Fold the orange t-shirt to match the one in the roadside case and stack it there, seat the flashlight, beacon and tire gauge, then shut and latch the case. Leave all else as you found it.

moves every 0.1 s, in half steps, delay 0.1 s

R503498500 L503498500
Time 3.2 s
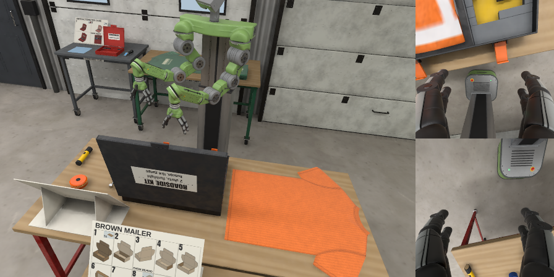C536 R393729675500600500592500461126t518426647i518574647m482574647r482426647e456694711 L460734598500600500408500539126t518574647i518426647m482426647r482574647e515699643

B501502500
B503507502
B505514504
B507521505
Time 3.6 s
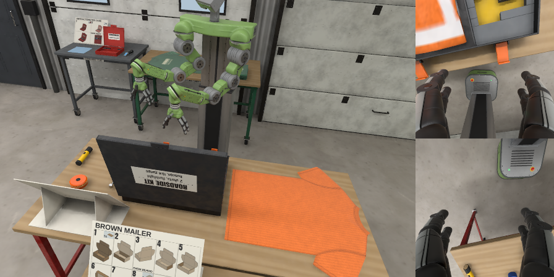C536 R395729673500600500592500462126t518426647i518574647m482574647r482426647e458694708 L462734595501600500408501539126t518574647i518426647m482426647r482574647e518699641

R509496498 L509500498 B510528506
B513535508
B515540510
B516545511
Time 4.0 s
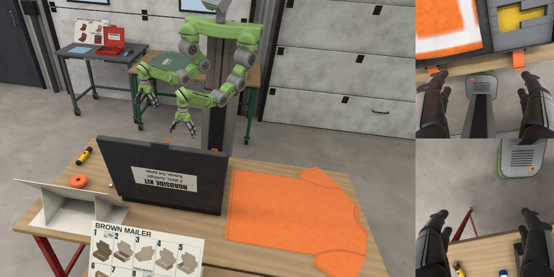C536 R408729659500600500593500464126t518426647i518574647m482574647r482426647e470694696 L477734583500600500407500536126t518574647i518426647m482426647r482574647e531699630

B518550512
B519555513
B521559514
B522562515
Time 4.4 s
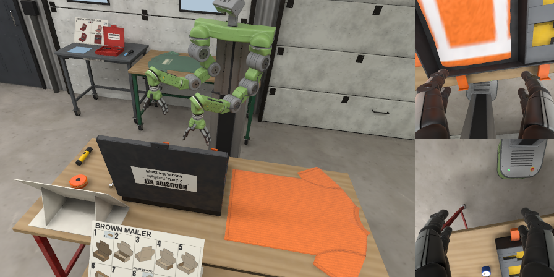C536 R429729638500600500595500468126t518426647i518574647m482574647r482426647e489694677 L501734565500600500406501533126t518574647i518426647m482426647r482574647e553699614

B523565515
B523566515
B523566516
B524567516
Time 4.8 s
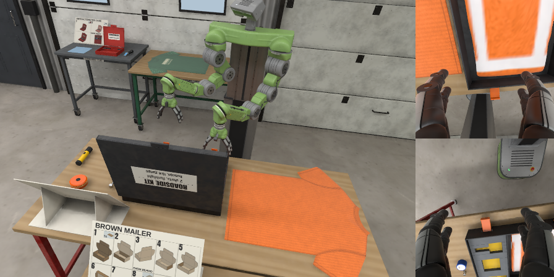C536 R456729612500600500596500472126t518426647i518574647m482574647r482426647e514694655 L531734543500600500404500528126t518574647i518426647m482426647r482574647e581699595

B524566516
B523565515
B522562515
B521559514
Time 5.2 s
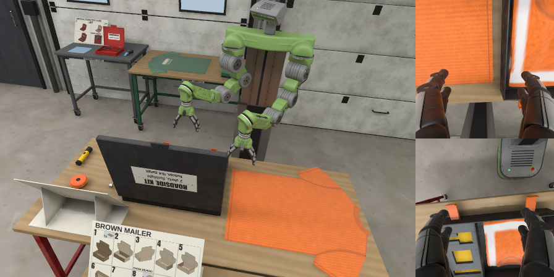C536 R484729589500600500597500477126t518426647i518574647m482574647r482426647e539694635 L562734523500600500403500524126t518574647i518426647m482426647r482574647e609699578

B520557514
B518552512
B516546511
B515541510
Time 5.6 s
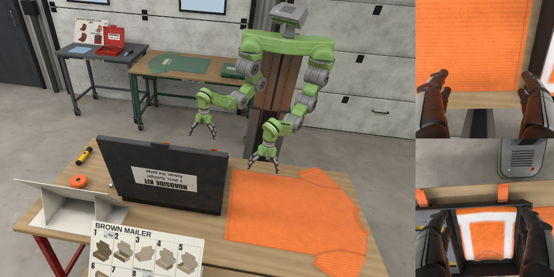C536 R507729571500600500598500481126t518426647i518574647m482574647r482426647e561694619 L588734509500600500402500520126t518574647i518426647m482426647r482574647e633699565

B513536509
B511530507
B508523505
B506516504
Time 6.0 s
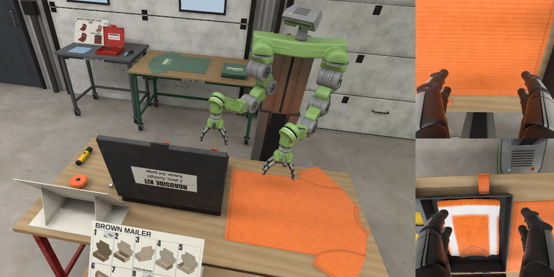C536 R521729561500600500599500483126t518426647i518574647m482574647r482426647e574694610 L603734500500600500402500518126t518574647i518426647m482426647r482574647e646699558

B503509502
hold
hold
hold
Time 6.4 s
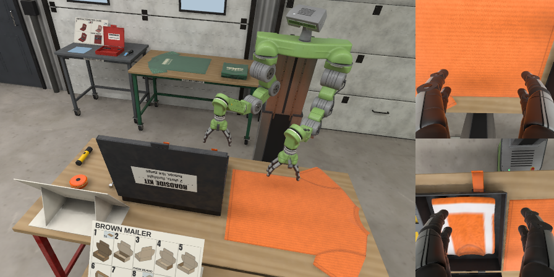C536 R523729560500600500599500483126t518426647i518574647m482574647r482426647e576694609 L605734500500600500402500517126t518574647i518426647m482426647r482574647e649699557

hold
hold
hold
hold
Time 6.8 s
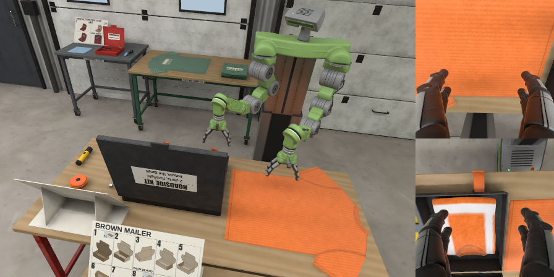C536 R523729560500600500599500483126t518426647i518574647m482574647r482426647e576694609 L605734499500600500402500517126t518574647i518426647m482426647r482574647e649699557

hold
hold
R506502495500504500500t500504500i500496500m500496500r500504500 L512500508500494500500t500495500i500505500m500505500r500495500
R514506488500510500500t500510500i500490500m500490500r500510500 L529502515500488500500t500490500i500510500m500510500r500490500
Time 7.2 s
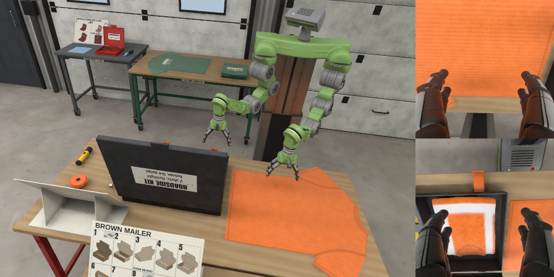C536 R523729560500600500598500482126t518427647i518573647m482573647r482427647e576694609 L606734500500600500401500516126t518573647i518427647m482427647r482573647e649699557

R520510483500516500500t500512500i500489500m500489500r500511500 L544504521500482500500t500488500i500512500m500512500r500488500
R523514478498520501500t500510500i500489500m500489500r500511500 L553504526500476500500t500490500i500511500m500511500r500489500
R527518477498522501500t500507500i500489500m500489500r500511500 L557506530500472500500t500493500i500511500m500511500r500489500
R529520475500524500500t500505500i500489500m500489500r500511500e505514496 L560508533500470500500t500495500i500511500m500511500r500489500
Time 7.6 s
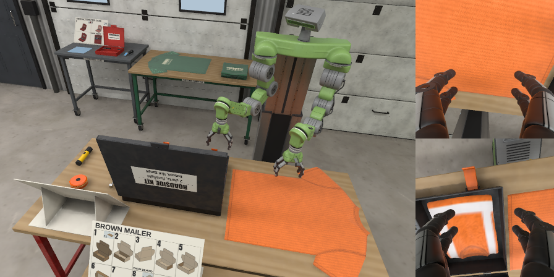C536 R528733555500600500595500468102t518441647i518558647m482558647r482442647e576698608 L616735505500600499400500498101t518559647i518442647m482442647r482558647e657701564

R529520475500524500500t500505500i500489500m500489500r500511500 L560510533502470499500t500495500i500511500m500511500r500489500
R527520477500524500500t500506500i500489500m500489500r500511500 L560510530502470499500t500494500i500511500m500511500r500489500
R527520480499524498500t500507500i500489500m500489500r500511500 L558512532502470499500t500493500i500511500m500511500r500489500
R526518481497524500500t500508500i500489500m500489500r500511500 L557510533502470499500t500492500i500511500m500511500r500489500
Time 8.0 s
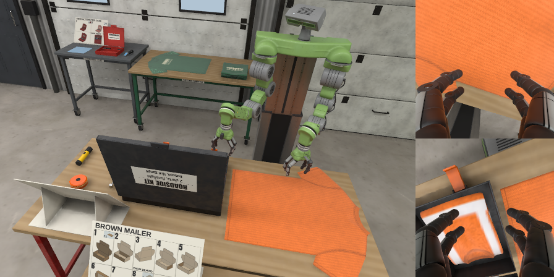C536 R533738549500600501587500451081t518448647i518545647m482545647r482455647e577702607 L629737512500600500403500475080t518552647i518455647m482455647r482545647e666703574

R524518482498524501500t500509500i500489500m500489500r500511500 L555510534502470499500t500491500i500512500m500512500r500488500
R522518486500526500500t500509500i500488500m500488500r500512500 L555512534502470499500t500491500i500512500m500512500r500488500
R524518488500526500500t500509500i500488500m500488500r500512500 L555514534500470500500t500491500i500511500m500511500r500489500
R525518489500524500500t500509500i500494500m500494500r500506500 L554514533500470500500t500490500i500506500m500506500r500495500
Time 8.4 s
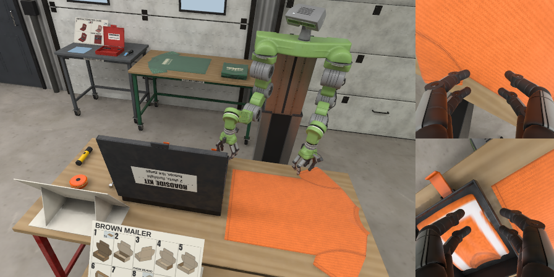C536 R538742545500600501576501435056t518459647i518531647m482531647r482469647e577707606 L641740519499600499411499454056t518541647i518469647m482469647r482531647e674706583

R525516492498526501500t500512499i500496499m500496499r500504499 L553514534502472499500t500488500i500504500m500504500r500496500
R525516495497528500500t500502499i500497499m500497499r500503499 L551514535502472499500t500497499i500505499m500505499r500495499
R526514496499530498500t500507498i500486496m500486496r500514496 L549516537500472497500t500489497i500519494m500519494r500480494
R527512498500530500500t500502500i500499500m500499500r500501500 L549518537500474497500t500496500i500501500m500501500r500499500
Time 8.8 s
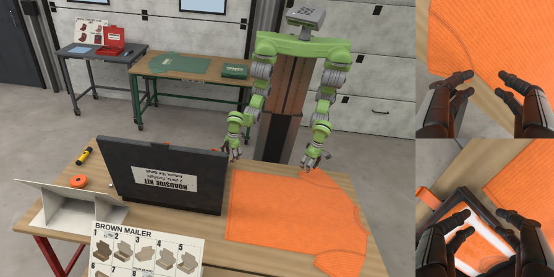C536 R544746543500600500560500420042t518467646i518525646m482525646r482475646e578711606 L653743526500600499424499435037t518531646i518477646m482477646r482523646e679709593

R527512501500530500500t500504501 L549520537502474499500t500492499i500507498m500507498r500493498
R528514502500530500500t500500501i500504501m500504501r500496501 L549520537502472499500t500500501i500490502m500490502r500510502
R528514502499528498500t500508498i500489497m500489497r500511497 L548520538502474499500
R527516501499530498500t500502500i500502501m500502501r500498501 L548522538500474500500t500502501i500493502m500493502r500507502
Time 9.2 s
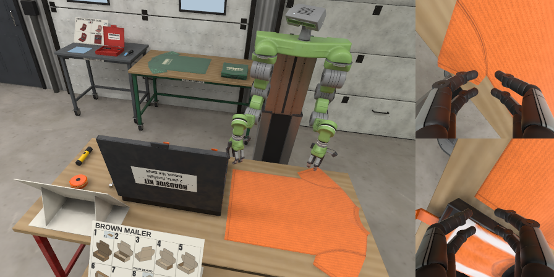C536 R550749543500600500540500408035t518472646i518523646m482523646r482477646e580714608 L664747534500600500439500421034t518526646i518476646m482476646r482524646e683713603

R524516503500530500500i500504501m500504501r500496501 L544524536500474500500
R521518506500530500500t500498501 L541524536502472499500
R516520507500530500500 L540524534502472499500
R514520507500530500500 L537524531502474499500
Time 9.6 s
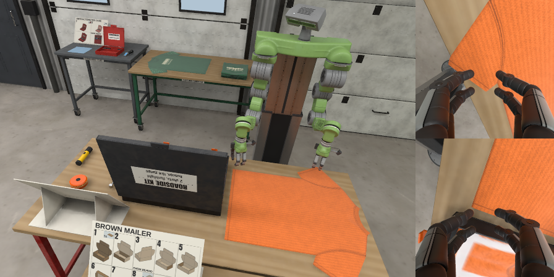C536 R554753544499600500518500402037t518473646i518526646m482526646r482474646e582718610 L673753542500600500456500410038t518527647i518473647m482473647r482527647e683716613

R511526507499530498500 L535528528502474499500
R508532506499528498500 L533534527499476498500
R508536506500526500500 L529536525499478498500
R507536505500526500500 L524536522500480500500
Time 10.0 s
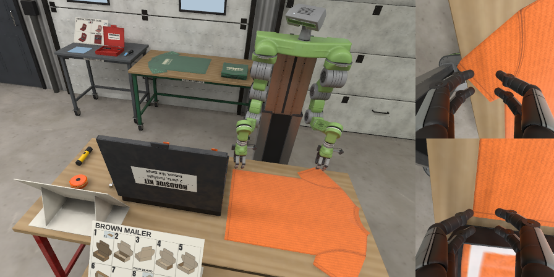C536 R556760545500600500496500400038t518473646i518527646m482527646r482473646e583723613 L680760547500600500474500403038t518527647i518473647m482473647r482527647e682719621

R505530503500522500500 L519530516500484500500
R504522502500514500500 L515522511502488499500
R503512503500508500500 L508510506
L503502503500498500500
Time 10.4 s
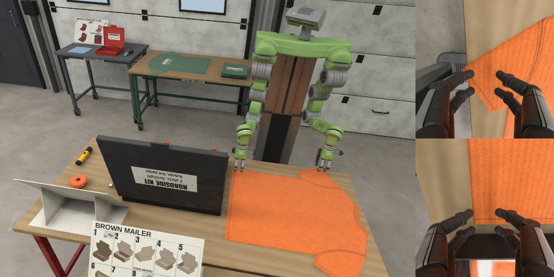C536 R557765545500600501484501401038t518473646i518527646m482527646r482473646e583724614 L683765549500600501483501401038t518527647i518473647m482473647r482527647e681719624

hold
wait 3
L501500502
L503500503
hold
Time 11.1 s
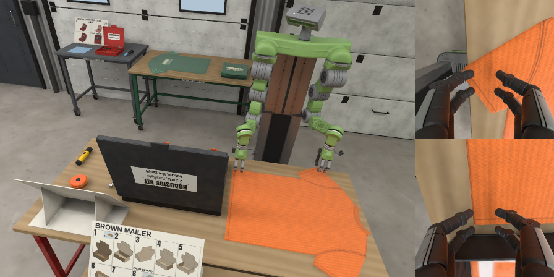C536 R557765545500600500483500401038t518473646i518527646m482527646r482473646e583724614 L684765550500600500483500401038t518527647i518473647m482473647r482527647e680719625

hold
hold
R500506500 L498504501
R500510500 L496508501
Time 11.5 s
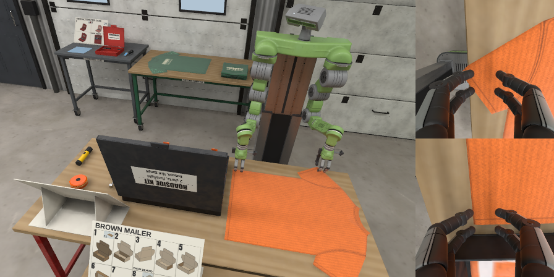C536 R557766545500600501483500401038t518473646i518527646m482527646r482473646e583725614 L684765550500600500483500401038t518527647i518473647m482473647r482527647e680719625

R499514498 L493514501499500498500
R499518498 L491518502
R500520497 L491520502
R500518497498498501500 L491520502
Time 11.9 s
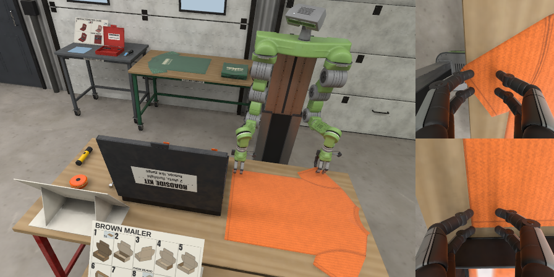C536 R557770544500600501483501401038t518473646i518527646m482527646r482473646e583725614 L682769550501600500483500401038t518527647i518473647m482473647r482527647e682719626

R500514497 L493514501
R500510497 L496510501
L498506501
hold
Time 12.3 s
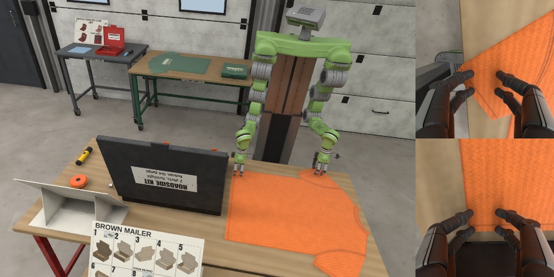C536 R557772544499600500484500401038t518473646i518527646m482527646r482473646e583725614 L681772550501600500483500401038t518527647i518473647m482473647r482527647e682720626

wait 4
R500498503
hold
hold
hold
R501500502
R501502502 L500502500
R501504502 L500506500
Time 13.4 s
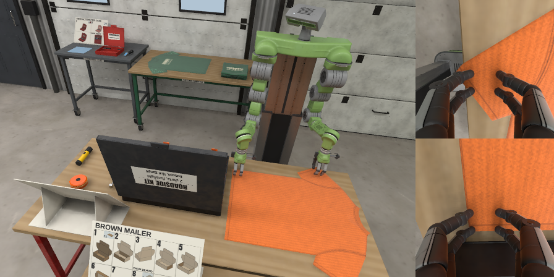C536 R557772544499600500484500401038t518473646i518527646m482527646r482473646e584725615 L681772550501600500483500401038t518527647i518473647m482473647r482527647e682720626

R500506500 L501506502
R500506500 L501504502
R500504503 L501504502
R500504503 L500506503
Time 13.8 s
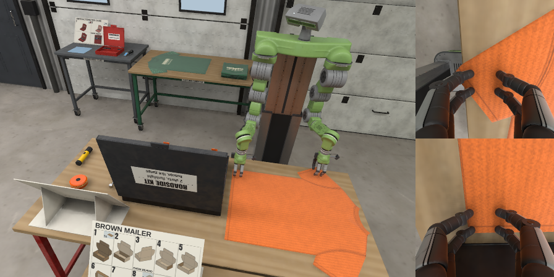C536 R557774544499600500484500401038t518473646i518527646m482527646r482473646e584725615 L681773550501600500483500401038t518527647i518473647m482473647r482527647e682720626

R501506502 L500506503
R501506502
R501506502
L500506500i500499500m500499500
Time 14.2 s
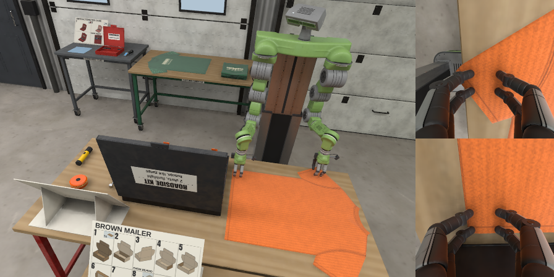C536 R557774544499600499484499401038t518473646i518526646m482526646r482473646e584725615 L681774550501600500483500401037t518527647i518473647m482473646r482527647e682720626

hold
Ri500501501m500501501
L501504502
hold
Ri500502501m500502501
hold
Lm500499501
Rr500500501
R501506502502500499500t500502500i500498500m500498500r500502500 L500504500t500497500i500502501m500502501r500497500
R500506500t500505500i500495500m500495500r500505500 L499504498t500495500i500504500m500505500r500495500
R499506496 L499504496t500495500i500505500
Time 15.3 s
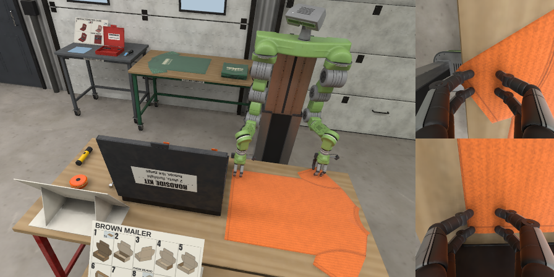C536 R557774544500600499484499401034t518475646i518525646m482525647r482474647e584725615 L681773550500600500483500401034t518525647i518474647m482474647r482525647e682720626

R499506496t500505500i500495500m500495500r500505500 L499504493t500495500i500505500m500505500r500495500
R499506496t500505500i500495500m500495500r500505500 L499504493t500495500i500505500m500505500r500495500
R499506496t500505500i500496500m500495500 L499504493t500495500i500505500m500505500r500495500
R500506494t500505500i500496500m500496500r500504500 L499504493t500495500i500505500m500505500r500495500
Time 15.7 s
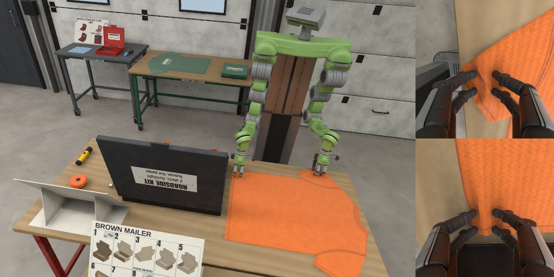C536 R556774542500600499484499401022t518481646i518519646m482519646r482480646e583725613 L680774548500600500483500401022t518518647i518480646m482480646r482519646e682720624

R500504494t500505500i500496500m500496500r500504500 L500504494t500495500i500505500m500504500r500496500
R499504496t500505500i500496500m500496500r500504500 L500504494t500495500i500505500m500504500r500496500
R499506496t500505500m500496500r500504500 L499504493t500495500i500505500m500504500r500496500
R499506496t500505500i500497500r500504500 Lt500495500i500504500m500504500r500496500
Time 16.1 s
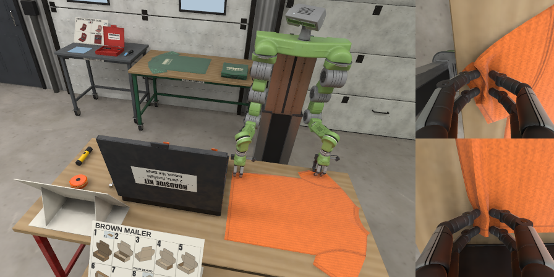C536 R556774541500600500484500401012t518487646i518514646m482514646r482484646e582725612 L680774547501600500483500401011t518512647i518485646m482485646r482514646e682721623

Rt500505500i500497501m500497501r500504500 L500504497t500495500i500504500m500504500r500496500
R500504500t500505500i500497501m500497501r500504500 Lt500495500i500504500m500504500r500496500
Rt500505500i500496501m500496501r500504501 L500506500t500495500i500504500m500504500r500496500
Rt500506500i500495500m500495500r500504500 Lt500495500i500504500m500504500r500496500
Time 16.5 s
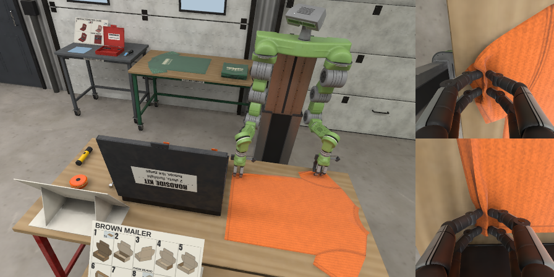C536 R556774540500600500484500401006t518491647i518512647m482511647r482488647e582725611 L680774546501600499483499401002t518507647i518489646m482489646r482510646e682721622

Rt500506500i500494500m500495500r500505500 L500504503t500495500i500505500m500504500r500496500
Rt500507500i500494500m500494500r500506500 Lt500500499m500504501r500496501
Rt500501499i500498500m500494500r500506500 Lt500500499i500506499m500505500r500495500
Ri500498499m500493499r500507499 Li500502499m500506500r500494500
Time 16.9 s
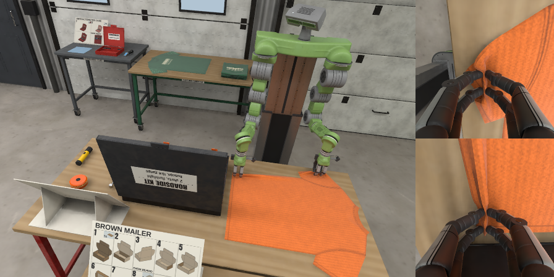C536 R556774540500600499484499401002t518494649i518511648m482509648r482490648e582725611 L680773546501600499483499401001t518508647i518491647m482491647r482508648e682721623

Rm500497498r500509498 Lm500507499r500498499
Rt500507497i500492497m500492496r500508496 Lt500495498i500506498m500506497r500493497
Rt500511496i500487495m500487494r500513494 Lt500492496i500512495m500511494r500488494
Rt500513495i500484493m500484493r500515492 Lt500490496i500515494m500514493r500484493
Rr500515493
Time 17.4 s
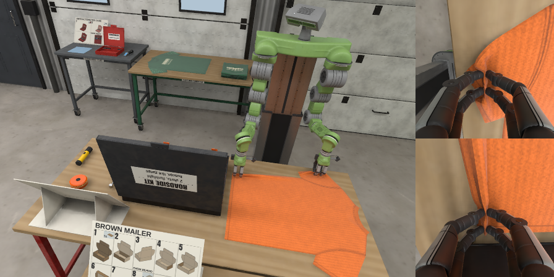C536 R556774540500600499484499401000t518494647i518510647m482509647r482492648e582725611 L680773546500600499483500401000t518507647i518491647m482492647r482508647e682721623

Rt500519490i500473486m500473486r500526486 Lt500482491i500525487m500525487r500474486
Rt500528483i500461475m500461474r500538474 Lt500473483i500537475m500537475r500462474
Rt500531479i500457469m500457468r500542468 Lt500470480i500541470m500541470r500458469
Rt500532479
R501504502r500542469 L500500500
R500496500m500458469 L502490499
R499490498 L500476494
R497486497 L499466493
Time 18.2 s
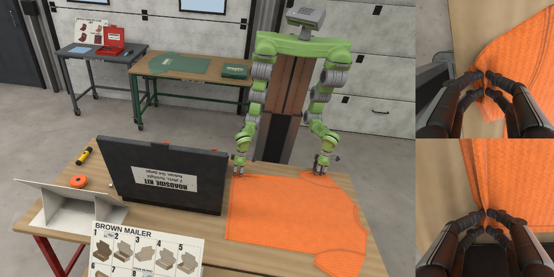C536 R556773540500600500484500401000t518495647i518510647m482508647r482492647e582725611 L680772546501600500483500401000t518507647i518492646m482492647r482507647e682721622

R499484496 L499462490
R500484494 L498458486
R499486493 L496456480
R498486491 L495456478
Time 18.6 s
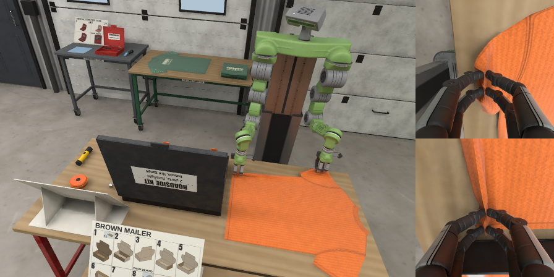C536 R556770539500600500484500401000t518495647i518510647m482508647r482492647e581725609 L680763543501600500483500401000t518507647i518492646m482492647r482507647e682720616

R499488493 L493458477
R499490493 L495464475
R499490493e498500494 L496468474e498478467
R498490491e498502494 L497470471e498474467
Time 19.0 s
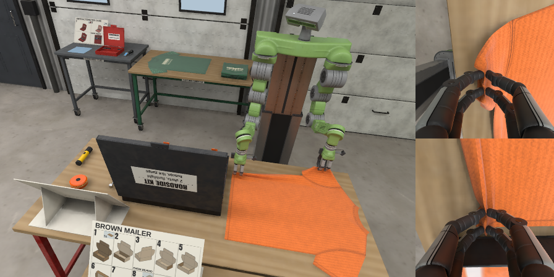C536 R555768536500600500484500401000t518495647i518510647m482508647r482492647e581724607 L678755537501600500483500401000t518507647i518492646m482492647r482507647e682717609

R498490491e496498485 L495472470e498476467
R498492491e496498485 L494474468e498478467
R499492490e496498485 L494476465e499478464
R500492487e496498485 L496478464e497478463
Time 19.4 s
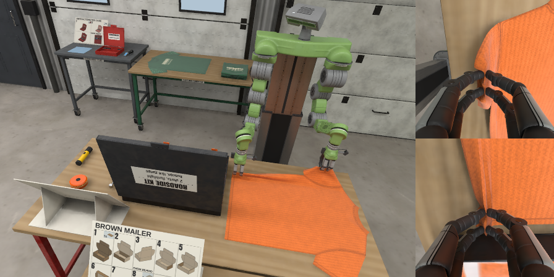C536 R555766534500600500484500401000t518495647i518510647m482508647r482492647e580724604 L677749530501600500483500401000t518507647i518492646m482492647r482507647e682712601

R498492488e496496485 L495478463e498478460
R498492486e496494485 L494478458
R498494486e498498491 L495482457e498478457
R497496487e498502491 L495484454e496474459
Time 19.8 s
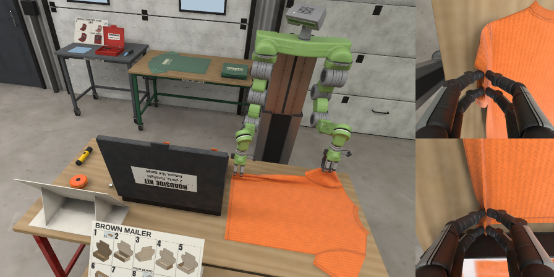C536 R555764531500600500484500401000t518495647i518510647m482508647r482492647e579723601 L676744520501600500483500401000t518507647i518492646m482492647r482507647e681707592

R498496488e496504493 L495486457e496478459
R498496488 L495488460e496482461
R498496488 L494492465e497488466
R498496491 L495494470e497492471
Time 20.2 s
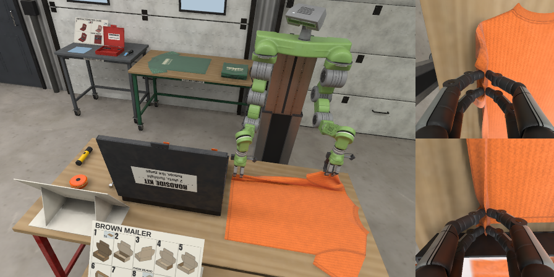C536 R554764528500600500484500401000t518495647i518510647m482508647r482492647e578723598 L674742511501600500483501401000t518507647i518492646m482492647r482507647e680702583

Re498500494 L496496483e499494483
L499496496
R501500502
hold
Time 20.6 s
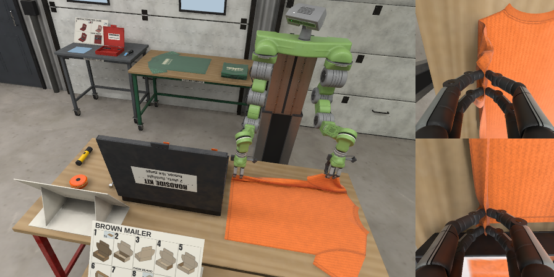C536 R554764527500600500484500401000t518495647i518510647m482508647r482492647e578723597 L673741507501600500483500401000t518507647i518492646m482492647r482507647e680701581

hold
hold
hold
R500498503
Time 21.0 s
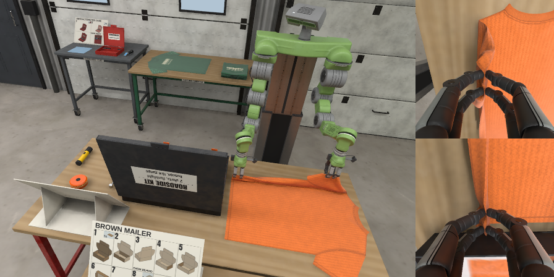C536 R554764527500600500484500401000t518495647i518510647m482508647r482492647e578723597 L673741507501600500483500401000t518507647i518492646m482492647r482507647e680702581

hold
hold
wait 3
R500498497502500499500 L498500491
R500498494504500499500 L496500480
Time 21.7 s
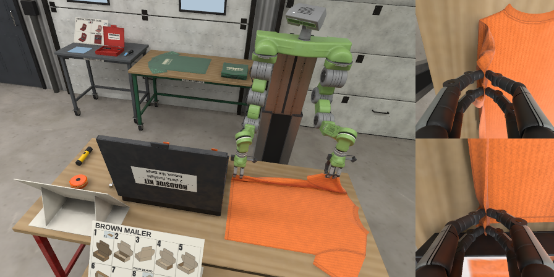C536 R554764526500600500484500401000t518495647i518510647m482508647r482492647e577722596 L673741506501600500483500401000t518507647i518492646m482492647r482507647e680702580

R498498491506502500500 L497502469
R497500487507502499500 L496506461
R497500484509500498500 L495508457
R498500486509500498500 L494510455
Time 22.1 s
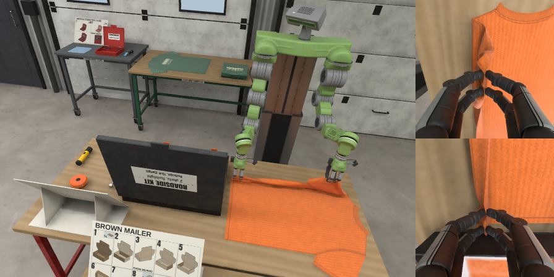C536 R553764524501600506484506402000t518495647i518510647m482508647r482492647e576721591 L672743498501600500483501401000t518507647i518492647m482492647r482507647e679701572

R500500487510500499500 L495512457
R500500487510500499500 L494514458
R497502487509500498500 L495516460498500501500
R497502487509500498500 L495518463
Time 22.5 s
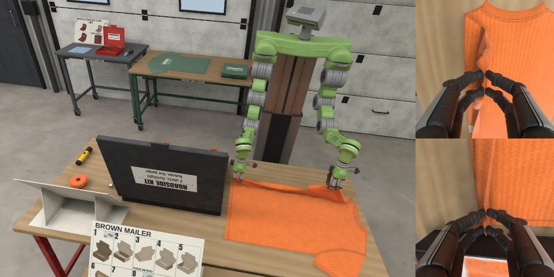C536 R553764520502599514484514402000t518495647i518510647m482508647r482492647e574718584 L670746488500600501483501401000t518507647i518492647m482492647r482507647e678701563

R497500487512500498500 L496520464
R498502488512500498500 L496522464
R500504487512500498500 L497526466m500542469
R498506488512500498500 L497530469
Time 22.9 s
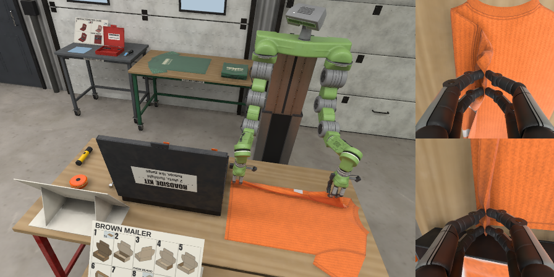C536 R552766517504597523484523404000t518495647i518510647m482508647r482492647e572714577 L669752480500600501483501401000t518507647i518492647m482492647r482507647e677701555

R497506490512500498500 L495532470
R498506491514500498500 L494534471
R498508491514500498500 L494536474
R498508491512500498500 L495538478
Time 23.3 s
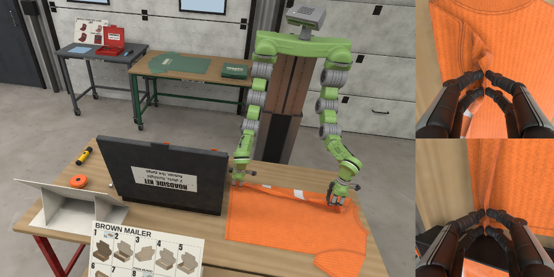C536 R552768515506594533485533407000t518495647i518510647m482508647r482492647e570709569 L668760473500600501483501401000t518507647i518492647m482492647r482507647e676700549

R499510493512500498500 L496538483
R500510494510500499500 L497536487
R500506497507500499500 L498530491
R500502500504500499500 L499520496
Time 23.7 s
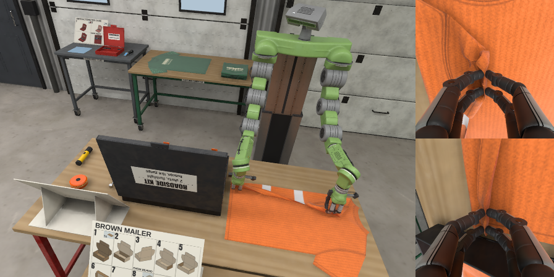C536 R552770513507591540485541410000t518495647i518510647m482507647r482492647e569704562 L667768469500600501483501401000t518507647i518492647m482492647r482507647e676700546

R500500500503502500500 L500510500
R500498503
R501498504500500500500
hold
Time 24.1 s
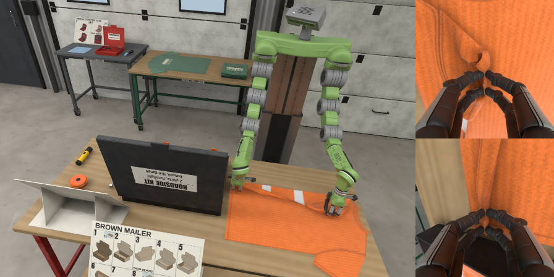C536 R551771513507591542485542411000t518495647i518510647m482507647r482492647e568703561 L667769469500600500483500401000t518507647i518492647m482492647r482507647e676700545

hold
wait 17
R499496493493498501500t500530480i500459471m500460471r500541470 L499500490t500472482i500540472m500540471r500460471
R500494482484498503500t500517489i500473484m500474484r500526483 L498502479t500484490i500526485m500526484r500474484
R500496479481500503500t500495497i500498496m500500496r500501495 L496500477t500504497i500501496m500500496r500500496
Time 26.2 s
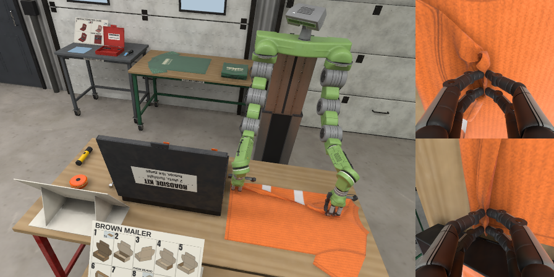C536 R551770511506592538485539409000t518495647i518510647m482508647r482492647e569704562 L667770467500600500483500401000t518507647i518492647m482492647r482507647e675698543

R500498479481500503500t500482499i500513500m500515500r500486499 L494500481t500516500i500485500m500485500r500516500
R502498480481500503500t500481500i500517500m500518501r500484500 L496498483t500517500i500482500m500483500r500518500
R502496480481500503500t500485502m500518502r500483502 L497498484t500514502i500483502m500483502r500517502
R503496482481500503500t500495501i500507501m500508501r500493501 L498496486t500505501i500493501m500493501r500507501
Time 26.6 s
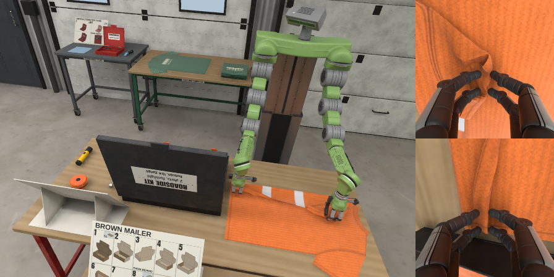C536 R551770506504597525484525404028t518477646i518521646m482520646r482479646e570707565 L666770462500600500483500401027t518523646i518479646m482479646r482521646e674694537

R503496482481500503500t501500500i500501500m500501500r500499500 L498496486t500500501i500499500m500499500r500501500
R504496481479500502500t500502500 L500496487t500499500i500501500
R505496478479500502500i500499500 L499498490r500499500
R506498479481500503500 L499498493
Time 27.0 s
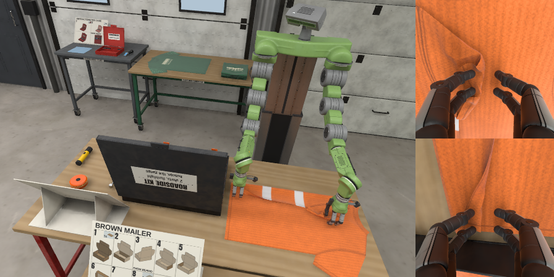C536 R552770500502599510484510402033t518476647i518524646m482525647r482476647e571710569 L665770458500600500483500401033t518524647i518476646m482475647r482524646e674690533

R506496479484500503500 L499498493
R504498489488500502500
R502498499
hold
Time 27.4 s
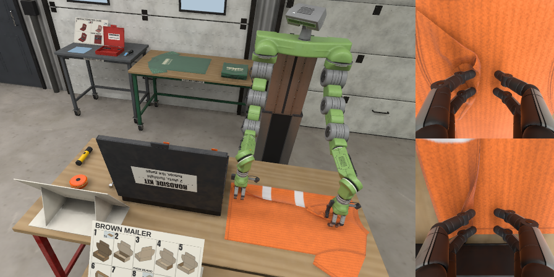C536 R553770496500600500484500401032t518476647i518524647m482524647r482476646e572711571 L665770456500600500483500401032t518524647i518476646m482476647r482524647e674688531

hold
hold
L500498503
R500498503
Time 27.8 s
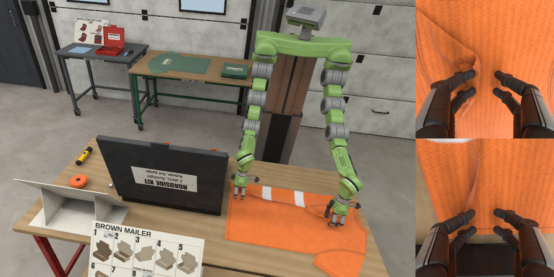C536 R553770496500600500484500401032t518476647i518524647m482524647r482476646e572711571 L665770456500600500483500401032t518524647i518476646m482476647r482524647e674688531

R496496511 L500494506
R491496518 L499492508
R491496521 L499494511
R493496519 L501494510
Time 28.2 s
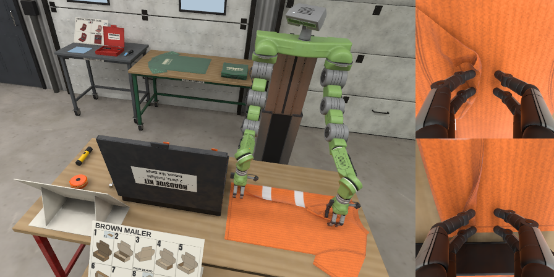C536 R551769499500600500484500401032t518476647i518524647m482524647r482476646e572713574 L665769457500600500483500401032t518524647i518476646m482476647r482524647e674689533

R494500518501500502500 L502498512
R494502515 L503500510
R493508514 L503506513
R495514512 L503510516
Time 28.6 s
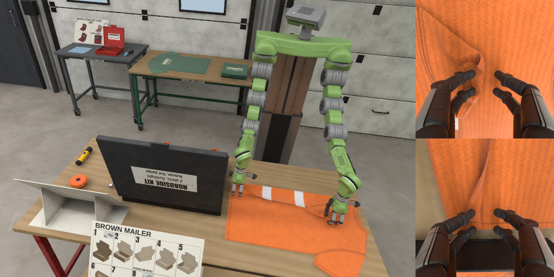C536 R550770502500600500484500401032t518476647i518524647m482524647r482476646e572714576 L665770459500600500483500401032t518524647i518476646m482476647r482524647e674692535

R498510510 L502508512
hold
hold
hold
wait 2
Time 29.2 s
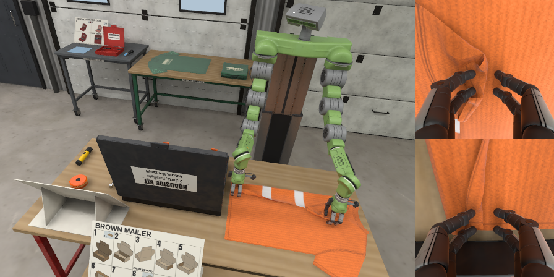C536 R549772503500600501484500401032t518476647i518524647m482524647r482476646e572715577 L665771460500600500483500401032t518524647i518476646m482476646r482524647e674693536

hold
L500496506
hold
hold
hold
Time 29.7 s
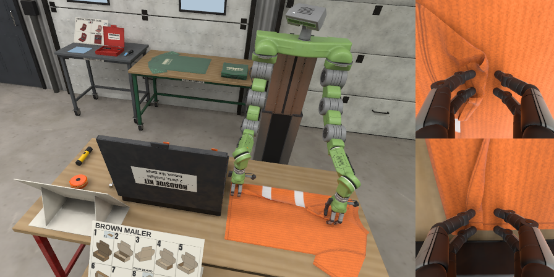C536 R549772503500600500484500401032t518476647i518524647m482524647r482476646e572715577 L665771460500600500483500401032t518524647i518476646m482476646r482524647e674693536

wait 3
B502500500
B503500500
B504501500
B505501500
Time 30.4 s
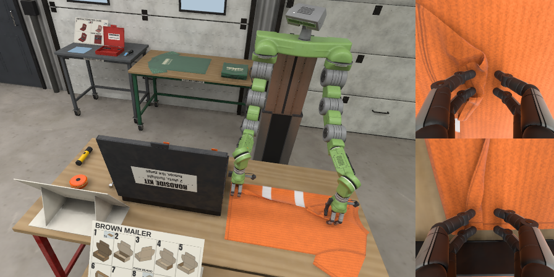C536 R549772502500600500484500401032t518476647i518524647m482524647r482476646e572715576 L665771460500600500483500401032t518524647i518476646m482476646r482524647e674693535

B506501500
B507501500
B508501500
B509501500
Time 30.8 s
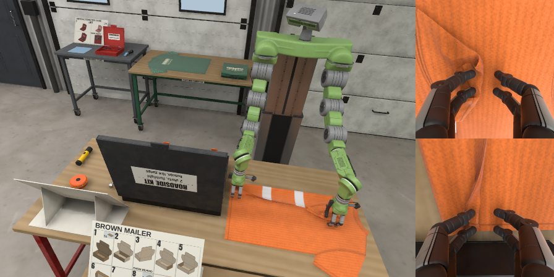C536 R549772499500600500484500401032t518476647i518524647m482524647r482476646e572715573 L665771457500600500483500401032t518524647i518476646m482476646r482524647e674693532

B510502500
B511502500
B511501500
B512501500
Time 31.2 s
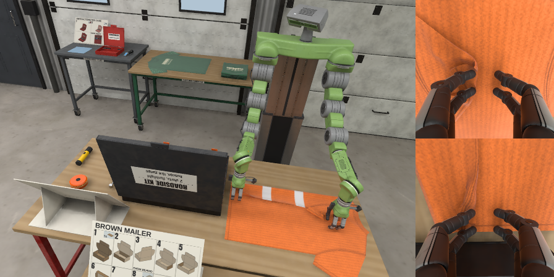C536 R549772495500600500484500401032t518476647i518524647m482524647r482476646e572715568 L665771452500600500483500401032t518524647i518476646m482476646r482524647e674693527

B513502500
B514502500
B514502500
B515503500
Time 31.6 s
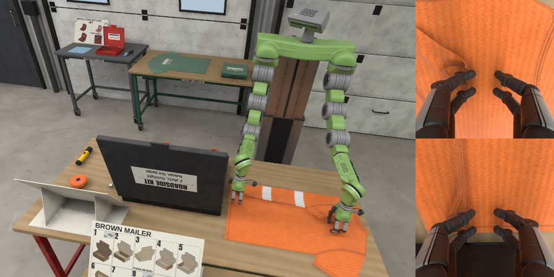C536 R549772489500600500484500401032t518476647i518524647m482524647r482476646e572715562 L665771446500600500483500401032t518524647i518476646m482476646r482524647e674693521

B516503500
B516502500
B516502501
B516502500
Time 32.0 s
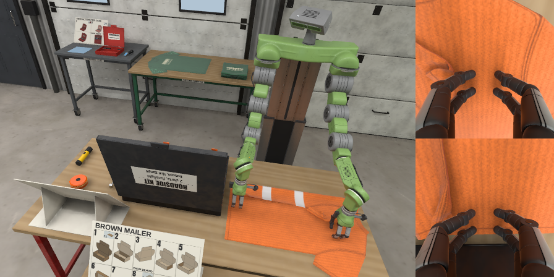C536 R549772482500600501484500401032t518476647i518524647m482524647r482476646e571715555 L665771439500600500483500401032t518524647i518476646m482476646r482524647e674693514

B516502500
B517503500
B517503500
B517502500
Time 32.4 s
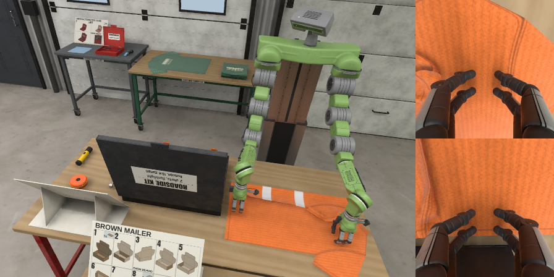C536 R549772475500600500484500401032t518476647i518524647m482524647r482476646e571715547 L664771432500600500483500401032t518524647i518476646m482476646r482524647e673693507

B516502500
B516503500
B516503500
B516502500
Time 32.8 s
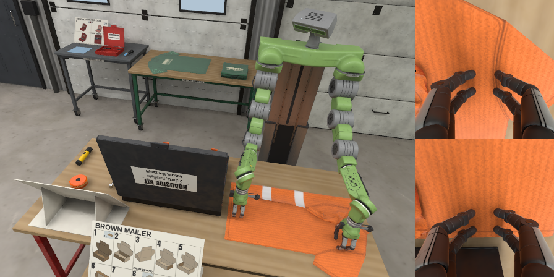C536 R548772467500600500484500401032t518476647i518524647m482524647r482476646e571715540 L664771425500600500483500401032t518524647i518476646m482476646r482524647e673693499

B516502500
B515502500
B514502500
L501498504 B514502500
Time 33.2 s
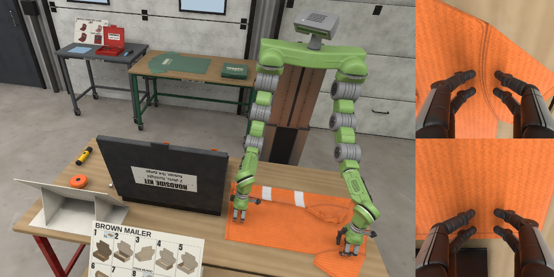C536 R548772460500600501484501401032t518476647i518524647m482524647r482476646e571715533 L664771418500600500483500401032t518524647i518476646m482476646r482524647e673693493

B513502500
B512502500
B512502500
B511502500
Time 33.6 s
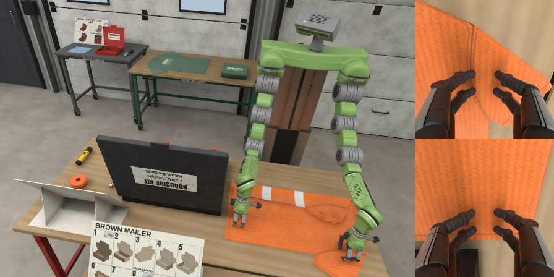C536 R548772455500600500484500401032t518476647i518524647m482524647r482476646e571715528 L664771412500600500483500401032t518524647i518476646m482476646r482524647e673693487

B510501501
B509501501
B508501500
B507501499
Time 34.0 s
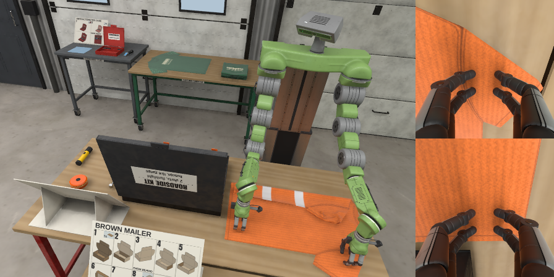C536 R548772450500600501484500401032t518476647i518524647m482524647r482476646e571715524 L664771408500600500484500401032t518524647i518476646m482476646r482524647e673693483

B506501500
B505501500
B504501500
B503500500
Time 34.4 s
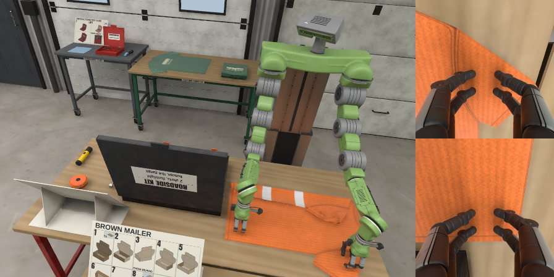C536 R548772448500600500484500401032t518476647i518524647m482524647r482476646e571715521 L664771405500600500483500401032t518524647i518476646m482476646r482524647e673693481

hold
B501500500
hold
hold
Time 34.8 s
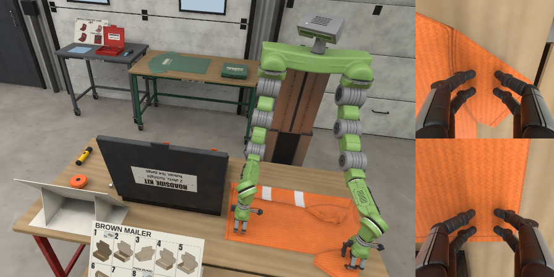C536 R548772447500600500484500401032t518476647i518524647m482524647r482476646e571715521 L664771404500600500483500401032t518524647i518476646m482476646r482524647e673693480

hold
L501488517497500500500
L500478534496500501500
L501470554494500502500
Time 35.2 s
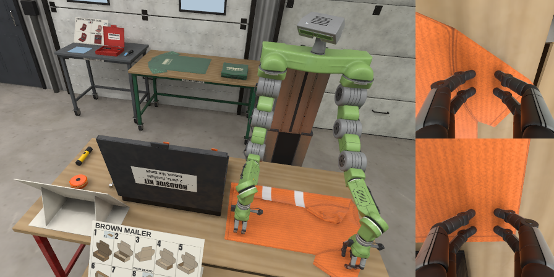C536 R548772447500600501484501401032t518476647i518524647m482524647r482476646e570715521 L664770406500600499483499401032t518524647i518476646m482476646r482524647e673697486

L503466566493500501500
L502474577493500501500
L500484581491500502500
L501490585491500502500
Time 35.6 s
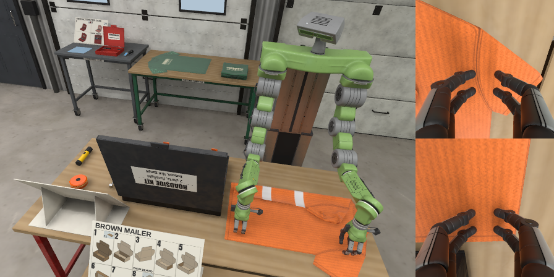C536 R548772447500600500484500401032t518476647i518524647m482524647r482476646e570715521 L664764421499600492484492402032t518524647i518476646m482476646r482524647e675708505

L501494588490500501500
L500496589490500501500
L497498592491500502500
L497500592491500502500
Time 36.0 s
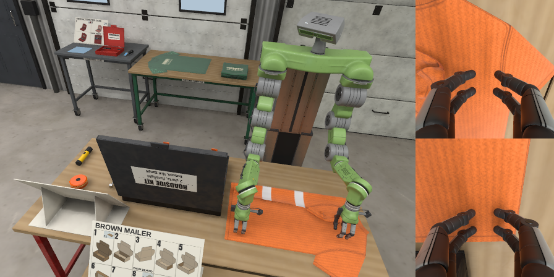C536 R548772447500600501484501401032t518476647i518524647m482524647r482476646e570714521 L665762439498599484484483403032t518524647i518476646m482476646r482524647e678714528

L500500589491500502500
L501498588491500502500
L502500582491500502500
L504516573
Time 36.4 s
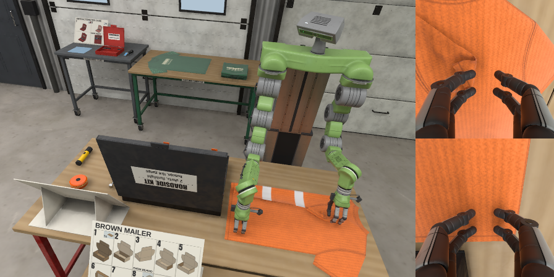C536 R548772447500600501484500401032t518476647i518524647m482524647r482476646e570714520 L664762458496597476484476404032t518524647i518476646m482476646r482524647e681716551

L505530561
L505534546500500500500
L504530533
L503518519
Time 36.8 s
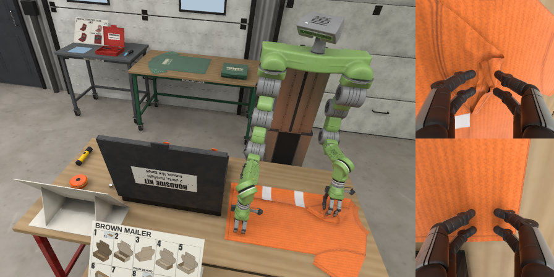C536 R548772447500600500484500401032t518476647i518524647m482524647r482476646e570714520 L666768470496597475484475405032t518524647i518476646m482476646r482524647e684716562

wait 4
L501500502
hold
L500500500
L500500500
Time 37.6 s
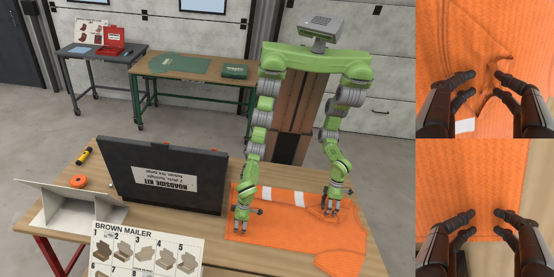C536 R548772447500600500484500401032t518476647i518524647m482524647r482476646e570714520 L666770471496597475484475405032t518524647i518476646m482476646r482524647e684716563

L501500502
hold
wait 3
L500500500
L500502500
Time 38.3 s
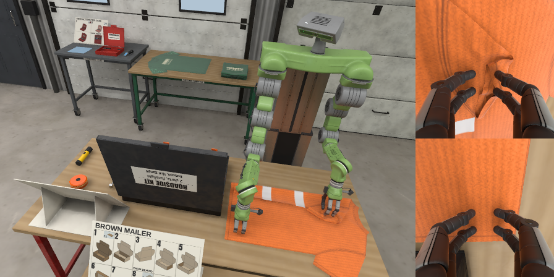C536 R548772447500600500484500401032t518476647i518524647m482524647r482476646e570714520 L666770471496597475484475405032t518524647i518476646m482476646r482524647e684716562

hold
hold
L501500502
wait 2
L500500500
hold
L500500503
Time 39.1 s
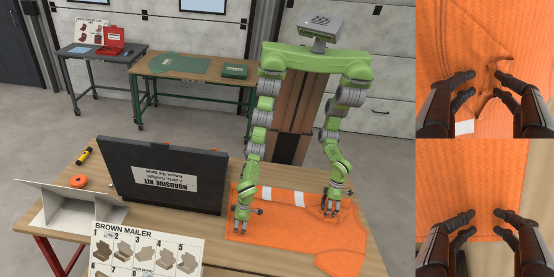C536 R548772447500600500484500401032t518476647i518524647m482524647r482476646e570714520 L666771471496597475484475405032t518524647i518476646m482476646r482524647e684716562

hold
hold
L499502490499502498500
L499504480
L496504477
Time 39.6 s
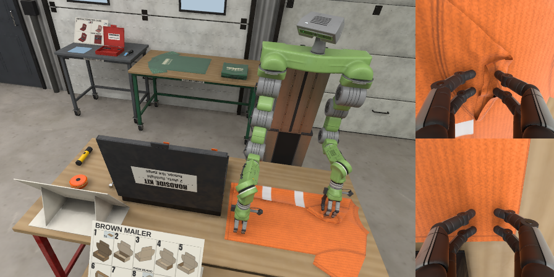C536 R548772447500600500484500401032t518476647i518524647m482524647r482476646e570714520 L665771469496597474483474405032t518524647i518476646m482476646r482524647e683716560

L496502477
L496500477
L496498480
L496498480
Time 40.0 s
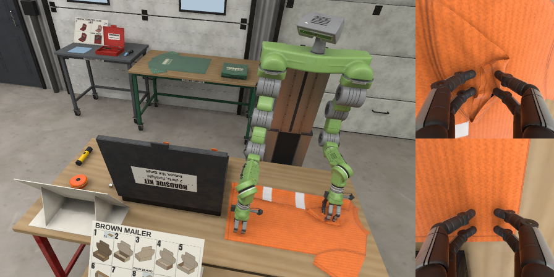C536 R548772447500600500484500401032t518476647i518524647m482524647r482476646e570714520 L664771464496597475483474405032t518524647i518476646m482476646r482524647e682717555

L496498477
L498498476m500501500
L498498476
L496500477
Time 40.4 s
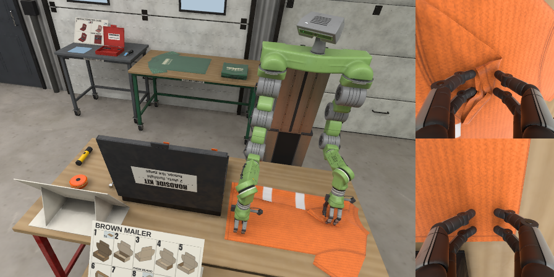C536 R548772447500600500484500401032t518476647i518524647m482524647r482476646e570714520 L663771458496597475483474405032t518524647i518476646m482476646r482524647e681718549

L496500477
L495500478
L495498478
L497498487
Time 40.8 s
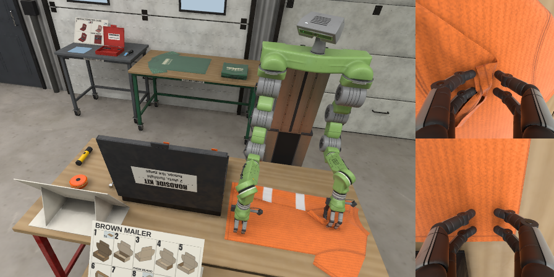C536 R548772447500600500484500401032t518476647i518524647m482524647r482476646e570714521 L662771453496597475483474405032t518524647i518476646m482476646r482524647e680718544

hold
hold
hold
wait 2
L499490498
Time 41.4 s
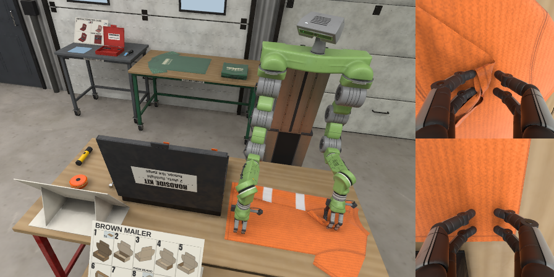C536 R548772447500600500484500401032t518476647i518524647m482524647r482476646e570714521 L662771452496597475483474405032t518524647i518476646m482476646r482524647e680718544

L498482494
L495480488
L494482487
L494484484
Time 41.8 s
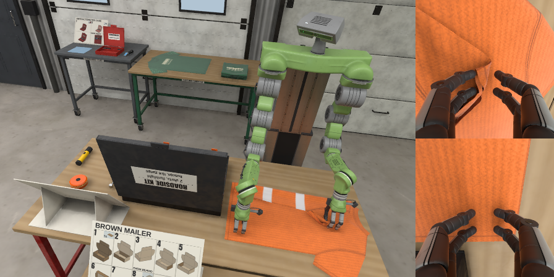C536 R548772447500600500484500401032t518476647i518524647m482524647r482476646e570714521 L661768450496597474483474405032t518524647i518476646m482476646r482524647e679718541

L493486480
L493490480
L493494480
L495496478
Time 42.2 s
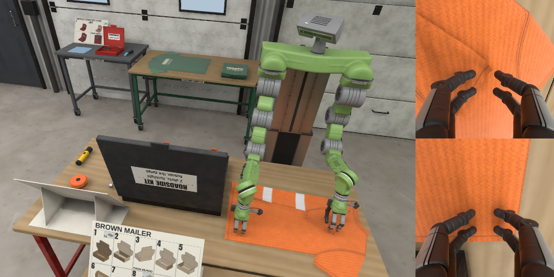C536 R548772447500600500484500401032t518476647i518524647m482524647r482476646e570714521 L659766446496597475483474405032t518524647i518476646m482476646r482524647e678717536

L495494478
L496496480
L496498480
L495500478
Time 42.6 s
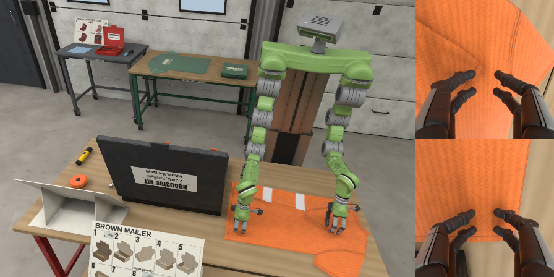C536 R548772447500600500484500401032t518476647i518524647m482524647r482476646e570714521 L658765441496597475483474405032t518524647i518476646m482476646r482524647e677716530

L495500478
L496502480
L496502480
L498502488
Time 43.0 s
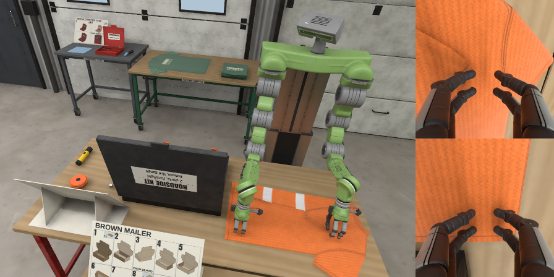C536 R548772447500600500484500401032t518476647i518524647m482524647r482476646e570714521 L657766436496597475483475405032t518524647i518476646m482476646r482524647e676716526

L500498497498500501500
hold
hold
hold
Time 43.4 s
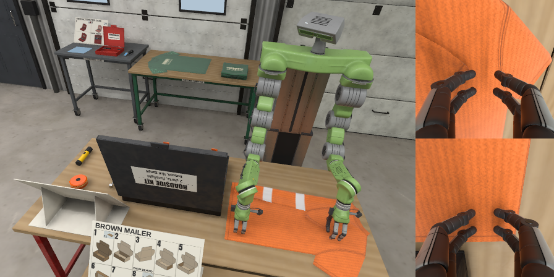C536 R548772447500600500484500401032t518476647i518524647m482524647r482476646e570714521 L657766434496597474483474405032t518524647i518476646m482476646r482524647e676716525

hold
hold
Re500508497 Le499506496
Re499514496 Le499512496
R501496502e499516496 Le499514496
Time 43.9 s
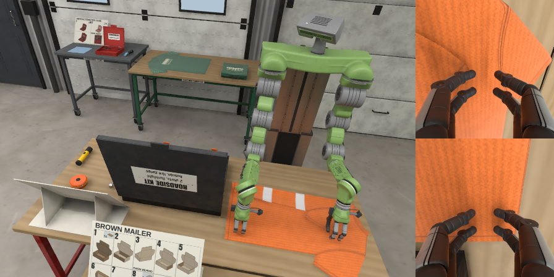C536 R548772447500600500484500401032t518476647i518524647m482524647r482476646e570716521 L657766434496597474483474405032t518524647i518476646m482476646r482524647e676717525

Re499514496 Le499514493
Re499516496 Le499516493
Re498520494 Le499518493
Re498522494 Le498520491
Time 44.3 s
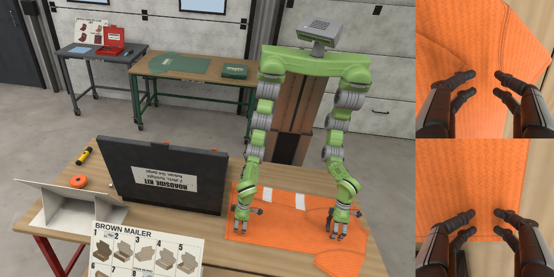C536 R548771447500600500484500401032t518476647i518524647m482524647r482476646e570720520 L657766434496596474483474405032t518524647i518476646m482476646r482524647e676721525

Re498522491 Le498520491
R500498503e498524491 Le498520491
Re498526491 Le498522491
Re497526490 Le498524488
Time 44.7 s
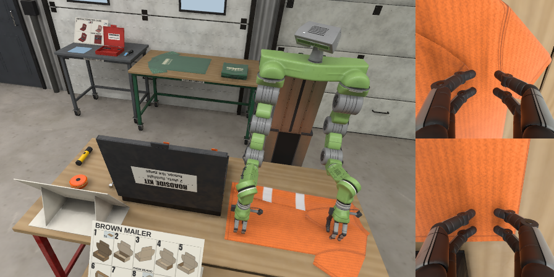C536 R548771447500600500484500401032t518476647i518524647m482524647r482476646e570726519 L657766434496596474483474405032t518524647i518476646m482476646r482524647e676726524

Re497524490 Le498524488
Re497524490 Le498522488
Re498524488 Le498522488
Re497524487 Le497522487
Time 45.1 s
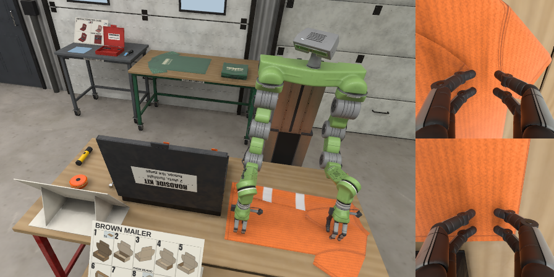C536 R548771447500600500484500401032t518476647i518524647m482524647r482476646e569732517 L657766434496596474483474405032t518524647i518476646m482477646r482524647e675731522

Re497522487 Le497522487
Re498518488 Le497518487
Re498510491 Le498514488
Re499504493 Le498508491
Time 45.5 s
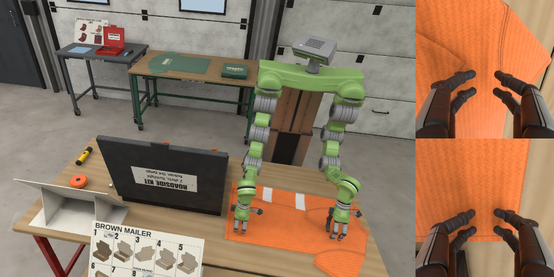C536 R548771447500600500484500401032t518476647i518524647m482524647r482476646e569736516 L657766434496596474483474405032t518524647i518476646m482477646r482524647e675735520

Le498510491
hold
hold
hold
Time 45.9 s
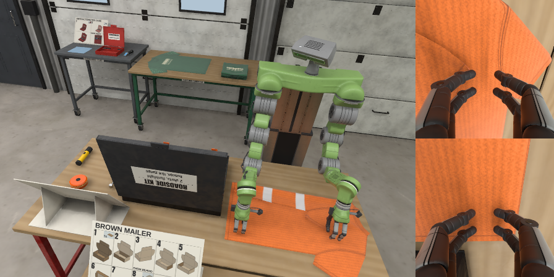C536 R548771447500600500484500401032t518476647i518524647m482524647r482476646e569737516 L657766434496597474483474405032t518524647i518476646m482477646r482524647e675737519

hold
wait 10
R499498498t500501500i500499500m500499500 L499498490503500500500t500501500i500498500m500498500r500501500
R498498494t500505498i500493498m500493498r500506498 L498498476504500499500
R497496490t500502500i500498500m500498500r500502500 L497500463507500499500i500499500
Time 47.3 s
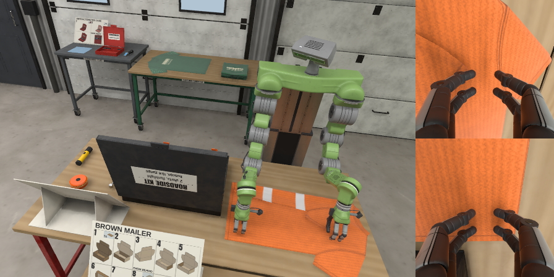C536 R548771446500600500484500401029t518478646i518523646m482523646r482477646e569736515 L656766432496597476483476404034t518525647i518475646m482475646r482524647e674735516

R494496487t500504499i500495499m500495499r500505499 L497500453510500499500r500501500
R493496485t500507498i500490497m500490497r500510497 L497498447512500498500
R493496485t500499501i500501501m500501501r500499501 L496498446512500498500
R494496487 L496500446512500498500
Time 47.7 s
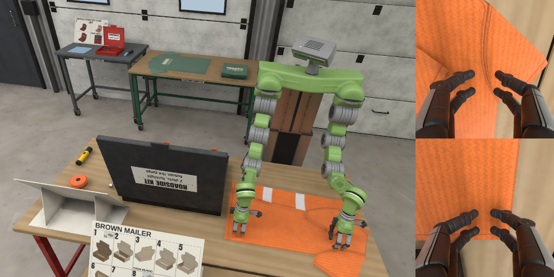C536 R546771442500600501484501401016t518483645i518515644m482515645r482484644e567734512 L655766420497599485483485403034t518525647i518475646m482475647r482525647e672729501

R492496488 L496498443509500498500
R492496488t500498500 L496498443509500498500
R494498490m500501500 L497502444509500498500
R494500490 L497506444507500499500
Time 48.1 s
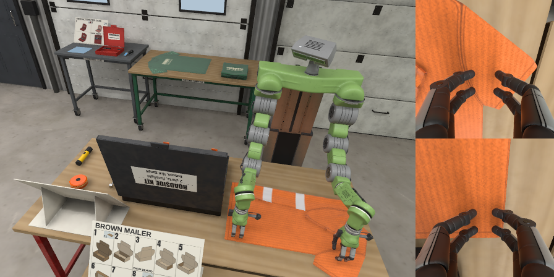C536 R544771439500600501484501401027t518479647i518521647m482521647r482479647e566732509 L654767407499600494483494402034t518525647i518475646m482475647r482525647e669719486

R494502490 L496510446506500500500
R494502492 L496514449504500499500
R495502497 L497516453502500499500
R496502498 L497514463500498500500
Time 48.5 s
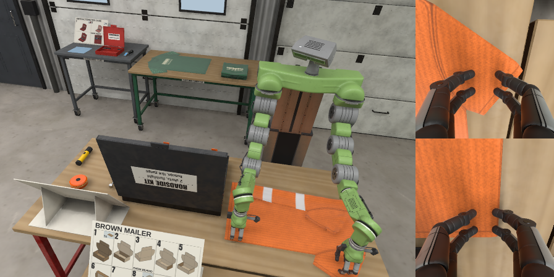C536 R543772437500600501484501401027t518478647i518521647m482521647r482478647e566730508 L653770396500600500483500402034t518525647i518475646m482475647r482525647e667707473

R497500500 L499510474500498500500
R500498500
L500498500498500501500
hold
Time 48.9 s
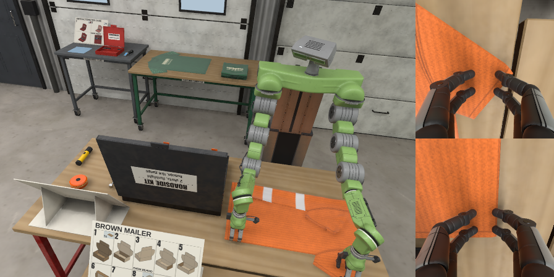C536 R542772436500600501484501401027t518478647i518521647m482521647r482478647e565730507 L653772392500600500483500401034t518525647i518475646m482475647r482525647e666700468

R500498503
hold
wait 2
L502498506
R501496504 L502496509
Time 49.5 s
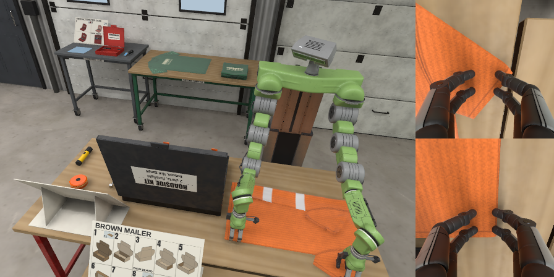C536 R542772436500600500484500401027t518478647i518521647m482521647r482478647e565730507 L653772392500600500483500401034t518525647i518475646m482475647r482525647e667700468

hold
hold
hold
hold
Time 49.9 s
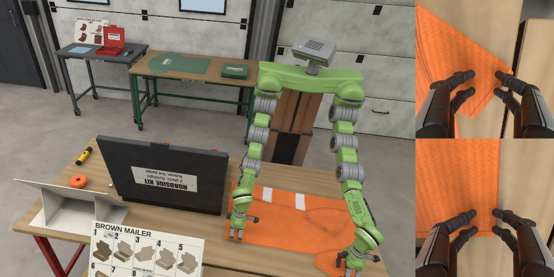C536 R542772436500600500484500401027t518478647i518521647m482521647r482478647e565730507 L653771392500600500483500401034t518525647i518475646m482475647r482525647e667701468

R501500502 L501500504
R503502503 L501502504
R503504503 L501504504
R500504503 L501504504
R500504503 L502504506
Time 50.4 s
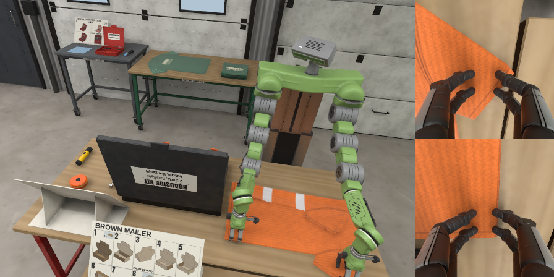C536 R542773436500600501484501401027t518478647i518521647m482521647r482478647e565730508 L653772392500600500483500401034t518525647i518475646m482475647r482525647e667701468

R501504502 L502504506
R503504503 L501504504
R501506504 L501504504
L501506504
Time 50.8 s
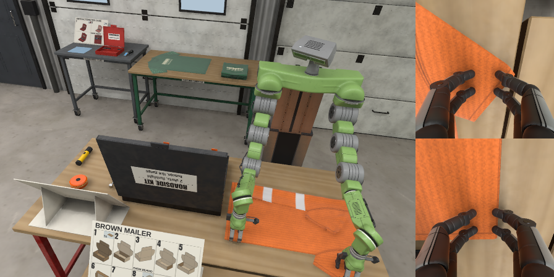C536 R542774436500600500484500401027t518478646i518521647m482521647r482478646e565730508 L653773392500600500483500401034t518525647i518475646m482475646r482525647e667700468

L501506504
hold
L501506504i500500501
hold
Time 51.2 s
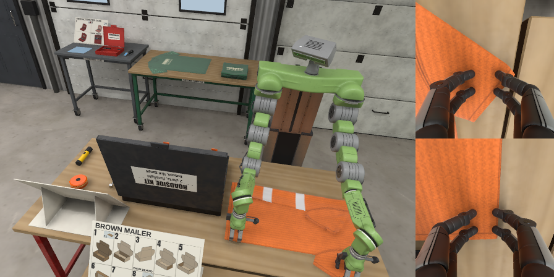C536 R542774437500600500484500401027t518479646i518521647m482521647r482479646e565730508 L653774392500600500483500401034t518525647i518474646m482474646r482525646e666700468

Rt501500501i500501500 Lt500501500
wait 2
Lm500500501
Rt500499500
Rm500501500 Lr500501501
Rt500506500i500495500m500495500r500504500 L502508506t500495500i500505500m500505500r500496500
R502504506t500505500 L502508509m500506500r500495500
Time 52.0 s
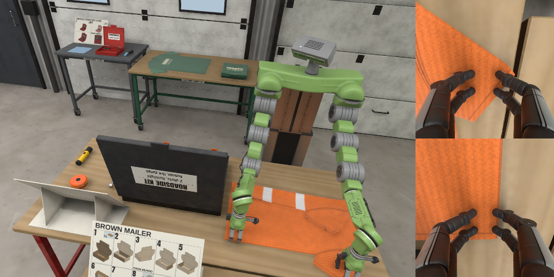C536 R542774437500600500484500401027t519479647i518522647m482521647r482479646e565730508 L653773392500600500483500401035t518526647i518475647m482475647r482525647e666700468

R503504510t500505500i500495500m500495500r500504500 L503506513t500495500i500505500r500495500
R502506512t500505500i500495500m500495500r500504500 L502506514t500495500i500505500m500505500r500495500
R502506512500502500500t500505500i500495500m500495500r500504500 L503506513t500495500i500505500m500505500r500495500
R502504512t500505500i500495500m500495500r500504501 L503506513t500495500i500504500m500505500r500495500
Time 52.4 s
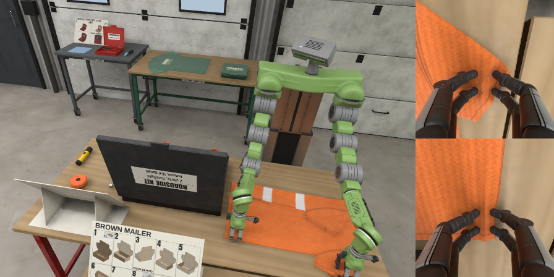C536 R542774438500600500484500401014t519486647i518516647m482516647r482484646e566731509 L653774394500600500483500401021t518519647i518481646m482481646r482520647e667704470

R502504509t500505500i500495500m500495500r500504501 L502506514t500495500i500504500m500505500r500495500
R502506506t500505500i500495500m500495500r500504501 L502508514t500495500i500504500m500504500r500495500
Rt500505500i500495500m500495500r500505500 Lt500495500i500504500m500504500r500495500
Rt500505500i500495500m500495500r500505500 L502506509t500495500i500503501m500504501r500496500
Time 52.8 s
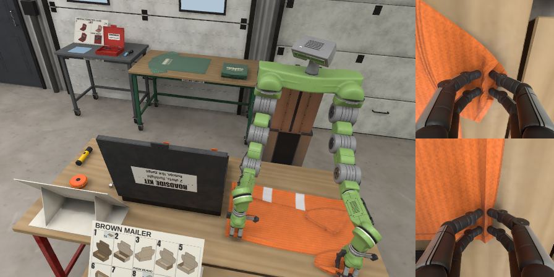C536 R543774439500600500483500401003t518492647i518511647m482510647r482489647e566732510 L653774395500600499483499401009t518513647i518487646m482488646r482514646e667707472

Rt500505500i500494500m500494500r500505500 Lt500495500i500503501m500504501r500496501
Rt500500499i500493499m500494499r500506499 L501508504t500495500i500504500m500504500r500496500
R501506504t500500499i500497499m500492499r500507499 Lt500495500i500505500m500505500r500495500
Rt500504498i500494497m500495497r500504498 Lt500494500i500505500m500505500r500495500
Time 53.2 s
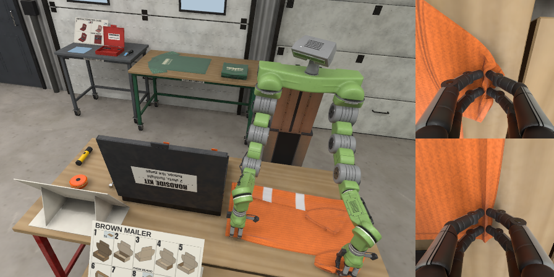C536 R543774439500600500483500401001t519492647i518509648m482508648r482491648e566732510 L653773396500600499483499401002t518508647i518490647m482492647r482510647e667706472

Rt500509497i500490496m500489495r500509496 Lt500499499i500501500m500505500r500495500
Rt500512495i500485493m500485492r500514493 Lm500507499r500494499
Lm500503499r500493499
Rt500518491i500475486m500475486r500524487 Lt500489496i500513495m500513494r500487494
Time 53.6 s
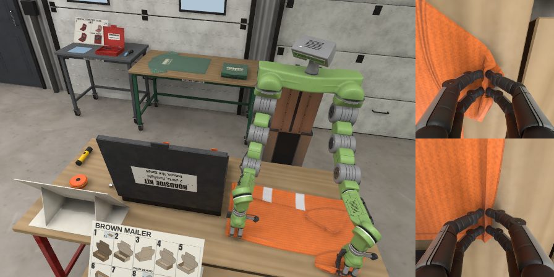C536 R543774439500600500483500401000t519492647i518509647m482508648r482491647e566732510 L653773395500600499483499401002t518508647i518490647m482493648r482509648e667706472

R501506502t500527484i500463475m500463475r500536476 Lt500479490i500527485m500527484r500473484
Rt500531480i500458469m500458469r500541470 Lt500471482i500539473m500540471r500461471
Lt500469480i500542470m500542468r500459469
R501502504t500531480m500458469 L501504507m500541469
R501496504 L501494507
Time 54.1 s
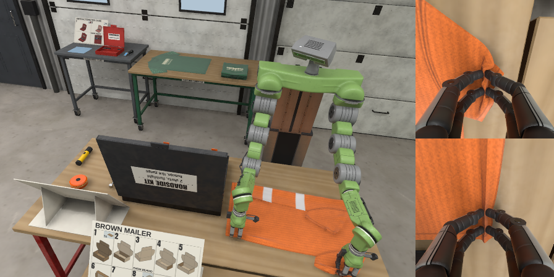C536 R543774439500600500483500401000t518493647i518508647m482508647r482492647e566732510 L653773396500600500483500401000t519506647i518491647m482494646r482508647e667707472

R500490503 L504480507
R501484504 L503464510
R502480509 L504456515497500500500
R503482510 L506454519494500500500
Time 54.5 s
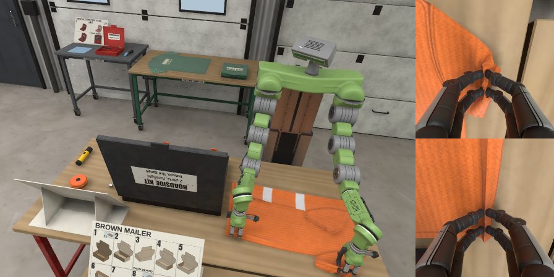C536 R543772439500600500483500401000t518493647i518509647m482508647r482492647e566732510 L654768397500600500483500401000t519506647i518491646m482494646r482507647e668708475

R503484510 L505452525496500501500
R502486512 L505454530496500501500
R500490513 L506458532496500501500
R500492513 L507462533496500501500
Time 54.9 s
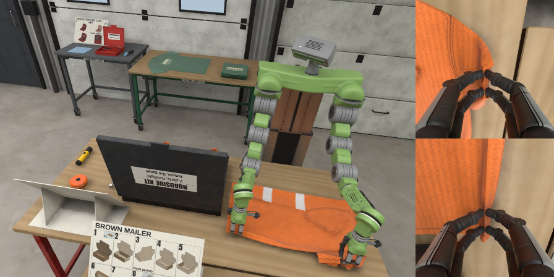C536 R543769441500600500483500401000t518493647i518509647m482508647r482492647e566732511 L655758402499600495483495402000t519506647i518491646m482494646r482507646e669712481

R502492514 L507466536496500501500
R504490515 L505472540496500501500
R504490517 L504474541494500500500
R504488517 L505476543494502500500
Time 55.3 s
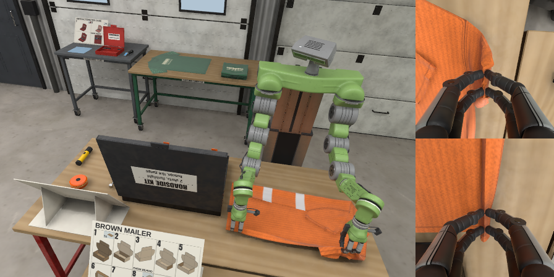C536 R543767444500600500483500401000t518493647i518509647m482508647r482492647e566732513 L656751410498599490484490402000t519506647i518491646m482494646r482507646e670716489

R503490519 L508476546496502501500
R504492517 L509478548496500501500
R504492517 L510480549496500501500
R504494517 L510482552496500501500
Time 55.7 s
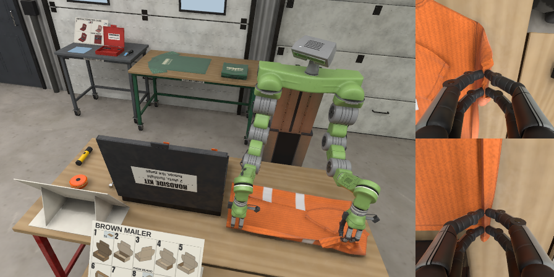C536 R544766447500600500483500401000t518493647i518509647m482508647r482492647e567731516 L658746419498599485483484403000t519506647i518491646m482494646r482507646e672718499

R503496519 L510486555496500501500
R503496519 L510492552496500501500
R503498519 L507498549497500500500
R503498519 L507504549
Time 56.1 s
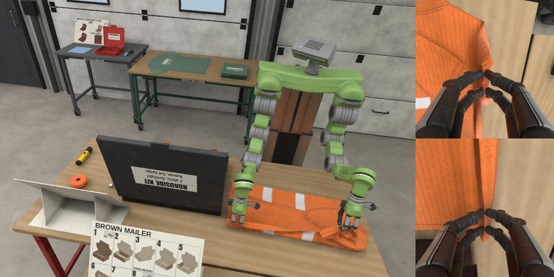C536 R545765451500600500483500401000t518493647i518509647m482508647r482492647e568730519 L660744430497598480483480403000t519506647i518491646m482494646r482507646e674721510

R504500517 L507510549
R504502517 L510512549
R503502519 L510516549
R501502517 L509518548
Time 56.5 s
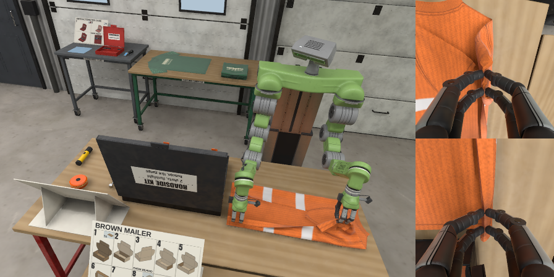C536 R545765454500600500483500401000t518493647i518509647m482508647r482492647e569731523 L662746441497598480483480404000t519506647i518491646m482494646r482507646e676725520

R501504517 L509520548
R501504517e503498516 L508520546
R501504517e503496516 L508522543503500500500
R503504516 L505524540507500499500
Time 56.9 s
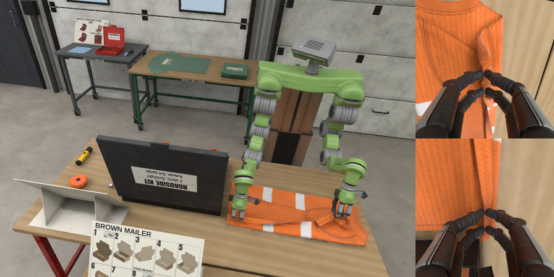C536 R546766458500600500483500401000t518493647i518509647m482508647r482492647e570731526 L663750451497598480483480403000t519506647i518491646m482494646r482507646e678728530

R503506516 L505530537510500499500
R503506516 L506532535512500498500
R503508516 L506536532512500498500
R503508513 L504542533512500498500m500539471
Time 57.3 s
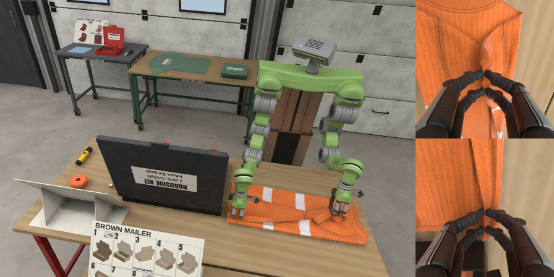C536 R546768461500600500483500401000t518493647i518509647m482508647r482492647e571732529 L665757459498599487483487402000t519506647i518491646m482495646r482507646e679729536

R503510513 L505540527512500498500
R502510512 L502538521514500498500
R502508509 L503534516513500497500
R501508507 L503526510510500497500
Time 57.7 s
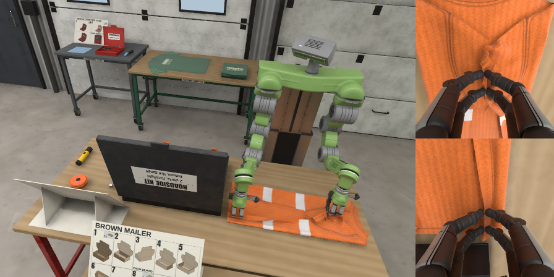C536 R547770463500600500483500401000t518493647i518509647m482508647r482492647e572734531 L665766464499600497483497401000t519506647i518491646m482496645r482508647e679731537

R502506506 L501516507
L501506504
hold
hold
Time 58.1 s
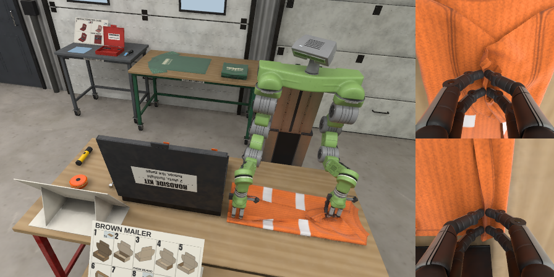C536 R547771464500600500483500401000t518493647i518509647m482508647r482492647e572735532 L666769466501600500483500401000t519506647i518491646m482496645r482508647e679731537

L501498502500500500500
hold
hold
hold
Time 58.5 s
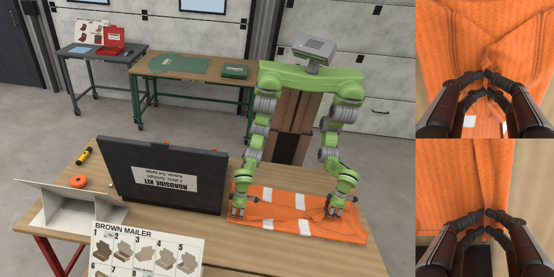C536 R547771464500600500483500401000t518493647i518509647m482508647r482492647e572735532 L666769466500600501483501401000t519505647i518491647m482496645r482508647e679731537

hold
hold
hold
hold
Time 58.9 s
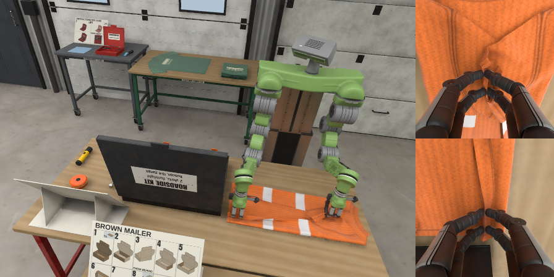C536 R547771464500600500483500401000t518493647i518509647m482508647r482492647e572735532 L666769466501600501483501401000t520505647i518491647m482497645r482509647e679731537

hold
hold
Lm500537472
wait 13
L500500503
R501498507t500525484i500464475m500464475r500535476 L500498506t498477485i500534477m500530479r500464476
R502496512499498498500t500504495i500488491m500488491r500512492 L501498510t499502497i500507494m500502496r500491493
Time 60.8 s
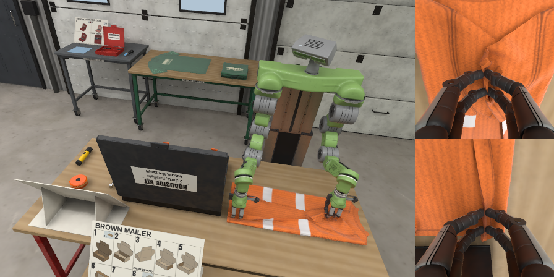C536 R547771464500600500483500401000t518493647i518509647m482508647r482492647e572735532 L666769466501600501483501401000t520505647i518491647m482497645r482509647e679731538

R502494512t500481499i500516499m500516499r500484499 L502496512t499529500i500476500m500470502r500524499
R502492512t500475500i500525500m500525500r500475500 L501494507498500501500t499536501i500466501m500460502r500533500e501492510
R502492509t500473501i500530502m500529501r500471501e501498504 L498494504t499534501i500463502m500460502r500536501e501486507
R502490506t500488501i500516501m500517501r500484501e500502500 L497494503t499515500i500480500m500479500r500519500e500488503
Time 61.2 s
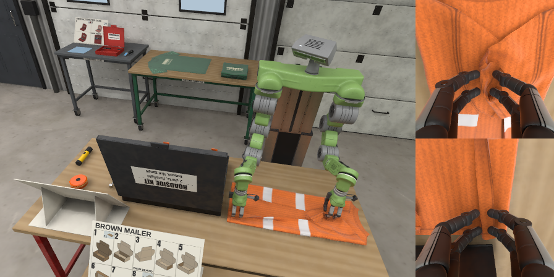C536 R547770466501600500484500401035t518473646i518524646m482523646r482476646e573734534 L666768467500600500483500401050t519535647i518469647m482469647r482531647e679729540

R501490504i500505500m500506500r500495500 L498492501i500493499m500493499
R501490504t500501500 L498490501
Rt500501500m500499500 Lm500501500
R503496503t500501500i500499500 Lr500499500
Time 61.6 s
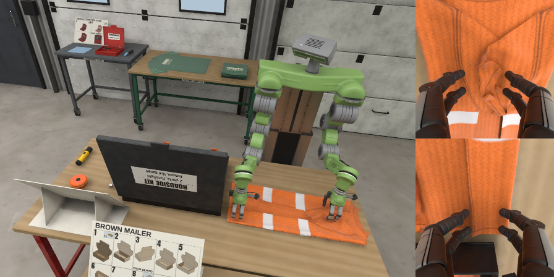C536 R547768467501600500484500401052t518466647i518534647m482534647r482466646e573734534 L665767467500600500483500401071t518544647i518457646m482456646r482544647e679728540

Rm500499500
hold
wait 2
L500500500
L502500499
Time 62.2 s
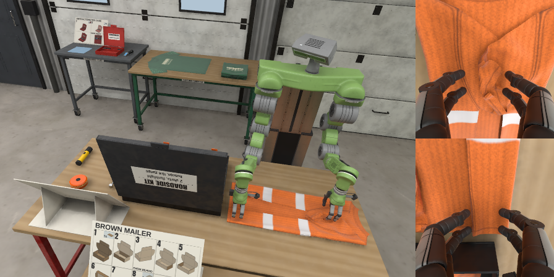C536 R548768467501600500484500401050t518467647i518533647m482533647r482466646e573733535 L665767467500600500483500401071t518544647i518457646m482457646r482543647e679728539

hold
hold
hold
L497504490512500498500
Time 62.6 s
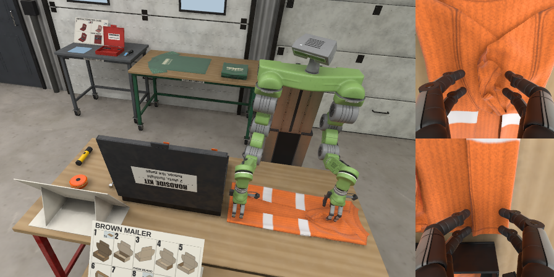C536 R548768467501600500484500401050t518467647i518533647m482533647r482466646e573733535 L665767467500600500483500401071t518544647i518457646m482457646r482543647e679728539

L493506480523500496500
L495506488525500495500
L500506503520500496500
L504504517513500497500
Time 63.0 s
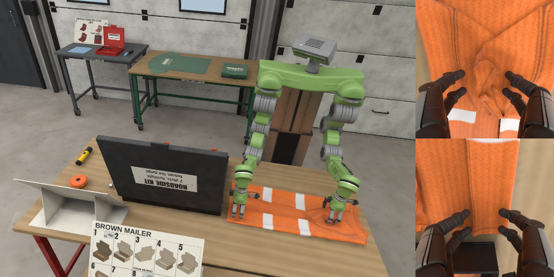C536 R548768467501600500484500401050t518467647i518533647m482533647r482466646e573733535 L664769465504598518484518403071t518544647i518457646m482457646r482543647e677721529

L505500527
L505498530
L503496529
L501492526498500501500
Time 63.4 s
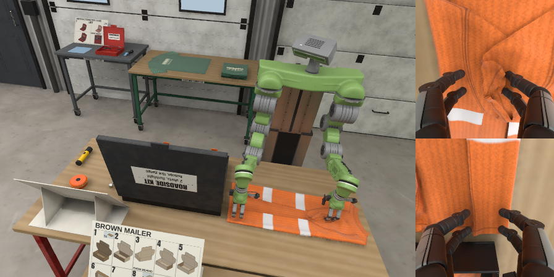C536 R548768467501600500484500401050t518467647i518533647m482533647r482466646e573733535 L665768471504598519484520403071t518544647i518457646m482457646r482543647e678720533

L498490523494500502500
L500486521491500502500
L502484524490500501500
L501486526490500501500
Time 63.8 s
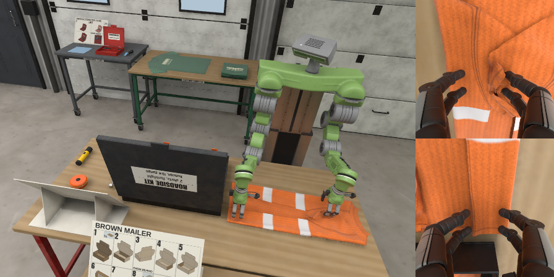C536 R548768467501600500484500401050t518467647i518533647m482533647r482466646e573733535 L665765475503599513484513402071t518544647i518457646m482457646r482543647e679721541

L501488526491500502500
L501492526493500501500
L502498527493500501500
L502500527491500502500
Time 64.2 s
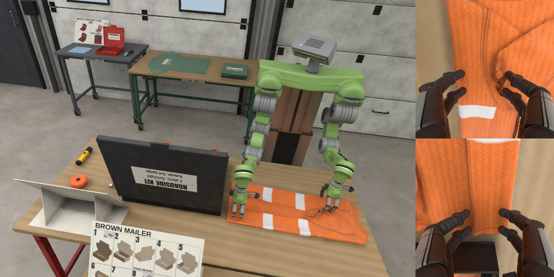C536 R548768467501600500484500401050t518467647i518533647m482533647r482466646e573733535 L665764481502600506483506402071t518544647i518457646m482457646r482543647e681723549

L502502527491500502500
L503502529493500501500
L503502529494502502500
L504502526
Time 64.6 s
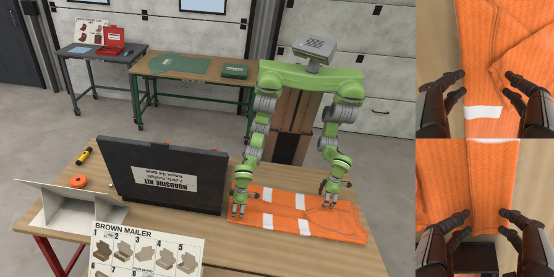C536 R548768467501600500484500401050t518467647i518533647m482533647r482466646e573733534 L666764486500600500483500402071t518544647i518457646m482457646r482543647e683727558

L505502525500500500500
L506504526
L505504525
L503502516
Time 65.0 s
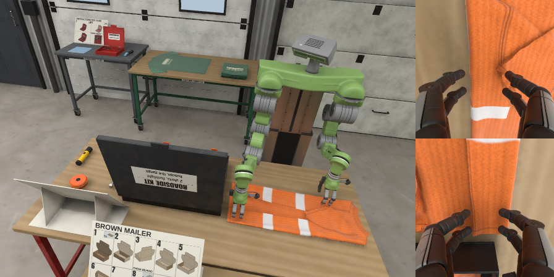C536 R548768467501600500484500401050t518467647i518533647m482533647r482466646e573733534 L667765492500600499483500401071t518544647i518457646m482457646r482543647e685727563

L501500507
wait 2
L501498502
R500490503e500488500 L501490502e501486502
R500474503e500472500 L500476503e501472502
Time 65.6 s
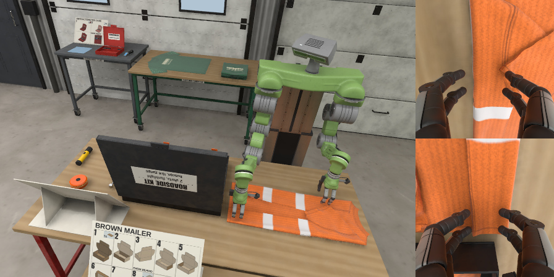C536 R548768467501600500484500401050t518467647i518533647m482533647r482466646e573732535 L667765492500600500483500402071t518544647i518457646m482457646r482543647e685725563

R501460502e500460500 L500462503e501460502
R501450502e500452500 L501450502e500452500
R501442502e499446498 L501444502e500446500
R500446503e499448498 L501446502e500450500
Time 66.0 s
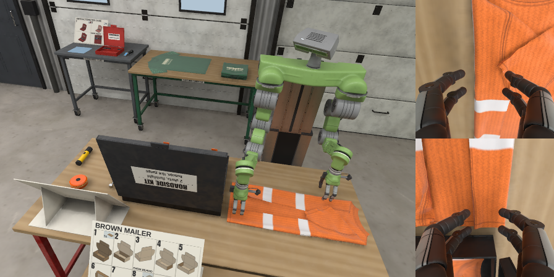C536 R548758467501600500484500401050t518467647i518533647m482533647r482466646e573722534 L667755492500600500483500402071t518544647i518457646m482457646r482543647e685715564

R500452503e500452500 L501450502e500454500
R501452502e500454500 L501454502e500456500
R501456502e500458500 L500458503e500458500
R501466502e500466500 L500466503e501464502
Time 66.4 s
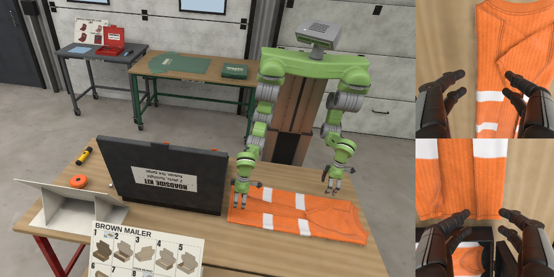C536 R548748467501600500484500401050t518467647i518533647m482533647r482466646e573712535 L667745492500600500483500401071t518544647i518457646m482457646r482543647e685705563

R501480502e500478500 L501482502e500476503
L501494502e500490500
hold
hold
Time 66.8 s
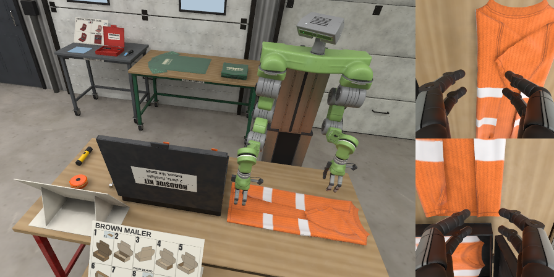C536 R548744467501600500484500401050t518467647i518533647m482533647r482466646e573709535 L667741492500600500483500401071t518544647i518457646m482457646r482543647e685702564

hold
R504500505500494500500t500503500i500497500m500496500r500503500 L492500496500504500500t500497500i500504500m500503500r500497500
R509500508500488500500t500509500i500491500m500491500r500509500 L482500491500508500500t500491500i500509500m500509500r500491500
R516500510500482500500t500505500i500495500m500495500r500510500 L473502484500514500500t500488500i500512500m500512500r500488500
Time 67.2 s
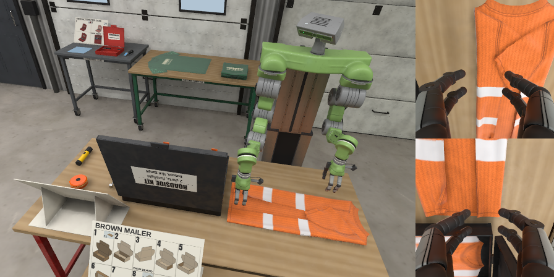C536 R549745468501600500489500401044t518470647i518530647m482530647r482469646e573709535 L665742491501600500480500402064t518540647i518460646m482460646r482540647e685702562

R520500512500476500500t500505500i500495500m500495500r500505500e509492516 L468502477498518501500t500488500i500512500m500512500r500488500
R522502513500472500500t500501500i500499500m500499500 L462502474498520501500t500487500i500512500m500512500r500488500
R523502515500470500500t500507498i500490497m500490497r500507498 L458504472500520500500t500496499i500505499m500505499r500494499
R524504516500470500500t500502500i500498500m500498500r500502500 L458504472500520500500t500486496i500519495m500520495r500480494
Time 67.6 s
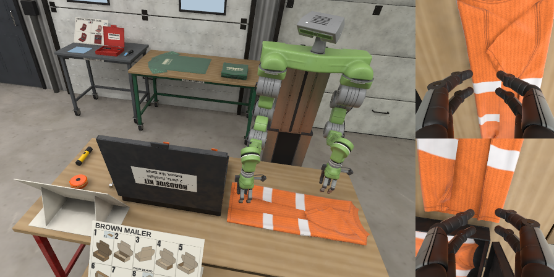C536 R553745470500600500509500400033t518476646i518525646m482525646r482476646e576708539 L657743485501600500466501406036t518526647i518473646m482473646r482526647e684703553

R523502515500470500500t500505499i500493499m500493499r500507499 L458502472498522501500t500497500i500503500m500503500r500497500
R523502515500470500500t500511497i500486496m500485496r500515496 L458502472498522501500t500492498i500509498m500509498r500491498
R524502516500470500500t500499501i500501501m500501501r500499501 L460504474498522501500t500504502i500495503m500495503r500506503
R524502516500470500500 L460504474498522501500m500496502
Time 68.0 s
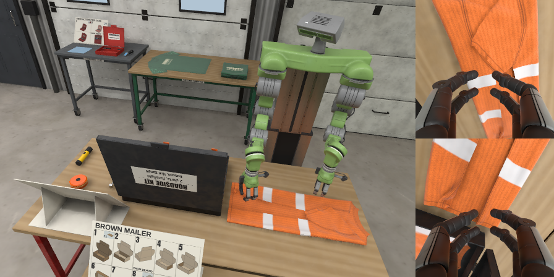C536 R558746473500600500532500405014t518484645i518514644m482514644r482486644e578709543 L647744479501600500450501413021t518519645i518481645m482482645r482518645e680703545

R524504516500470500500t500493502 L462502474498522501500
R524504513500470500500 L462502474498522501500i500498500r500502500
R524502513500470500500r500498500 L461502475498522501500
R524502513500470500500 L460504474498522501500
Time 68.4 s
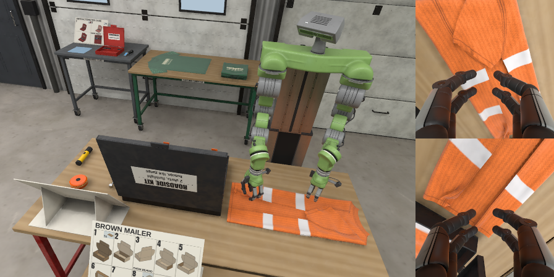C536 R564747476500600500553500415029t518477647i518522647m482522647r482478647e580709547 L638745473501600500436500423030t518523647i518477647m482477647r482523647e676703537

R523502515502470499500 L457504474498520501500
R523502515502470499500 L457502471498520501500
R524504516500470500500 L459502470498522501500
R524504516500470500500 L458502472500522503500
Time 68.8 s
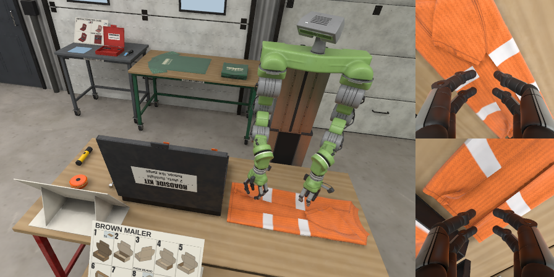C536 R569748479500600500571500430030t518477647i518523647m482523647r482477646e581709551 L629746466501600500425500434030t518523647i518477646m482477647r482523646e670703529

R523502515500470500500 L461502473498522501500
R523502515500470500500 L460502471498522501500
R524502513500470500500 L458504472500522500500
R524504516500470500500 L458502472498522501500
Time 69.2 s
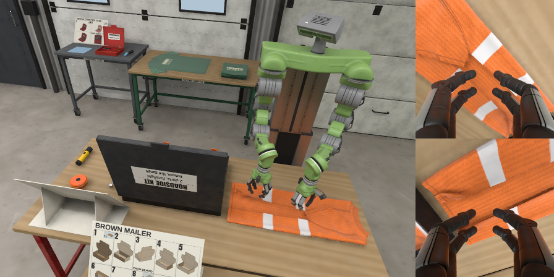C536 R574748482499600500585501448030t518477647i518523647m482523647r482477646e582708555 L619747460501600500415501448030t518523647i518477646m482477647r482523646e663701521

R526502515500470500500 L460502471498522501500
R526502515502470499500 L460502471498520501500
R524502513502470499500 L458504472498520501500
R524502513500470500500 L460504474498522501500
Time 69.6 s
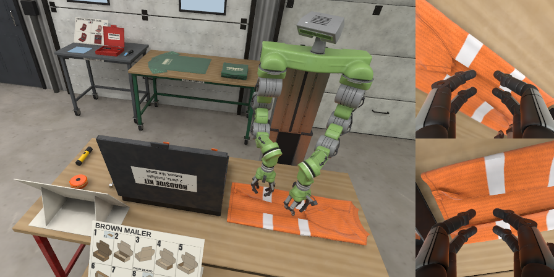C536 R579749485500600501595501469030t518477647i518523647m482523647r482477646e583708558 L610748453501600500407501463030t518523647i518477646m482477647r482523646e656699513

R524502513499470498500 L460502474500522503500
R523502515499470498500 L461502475500522503500
R523502515500470500500 L462502474498520501500
R523502515500472500500 L464502473498520501500
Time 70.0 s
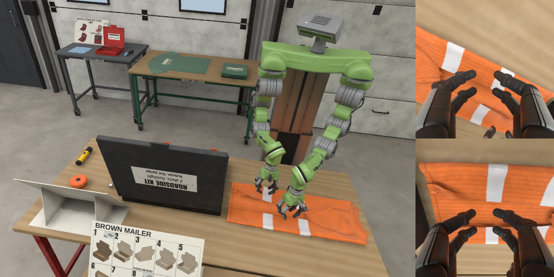C536 R584750487500600500600500492030t518477647i518523647m482523647r482477646e583708561 L600749447501600500402501479030t518523647i518477646m482477647r482523646e649695506

R523500512500476500500 L468502475498518501500
R519500510500480500500 L473502481498514501500
R514500507500486500500 L481502487498510501500
R507500505500492500500 L492500494498506501500
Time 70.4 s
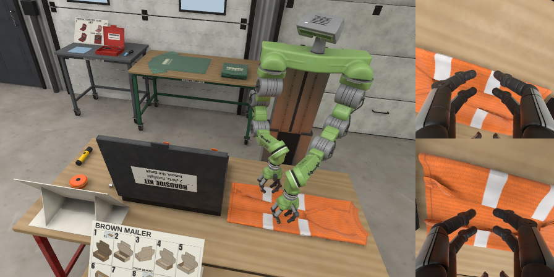C536 R588750489499600500600501508030t518477647i518523647m482523647r482477646e582707563 L594750443501600500401501490030t518523647i518477646m482477647r482523646e644691501

L499498498
hold
hold
hold
hold
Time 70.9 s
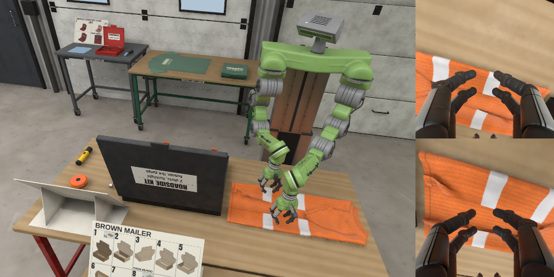C536 R588750489500600500600500509030t518477647i518523647m482523647r482477646e582707563 L593750442501600500400501491030t518523647i518477646m482477647r482523646e643691501

R503500500
Re500460503
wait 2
B499499495
B498496482
B495491464
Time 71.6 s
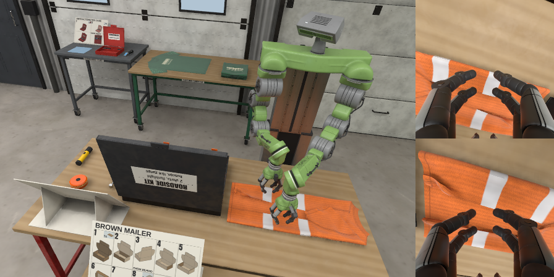C536 R587750490499600500600501508030t518477647i518523647m482523647r482477646e582707565 L592750443500600500400500492030t518523647i518477646m482477647r482523646e641691501

L498498504 B493488450
B492486443
B492486442
B493487449
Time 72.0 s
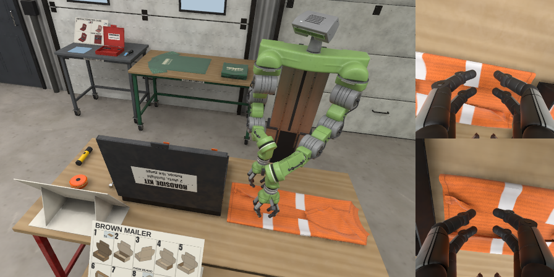C536 R570750502500600500600500492030t518477647i518523647m482523647r482477646e576707578 L568750455500600500400500507030t518523647i518477646m482477647r482523646e625691506

B495491463
B497496481
hold
hold
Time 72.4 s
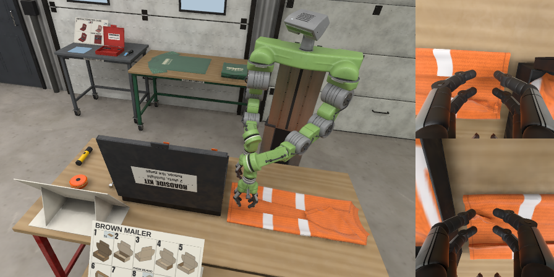C536 R561750512500600500599500483030t518477647i518523647m482523647r482477646e575708584 L554750465501600499401501517030t518523647i518477646m482477647r482523646e618691508

hold
hold
hold
hold
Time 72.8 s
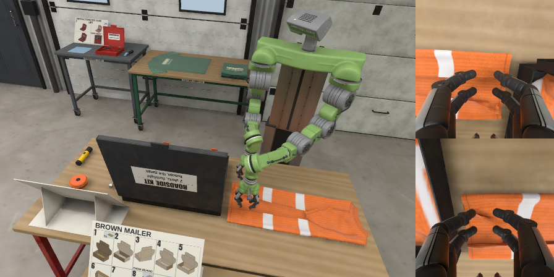C536 R561750511499600500599501483030t518477647i518523647m482523647r482477646e575708584 L555750464500600500401500517030t518523647i518477646m482477647r482523646e618691508

hold
hold
R498506501t500499500i500501500m500501500r500499500 L497506500t500501500i500499500m500499500r500501500
R493514504t500495500i500505500m500505500r500495500 L490512501t500505500i500495500m500495500r500505500
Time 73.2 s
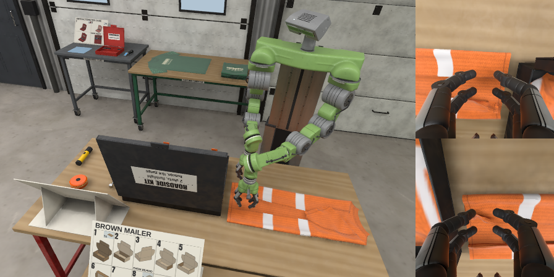C536 R561751511500600500599500483030t518477647i518523647m482523647r482477646e575708584 L554750464500600500401501517030t518523647i518477646m482477647r482523646e617691508

R487522503 L483520501
R484528506i500504500 L477526501
R482534507 L479534500
R485538504 L480538498
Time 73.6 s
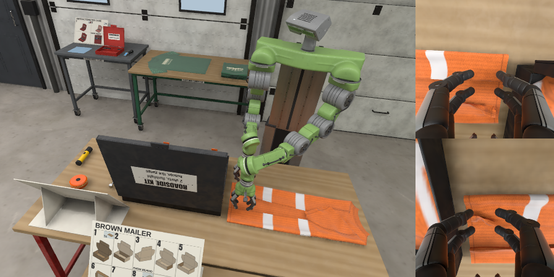C536 R558756512500600500599500483039t518472647i518527647m482527647r482472647e575710585 L550755464501600500401501517039t518528647i518472646m482473647r482527646e613690507

R488540505 L484540500
R491538505 L487540500
R493538504 L491540502
R493536504 L494536502
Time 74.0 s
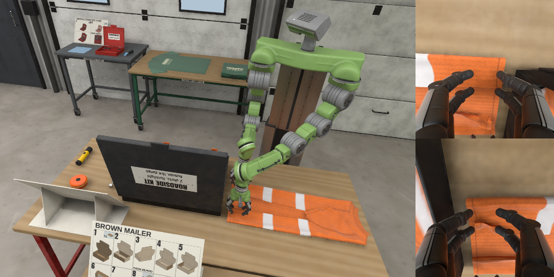C536 R555765513500600500599500483040t518472647i518528647m482527647r482472647e576713586 L546765464501600500401501517040t518528647i518472646m482472647r482528646e609689505

R497530503 L498530501
R500522503 L500520500
R501510502 L501510502
L501502502
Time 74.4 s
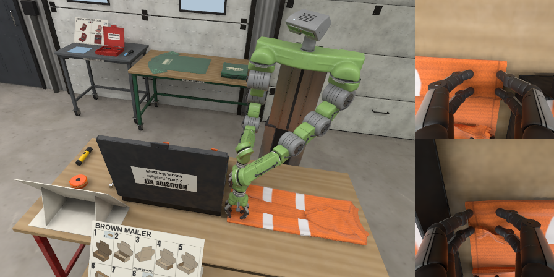C536 R554771513500600500599500483040t518472647i518528647m482527647r482472647e576715586 L545771464501600500401501517040t518528647i518472646m482472647r482528646e608689505

hold
hold
R500500500500498500500
R500502500 L503502500
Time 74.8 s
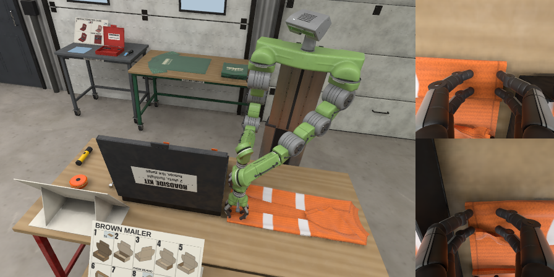C536 R554772513500600500599500484040t518472647i518528647m482527647r482472647e576715586 L545771464501600500401501517040t518528647i518472646m482472647r482528646e608689505

R503504500 L503506500
R503506500 L504506502
R501506502 L503506503
R503506503 L501506502
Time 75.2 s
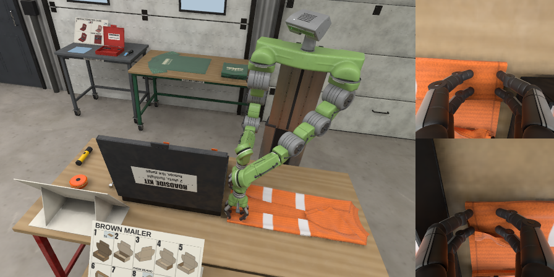C536 R553773513500600500599500484040t518472646i518528647m482527647r482472646e576715586 L545773464500600500401501517040t518528647i518472646m482472647r482528646e608689504

R503508503 L503508500
Rm500501500 L504508502
R501506502 L504508502t501500500r500501501
Rt500499500i500501500
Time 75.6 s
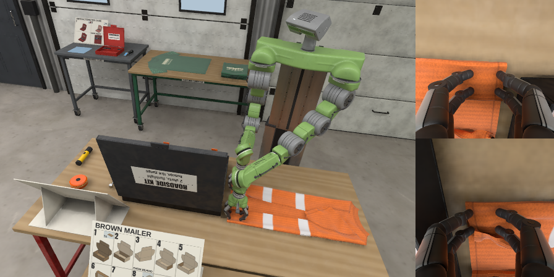C536 R554773513500600500599500484039t518472646i518527646m482527647r482472646e576715586 L545773464500600499401500517040t518528647i518472646m482472647r482527646e607689504

Rm500501500 Lt501501500
R501508502
Lt500501500r500502500
R503506503
Ri500501501m500502500r500500501 Lr500502501
Li500501501r500502501
Rt501499501i500502501
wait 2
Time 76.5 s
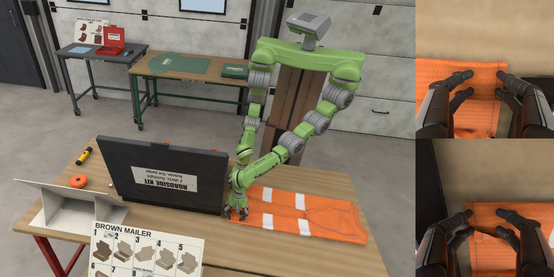C536 R554773513499600500599501484040t519472647i518527646m482528646r482472647e576715586 L545773464500600500401500517039t519528646i518472647m482472647r482527646e607689504

Rt500502500i500498500m500499500r500503500 Lt500498501i500504500m500503500r500499501
Rt499505500i500496500m500496500r500506500 L506506500t500496501i500506500m500505500r500496501
R505506503t499505500i500495500 L508506501t500495500r500495500
R507506502t500505500m500496500r500505500 L508508501t500494500i500506500m500505500r500494500
R507508502t500505500i500496500m500496500r500505500 L510508502t500494500i500506500m500505500r500494500
R507506502t500505500i500496500m500496500r500505500 L511508501t500495500i500506500m500505500r500495500
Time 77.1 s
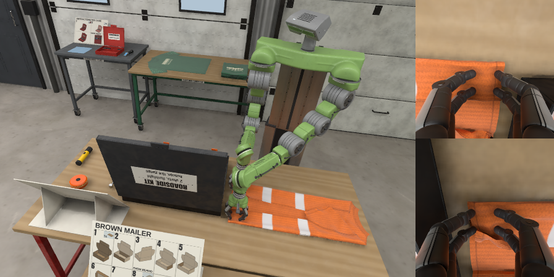C536 R554773513499600500599501484030t518477647i518523646m482524646r482477647e576715586 L545773464500600499401500517029t519522647i518478647m482477647r482523647e608690504

R507506502t500505500i500496500m500496500r500505500 L511508501t500494500i500506500m500505500r500495500
R507508502t500505500i500496500m500496500r500505500 L510508502t500494500i500507500m500505500r500495500
R507506502t500505500i500496500m500496500r500505500 L510508502t500494500i500507499m500505500r500495500
R507506502t500505500i500496500m500496500r500505500 L510508502t500494500i500507499m500505500r500495500
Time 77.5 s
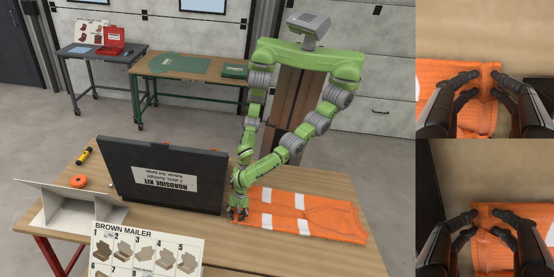C536 R555773512499600500599501484021t518483647i518520646m482520646r482481646e576715586 L546773464500600499401500517016t519516647i518483647m482482647r482518647e609691504

R507508502t500505500i500496500m500496500r500505500 L510508502t500494499i500507499m500505500r500495500
Rt500506499i500496500m500496500r500505500 Lt500494500m500505500r500495500
R504506502i500496500m500496500r500505500 L507510502t500494500i500506500m500506500r500495500
R503506503t500506500i500495500m500496500r500505500 Lt500499499i500507499m500506499r500494499
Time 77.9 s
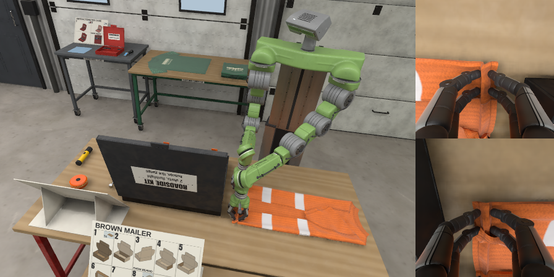C536 R556773512499600500599501484014t518488647i518517646m482517646r482485647e576715586 L547773463500600499401500517009t519512648i518487647m482486647r482514647e610691505

Ri500495500m500496500r500506500 L505510503i500502499m500507500r500494500
Rt500505500i500495500m500495500r500506500 L505510503m500507499r500494499
Rt500501500i500494500m500495500r500507500 Lm500502499r500493499
Rt500501499i500498499m500494499r500503499 Lt500496498i500508497m500507497r500494497
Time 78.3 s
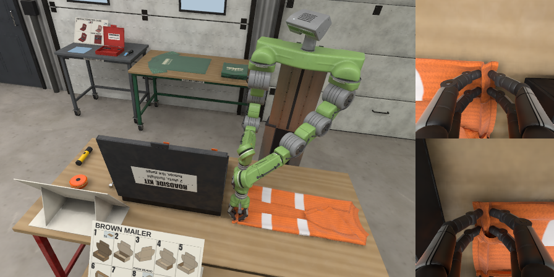C536 R556773512499600500599501484009t518491648i518516648m482515647r482488648e576715586 L547773463500600499401500517009t518512647i518487647m482487648r482511648e609691504

Rm500493499 Lt500492497i500513495m500512495r500489495
Rm500493499 Lt500491497i500516494m500515494r500487494
Rt500502499i500497499m500497499r500504499
Rt500506498i500492498m500492497r500509497 Li500513495
Rt500509496i500487495m500487494r500514494
Rt500516492i500476489m500476488r500525487 Lt500483492i500524488m500523488r500476488
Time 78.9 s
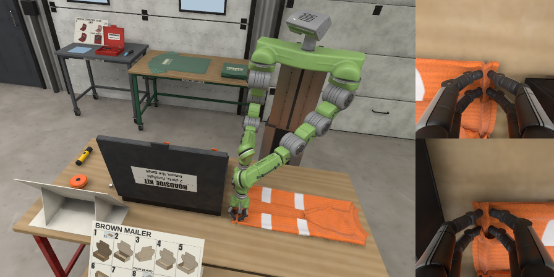C536 R556773512500600500599500484007t518491647i518514647m482512647r482489647e576715587 L547773463500600499401500516005t518511647i518490647m482490647r482510647e610691504

Rt500524486i500466480m500465478r500535478 Lt500474485i500536477m500535477r500464477
Rt500527482i500463475m500461473r500539472 Lt500471483i500540472m500539473r500460472
Lt500471482i500540472
R501500502i500463476r500538473 L505502503r500461472
R501492502t500526483 L505494503
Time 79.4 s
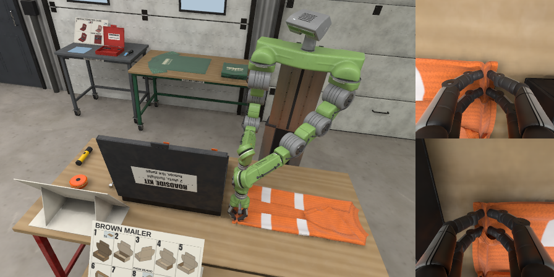C536 R556773512500600500599500484001t518494645i518511645m482510646r482492646e576715587 L547773463500600499401500516003t519510646i518491646m482492645r482509646e610691505

R501480504 L505482503
R501466504 L504470502500502500500
R503458503497500500500 L505460503500502503500
R504456502 L505454503498500504500
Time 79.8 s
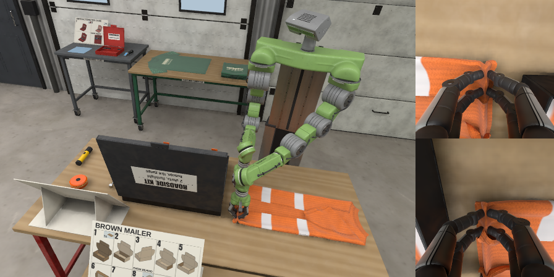C536 R556767513500600499599500484001t518494645i518511645m482510646r482492646e576714587 L548767464499600499401499517002t519510646i518492646m482492645r482509646e612692506

R503454500497500500500 L505454503495500504500
R502454499496500501500 L504456502497500505500
R500456500 L503456500498500504500
R501456502496500501500 L504456499497500503500
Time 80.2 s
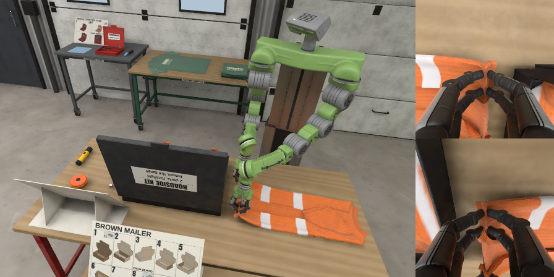C536 R556757513500600497599500484001t518494645i518511645m482510646r482492646e576711587 L548757464495600497402496517002t519510646i518492646m482492645r482509646e616693508

R501454502 L503454500497502503500
R501456502497502500500 L504454502498500504500
R503458503496502501500 L504456502497500505500
R503460503 L503460500
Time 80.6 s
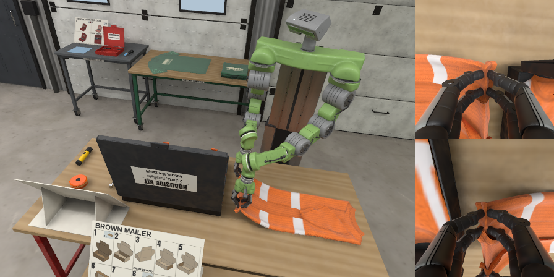C536 R556747513499600493599500483001t518494645i518511645m482510646r482492646e576708588 L549747464492600494402493517002t519510646i518492646m482492645r482509646e618693510

R504466502498500501500 L503466500497500503500
R503476500 L503474500
R500484500498500501500 L503484500498500501500
hold
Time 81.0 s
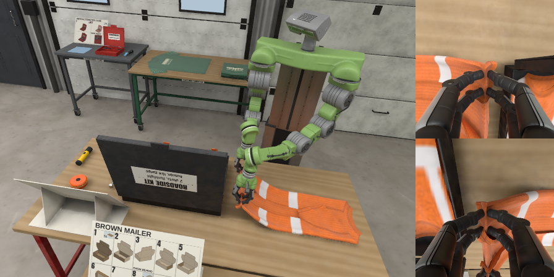C536 R556741513498600492599500483001t518494645i518511645m482510646r482492646e576706587 L549742463490599493402492518002t519510646i518492646m482492645r482509646e618692510

hold
hold
hold
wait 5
R504490502497500500500 L501488502500502503500
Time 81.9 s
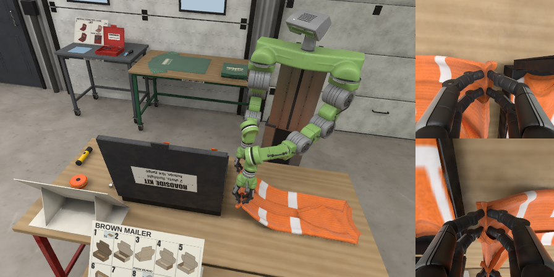C536 R556741513498600492599500483001t518494645i518511645m482510646r482492646e576706588 L549742463491599493402492518002t519510646i518492646m482492645r482509646e618692510

R504478502494500502500 L500476503498502504500
R501468502491500505500 L498466501495500507500
R501460502490500506500 L501462502495500507500
R501458502488500505500 L501454502494502508500
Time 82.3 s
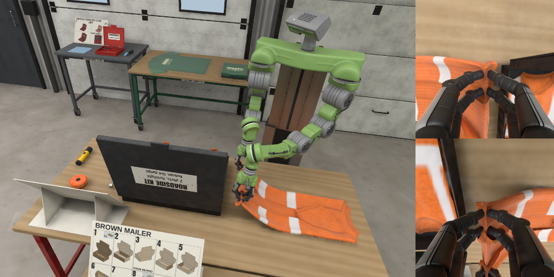C536 R556736512496599487599502483001t518494645i518511645m482510646r482492646e576705589 L548736463487599491402489518002t519510646i518492646m482492645r482509646e619691511

R501456502487502506500 L498452501494502508500
R500452503487502506500 L498450501494500508500
R500452503487500506500 L500450500494500508500
R500454503487500506500 L500452500494502508500i500538473
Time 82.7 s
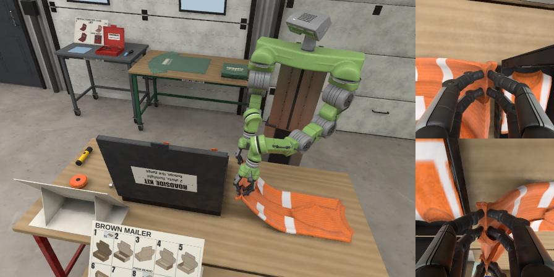C536 R556726512492597477598504482001t518494645i518511645m482510646r482492646e577704592 L547726463481597486403483520002t519510646i518492645m482492645r482509646e621690512

R501454504488502508500 L498452501494502508500
R503454503488502508500 L497452503495502510500
R501452502487500506500 L498450504495502510500
R498452501485502507500 L500450503494502508500
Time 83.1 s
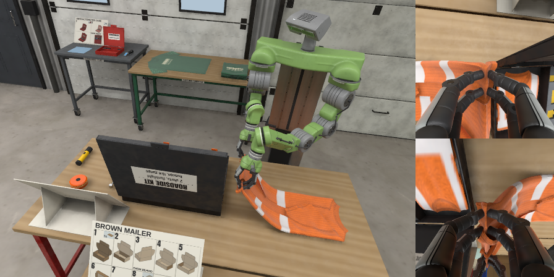C536 R555716513487594468598507481001t518494645i518511645m482510646r482492646e577702594 L546715463474595482405478522002t519510646i518492645m482492645r482509646e622688513

R498452504484504509500 L500450503492502506500
R498452504482502507500 L498452501492502506500
R498452504484502506500e498496507 L498452501492502509500
R500450503485504507500e497494505 L498452501492502509500
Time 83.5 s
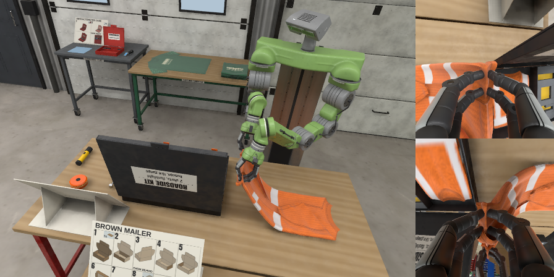C536 R554706513481588457597510479001t518494645i518510645m482510646r482492646e577702595 L546704463468592478407474525002t519510646i518492645m482492645r482509646e622686513

R501450502484504509500e497498503 L500452503492502506500
R500454503484502509500e497502503 L500454503492502506500
R498458504485502507500e498502501 L500458503492502506500
R498466504488502505500e497500500 L500466503494500505500
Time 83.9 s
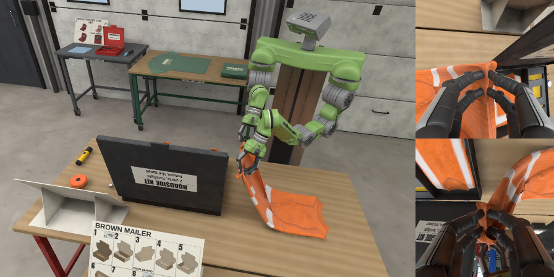C536 R553695513475581447596513475001t518494645i518510645m482510645r482492646e576702596 L545694464463589473409470528002t519510646i518492645m482492645r482509646e621683514

R500474503493502504500e497500500 L500476500497500505500
R501486502e497500500 L500486500
R501494502498500501500e498500501
Re498502501
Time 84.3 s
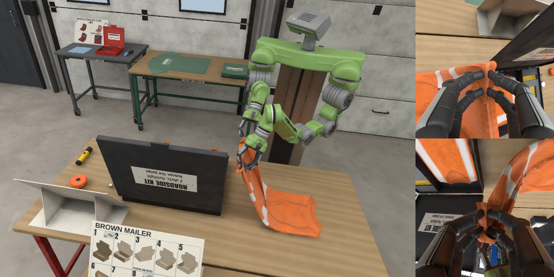C536 R553691513473578444595514474001t518494645i518510645m482510645r482492646e576701596 L544690464460587471410468528002t519510646i518492645m482492645r482509646e621682514

hold
R504498502
hold
hold
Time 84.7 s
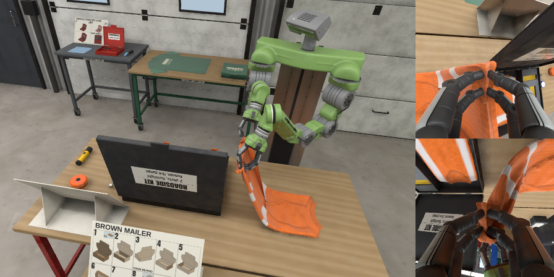C536 R553691513473578443595514474001t518494645i518510645m482510645r482492646e576702596 L544690464460587471410468528002t519510646i518492645m482492645r482509646e621682514

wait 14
R510506502502500499500 L510506499500500500500
R517514501503498497500 L520514499502500499500
R526520499506498495500 L527522498504500499500
R531526497508498494500 L533528496506500500500
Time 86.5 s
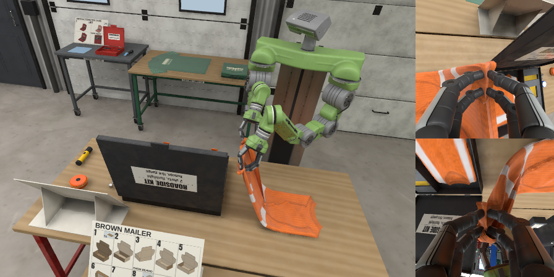C536 R555693513475579445596513475001t518494645i518510645m482510645r482492646e576702596 L547692463461588472409468528002t519510646i518492645m482492645r482509646e624684514

R537530495509496492500 L539530493506500500500
R542530494509496492500 L543530492506500498500
R545528494508494491500 L546528492506500498500
R546526492507494489500 L548526491506500500500
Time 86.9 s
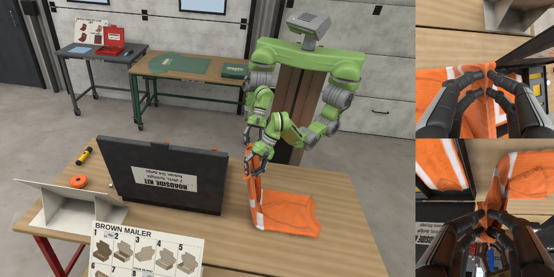C536 R563700511481584450597509478001t518494645i518510645m482510645r482492646e574702596 L555699462462589477409468526002t519510646i518492645m482492645r482509646e630689514

R548524491507494489500 L548524491506500500500
R550524491507494489500 L548524491506500498500
R550522491507496489500 L549524493506500498500
R549522493505496490500 L549520493504500499500
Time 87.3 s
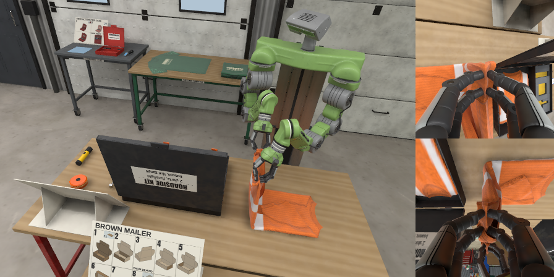C536 R574706509490588454598502482001t518494645i518510645m482510645r482492646e573703593 L565705459462590480409467525002t519510646i518492645m482492645r482509646e637693515

R549518493506496492500 L550516491504500499500
R549514493506496492500 L552516493
R549514493506496492500 L553514492503500500500
R552514493504496492500e503502482 L553514492504500499500
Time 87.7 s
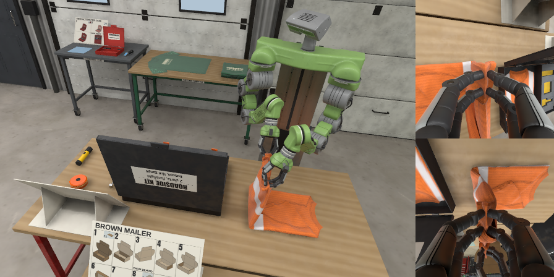C536 R584710507496591458599497485001t518494645i518510645m482510645r482492646e573704588 L576709457462591483409467524002t519510646i518492645m482492645r482509646e643695516

R556514492504498492500e503496482 L550514491504500499500e513502502
R553514492506498492500 L549514493504500499500
R550516491506496492500 L550516491504500499500
R548518491505496490500 L550518491
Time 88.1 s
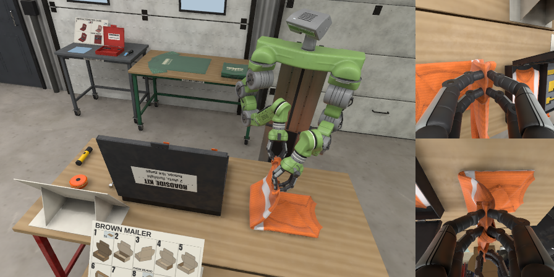C536 R596713504502593462599493486001t518494645i518511645m482510645r482492646e574704583 L588712455463592486409466523002t519510646i518492645m482492645r482509646e649696517

R546518492506498492500 L546520492504500499500
R545518494506498492500 L545522494504500499500
R545522494506498492500 L545526494504500499500
R543526495508498494500 L545528491504500499500
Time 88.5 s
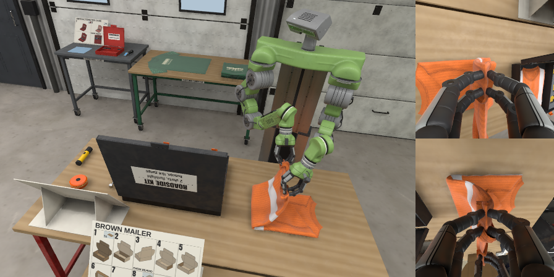C536 R606718502508594467598488488001t518494645i518511645m482510645r482492646e576706578 L598717453463592489409466522002t519510646i518492645m482492645r482509646e653698519

R543528495508498494500 L543530492506500500500
R540530495508498494500 L543532492
R540530495508498494500 L542534494503500500500
R540534495508498494500 L540536495506500500500
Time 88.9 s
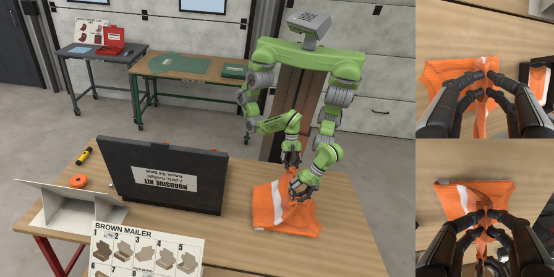C536 R616725501512596473598484488001t518494645i518511645m482510645r482492646e579709573 L607724451463592492409465521002t519510646i518492645m482493645r482509646e656700520

R539536493509500492500 L537536495506500500500
R537538495509500492500 L535538494503500500500
R536538496506498492500 L534540497504500499500
R533538496506498492500 L534538497506500500500
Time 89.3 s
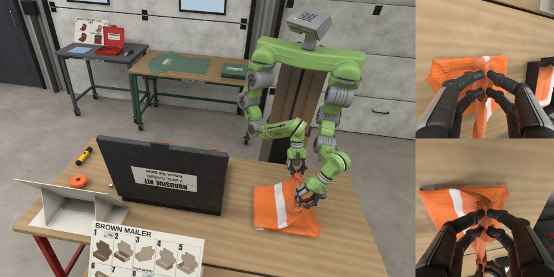C536 R625734499517596480597481487001t518494645i518511645m482510645r482492646e582712569 L616733449462592496409464520002t519511646i518492645m482493645r482509646e659703521

R530538495508500494500 L531540497504500502500
R529540494506500495500 L531542497504500502500
R526540494505498493500 L530542498504500502500
R526542496505498493500 L528540500504500502500
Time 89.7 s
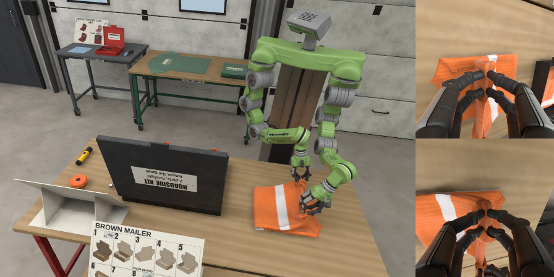C536 R632743497521597485596477487001t518494645i518511645m482510645r482492646e583715567 L623742448461592500409462519002t519511646i518492645m482493645r482509646e661705521

R524544498506500495500 L527542498503500500500
R521544498506500495500 L524546498504500502500
R520546499505500493500 L521546498504500502500
R517546499505500493500 L519546497504500502500
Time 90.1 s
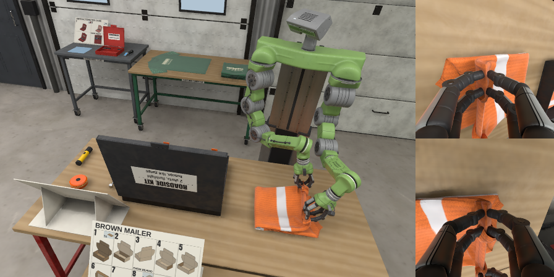C536 R637753496524596490596474486001t518494645i518511645m482510645r482492646e584717565 L629753447460591503410460517002t519511646i518493645m482493645r482509646e662707521

R516546500505500493500 L517544496
R516544500505500496500 L517542499503498500500
R511534501503500497500 L511532501503498500500
R507524502502500496500 L507524502501500502500
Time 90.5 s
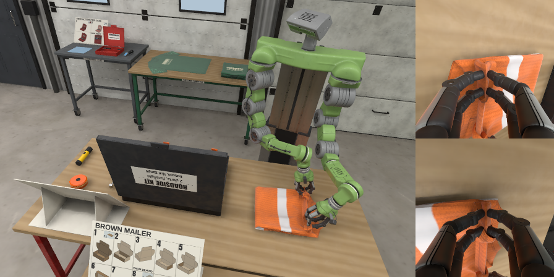C536 R641763495527596494595472485001t518494645i518511645m482510645r482492646e585718564 L632762446459591506410459516002t519511646i518493645m482493645r482509646e663709519

R501512502 L504512502
hold
hold
hold
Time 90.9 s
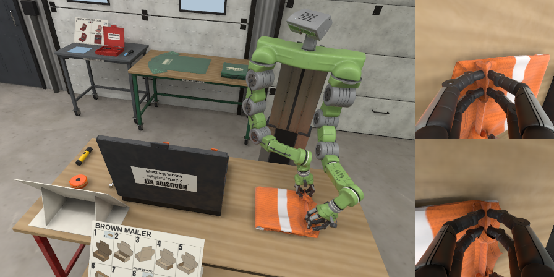C536 R642765495529596495594471485001t518494645i518511645m482510645r482492646e585719564 L633765446458591506411458516002t519511646i518493645m482493645r482509646e663709519

R500500503
hold
hold
L497498503
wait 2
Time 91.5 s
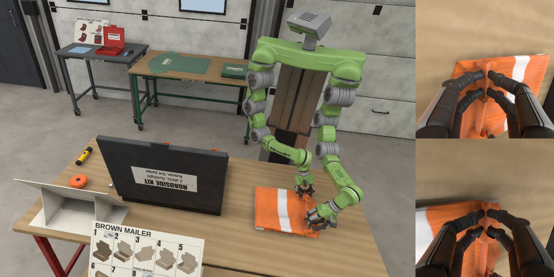C536 R642766495529596494594471485001t518494645i518511645m482510645r482492646e585719564 L633765446459591506411458516002t519511646i518493645m482493645r482509646e663709519

hold
Ri500464477m500462475 Lt500472483i500537475m500536475
Rt500514491i500476486m500475485r500525484 Lt500483489i500524485m500523485r500474483
Rt500490500i500502499m500502498r500496498 Lt500506498i500496499m500496498r500502497
Rt500473502i500522502m500523501r500475501 Lt500522500i500474502m500475501r500523500
Rt500471501i500528502m500527501r500471501 Lt500525501i500469502m500471502r500527500
Rm500525501r500474501 Li500474502m500473502r500525501
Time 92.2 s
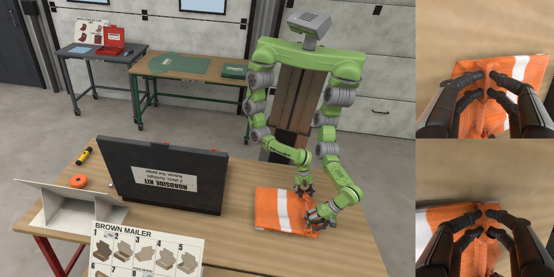C536 R642766495529596495594471485027t518477647i518520646m482520646r482481646e585719564 L633765446458591506411458516027t519524646i518481646m482481645r482520646e663709519

Rt500492500i500511500m500511500r500489500 Lt500507500i500489500m500488500r500511500
Rt500499500i500503500m500502500 Li500498500m500497500r500502500
Ri500498500r500502500 Lt500499500m500501500
Rt500504499i500492499m500493499r500507499 Lm500502500
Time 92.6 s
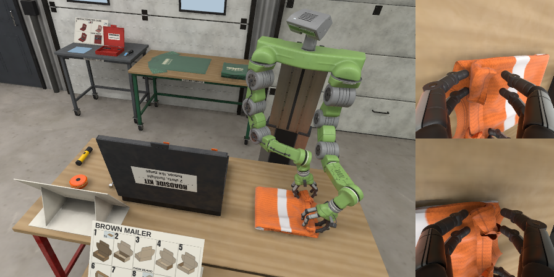C536 R642766495529596495594471485056t518464646i518536646m482536646r482464646e585719564 L633765446458591506411458516056t519536646i518464646m482463646r482536646e663709519

R500498503t500508499i500487498m500488498r500513498 L501498502
R507490502 L507492502502500499500
R511480501502500499500t500505500i500494500m500494500r500506500 L511482504502500496500
R507464499503500500500t500503500 L508466504501500492500
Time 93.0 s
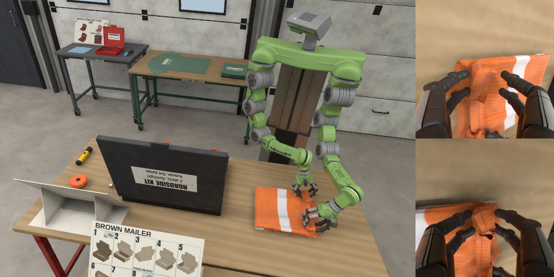C536 R643764495529596495594471484037t518471646i518524645m482525645r482476645e586718563 L634763446460591507410459515055t519536646i518464647m482464646r482536646e663709519

R497452500501500502500t500497501i500508502m500507502r500492502 L498452504498500488500
R477448504501500504500t500492501i500512501m500510501r500489501 L477450507498500488500
R457452508500500506500r500490501 L455454512498500488500
R439458512500500506500 L437456512499500490500
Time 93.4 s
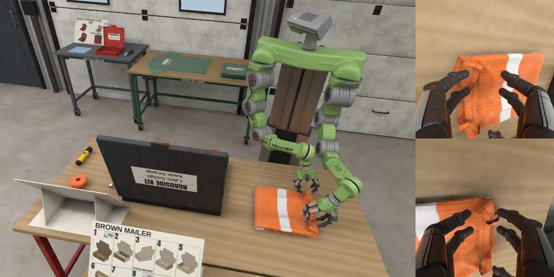C536 R639753496527596495595473484052t518466647i518533646m482533646r482467646e585716563 L630753447468594505407467516055t519536646i518464647m482464646r482536646e661706519

R429466515502500506500 L425464511499500490500
R428478514504500507500 L425474511499500490500
R432488513502500509500 L429484513499500490500
R434496514502500509500 L434492512498500491500
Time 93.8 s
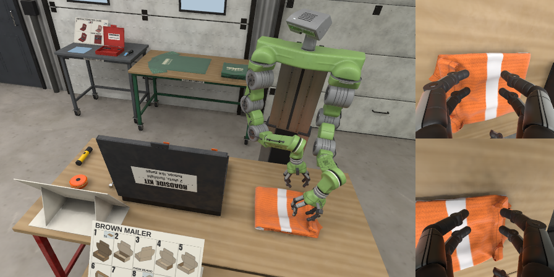C536 R623748499522597496596477484055t518464647i518535646m482535646r482465647e581715567 L614748449476597505404475516055t519536646i518464647m482464646r482536646e656704517

R434500514502500509500 L437498512498500491500
R434502514501498510500 L437498512498500491500
R436502515501498510500 L434500512498500491500
R435502513502500509500 L435500513498500491500
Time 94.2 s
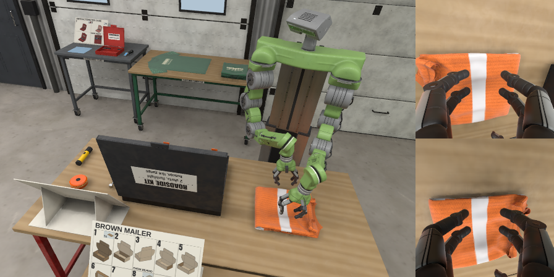C536 R609748502517599497597483484055t518464647i518536646m482535646r482465647e577714572 L600748452483598503403483516055t519536646i518464647m482464646r482536646e649703515

R435504510503500510500 L435500516498502491500
R435506513503500510500 L436500515498500491500
R435506513501500510500 L438502513499500493500
R435506513501500510500 L441504514499500493500
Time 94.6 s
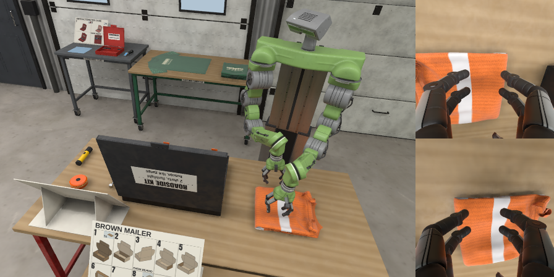C536 R594749504510599499598490484056t518464647i518536646m482535646r482465647e575713576 L586748455490599502402490517055t519536646i518464647m482464646r482536646e640701512

R441506514501500507500 L445506512498500494500
R454506510501500507500 L457504508498500494500
R465504506 L468504506
R481502503 L484502506499500498500
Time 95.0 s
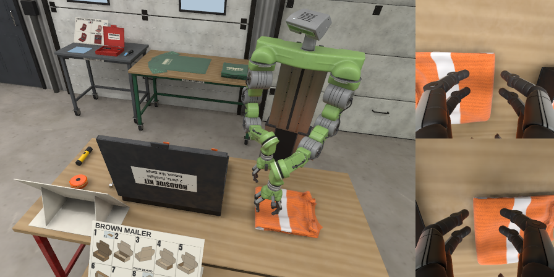C536 R583750506506600499599494484056t518464647i518536646m482535646r482465647e575712580 L576750456495600502402495517055t519536646i518464647m482464646r482536646e633699509

hold
hold
hold
hold
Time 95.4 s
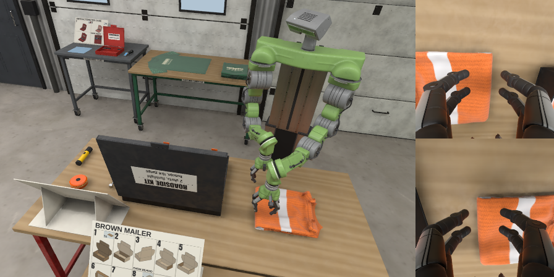C536 R582750506506600499599494484056t518464647i518536646m482535646r482465647e575712580 L576750457495600501402495517055t519536646i518464647m482464646r482536646e633699510

hold
hold
L503498500
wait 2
L501500502
hold
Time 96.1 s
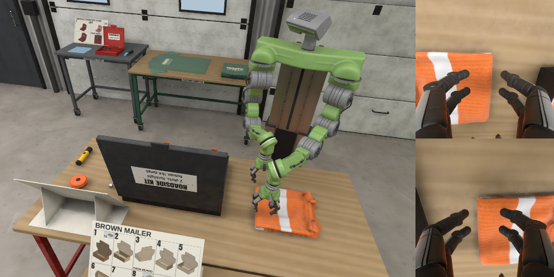C536 R582750506506600499599494484056t518464647i518536646m482535646r482465647e575712580 L576750456495600501402495517055t519536646i518464647m482464646r482536646e633699510

R500502503t500502500i500498500m500498500r500502500 L498500501t500499500i500502500m500501500r500499500
R498504501500502497500t500508499i500489499m500490499r500511499 L496504501499500496500t500494499i500509499m500509499r500491499
R496508498499502496500t500502500i500497500m500497500r500503500 L494508502498500491500t500498500i500502500m500502500r500498500
R496514498498500491500t500508498i500489498m500489498r500512498 L491514502497500487500t500494499i500508499m500508499r500492499
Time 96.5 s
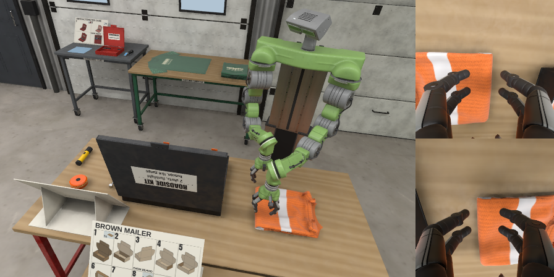C536 R582751506507600499598493483046t518469646i518530646m482530646r482470646e574712580 L575751456498600501401497517048t519533646i518469646m482468646r482532646e631698509

R496520498497500490500t500498501i500504501m500504501r500496501 L488520502497500484500t500501501i500498501m500498501r500502501
R493524498497500490500i500504501 L488524502497500481500
R494526500498500488500t500496501r500493501 L490526503497500481500
R496530501498500488500r500497500 L491528502496500483500t500501500i500498500
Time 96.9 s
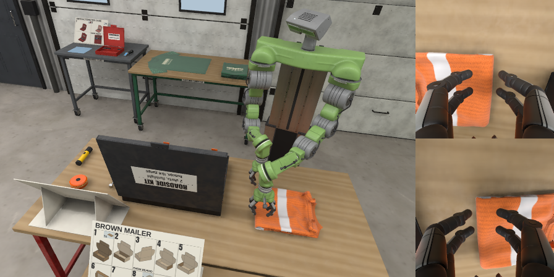C536 R581756505515599498598485484048t518468647i518531647m482531647r482469647e574715581 L573756456511599499402511517048t519533647i518468647m482468647r482532647e624695507

R496532501498500488500 L493530501496500483500
R497532500498502488500 L494532500496500483500
R499534498497502490500 L496534498496500485500
R500538500497500490500 L499534498497500490500
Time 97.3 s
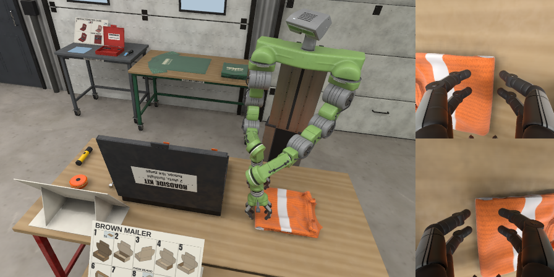C536 R580763505524597496596476483050t518467647i518533647m482533647r482467647e574718582 L571763456524597496404525516050t519533647i518467647m482468647r482533647e617693505

R501534502498500491500 L500532500498502491500
R501526502498500494500 L503524500498502494500
R501516502499500496500 L503514500499500498500
hold
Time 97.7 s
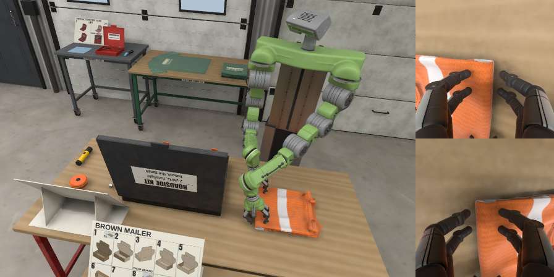C536 R580770505529595495594470484050t518467647i518533647m482533647r482467647e575719583 L571770456530595495406531516050t519533647i518467647m482468647r482533647e613691503

L504500502
R501498502498500501500 L504498502500500500500
hold
L501498502
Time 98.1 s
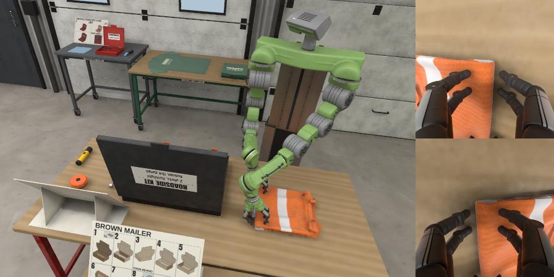C536 R580771505530595495594470484050t518467647i518533647m482533647r482467647e575719584 L572770456530595495406531516050t519533647i518467647m482468647r482533647e613691503

L501500502
R503500500 L501500502
R503502500 L503502500
R503502500 L504502502
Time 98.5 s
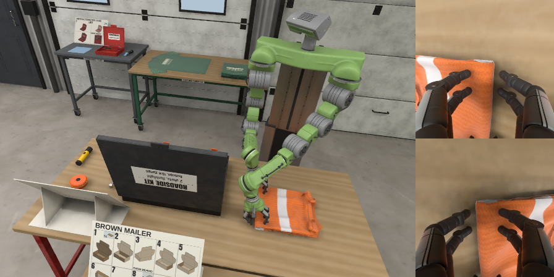C536 R580771505530595495594470484050t518467647i518533647m482533647r482467647e575719584 L571770456530595495406531516050t519533647i518467647m482468647r482533647e613691503

R503502500 L504502502
R504502502
R503502503 L503502500
R501502502 L503502500
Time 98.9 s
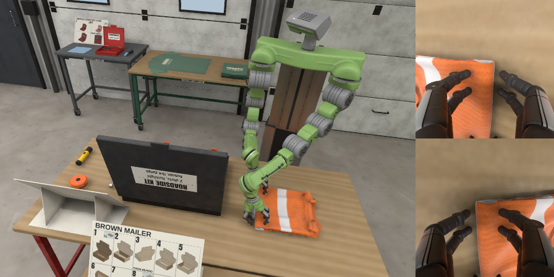C536 R580772505530595495594470484050t518467647i518533647m482533647r482467647e575719584 L572771456530595495406531516050t519533647i518467647m482468647r482533647e613692503

R503502500 L504502502
R503502500 L504502502
R504502502
L504502502
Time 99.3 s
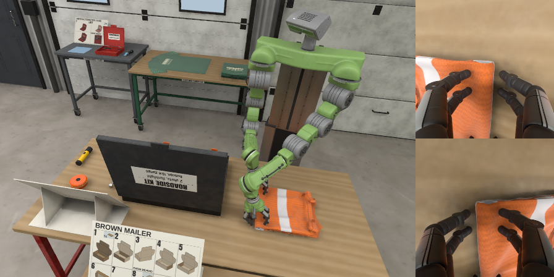C536 R580772505530595495594470484049t518468647i518533647m482533647r482467647e575719584 L572771456530595495406531516049t519533646i518467647m482468647r482533647e613692503

Rt501499500
hold
hold
R501502502 L504504502
Lr500501500
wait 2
R504504502t500502500i500496500m500496500r500503500 L508502501t500498501i500504500m500504500r500497500
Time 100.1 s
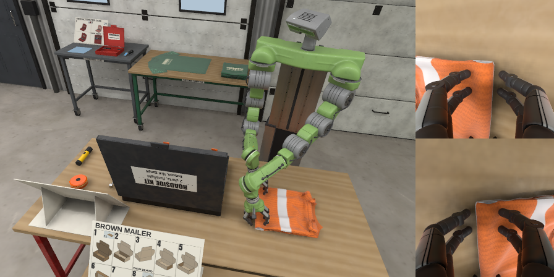C536 R580772505530595495594470484049t519468646i518533647m482533647r482467647e575719584 L572772456530595495406530516049t518532646i518467647m482468647r482532647e613692503

R507504502t500504500i500495500m500495500r500505500 Lt500496500i500505500m500505500r500495500
R508504501i500495500m500495500 L510504502t500495500i500505500m500505500
R507504499t500504501i500495500m500495500r500505500 L510504502t500495500i500505500m500505500r500495500
R507504502t500504501i500495500m500495500r500505500 L510504499t500496500i500505500m500506500r500495500
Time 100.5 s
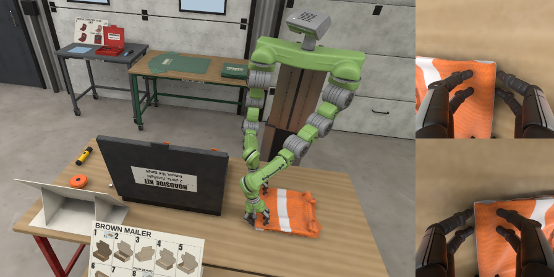C536 R581772504529595495594470484040t519472646i518528647m482528647r482472647e575719583 L573772456530595495406530516039t518527646i518472647m482473647r482527647e614693503

R507504502t500504500i500495500m500495500r500505500 Lt500496500i500505500r500495500
R507506502t500505500i500495500m500495500r500505500 L508504501t500496500i500506500m500506500r500495500
R508506501t500505500i500495500m500495500r500505500 Lt500496501i500506500m500506500r500495500
R508504504t500504500i500494500m500494500r500505500 L510502502t500496501i500506500m500506500r500495500
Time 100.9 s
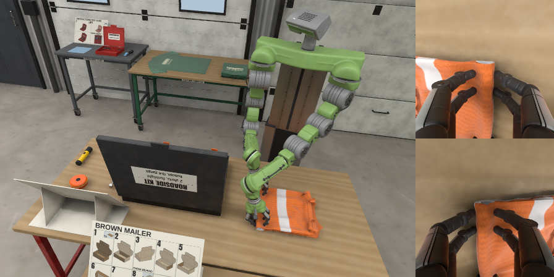C536 R582773504529595495594470484028t519479646i518523647m482523647r482478647e575720583 L574772455530595495406530516028t518522646i518478647m482479647r482522647e615693503

R507504502t500504501i500494500m500494500r500505500 L510504502t500496500i500506499m500506499r500495500
R507504502t500504501i500494500m500494500r500505500 L508504501t500495500i500506500m500506500r500495500
Rt500504501i500494500m500494500r500505500 L508504501t500495500i500506500m500506500r500495500
R504504502t500505500i500493500m500494500r500505500 Lt500495500i500506500m500506500r500495500
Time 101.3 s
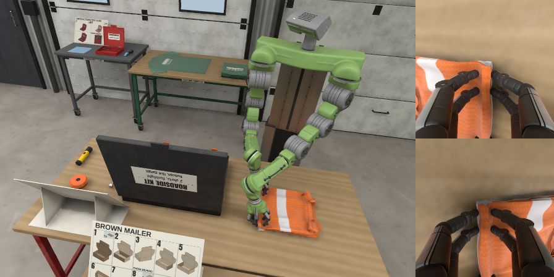C536 R583773504530595495594470484019t519483647i518518647m482517647r482482647e575720584 L575773455530595495406531516018t518517647i518482647m482483647r482517647e616694503

Rt500506499i500493499m500493499r500506499 Lt500495500i500507499m500507499r500494500
Rt500506500i500492499m500492499r500506500 L504504502t500494500i500507499m500508499r500494500
Rt500506500i500491499m500492499r500507500 Lt500494499i500503499m500508499r500493499
R503502503t500507499i500497499m500497499r500507499 Lt500498499m500503499r500492499
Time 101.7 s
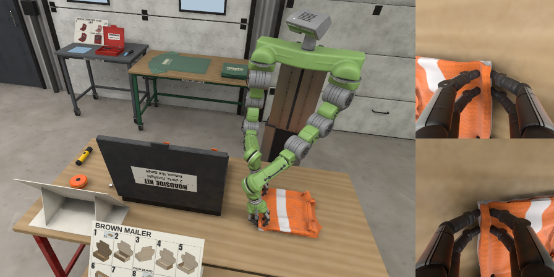C536 R583773504530595494594470484013t519487648i518515648m482515648r482485648e575720584 L575773455530595495406531516014t518514648i518484648m482485649r482515648e616694503

Rt500502498i500497498r500509498 Lm500503498r500491499
Rt500506498i500491497m500492497r500508497 Lt500495498i500508497m500510496r500493497
Rt500509497i500485495m500486495r500512495 Lt500491497i500513496m500515495r500489495
Rt500512495i500482493m500482493r500514493 Lt500489496i500516494m500518493r500486493
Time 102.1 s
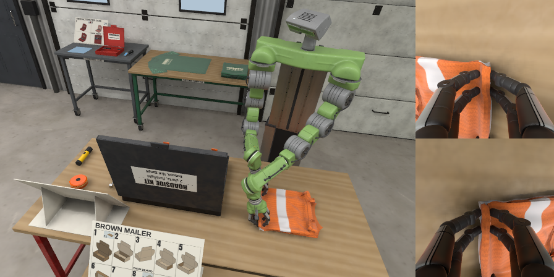C536 R583773504530595494594470484008t519489647i518514648m482513647r482489647e575720584 L575773455531595495406531516010t518511647i518485647m482486648r482512647e615694503

Lr500487494
Rr500512495
Rt499509496
hold
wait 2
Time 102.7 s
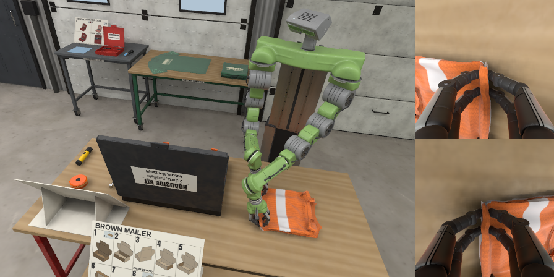C536 R583773504530595494594470484005t519491646i518512647m482512647r482490646e575720584 L575773455531595495406531516006t519508646i518486647m482488647r482510646e615694503

Rt500512495i500481492m500482492r500516493 Lt500491496i500517493m500519492r500485493
Rt500520489i500469483m500470483r500528484 Lt500482490i500530484m500531483r500473484
Rt500529482i500458471m500459472r500539473 Lt500474483i500541473m500542471r500462473
R500504503i500458471m500459472 L501502502t500474484r500462474
R501496502501500502500m500459472 L504494502500500503500
R503486503501500504500 L507484502501500504500
R505472503502498509500 L507470502501500507500
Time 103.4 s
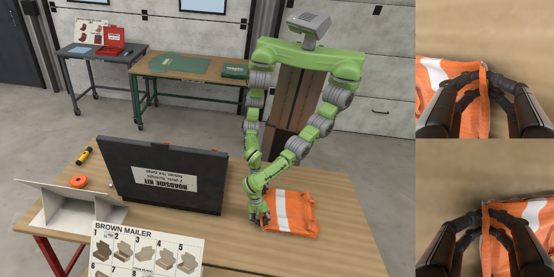C536 R583771504529596495594471484004t519492646i518511646m482511646r482491646e575719583 L576771455529596495406530516003t518507645i518488646m482490646r482510645e617695504

R508460501501498510500 L506456500501500510500
R511452501496500508500 L508450501499500511500
R513448502494500508500 L510446502498500513500
R513450502492500509500 L510446502498502513500r500462474
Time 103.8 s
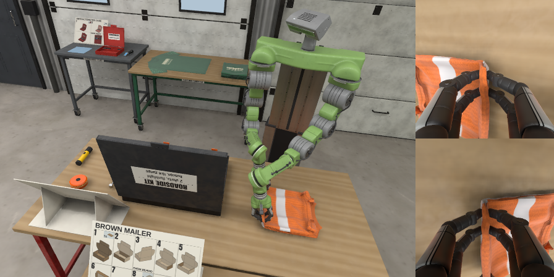C536 R585761504522597493596477485004t519492646i518511646m482511646r482491646e574718584 L577761455521598494404521516003t518507645i518488646m482490646r482510645e624696508

R513450500492500509500 L511448501498502513500
R513450500492502506500 L513448500496500511500
R514450498492502506500 L512448498496500511500
R516450497494500508500 L512450498498500513500
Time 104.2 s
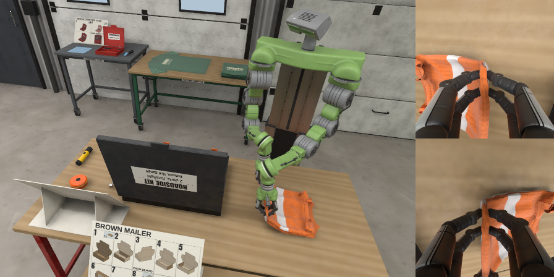C536 R588750504516598486597482485004t519491646i518511646m482511646r482491646e574716584 L579749455511599491402512517003t518507645i518488646m482490646r482510645e630697511

R517450499492500509500 L514450498498500513500
R516450500491500508500 L514448498498500510500
R513450500492500506500 L513448500498502510500
R510450502494500508500 L513448500498502513500
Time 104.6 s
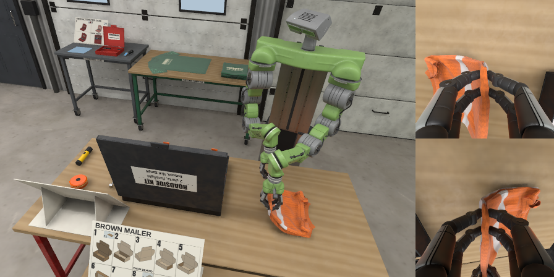C536 R590739503511598481598487486004t519491646i518511646m482510646r482491646e574713583 L582738454502599489402504517003t518508645i518488645m482490646r482510646e635695512

R511448504492500509500 L512448498498500513500
R510448502491500508500 L510448499496500511500
R507448502490500506500e500472503 L510448502493502511500e507496502
R506446500488502508500 L508450504493502511500
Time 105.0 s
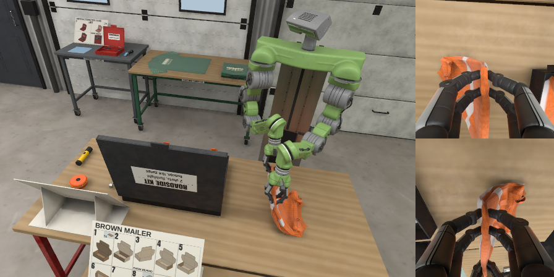C536 R592728503505596474599491486004t519491646i518511646m482510646r482491646e574708582 L583727454492599486402495518003t518508645i518488645m482491646r482510646e638694514

R506448500485502507500 L507450502492502509500
R506448500484502506500 L507450502489502509500m500539473
R507448502483502504500 L507448502489502509500
R508448504484500506500 L507448502491502511500
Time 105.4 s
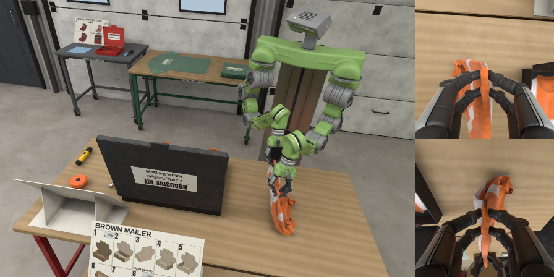C536 R593716502500593463599494485004t519491646i518511646m482510646r482491646e574706583 L585716454484597479403489520003t518508645i518489645m482491646r482510646e641693516

R505448503482500507500 L507448502491502511500
R504448502482502507500 L506448500491504508500
R505450503484502506500 L504448502491504508500
R505450503484500506500 L504448502489502509500
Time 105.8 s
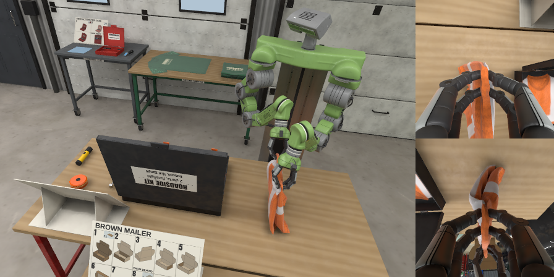C536 R594705502495587452599497485004t519491646i518511646m482510646r482491646e574703583 L585704454477593473404483523003t518508645i518489645m482491645r482510646e642691516

R505448503484500506500 L505450503489502509500
R504448505484502506500 L504446502491502511500
R504450505483502504500 L503448503491502511500i500538475
R503452503483502504500 L503450503489502509500
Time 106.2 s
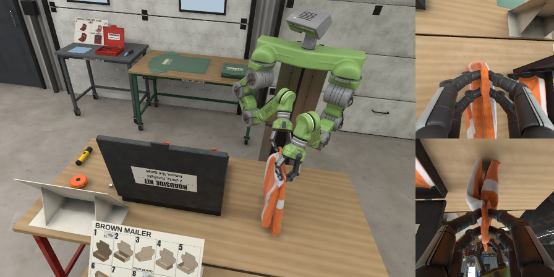C536 R594694502492581442599499485004t519491646i518511646m482510646r482491646e574701583 L586692454469589467406477526003t518508645i518489645m482491645r482510646e643689517

R501456502485502504500 L503456503491502508500
R501464504488500505500 L501466502492502506500
R501472504491500505500 L502476499494502505500
R503484503r500539473 L502486499
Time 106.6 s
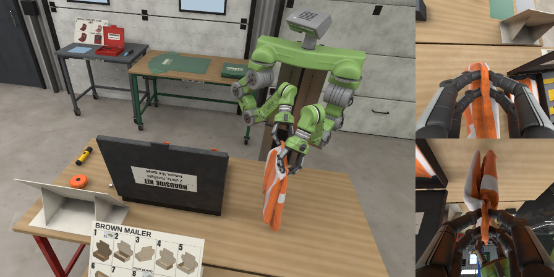C536 R594686502489575435599501484004t519491646i518511646m482510646r482491646e574699582 L586685454464585462408474529003t518508645i518489645m482491645r482510646e643687517

R503494503
hold
hold
hold
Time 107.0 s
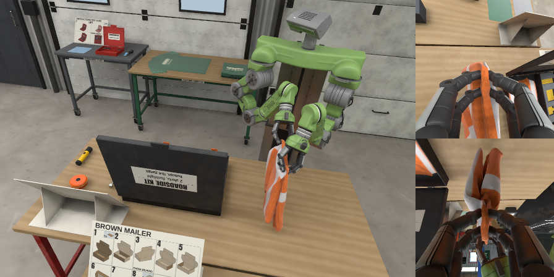C536 R594685502489575435599501484004t519491646i518511646m482510646r482491646e574699582 L586684454464585462408474529003t518508645i518489645m482491645r482510646e643687517

hold
hold
hold
hold
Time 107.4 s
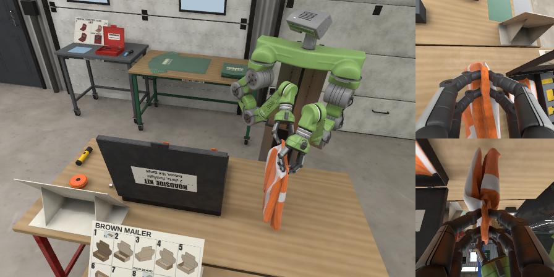C536 R594685502489575435599501484004t519491646i518511646m482510646r482491646e574699582 L586684454464585462408474529003t518508645i518489645m482491645r482510646e643687517

hold
hold
hold
hold
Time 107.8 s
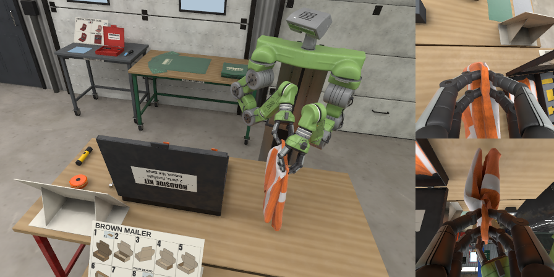C536 R594685502489575435599501484004t519491646i518511646m482510646r482491646e574699582 L586684454464585462408474529003t518508645i518489645m482491645r482510646e643687517

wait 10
R498494504500498503500 L503498500500496503500
R494490505500496506500 L504494499501492504500
R491486505499492508500 L506490498502488506500
R488484505499490511500 L509488498501486507500
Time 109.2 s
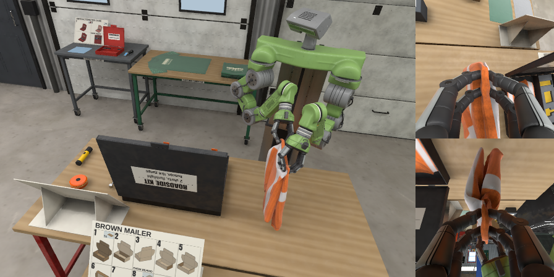C536 R593684502488575434599504487004t519491646i518511646m482510646r482491646e574697582 L587683453463585461407471524003t518508645i518489645m482491645r482510646e643687516

R485482504498490513500t499529482 L510486499501484510500
R483482504499490514500 L510486499501482510500
R483482504499488514500 L510486499502482509500
R481482503499488514500 L510486502503482510500
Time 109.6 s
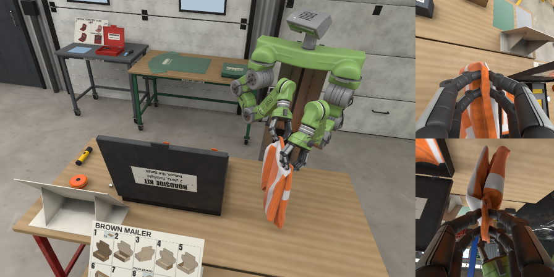C536 R589680502487573433599514495004t519491646i518511646m482510646r482491646e573695583 L589680453463583458407464512003t518508645i518489645m482491645r482510646e644687516

R481484503499490514500 L511486501502482512500
R483484501499488514500 L511486501501482510500
R483484501502488514500 L511488501501482510500
R483484501500488516500e503498495 L510488502502482512500
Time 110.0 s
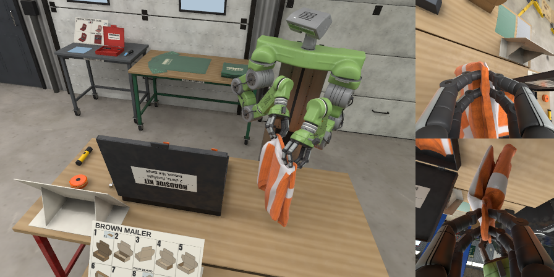C536 R585677502485572433597524504004t519491646i518511646m482510646r482491646e573693584 L591677453461580454410457500003t518508645i518489645m482491645r482510646e644688517

R480486501500488516500e508508488 L510490502503482510500e503502503
R479486500501488517500e507504489 L510490502502482509500e504500505
R480486498501488517500e505498493 L513490502501482510500e505502506
R480488498501486517500e502496496 L514490504502482512500
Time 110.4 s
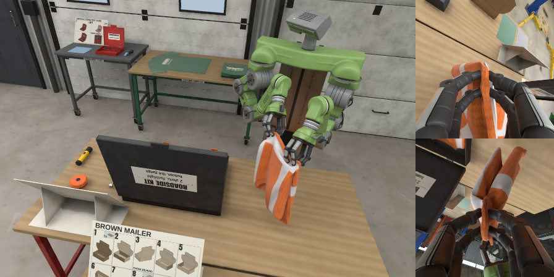C536 R580674501483571432593535513003t519491646i518511646m482510646r482491646e574694582 L593674453461578451414450488003t518508645i518489645m482491645r482510646e645689518

R480488498501486517500e502498493 L514490504503484510500
R479488497501488517500e502498490 L512490505502484509500r500461473
R478490495503488516500e502496493 L512492505501482510500
R479490494503486516500e499494496 L514492507502482512500
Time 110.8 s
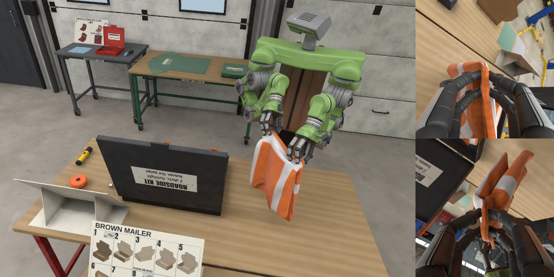C536 R575672500481571432586545522003t520491646i518510646m482510646r482491646e575693580 L595672454461576447421444477003t518508645i518489645m482491645r482510646e646690519

R481490496501486517500e499496496 L512492508503484510500
R482492494501488517500e501500492 L511494509502484509500
R482494491501488517500e503506485 L509494508502482509500e502504506
R484494490501486517500e501504486 L508494506502482512500e507498515
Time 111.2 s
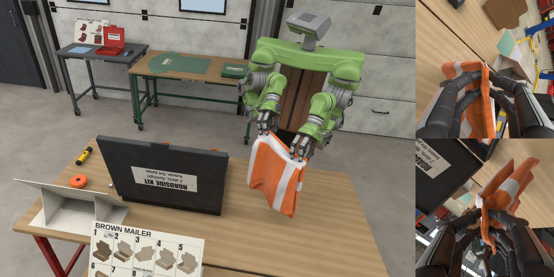C536 R571671498479570432578554532003t520491646i518510646m482510646r482491646e575693578 L597671456462574444429438466003t518508645i518489645m482491645r482510646e646691520

R482494489503488516500e499498490 L506494508502484512500e507498515
R484494490504488517500e498494491 L506496510502484509500e502502509
R487494490504488517500e500496487 L506496510502484509500
R484494490504488517500e500500482 L503496510502486509500
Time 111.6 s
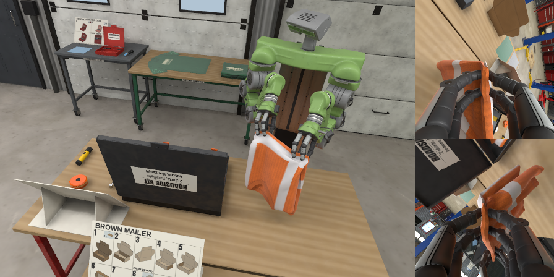C536 R567670495477570432567562541003t520491646i518510646m482510646r482491646e575692575 L598670457464572441438434457002t518508645i518489645m482491645r482510646e647691522

R485494489503488516500e500500482 L503496510502486509500e500502503
R484494487503488516500 L505494512503484510500
R484494487504488517500 L505494512503484510500
R484494487504488517500 L505496509502484509500
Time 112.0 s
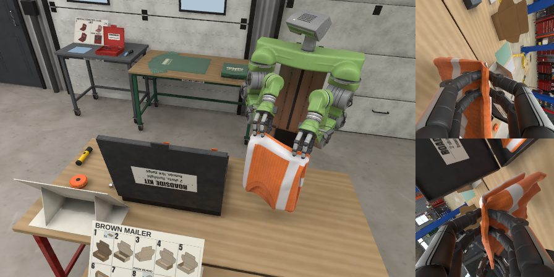C536 R563669491474569433555568549003t520491646i518510646m482510646r482491646e575691572 L599669459465571439449431449002t518508645i518489645m482491645r482510646e647692523

R486494486504488517500 L505496509501484510500
R486494483504488517500 L503494513501486510500
R487496485506488516500 L505494512502486509500
R488496486504488515500 L505496512503484510500
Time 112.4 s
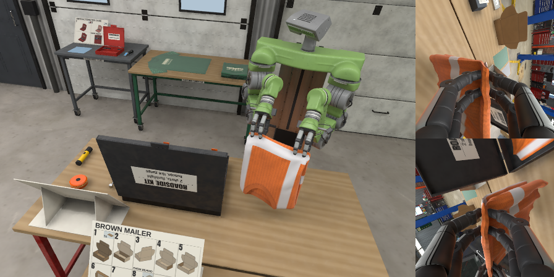C536 R559668487472569433542571556003t520491646i518510646m482510646r482491646e575690570 L600668461468569436460428443002t518508645i518490645m482491645r482510646e647693525

R488496486503490516500 L503498510503486510500
R491498487503490516500 L503498510502488509500
R494498490502492512500 L503496510502488506500e506496510
R494498492502494509500 L504498507501492504500e508494512
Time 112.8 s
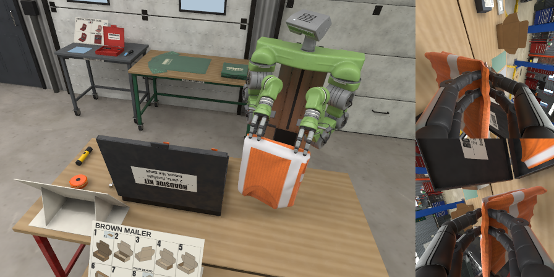C536 R556668484470568433530573561003t520491646i518510646m482510646r482491646e575689568 L600668462470569434470427438002t518508645i518490645m482491645r482510646e647693527

L504498505500496503500
hold
hold
R501498502
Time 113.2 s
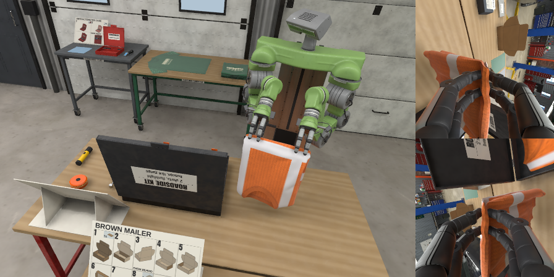C536 R556668483469568433528573562003t520491646i518510646m482510646r482491646e575689567 L601668463470568433472427438002t518508645i518490645m482491645r482510646e648693527

hold
hold
B500499500
B499495501
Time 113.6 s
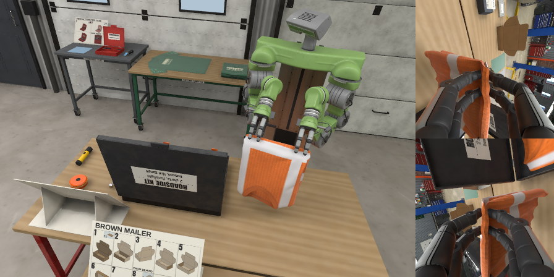C536 R556667483469568433528573562003t520491646i518510646m482510646r482491646e575689567 L601668463470568434472427438002t518508645i518490645m482491645r482510646e648693527

B497488504
L497498505 B495480506
B493473508
B491467510
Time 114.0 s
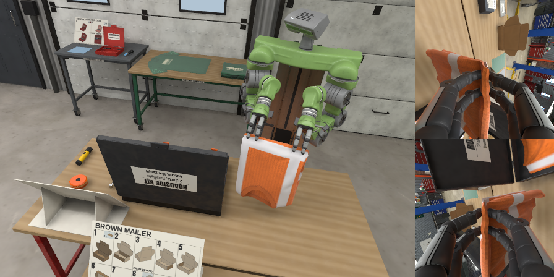C536 R552667487470568433527573562003t520491646i518510646m482510646r482491646e568689572 L597668467471568433473427437002t518508645i518490645m482491645r482510646e642693533

B490461511
B489456513
B487451515
B486447516
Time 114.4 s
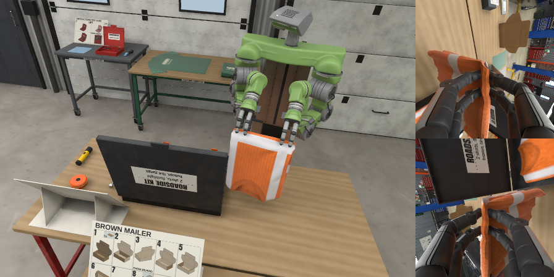C536 R540667497473568432525573563003t520491646i518510646m482510646r482491646e553689582 L586668478474568432475427436002t518508645i518490645m482491645r482510646e629693546

B486443517
B485439518
B484437518
B484436518
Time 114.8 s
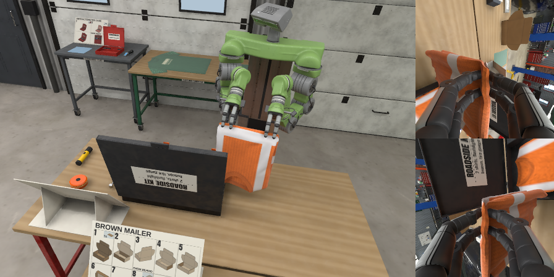C536 R523667509477568430521573565003t520491646i518510646m482510646r482491646e532689595 L570668493477568431479427435002t518508645i518490645m482491645r482510646e609693563

B484435519
B484435520
B485437519
B485439518
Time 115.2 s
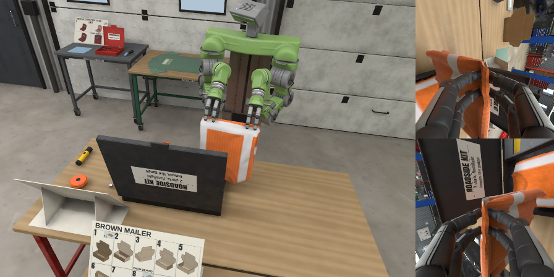C536 R504667521481568429517573566003t520491646i518510646m482510646r482491646e508689607 L551668508482568429482427434002t518508645i518490645m482491645r482510646e587693580

B485441517
B486444517
B487449515
B488454514
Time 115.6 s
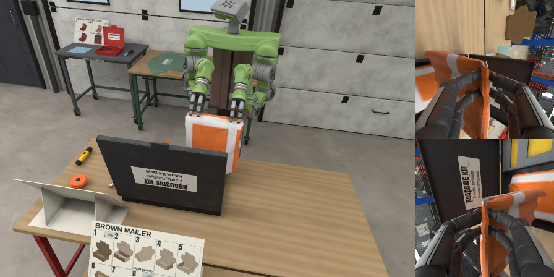C536 R486667531485568428514573566003t520491646i518510646m482510646r482491646e487689616 L534667520485568428486427433002t518508645i518490645m482491645r482510646e567693593

B490459512
B491464511
B492470509
B494478507
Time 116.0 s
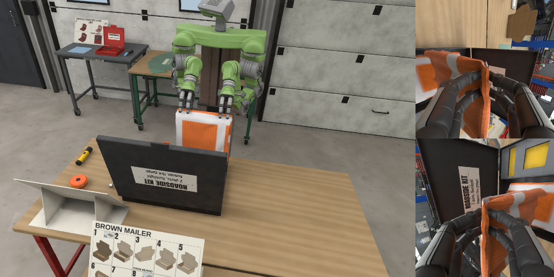C536 R475668536487568428512573567003t520491646i518510646m482510646r482491646e473689622 L524668528488568428488427433002t518508645i518490645m482491645r482510646e554693602

B496485504
B498491502
hold
hold
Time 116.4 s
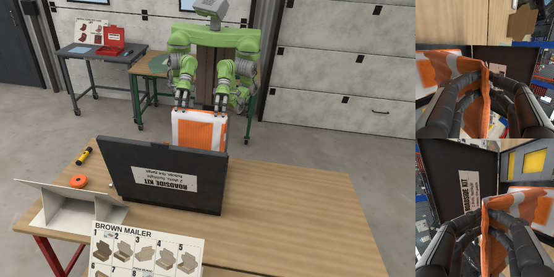C536 R472667538488568428511573567003t520491646i518510646m482510646r482491646e469689624 L521667530488568428489427433002t518508645i518490645m482491645r482510646e550693604

hold
hold
hold
hold
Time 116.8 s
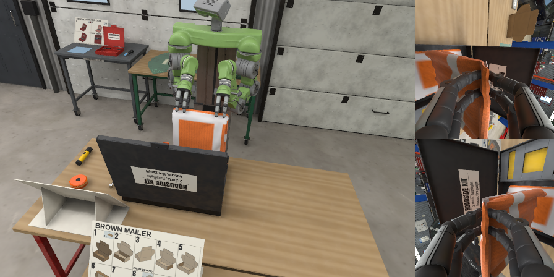C536 R473668537488568428511573567003t520491646i518510646m482510646r482491646e469689624 L521668529488568428489427433002t518508645i518490645m482491645r482510646e550693604

hold
hold
hold
hold
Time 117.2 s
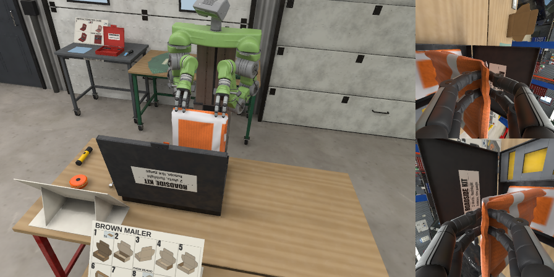C536 R473667538488568428511573567003t520491646i518510646m482510646r482491646e469689624 L521668529488568428489427433002t518508645i518490645m482491645r482510646e550693604

hold
hold
hold
hold
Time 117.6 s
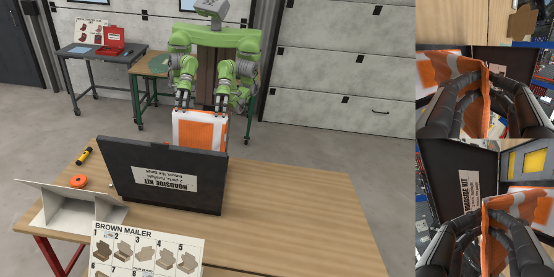C536 R473667538488568428511573567003t520491646i518510646m482510646r482491646e469689624 L521668529488568428489427433002t518508645i518490645m482491645r482510646e550693604

hold
hold
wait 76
R498498494 L499498493
R494498484e502500480 L497498484
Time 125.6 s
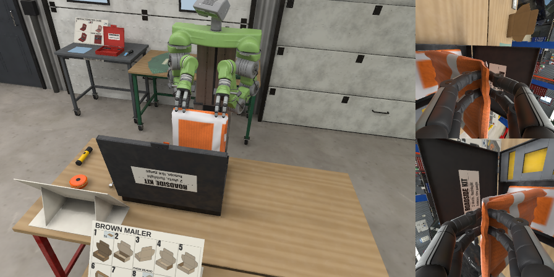C536 R473667537488568428511573567003t520491646i518510646m482510646r482491646e469689623 L521668529488568428489427433002t518508645i518490645m482491645r482510646e549693603

R492500472e503502466 L494500474
R492502465503500500500e505506456 L492502465503500500500e494502487
R490502461e502500472 L492502460e490494469
R492504460 L492502457
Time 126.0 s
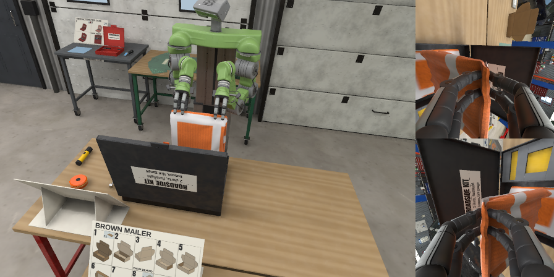C536 R470668530488569429512572568003t520491646i518510646m482510646r482491646e469689615 L519668522488569429488428432002t518508645i518490645m482491645r482510646e547691598

R492506460500498500500e500504460 L491504458500500500500e493502480
R492504460500498500500 L491504458500500500500
R492504460 L491506458
R492506460500500500500 L492506460501500502500
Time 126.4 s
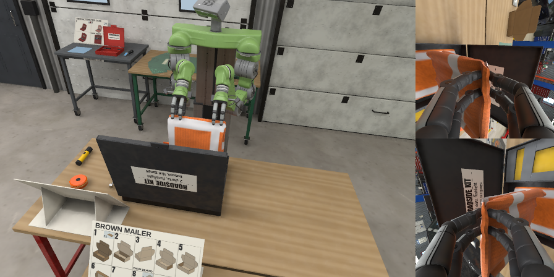C536 R468669521488570429511572569003t520491646i518510646m482510646r482491646e469689607 L517670512488570430488429431002t518508645i518490645m482491645r482510646e545690591

R492508460501500502500 L493506461
R495508460 L492508460500500500500
R492508460502498499500 L492510460500500500500
R492510460 L494510458503500500500
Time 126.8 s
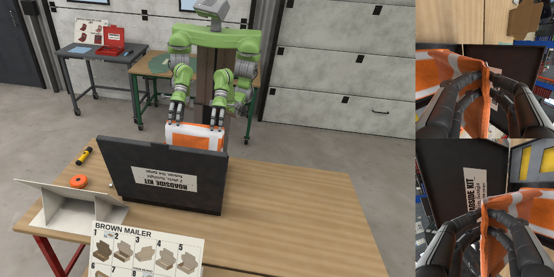C536 R467672511488571431511570570003t520491646i518510646m482510646r482491646e469688600 L515672502489571431488430430002t518508645i518490645m482491645r482510646e543690585

R492514460503500500500 L494512458
R494518458 L492512460503500500500
R495520460503500500500 L493516461
R493520461 L495518463501500502500
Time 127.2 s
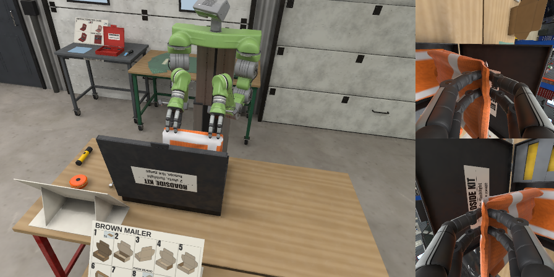C536 R465676501488573433512568572003t520491646i518510646m482510646r482491646e468687594 L513675492489573433487432428002t518508645i518490645m482491645r482510646e542688579

R493522464500498500500 L494522465503500500500
R496522467503498500500 L494524465
R495526470504500499500 L496528467503500500500
R495530473504500499500 L498530470506498500500
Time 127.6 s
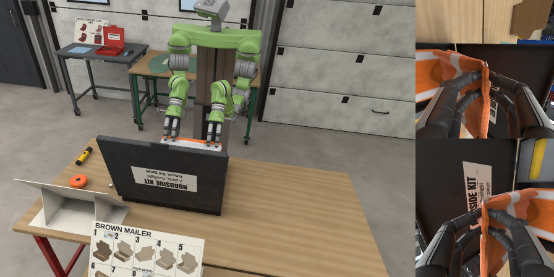C536 R463681492489575435512566574003t520491646i518510646m482510646r482491646e467687589 L511681484489575435487434426002t518508645i518490645m482491645r482510646e541688574

R495528473503500500500 L497528471
R497522471 L496524474
R496516477 L498516479500500500500
R498510486 L498508486
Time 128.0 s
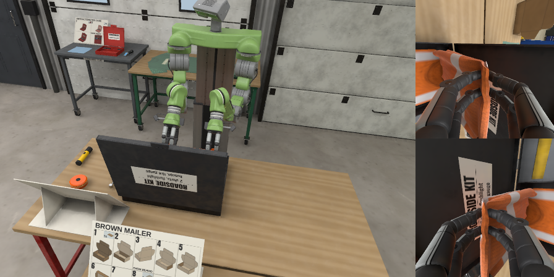C536 R462687485489577437512564576003t520491646i518510646m482510646r482491646e467687586 L510687477490577437487436424002t518508645i518490645m482491645r482510646e541688571

R499504496 L499502496
L501498502
hold
hold
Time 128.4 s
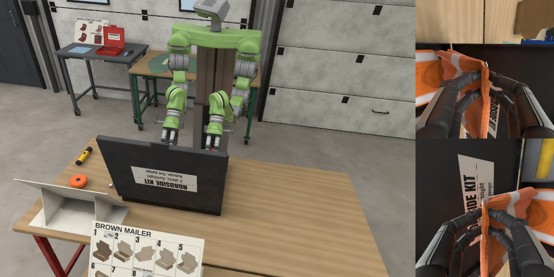C536 R462688484489576436513565575003t520491646i518510646m482510646r482491646e467687586 L510688475490577437487436424002t518508645i518490645m482491645r482510646e541688571

R501498502
hold
hold
hold
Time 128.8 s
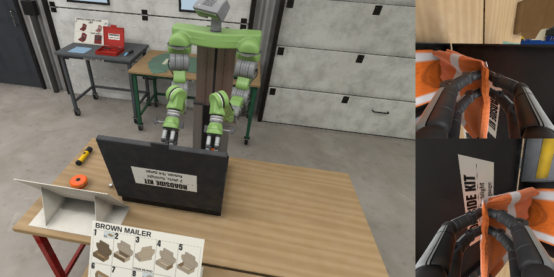C536 R462688484489576436512565575003t520491646i518510646m482510646r482491646e467687585 L510688475490577437487436425002t518508645i518490645m482491645r482510646e541688571

hold
hold
hold
hold
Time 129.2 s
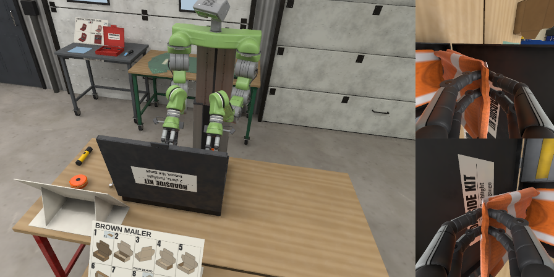C536 R462688484489576436512565575003t520491646i518510646m482510646r482491646e467687585 L510688475490577437487436425002t518508645i518490645m482491645r482510646e541688571

hold
hold
hold
hold
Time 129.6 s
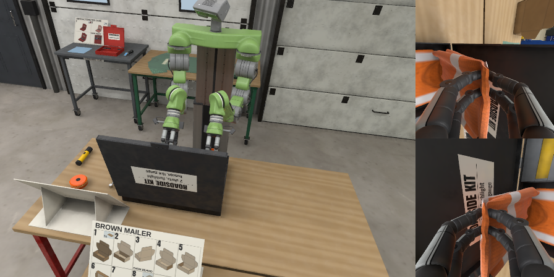C536 R462688484489576436512565575003t520491646i518510646m482510646r482491646e467687585 L510688475490577437487436425002t518508645i518490645m482491645r482510646e541688571

hold
hold
hold
hold
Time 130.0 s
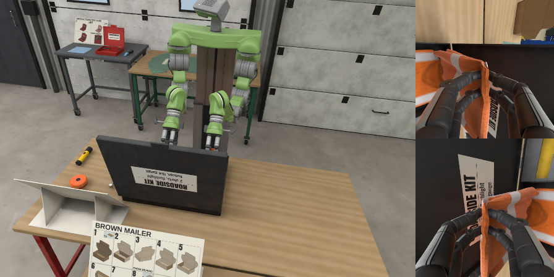C536 R462688484489576436512565575003t520491646i518510646m482510646r482491646e467687585 L510688475490577437487436425002t518508645i518490645m482491645r482510646e541688571

hold
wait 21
R501508502503498500500 L503506503
R503518500 L504516505503500500500
R503524500503500500500 L505524509504500499500
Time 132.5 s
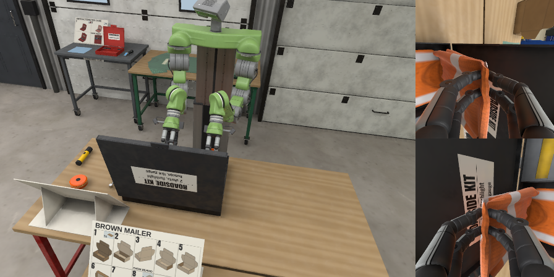C536 R462690484490577437512564576003t520491646i518510646m482510646r482491646e467688585 L510689475490577437487436424002t518508645i518490645m482491645r482510646e541689571

R503526503503500500500 L506528513504500499500
R503524516504500499500 L507526523503500500500
R504520533504500499500 L507520536503500500500
R506518545504500502500 L505518543506500500500
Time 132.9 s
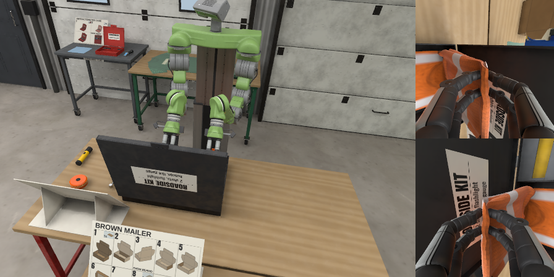C536 R463696485490579439513561578003t520491646i518510646m482510646r482491646e467691588 L512695479490579439486438423002t518508645i518490645m482491645r482510646e542693575

R507516549504500502500 L506518545506500500500
R508520546504498499500 L506522542504500499500
R507524539506498498500 L505524537506500498500
R506528535507500499500 L506526535
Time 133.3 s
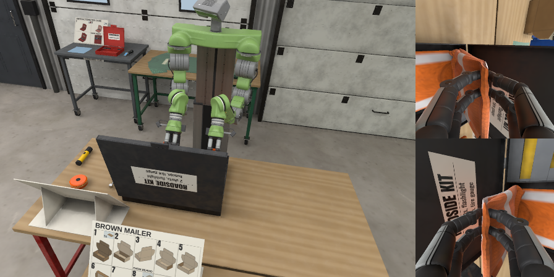C536 R464700495491580441513559579003t520491646i518510646m482510646r482491646e467695595 L513700488490580441486441421002t518508645i518490645m482491645r482510646e544697581

R506526532506500500500 L506526535506498500500
R507526533506500500500 L506526535507498499500
R507526536 L507526536
R505526537504500499500 L507528536504500499500
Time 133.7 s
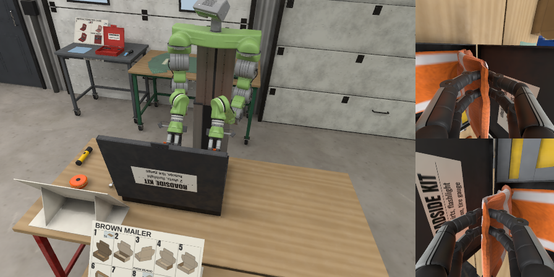C536 R466706502491583445513556582003t520491646i518510646m482510646r482491646e467699602 L514706495491583445486444418002t518508645i518489645m482491645r482510646e546701587

R505526537506500500500 L506528535506500500500
R504526536506500500500 L506528535506500500500
R504526533504498499500 L506528535504500499500
R506526535504498499500 L506528535506500498500
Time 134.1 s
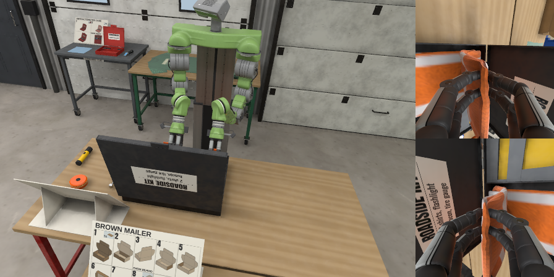C536 R467713510491584447514554583003t520491646i518511646m482510646r482491646e467702608 L516713503491584447486446417002t518508645i518489645m482491645r482510646e549705594

R504528536506500500500 L508528535507500499500
R504526536507500499500 L510528536
R506526535 L508528538504498499500
R506526535506500500500 L504528536506498498500
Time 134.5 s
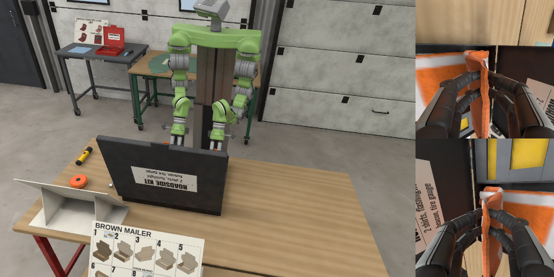C536 R468719517492586450514550585003t520492646i518511646m482510646r482491646e467705615 L517719510491586450485449415002t518508645i518489645m482491645r482510646e552708600

R504528536506500500500 L504528533507500499500
R504528536504500499500 L506526532506500500500
R506530535504500499500 L507526533504500499500
R506530535507500499500 L506528535506500498500
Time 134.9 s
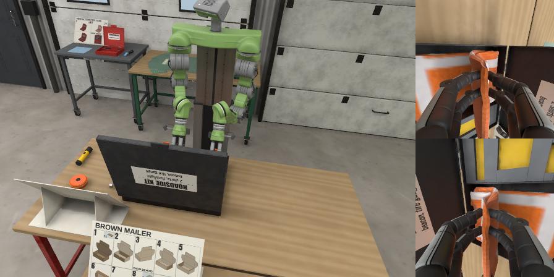C536 R469725525492588453514548587003t520492646i518511646m482510646r482491646e466708622 L518726517492588453485453413002t518508645i518489645m482491645r482510646e554710606

R504528533 L506528535506500500500
R504528533506498500500 L506526535506500500500
R506530535507498499500 L507528536507500499500
R508528535 L507528536
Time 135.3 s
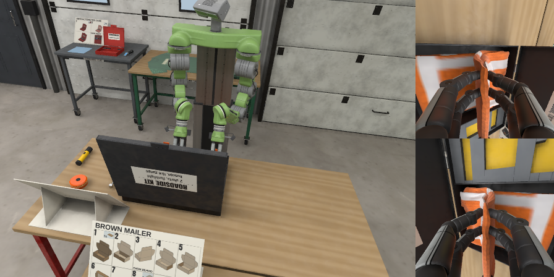C536 R470732532493590457514544589003t520492646i518511646m482510646r482491646e466710629 L520732525493590457484456412002t518508645i518489645m482491645r482510646e557712612

R508526535504500499500 L506526535504498499500
R507526536506500500500 L506526535506498498500
R504528536506500500500 L505526537507500499500
R504526536507500499500 L505526537506500500500
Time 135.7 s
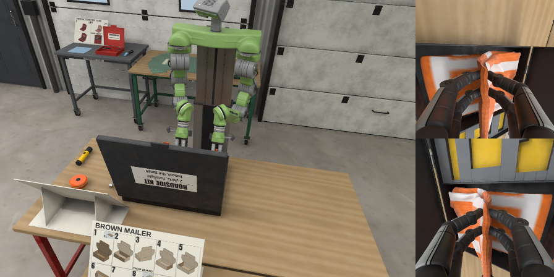C536 R472738540493591460515541590003t520492646i518511646m482510646r482491646e465711636 L521738532494592460484460410002t518508645i518489645m482491645r482510646e561714618

R504526536 L507526536504500499500
R504526536504500499500 L507526536507500499500
R504526536506498500500 L507526536
R506524535506498500500 L507524533504500499500
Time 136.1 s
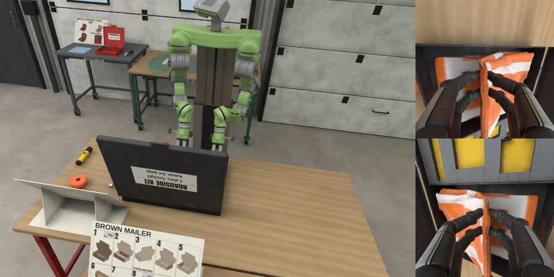C536 R473744547494593463515537592003t520492646i518511646m482510646r482491646e464712642 L522744540494593464484463408002t518508645i518489645m482491645r482510646e564715624

R506524532504500499500 L506524529504500499500
R505518525504500499500 L502518524504500499500
R504512517r500538473 L501512520
R502508509 L502506512503500500500
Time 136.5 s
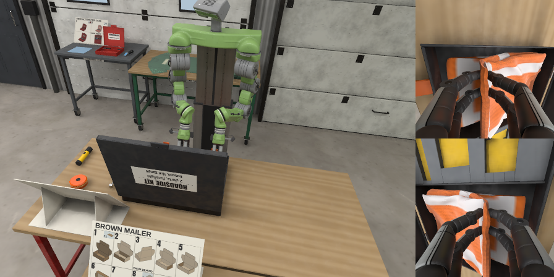C536 R474749553494594466515534593003t520492646i518511646m482510646r482491646e463712647 L523749546495594466484466407002t518508645i518489645m482491645r482510646e567715628

R501502504
hold
L500498500
hold
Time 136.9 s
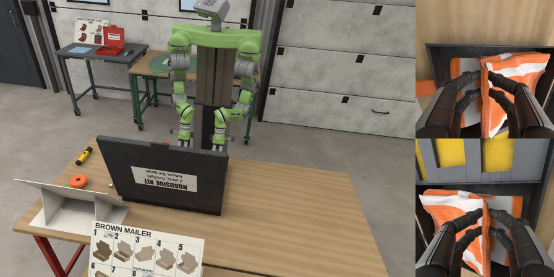C536 R474750554494594467515534593003t520492646i518511646m482511646r482491645e463712647 L523749547495594467484466407002t518508645i518489645m482491645r482510646e567715628

hold
hold
R502502506 L502500506
R503506510502500499500 L502502509
R504510517503500500500 L503506513503498500500
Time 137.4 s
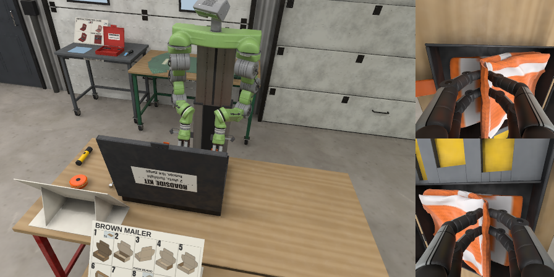C536 R474750555494594467515534593003t520492646i518511646m482511646r482491645e463712648 L524750547495594467484467407002t518508645i518489645m482491645r482510646e567715629

R502510521503500500500 L503508516
R504510523503500500500 L502508521503500500500
R505510525503500500500 L504508523504500499500
R506510526504500499500 L505508525504500499500
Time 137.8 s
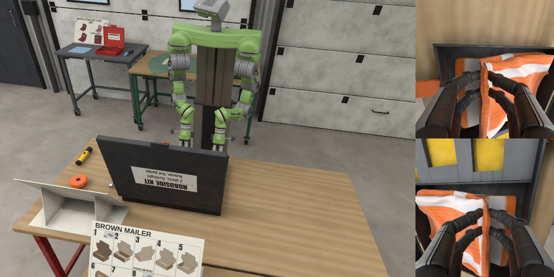C536 R475752559494595469515532594003t520492646i518511647m482511646r482491645e461712651 L524751551495595469484468407002t518508645i518489645m482491645r482510646e569715631

R505508525506500498500 L505508525506500500500
R504508523507500499500 L504508523507500499500
R502506521506498500500 L502508521507500499500
R503504519504498499500i500458471 L503506519
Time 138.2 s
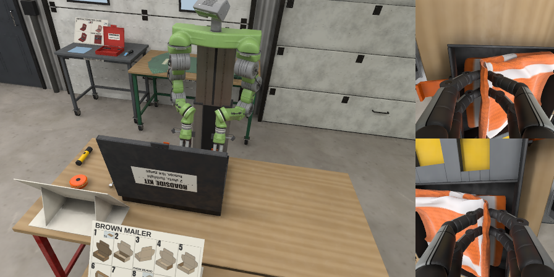C536 R476755564495596473516528595003t520492646i518511647m482511646r482491645e460712654 L525753556495596472484472405002t518508645i518489645m482491645r482510646e571714633

R502504514504500499500 L502502514504498499500
R499502508
Rr500538474 L500500503
hold
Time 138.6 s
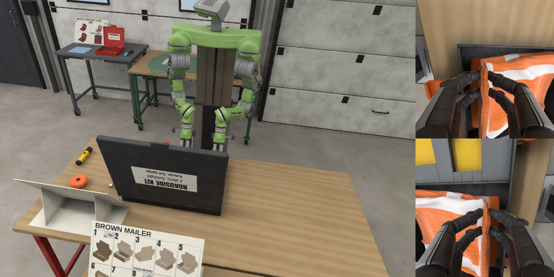C536 R477755567496597475516526595003t520492646i518511647m482511646r482491645e460711655 L525754558496597475484474405002t518508645i518489645m482491646r482510646e572714634

L501500502
hold
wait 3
R502504496 L500506497500502500500
R502510493498500501500 L499512496
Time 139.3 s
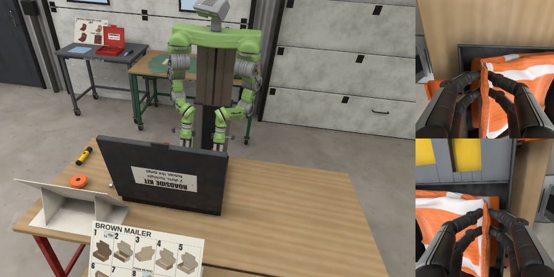C536 R477756566496597475516526595003t520492646i518511647m482511646r482491645e460712654 L525755558496597474484474405002t518508645i518489645m482491646r482510646e572714634

R500508494 L499510496
hold
hold
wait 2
Rt499520488i500467480m500468481r500529482 Lt501482489i500529483m500530482r500470482
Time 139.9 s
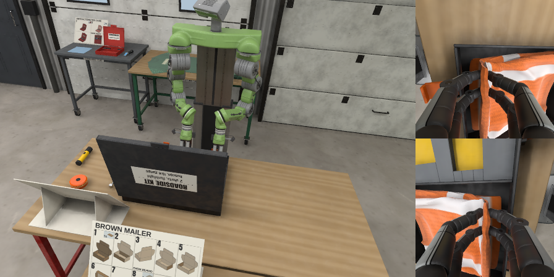C536 R477757565495596474516526595003t520492646i518511647m482511646r482491645e460712654 L525756557496597474483474405002t518508645i518489645m482491646r482510646e571715634

Rt499501497i500490494m500491494r500507495 Lt501500498i500508496m500507495r500492495
Rt499486501i500509500m500510500r500488501 Lt501514501i500490501m500488500r500511500
Rt499484501i500514500m500514500r500484501 Lt500516502i500486502m500485501r500514501
Rt499485501i500516501m500515501r500483502 Lt500515502i500484502m500484502r500516502
Rt500493501i500509501m500508501r500491501 Lt500506501i500492501m500491501r500509501
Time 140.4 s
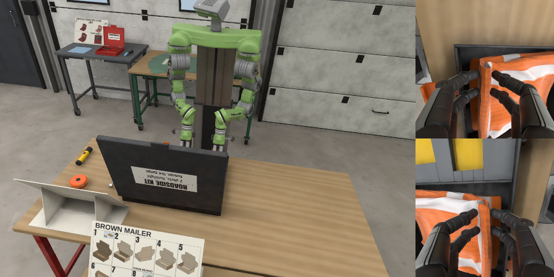C536 R477757565495596474516526595030t519476646i518522647m482522646r482478646e460712654 L525756557496597475483474405030t518524647i518478647m482478646r482522646e571715634

Rt500499500i500502500m500502500r500498500 Lt500501500i500498500m500498500r500502500
Rt500502500r500501500 Lt500498500
Rm500499500
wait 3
R500492503502500499500 L500494503
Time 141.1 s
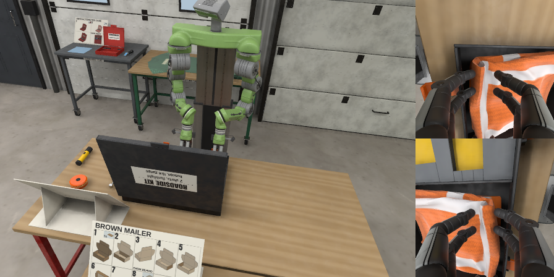C536 R477757565495596474516526595033t518476647i518525647m482524647r482476647e460712654 L525756557496597475483474405032t518524647i518475647m482475646r482525647e571715634

R500484506 L501486504
R500474503503500500500 L501476504504500499500
R498466501504500499500 L500468503507500499500
R498458501506500498500 L500460500506500500500
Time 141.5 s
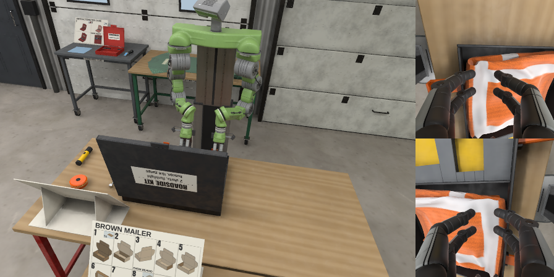C536 R476751566496597476516524596033t518476647i518525647m482524647r482476647e461711653 L525751558496597477483477404032t518524647i518475647m482475646r482524646e570713632

R501450502507500499500 L502452499504500499500e485492479
R502448499507500499500 L502448499506500498500
R502450499507500499500 L499448498507500499500
R500456500506500500500 L499454498507500499500
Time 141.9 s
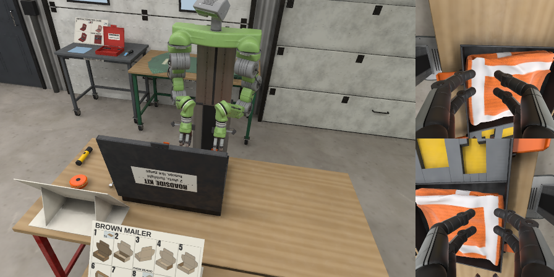C536 R477740566497598481516519597033t518476647i518524647m482524647r482476647e462706648 L525740558496598481483481403032t518524647i518476647m482476646r482524646e567710628

R499466498 L500462497
R499480498 L500478500502500499500
R501492502502500499500
R501498502
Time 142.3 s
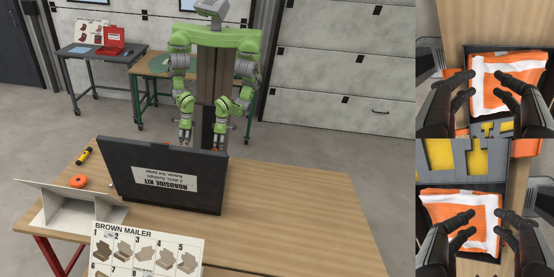C536 R477735566497598482516518597033t518476647i518524647m482524647r482476647e463703646 L525735557497598483483483403032t518524647i518476647m482476646r482524646e565707626

hold
hold
hold
B501498500
B503491500
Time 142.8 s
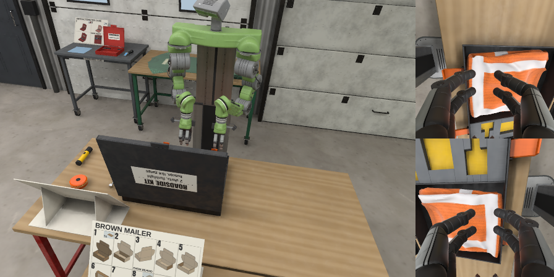C536 R476735566498598483516518597033t518476647i518524647m482524647r482476647e463703646 L525735557497598483483483403032t518524647i518476647m482476646r482524646e565707626

B505480500
B508468500
B511458500
B513451500
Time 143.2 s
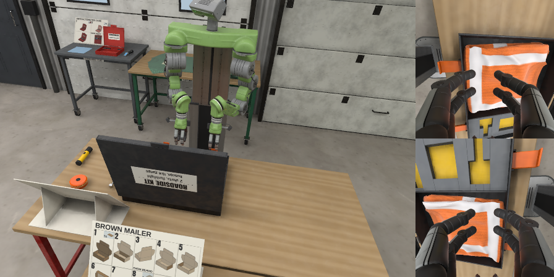C536 R464735565497598483516518597033t518476647i518524647m482524647r482476647e450703645 L513735556497598483483482403032t518524647i518476647m482476646r482524646e552707624

B514445500
L500500500 B515442501
B515442501
B515443500
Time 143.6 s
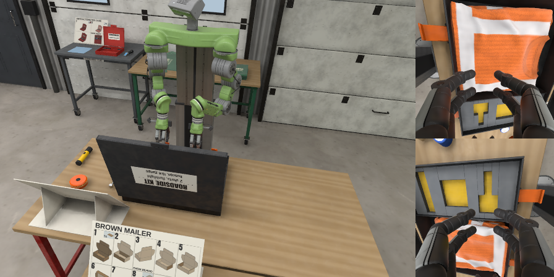C536 R437735562498598483516518597033t518476647i518524647m482524647r482476647e424703642 L486735554497598483483483403032t518524647i518476647m482476646r482524646e526707623

B514447500
B512453500
B510461500
B508470500
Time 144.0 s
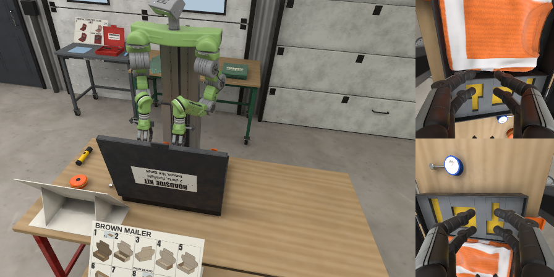C536 R415736560498598483516517597033t518476647i518524647m482524647r482476647e402703640 L464735552498599483483483403032t518524647i518476647m482476646r482524646e505707621

B505482500
B502493500
hold
hold
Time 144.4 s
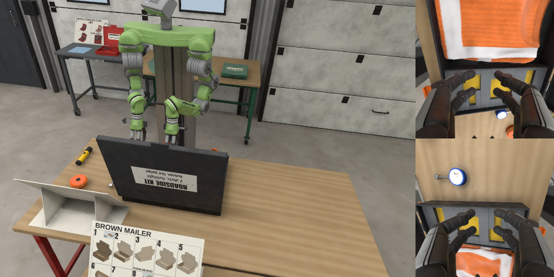C536 R411736560498598483516517597033t518476647i518524647m482524647r482476647e397703640 L459735551497598483483483403032t518524647i518476647m482476646r482524646e500707620

hold
hold
R494500502500500500500
R496500501
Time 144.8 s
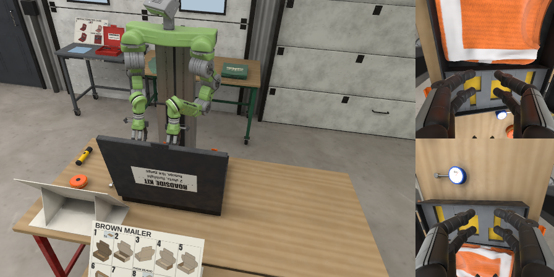C536 R411735560497598483516518597033t518476647i518524647m482524647r482476647e397703640 L460735552497598483483483403032t518524647i518476647m482476646r482524646e500707620

hold
hold
hold
R489502496500506500500t500494500i500505500m500506500r500494500 L505498493
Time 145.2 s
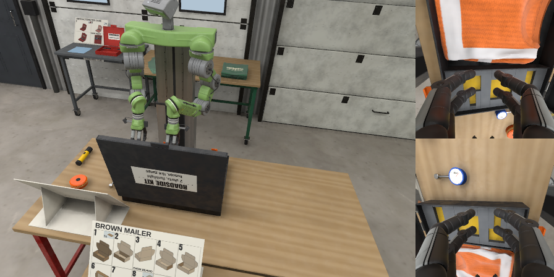C536 R411735560497598483516518597033t518476647i518524647m482524647r482476647e397703640 L460735551497598483483483403032t518524647i518476647m482476646r482524646e500707620

R473506489502512499500t500488500i500511500m500511500r500489500 L510498484
R457512484503518497500t500487500i500513500m500513500r500487500 L515498474
R446516480503522497500 L518498469
R438516476503526497500 L523496465497500500500
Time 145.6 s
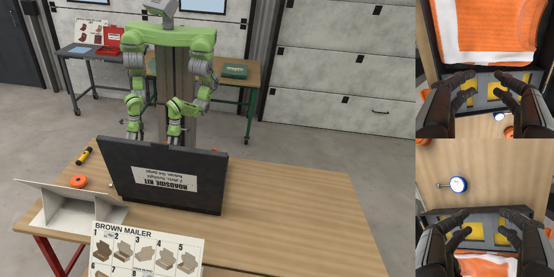C536 R402738556497599485529515595057t518463647i518536647m482536647r482464647e399704637 L463735546497599483483483403032t518524647i518476647m482476646r482524646e498707618

R435514476503528497500 L526496462
R435514479503530497500 L527496461
R438514482503530497500 L528496465497500500500
R436514483503530497500 L528494468
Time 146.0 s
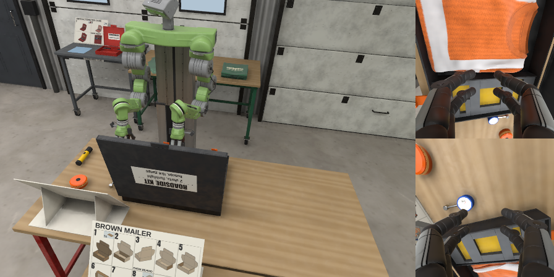C536 R388742552498599489549511586060t518462647i518538647m482538647r482462647e399706630 L469734537497598482483481403032t518524647i518476647m482476646r482524646e496707613

R434514487503530497500 L529494470
R437514493503528497500 L529494470
R439514499503528497500 L531496474497500500500
R440514504504530499500 L533494477
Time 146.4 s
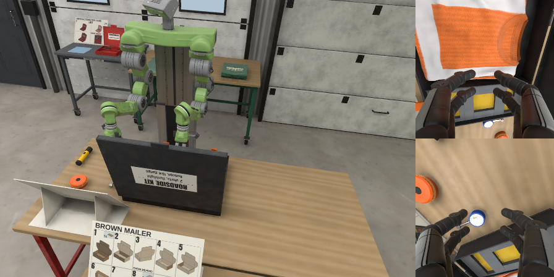C536 R373745550499600492567507574060t518462647i518538647m482538647r482462647e397706624 L475733530497598481483481403032t518524647i518476647m482476646r482524646e495706609

R443514507504530499500 L536494480
R445514512502528499500 L535496483497500500500
R447514518502528499500 L535496486
R446512522503530500500 L538496486
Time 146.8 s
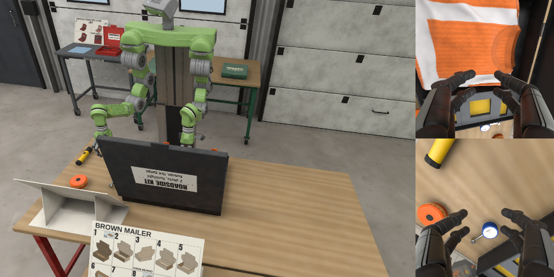C536 R361749552499600495582504557060t518462647i518538647m482538647r482462647e394707622 L483732526496598480483479404032t518524647i518476647m482476646r482524646e495706607

R445512525503530500500 L538498486497500500500
R445512525503530500500 L538496486
R447512524501530502500 L539496488497500500500
R448512526500530500500 L538496489
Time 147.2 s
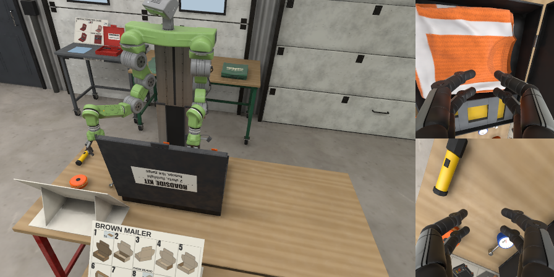C536 R349752557499600497593502536060t518462647i518538647m482538647r482462647e392708621 L491732522496598478483478404032t518524647i518476647m482476646r482524646e496706605

R448512526502528499500 L538494489497498500500
R445512525503528500500 L539494490
R444512527503530500500 L539498490497500500500
R444512527501530502500 L541498489
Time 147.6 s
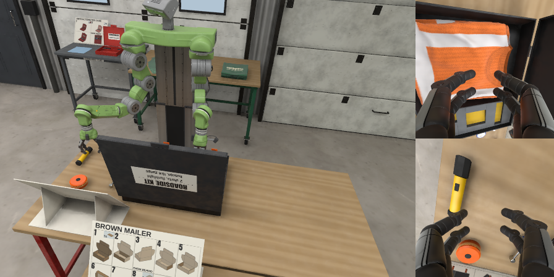C536 R337755563500600498599501514060t518462647i518538647m482538647r482462647e388709619 L499731519496597477484476404032t518524647i518476647m482476646r482524646e497705603

R445512525501528502500 L542498491497500500500
R447510524503528500500 L540498492
R451510526503526500500 L536498493497500500500
R463508521500520500500 L529496494
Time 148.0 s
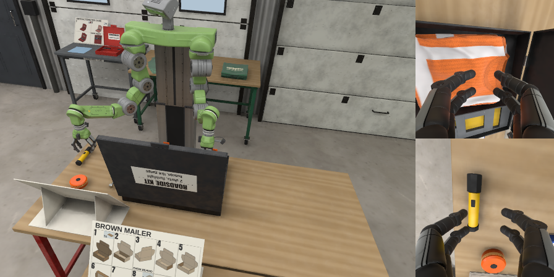C536 R325757569500600500600500493060t518462647i518538647m482538647r482462647e382710618 L508731517495597475484475405032t518524647i518476647m482476646r482524646e499705600

R473504515500514500500 L521494498
R487500509 L511496501
hold
R501498502
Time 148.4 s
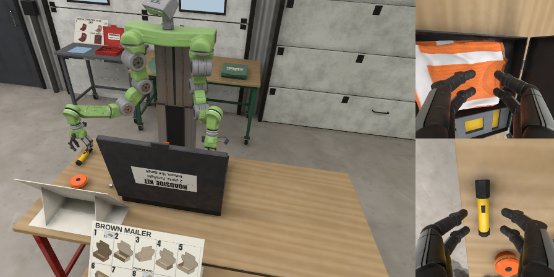C536 R321758571500600500599500487060t518462647i518538647m482538647r482462647e381710617 L511730516496597475484474405032t518524647i518476647m482476646r482524646e500705600

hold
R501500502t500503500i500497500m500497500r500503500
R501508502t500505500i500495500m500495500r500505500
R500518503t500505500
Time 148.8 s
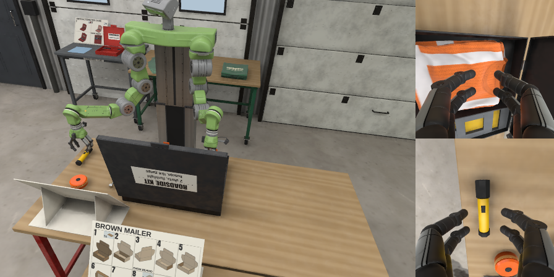C536 R321759570500600500599500487056t518464647i518536647m482536647r482464647e381710617 L511730516496597475484474405032t518524647i518476647m482476646r482524646e500705600

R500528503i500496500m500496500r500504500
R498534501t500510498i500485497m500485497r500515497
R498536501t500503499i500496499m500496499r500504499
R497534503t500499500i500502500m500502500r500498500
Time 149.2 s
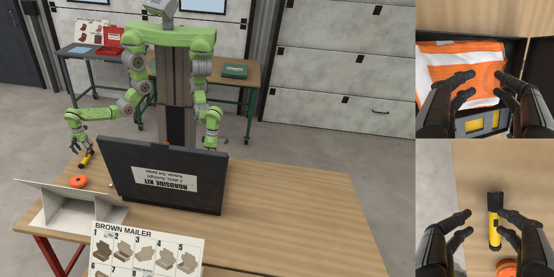C536 R321766570500600500599500487037t518473645i518525645m482525645r482475645e381712617 L511730516496597475484474405032t518524647i518476647m482476646r482524646e500705600

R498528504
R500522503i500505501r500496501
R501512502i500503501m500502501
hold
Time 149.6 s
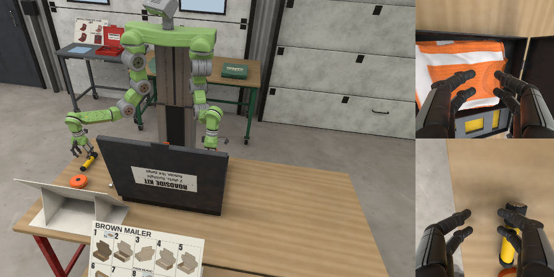C536 R320771571500600500599500487047t518468646i518531646m482532646r482468646e381713618 L511730516496597475484474405032t518524647i518476647m482476646r482524646e500705600

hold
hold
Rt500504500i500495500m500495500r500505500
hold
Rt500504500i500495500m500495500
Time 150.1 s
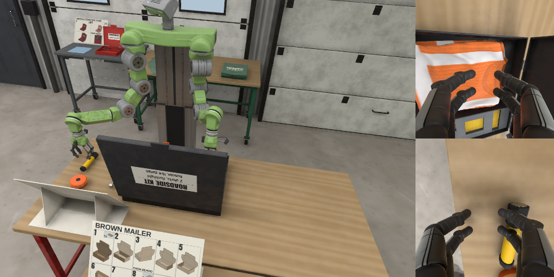C536 R320771571500600500599500487044t518470646i518530647m482530647r482470646e381713618 L511730516496597475484474405032t518524647i518476647m482476646r482524646e500705600

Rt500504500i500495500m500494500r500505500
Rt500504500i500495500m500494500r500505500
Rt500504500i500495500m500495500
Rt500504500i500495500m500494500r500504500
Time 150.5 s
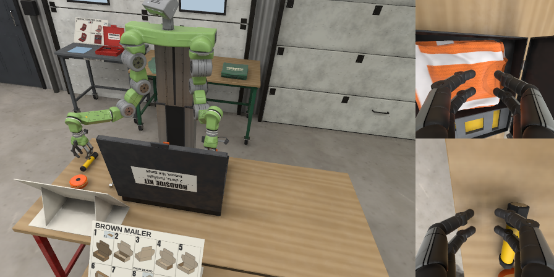C536 R320771571500600500599500487033t518475646i518524647m482524647r482476646e381713618 L511730516496597475484474405032t518524647i518476647m482476646r482524646e500705600

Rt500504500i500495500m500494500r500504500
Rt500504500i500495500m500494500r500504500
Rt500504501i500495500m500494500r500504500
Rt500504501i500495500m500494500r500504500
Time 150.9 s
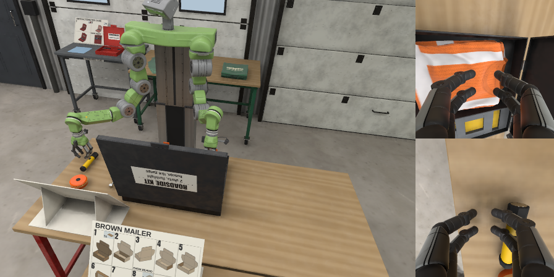C536 R320771571500600500599500487022t518480646i518518647m482517647r482480646e381713618 L511730516496597475484474405032t518524647i518476647m482476646r482524646e500705600

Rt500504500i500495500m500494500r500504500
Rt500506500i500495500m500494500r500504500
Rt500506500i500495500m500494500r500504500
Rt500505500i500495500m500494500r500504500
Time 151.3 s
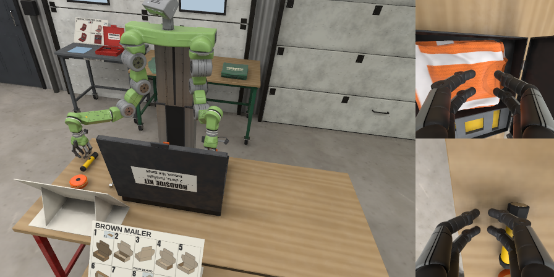C536 R320771571500600500599500487011t518486647i518513647m482510647r482485646e381713618 L511730516496597475484474405032t518524647i518476647m482476646r482524646e500705600

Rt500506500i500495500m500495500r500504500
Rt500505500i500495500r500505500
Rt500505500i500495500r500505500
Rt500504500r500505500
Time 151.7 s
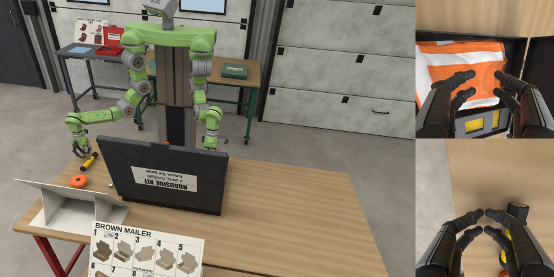C536 R320771571500600500599500487000t518493647i518507647m482505647r482490647e381713618 L511730516496597475484474405032t518524647i518476647m482476646r482524646e500705600

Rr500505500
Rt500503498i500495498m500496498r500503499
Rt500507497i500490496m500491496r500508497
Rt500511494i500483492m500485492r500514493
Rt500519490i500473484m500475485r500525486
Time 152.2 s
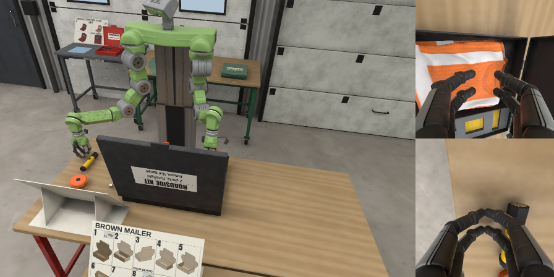C536 R320771571500600500599500487000t518495647i518506647m482504646r482493646e381713618 L511730516496597475484474405032t518524647i518476647m482476646r482524646e500705600

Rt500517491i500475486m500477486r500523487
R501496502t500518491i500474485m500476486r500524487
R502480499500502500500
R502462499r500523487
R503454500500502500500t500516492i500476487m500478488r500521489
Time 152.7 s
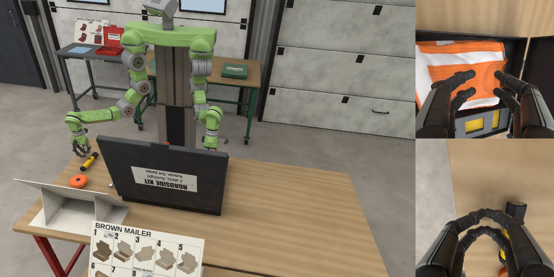C536 R320767570500600500599500486000t518496647i518506647m482504646r482494646e381713617 L511730516496597475484474405032t518524647i518476647m482476646r482524646e500705600

R506458500500502500500t500515492i500477487m500479488r500520489
R504474499
hold
Ri500476487m500478488r500521489
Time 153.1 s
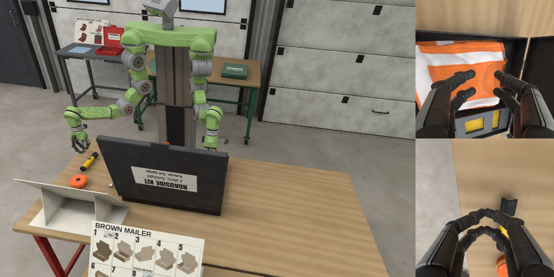C536 R321762570500600500599500485000t518496647i518506647m482504646r482494646e381711617 L511730516496597475484474405032t518524647i518476647m482476646r482524646e500705600

Rt500516492
hold
R504498499t500511493i500481489m500483490r500516491
R510498494500502500500t500493499i500501497m500503498r500497498
R515498487t500474501i500525500m500527501r500475501
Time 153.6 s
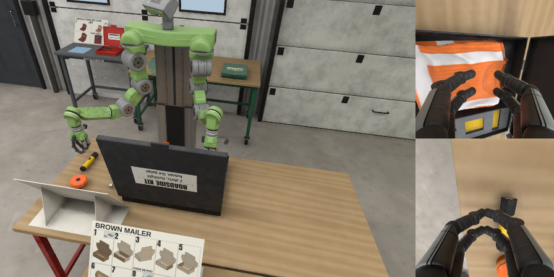C536 R322762569500600500599500485000t518494646i518505646m482504646r482493646e381711617 L511730516496597475484474405032t518524647i518476647m482476646r482524646e500705600

R521498482500502500500t500470501i500534501m500535501r500468501
R526498478500504500500t500474500i500530501
R528500474500504500500
R528500474500504500500
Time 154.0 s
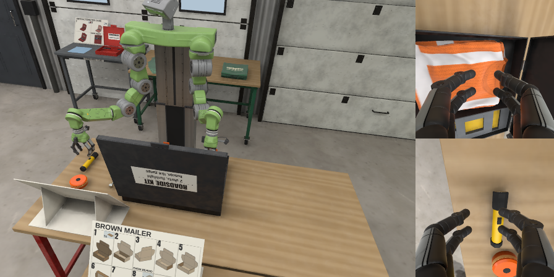C536 R327762564500600500598500482059t518462647i518537647m482537647r482463647e382711616 L511730516496597475484474405032t518524647i518476647m482476646r482524646e500705600

R526498475500504500500
R523498478498504501500
R517498483
R511498491499502498500
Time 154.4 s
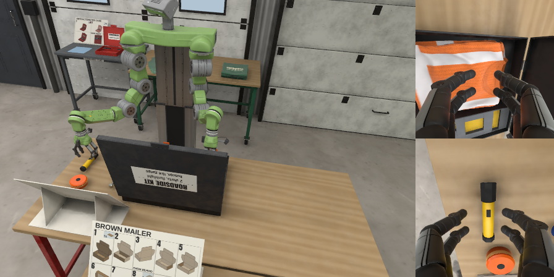C536 R332762559499600500598501480062t518461647i518539647m482539647r482461647e383712615 L511730516496597475484474405032t518524647i518476647m482476646r482524646e500705600

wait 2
R501498502
hold
R501502502
R501510502
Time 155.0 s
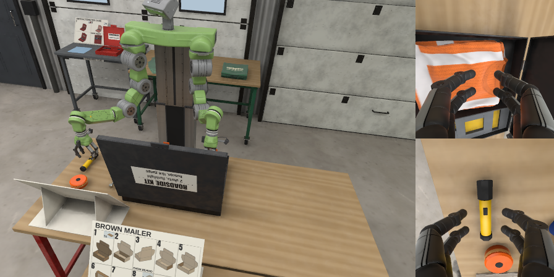C536 R332761558500600500598500479062t518461647i518539647m482539647r482461647e383712614 L511730516496597475484474405032t518524647i518476647m482476646r482524646e500705600

R503516500
R504524499
R502528499
R502530499
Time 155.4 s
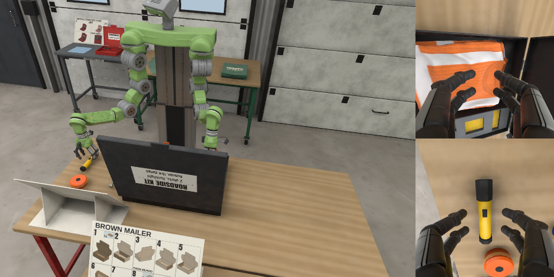C536 R333766558500600500598500479062t518461647i518539647m482539647r482461647e384713614 L511730516496597475484474405032t518524647i518476647m482476646r482524646e500705600

R500526500
R501522502
R501512502
R501504502
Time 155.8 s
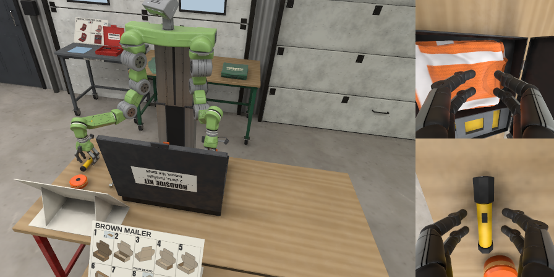C536 R333772557500600500598500479062t518461647i518539647m482539647r482461647e384714615 L511730516496597475484474405032t518524647i518476647m482476646r482524646e500705600

hold
hold
Rt500503500i500497500m500497500r500503500
Rt500505500i500495500m500495500r500505500
Rt500505500i500495500r500505500
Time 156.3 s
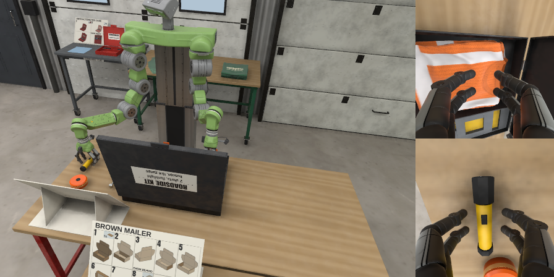C536 R332772557500600500598500479058t518463647i518537647m482537647r482463647e384714615 L511730516496597475484474405032t518524647i518476647m482476646r482524646e500705600

Rt500505500i500495500m500495500r500505500
Rt500505500i500495500m500495500r500505500
Rt500505500i500495500m500495500r500505500
Rt500505500i500495500m500494500r500505500
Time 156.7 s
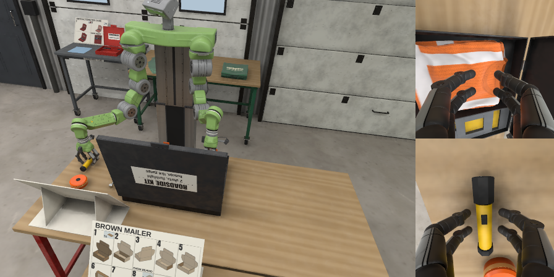C536 R332772557500600500598500479046t518470647i518531647m482532647r482469647e384714615 L511730516496597475484474405032t518524647i518476647m482476646r482524646e500705600

Rt500505500i500495500m500494500r500505500
Rt500505500i500495500m500494500r500506500
Rt500505500i500495500m500494500r500506500
Rt500505500i500495500m500494500r500505500
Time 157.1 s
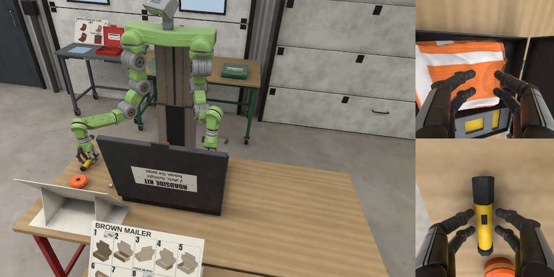C536 R332772557500600500598500479034t518476647i518526647m482525647r482475647e384714615 L511730516496597475484474405032t518524647i518476647m482476646r482524646e500705600

Rt500505500i500495500m500494500r500506500
Rt500505500i500495500m500494500r500506500
Rt500499500i500495500m500497500r500506500
Rt500501500i500499500r500502499
Rt500507497i500491497m500489496r500510496
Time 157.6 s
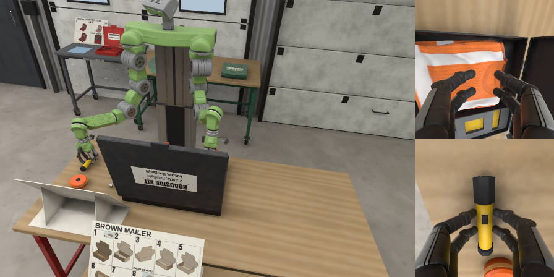C536 R332772557500600500598500479027t518479647i518521647m482521648r482479648e384714615 L511730516496597475484474405032t518524647i518476647m482476646r482524646e500705600

Rt500514495i500482493m500480492r500519492
Rt500517493i500476489m500474488r500525489
Ri500477490m500475489r500524490
hold
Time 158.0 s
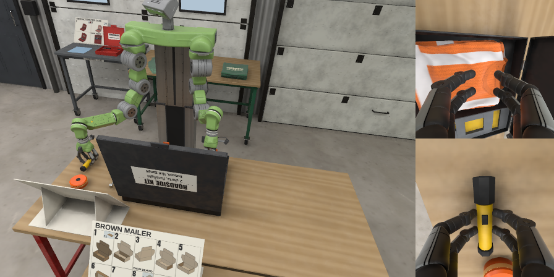C536 R332772557500600500598500479023t518481646i518519646m482519646r482481646e384714615 L511730516496597475484474405032t518524647i518476647m482476646r482524646e500705600

Ri500478491m500476490
hold
R500496503
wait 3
R502476499
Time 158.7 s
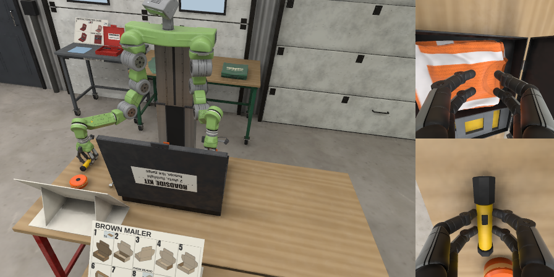C536 R332772558500600500598500479023t518481646i518519646m482519646r482481646e384714615 L511730516496597475484474405032t518524647i518476647m482476646r482524646e500705600

R503456497500498500500
R507448496500492500500
R512444492500486500500
R521442488500478500500
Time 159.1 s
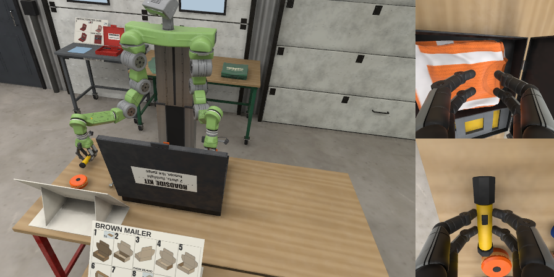C536 R334761556499600500599501485023t518481646i518519646m482519646r482481646e384712614 L511730516496597475484474405032t518524647i518476647m482476646r482524646e500705600

R533446483500472497500
R546452474502468499500
R556458471500468500500
R562464468500468500500
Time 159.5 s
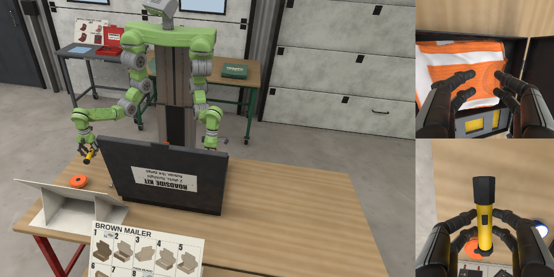C536 R343751551500600500600500508023t518481646i518519646m482519646r482481646e386708612 L511730516496597475484474405032t518524647i518476647m482476646r482524646e500705600

R567470467500468500500
R565476466499468498500
R562482465500468497500
R562490465502468499500
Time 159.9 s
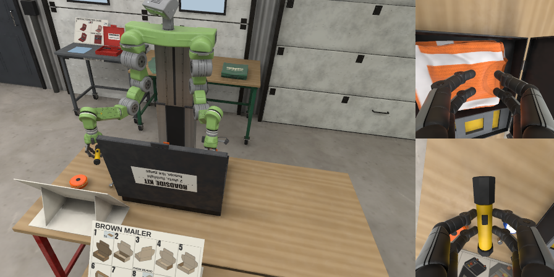C536 R357746543500600500595500532023t518481646i518519646m482519646r482481646e389705610 L511730516496597475484474405032t518524647i518476647m482476646r482524646e500705600

R564494467499470498500
R561496470499470498500
R559496468499468498500
R561496467499468498500
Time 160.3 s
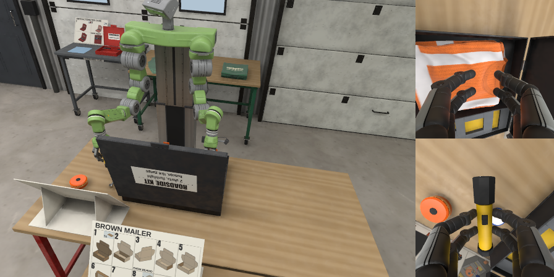C536 R371746535500600500584500554023t518481646i518519646m482519646r482481646e391704606 L511730516496597475484474405032t518524647i518476647m482476646r482524646e500705600

R564496467499468498500
R567494467500468500500
R567494467500470500500
R567496467497470500500
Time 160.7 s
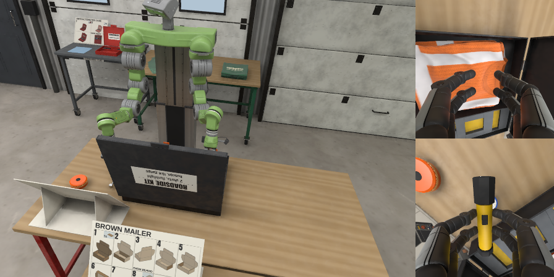C536 R385745527500600501569500572023t518481646i518519646m482519646r482481646e395702600 L511730516496597475484474405032t518524647i518476647m482476646r482524646e500705600

R567498467499468498500e518490474
R567498467499468498500e519486470
R567496467499468498500e521488469
R565496466499468498500e523488465
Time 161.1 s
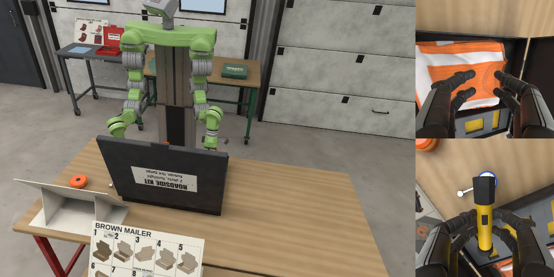C536 R400745519500600501549499587023t518481646i518519646m482519646r482481646e399700593 L511731516496597475484474405032t518524647i518476647m482476646r482524646e500705600

R566496463497470500500e524484464
R564506461499472498500
R564518461499476498500
R561530464497478500500
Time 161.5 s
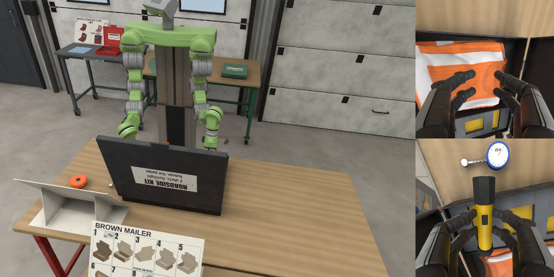C536 R414747510500600501529499596023t518481646i518519646m482519646r482481646e405697585 L511731516496597475484474405032t518524647i518476647m482476646r482524646e500705600

R557536468497480500500
R545532472499484498500 L500498503
R532524478497490497500
R515512490496494498500
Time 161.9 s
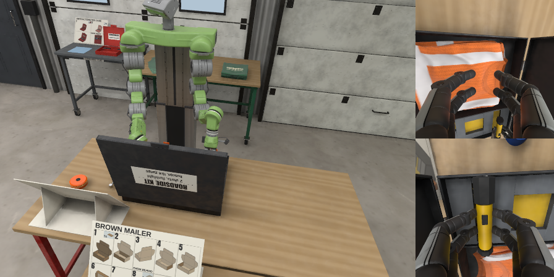C536 R425755503500600501517499599023t518481646i518519646m482519646r482481646e410695578 L511731516496597475484474405032t518524647i518476647m482476646r482524646e500705600

hold
hold
R497498503
hold
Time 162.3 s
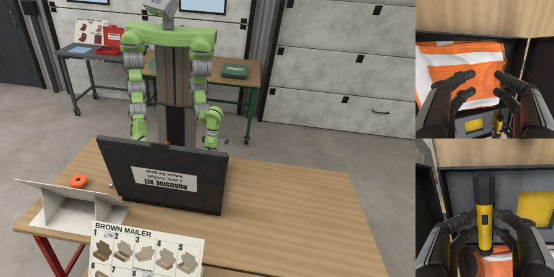C536 R425755502500600500516500599023t518481646i518519646m482519646r482481646e410696578 L511730516496597475484474405032t518524647i518476647m482476646r482524646e500705600

R498502501
R500504503
R501504504
R500504506
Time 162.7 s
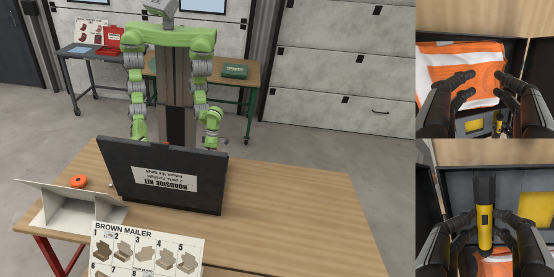C536 R426757502500600500516500599023t518481646i518519646m482519646r482481646e410696578 L511731516496597475484474405032t518524647i518476647m482476646r482524646e500705600

R498504504
R498504501
R498504501
R498504501
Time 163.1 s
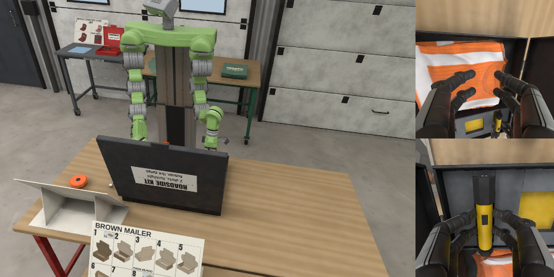C536 R425758502500600500516500599023t518481646i518519646m482519646r482481646e410697579 L511731516496597475484474405032t518524647i518476647m482476646r482524646e500705600

R500504503
R500504503
R500506503
R500504503
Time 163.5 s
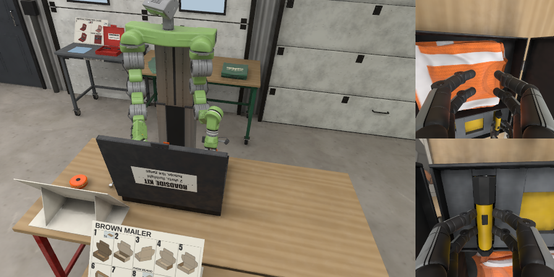C536 R426760502500600500516500599023t518481646i518519646m482519646r482481646e410697579 L511731516496597475484474405032t518524647i518476647m482476646r482524646e500705600

R500504503
R500504503
R500506503
R497506503
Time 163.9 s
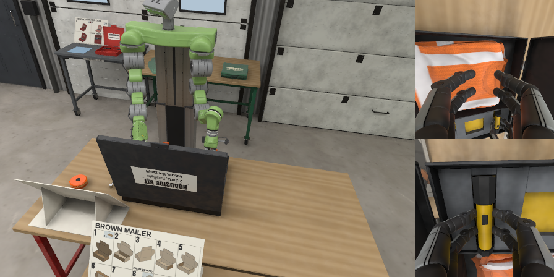C536 R426761502500600499516501599023t518481646i518520646m482519646r482481646e410697579 L511731516496597475484474405032t518524647i518476647m482476646r482524646e500705600

R497506503
R498508504
R498498504
hold
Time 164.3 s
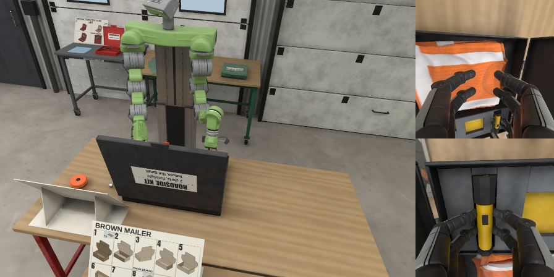C536 R426761503500600499516501599023t518481646i518520646m482519646r482481646e410698579 L511730517496597475484474405032t518524647i518476647m482476646r482524646e500705600

R498498501
hold
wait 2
Rt500508497i500488496m500487496r500512496
Rt500501500i500499500m500499500r500501500
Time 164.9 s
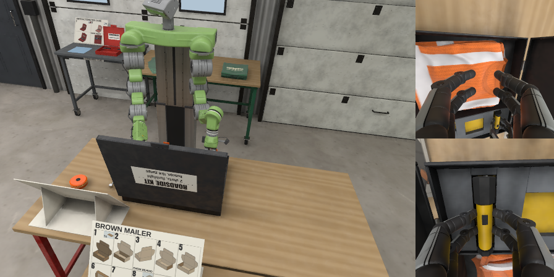C536 R426761502500600499516501599023t518481646i518520646m482520647r482480646e410697579 L511731516496597475484474405032t518524647i518476647m482476646r482524646e500705600

Rt500499500i500501500m500501500r500499500
R500494503t500498500i500501500m500502500r500499500
R500480503i500502500m500502500r500498500
R500464503t500498500i500502500m500502500r500498500
R500456503t500492500i500508500m500508500r500492500
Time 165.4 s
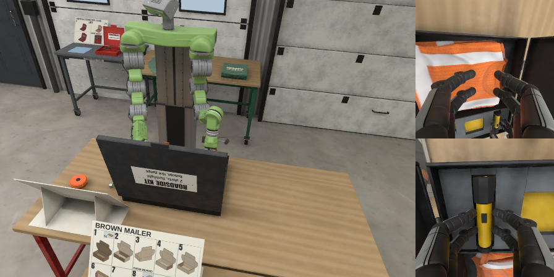C536 R426758502500600499516501599028t518479646i518522646m482522647r482478647e410697579 L511731516496597475484474405032t518524647i518476647m482476646r482524646e500705600

R500458503r500492500
R497474503
R497492503
hold
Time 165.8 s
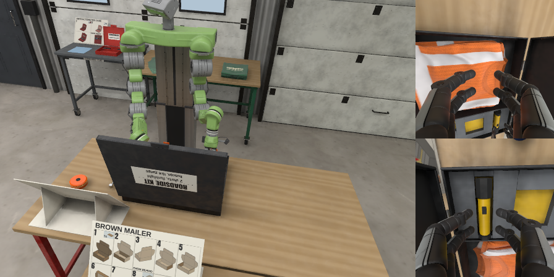C536 R426752503500600499516501599042t518471646i518529646m482529647r482471647e410695579 L511730516496597475484474405032t518524647i518476647m482476646r482524646e500705600

Rt500499501
hold
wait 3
R497500503
hold
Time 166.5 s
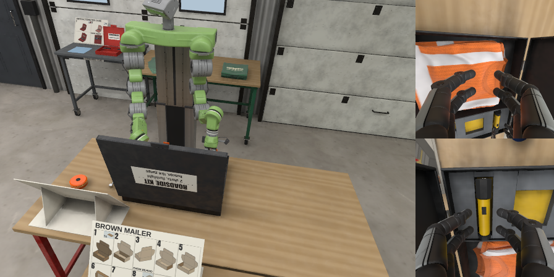C536 R426752503500600499516501599044t518470647i518530646m482529647r482470647e410695579 L511731516496597475484474405032t518524647i518476647m482476646r482524646e500705600

hold
R500498503
R494494508500502500500t500495500i500505500m500505500r500495500
R480488517500504500500t500490500i500511500m500511500r500489500
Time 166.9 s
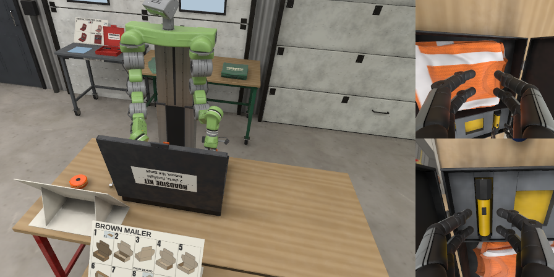C536 R425752503500600500517500599046t518469647i518530646m482530647r482469647e410695579 L511731516496597475484474405032t518524647i518476647m482476646r482524646e500705600

R462480527500508500500t500485500i500516500m500516500r500485500
R447474537502510499500t500483500i500518500m500518500r500482500
R439476539502512499500t500482500i500519500m500519500r500482500
R432482537503514500500t500482500i500519500m500519500r500481500
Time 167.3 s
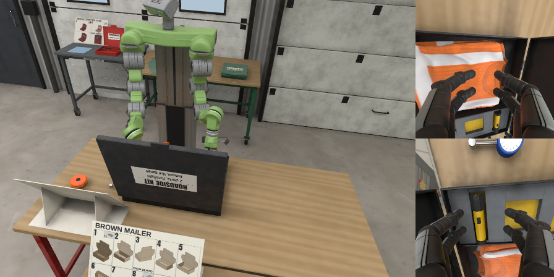C536 R415747510501600499524501597085t518449647i518550647m482550647r482450647e405697586 L511731516496597475484474405032t518524647i518476647m482476646r482524646e500705600

R426488534501516502500t500486499i500516499m500516499r500484499
R421494530501518502500t500491499
R417500523503518500500
R414502513503520500500i500502500r500498500
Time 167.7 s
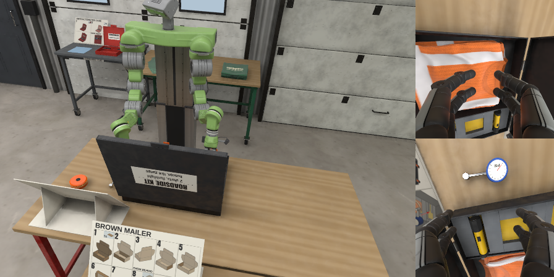C536 R398745516501600500536500593115t518435646i518565646m482565647r482435646e398699592 L511730516496597475484474405032t518524647i518476647m482476646r482524646e500705600

R413504508501520502500
R413506506501520502500
R415506501501520502500
R414506497498518501500
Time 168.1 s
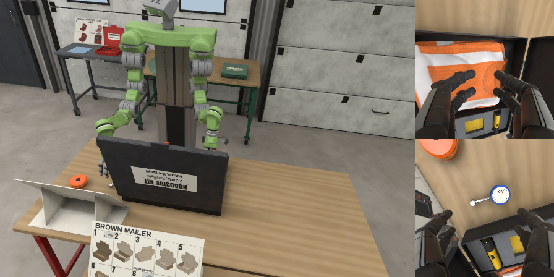C536 R379747517501600501550499587117t518434646i518567646m482566647r482434646e392699591 L511730516496597475484474405032t518524647i518476647m482476646r482524646e500705600

R412508498498518501500
R415508499500520503500
R415512499500520503500
R416514497500518500500
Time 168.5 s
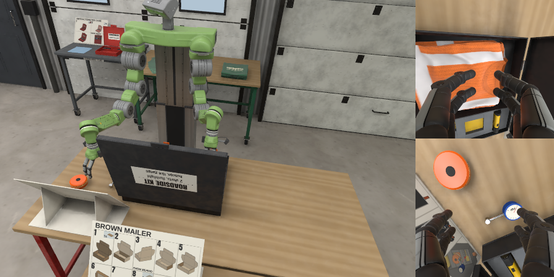C536 R360749517500600501562499578117t518434646i518566646m482566646r482434646e384698589 L511730516496597475484474405032t518524647i518476647m482476646r482524646e500705600

R419520498500516500500
R422526498498516501500
R428532498498514501500
R432534497498512501500
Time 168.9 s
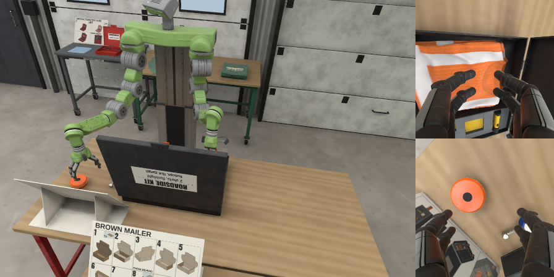C536 R342755516501600501571498570117t518434646i518566646m482566646r482434646e376697585 L511730516496597475484474405032t518524647i518476647m482476646r482524646e500705600

R442532497497512503500
R455526496497510503500
R472516498
R490504501498502501500
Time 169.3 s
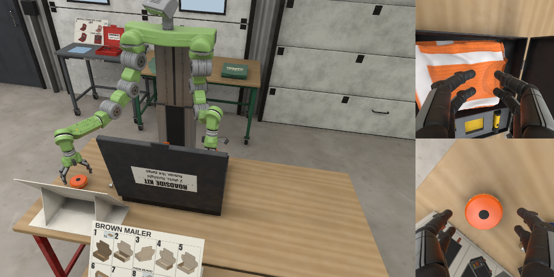C536 R332761515501600500576499565117t518434646i518566646m482566646r482434647e370695582 L511730516496597475484474405032t518524647i518476647m482476646r482524646e500705600

hold
hold
hold
hold
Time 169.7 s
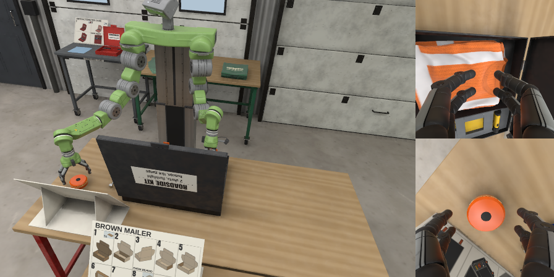C536 R332761515500600500576500565117t518434646i518566646m482566646r482434647e370696582 L511730516496597475484474405032t518524647i518476647m482476646r482524646e500705600

R503498500
hold
R503498500
hold
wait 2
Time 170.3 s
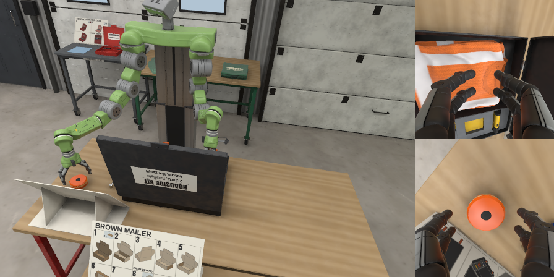C536 R332761515500600500576500565117t518434646i518566646m482566646r482434647e370696582 L511730516496597475484474405032t518524647i518476647m482476646r482524646e500705600

R501506502
R501512502
R501518502501500502500
R503524500
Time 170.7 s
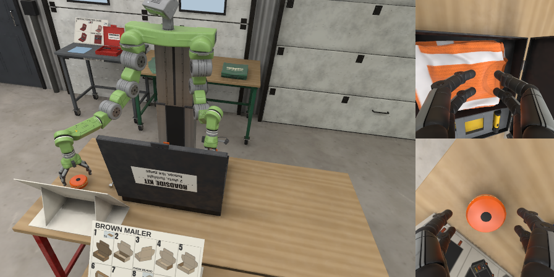C536 R332764515500600501576500565117t518434646i518566646m482566646r482434647e370696581 L511730516496597475484474405032t518524647i518476647m482476646r482524646e500705600

R506526500
R506524500
R504520502
R503514503
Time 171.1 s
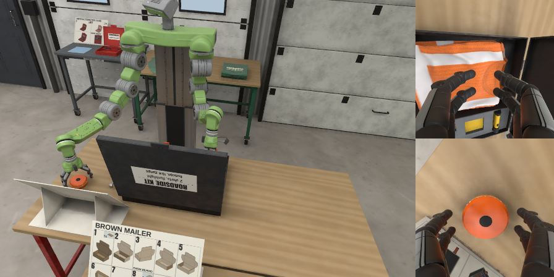C536 R333770514500600501576499565117t518434646i518566646m482566646r482434647e370697581 L511730516496597475484474405032t518524647i518476647m482476646r482524646e500705600

R503506503
hold
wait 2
Rt500507500i500494500m500495500r500505500
hold
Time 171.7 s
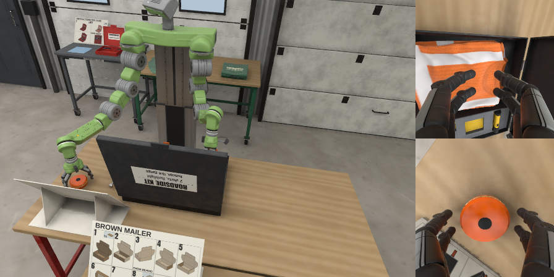C536 R333771515500600501576500565114t518435646i518565646m482565647r482435647e371697581 L511730516496597475484474405032t518524647i518476647m482476646r482524646e500705600

Ri500494500m500495500r500505500
Ri500494500m500495500r500505500
Ri500494500m500495500r500505500
Rt500501500i500494500m500495500r500505500
Rt500503500i500494500m500495500r500505500
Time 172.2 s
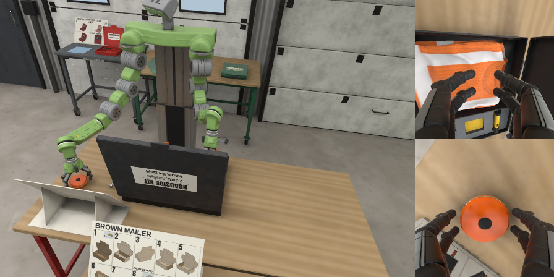C536 R333771515500600501576500565097t518442646i518555646m482556646r482444646e371697581 L511730516496597475484474405032t518524647i518476647m482476646r482524646e500705600

Rt500503500i500494500m500494500r500505500
Rt500504500i500494500m500494500r500505500
Rt500504500i500494500m500494500r500505500
Rt500504500i500494500m500494500r500505500
Rt500504500i500499500m500494500r500505500
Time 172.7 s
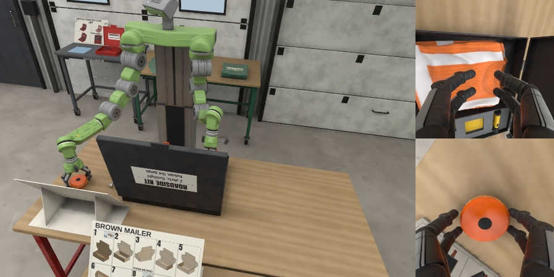C536 R333771515500600501576500565086t518446646i518548646m482549646r482449646e371697581 L511730516496597475484474405032t518524647i518476647m482476646r482524646e500705600

Rt500504500m500495500r500505500
Rt500504500m500495500r500505500
Rt500501500i500497500m500498500r500502500
Rt500507501i500487500m500488500r500511500
Rt500514500i500478499m500478498r500520499
Rt500518499i500474497m500473496r500526497
hold
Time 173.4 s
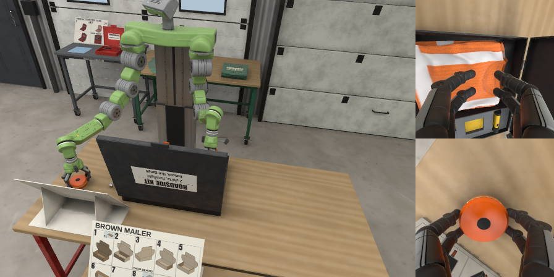C536 R333771515500600501576500565078t519451647i518545647m482543647r482454647e371697581 L511730516496597475484474405032t518524647i518476647m482476646r482524646e500705600

R500488503
R501470502498498501500
R504452505498494501500
R509440508499492498500
R523436512499488498500
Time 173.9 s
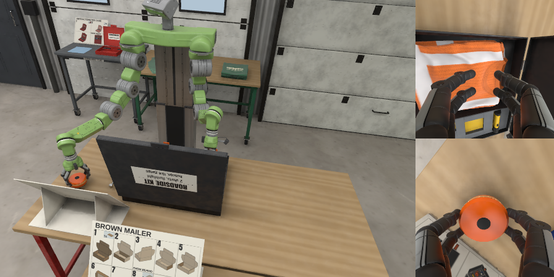C536 R333764515499600500574501567078t519451647i518545647m482543647r482454647e372697583 L511730516496597475484475405032t518524647i518476647m482476646r482524646e500705600

R545436517500484500500
R568442521503482500500
R583448521502482499500
R592458522502480499500
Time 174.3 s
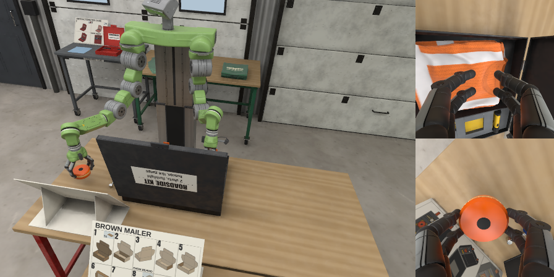C536 R345751518499600499566501575078t519451647i518545647m482543647r482455647e379699589 L511730516496597475484475405032t518524647i518476647m482476646r482524646e500705600

R595472522502480499500
R590484523502482499500
R586492524502482499500
R585496523502482499500
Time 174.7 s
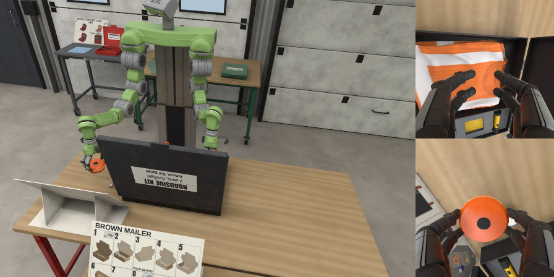C536 R364746523499600499554502584078t519451647i518545647m482543647r482455647e388701596 L511730516496597475484475405032t518524647i518476647m482476646r482524646e500705600

R586498521502482499500
R592498522502482499500
R593500523502482499500
R595500522502482499500
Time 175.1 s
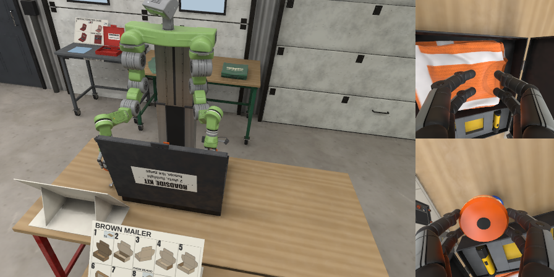C536 R384745527499600499542501591078t519451647i518545647m482543647r482455647e396702602 L511730516496597475484475405032t518524647i518476647m482476646r482524646e500705600

R591500520502482499500
R588502520502482499500
R585502517500482500500
R583504514499484498500
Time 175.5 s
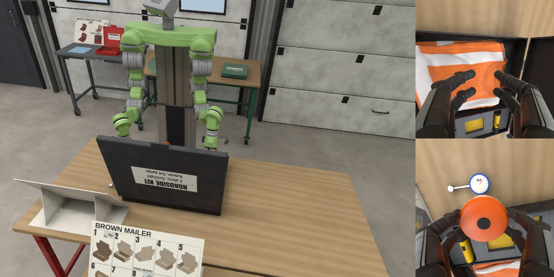C536 R404746531499600500529501596078t519451647i518545647m482543647r482455647e401703606 L511730516496597475484474405032t518524647i518476647m482476646r482524646e500705600

R581508512500486497500e519500504
R576518509502488499500
R568532506500490500500
R556540505499492498500
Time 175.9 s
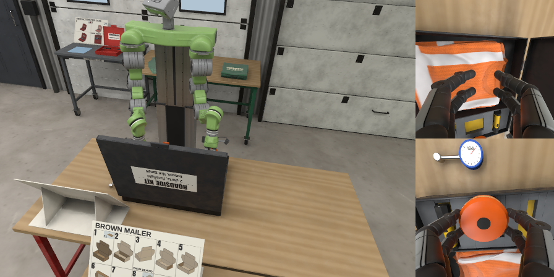C536 R422750533499600500519500598078t519451647i518545647m482543647r482455647e406705606 L511731516496597475484474405032t518524647i518476647m482476646r482524646e500704600

R541534502
R525522502500498497500
R510506502499498498500
hold
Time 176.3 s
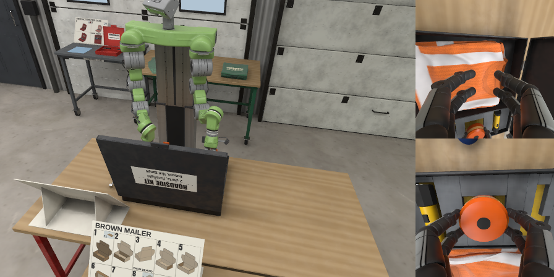C536 R430756533499600500516500599078t519451647i518545647m482543647r482455647e407707605 L511731516496597475484474405032t518524647i518476647m482476646r482524646e500704600

hold
R497498503
hold
hold
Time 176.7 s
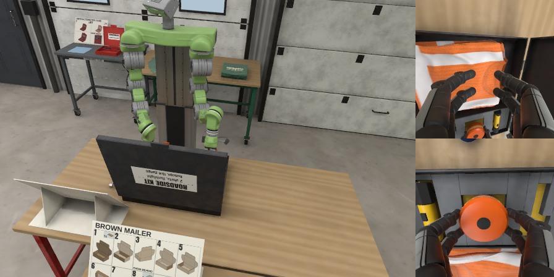C536 R430756533500600500516501599078t519451647i518545647m482543647r482455647e407707605 L511731516496597475484474405032t518524647i518476647m482476646r482524646e500704600

hold
hold
R497498503
hold
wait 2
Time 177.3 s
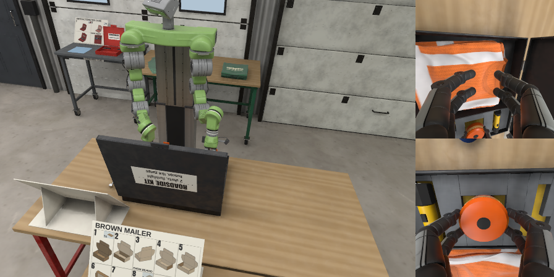C536 R429756533500600499516501599078t519451647i518545647m482543647r482455647e407707606 L511731516496597475484474405032t518524647i518476647m482476646r482524646e500704600

R501498502
R504498502
R504500502
R504500502
R503502503
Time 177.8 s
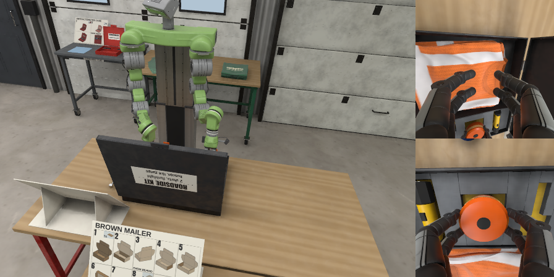C536 R430757533500600500516501599078t519451647i518545647m482543647r482455647e407707605 L511731516496597475484474405032t518524647i518476647m482476646r482524646e500704600

R500502503
R497502503
R497504503
R500504503
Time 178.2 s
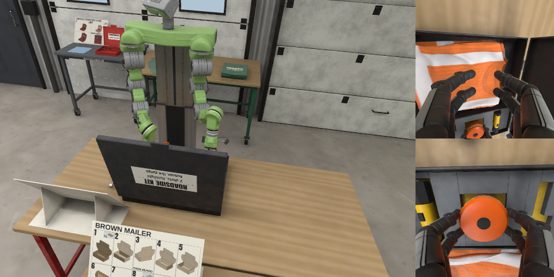C536 R430758533499600500516501599078t519451647i518545647m482543647r482455647e407708606 L511731516496597475484474405032t518524647i518476647m482476646r482524646e500704600

R500504503
R498504501
R497504500
R498504501
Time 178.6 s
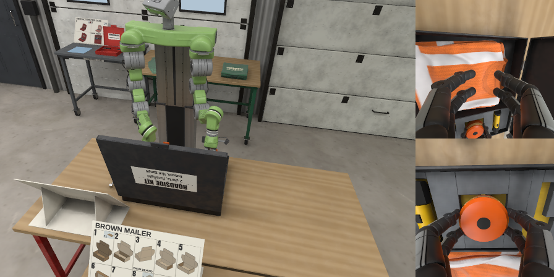C536 R430759533500600500516501599078t519451647i518545647m482543647r482455647e407708606 L511731516496597475484474405032t518524647i518476647m482476646r482524646e500704600

R498502504
R498502504
R500504503
R500504503
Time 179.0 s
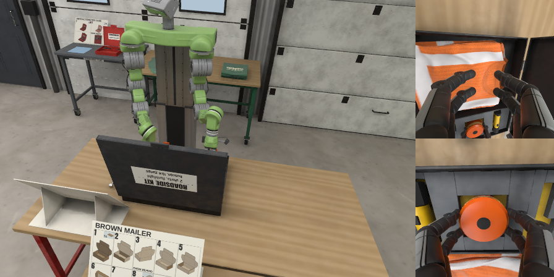C536 R430761533500600500516501599078t519451647i518545647m482543647r482455647e407709606 L511731516496597475484474405032t518524647i518476647m482476646r482524646e500704600

R498504501
hold
hold
R498502501t499513500i501481498m501481498r501519498
Rt500504500i500494500m500494500r500507500
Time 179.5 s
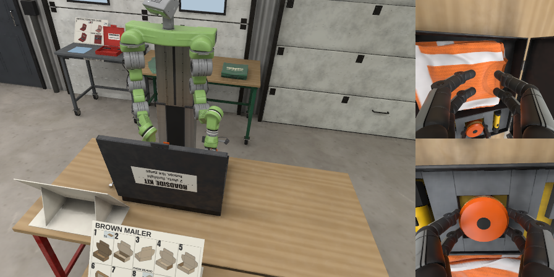C536 R430761533500600500516500599079t519451647i518546646m482544647r482454647e407709606 L511731516496597475484474405032t518524647i518476647m482476646r482524646e500704600

Rt500499500i500501500m500501500r500499500
R498498501t500499500i500501500m500501500r500499500
R498484504t500498500i500501500m500501500r500498500
R498468504t500498500i500502500m500502500r500498500
R500460503t500495500i500507500m500507500r500494500
R501462504t500493500i500510500m500512500r500491500
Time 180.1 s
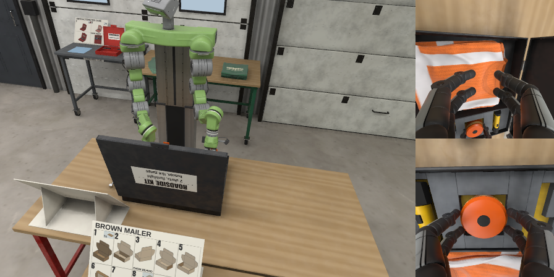C536 R430756533500600499516501599084t519448647i518548646m482546647r482452647e407707606 L511731516496597475484474405032t518524647i518476647m482476646r482524646e500704600

R501476502t500496500
Rm500506500
hold
hold
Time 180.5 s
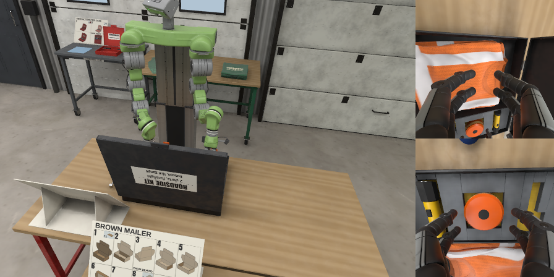C536 R430752533500600499516501599098t519443647i518557647m482557647r482444647e408706605 L511730516496597475484474405032t518524647i518476647m482476646r482524646e500704600

R490494503500494500500t500507500i500497500m500498500r500502500
R479490502500486500500t500508500i500495500m500496500r500505500
R469486503500478500500t500506500i500495500m500496500
R463482503500474500500t500501500i500495500m500495500r500505500
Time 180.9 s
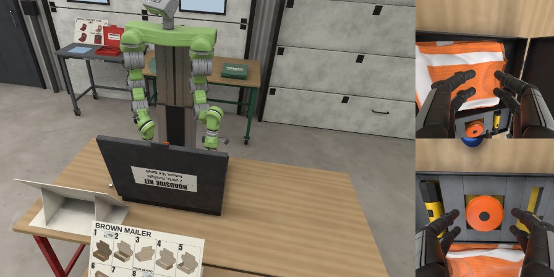C536 R427751533500600499508501600088t519450647i518554646m482555647r482446647e406705606 L511731516496597475484474405032t518524647i518476647m482476646r482524646e500704600

R459482501500470500500i500495500m500495500r500505500
R456484501502466499500m500495500
R454486502502466499500t500502500
R456490503500466500500t500501500i500496500m500497500r500504500
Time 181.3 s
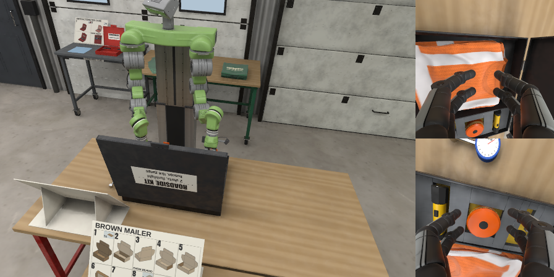C536 R418748533501600500484500599083t519450647i518549646m482549647r482451647e403702607 L511731516496597475484474405032t518524647i518476647m482476646r482524646e500704600

R457496502500466503500t500507500i500488500m500489500r500512500
R455500499500466503500t499500500i500499500m500498500r500502500
R453500498500466500500t499500500i500503500m500502500r500497500
R453500498500466500500t500498500
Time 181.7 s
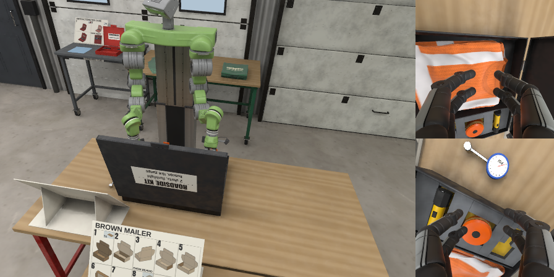C536 R408747533500600500459500591074t518453647i518543647m482543647r482458647e401700608 L511730516496597475484474405032t518524647i518476647m482476646r482524646e500704600

R455502499500468500500
R455504499500468500500
R455502499498466501500i500501500r500499500
R457502499498466501500
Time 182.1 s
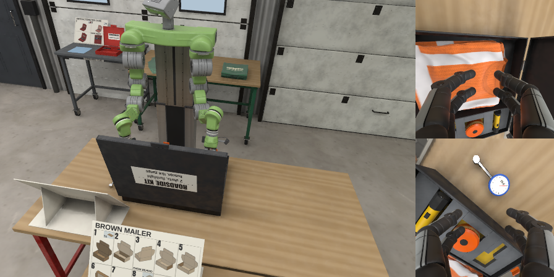C536 R398748532501600500437500578079t518452647i518547646m482547647r482453647e398699608 L511730516496597475484474405032t518524647i518476647m482476646r482524646e500704600

R459504501498466501500
R459506501500466500500
R462508501500466500500
R467508502500466500500
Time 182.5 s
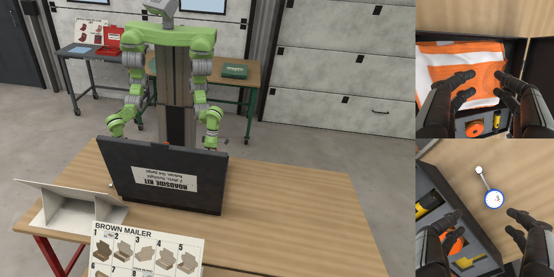C536 R389749532501600500419501558080t518452647i518548647m482547647r482452647e396698607 L511730516496597475484474405032t518524647i518476647m482476646r482524646e500704600

R473510502498466501500
R479516502498468501500
R484534503500470500500
R487548503500472500500
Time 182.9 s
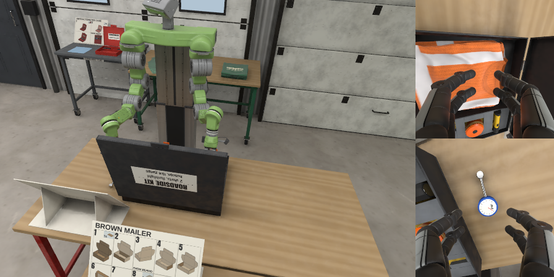C536 R384753532501600500407500536080t518452647i518548647m482547647r482452647e395699608 L511730516496597475484474405032t518524647i518476647m482476646r482524646e500704600

R490546503498476501500
R495534504498482501500
R498518504
hold
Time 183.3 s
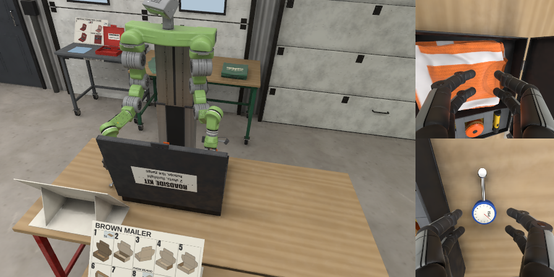C536 R382762532500600501402500520080t518452647i518548647m482547647r482452647e395701608 L511730516496597475484474405032t518524647i518476647m482476646r482524646e500704600

hold
hold
R498504501t500503500i500497500m500498500r500503500
R498512501t500504500i500494500m500494500r500506500
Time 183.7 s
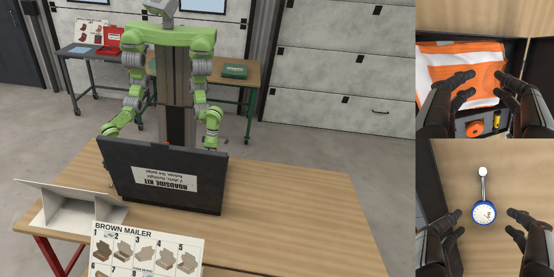C536 R382762532500600500402500521080t518452647i518548647m482547647r482452647e395701608 L511730516496597475484474405032t518524647i518476647m482476646r482524646e500704600

R498518501t500502500i500498500m500498500r500502500
R500524503t500504500i500493500m500493500r500507500
R500526503t500499500i500501500m500501500r500499500
R498524501t500499500
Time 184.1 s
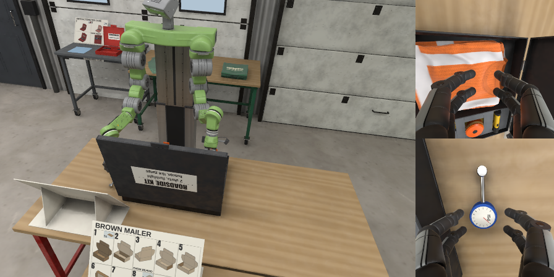C536 R382767532500600500402500521070t518457647i518542647m482542647r482458647e395703608 L511730516496597475484474405032t518524647i518476647m482476646r482524646e500704600

R498518501
R500514503
R500508500
hold
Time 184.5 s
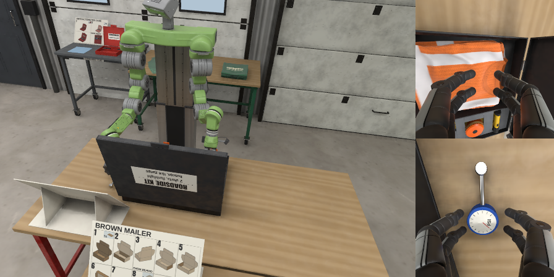C536 R381771532500600500402500521074t518455647i518544647m482545647r482456647e395704608 L511730516496597475484474405032t518524647i518476647m482476646r482524646e500704600

hold
hold
R503500503t500505500i500495500m500495500r500505500
R505502503
Rt500505500i500495500m500495500r500505500
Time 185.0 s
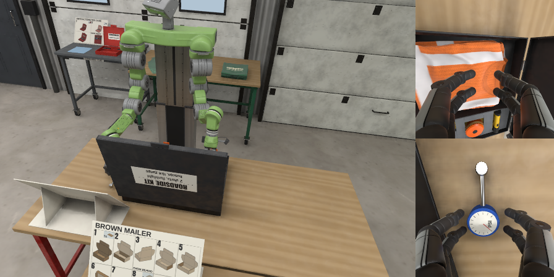C536 R382771532500600500402500521067t518458647i518541646m482542647r482459647e395704608 L511730516496597475484474405032t518524647i518476647m482476646r482524646e500704600

Rt500505500i500495500m500495500r500505500
Rt500505500i500495500m500495500r500505500
Rt500505500i500495500m500495500r500505500
Rt500505500i500495500m500495500r500505500
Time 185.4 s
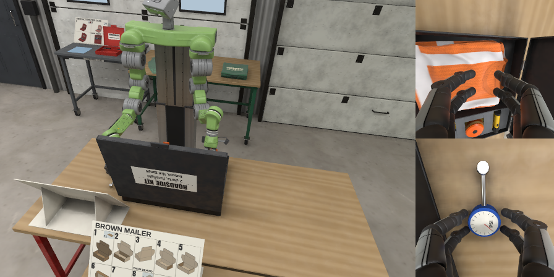C536 R382772532500600500402500521056t518464647i518536647m482536647r482464647e395704608 L511730516496597475484474405032t518524647i518476647m482476646r482524646e500704600

Rt500505500i500495500m500495500r500505500
Rt500505500i500495500m500495500r500505500
Rt500505500i500495500m500495500r500505500
R500496503t500500499i500495500m500495500r500505500
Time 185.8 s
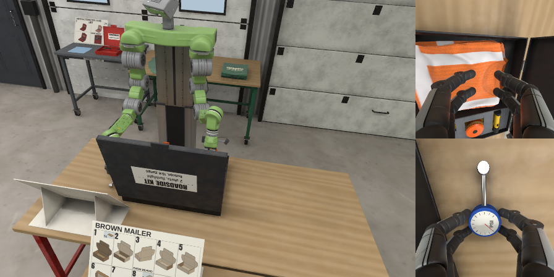C536 R382772532500600500402500521047t518469647i518532647m482531647r482469647e395704608 L511730516496597475484474405032t518524647i518476647m482476646r482524646e500704600

R500478503500502500500t500503499i500496499m500495499r500504499
R498458501500504500500t500509498i500488497m500488497r500512497
R500444503500508500500t500515496i500481494m500481494r500520494
R504440505500514500500t500516496i500480494m500480494r500521494
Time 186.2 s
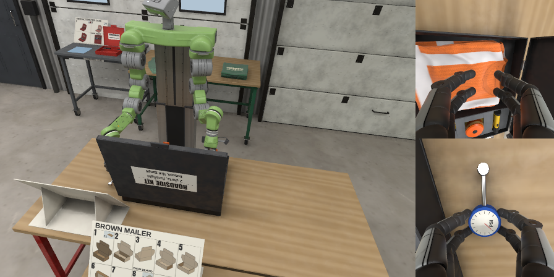C536 R382764532500600500403500524044t519470646i518530646m482530646r482470647e395702609 L511730516496597475484474405032t518524647i518476647m482476646r482524646e500704600

R515442508500524500500t500515496
R526446515500530500500
R537454521500534500500
R545462525502534499500
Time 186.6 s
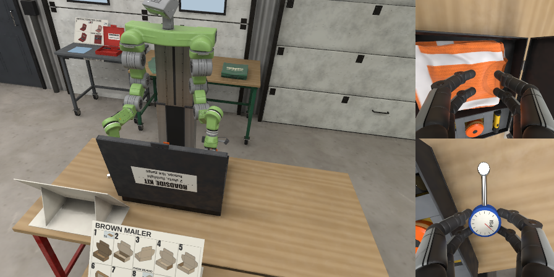C536 R387753535500600499410500544043t519471646i518530646m482529646r482471646e397700612 L511731516496597475484475405032t518524647i518476647m482476646r482524646e500704600

R549470527502534499500
R552478527502534499500
R550488525500534500500
R548496525500534500500
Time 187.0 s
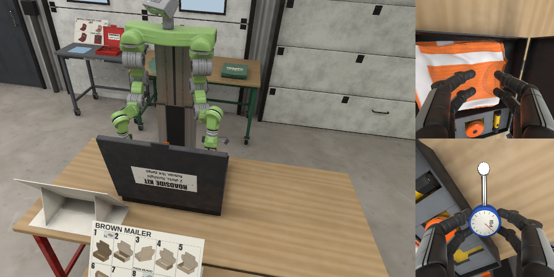C536 R398748540500600499424501566043t519471646i518530646m482529646r482471646e399700617 L511730516496597475484474405032t518524647i518476647m482476646r482524646e500704600

R548500525502532499500
R549498524502532499500
R552500524502534499500
R552500524502534499500
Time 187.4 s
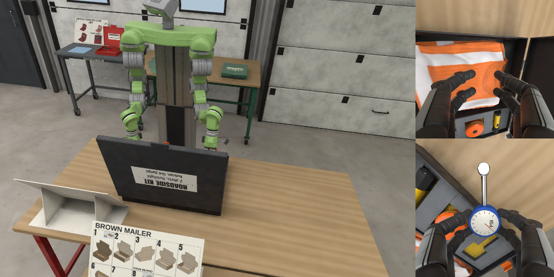C536 R409748545500600500444500583043t519471646i518530646m482529646r482471646e400702620 L511730516496597475484474405032t518524647i518476647m482476646r482524646e500704600

R551498523500532500500
R551498523500532500500
R552498521500534500500
R553498523500534500500
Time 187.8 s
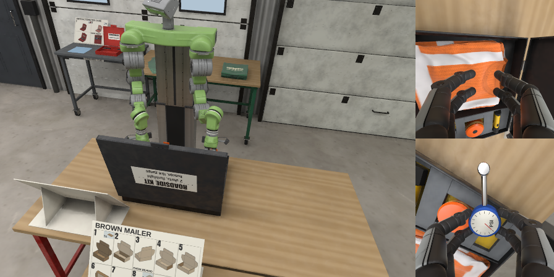C536 R421748550499600500467500594043t519471646i518530646m482529646r482471646e402704622 L511730516496597475484474405032t518524647i518476647m482476646r482524646e500704600

R553498523500532497500
R552498524500532497500
R550500525502534499500
R548506525500532500500
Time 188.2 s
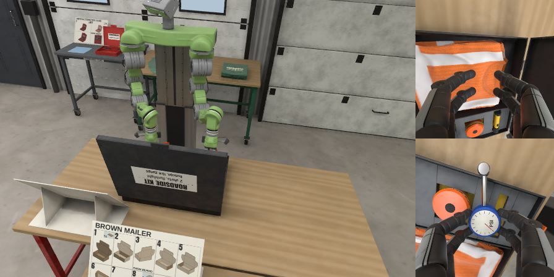C536 R433748555500600500492500600043t519471646i518530646m482529646r482471646e403706623 L511731516496597475484474405032t518524647i518476647m482476646r482524646e500704600

R543520523499530498500
R538534523500528497500
R531534521502524499500
R523526515500516500500
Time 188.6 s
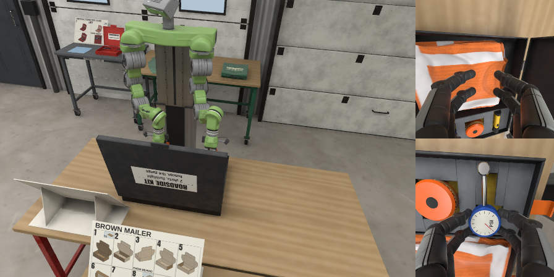C536 R442754559500600500513500599043t519471646i518530646m482529646r482471646e404711624 L511731516496597475484474405032t518524647i518476647m482476646r482524646e500704600

R512514508500508500500
hold
hold
R498498501499500498500
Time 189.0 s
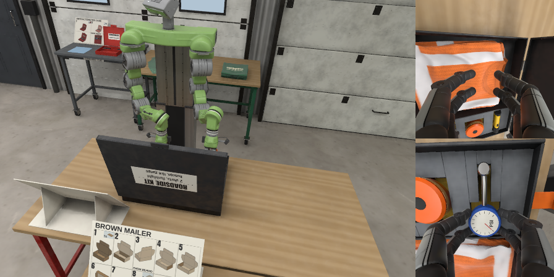C536 R443757560500600500517500599043t519471646i518530646m482529646r482471646e404712624 L511731516496597475484474405032t518524647i518476647m482476646r482524646e500704600

hold
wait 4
R500500503
R501502504
R501504504
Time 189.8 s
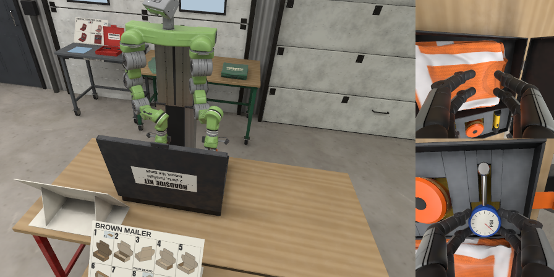C536 R443757560500600500517500599043t519471646i518530646m482529646r482471646e404712624 L511731516496597475484474405032t518524647i518476647m482476646r482524646e500704600

R500504503
R501504502501500502500
R501504502
R500504503
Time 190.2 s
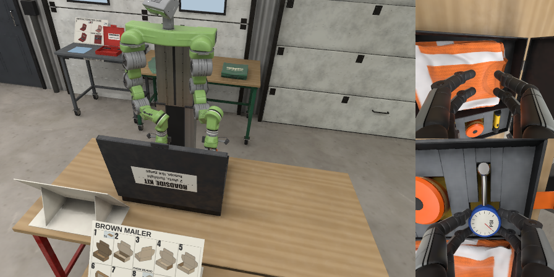C536 R444758560500600500517500599043t519471646i518530646m482529646r482471646e404712624 L511730516496597475484474405032t518524647i518476647m482476646r482524646e500704600

R498504501
R498504501
R498506501
R498506501
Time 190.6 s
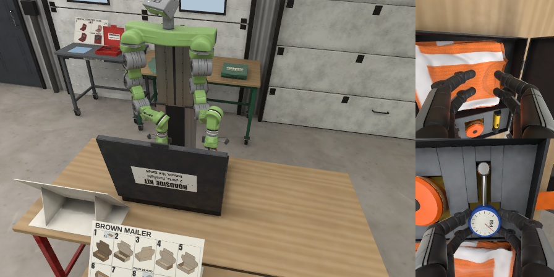C536 R444760560500600500517500599043t519471646i518530646m482529646r482471646e404713624 L511731516496597475484474405032t518524647i518476647m482476646r482524646e500704600

R500506503
R500506503
R500506503t499514496i501480494m501480494r501520494
R500506503i501480495m501480495r501520494
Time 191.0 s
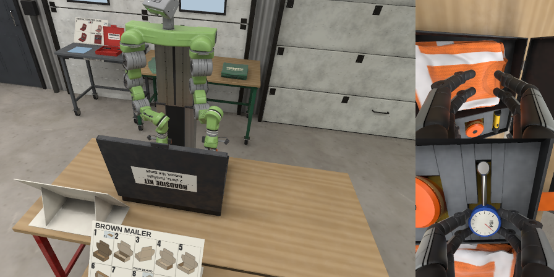C536 R444761560499600500517500599043t519471646i518529646m482529646r482471646e404713624 L511731516496597475484474405032t518524647i518476647m482476646r482524646e500704600

R498506501i501481495m501480494r501520494
R498498501t499513497i501480495m501480494r501520494
Ri501480495m501479494r501520494
Ri501480495m501480494r501520494
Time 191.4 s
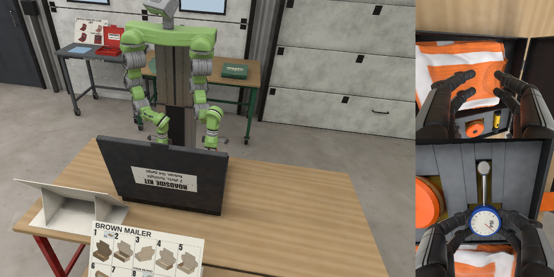C536 R444761560499600500517500599043t519471646i518530646m482530646r482471646e404713624 L511731516496597475484474405032t518524647i518476647m482476646r482524646e500704600

Ri501480495m501480494r501520494
R498498504i501480495m501480494r501520494
Ri501480495m501480494r501520494
Rt500507498i501489497m501488497r501511497 Lt500505500i500496500m500496500r500504500
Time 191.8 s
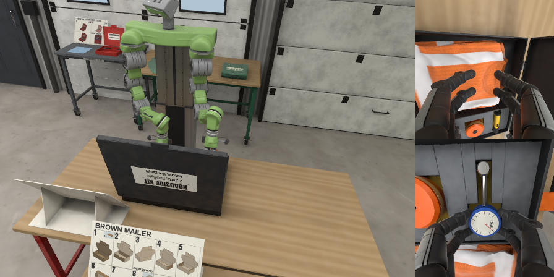C536 R444761560499600500517500599043t518471646i518530646m482530646r482471646e404713624 L511731516496597475484474405032t518524647i518476647m482476646r482524646e500704600

R498500501t500501500i500499500m500499500r500501500 Lt500511500i500490500m500490500r500510500
Rt500499500i500501500m500501500r500499500 Lt500511500i500489500m500489500r500511500
Rt500499500i500501500m500502500r500499500
Rt500498500i500501500m500502500r500498500
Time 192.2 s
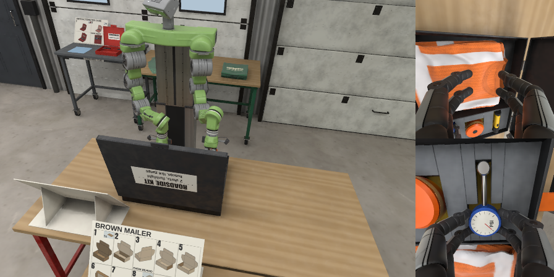C536 R444761560499600500517500599046t519469646i518532646m482531647r482470647e404713624 L511731516496597475484474405051t518534647i518467647m482467647r482533647e500704600

Rt500497500i500502500m500502500r500497500 Li500499500m500499500r500501500
Rt500491500i500508500m500509500r500490500
Rt500489500i500513500m500514499r500485499
Rm500516499r500483499
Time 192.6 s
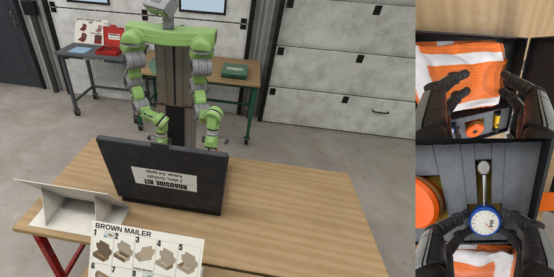C536 R444761560500600500517500599057t519463646i518536646m482534647r482467646e404713624 L511730516496597475484474405055t518536647i518465647m482465646r482535646e500704600

Ri500505500m500513499r500486499
Rm500508500r500491500
Rm500499501r500499501
Rm500495501r500505501
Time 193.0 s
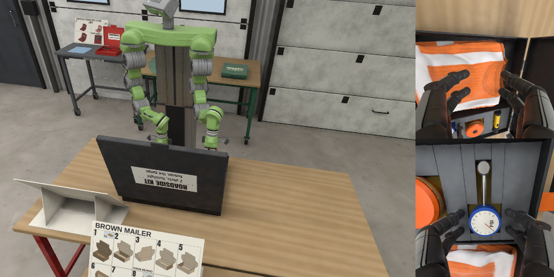C536 R444761560500600500517500599071t519457646i518544646m482549646r482450646e404713624 L511731516496597475484474405055t518536647i518465647m482465646r482535646e500704600

Ri500499501r500507501
R500494503i500499500m500495500r500507500
R500482503499498498500m500496500r500506500 L498496501
R501466502m500498500r500502500 L498492501500500497500
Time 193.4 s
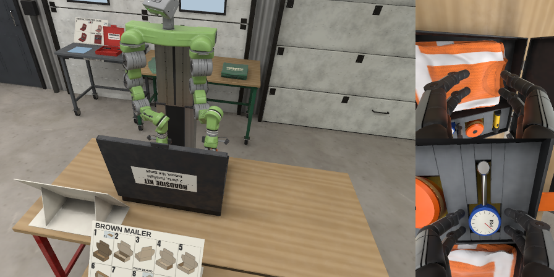C536 R444760560500600500516500599070t519457646i518543647m482544647r482457646e404713624 L511730516496597475484474405055t518536647i518465647m482465646r482535646e500704600

R500452500 L497488500500498494500
R496444501r500499500 L496486498501498492500
R492444499498500501500 L493482495499498490500
R480448498496500501500 L489474493500498487500
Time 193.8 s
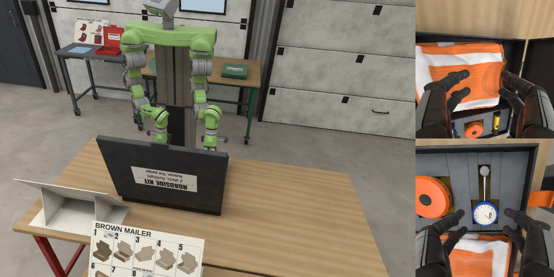C536 R443750560500600499516501599070t519457646i518543646m482543647r482458646e404708623 L510728516500597475484476404055t518536647i518465647m482465646r482535646e499703599

R461450497496500501500 L485468489500496484500
R446456496497500503500 L486466486500496484500
R440466494495500504500 L486468486500496484500
R438474492494500505500 L487470485500496484500
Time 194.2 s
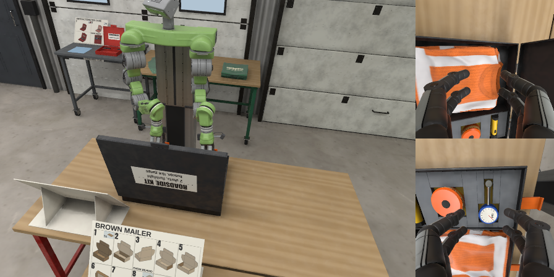C536 R434739559500600496516504599070t519457646i518543646m482543647r482457646e402703626 L508722513512596475484477404055t518536647i518465647m482465646r482535646e497699595

R443478491494500505500 L488472486500496484500
R444482490494500505500 L491474489500498484500
R440486488494500505500 L492476491500498484500
R437488488494500505500 L491478492500498484500
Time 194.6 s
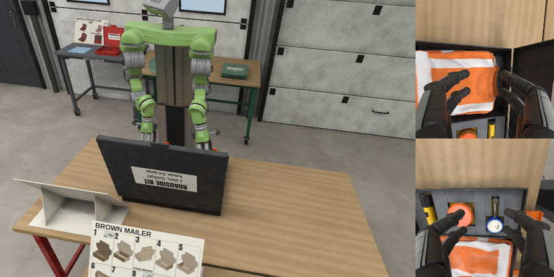C536 R421735556497600491515509598070t519457646i518543646m482543647r482457646e400702629 L506716510524594476483479404055t518536647i518465647m482465646r482535646e495695591

R436488486494500505500 L489478491501496486500
R436490486494500505500 L491480489501496486500
R436492486494500505500 L491478489500498484500
R436496486494502505500 L489478491500498484500
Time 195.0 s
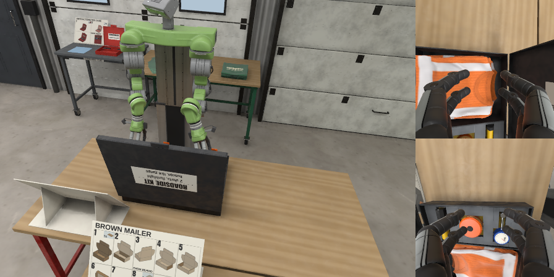C536 R407733553494599487515514598070t519457646i518543646m482543647r482457646e399701631 L504711507535591477484482403055t518536647i518465647m482465646r482535646e492691588

R436496486494502505500 L488474489498498486500
R437496488492502506500 L488474489498498486500
R438498489492500506500e498504504 L488474489500498484500
R437498491492500506500e500500503 L487474488500498484500
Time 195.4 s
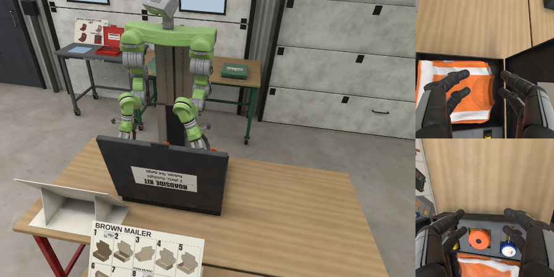C536 R392732550490598482515519597070t519457646i518543646m482543647r482457646e399702631 L502706504546586477483483403055t518536647i518465647m482465646r482535646e489687584

R437496491492502506500 L487474488500498484500
R438494492492502506500 L485474489500498484500
R438496492492502506500 L484472487500498484500
R438498492490502506500 L481472487500498484500
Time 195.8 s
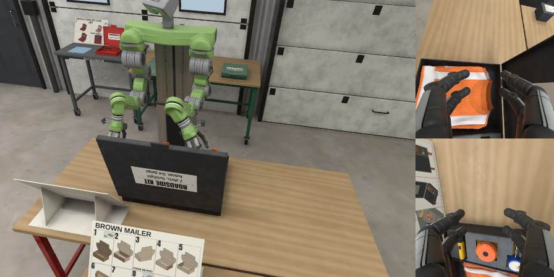C536 R378731547486596477515525596070t519457646i518543646m482543647r482457646e399703630 L499700501556580478483486403055t518536647i518465647m482465646r482535646e485682580

R438498492490502506500 L481472487500498484500
R438498492492502506500 L482472489500498484500
R438498492492502506500 L480472488500498484500
R440496494492500506500 L481474487500498484500
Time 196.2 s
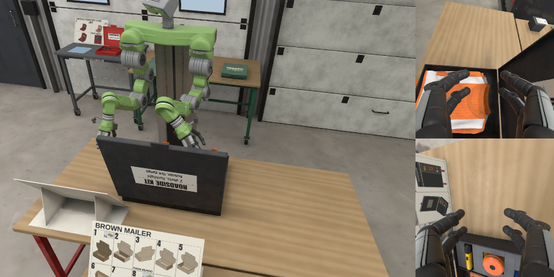C536 R364731545482594471515531594070t519457646i518543646m482542647r482457646e398705629 L495694498566573480483488402055t518536647i518465647m482465646r482535646e480677576

R445498494492500506500 L484474487500498484500
R454498495494502505500 L487476490500498487500
R463500497495502504500 L488482492498500491500
R476498497 L493488495498500494500
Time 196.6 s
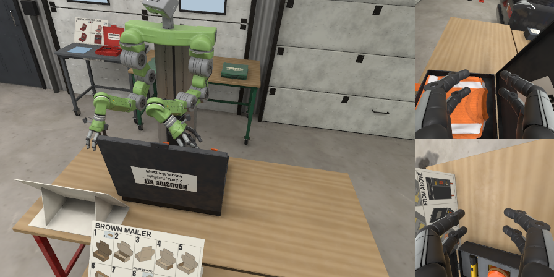C536 R352731543479592467515536592070t519457646i518543646m482542647r482457646e396706626 L491689495573565481484490402055t518536647i518465647m482465646r482535646e476674573

R492498499 L497494500500500497500
R500498503498500501500
L503498503
hold
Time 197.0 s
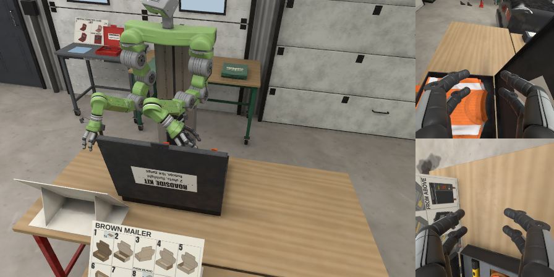C536 R350731543478592466514537592070t519457646i518543646m482542647r482457646e396706626 L490688494575564481483490402055t518536647i518465647m482465646r482535646e476673572

hold
hold
R503498500
R504498502
hold
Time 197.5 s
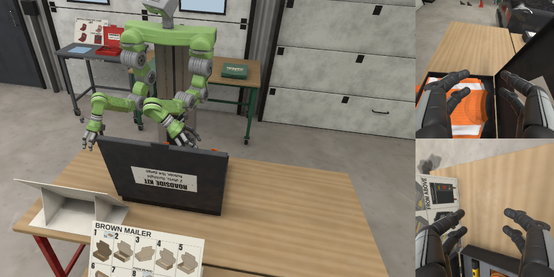C536 R350731543478591466514537592070t519457646i518543646m482542647r482457646e396706626 L491688494575564481483490402055t518536647i518465647m482465646r482535646e476673572

hold
Re499500498 Le499504496
R501490502 L501490502
R501476502e499476498 L501476502e499476498
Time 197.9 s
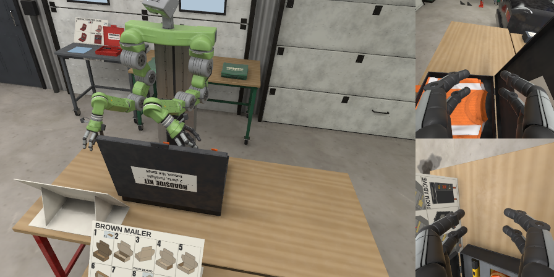C536 R350731543478592466514537592070t519457646i518543646m482543647r482457646e396706626 L491687494575564481483490402055t518536647i518465647m482465646r482535646e476673572

R501460502e500458500 L500460503e500458500
R501450502e499452498 L501448504e500450500
R501444504e499452496 L501446504e499450498
R503446503e497452497 L503448503e500450497
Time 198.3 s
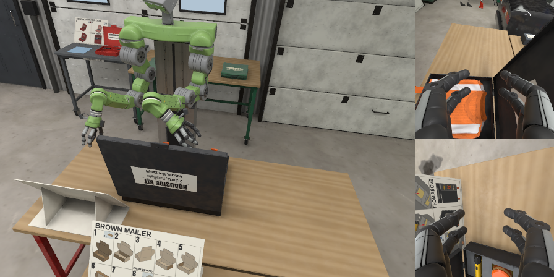C536 R350722543478591466514537592070t519457646i518543646m482542647r482457646e396696626 L490678494575564481483490402055t518536647i518465647m482465646r482535646e476663572

R501456502e500456500 L501458502e499458498
R500472500e501464502 L501472502e500468500
hold
R501496502
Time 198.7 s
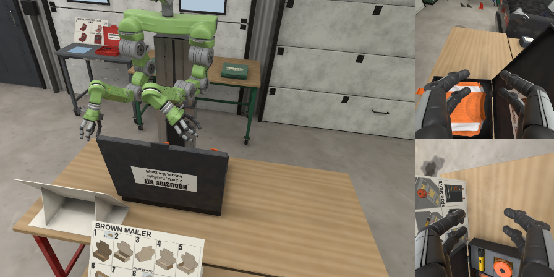C536 R350714543478592466514537592070t519457646i518543646m482542647r482457646e396689626 L490670494575564481483490402055t518536647i518465647m482465646r482535646e476656572

hold
hold
hold
B501499500
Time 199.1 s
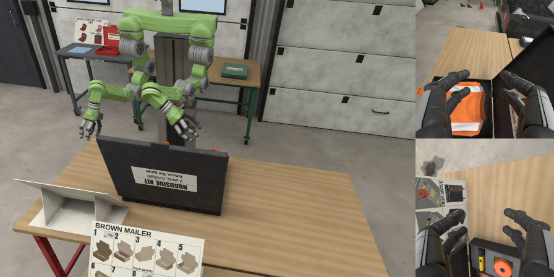C536 R350714543478591466514537592070t519457646i518543646m482542647r482457646e396689626 L490670494575564481483490402055t518536647i518465647m482465646r482535646e476656572

L503498503 B505491500
L501498502 B513478500
B520466500
B524458500
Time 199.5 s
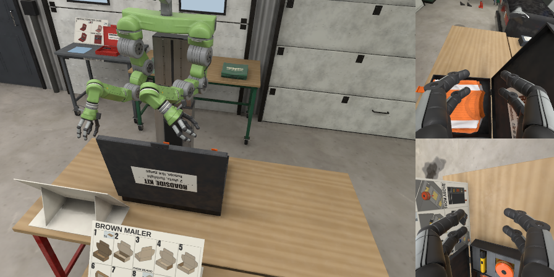C536 R343712540477591466514538591070t519457646i518543646m482543647r482457646e387689622 L484670492574564481483490402055t518536647i518465647m482465646r482535646e466656568

B524457500
B522462500
B516473500
R519490510 B507487501
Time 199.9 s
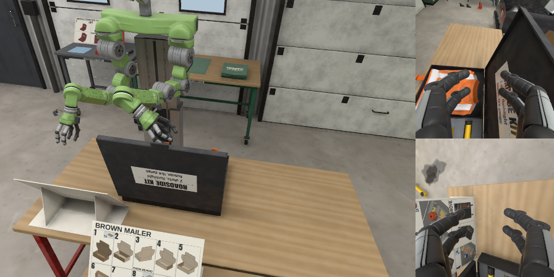C536 R321715532479592466515537592070t519457646i518543646m482542647r482457646e369689616 L460670483575563481483490402055t518536647i518465647m482465646r482535646e449656562

hold
hold
hold
hold
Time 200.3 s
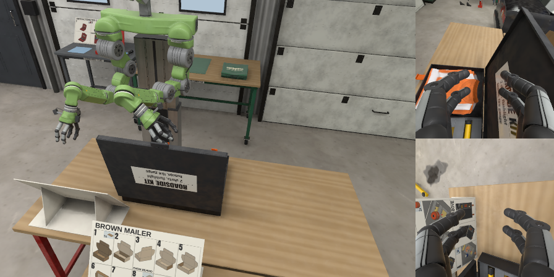C536 R325713533478591466514538592070t519457646i518543646m482542647r482457646e369689617 L466670485574564481484489402055t518536647i518465647m482465646r482535646e449656562

hold
hold
hold
hold
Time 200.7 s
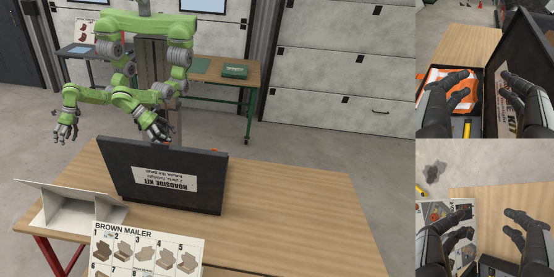C536 R322714532478592466514537592070t519457646i518543646m482542647r482457646e369689616 L462670483575564481483490402055t518536647i518465647m482465646r482535646e448656562

hold
L508488506
L501476502499500498500
L496464495499500496500
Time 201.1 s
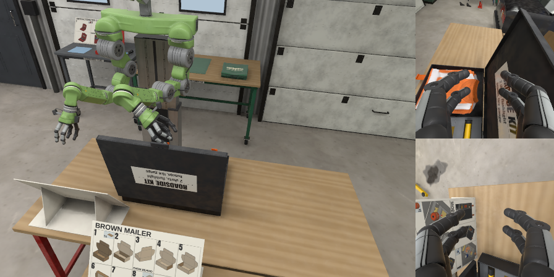C536 R324713533478591466514538592070t519457646i518543646m482542647r482457646e369689616 L464668484575563481483490402055t518536647i518465647m482465646r482535646e448654562

L496456493498498494500
L496452493496498495500
L499450493496500495500
L502448490499500496500
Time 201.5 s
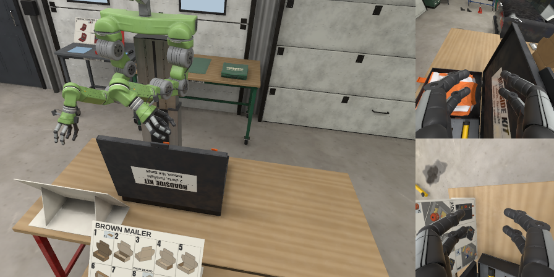C536 R323714532478592466514537592070t519457646i518543646m482542647r482457646e369689616 L462657482577560480484488402055t518536647i518465647m482465646r482535646e446648559

L501448483502500496500
L499450474503500497500
L498456467506500498500
R500500500 L498464460506500498500
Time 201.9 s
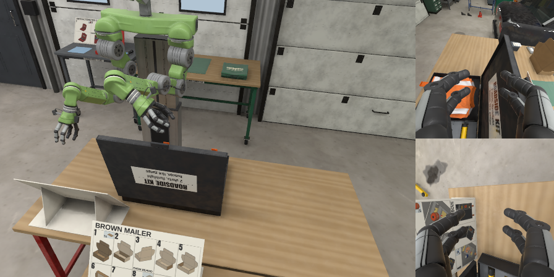C536 R323714533478591466514537592070t519457646i518543646m482542647r482457646e369689616 L462647476579559482484492402055t518536647i518465647m482465646r482535646e444638552

L498474457506502500500e490474454
L498486457506502500500e490484454
L501494457504502499500e491484455
L501500455504502499500e491484455
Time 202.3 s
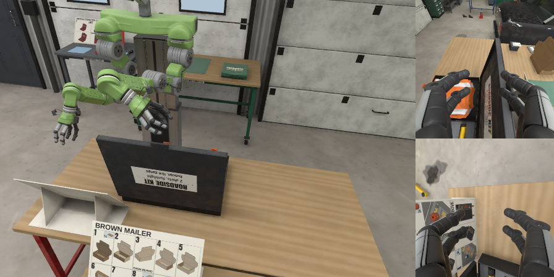C536 R323714532478591466514537592070t519457646i518543646m482542647r482457646e369689616 L461643466580559486484497401055t518536647i518465647m482465646r482535646e441632542

L501502452506502500500
L501502452506502500500
L502500453504502499500
L503500461
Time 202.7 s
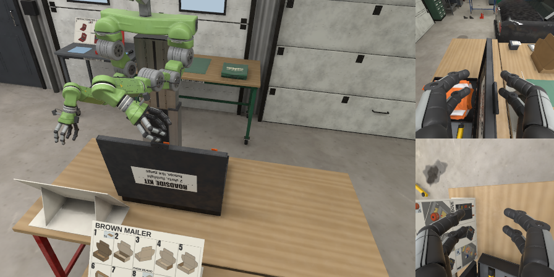C536 R323714532478591466514537592070t519457646i518543646m482542647r482457646e369689616 L461644455580559489485503401055t518536647i518465647m482465646r482535646e439625532

L502500472501502502500
L502500487
hold
hold
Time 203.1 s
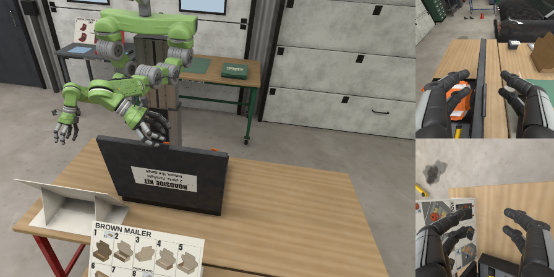C536 R323714532478591466514537592070t519457646i518543646m482542647r482457646e369689616 L461644451580559489484504401055t518536647i518465647m482465646r482535646e439621529

hold
hold
hold
L501502504t500494500i500506500m500505500r500495500
L502504506t500488500i500511500m500511500r500489500
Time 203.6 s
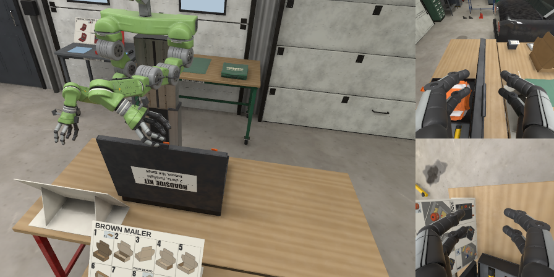C536 R323714532478591466514537592070t519457646i518543646m482542647r482457646e369689616 L461644451580559489484503401053t518535647i518466647m482465646r482535647e439622529

L501508507t500491500i500508500m500508500r500492500
L501510507t500492498i500512497m500512498r500488498
L502510506499502498500t500498500i500502500m500501500r500499500
L502508506t500497499i500504499m500503499r500497499
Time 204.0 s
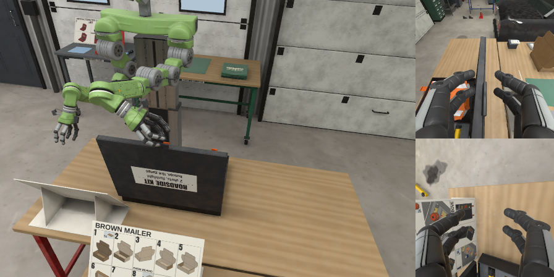C536 R323714532478591466514537592070t519457646i518543646m482542647r482457646e369689616 L461646451580559488483503401030t518524646i518477645m482477646r482523646e439624529

L500510506t500488497i500515496m500515496r500485496
L500510506t500500501i500500501m500500501r500500501
L502512506t500503501m500498501r500502501
L502510506m500493502r500507502
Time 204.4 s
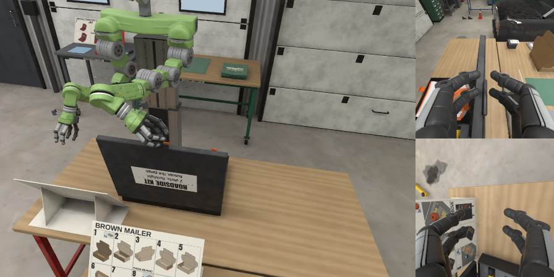C536 R323714532478591466514537592070t519457646i518543646m482542647r482457646e369689616 L461649451580559488483503402024t518521646i518480646m482480646r482520646e439627530

L502510506m500497501r500503501
L500510506i500499500
L500510506
L501506504
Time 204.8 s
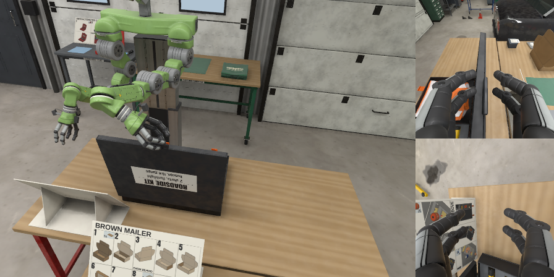C536 R323714532478591466514537592070t519457646i518543646m482542647r482457646e369689616 L460651452580559488483503402030t518523646i518477647m482477647r482523647e439629530

hold
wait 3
L502498506
L504498507
hold
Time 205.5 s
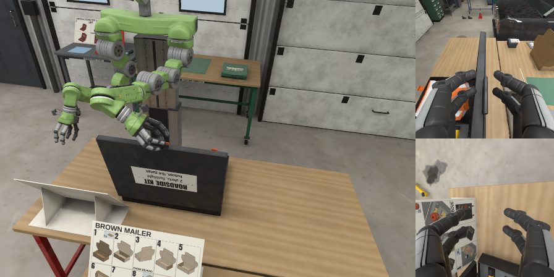C536 R323714532478591466514537592070t519457646i518543646m482542647r482457646e369689616 L460651452580559488483503402030t518523646i518477647m482477647r482523647e439629530

hold
hold
Lt500496500i500505500m500505500r500495500
hold
Lt500496500i500506500m500505500r500495500
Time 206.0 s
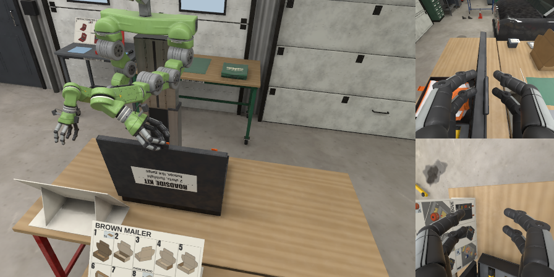C536 R323714532478591466514537592070t519457646i518543646m482542647r482457646e369689616 L461651452580559488483503402024t518520646i518480647m482480647r482520647e439629530

Lt500496500i500506500m500505500r500495500
Lt500496500i500506500m500505500r500495500
Lt500496500i500506500m500505500r500495500
Lt500496500i500506500m500505500r500494500
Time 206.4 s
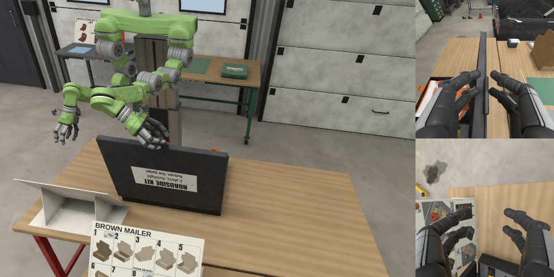C536 R323714532478591466514537592070t519457646i518543646m482542647r482457646e369689616 L461651452580559488483503402013t518516646i518487647m482485647r482515647e439629530

Lt500496500i500506500m500505500r500494500
Lt500496501i500506500m500506500r500499500
Lt500496500i500506500m500506500r500500499
Lt500495500m500506500
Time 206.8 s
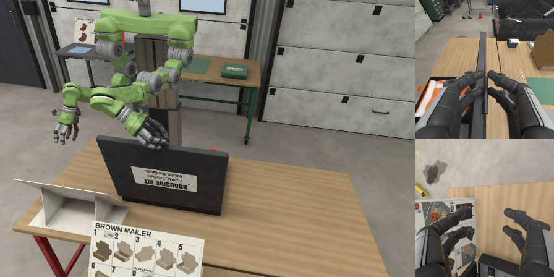C536 R323714532478592466514537592070t519457646i518543646m482542647r482457646e369689616 L461651452580559488483503402001t518511647i518493647m482491647r482514647e439629530

Lt500494499m500501499
Lt500495500
Lt500497498i500508496m500508496r500492497
Lt500492495i500517491m500516493r500484493
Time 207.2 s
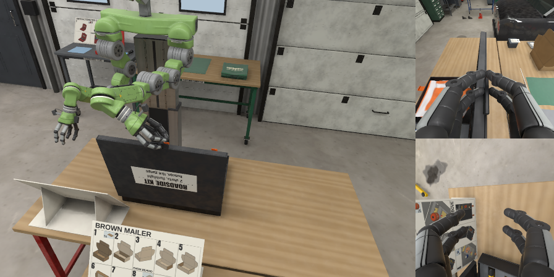C536 R323714532478591466514537592070t519457646i518543646m482542647r482457646e369689616 L461651452580559488483503402000t518507647i518494648m482492646r482514647e439629530

Lt500486492i500524486m500524488r500476489
Lt500484491i500525485m500525486r500475487
Lr500475488
Li500524486
Lt500485492
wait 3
L500498503
hold
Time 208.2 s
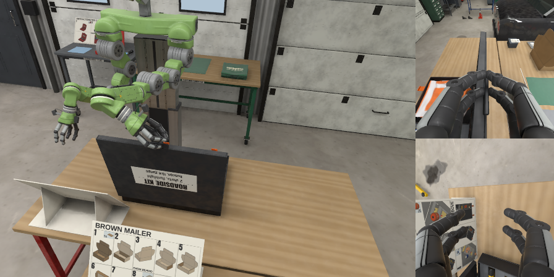C536 R323714532478591466514537592070t519457646i518543646m482542647r482457646e369689616 L461651452580559488483503402000t518507646i518497646m482494646r482512646e439629530

hold
L502496512497500500500
L502496521496500501500
L503494531493500501500
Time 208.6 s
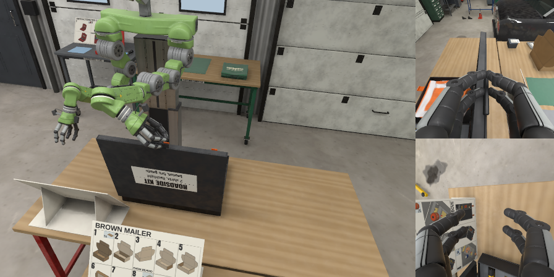C536 R323714532478592466514537592070t519457646i518543646m482542647r482457646e369689616 L461651453580559487483501402000t518507646i518497646m482494646r482513647e439632532

L506492542491500502500
L508492546491500502500
L507494549490498501500
L509494548490498501500
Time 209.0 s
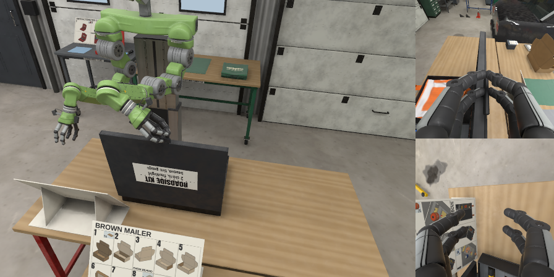C536 R323714532478591466514537592070t519457646i518543646m482542647r482457646e369689616 L462650462579558482482494402000t518507646i518497646m482494646r482513647e441640540

L509494545490498501500
L508496543490498501500
L506496545490498501500
L508498546490498503500
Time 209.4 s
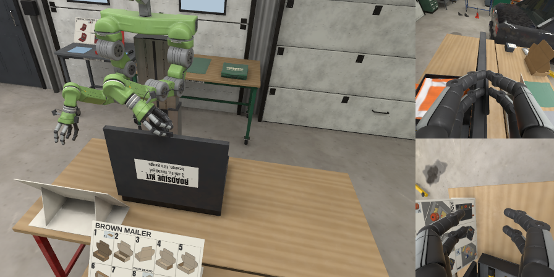C536 R323714532478592466514537592070t519457646i518543646m482542647r482457646e369689616 L464649471579557477482486403000t518507646i518497646m482494646r482513647e444647549

L506500547490498503500
L506500547490498501500
L506502545490498501500
L506504545490498501500
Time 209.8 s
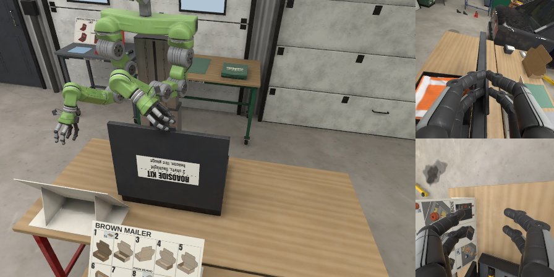C536 R323714532478591466514537592070t519457646i518543646m482542647r482457646e369689616 L466649481578557472483477404000t518507646i518497646m482494646r482512647e446653558

L506504545491500502500
L508504543491500502500
L507504539491498502500
L505502530493498501500
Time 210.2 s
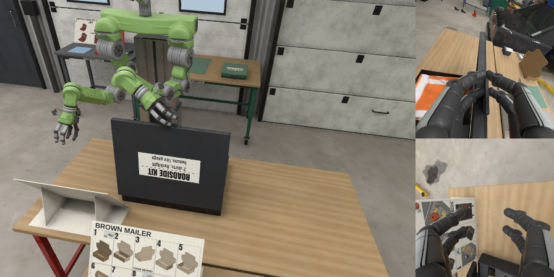C536 R323714532478591466514537592070t519457646i518543646m482542647r482457646e369689616 L467650489577556468483470406000t518507646i518497646m482494646r482512647e449659566

L505502522496498501500
L503502513
hold
hold
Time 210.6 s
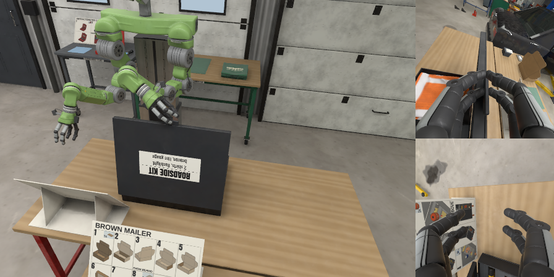C536 R323714532478591466514537592070t519457646i518543646m482542647r482457646e369689616 L468650492577555468484468407000t518507646i518497646m482494646r482512647e449660568

L501498502498500501500
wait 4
L501500502
hold
L501500502
hold
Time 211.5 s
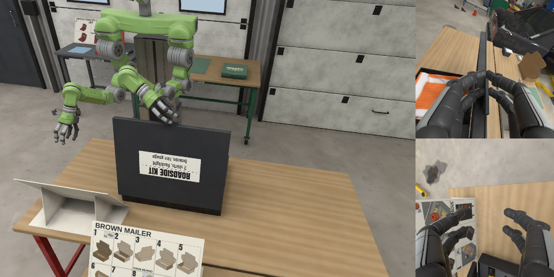C536 R323714532478591466514537592070t519457646i518543646m482542647r482457646e369689616 L468650492577555467484467407000t518507646i518497646m482494646r482512647e449660568

hold
L502502512497500500500
L504502520494500500500
L506504532493500501500
L508506540491498502500
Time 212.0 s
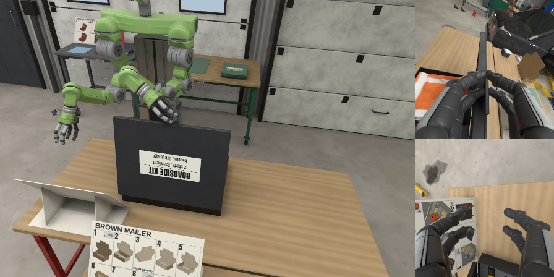C536 R323714532478592466514537592070t519457646i518543646m482542647r482457646e369689616 L468651495576554465484464408000t518507646i518497646m482494646r482512647e451663572

Re499498498 L509506548488498502500e511530535
L510508549488500502500
L509510550488500502500
L509512550487498503500
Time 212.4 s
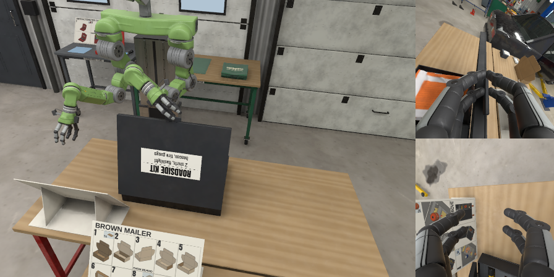C536 R323714532478592466514537592070t519457646i518543646m482542647r482457646e369689616 L470653505575552460484456412000t518507646i518497646m482494646r482512647e454670581

L507514549487498503500
L506514550488498502500
L506516550488498502500
L506516547487498500500
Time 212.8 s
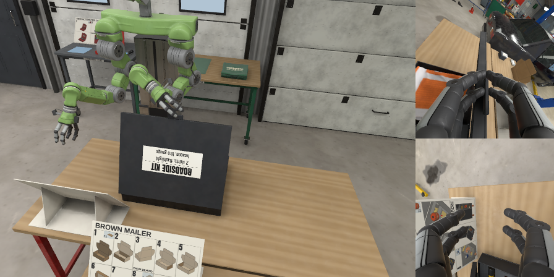C536 R323714532478591466514537592070t519457646i518543646m482542647r482457646e369689616 L472657516575550455485447416000t518507646i518497646m482494646r482512647e459676592

L506516547487498500500
L506518547488498502500
L506516545488498502500
L505516540490500503500
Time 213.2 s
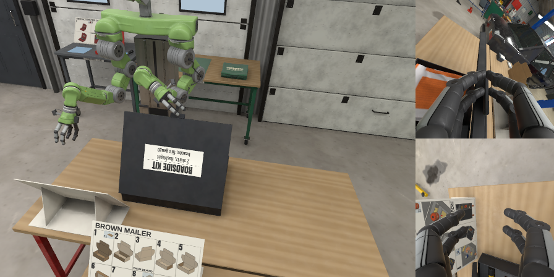C536 R323714532478592466514537592070t519457646i518543646m482542647r482457646e369689616 L473661525574546451486440422000t518507646i518497646m482494646r482512647e466681602

L504514533491500502500
L502510524493498501500
L500504513
hold
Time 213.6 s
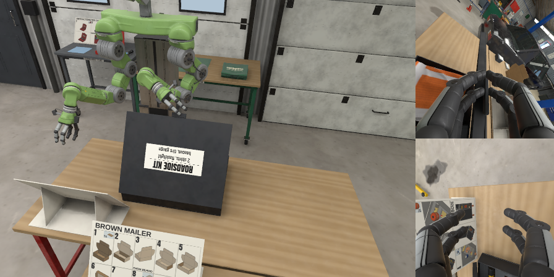C536 R323714532478591466514537592070t519457646i518543646m482542647r482457646e369689616 L474664530574544449487436425000t518507646i518497646m482494646r482512647e470683606

L500498503
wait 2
L498498501
L497498500 B499500500
L496498498 B498501500
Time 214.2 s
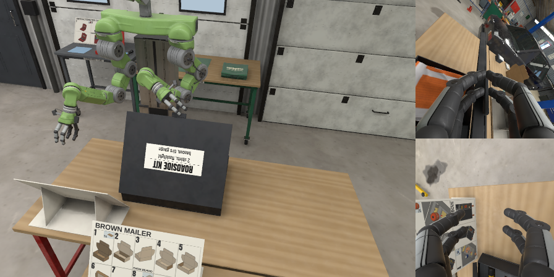C536 R323714532478591466514537592070t519457646i518543646m482542647r482457646e369689616 L474664530574544449487436424000t518507646i518497646m482494646r482512647e470682606

L495498497 B497501500
L495498494 B496502500
L492498494 B494502500
L494498492 B493503500
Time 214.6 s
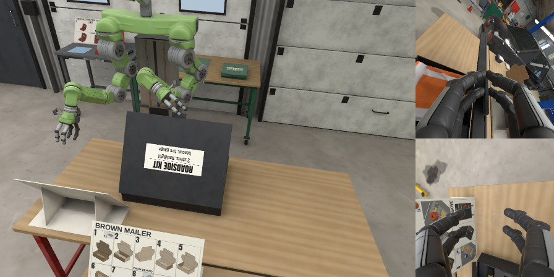C536 R324714534478591466514537592070t519457646i518543646m482542647r482457646e370689618 L474664529574544450487436424000t518507646i518497646m482494646r482512647e469682606

L492498491 B493503500
L491498489 B493503500
L490498488 B492503500
L487498485 B490504500
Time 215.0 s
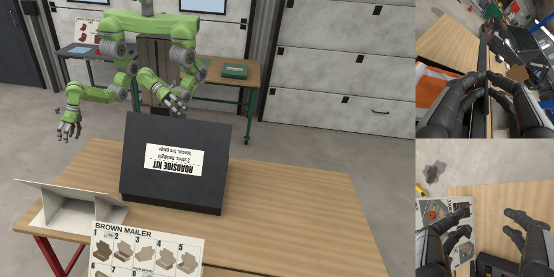C536 R326714537478591466514537592070t519457646i518543646m482542647r482457646e372689621 L474664530574544450487436424000t518507646i518497646m482494646r482512647e469683607

L487498485 B489505500
L487500485 B489505500
L487498482 B489505500
L485498479 B488505500
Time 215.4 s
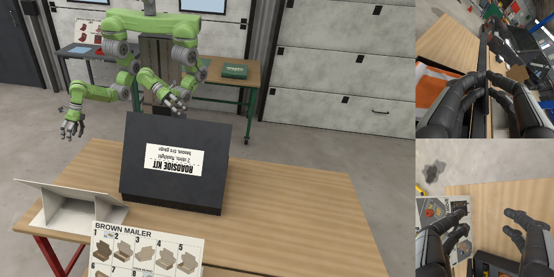C536 R329714541478591466514537592070t519457646i518543646m482542647r482457646e375689625 L474664530574544450487436424000t518507646i518497646m482494646r482512647e469682607

L485498479 B487505500
L485498479 B487505500
L485498479 B486506500
L483498477 B486506500
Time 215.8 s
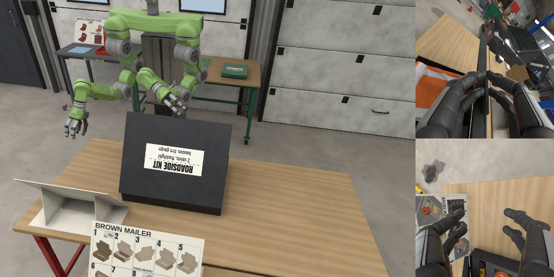C536 R332714546478591466514537592070t519457646i518543646m482542647r482457646e378689631 L474664530574544450487436424000t518507646i518497646m482494646r482512647e468682608

L483498477 B485506500
L482498476 B485506500
L482498476 B485507500
L482498476 B485507500
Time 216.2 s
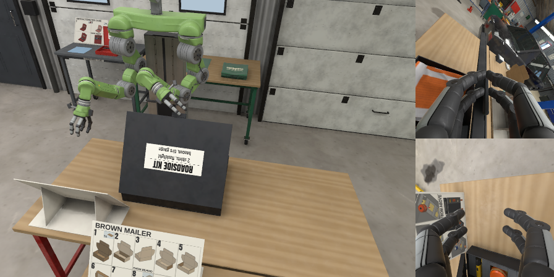C536 R336714552478591466514537592070t519457646i518543646m482542647r482457646e382689637 L474664530574544450487436424000t518507646i518497646m482494646r482512647e468681609

L482498473 B484506500
L484498475 B484506500
L481498474 B484507500
L481498474 B485507500
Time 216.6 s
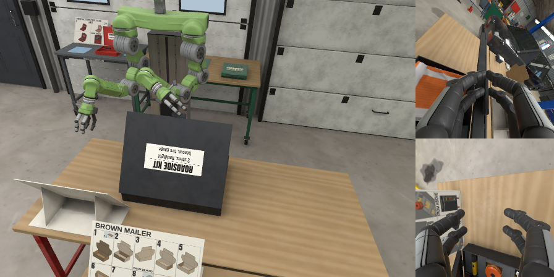C536 R340714559478591466514537592070t519457646i518543646m482542647r482457646e386689643 L474664530574544450487436424000t518507646i518497646m482494646r482512647e468680611

L484498475 B485506500
L484498475 B485506500
L484498475 B485506500
L484498475 B485506500
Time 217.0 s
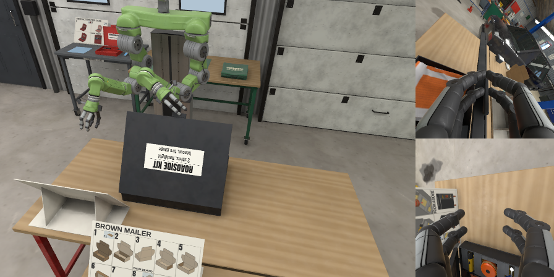C536 R344714565478591466514537592070t519457646i518543646m482542647r482457646e390689649 L474664530574544450487436424000t518507646i518497646m482494646r482512647e468678612

L483498477 B485506500
L485498479 B486506500
L485498479 B487506500
L485496479 B487506500
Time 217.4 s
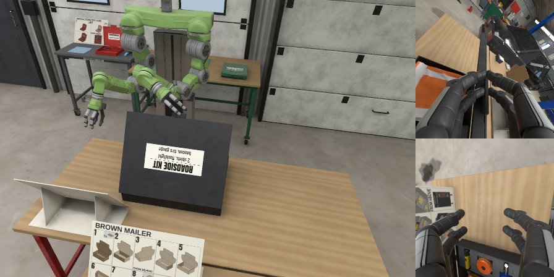C536 R347714571478591466514537592070t519457646i518543646m482542647r482457646e393689655 L474664530574544450487436424000t518507646i518497646m482494646r482512647e469676613

L486496478 B487505500
L489498481 B488505500
L489498483 B489505500
L489498483 B489505500
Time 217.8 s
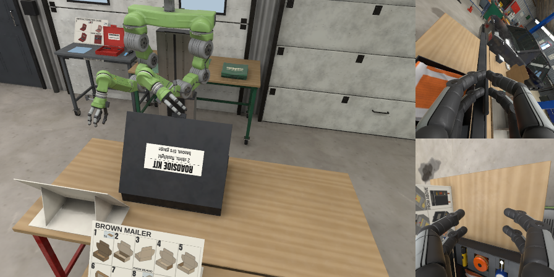C536 R350714576478591466514537592070t519457646i518543646m482543647r482457646e396689660 L474664530574544450487436424000t518507646i518497646m482494646r482512647e469674614

L490498485 B490504500
L491498487 B491504500
L492498488 B491503500
L492496488 B492503500
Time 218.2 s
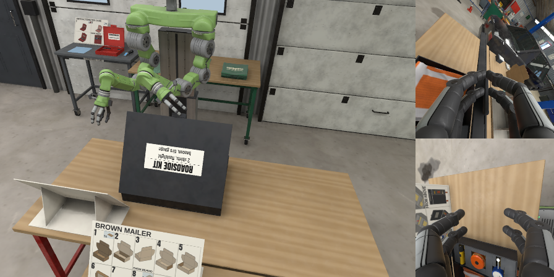C536 R353714580478591466514537592070t519457646i518543646m482542647r482457646e399689664 L474664530574544450487436424000t518507646i518497646m482494646r482512647e470673615

L492496491 B493503500
L495496494 B494503500
L496496495 B495502500
L497496497 B496501500
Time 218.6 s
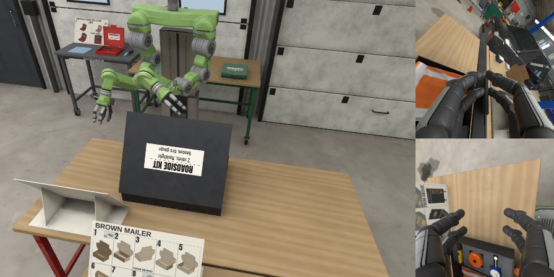C536 R355714582478591466514537592070t519457646i518543646m482542647r482457646e400689666 L474664530574544450487436424000t518507646i518497646m482494646r482512647e470672616

L499496498 B497501500
L497496500
B499501500
hold
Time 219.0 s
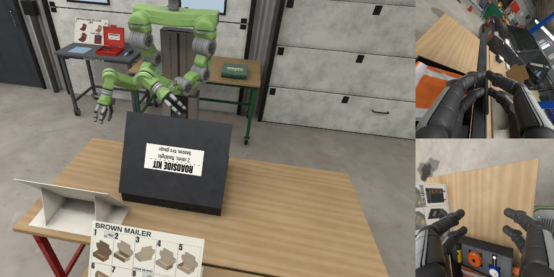C536 R355714583478591466514537592070t519457646i518543646m482542647r482457646e401689667 L474664530574544450487436424000t518507646i518497646m482494646r482512647e470671616

L501498502
L500498500 B499500500
L499498498 B498501500
L499498498 B497501500
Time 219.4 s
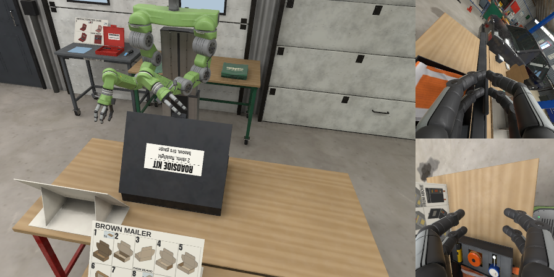C536 R355714584478591466514537592070t519457646i518543646m482542647r482457646e401689668 L474664530574544450487436424000t518507646i518497646m482494646r482512647e470671616

L497498497 B496501500
L496498495 B495502500
L495496494 B495503500
L495496494 B495502500
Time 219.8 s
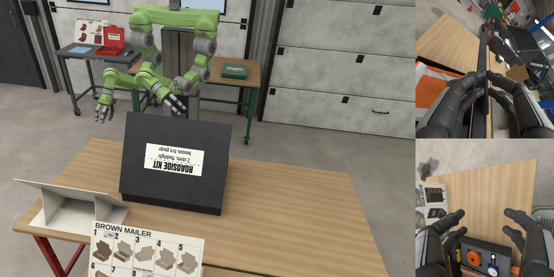C536 R356714585478592466514537592070t519457646i518543646m482542647r482457646e402689670 L474664530574544450487436424000t518507646i518497646m482494646r482512647e470670617

L495496491 B494502500
L494498490 B493503500
L492498491 B492503500
L492498491 B492503500
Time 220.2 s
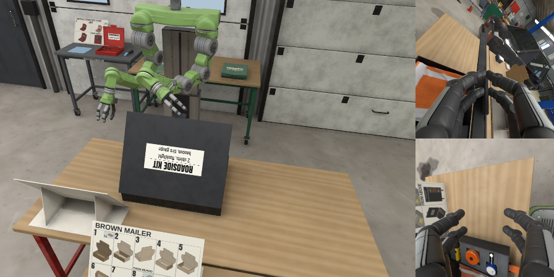C536 R358714588478592466514537592070t519457646i518543646m482542647r482457646e404689672 L474664530574544450487436424000t518507646i518497646m482494646r482512647e471669618

L492496488 B492504500
L491496487 B491504500
L491496487 B491504500
L491498487 B491504500
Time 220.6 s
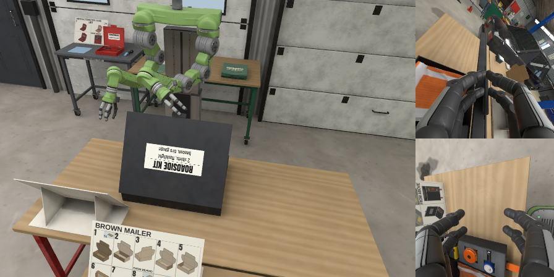C536 R360714591478591466514537592070t519457646i518543646m482543647r482457646e406689676 L474664530574544450487436424000t518507646i518497646m482494646r482512647e471667618

L491498487 B490504500
L491498487 B490504500
L491496487 B490504500
L491496484 B490504500
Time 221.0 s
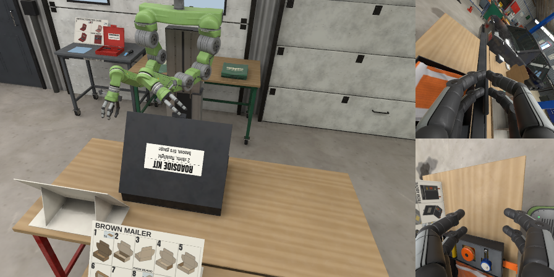C536 R363714595478591466514537592070t519457646i518543646m482542647r482457646e409689680 L474664530574544450487436424000t518507646i518497646m482494646r482512647e472664619

L490496485 B490504500
L491496487 B491504500
L491496487 B491504500
L491496487 B490504500
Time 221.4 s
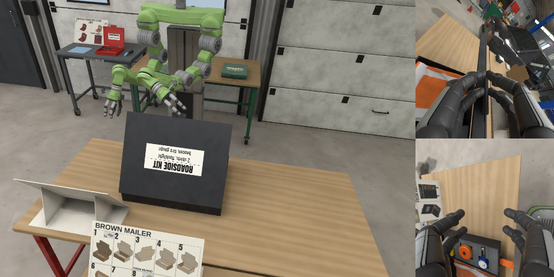C536 R365714599478591466514537592070t519457646i518543646m482542647r482457646e411689684 L474664530574544450487436424000t518507646i518497646m482494646r482512647e472661620

L491496487 B490504500
L492498488 B491504500
L492496488 B492504500
L492496488 B492503500
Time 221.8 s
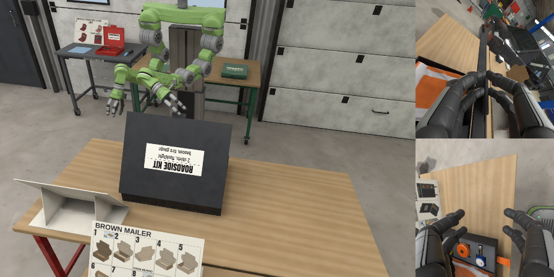C536 R368714603478591466514537592070t519457646i518543646m482542647r482457646e414689687 L474664530574544450487436424000t518507646i518497646m482494646r482512647e473658621

L494496490 B492503500
L494496490 B492503500
L495496491 B493503500
L495496494 B494503500
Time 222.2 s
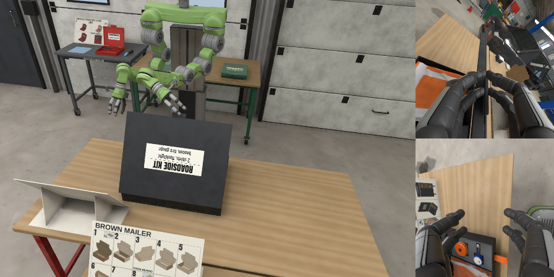C536 R369714606478591466514537592070t519457646i518543646m482542647r482457646e416689691 L474664530574544450487436424000t518507646i518497646m482494646r482512647e473655622

L496496495 B495502500
L498496494 B495502500
L496496495 B496502500
L499496498 B496501500
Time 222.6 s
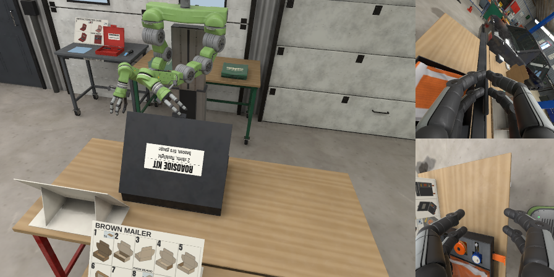C536 R371714608478592466514537592070t519457646i518543646m482542647r482457646e417689692 L474664530574544450487436424000t518507646i518497646m482494646r482512647e473653623

L500496500 B497501500
L500496500
L501496502 B499501500
hold
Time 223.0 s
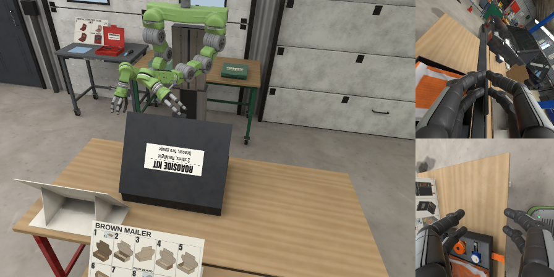C536 R371714609478591466514537592070t519457646i518543646m482542647r482457646e417689693 L474664530574544450487436424000t518507646i518497646m482494646r482512647e473652623

hold
hold
L503502513497500500500
L504508520494500502500
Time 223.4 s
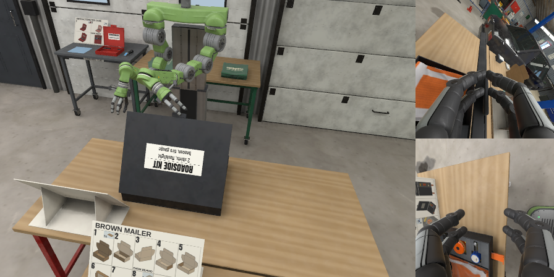C536 R372714609478592466514537592070t519457646i518543646m482542647r482457646e417689693 L474664531574544449487436425000t518507646i518497646m482494646r482512647e474654624

L505514530490500503500
L507520539487500503500
L506524542488500502500
L505526540488500502500
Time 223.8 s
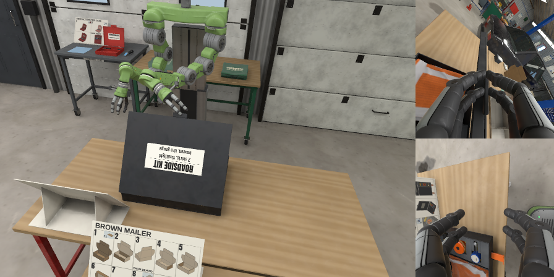C536 R372714609478592466514537592070t519457646i518543646m482542647r482457646e417689693 L475668537573542446488430430000t518507646i518497646m482494646r482512647e477664631

L505528540488500502500
L505530540490498501500
L505532540491498502500
L505532540491500502500
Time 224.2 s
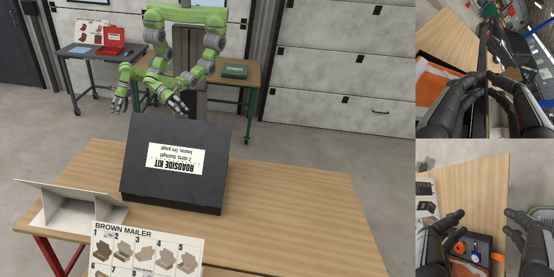C536 R372714610478591466514537592070t519457646i518543646m482542647r482457646e417689693 L477675545572538443489425435000t518507646i518497646m482494646r482512647e480673639

L505534540490500501500
L505534540490498501500
L504534539493498501500
L504534539493500501500
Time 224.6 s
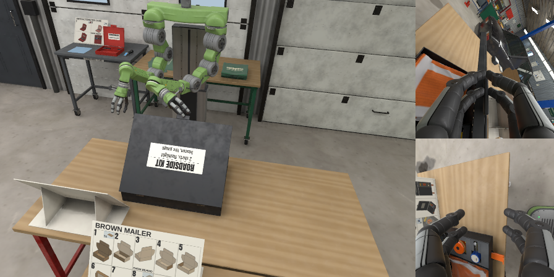C536 R372714609478592466514537592070t519457646i518543646m482543647r482457646e417689693 L478682553572535440490420441000t518507646i518497646m482494646r482512647e484681647

L504536539491500502500
L504534536491500502500
L504536536491500502500
L504536536490500501500
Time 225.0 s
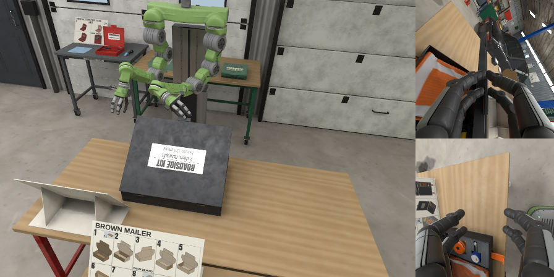C536 R372714609478592466514537592070t519457646i518543646m482542647r482457646e417689693 L479690560571532438491417446000t518507646i518497646m482494646r482512646e489688654

L503538534490498501500
L502538533491498502500m500525486
L503540531491500502500
L505540530491500502500
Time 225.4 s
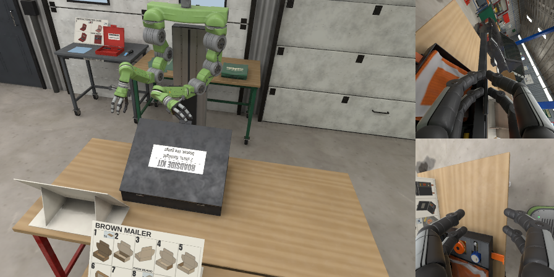C536 R372714609478591466514537592070t519457646i518543646m482542647r482457646e417689693 L480699567572529436492413452000t518507646i518497646m482493647r482512646e493692660

L503540529491500502500
L502540527490500501500
L504542526490500501500
L504544526491500502500
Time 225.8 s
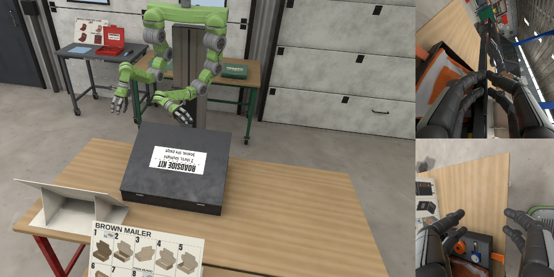C536 R372714609478591466514537592070t519457646i518543646m482542647r482457646e417689693 L481708572571525434493410458000t518507646i518497646m482493647r482511646e496696664

L502542524491500502500
L502540521491500502500
L501542523491500502500
L501544523491500502500
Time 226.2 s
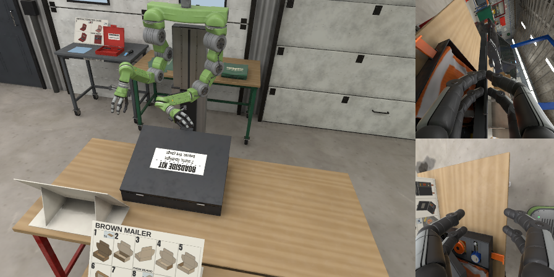C536 R372714609478591466514537592070t519457646i518543646m482542647r482457646e417689693 L482718577571521433494407464000t518507646i518497646m482493647r482511646e498699667

L501544520491502502500
L503546519491502502500
L501546517491500502500
L502546514493500501500
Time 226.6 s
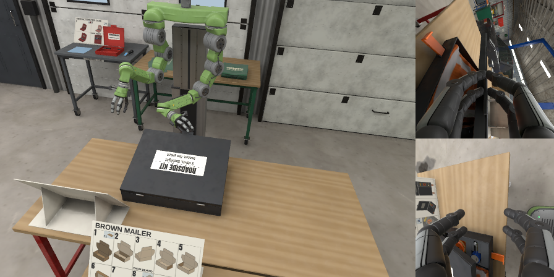C536 R372714609478591466514537592070t519457646i518543646m482542647r482457646e417689693 L483729580571518431495405471000t518507646i518497646m482493647r482511646e499700668

L500544513493500501500
L500542513491500502500
L502542512491502502500
L501538510493502501500
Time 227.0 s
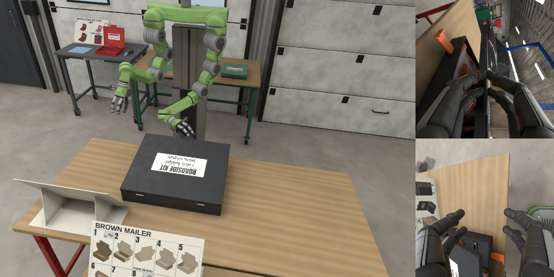C536 R372714609478591466514537592070t519457646i518543646m482542647r482457646e417689693 L483739583571513431496403477000t518507646i518497646m482493647r482511646e497701668

L501530507494500502500
L500520506
L501510504498500501500
hold
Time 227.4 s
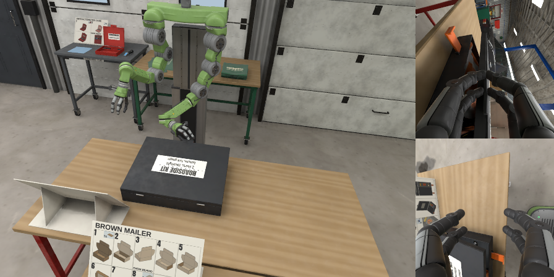C536 R372714609478591466514537592070t519457646i518543646m482542647r482457646e417689693 L483745584571511430496402481000t518507646i518497646m482493647r482511646e495701667

L500498503
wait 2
L500500503
L500504503
L500506503497502500500
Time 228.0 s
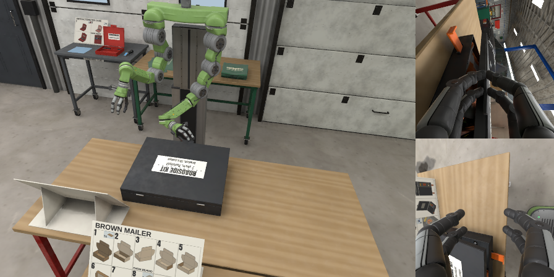C536 R372714609478591466514537592070t519457646i518543646m482542647r482457646e417689693 L483746584571511430497402481000t518507646i518497646m482493647r482511646e495701666

L498506504
L498506504498500501500
L498506501498500501500
L497508503
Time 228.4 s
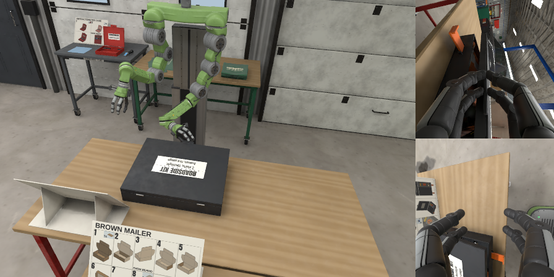C536 R372714609478591466514537592070t519457646i518543646m482542647r482457646e417689693 L483748584570510430497402482000t518507646i518497646m482493647r482511646e494701666

L497506503498500501500r500477488
L497506503496500501500
L497506503
L497506503
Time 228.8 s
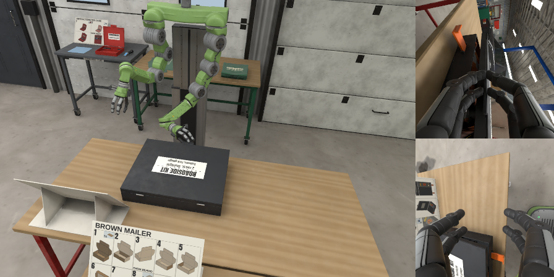C536 R372714609478591466514537592070t519457646i518543646m482542647r482457646e417689693 L483750585571509430497401484000t518507646i518497646m482493647r482511646e492700664

L495506504498502501500
L497506503
L497506503497500500500
L497506503496500501500
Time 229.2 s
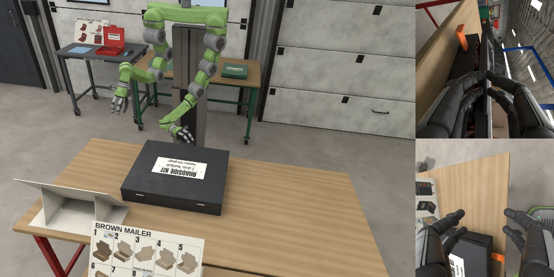C536 R372714609478591466514537592070t519457646i518543646m482542647r482457646e417689693 L484752585570509429497401485000t518507646i518497646m482493647r482511646e490700663

L497506503
L497504503
L497504503498500501500
L497506503
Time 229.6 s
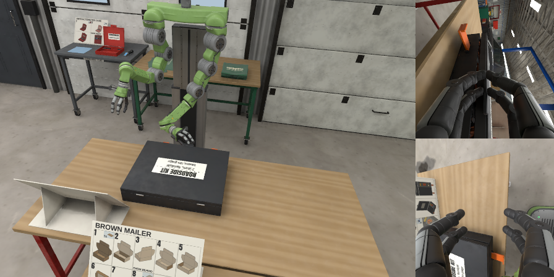C536 R372714609478591466514537592070t519457646i518543646m482542647r482457646e417689693 L483754585570508429498401487000t518507646i518497646m482493647r482511646e488699662

L497506503497502500500
L495506504496502501500
L495506504
L501498502500500500500
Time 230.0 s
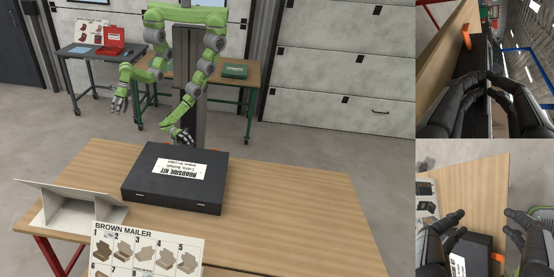C536 R372714609478591466514537592070t519457646i518543646m482542647r482457646e417689693 L483755585570506429498401489000t518507646i518497646m482494647r482512646e485698660

L498496501
L497498503
hold
hold
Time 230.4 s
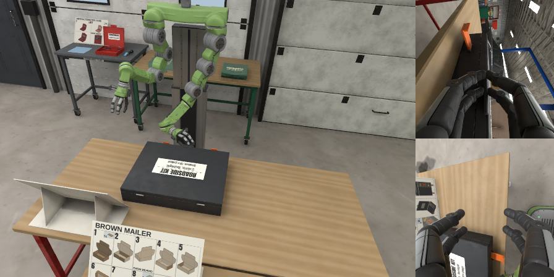C536 R372714609478591466514537592070t519457646i518543646m482542647r482457646e417689693 L484755585570506429498401489000t518507646i518497646m482494647r482512646e486698661

hold
L501498502
hold
hold
hold
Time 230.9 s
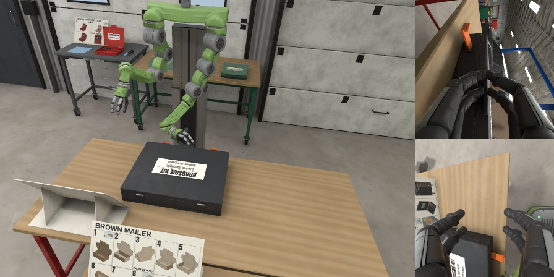C536 R372714610478591466514537592070t519457646i518543646m482542647r482457646e417689693 L484755585570506429498401489000t518507646i518497646m482494647r482512646e486698661

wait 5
Rt500495500i500505500m500505500r500495500 Lt500489494i500519489m500521488r500481490
Rt500490500i500511500m500511500r500489500 Lt500511501i500494500m500496499r500503499
Rt500486500i500515500m500515500r500485500 Lt500535503i500460503m500463502r500533502
Rr500489500 Lt500548501i500446501m500454501r500546501
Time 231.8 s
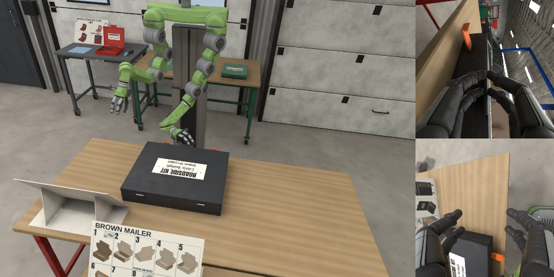C536 R372714610478591466514537592089t519448646i518552647m482552647r482448647e417689693 L483755585570506429498401489014t518519647i518489647m482486647r482518647e486698661

L503500503t500539500i500453500m500454499r500542500
Lt500520498m500475497r500522498
Li500490498
hold
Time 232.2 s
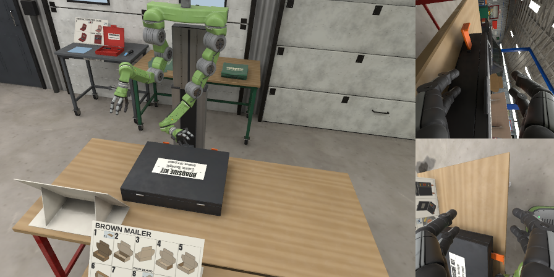C536 R372714610478591466514537592100t519442646i518558646m482558647r482442647e417689693 L483755585570506429498401489098t518558647i518443647m482443647r482558647e486698661

hold
hold
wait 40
R501498502500502500500 L500498503
R501498502499506498500 L495496507500500503500
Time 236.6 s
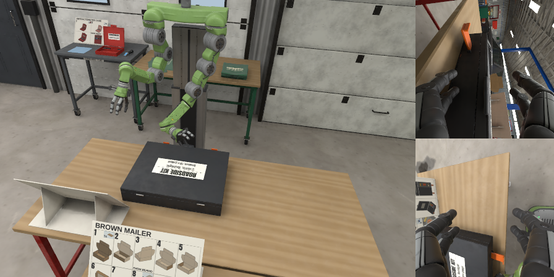C536 R371714610478592466515537592100t519442646i518558646m482558647r482442647e417689693 L483755585570506429498401489100t518558647i518442647m482442647r482558647e486698661

R504500502495510497500 L495496512498502504500
R505502503493512495500 L496496517498502504500
R504502505495516494500 L498496520498502507500
R507504505495518494500 L502494521498502507500
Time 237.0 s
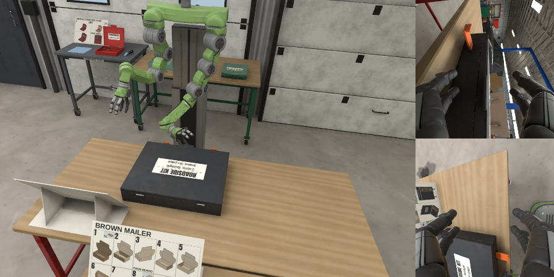C536 R372714610478591465525540588100t519442646i518558646m482558647r482442647e418690694 L482755588569509428502401490100t518558647i518442647m482442647r482558647e490700665

R508506504492520494500 L505496522500502506500
R508508504492520494500 L507496520498502507500
R508508504494520492500 L510496521498502507500
R510510505494520492500 L511498522497502505500
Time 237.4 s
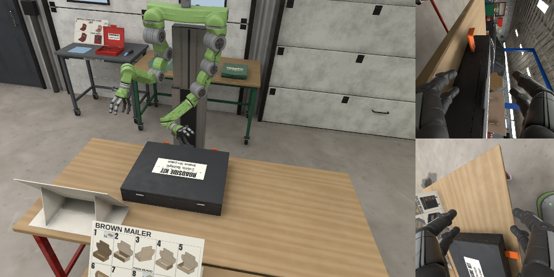C536 R373716610477590463540543581100t519442646i518558646m482558647r482442647e419691696 L483754593567512427507401490100t518558647i518442647m482442647r482558647e496703670

R514514507492514496500 L514498522500502506500
R521520509491504502500 L521498524505506506500
R530524511491498505500 L530498527509510508500
R539530512491496505500 L540500526509512508500
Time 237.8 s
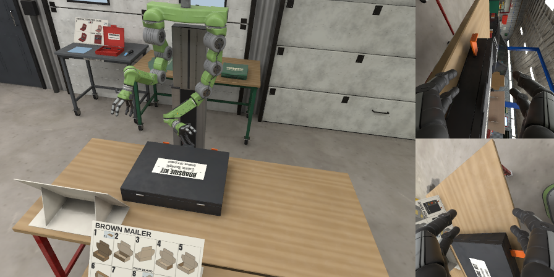C536 R377721611475588459545548576100t519442646i518558646m482558647r482442647e422694703 L487754597563518424512402486100t518558647i518442647m482442647r482558647e507705677

R546536511491496505500e516516552 L545498522509512508500
R550540510491496505500e511518553 L548498517509512508500e543506523
R549538505488496505500 L544498512508512506500e562490536
R545534504488496505500 L539498509508512506500e558492537
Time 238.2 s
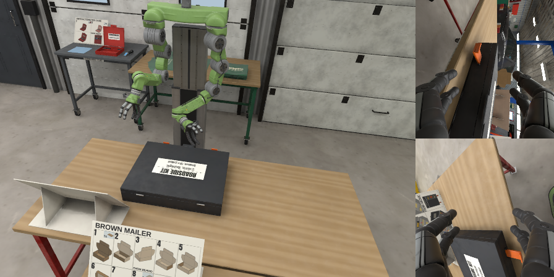C536 R387729613473584452540555573100t519442646i518558646m482558647r482442647e424697714 L497754601555527421516404477100t518558647i518442647m482442647r482558647e523704685

R545534507491496505500 L534498503508510506500e547494534
R543532508491496505500 L531500500507510505500e536492530
R544532505490494503500 L531502500507510505500e532490531
R545534504490494503500e493498522 L531504500508510504500e528492534
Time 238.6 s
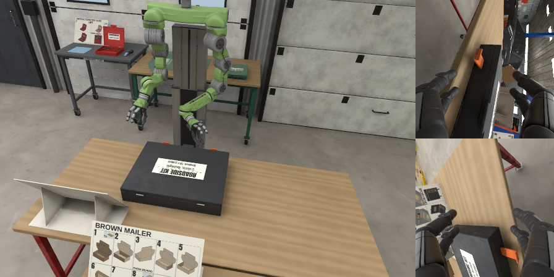C536 R397736613471579446536561570100t519442646i518558646m482558647r482442647e422698723 L504754601547535419518406470100t518558647i518442647m482442647r482558647e532702693

R547534502490496503500e476494528 L529504497508510504500
R547532502490496503500 L530504495507508505500
R547530502490496503500 L532506494507508505500
R546530498490496503500 L530508493507510502500
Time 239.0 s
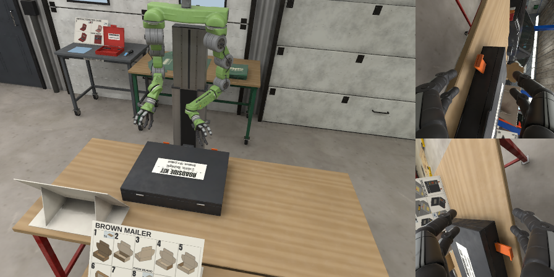C536 R407743613470574440532567567100t519442646i518558646m482558647r482442647e416697728 L510756600540541418518409463100t518558647i518442647m482442647r482558647e536700700

R545528494491496505500 L529504491505510503500
R545528491491496505500 L529504491507508505500
R546528490490496503500 L528506490508508504500
R545526488491496502500 L527504488508510504500
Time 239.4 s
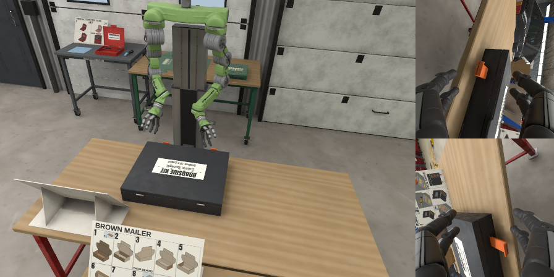C536 R417750611469568433528573562100t519442646i518558646m482558647r482442647e410699725 L516757597534547418518412457100t518558647i518442647m482442647r482558647e534698708

R544524484493496504500 L528504490508510504500
R543524482493496504500 L528504487505508503500
R541526481491496502500 L527504482505506503500
R541524481491496502500 L527504480507508502500
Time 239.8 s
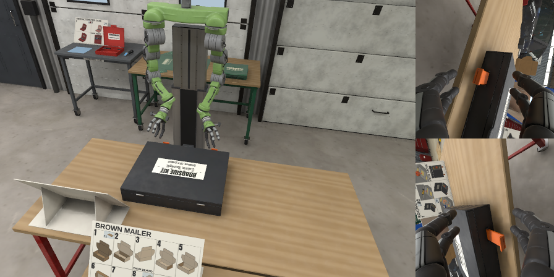C536 R427755607469563428524578558100t519442646i518558646m482558647r482442647e409702718 L522758594527552419518415451100t518558647i518442647m482442647r482558647e527697712

R541520481494496502500 L524502479507508502500
R540518482494498502500 L522502479507506502500
R535516483494498502500 L517502480504506502500
R527512485496498501500 L514502486504504502500
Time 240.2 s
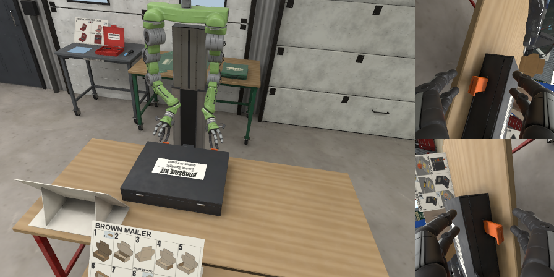C536 R435759603469558425521581554100t519442646i518558646m482558647r482442647e411704710 L527759589522556420516417446100t518558647i518442647m482442647r482558647e520697710

R517506489497498500500 L509500492503502500500
R507502496
hold
L500498500
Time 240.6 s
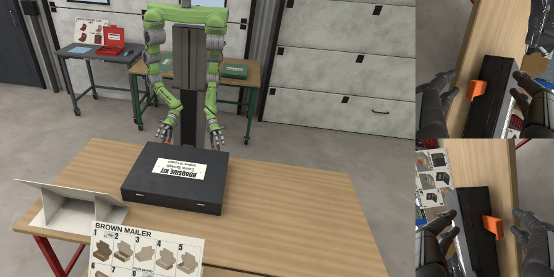C536 R438760601469557424520582553100t519442646i518558646m482558647r482442647e413704708 L528759588522557421515418445100t518558647i518442647m482442647r482558647e519697709

R498500501
hold
hold
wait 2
R497500500
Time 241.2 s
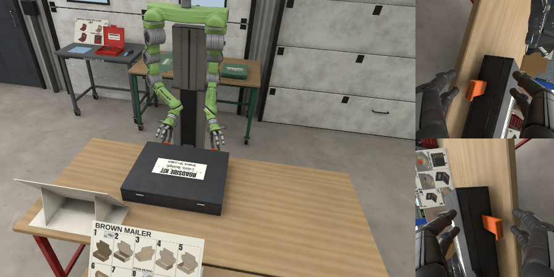C536 R438760601470557424521582554100t519442646i518558646m482558647r482442647e413704709 L528759588522557421515418445100t518558647i518442647m482442647r482558647e519697709

hold
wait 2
L500500500
R499500498 L500500497
R498500494 L500500494
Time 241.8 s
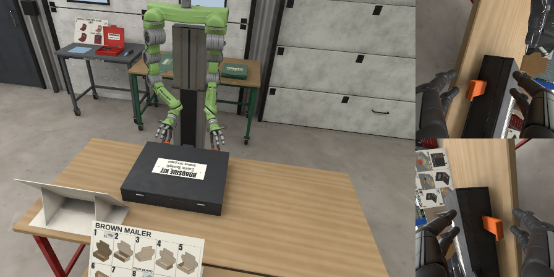C536 R437760601470557424521582553100t519442646i518558646m482558647r482442647e413704709 L528760587522557421515418445100t518558647i518442647m482442647r482558647e519697709

R498500491 L499500490
R498500491 L499500490
R498500491 L499500490
R498500491 L499500490
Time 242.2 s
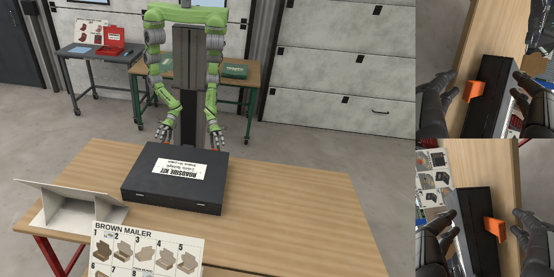C536 R437760598470557424520582554100t519442646i518558646m482558647r482442647e414705708 L528760585522557421515418445100t518558647i518442647m482442647r482558647e519698707

R498498491 L499500490
R498498491 L498498491
R499498490 L497498490
R499498490 L497498490
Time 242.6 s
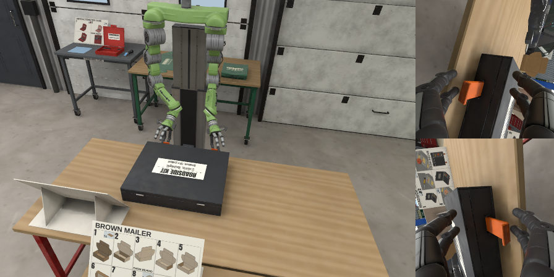C536 R436760596470557424521582554100t519442646i518558646m482558647r482442647e415705706 L528760583522557421515418445100t518558647i518442647m482442647r482558647e519699705

R498496491 L499498490
R498496491 L499496490
R498494494 L498492491
R496490495 L498490494
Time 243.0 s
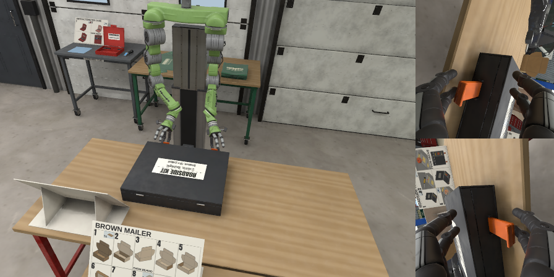C536 R436760594470557424520582554100t519442646i518558646m482559646r482442647e416705705 L527759580522557421515418445100t518558647i518442647m482441646r482558647e519699703

R497488497 L499488496
R500486500m500498500 L500488500
R500486500 L500488503m500502501
R500488500 L500488503
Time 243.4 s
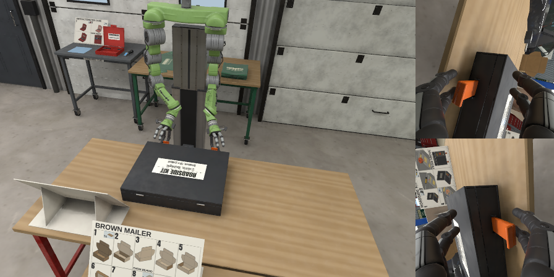C536 R436757594470557424521582554100t519442646i518558646m482558646r482442647e416705706 L527757580522557421515418445100t518558647i518442647m482441646r482558647e519699703

R500488500 L500488500
R501488502 L500488500
R500488500 L500488500
R500488500 L500488500
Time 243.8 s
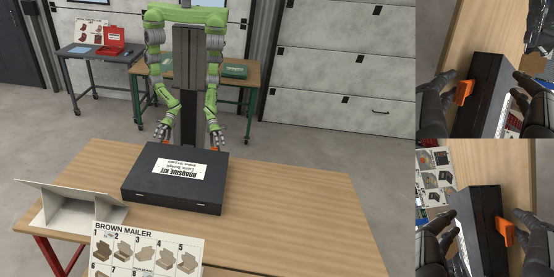C536 R436755593470557424520582554100t519442646i518558646m482558646r482442647e416704706 L527754580522557421515418445100t518558647i518442647m482442647r482558647e519698703

R500488500 L500486500m500501500
R500488500 L499486498
R499488498m500498501 L499488498
R500488497 L499488498
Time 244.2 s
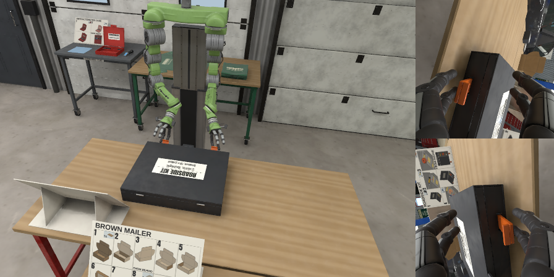C536 R436752593470557424520582553100t519442646i518558646m482558646r482442647e416704706 L527752579522557421515418445100t518558647i518442647m482442647r482558647e519698703

R500488497 L499488498m500502500
R499488496 L499488498m500502499
R499490496 L500490497
R499490496 L500488494
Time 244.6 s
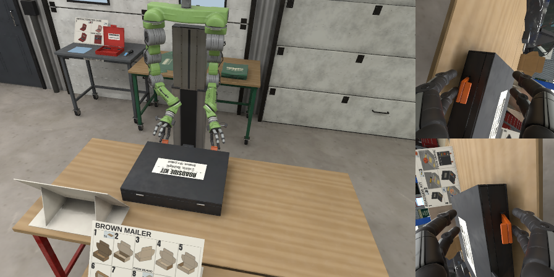C536 R436750592470557424520582554100t519442646i518558646m482558647r482442647e416704705 L527750578522557421515418445100t518558647i518442647m482443646r482558647e519697703

R499488496 L499488493
R499488496 L498488494
R499490496m500499500 L499490496
R499490493 L499492496
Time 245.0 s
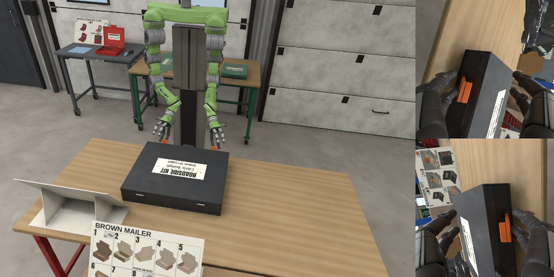C536 R435748591470557424521582554100t519442646i518558646m482558647r482442647e416704705 L527747577522557421515418445100t518558647i518442647m482442646r482558647e519697702

R498490491 L499492496m500501501
R498490494 L498492494
R500492497e502498499 L498492494e499508496
R499494498m500498499e502498499 L499494496
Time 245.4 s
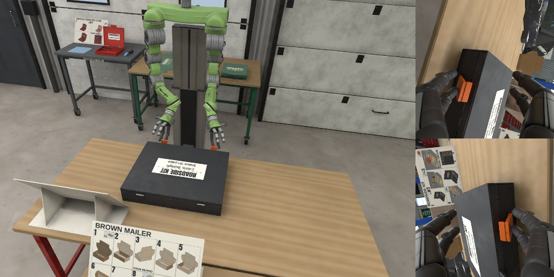C536 R435746589470557424520582554100t519442646i518558646m482558647r482442647e417704704 L527746575522557421515418445100t518558647i518442647m482442647r482558647e519698701

Re500500500
hold
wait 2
R500498500m500499501
R500496497
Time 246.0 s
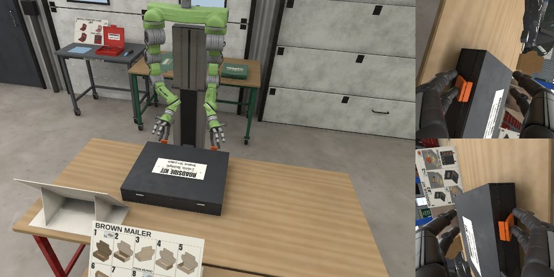C536 R435746589470557424520582554100t519442646i518558646m482558646r482442647e417704704 L527746575522557421515418445100t518558647i518442647m482442647r482558647e519698700

R499496496
R499496496
R499494496
R499494496
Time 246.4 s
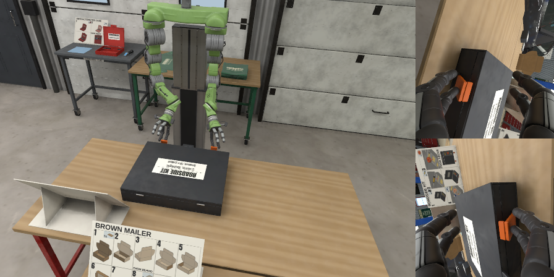C536 R435745588470557424521582554100t519442646i518558646m482558647r482442647e418704703 L527746575522557421515418445100t518558647i518442647m482442647r482558647e519698700

R499496496
R499496496
R499496496
R500496494
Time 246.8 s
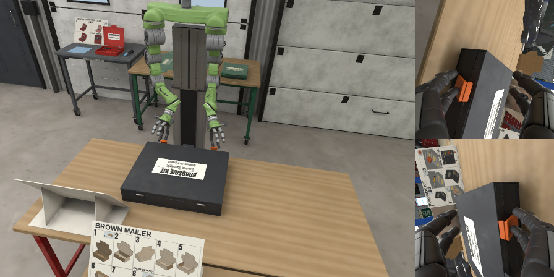C536 R435744586470557424520582554100t519442646i518558646m482558647r482442647e418704702 L527746575522557421515418445100t518558647i518442647m482442647r482558647e519698700

R500496494
R499496496
R499496496
R499498496m500501500 Lm500501500
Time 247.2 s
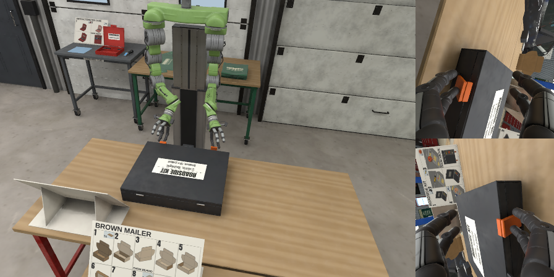C536 R435743585470557424520582553100t519442646i518558646m482557647r482442647e419704701 L527746575522557421515418445100t518558647i518442647m482442647r482558647e519698700

R497498497m500501500
R497498497
R499496496
R499496496
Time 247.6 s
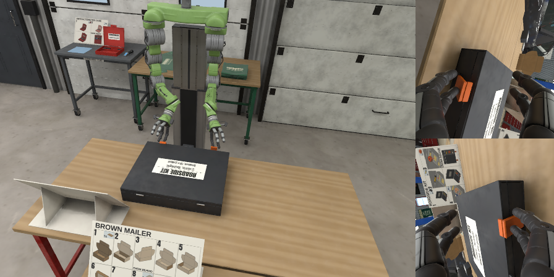C536 R434743584470557424521582554100t519442646i518558646m482558647r482442647e419704700 L527746575522557421515418445100t518558647i518442647m482442647r482558647e519698700

R499498496
R499498496 Lm500500501
R499498496
R499496496
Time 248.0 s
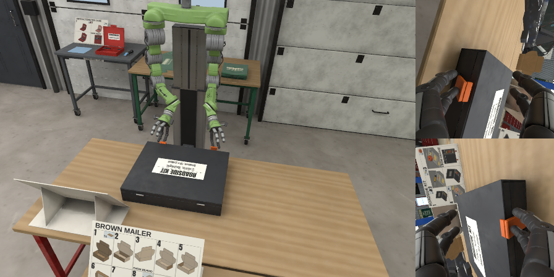C536 R434743583470557424520582554100t519442646i518558646m482559646r482442647e420704699 L527746575522557421515418445100t518558647i518442647m482442647r482558647e519698700

Lm500500499
hold
Rm500497500
hold
Rm500496501
L500496500
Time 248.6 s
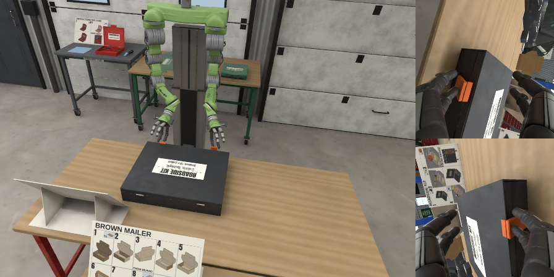C536 R434743582470558424520582554100t519442646i518558646m482560646r482442647e420704699 L527746575522557421515418445100t518558647i518442647m482442646r482558647e519698700

R500500500m500495501 L499494498
L499494496
Rm500494501 L498494494m500501501
L498496494
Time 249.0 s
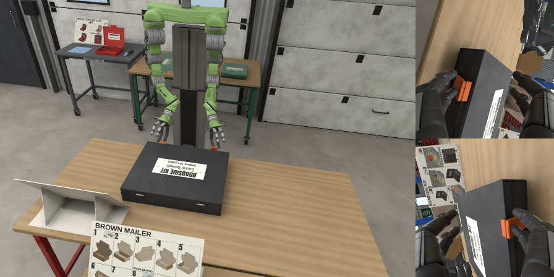C536 R434743582470558424520582554100t519442646i518558646m482560646r482442647e420704699 L526745574522557421515418445100t518558647i518442647m482441646r482558647e519698700

L498496494m500502501
Rm500494501 L499496496
L499496496
Rm500493501 L500496494m500502500
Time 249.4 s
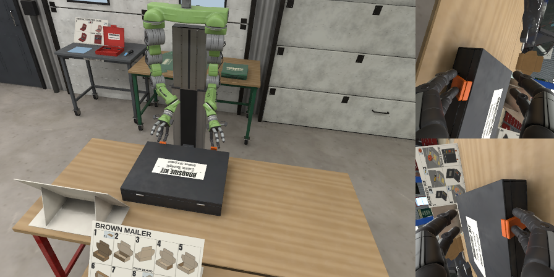C536 R434743582470558424520582554100t519442646i518558646m482559646r482442647e420704699 L526744573522557421515418445100t518558647i518442647m482441647r482558647e519699699

L500496494
L499496496
L499496496m500502500
Rm500493502 L499496496
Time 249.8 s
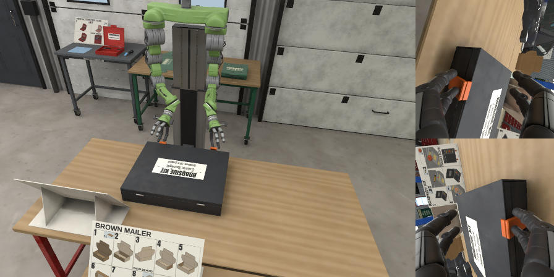C536 R434743582470558424520582554100t519442646i518558646m482559646r482442647e420704699 L526743572522557421515418445100t518558647i518442647m482442647r482558647e519699697

L499498496
L498498494m500500501
R499498498497502500500m500492501 L498498494m500499500
L499498496
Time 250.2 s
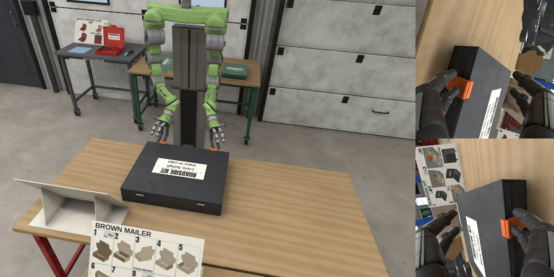C536 R434743582469558424521582554100t519442646i518558646m482559647r482442647e420704699 L526743570522557421515418445100t518558647i518442647m482443647r482558647e519699696

L499498496
L499498496
L498498494
L498498494
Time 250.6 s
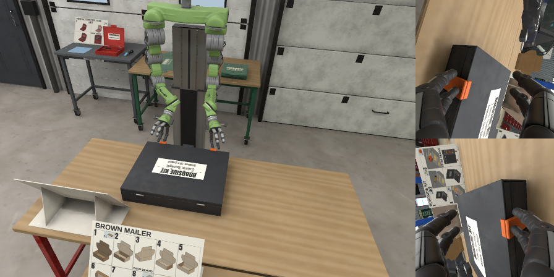C536 R434743583469558424521582554100t519442646i518558646m482559647r482442647e420704699 L526743569522557421515418445100t518558647i518442647m482442647r482558647e518699695

L498498494
Rm500492501 L498498494
L499498493
hold
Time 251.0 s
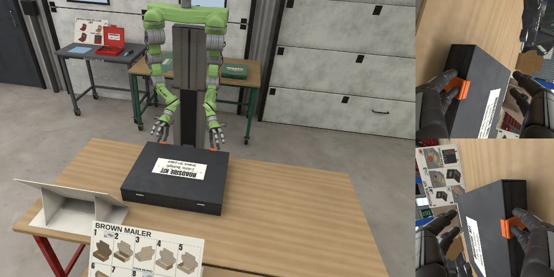C536 R434743583469557424521582554100t519442646i518558646m482558647r482442647e420704699 L525742568522558421515418444100t518558647i518442647m482440646r482558647e518699694

hold
Lm500503501
Lm500504501
Rm500491501 L499500496498500501500
hold
Lm500505502
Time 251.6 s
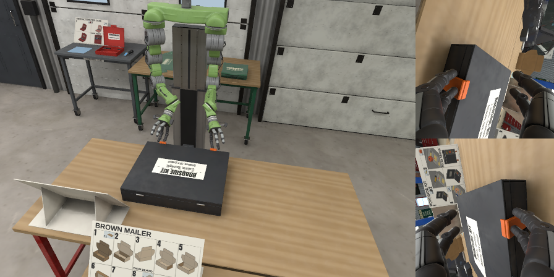C536 R434743583469557424521582553100t519442646i518558646m482558647r482442647e420704699 L525742568521558421515419444100t518558647i518442647m482440646r482558647e518699693

hold
Lm500506502
R500498500t500496500i500504500m500496501r500495500 L500498500t500505500i500495500m500500502r500505500
R501496507t500490500i500510500m500503502r500490500 L501496507t500511500i500489500m500493501r500511500
R504494517t500487501i500515500m500512502r500485500 L503492516t500514500i500485500m500485500r500515500
R506492529t500492501m500515501 L505490527m500486499
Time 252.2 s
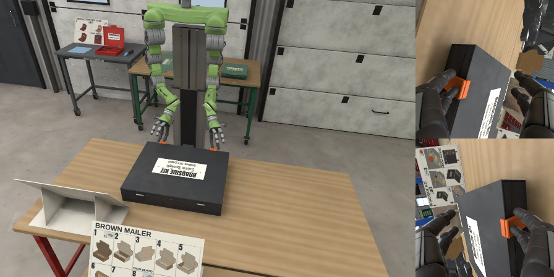C536 R434742584469557424521582553114t519435646i518565647m482560648r482435647e419704701 L525742569521558421515419444116t518566647i518434647m482436648r482566647e518699696

R506488535t500494500m500511499 L506486535t500505500m500493499
R502482530502500499500 L506482535500500500500r500501500
R496480527504500499500 L507478530503500500500
R495478522506500498500m500501499 L508478525506500500500
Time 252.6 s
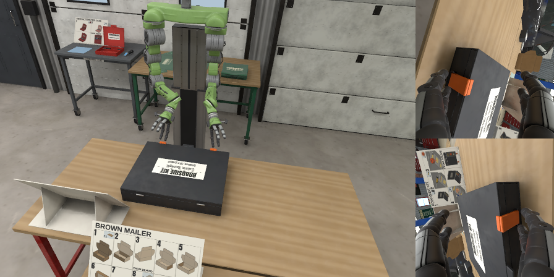C536 R435739590470558424521582554126t519427647i518574646m482573648r482426647e416703705 L527739576521558421515419444126t518574647i518426647m482426647r482574647e519697702

R496476519506500498500 L508476519507500502500
R494472518506500498500 L509472516507500502500
R494468518506500498500 L507468518507498502500
R500498503500500500500 L500498503500500500500
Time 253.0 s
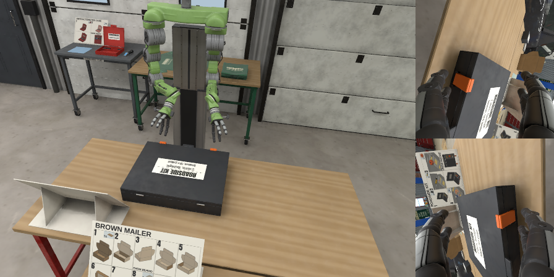C536 R434734594471562427523579557126t519426647i518574646m482574647r482426647e415702707 L528733580520562424516421440126t518574647i518426647m482426647r482574647e518695704

R502502499
L502502499
R500502500
hold
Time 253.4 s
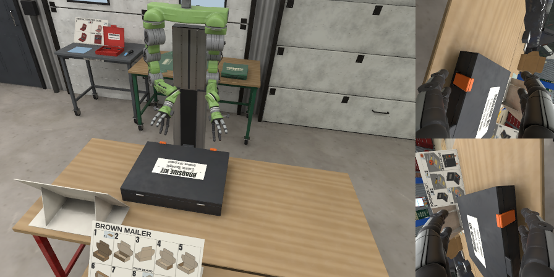C536 R435734594471561427522579557126t519426647i518574646m482574647r482426647e415702707 L529734580520562424516421440126t518574647i518426647m482426647r482574647e518695704

hold
hold
Re500498500 Le500516500
hold
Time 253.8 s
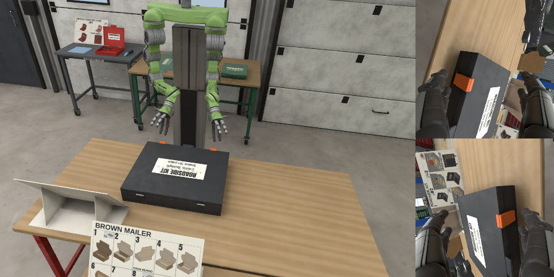C536 R434735594471561427522579557126t519426647i518574646m482574647r482426647e415702707 L529734580520562424516421440126t518574647i518426647m482426647r482574647e518696704

hold
hold
L498500501
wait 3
B495500500
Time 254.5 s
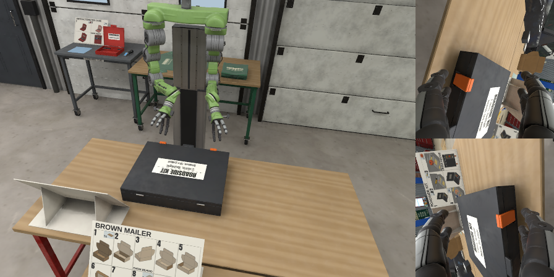C536 R435734594471561427522579557126t519426647i518574646m482574647r482426647e415701707 L529734580520562424516421440126t518574647i518426647m482426647r482574647e518697704

B482500500
B467500500
B456500501
B451500501
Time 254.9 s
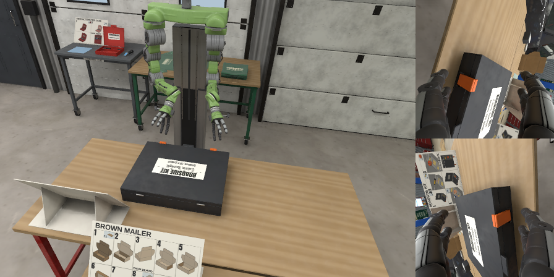C536 R436735602471562427523579558126t519426647i518574646m482574647r482426647e417701720 L530735588520562424516422440126t518574647i518426647m482426647r482574647e520696717

B451500501
B457500500
B468500500
B484500500
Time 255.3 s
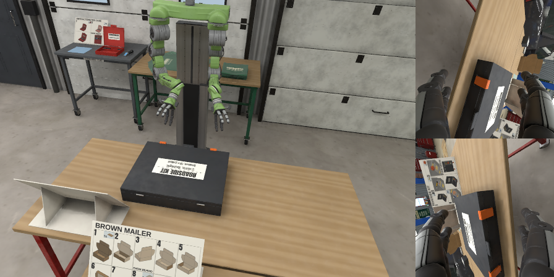C536 R440733625471561426522580556126t519426647i518574646m482574647r482426647e421702738 L534733611520561424516421441126t518574647i518426647m482426647r482574647e523697735

hold
hold
hold
hold
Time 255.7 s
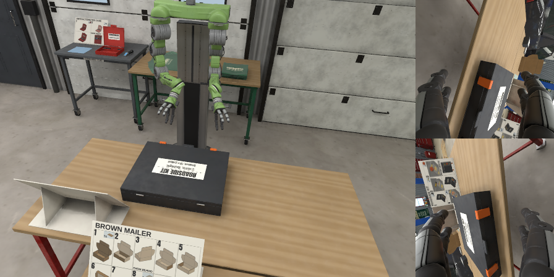C536 R440735625471562427522579557126t519426647i518574646m482574647r482426647e421702738 L534735611520562424516422440126t518574647i518426647m482426647r482574647e523697736

R501496510 L501494510
hold
hold
R500500497 L500502497
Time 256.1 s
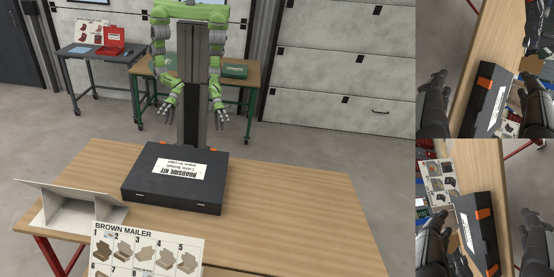C536 R440734626471561426522579557126t519426647i518574646m482574647r482426647e421702738 L534734612520562424516421441126t518574647i518426647m482426647r482574647e523697736

hold
hold
hold
hold
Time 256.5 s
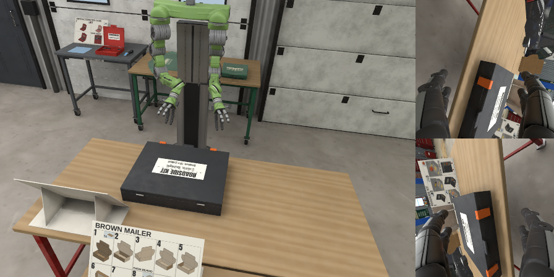C536 R440735625471561427522579557126t519426647i518574646m482574647r482426647e421702738 L534734611520562424516421440126t518574647i518426647m482426647r482574647e523697736

hold
hold
hold
hold
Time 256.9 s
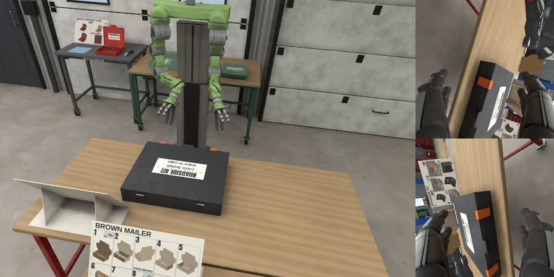C536 R440734625471561426522579557126t519426647i518574646m482574647r482426647e421702738 L534734612520562424516421440126t518574647i518426647m482426647r482574647e523697736

hold
hold
hold
L500498500503500500500
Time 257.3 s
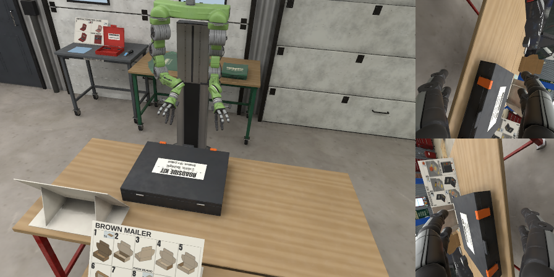C536 R440734625471561427522579557126t519426647i518574646m482574647r482426647e421702738 L534734611520562424516421440126t518574647i518426647m482426647r482574647e523697736

L497498497506500500500
L500500500500500500500
hold
hold
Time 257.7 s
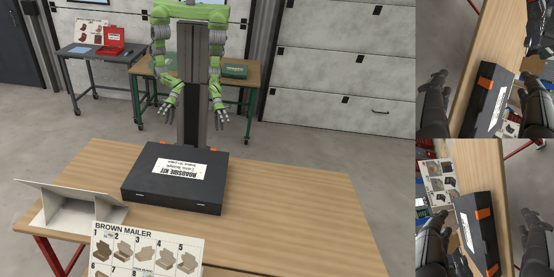C536 R440735625471561427522579557126t519426647i518574646m482574647r482426647e421702738 L534734611520563425516422440126t518574647i518426647m482426647r482574647e523697735

L500498503
L500498503
hold
L492500499
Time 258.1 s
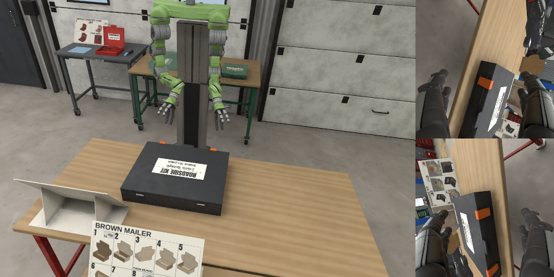C536 R440734625471561426522579557126t519426647i518574646m482574647r482426647e421702738 L534734611520563425516422440126t518574647i518426647m482426647r482574647e523697735

L481502496504500502500
L472502492507500502500
L471502491507500502500
L471504491507500502500
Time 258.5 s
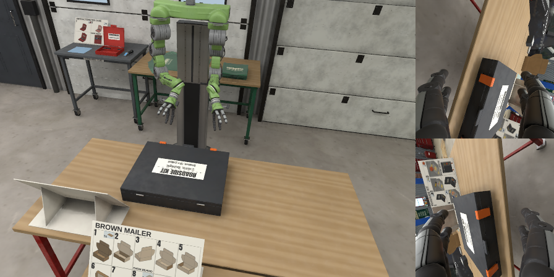C536 R440734625471561426522579557126t519426647i518574646m482574647r482426647e421702738 L529735610520566427517425437126t518574647i518426647m482426647r482574647e525697732

L471504491507500502500
L472504492507500502500
L472502492507500502500
L472502492507500502500
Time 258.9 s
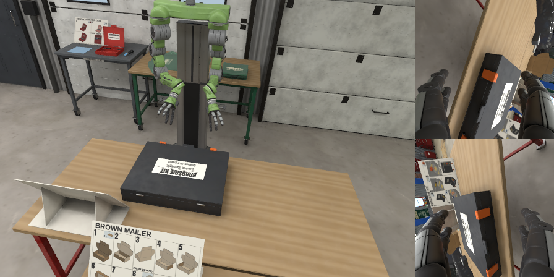C536 R440734625471561427522579557126t519426647i518574646m482574647r482426647e421702738 L523736608519570431518428433126t518574647i518426647m482426647r482574647e525698727

L471504491507500502500
L476504494
hold
hold
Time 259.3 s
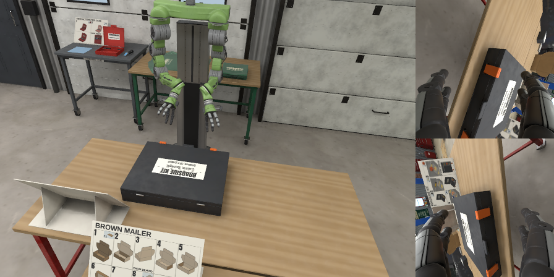C536 R440735625471561427522579557126t519426647i518574646m482574647r482426647e421702738 L518737606519572433519430431126t518574647i518426647m482426647r482574647e525698723

hold
hold
hold
hold
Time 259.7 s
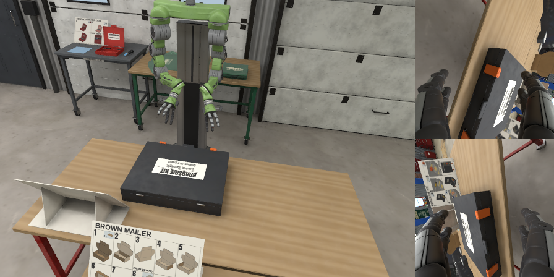C536 R440734625471561427522579557126t519426647i518574646m482574647r482426647e421702738 L518737606518572433519430431126t518574647i518426647m482426647r482574647e525698723

hold
hold
hold
hold
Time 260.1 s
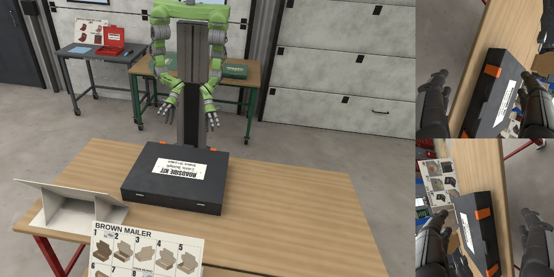C536 R440735625471561427522579557126t519426647i518574646m482574647r482426647e421702738 L518737606518572433519430431126t518574647i518426647m482426647r482574647e525698723

hold
hold
hold
hold
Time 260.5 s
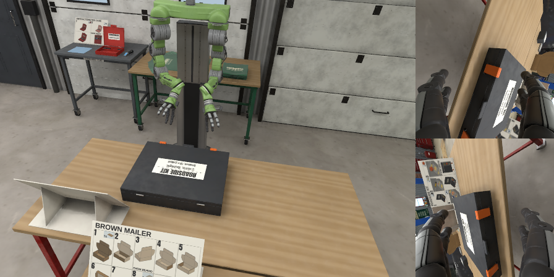C536 R440734625471561427522579557126t519426647i518574646m482574647r482426647e421702738 L518737606518572433519430431126t518574647i518426647m482426647r482574647e525698723

done
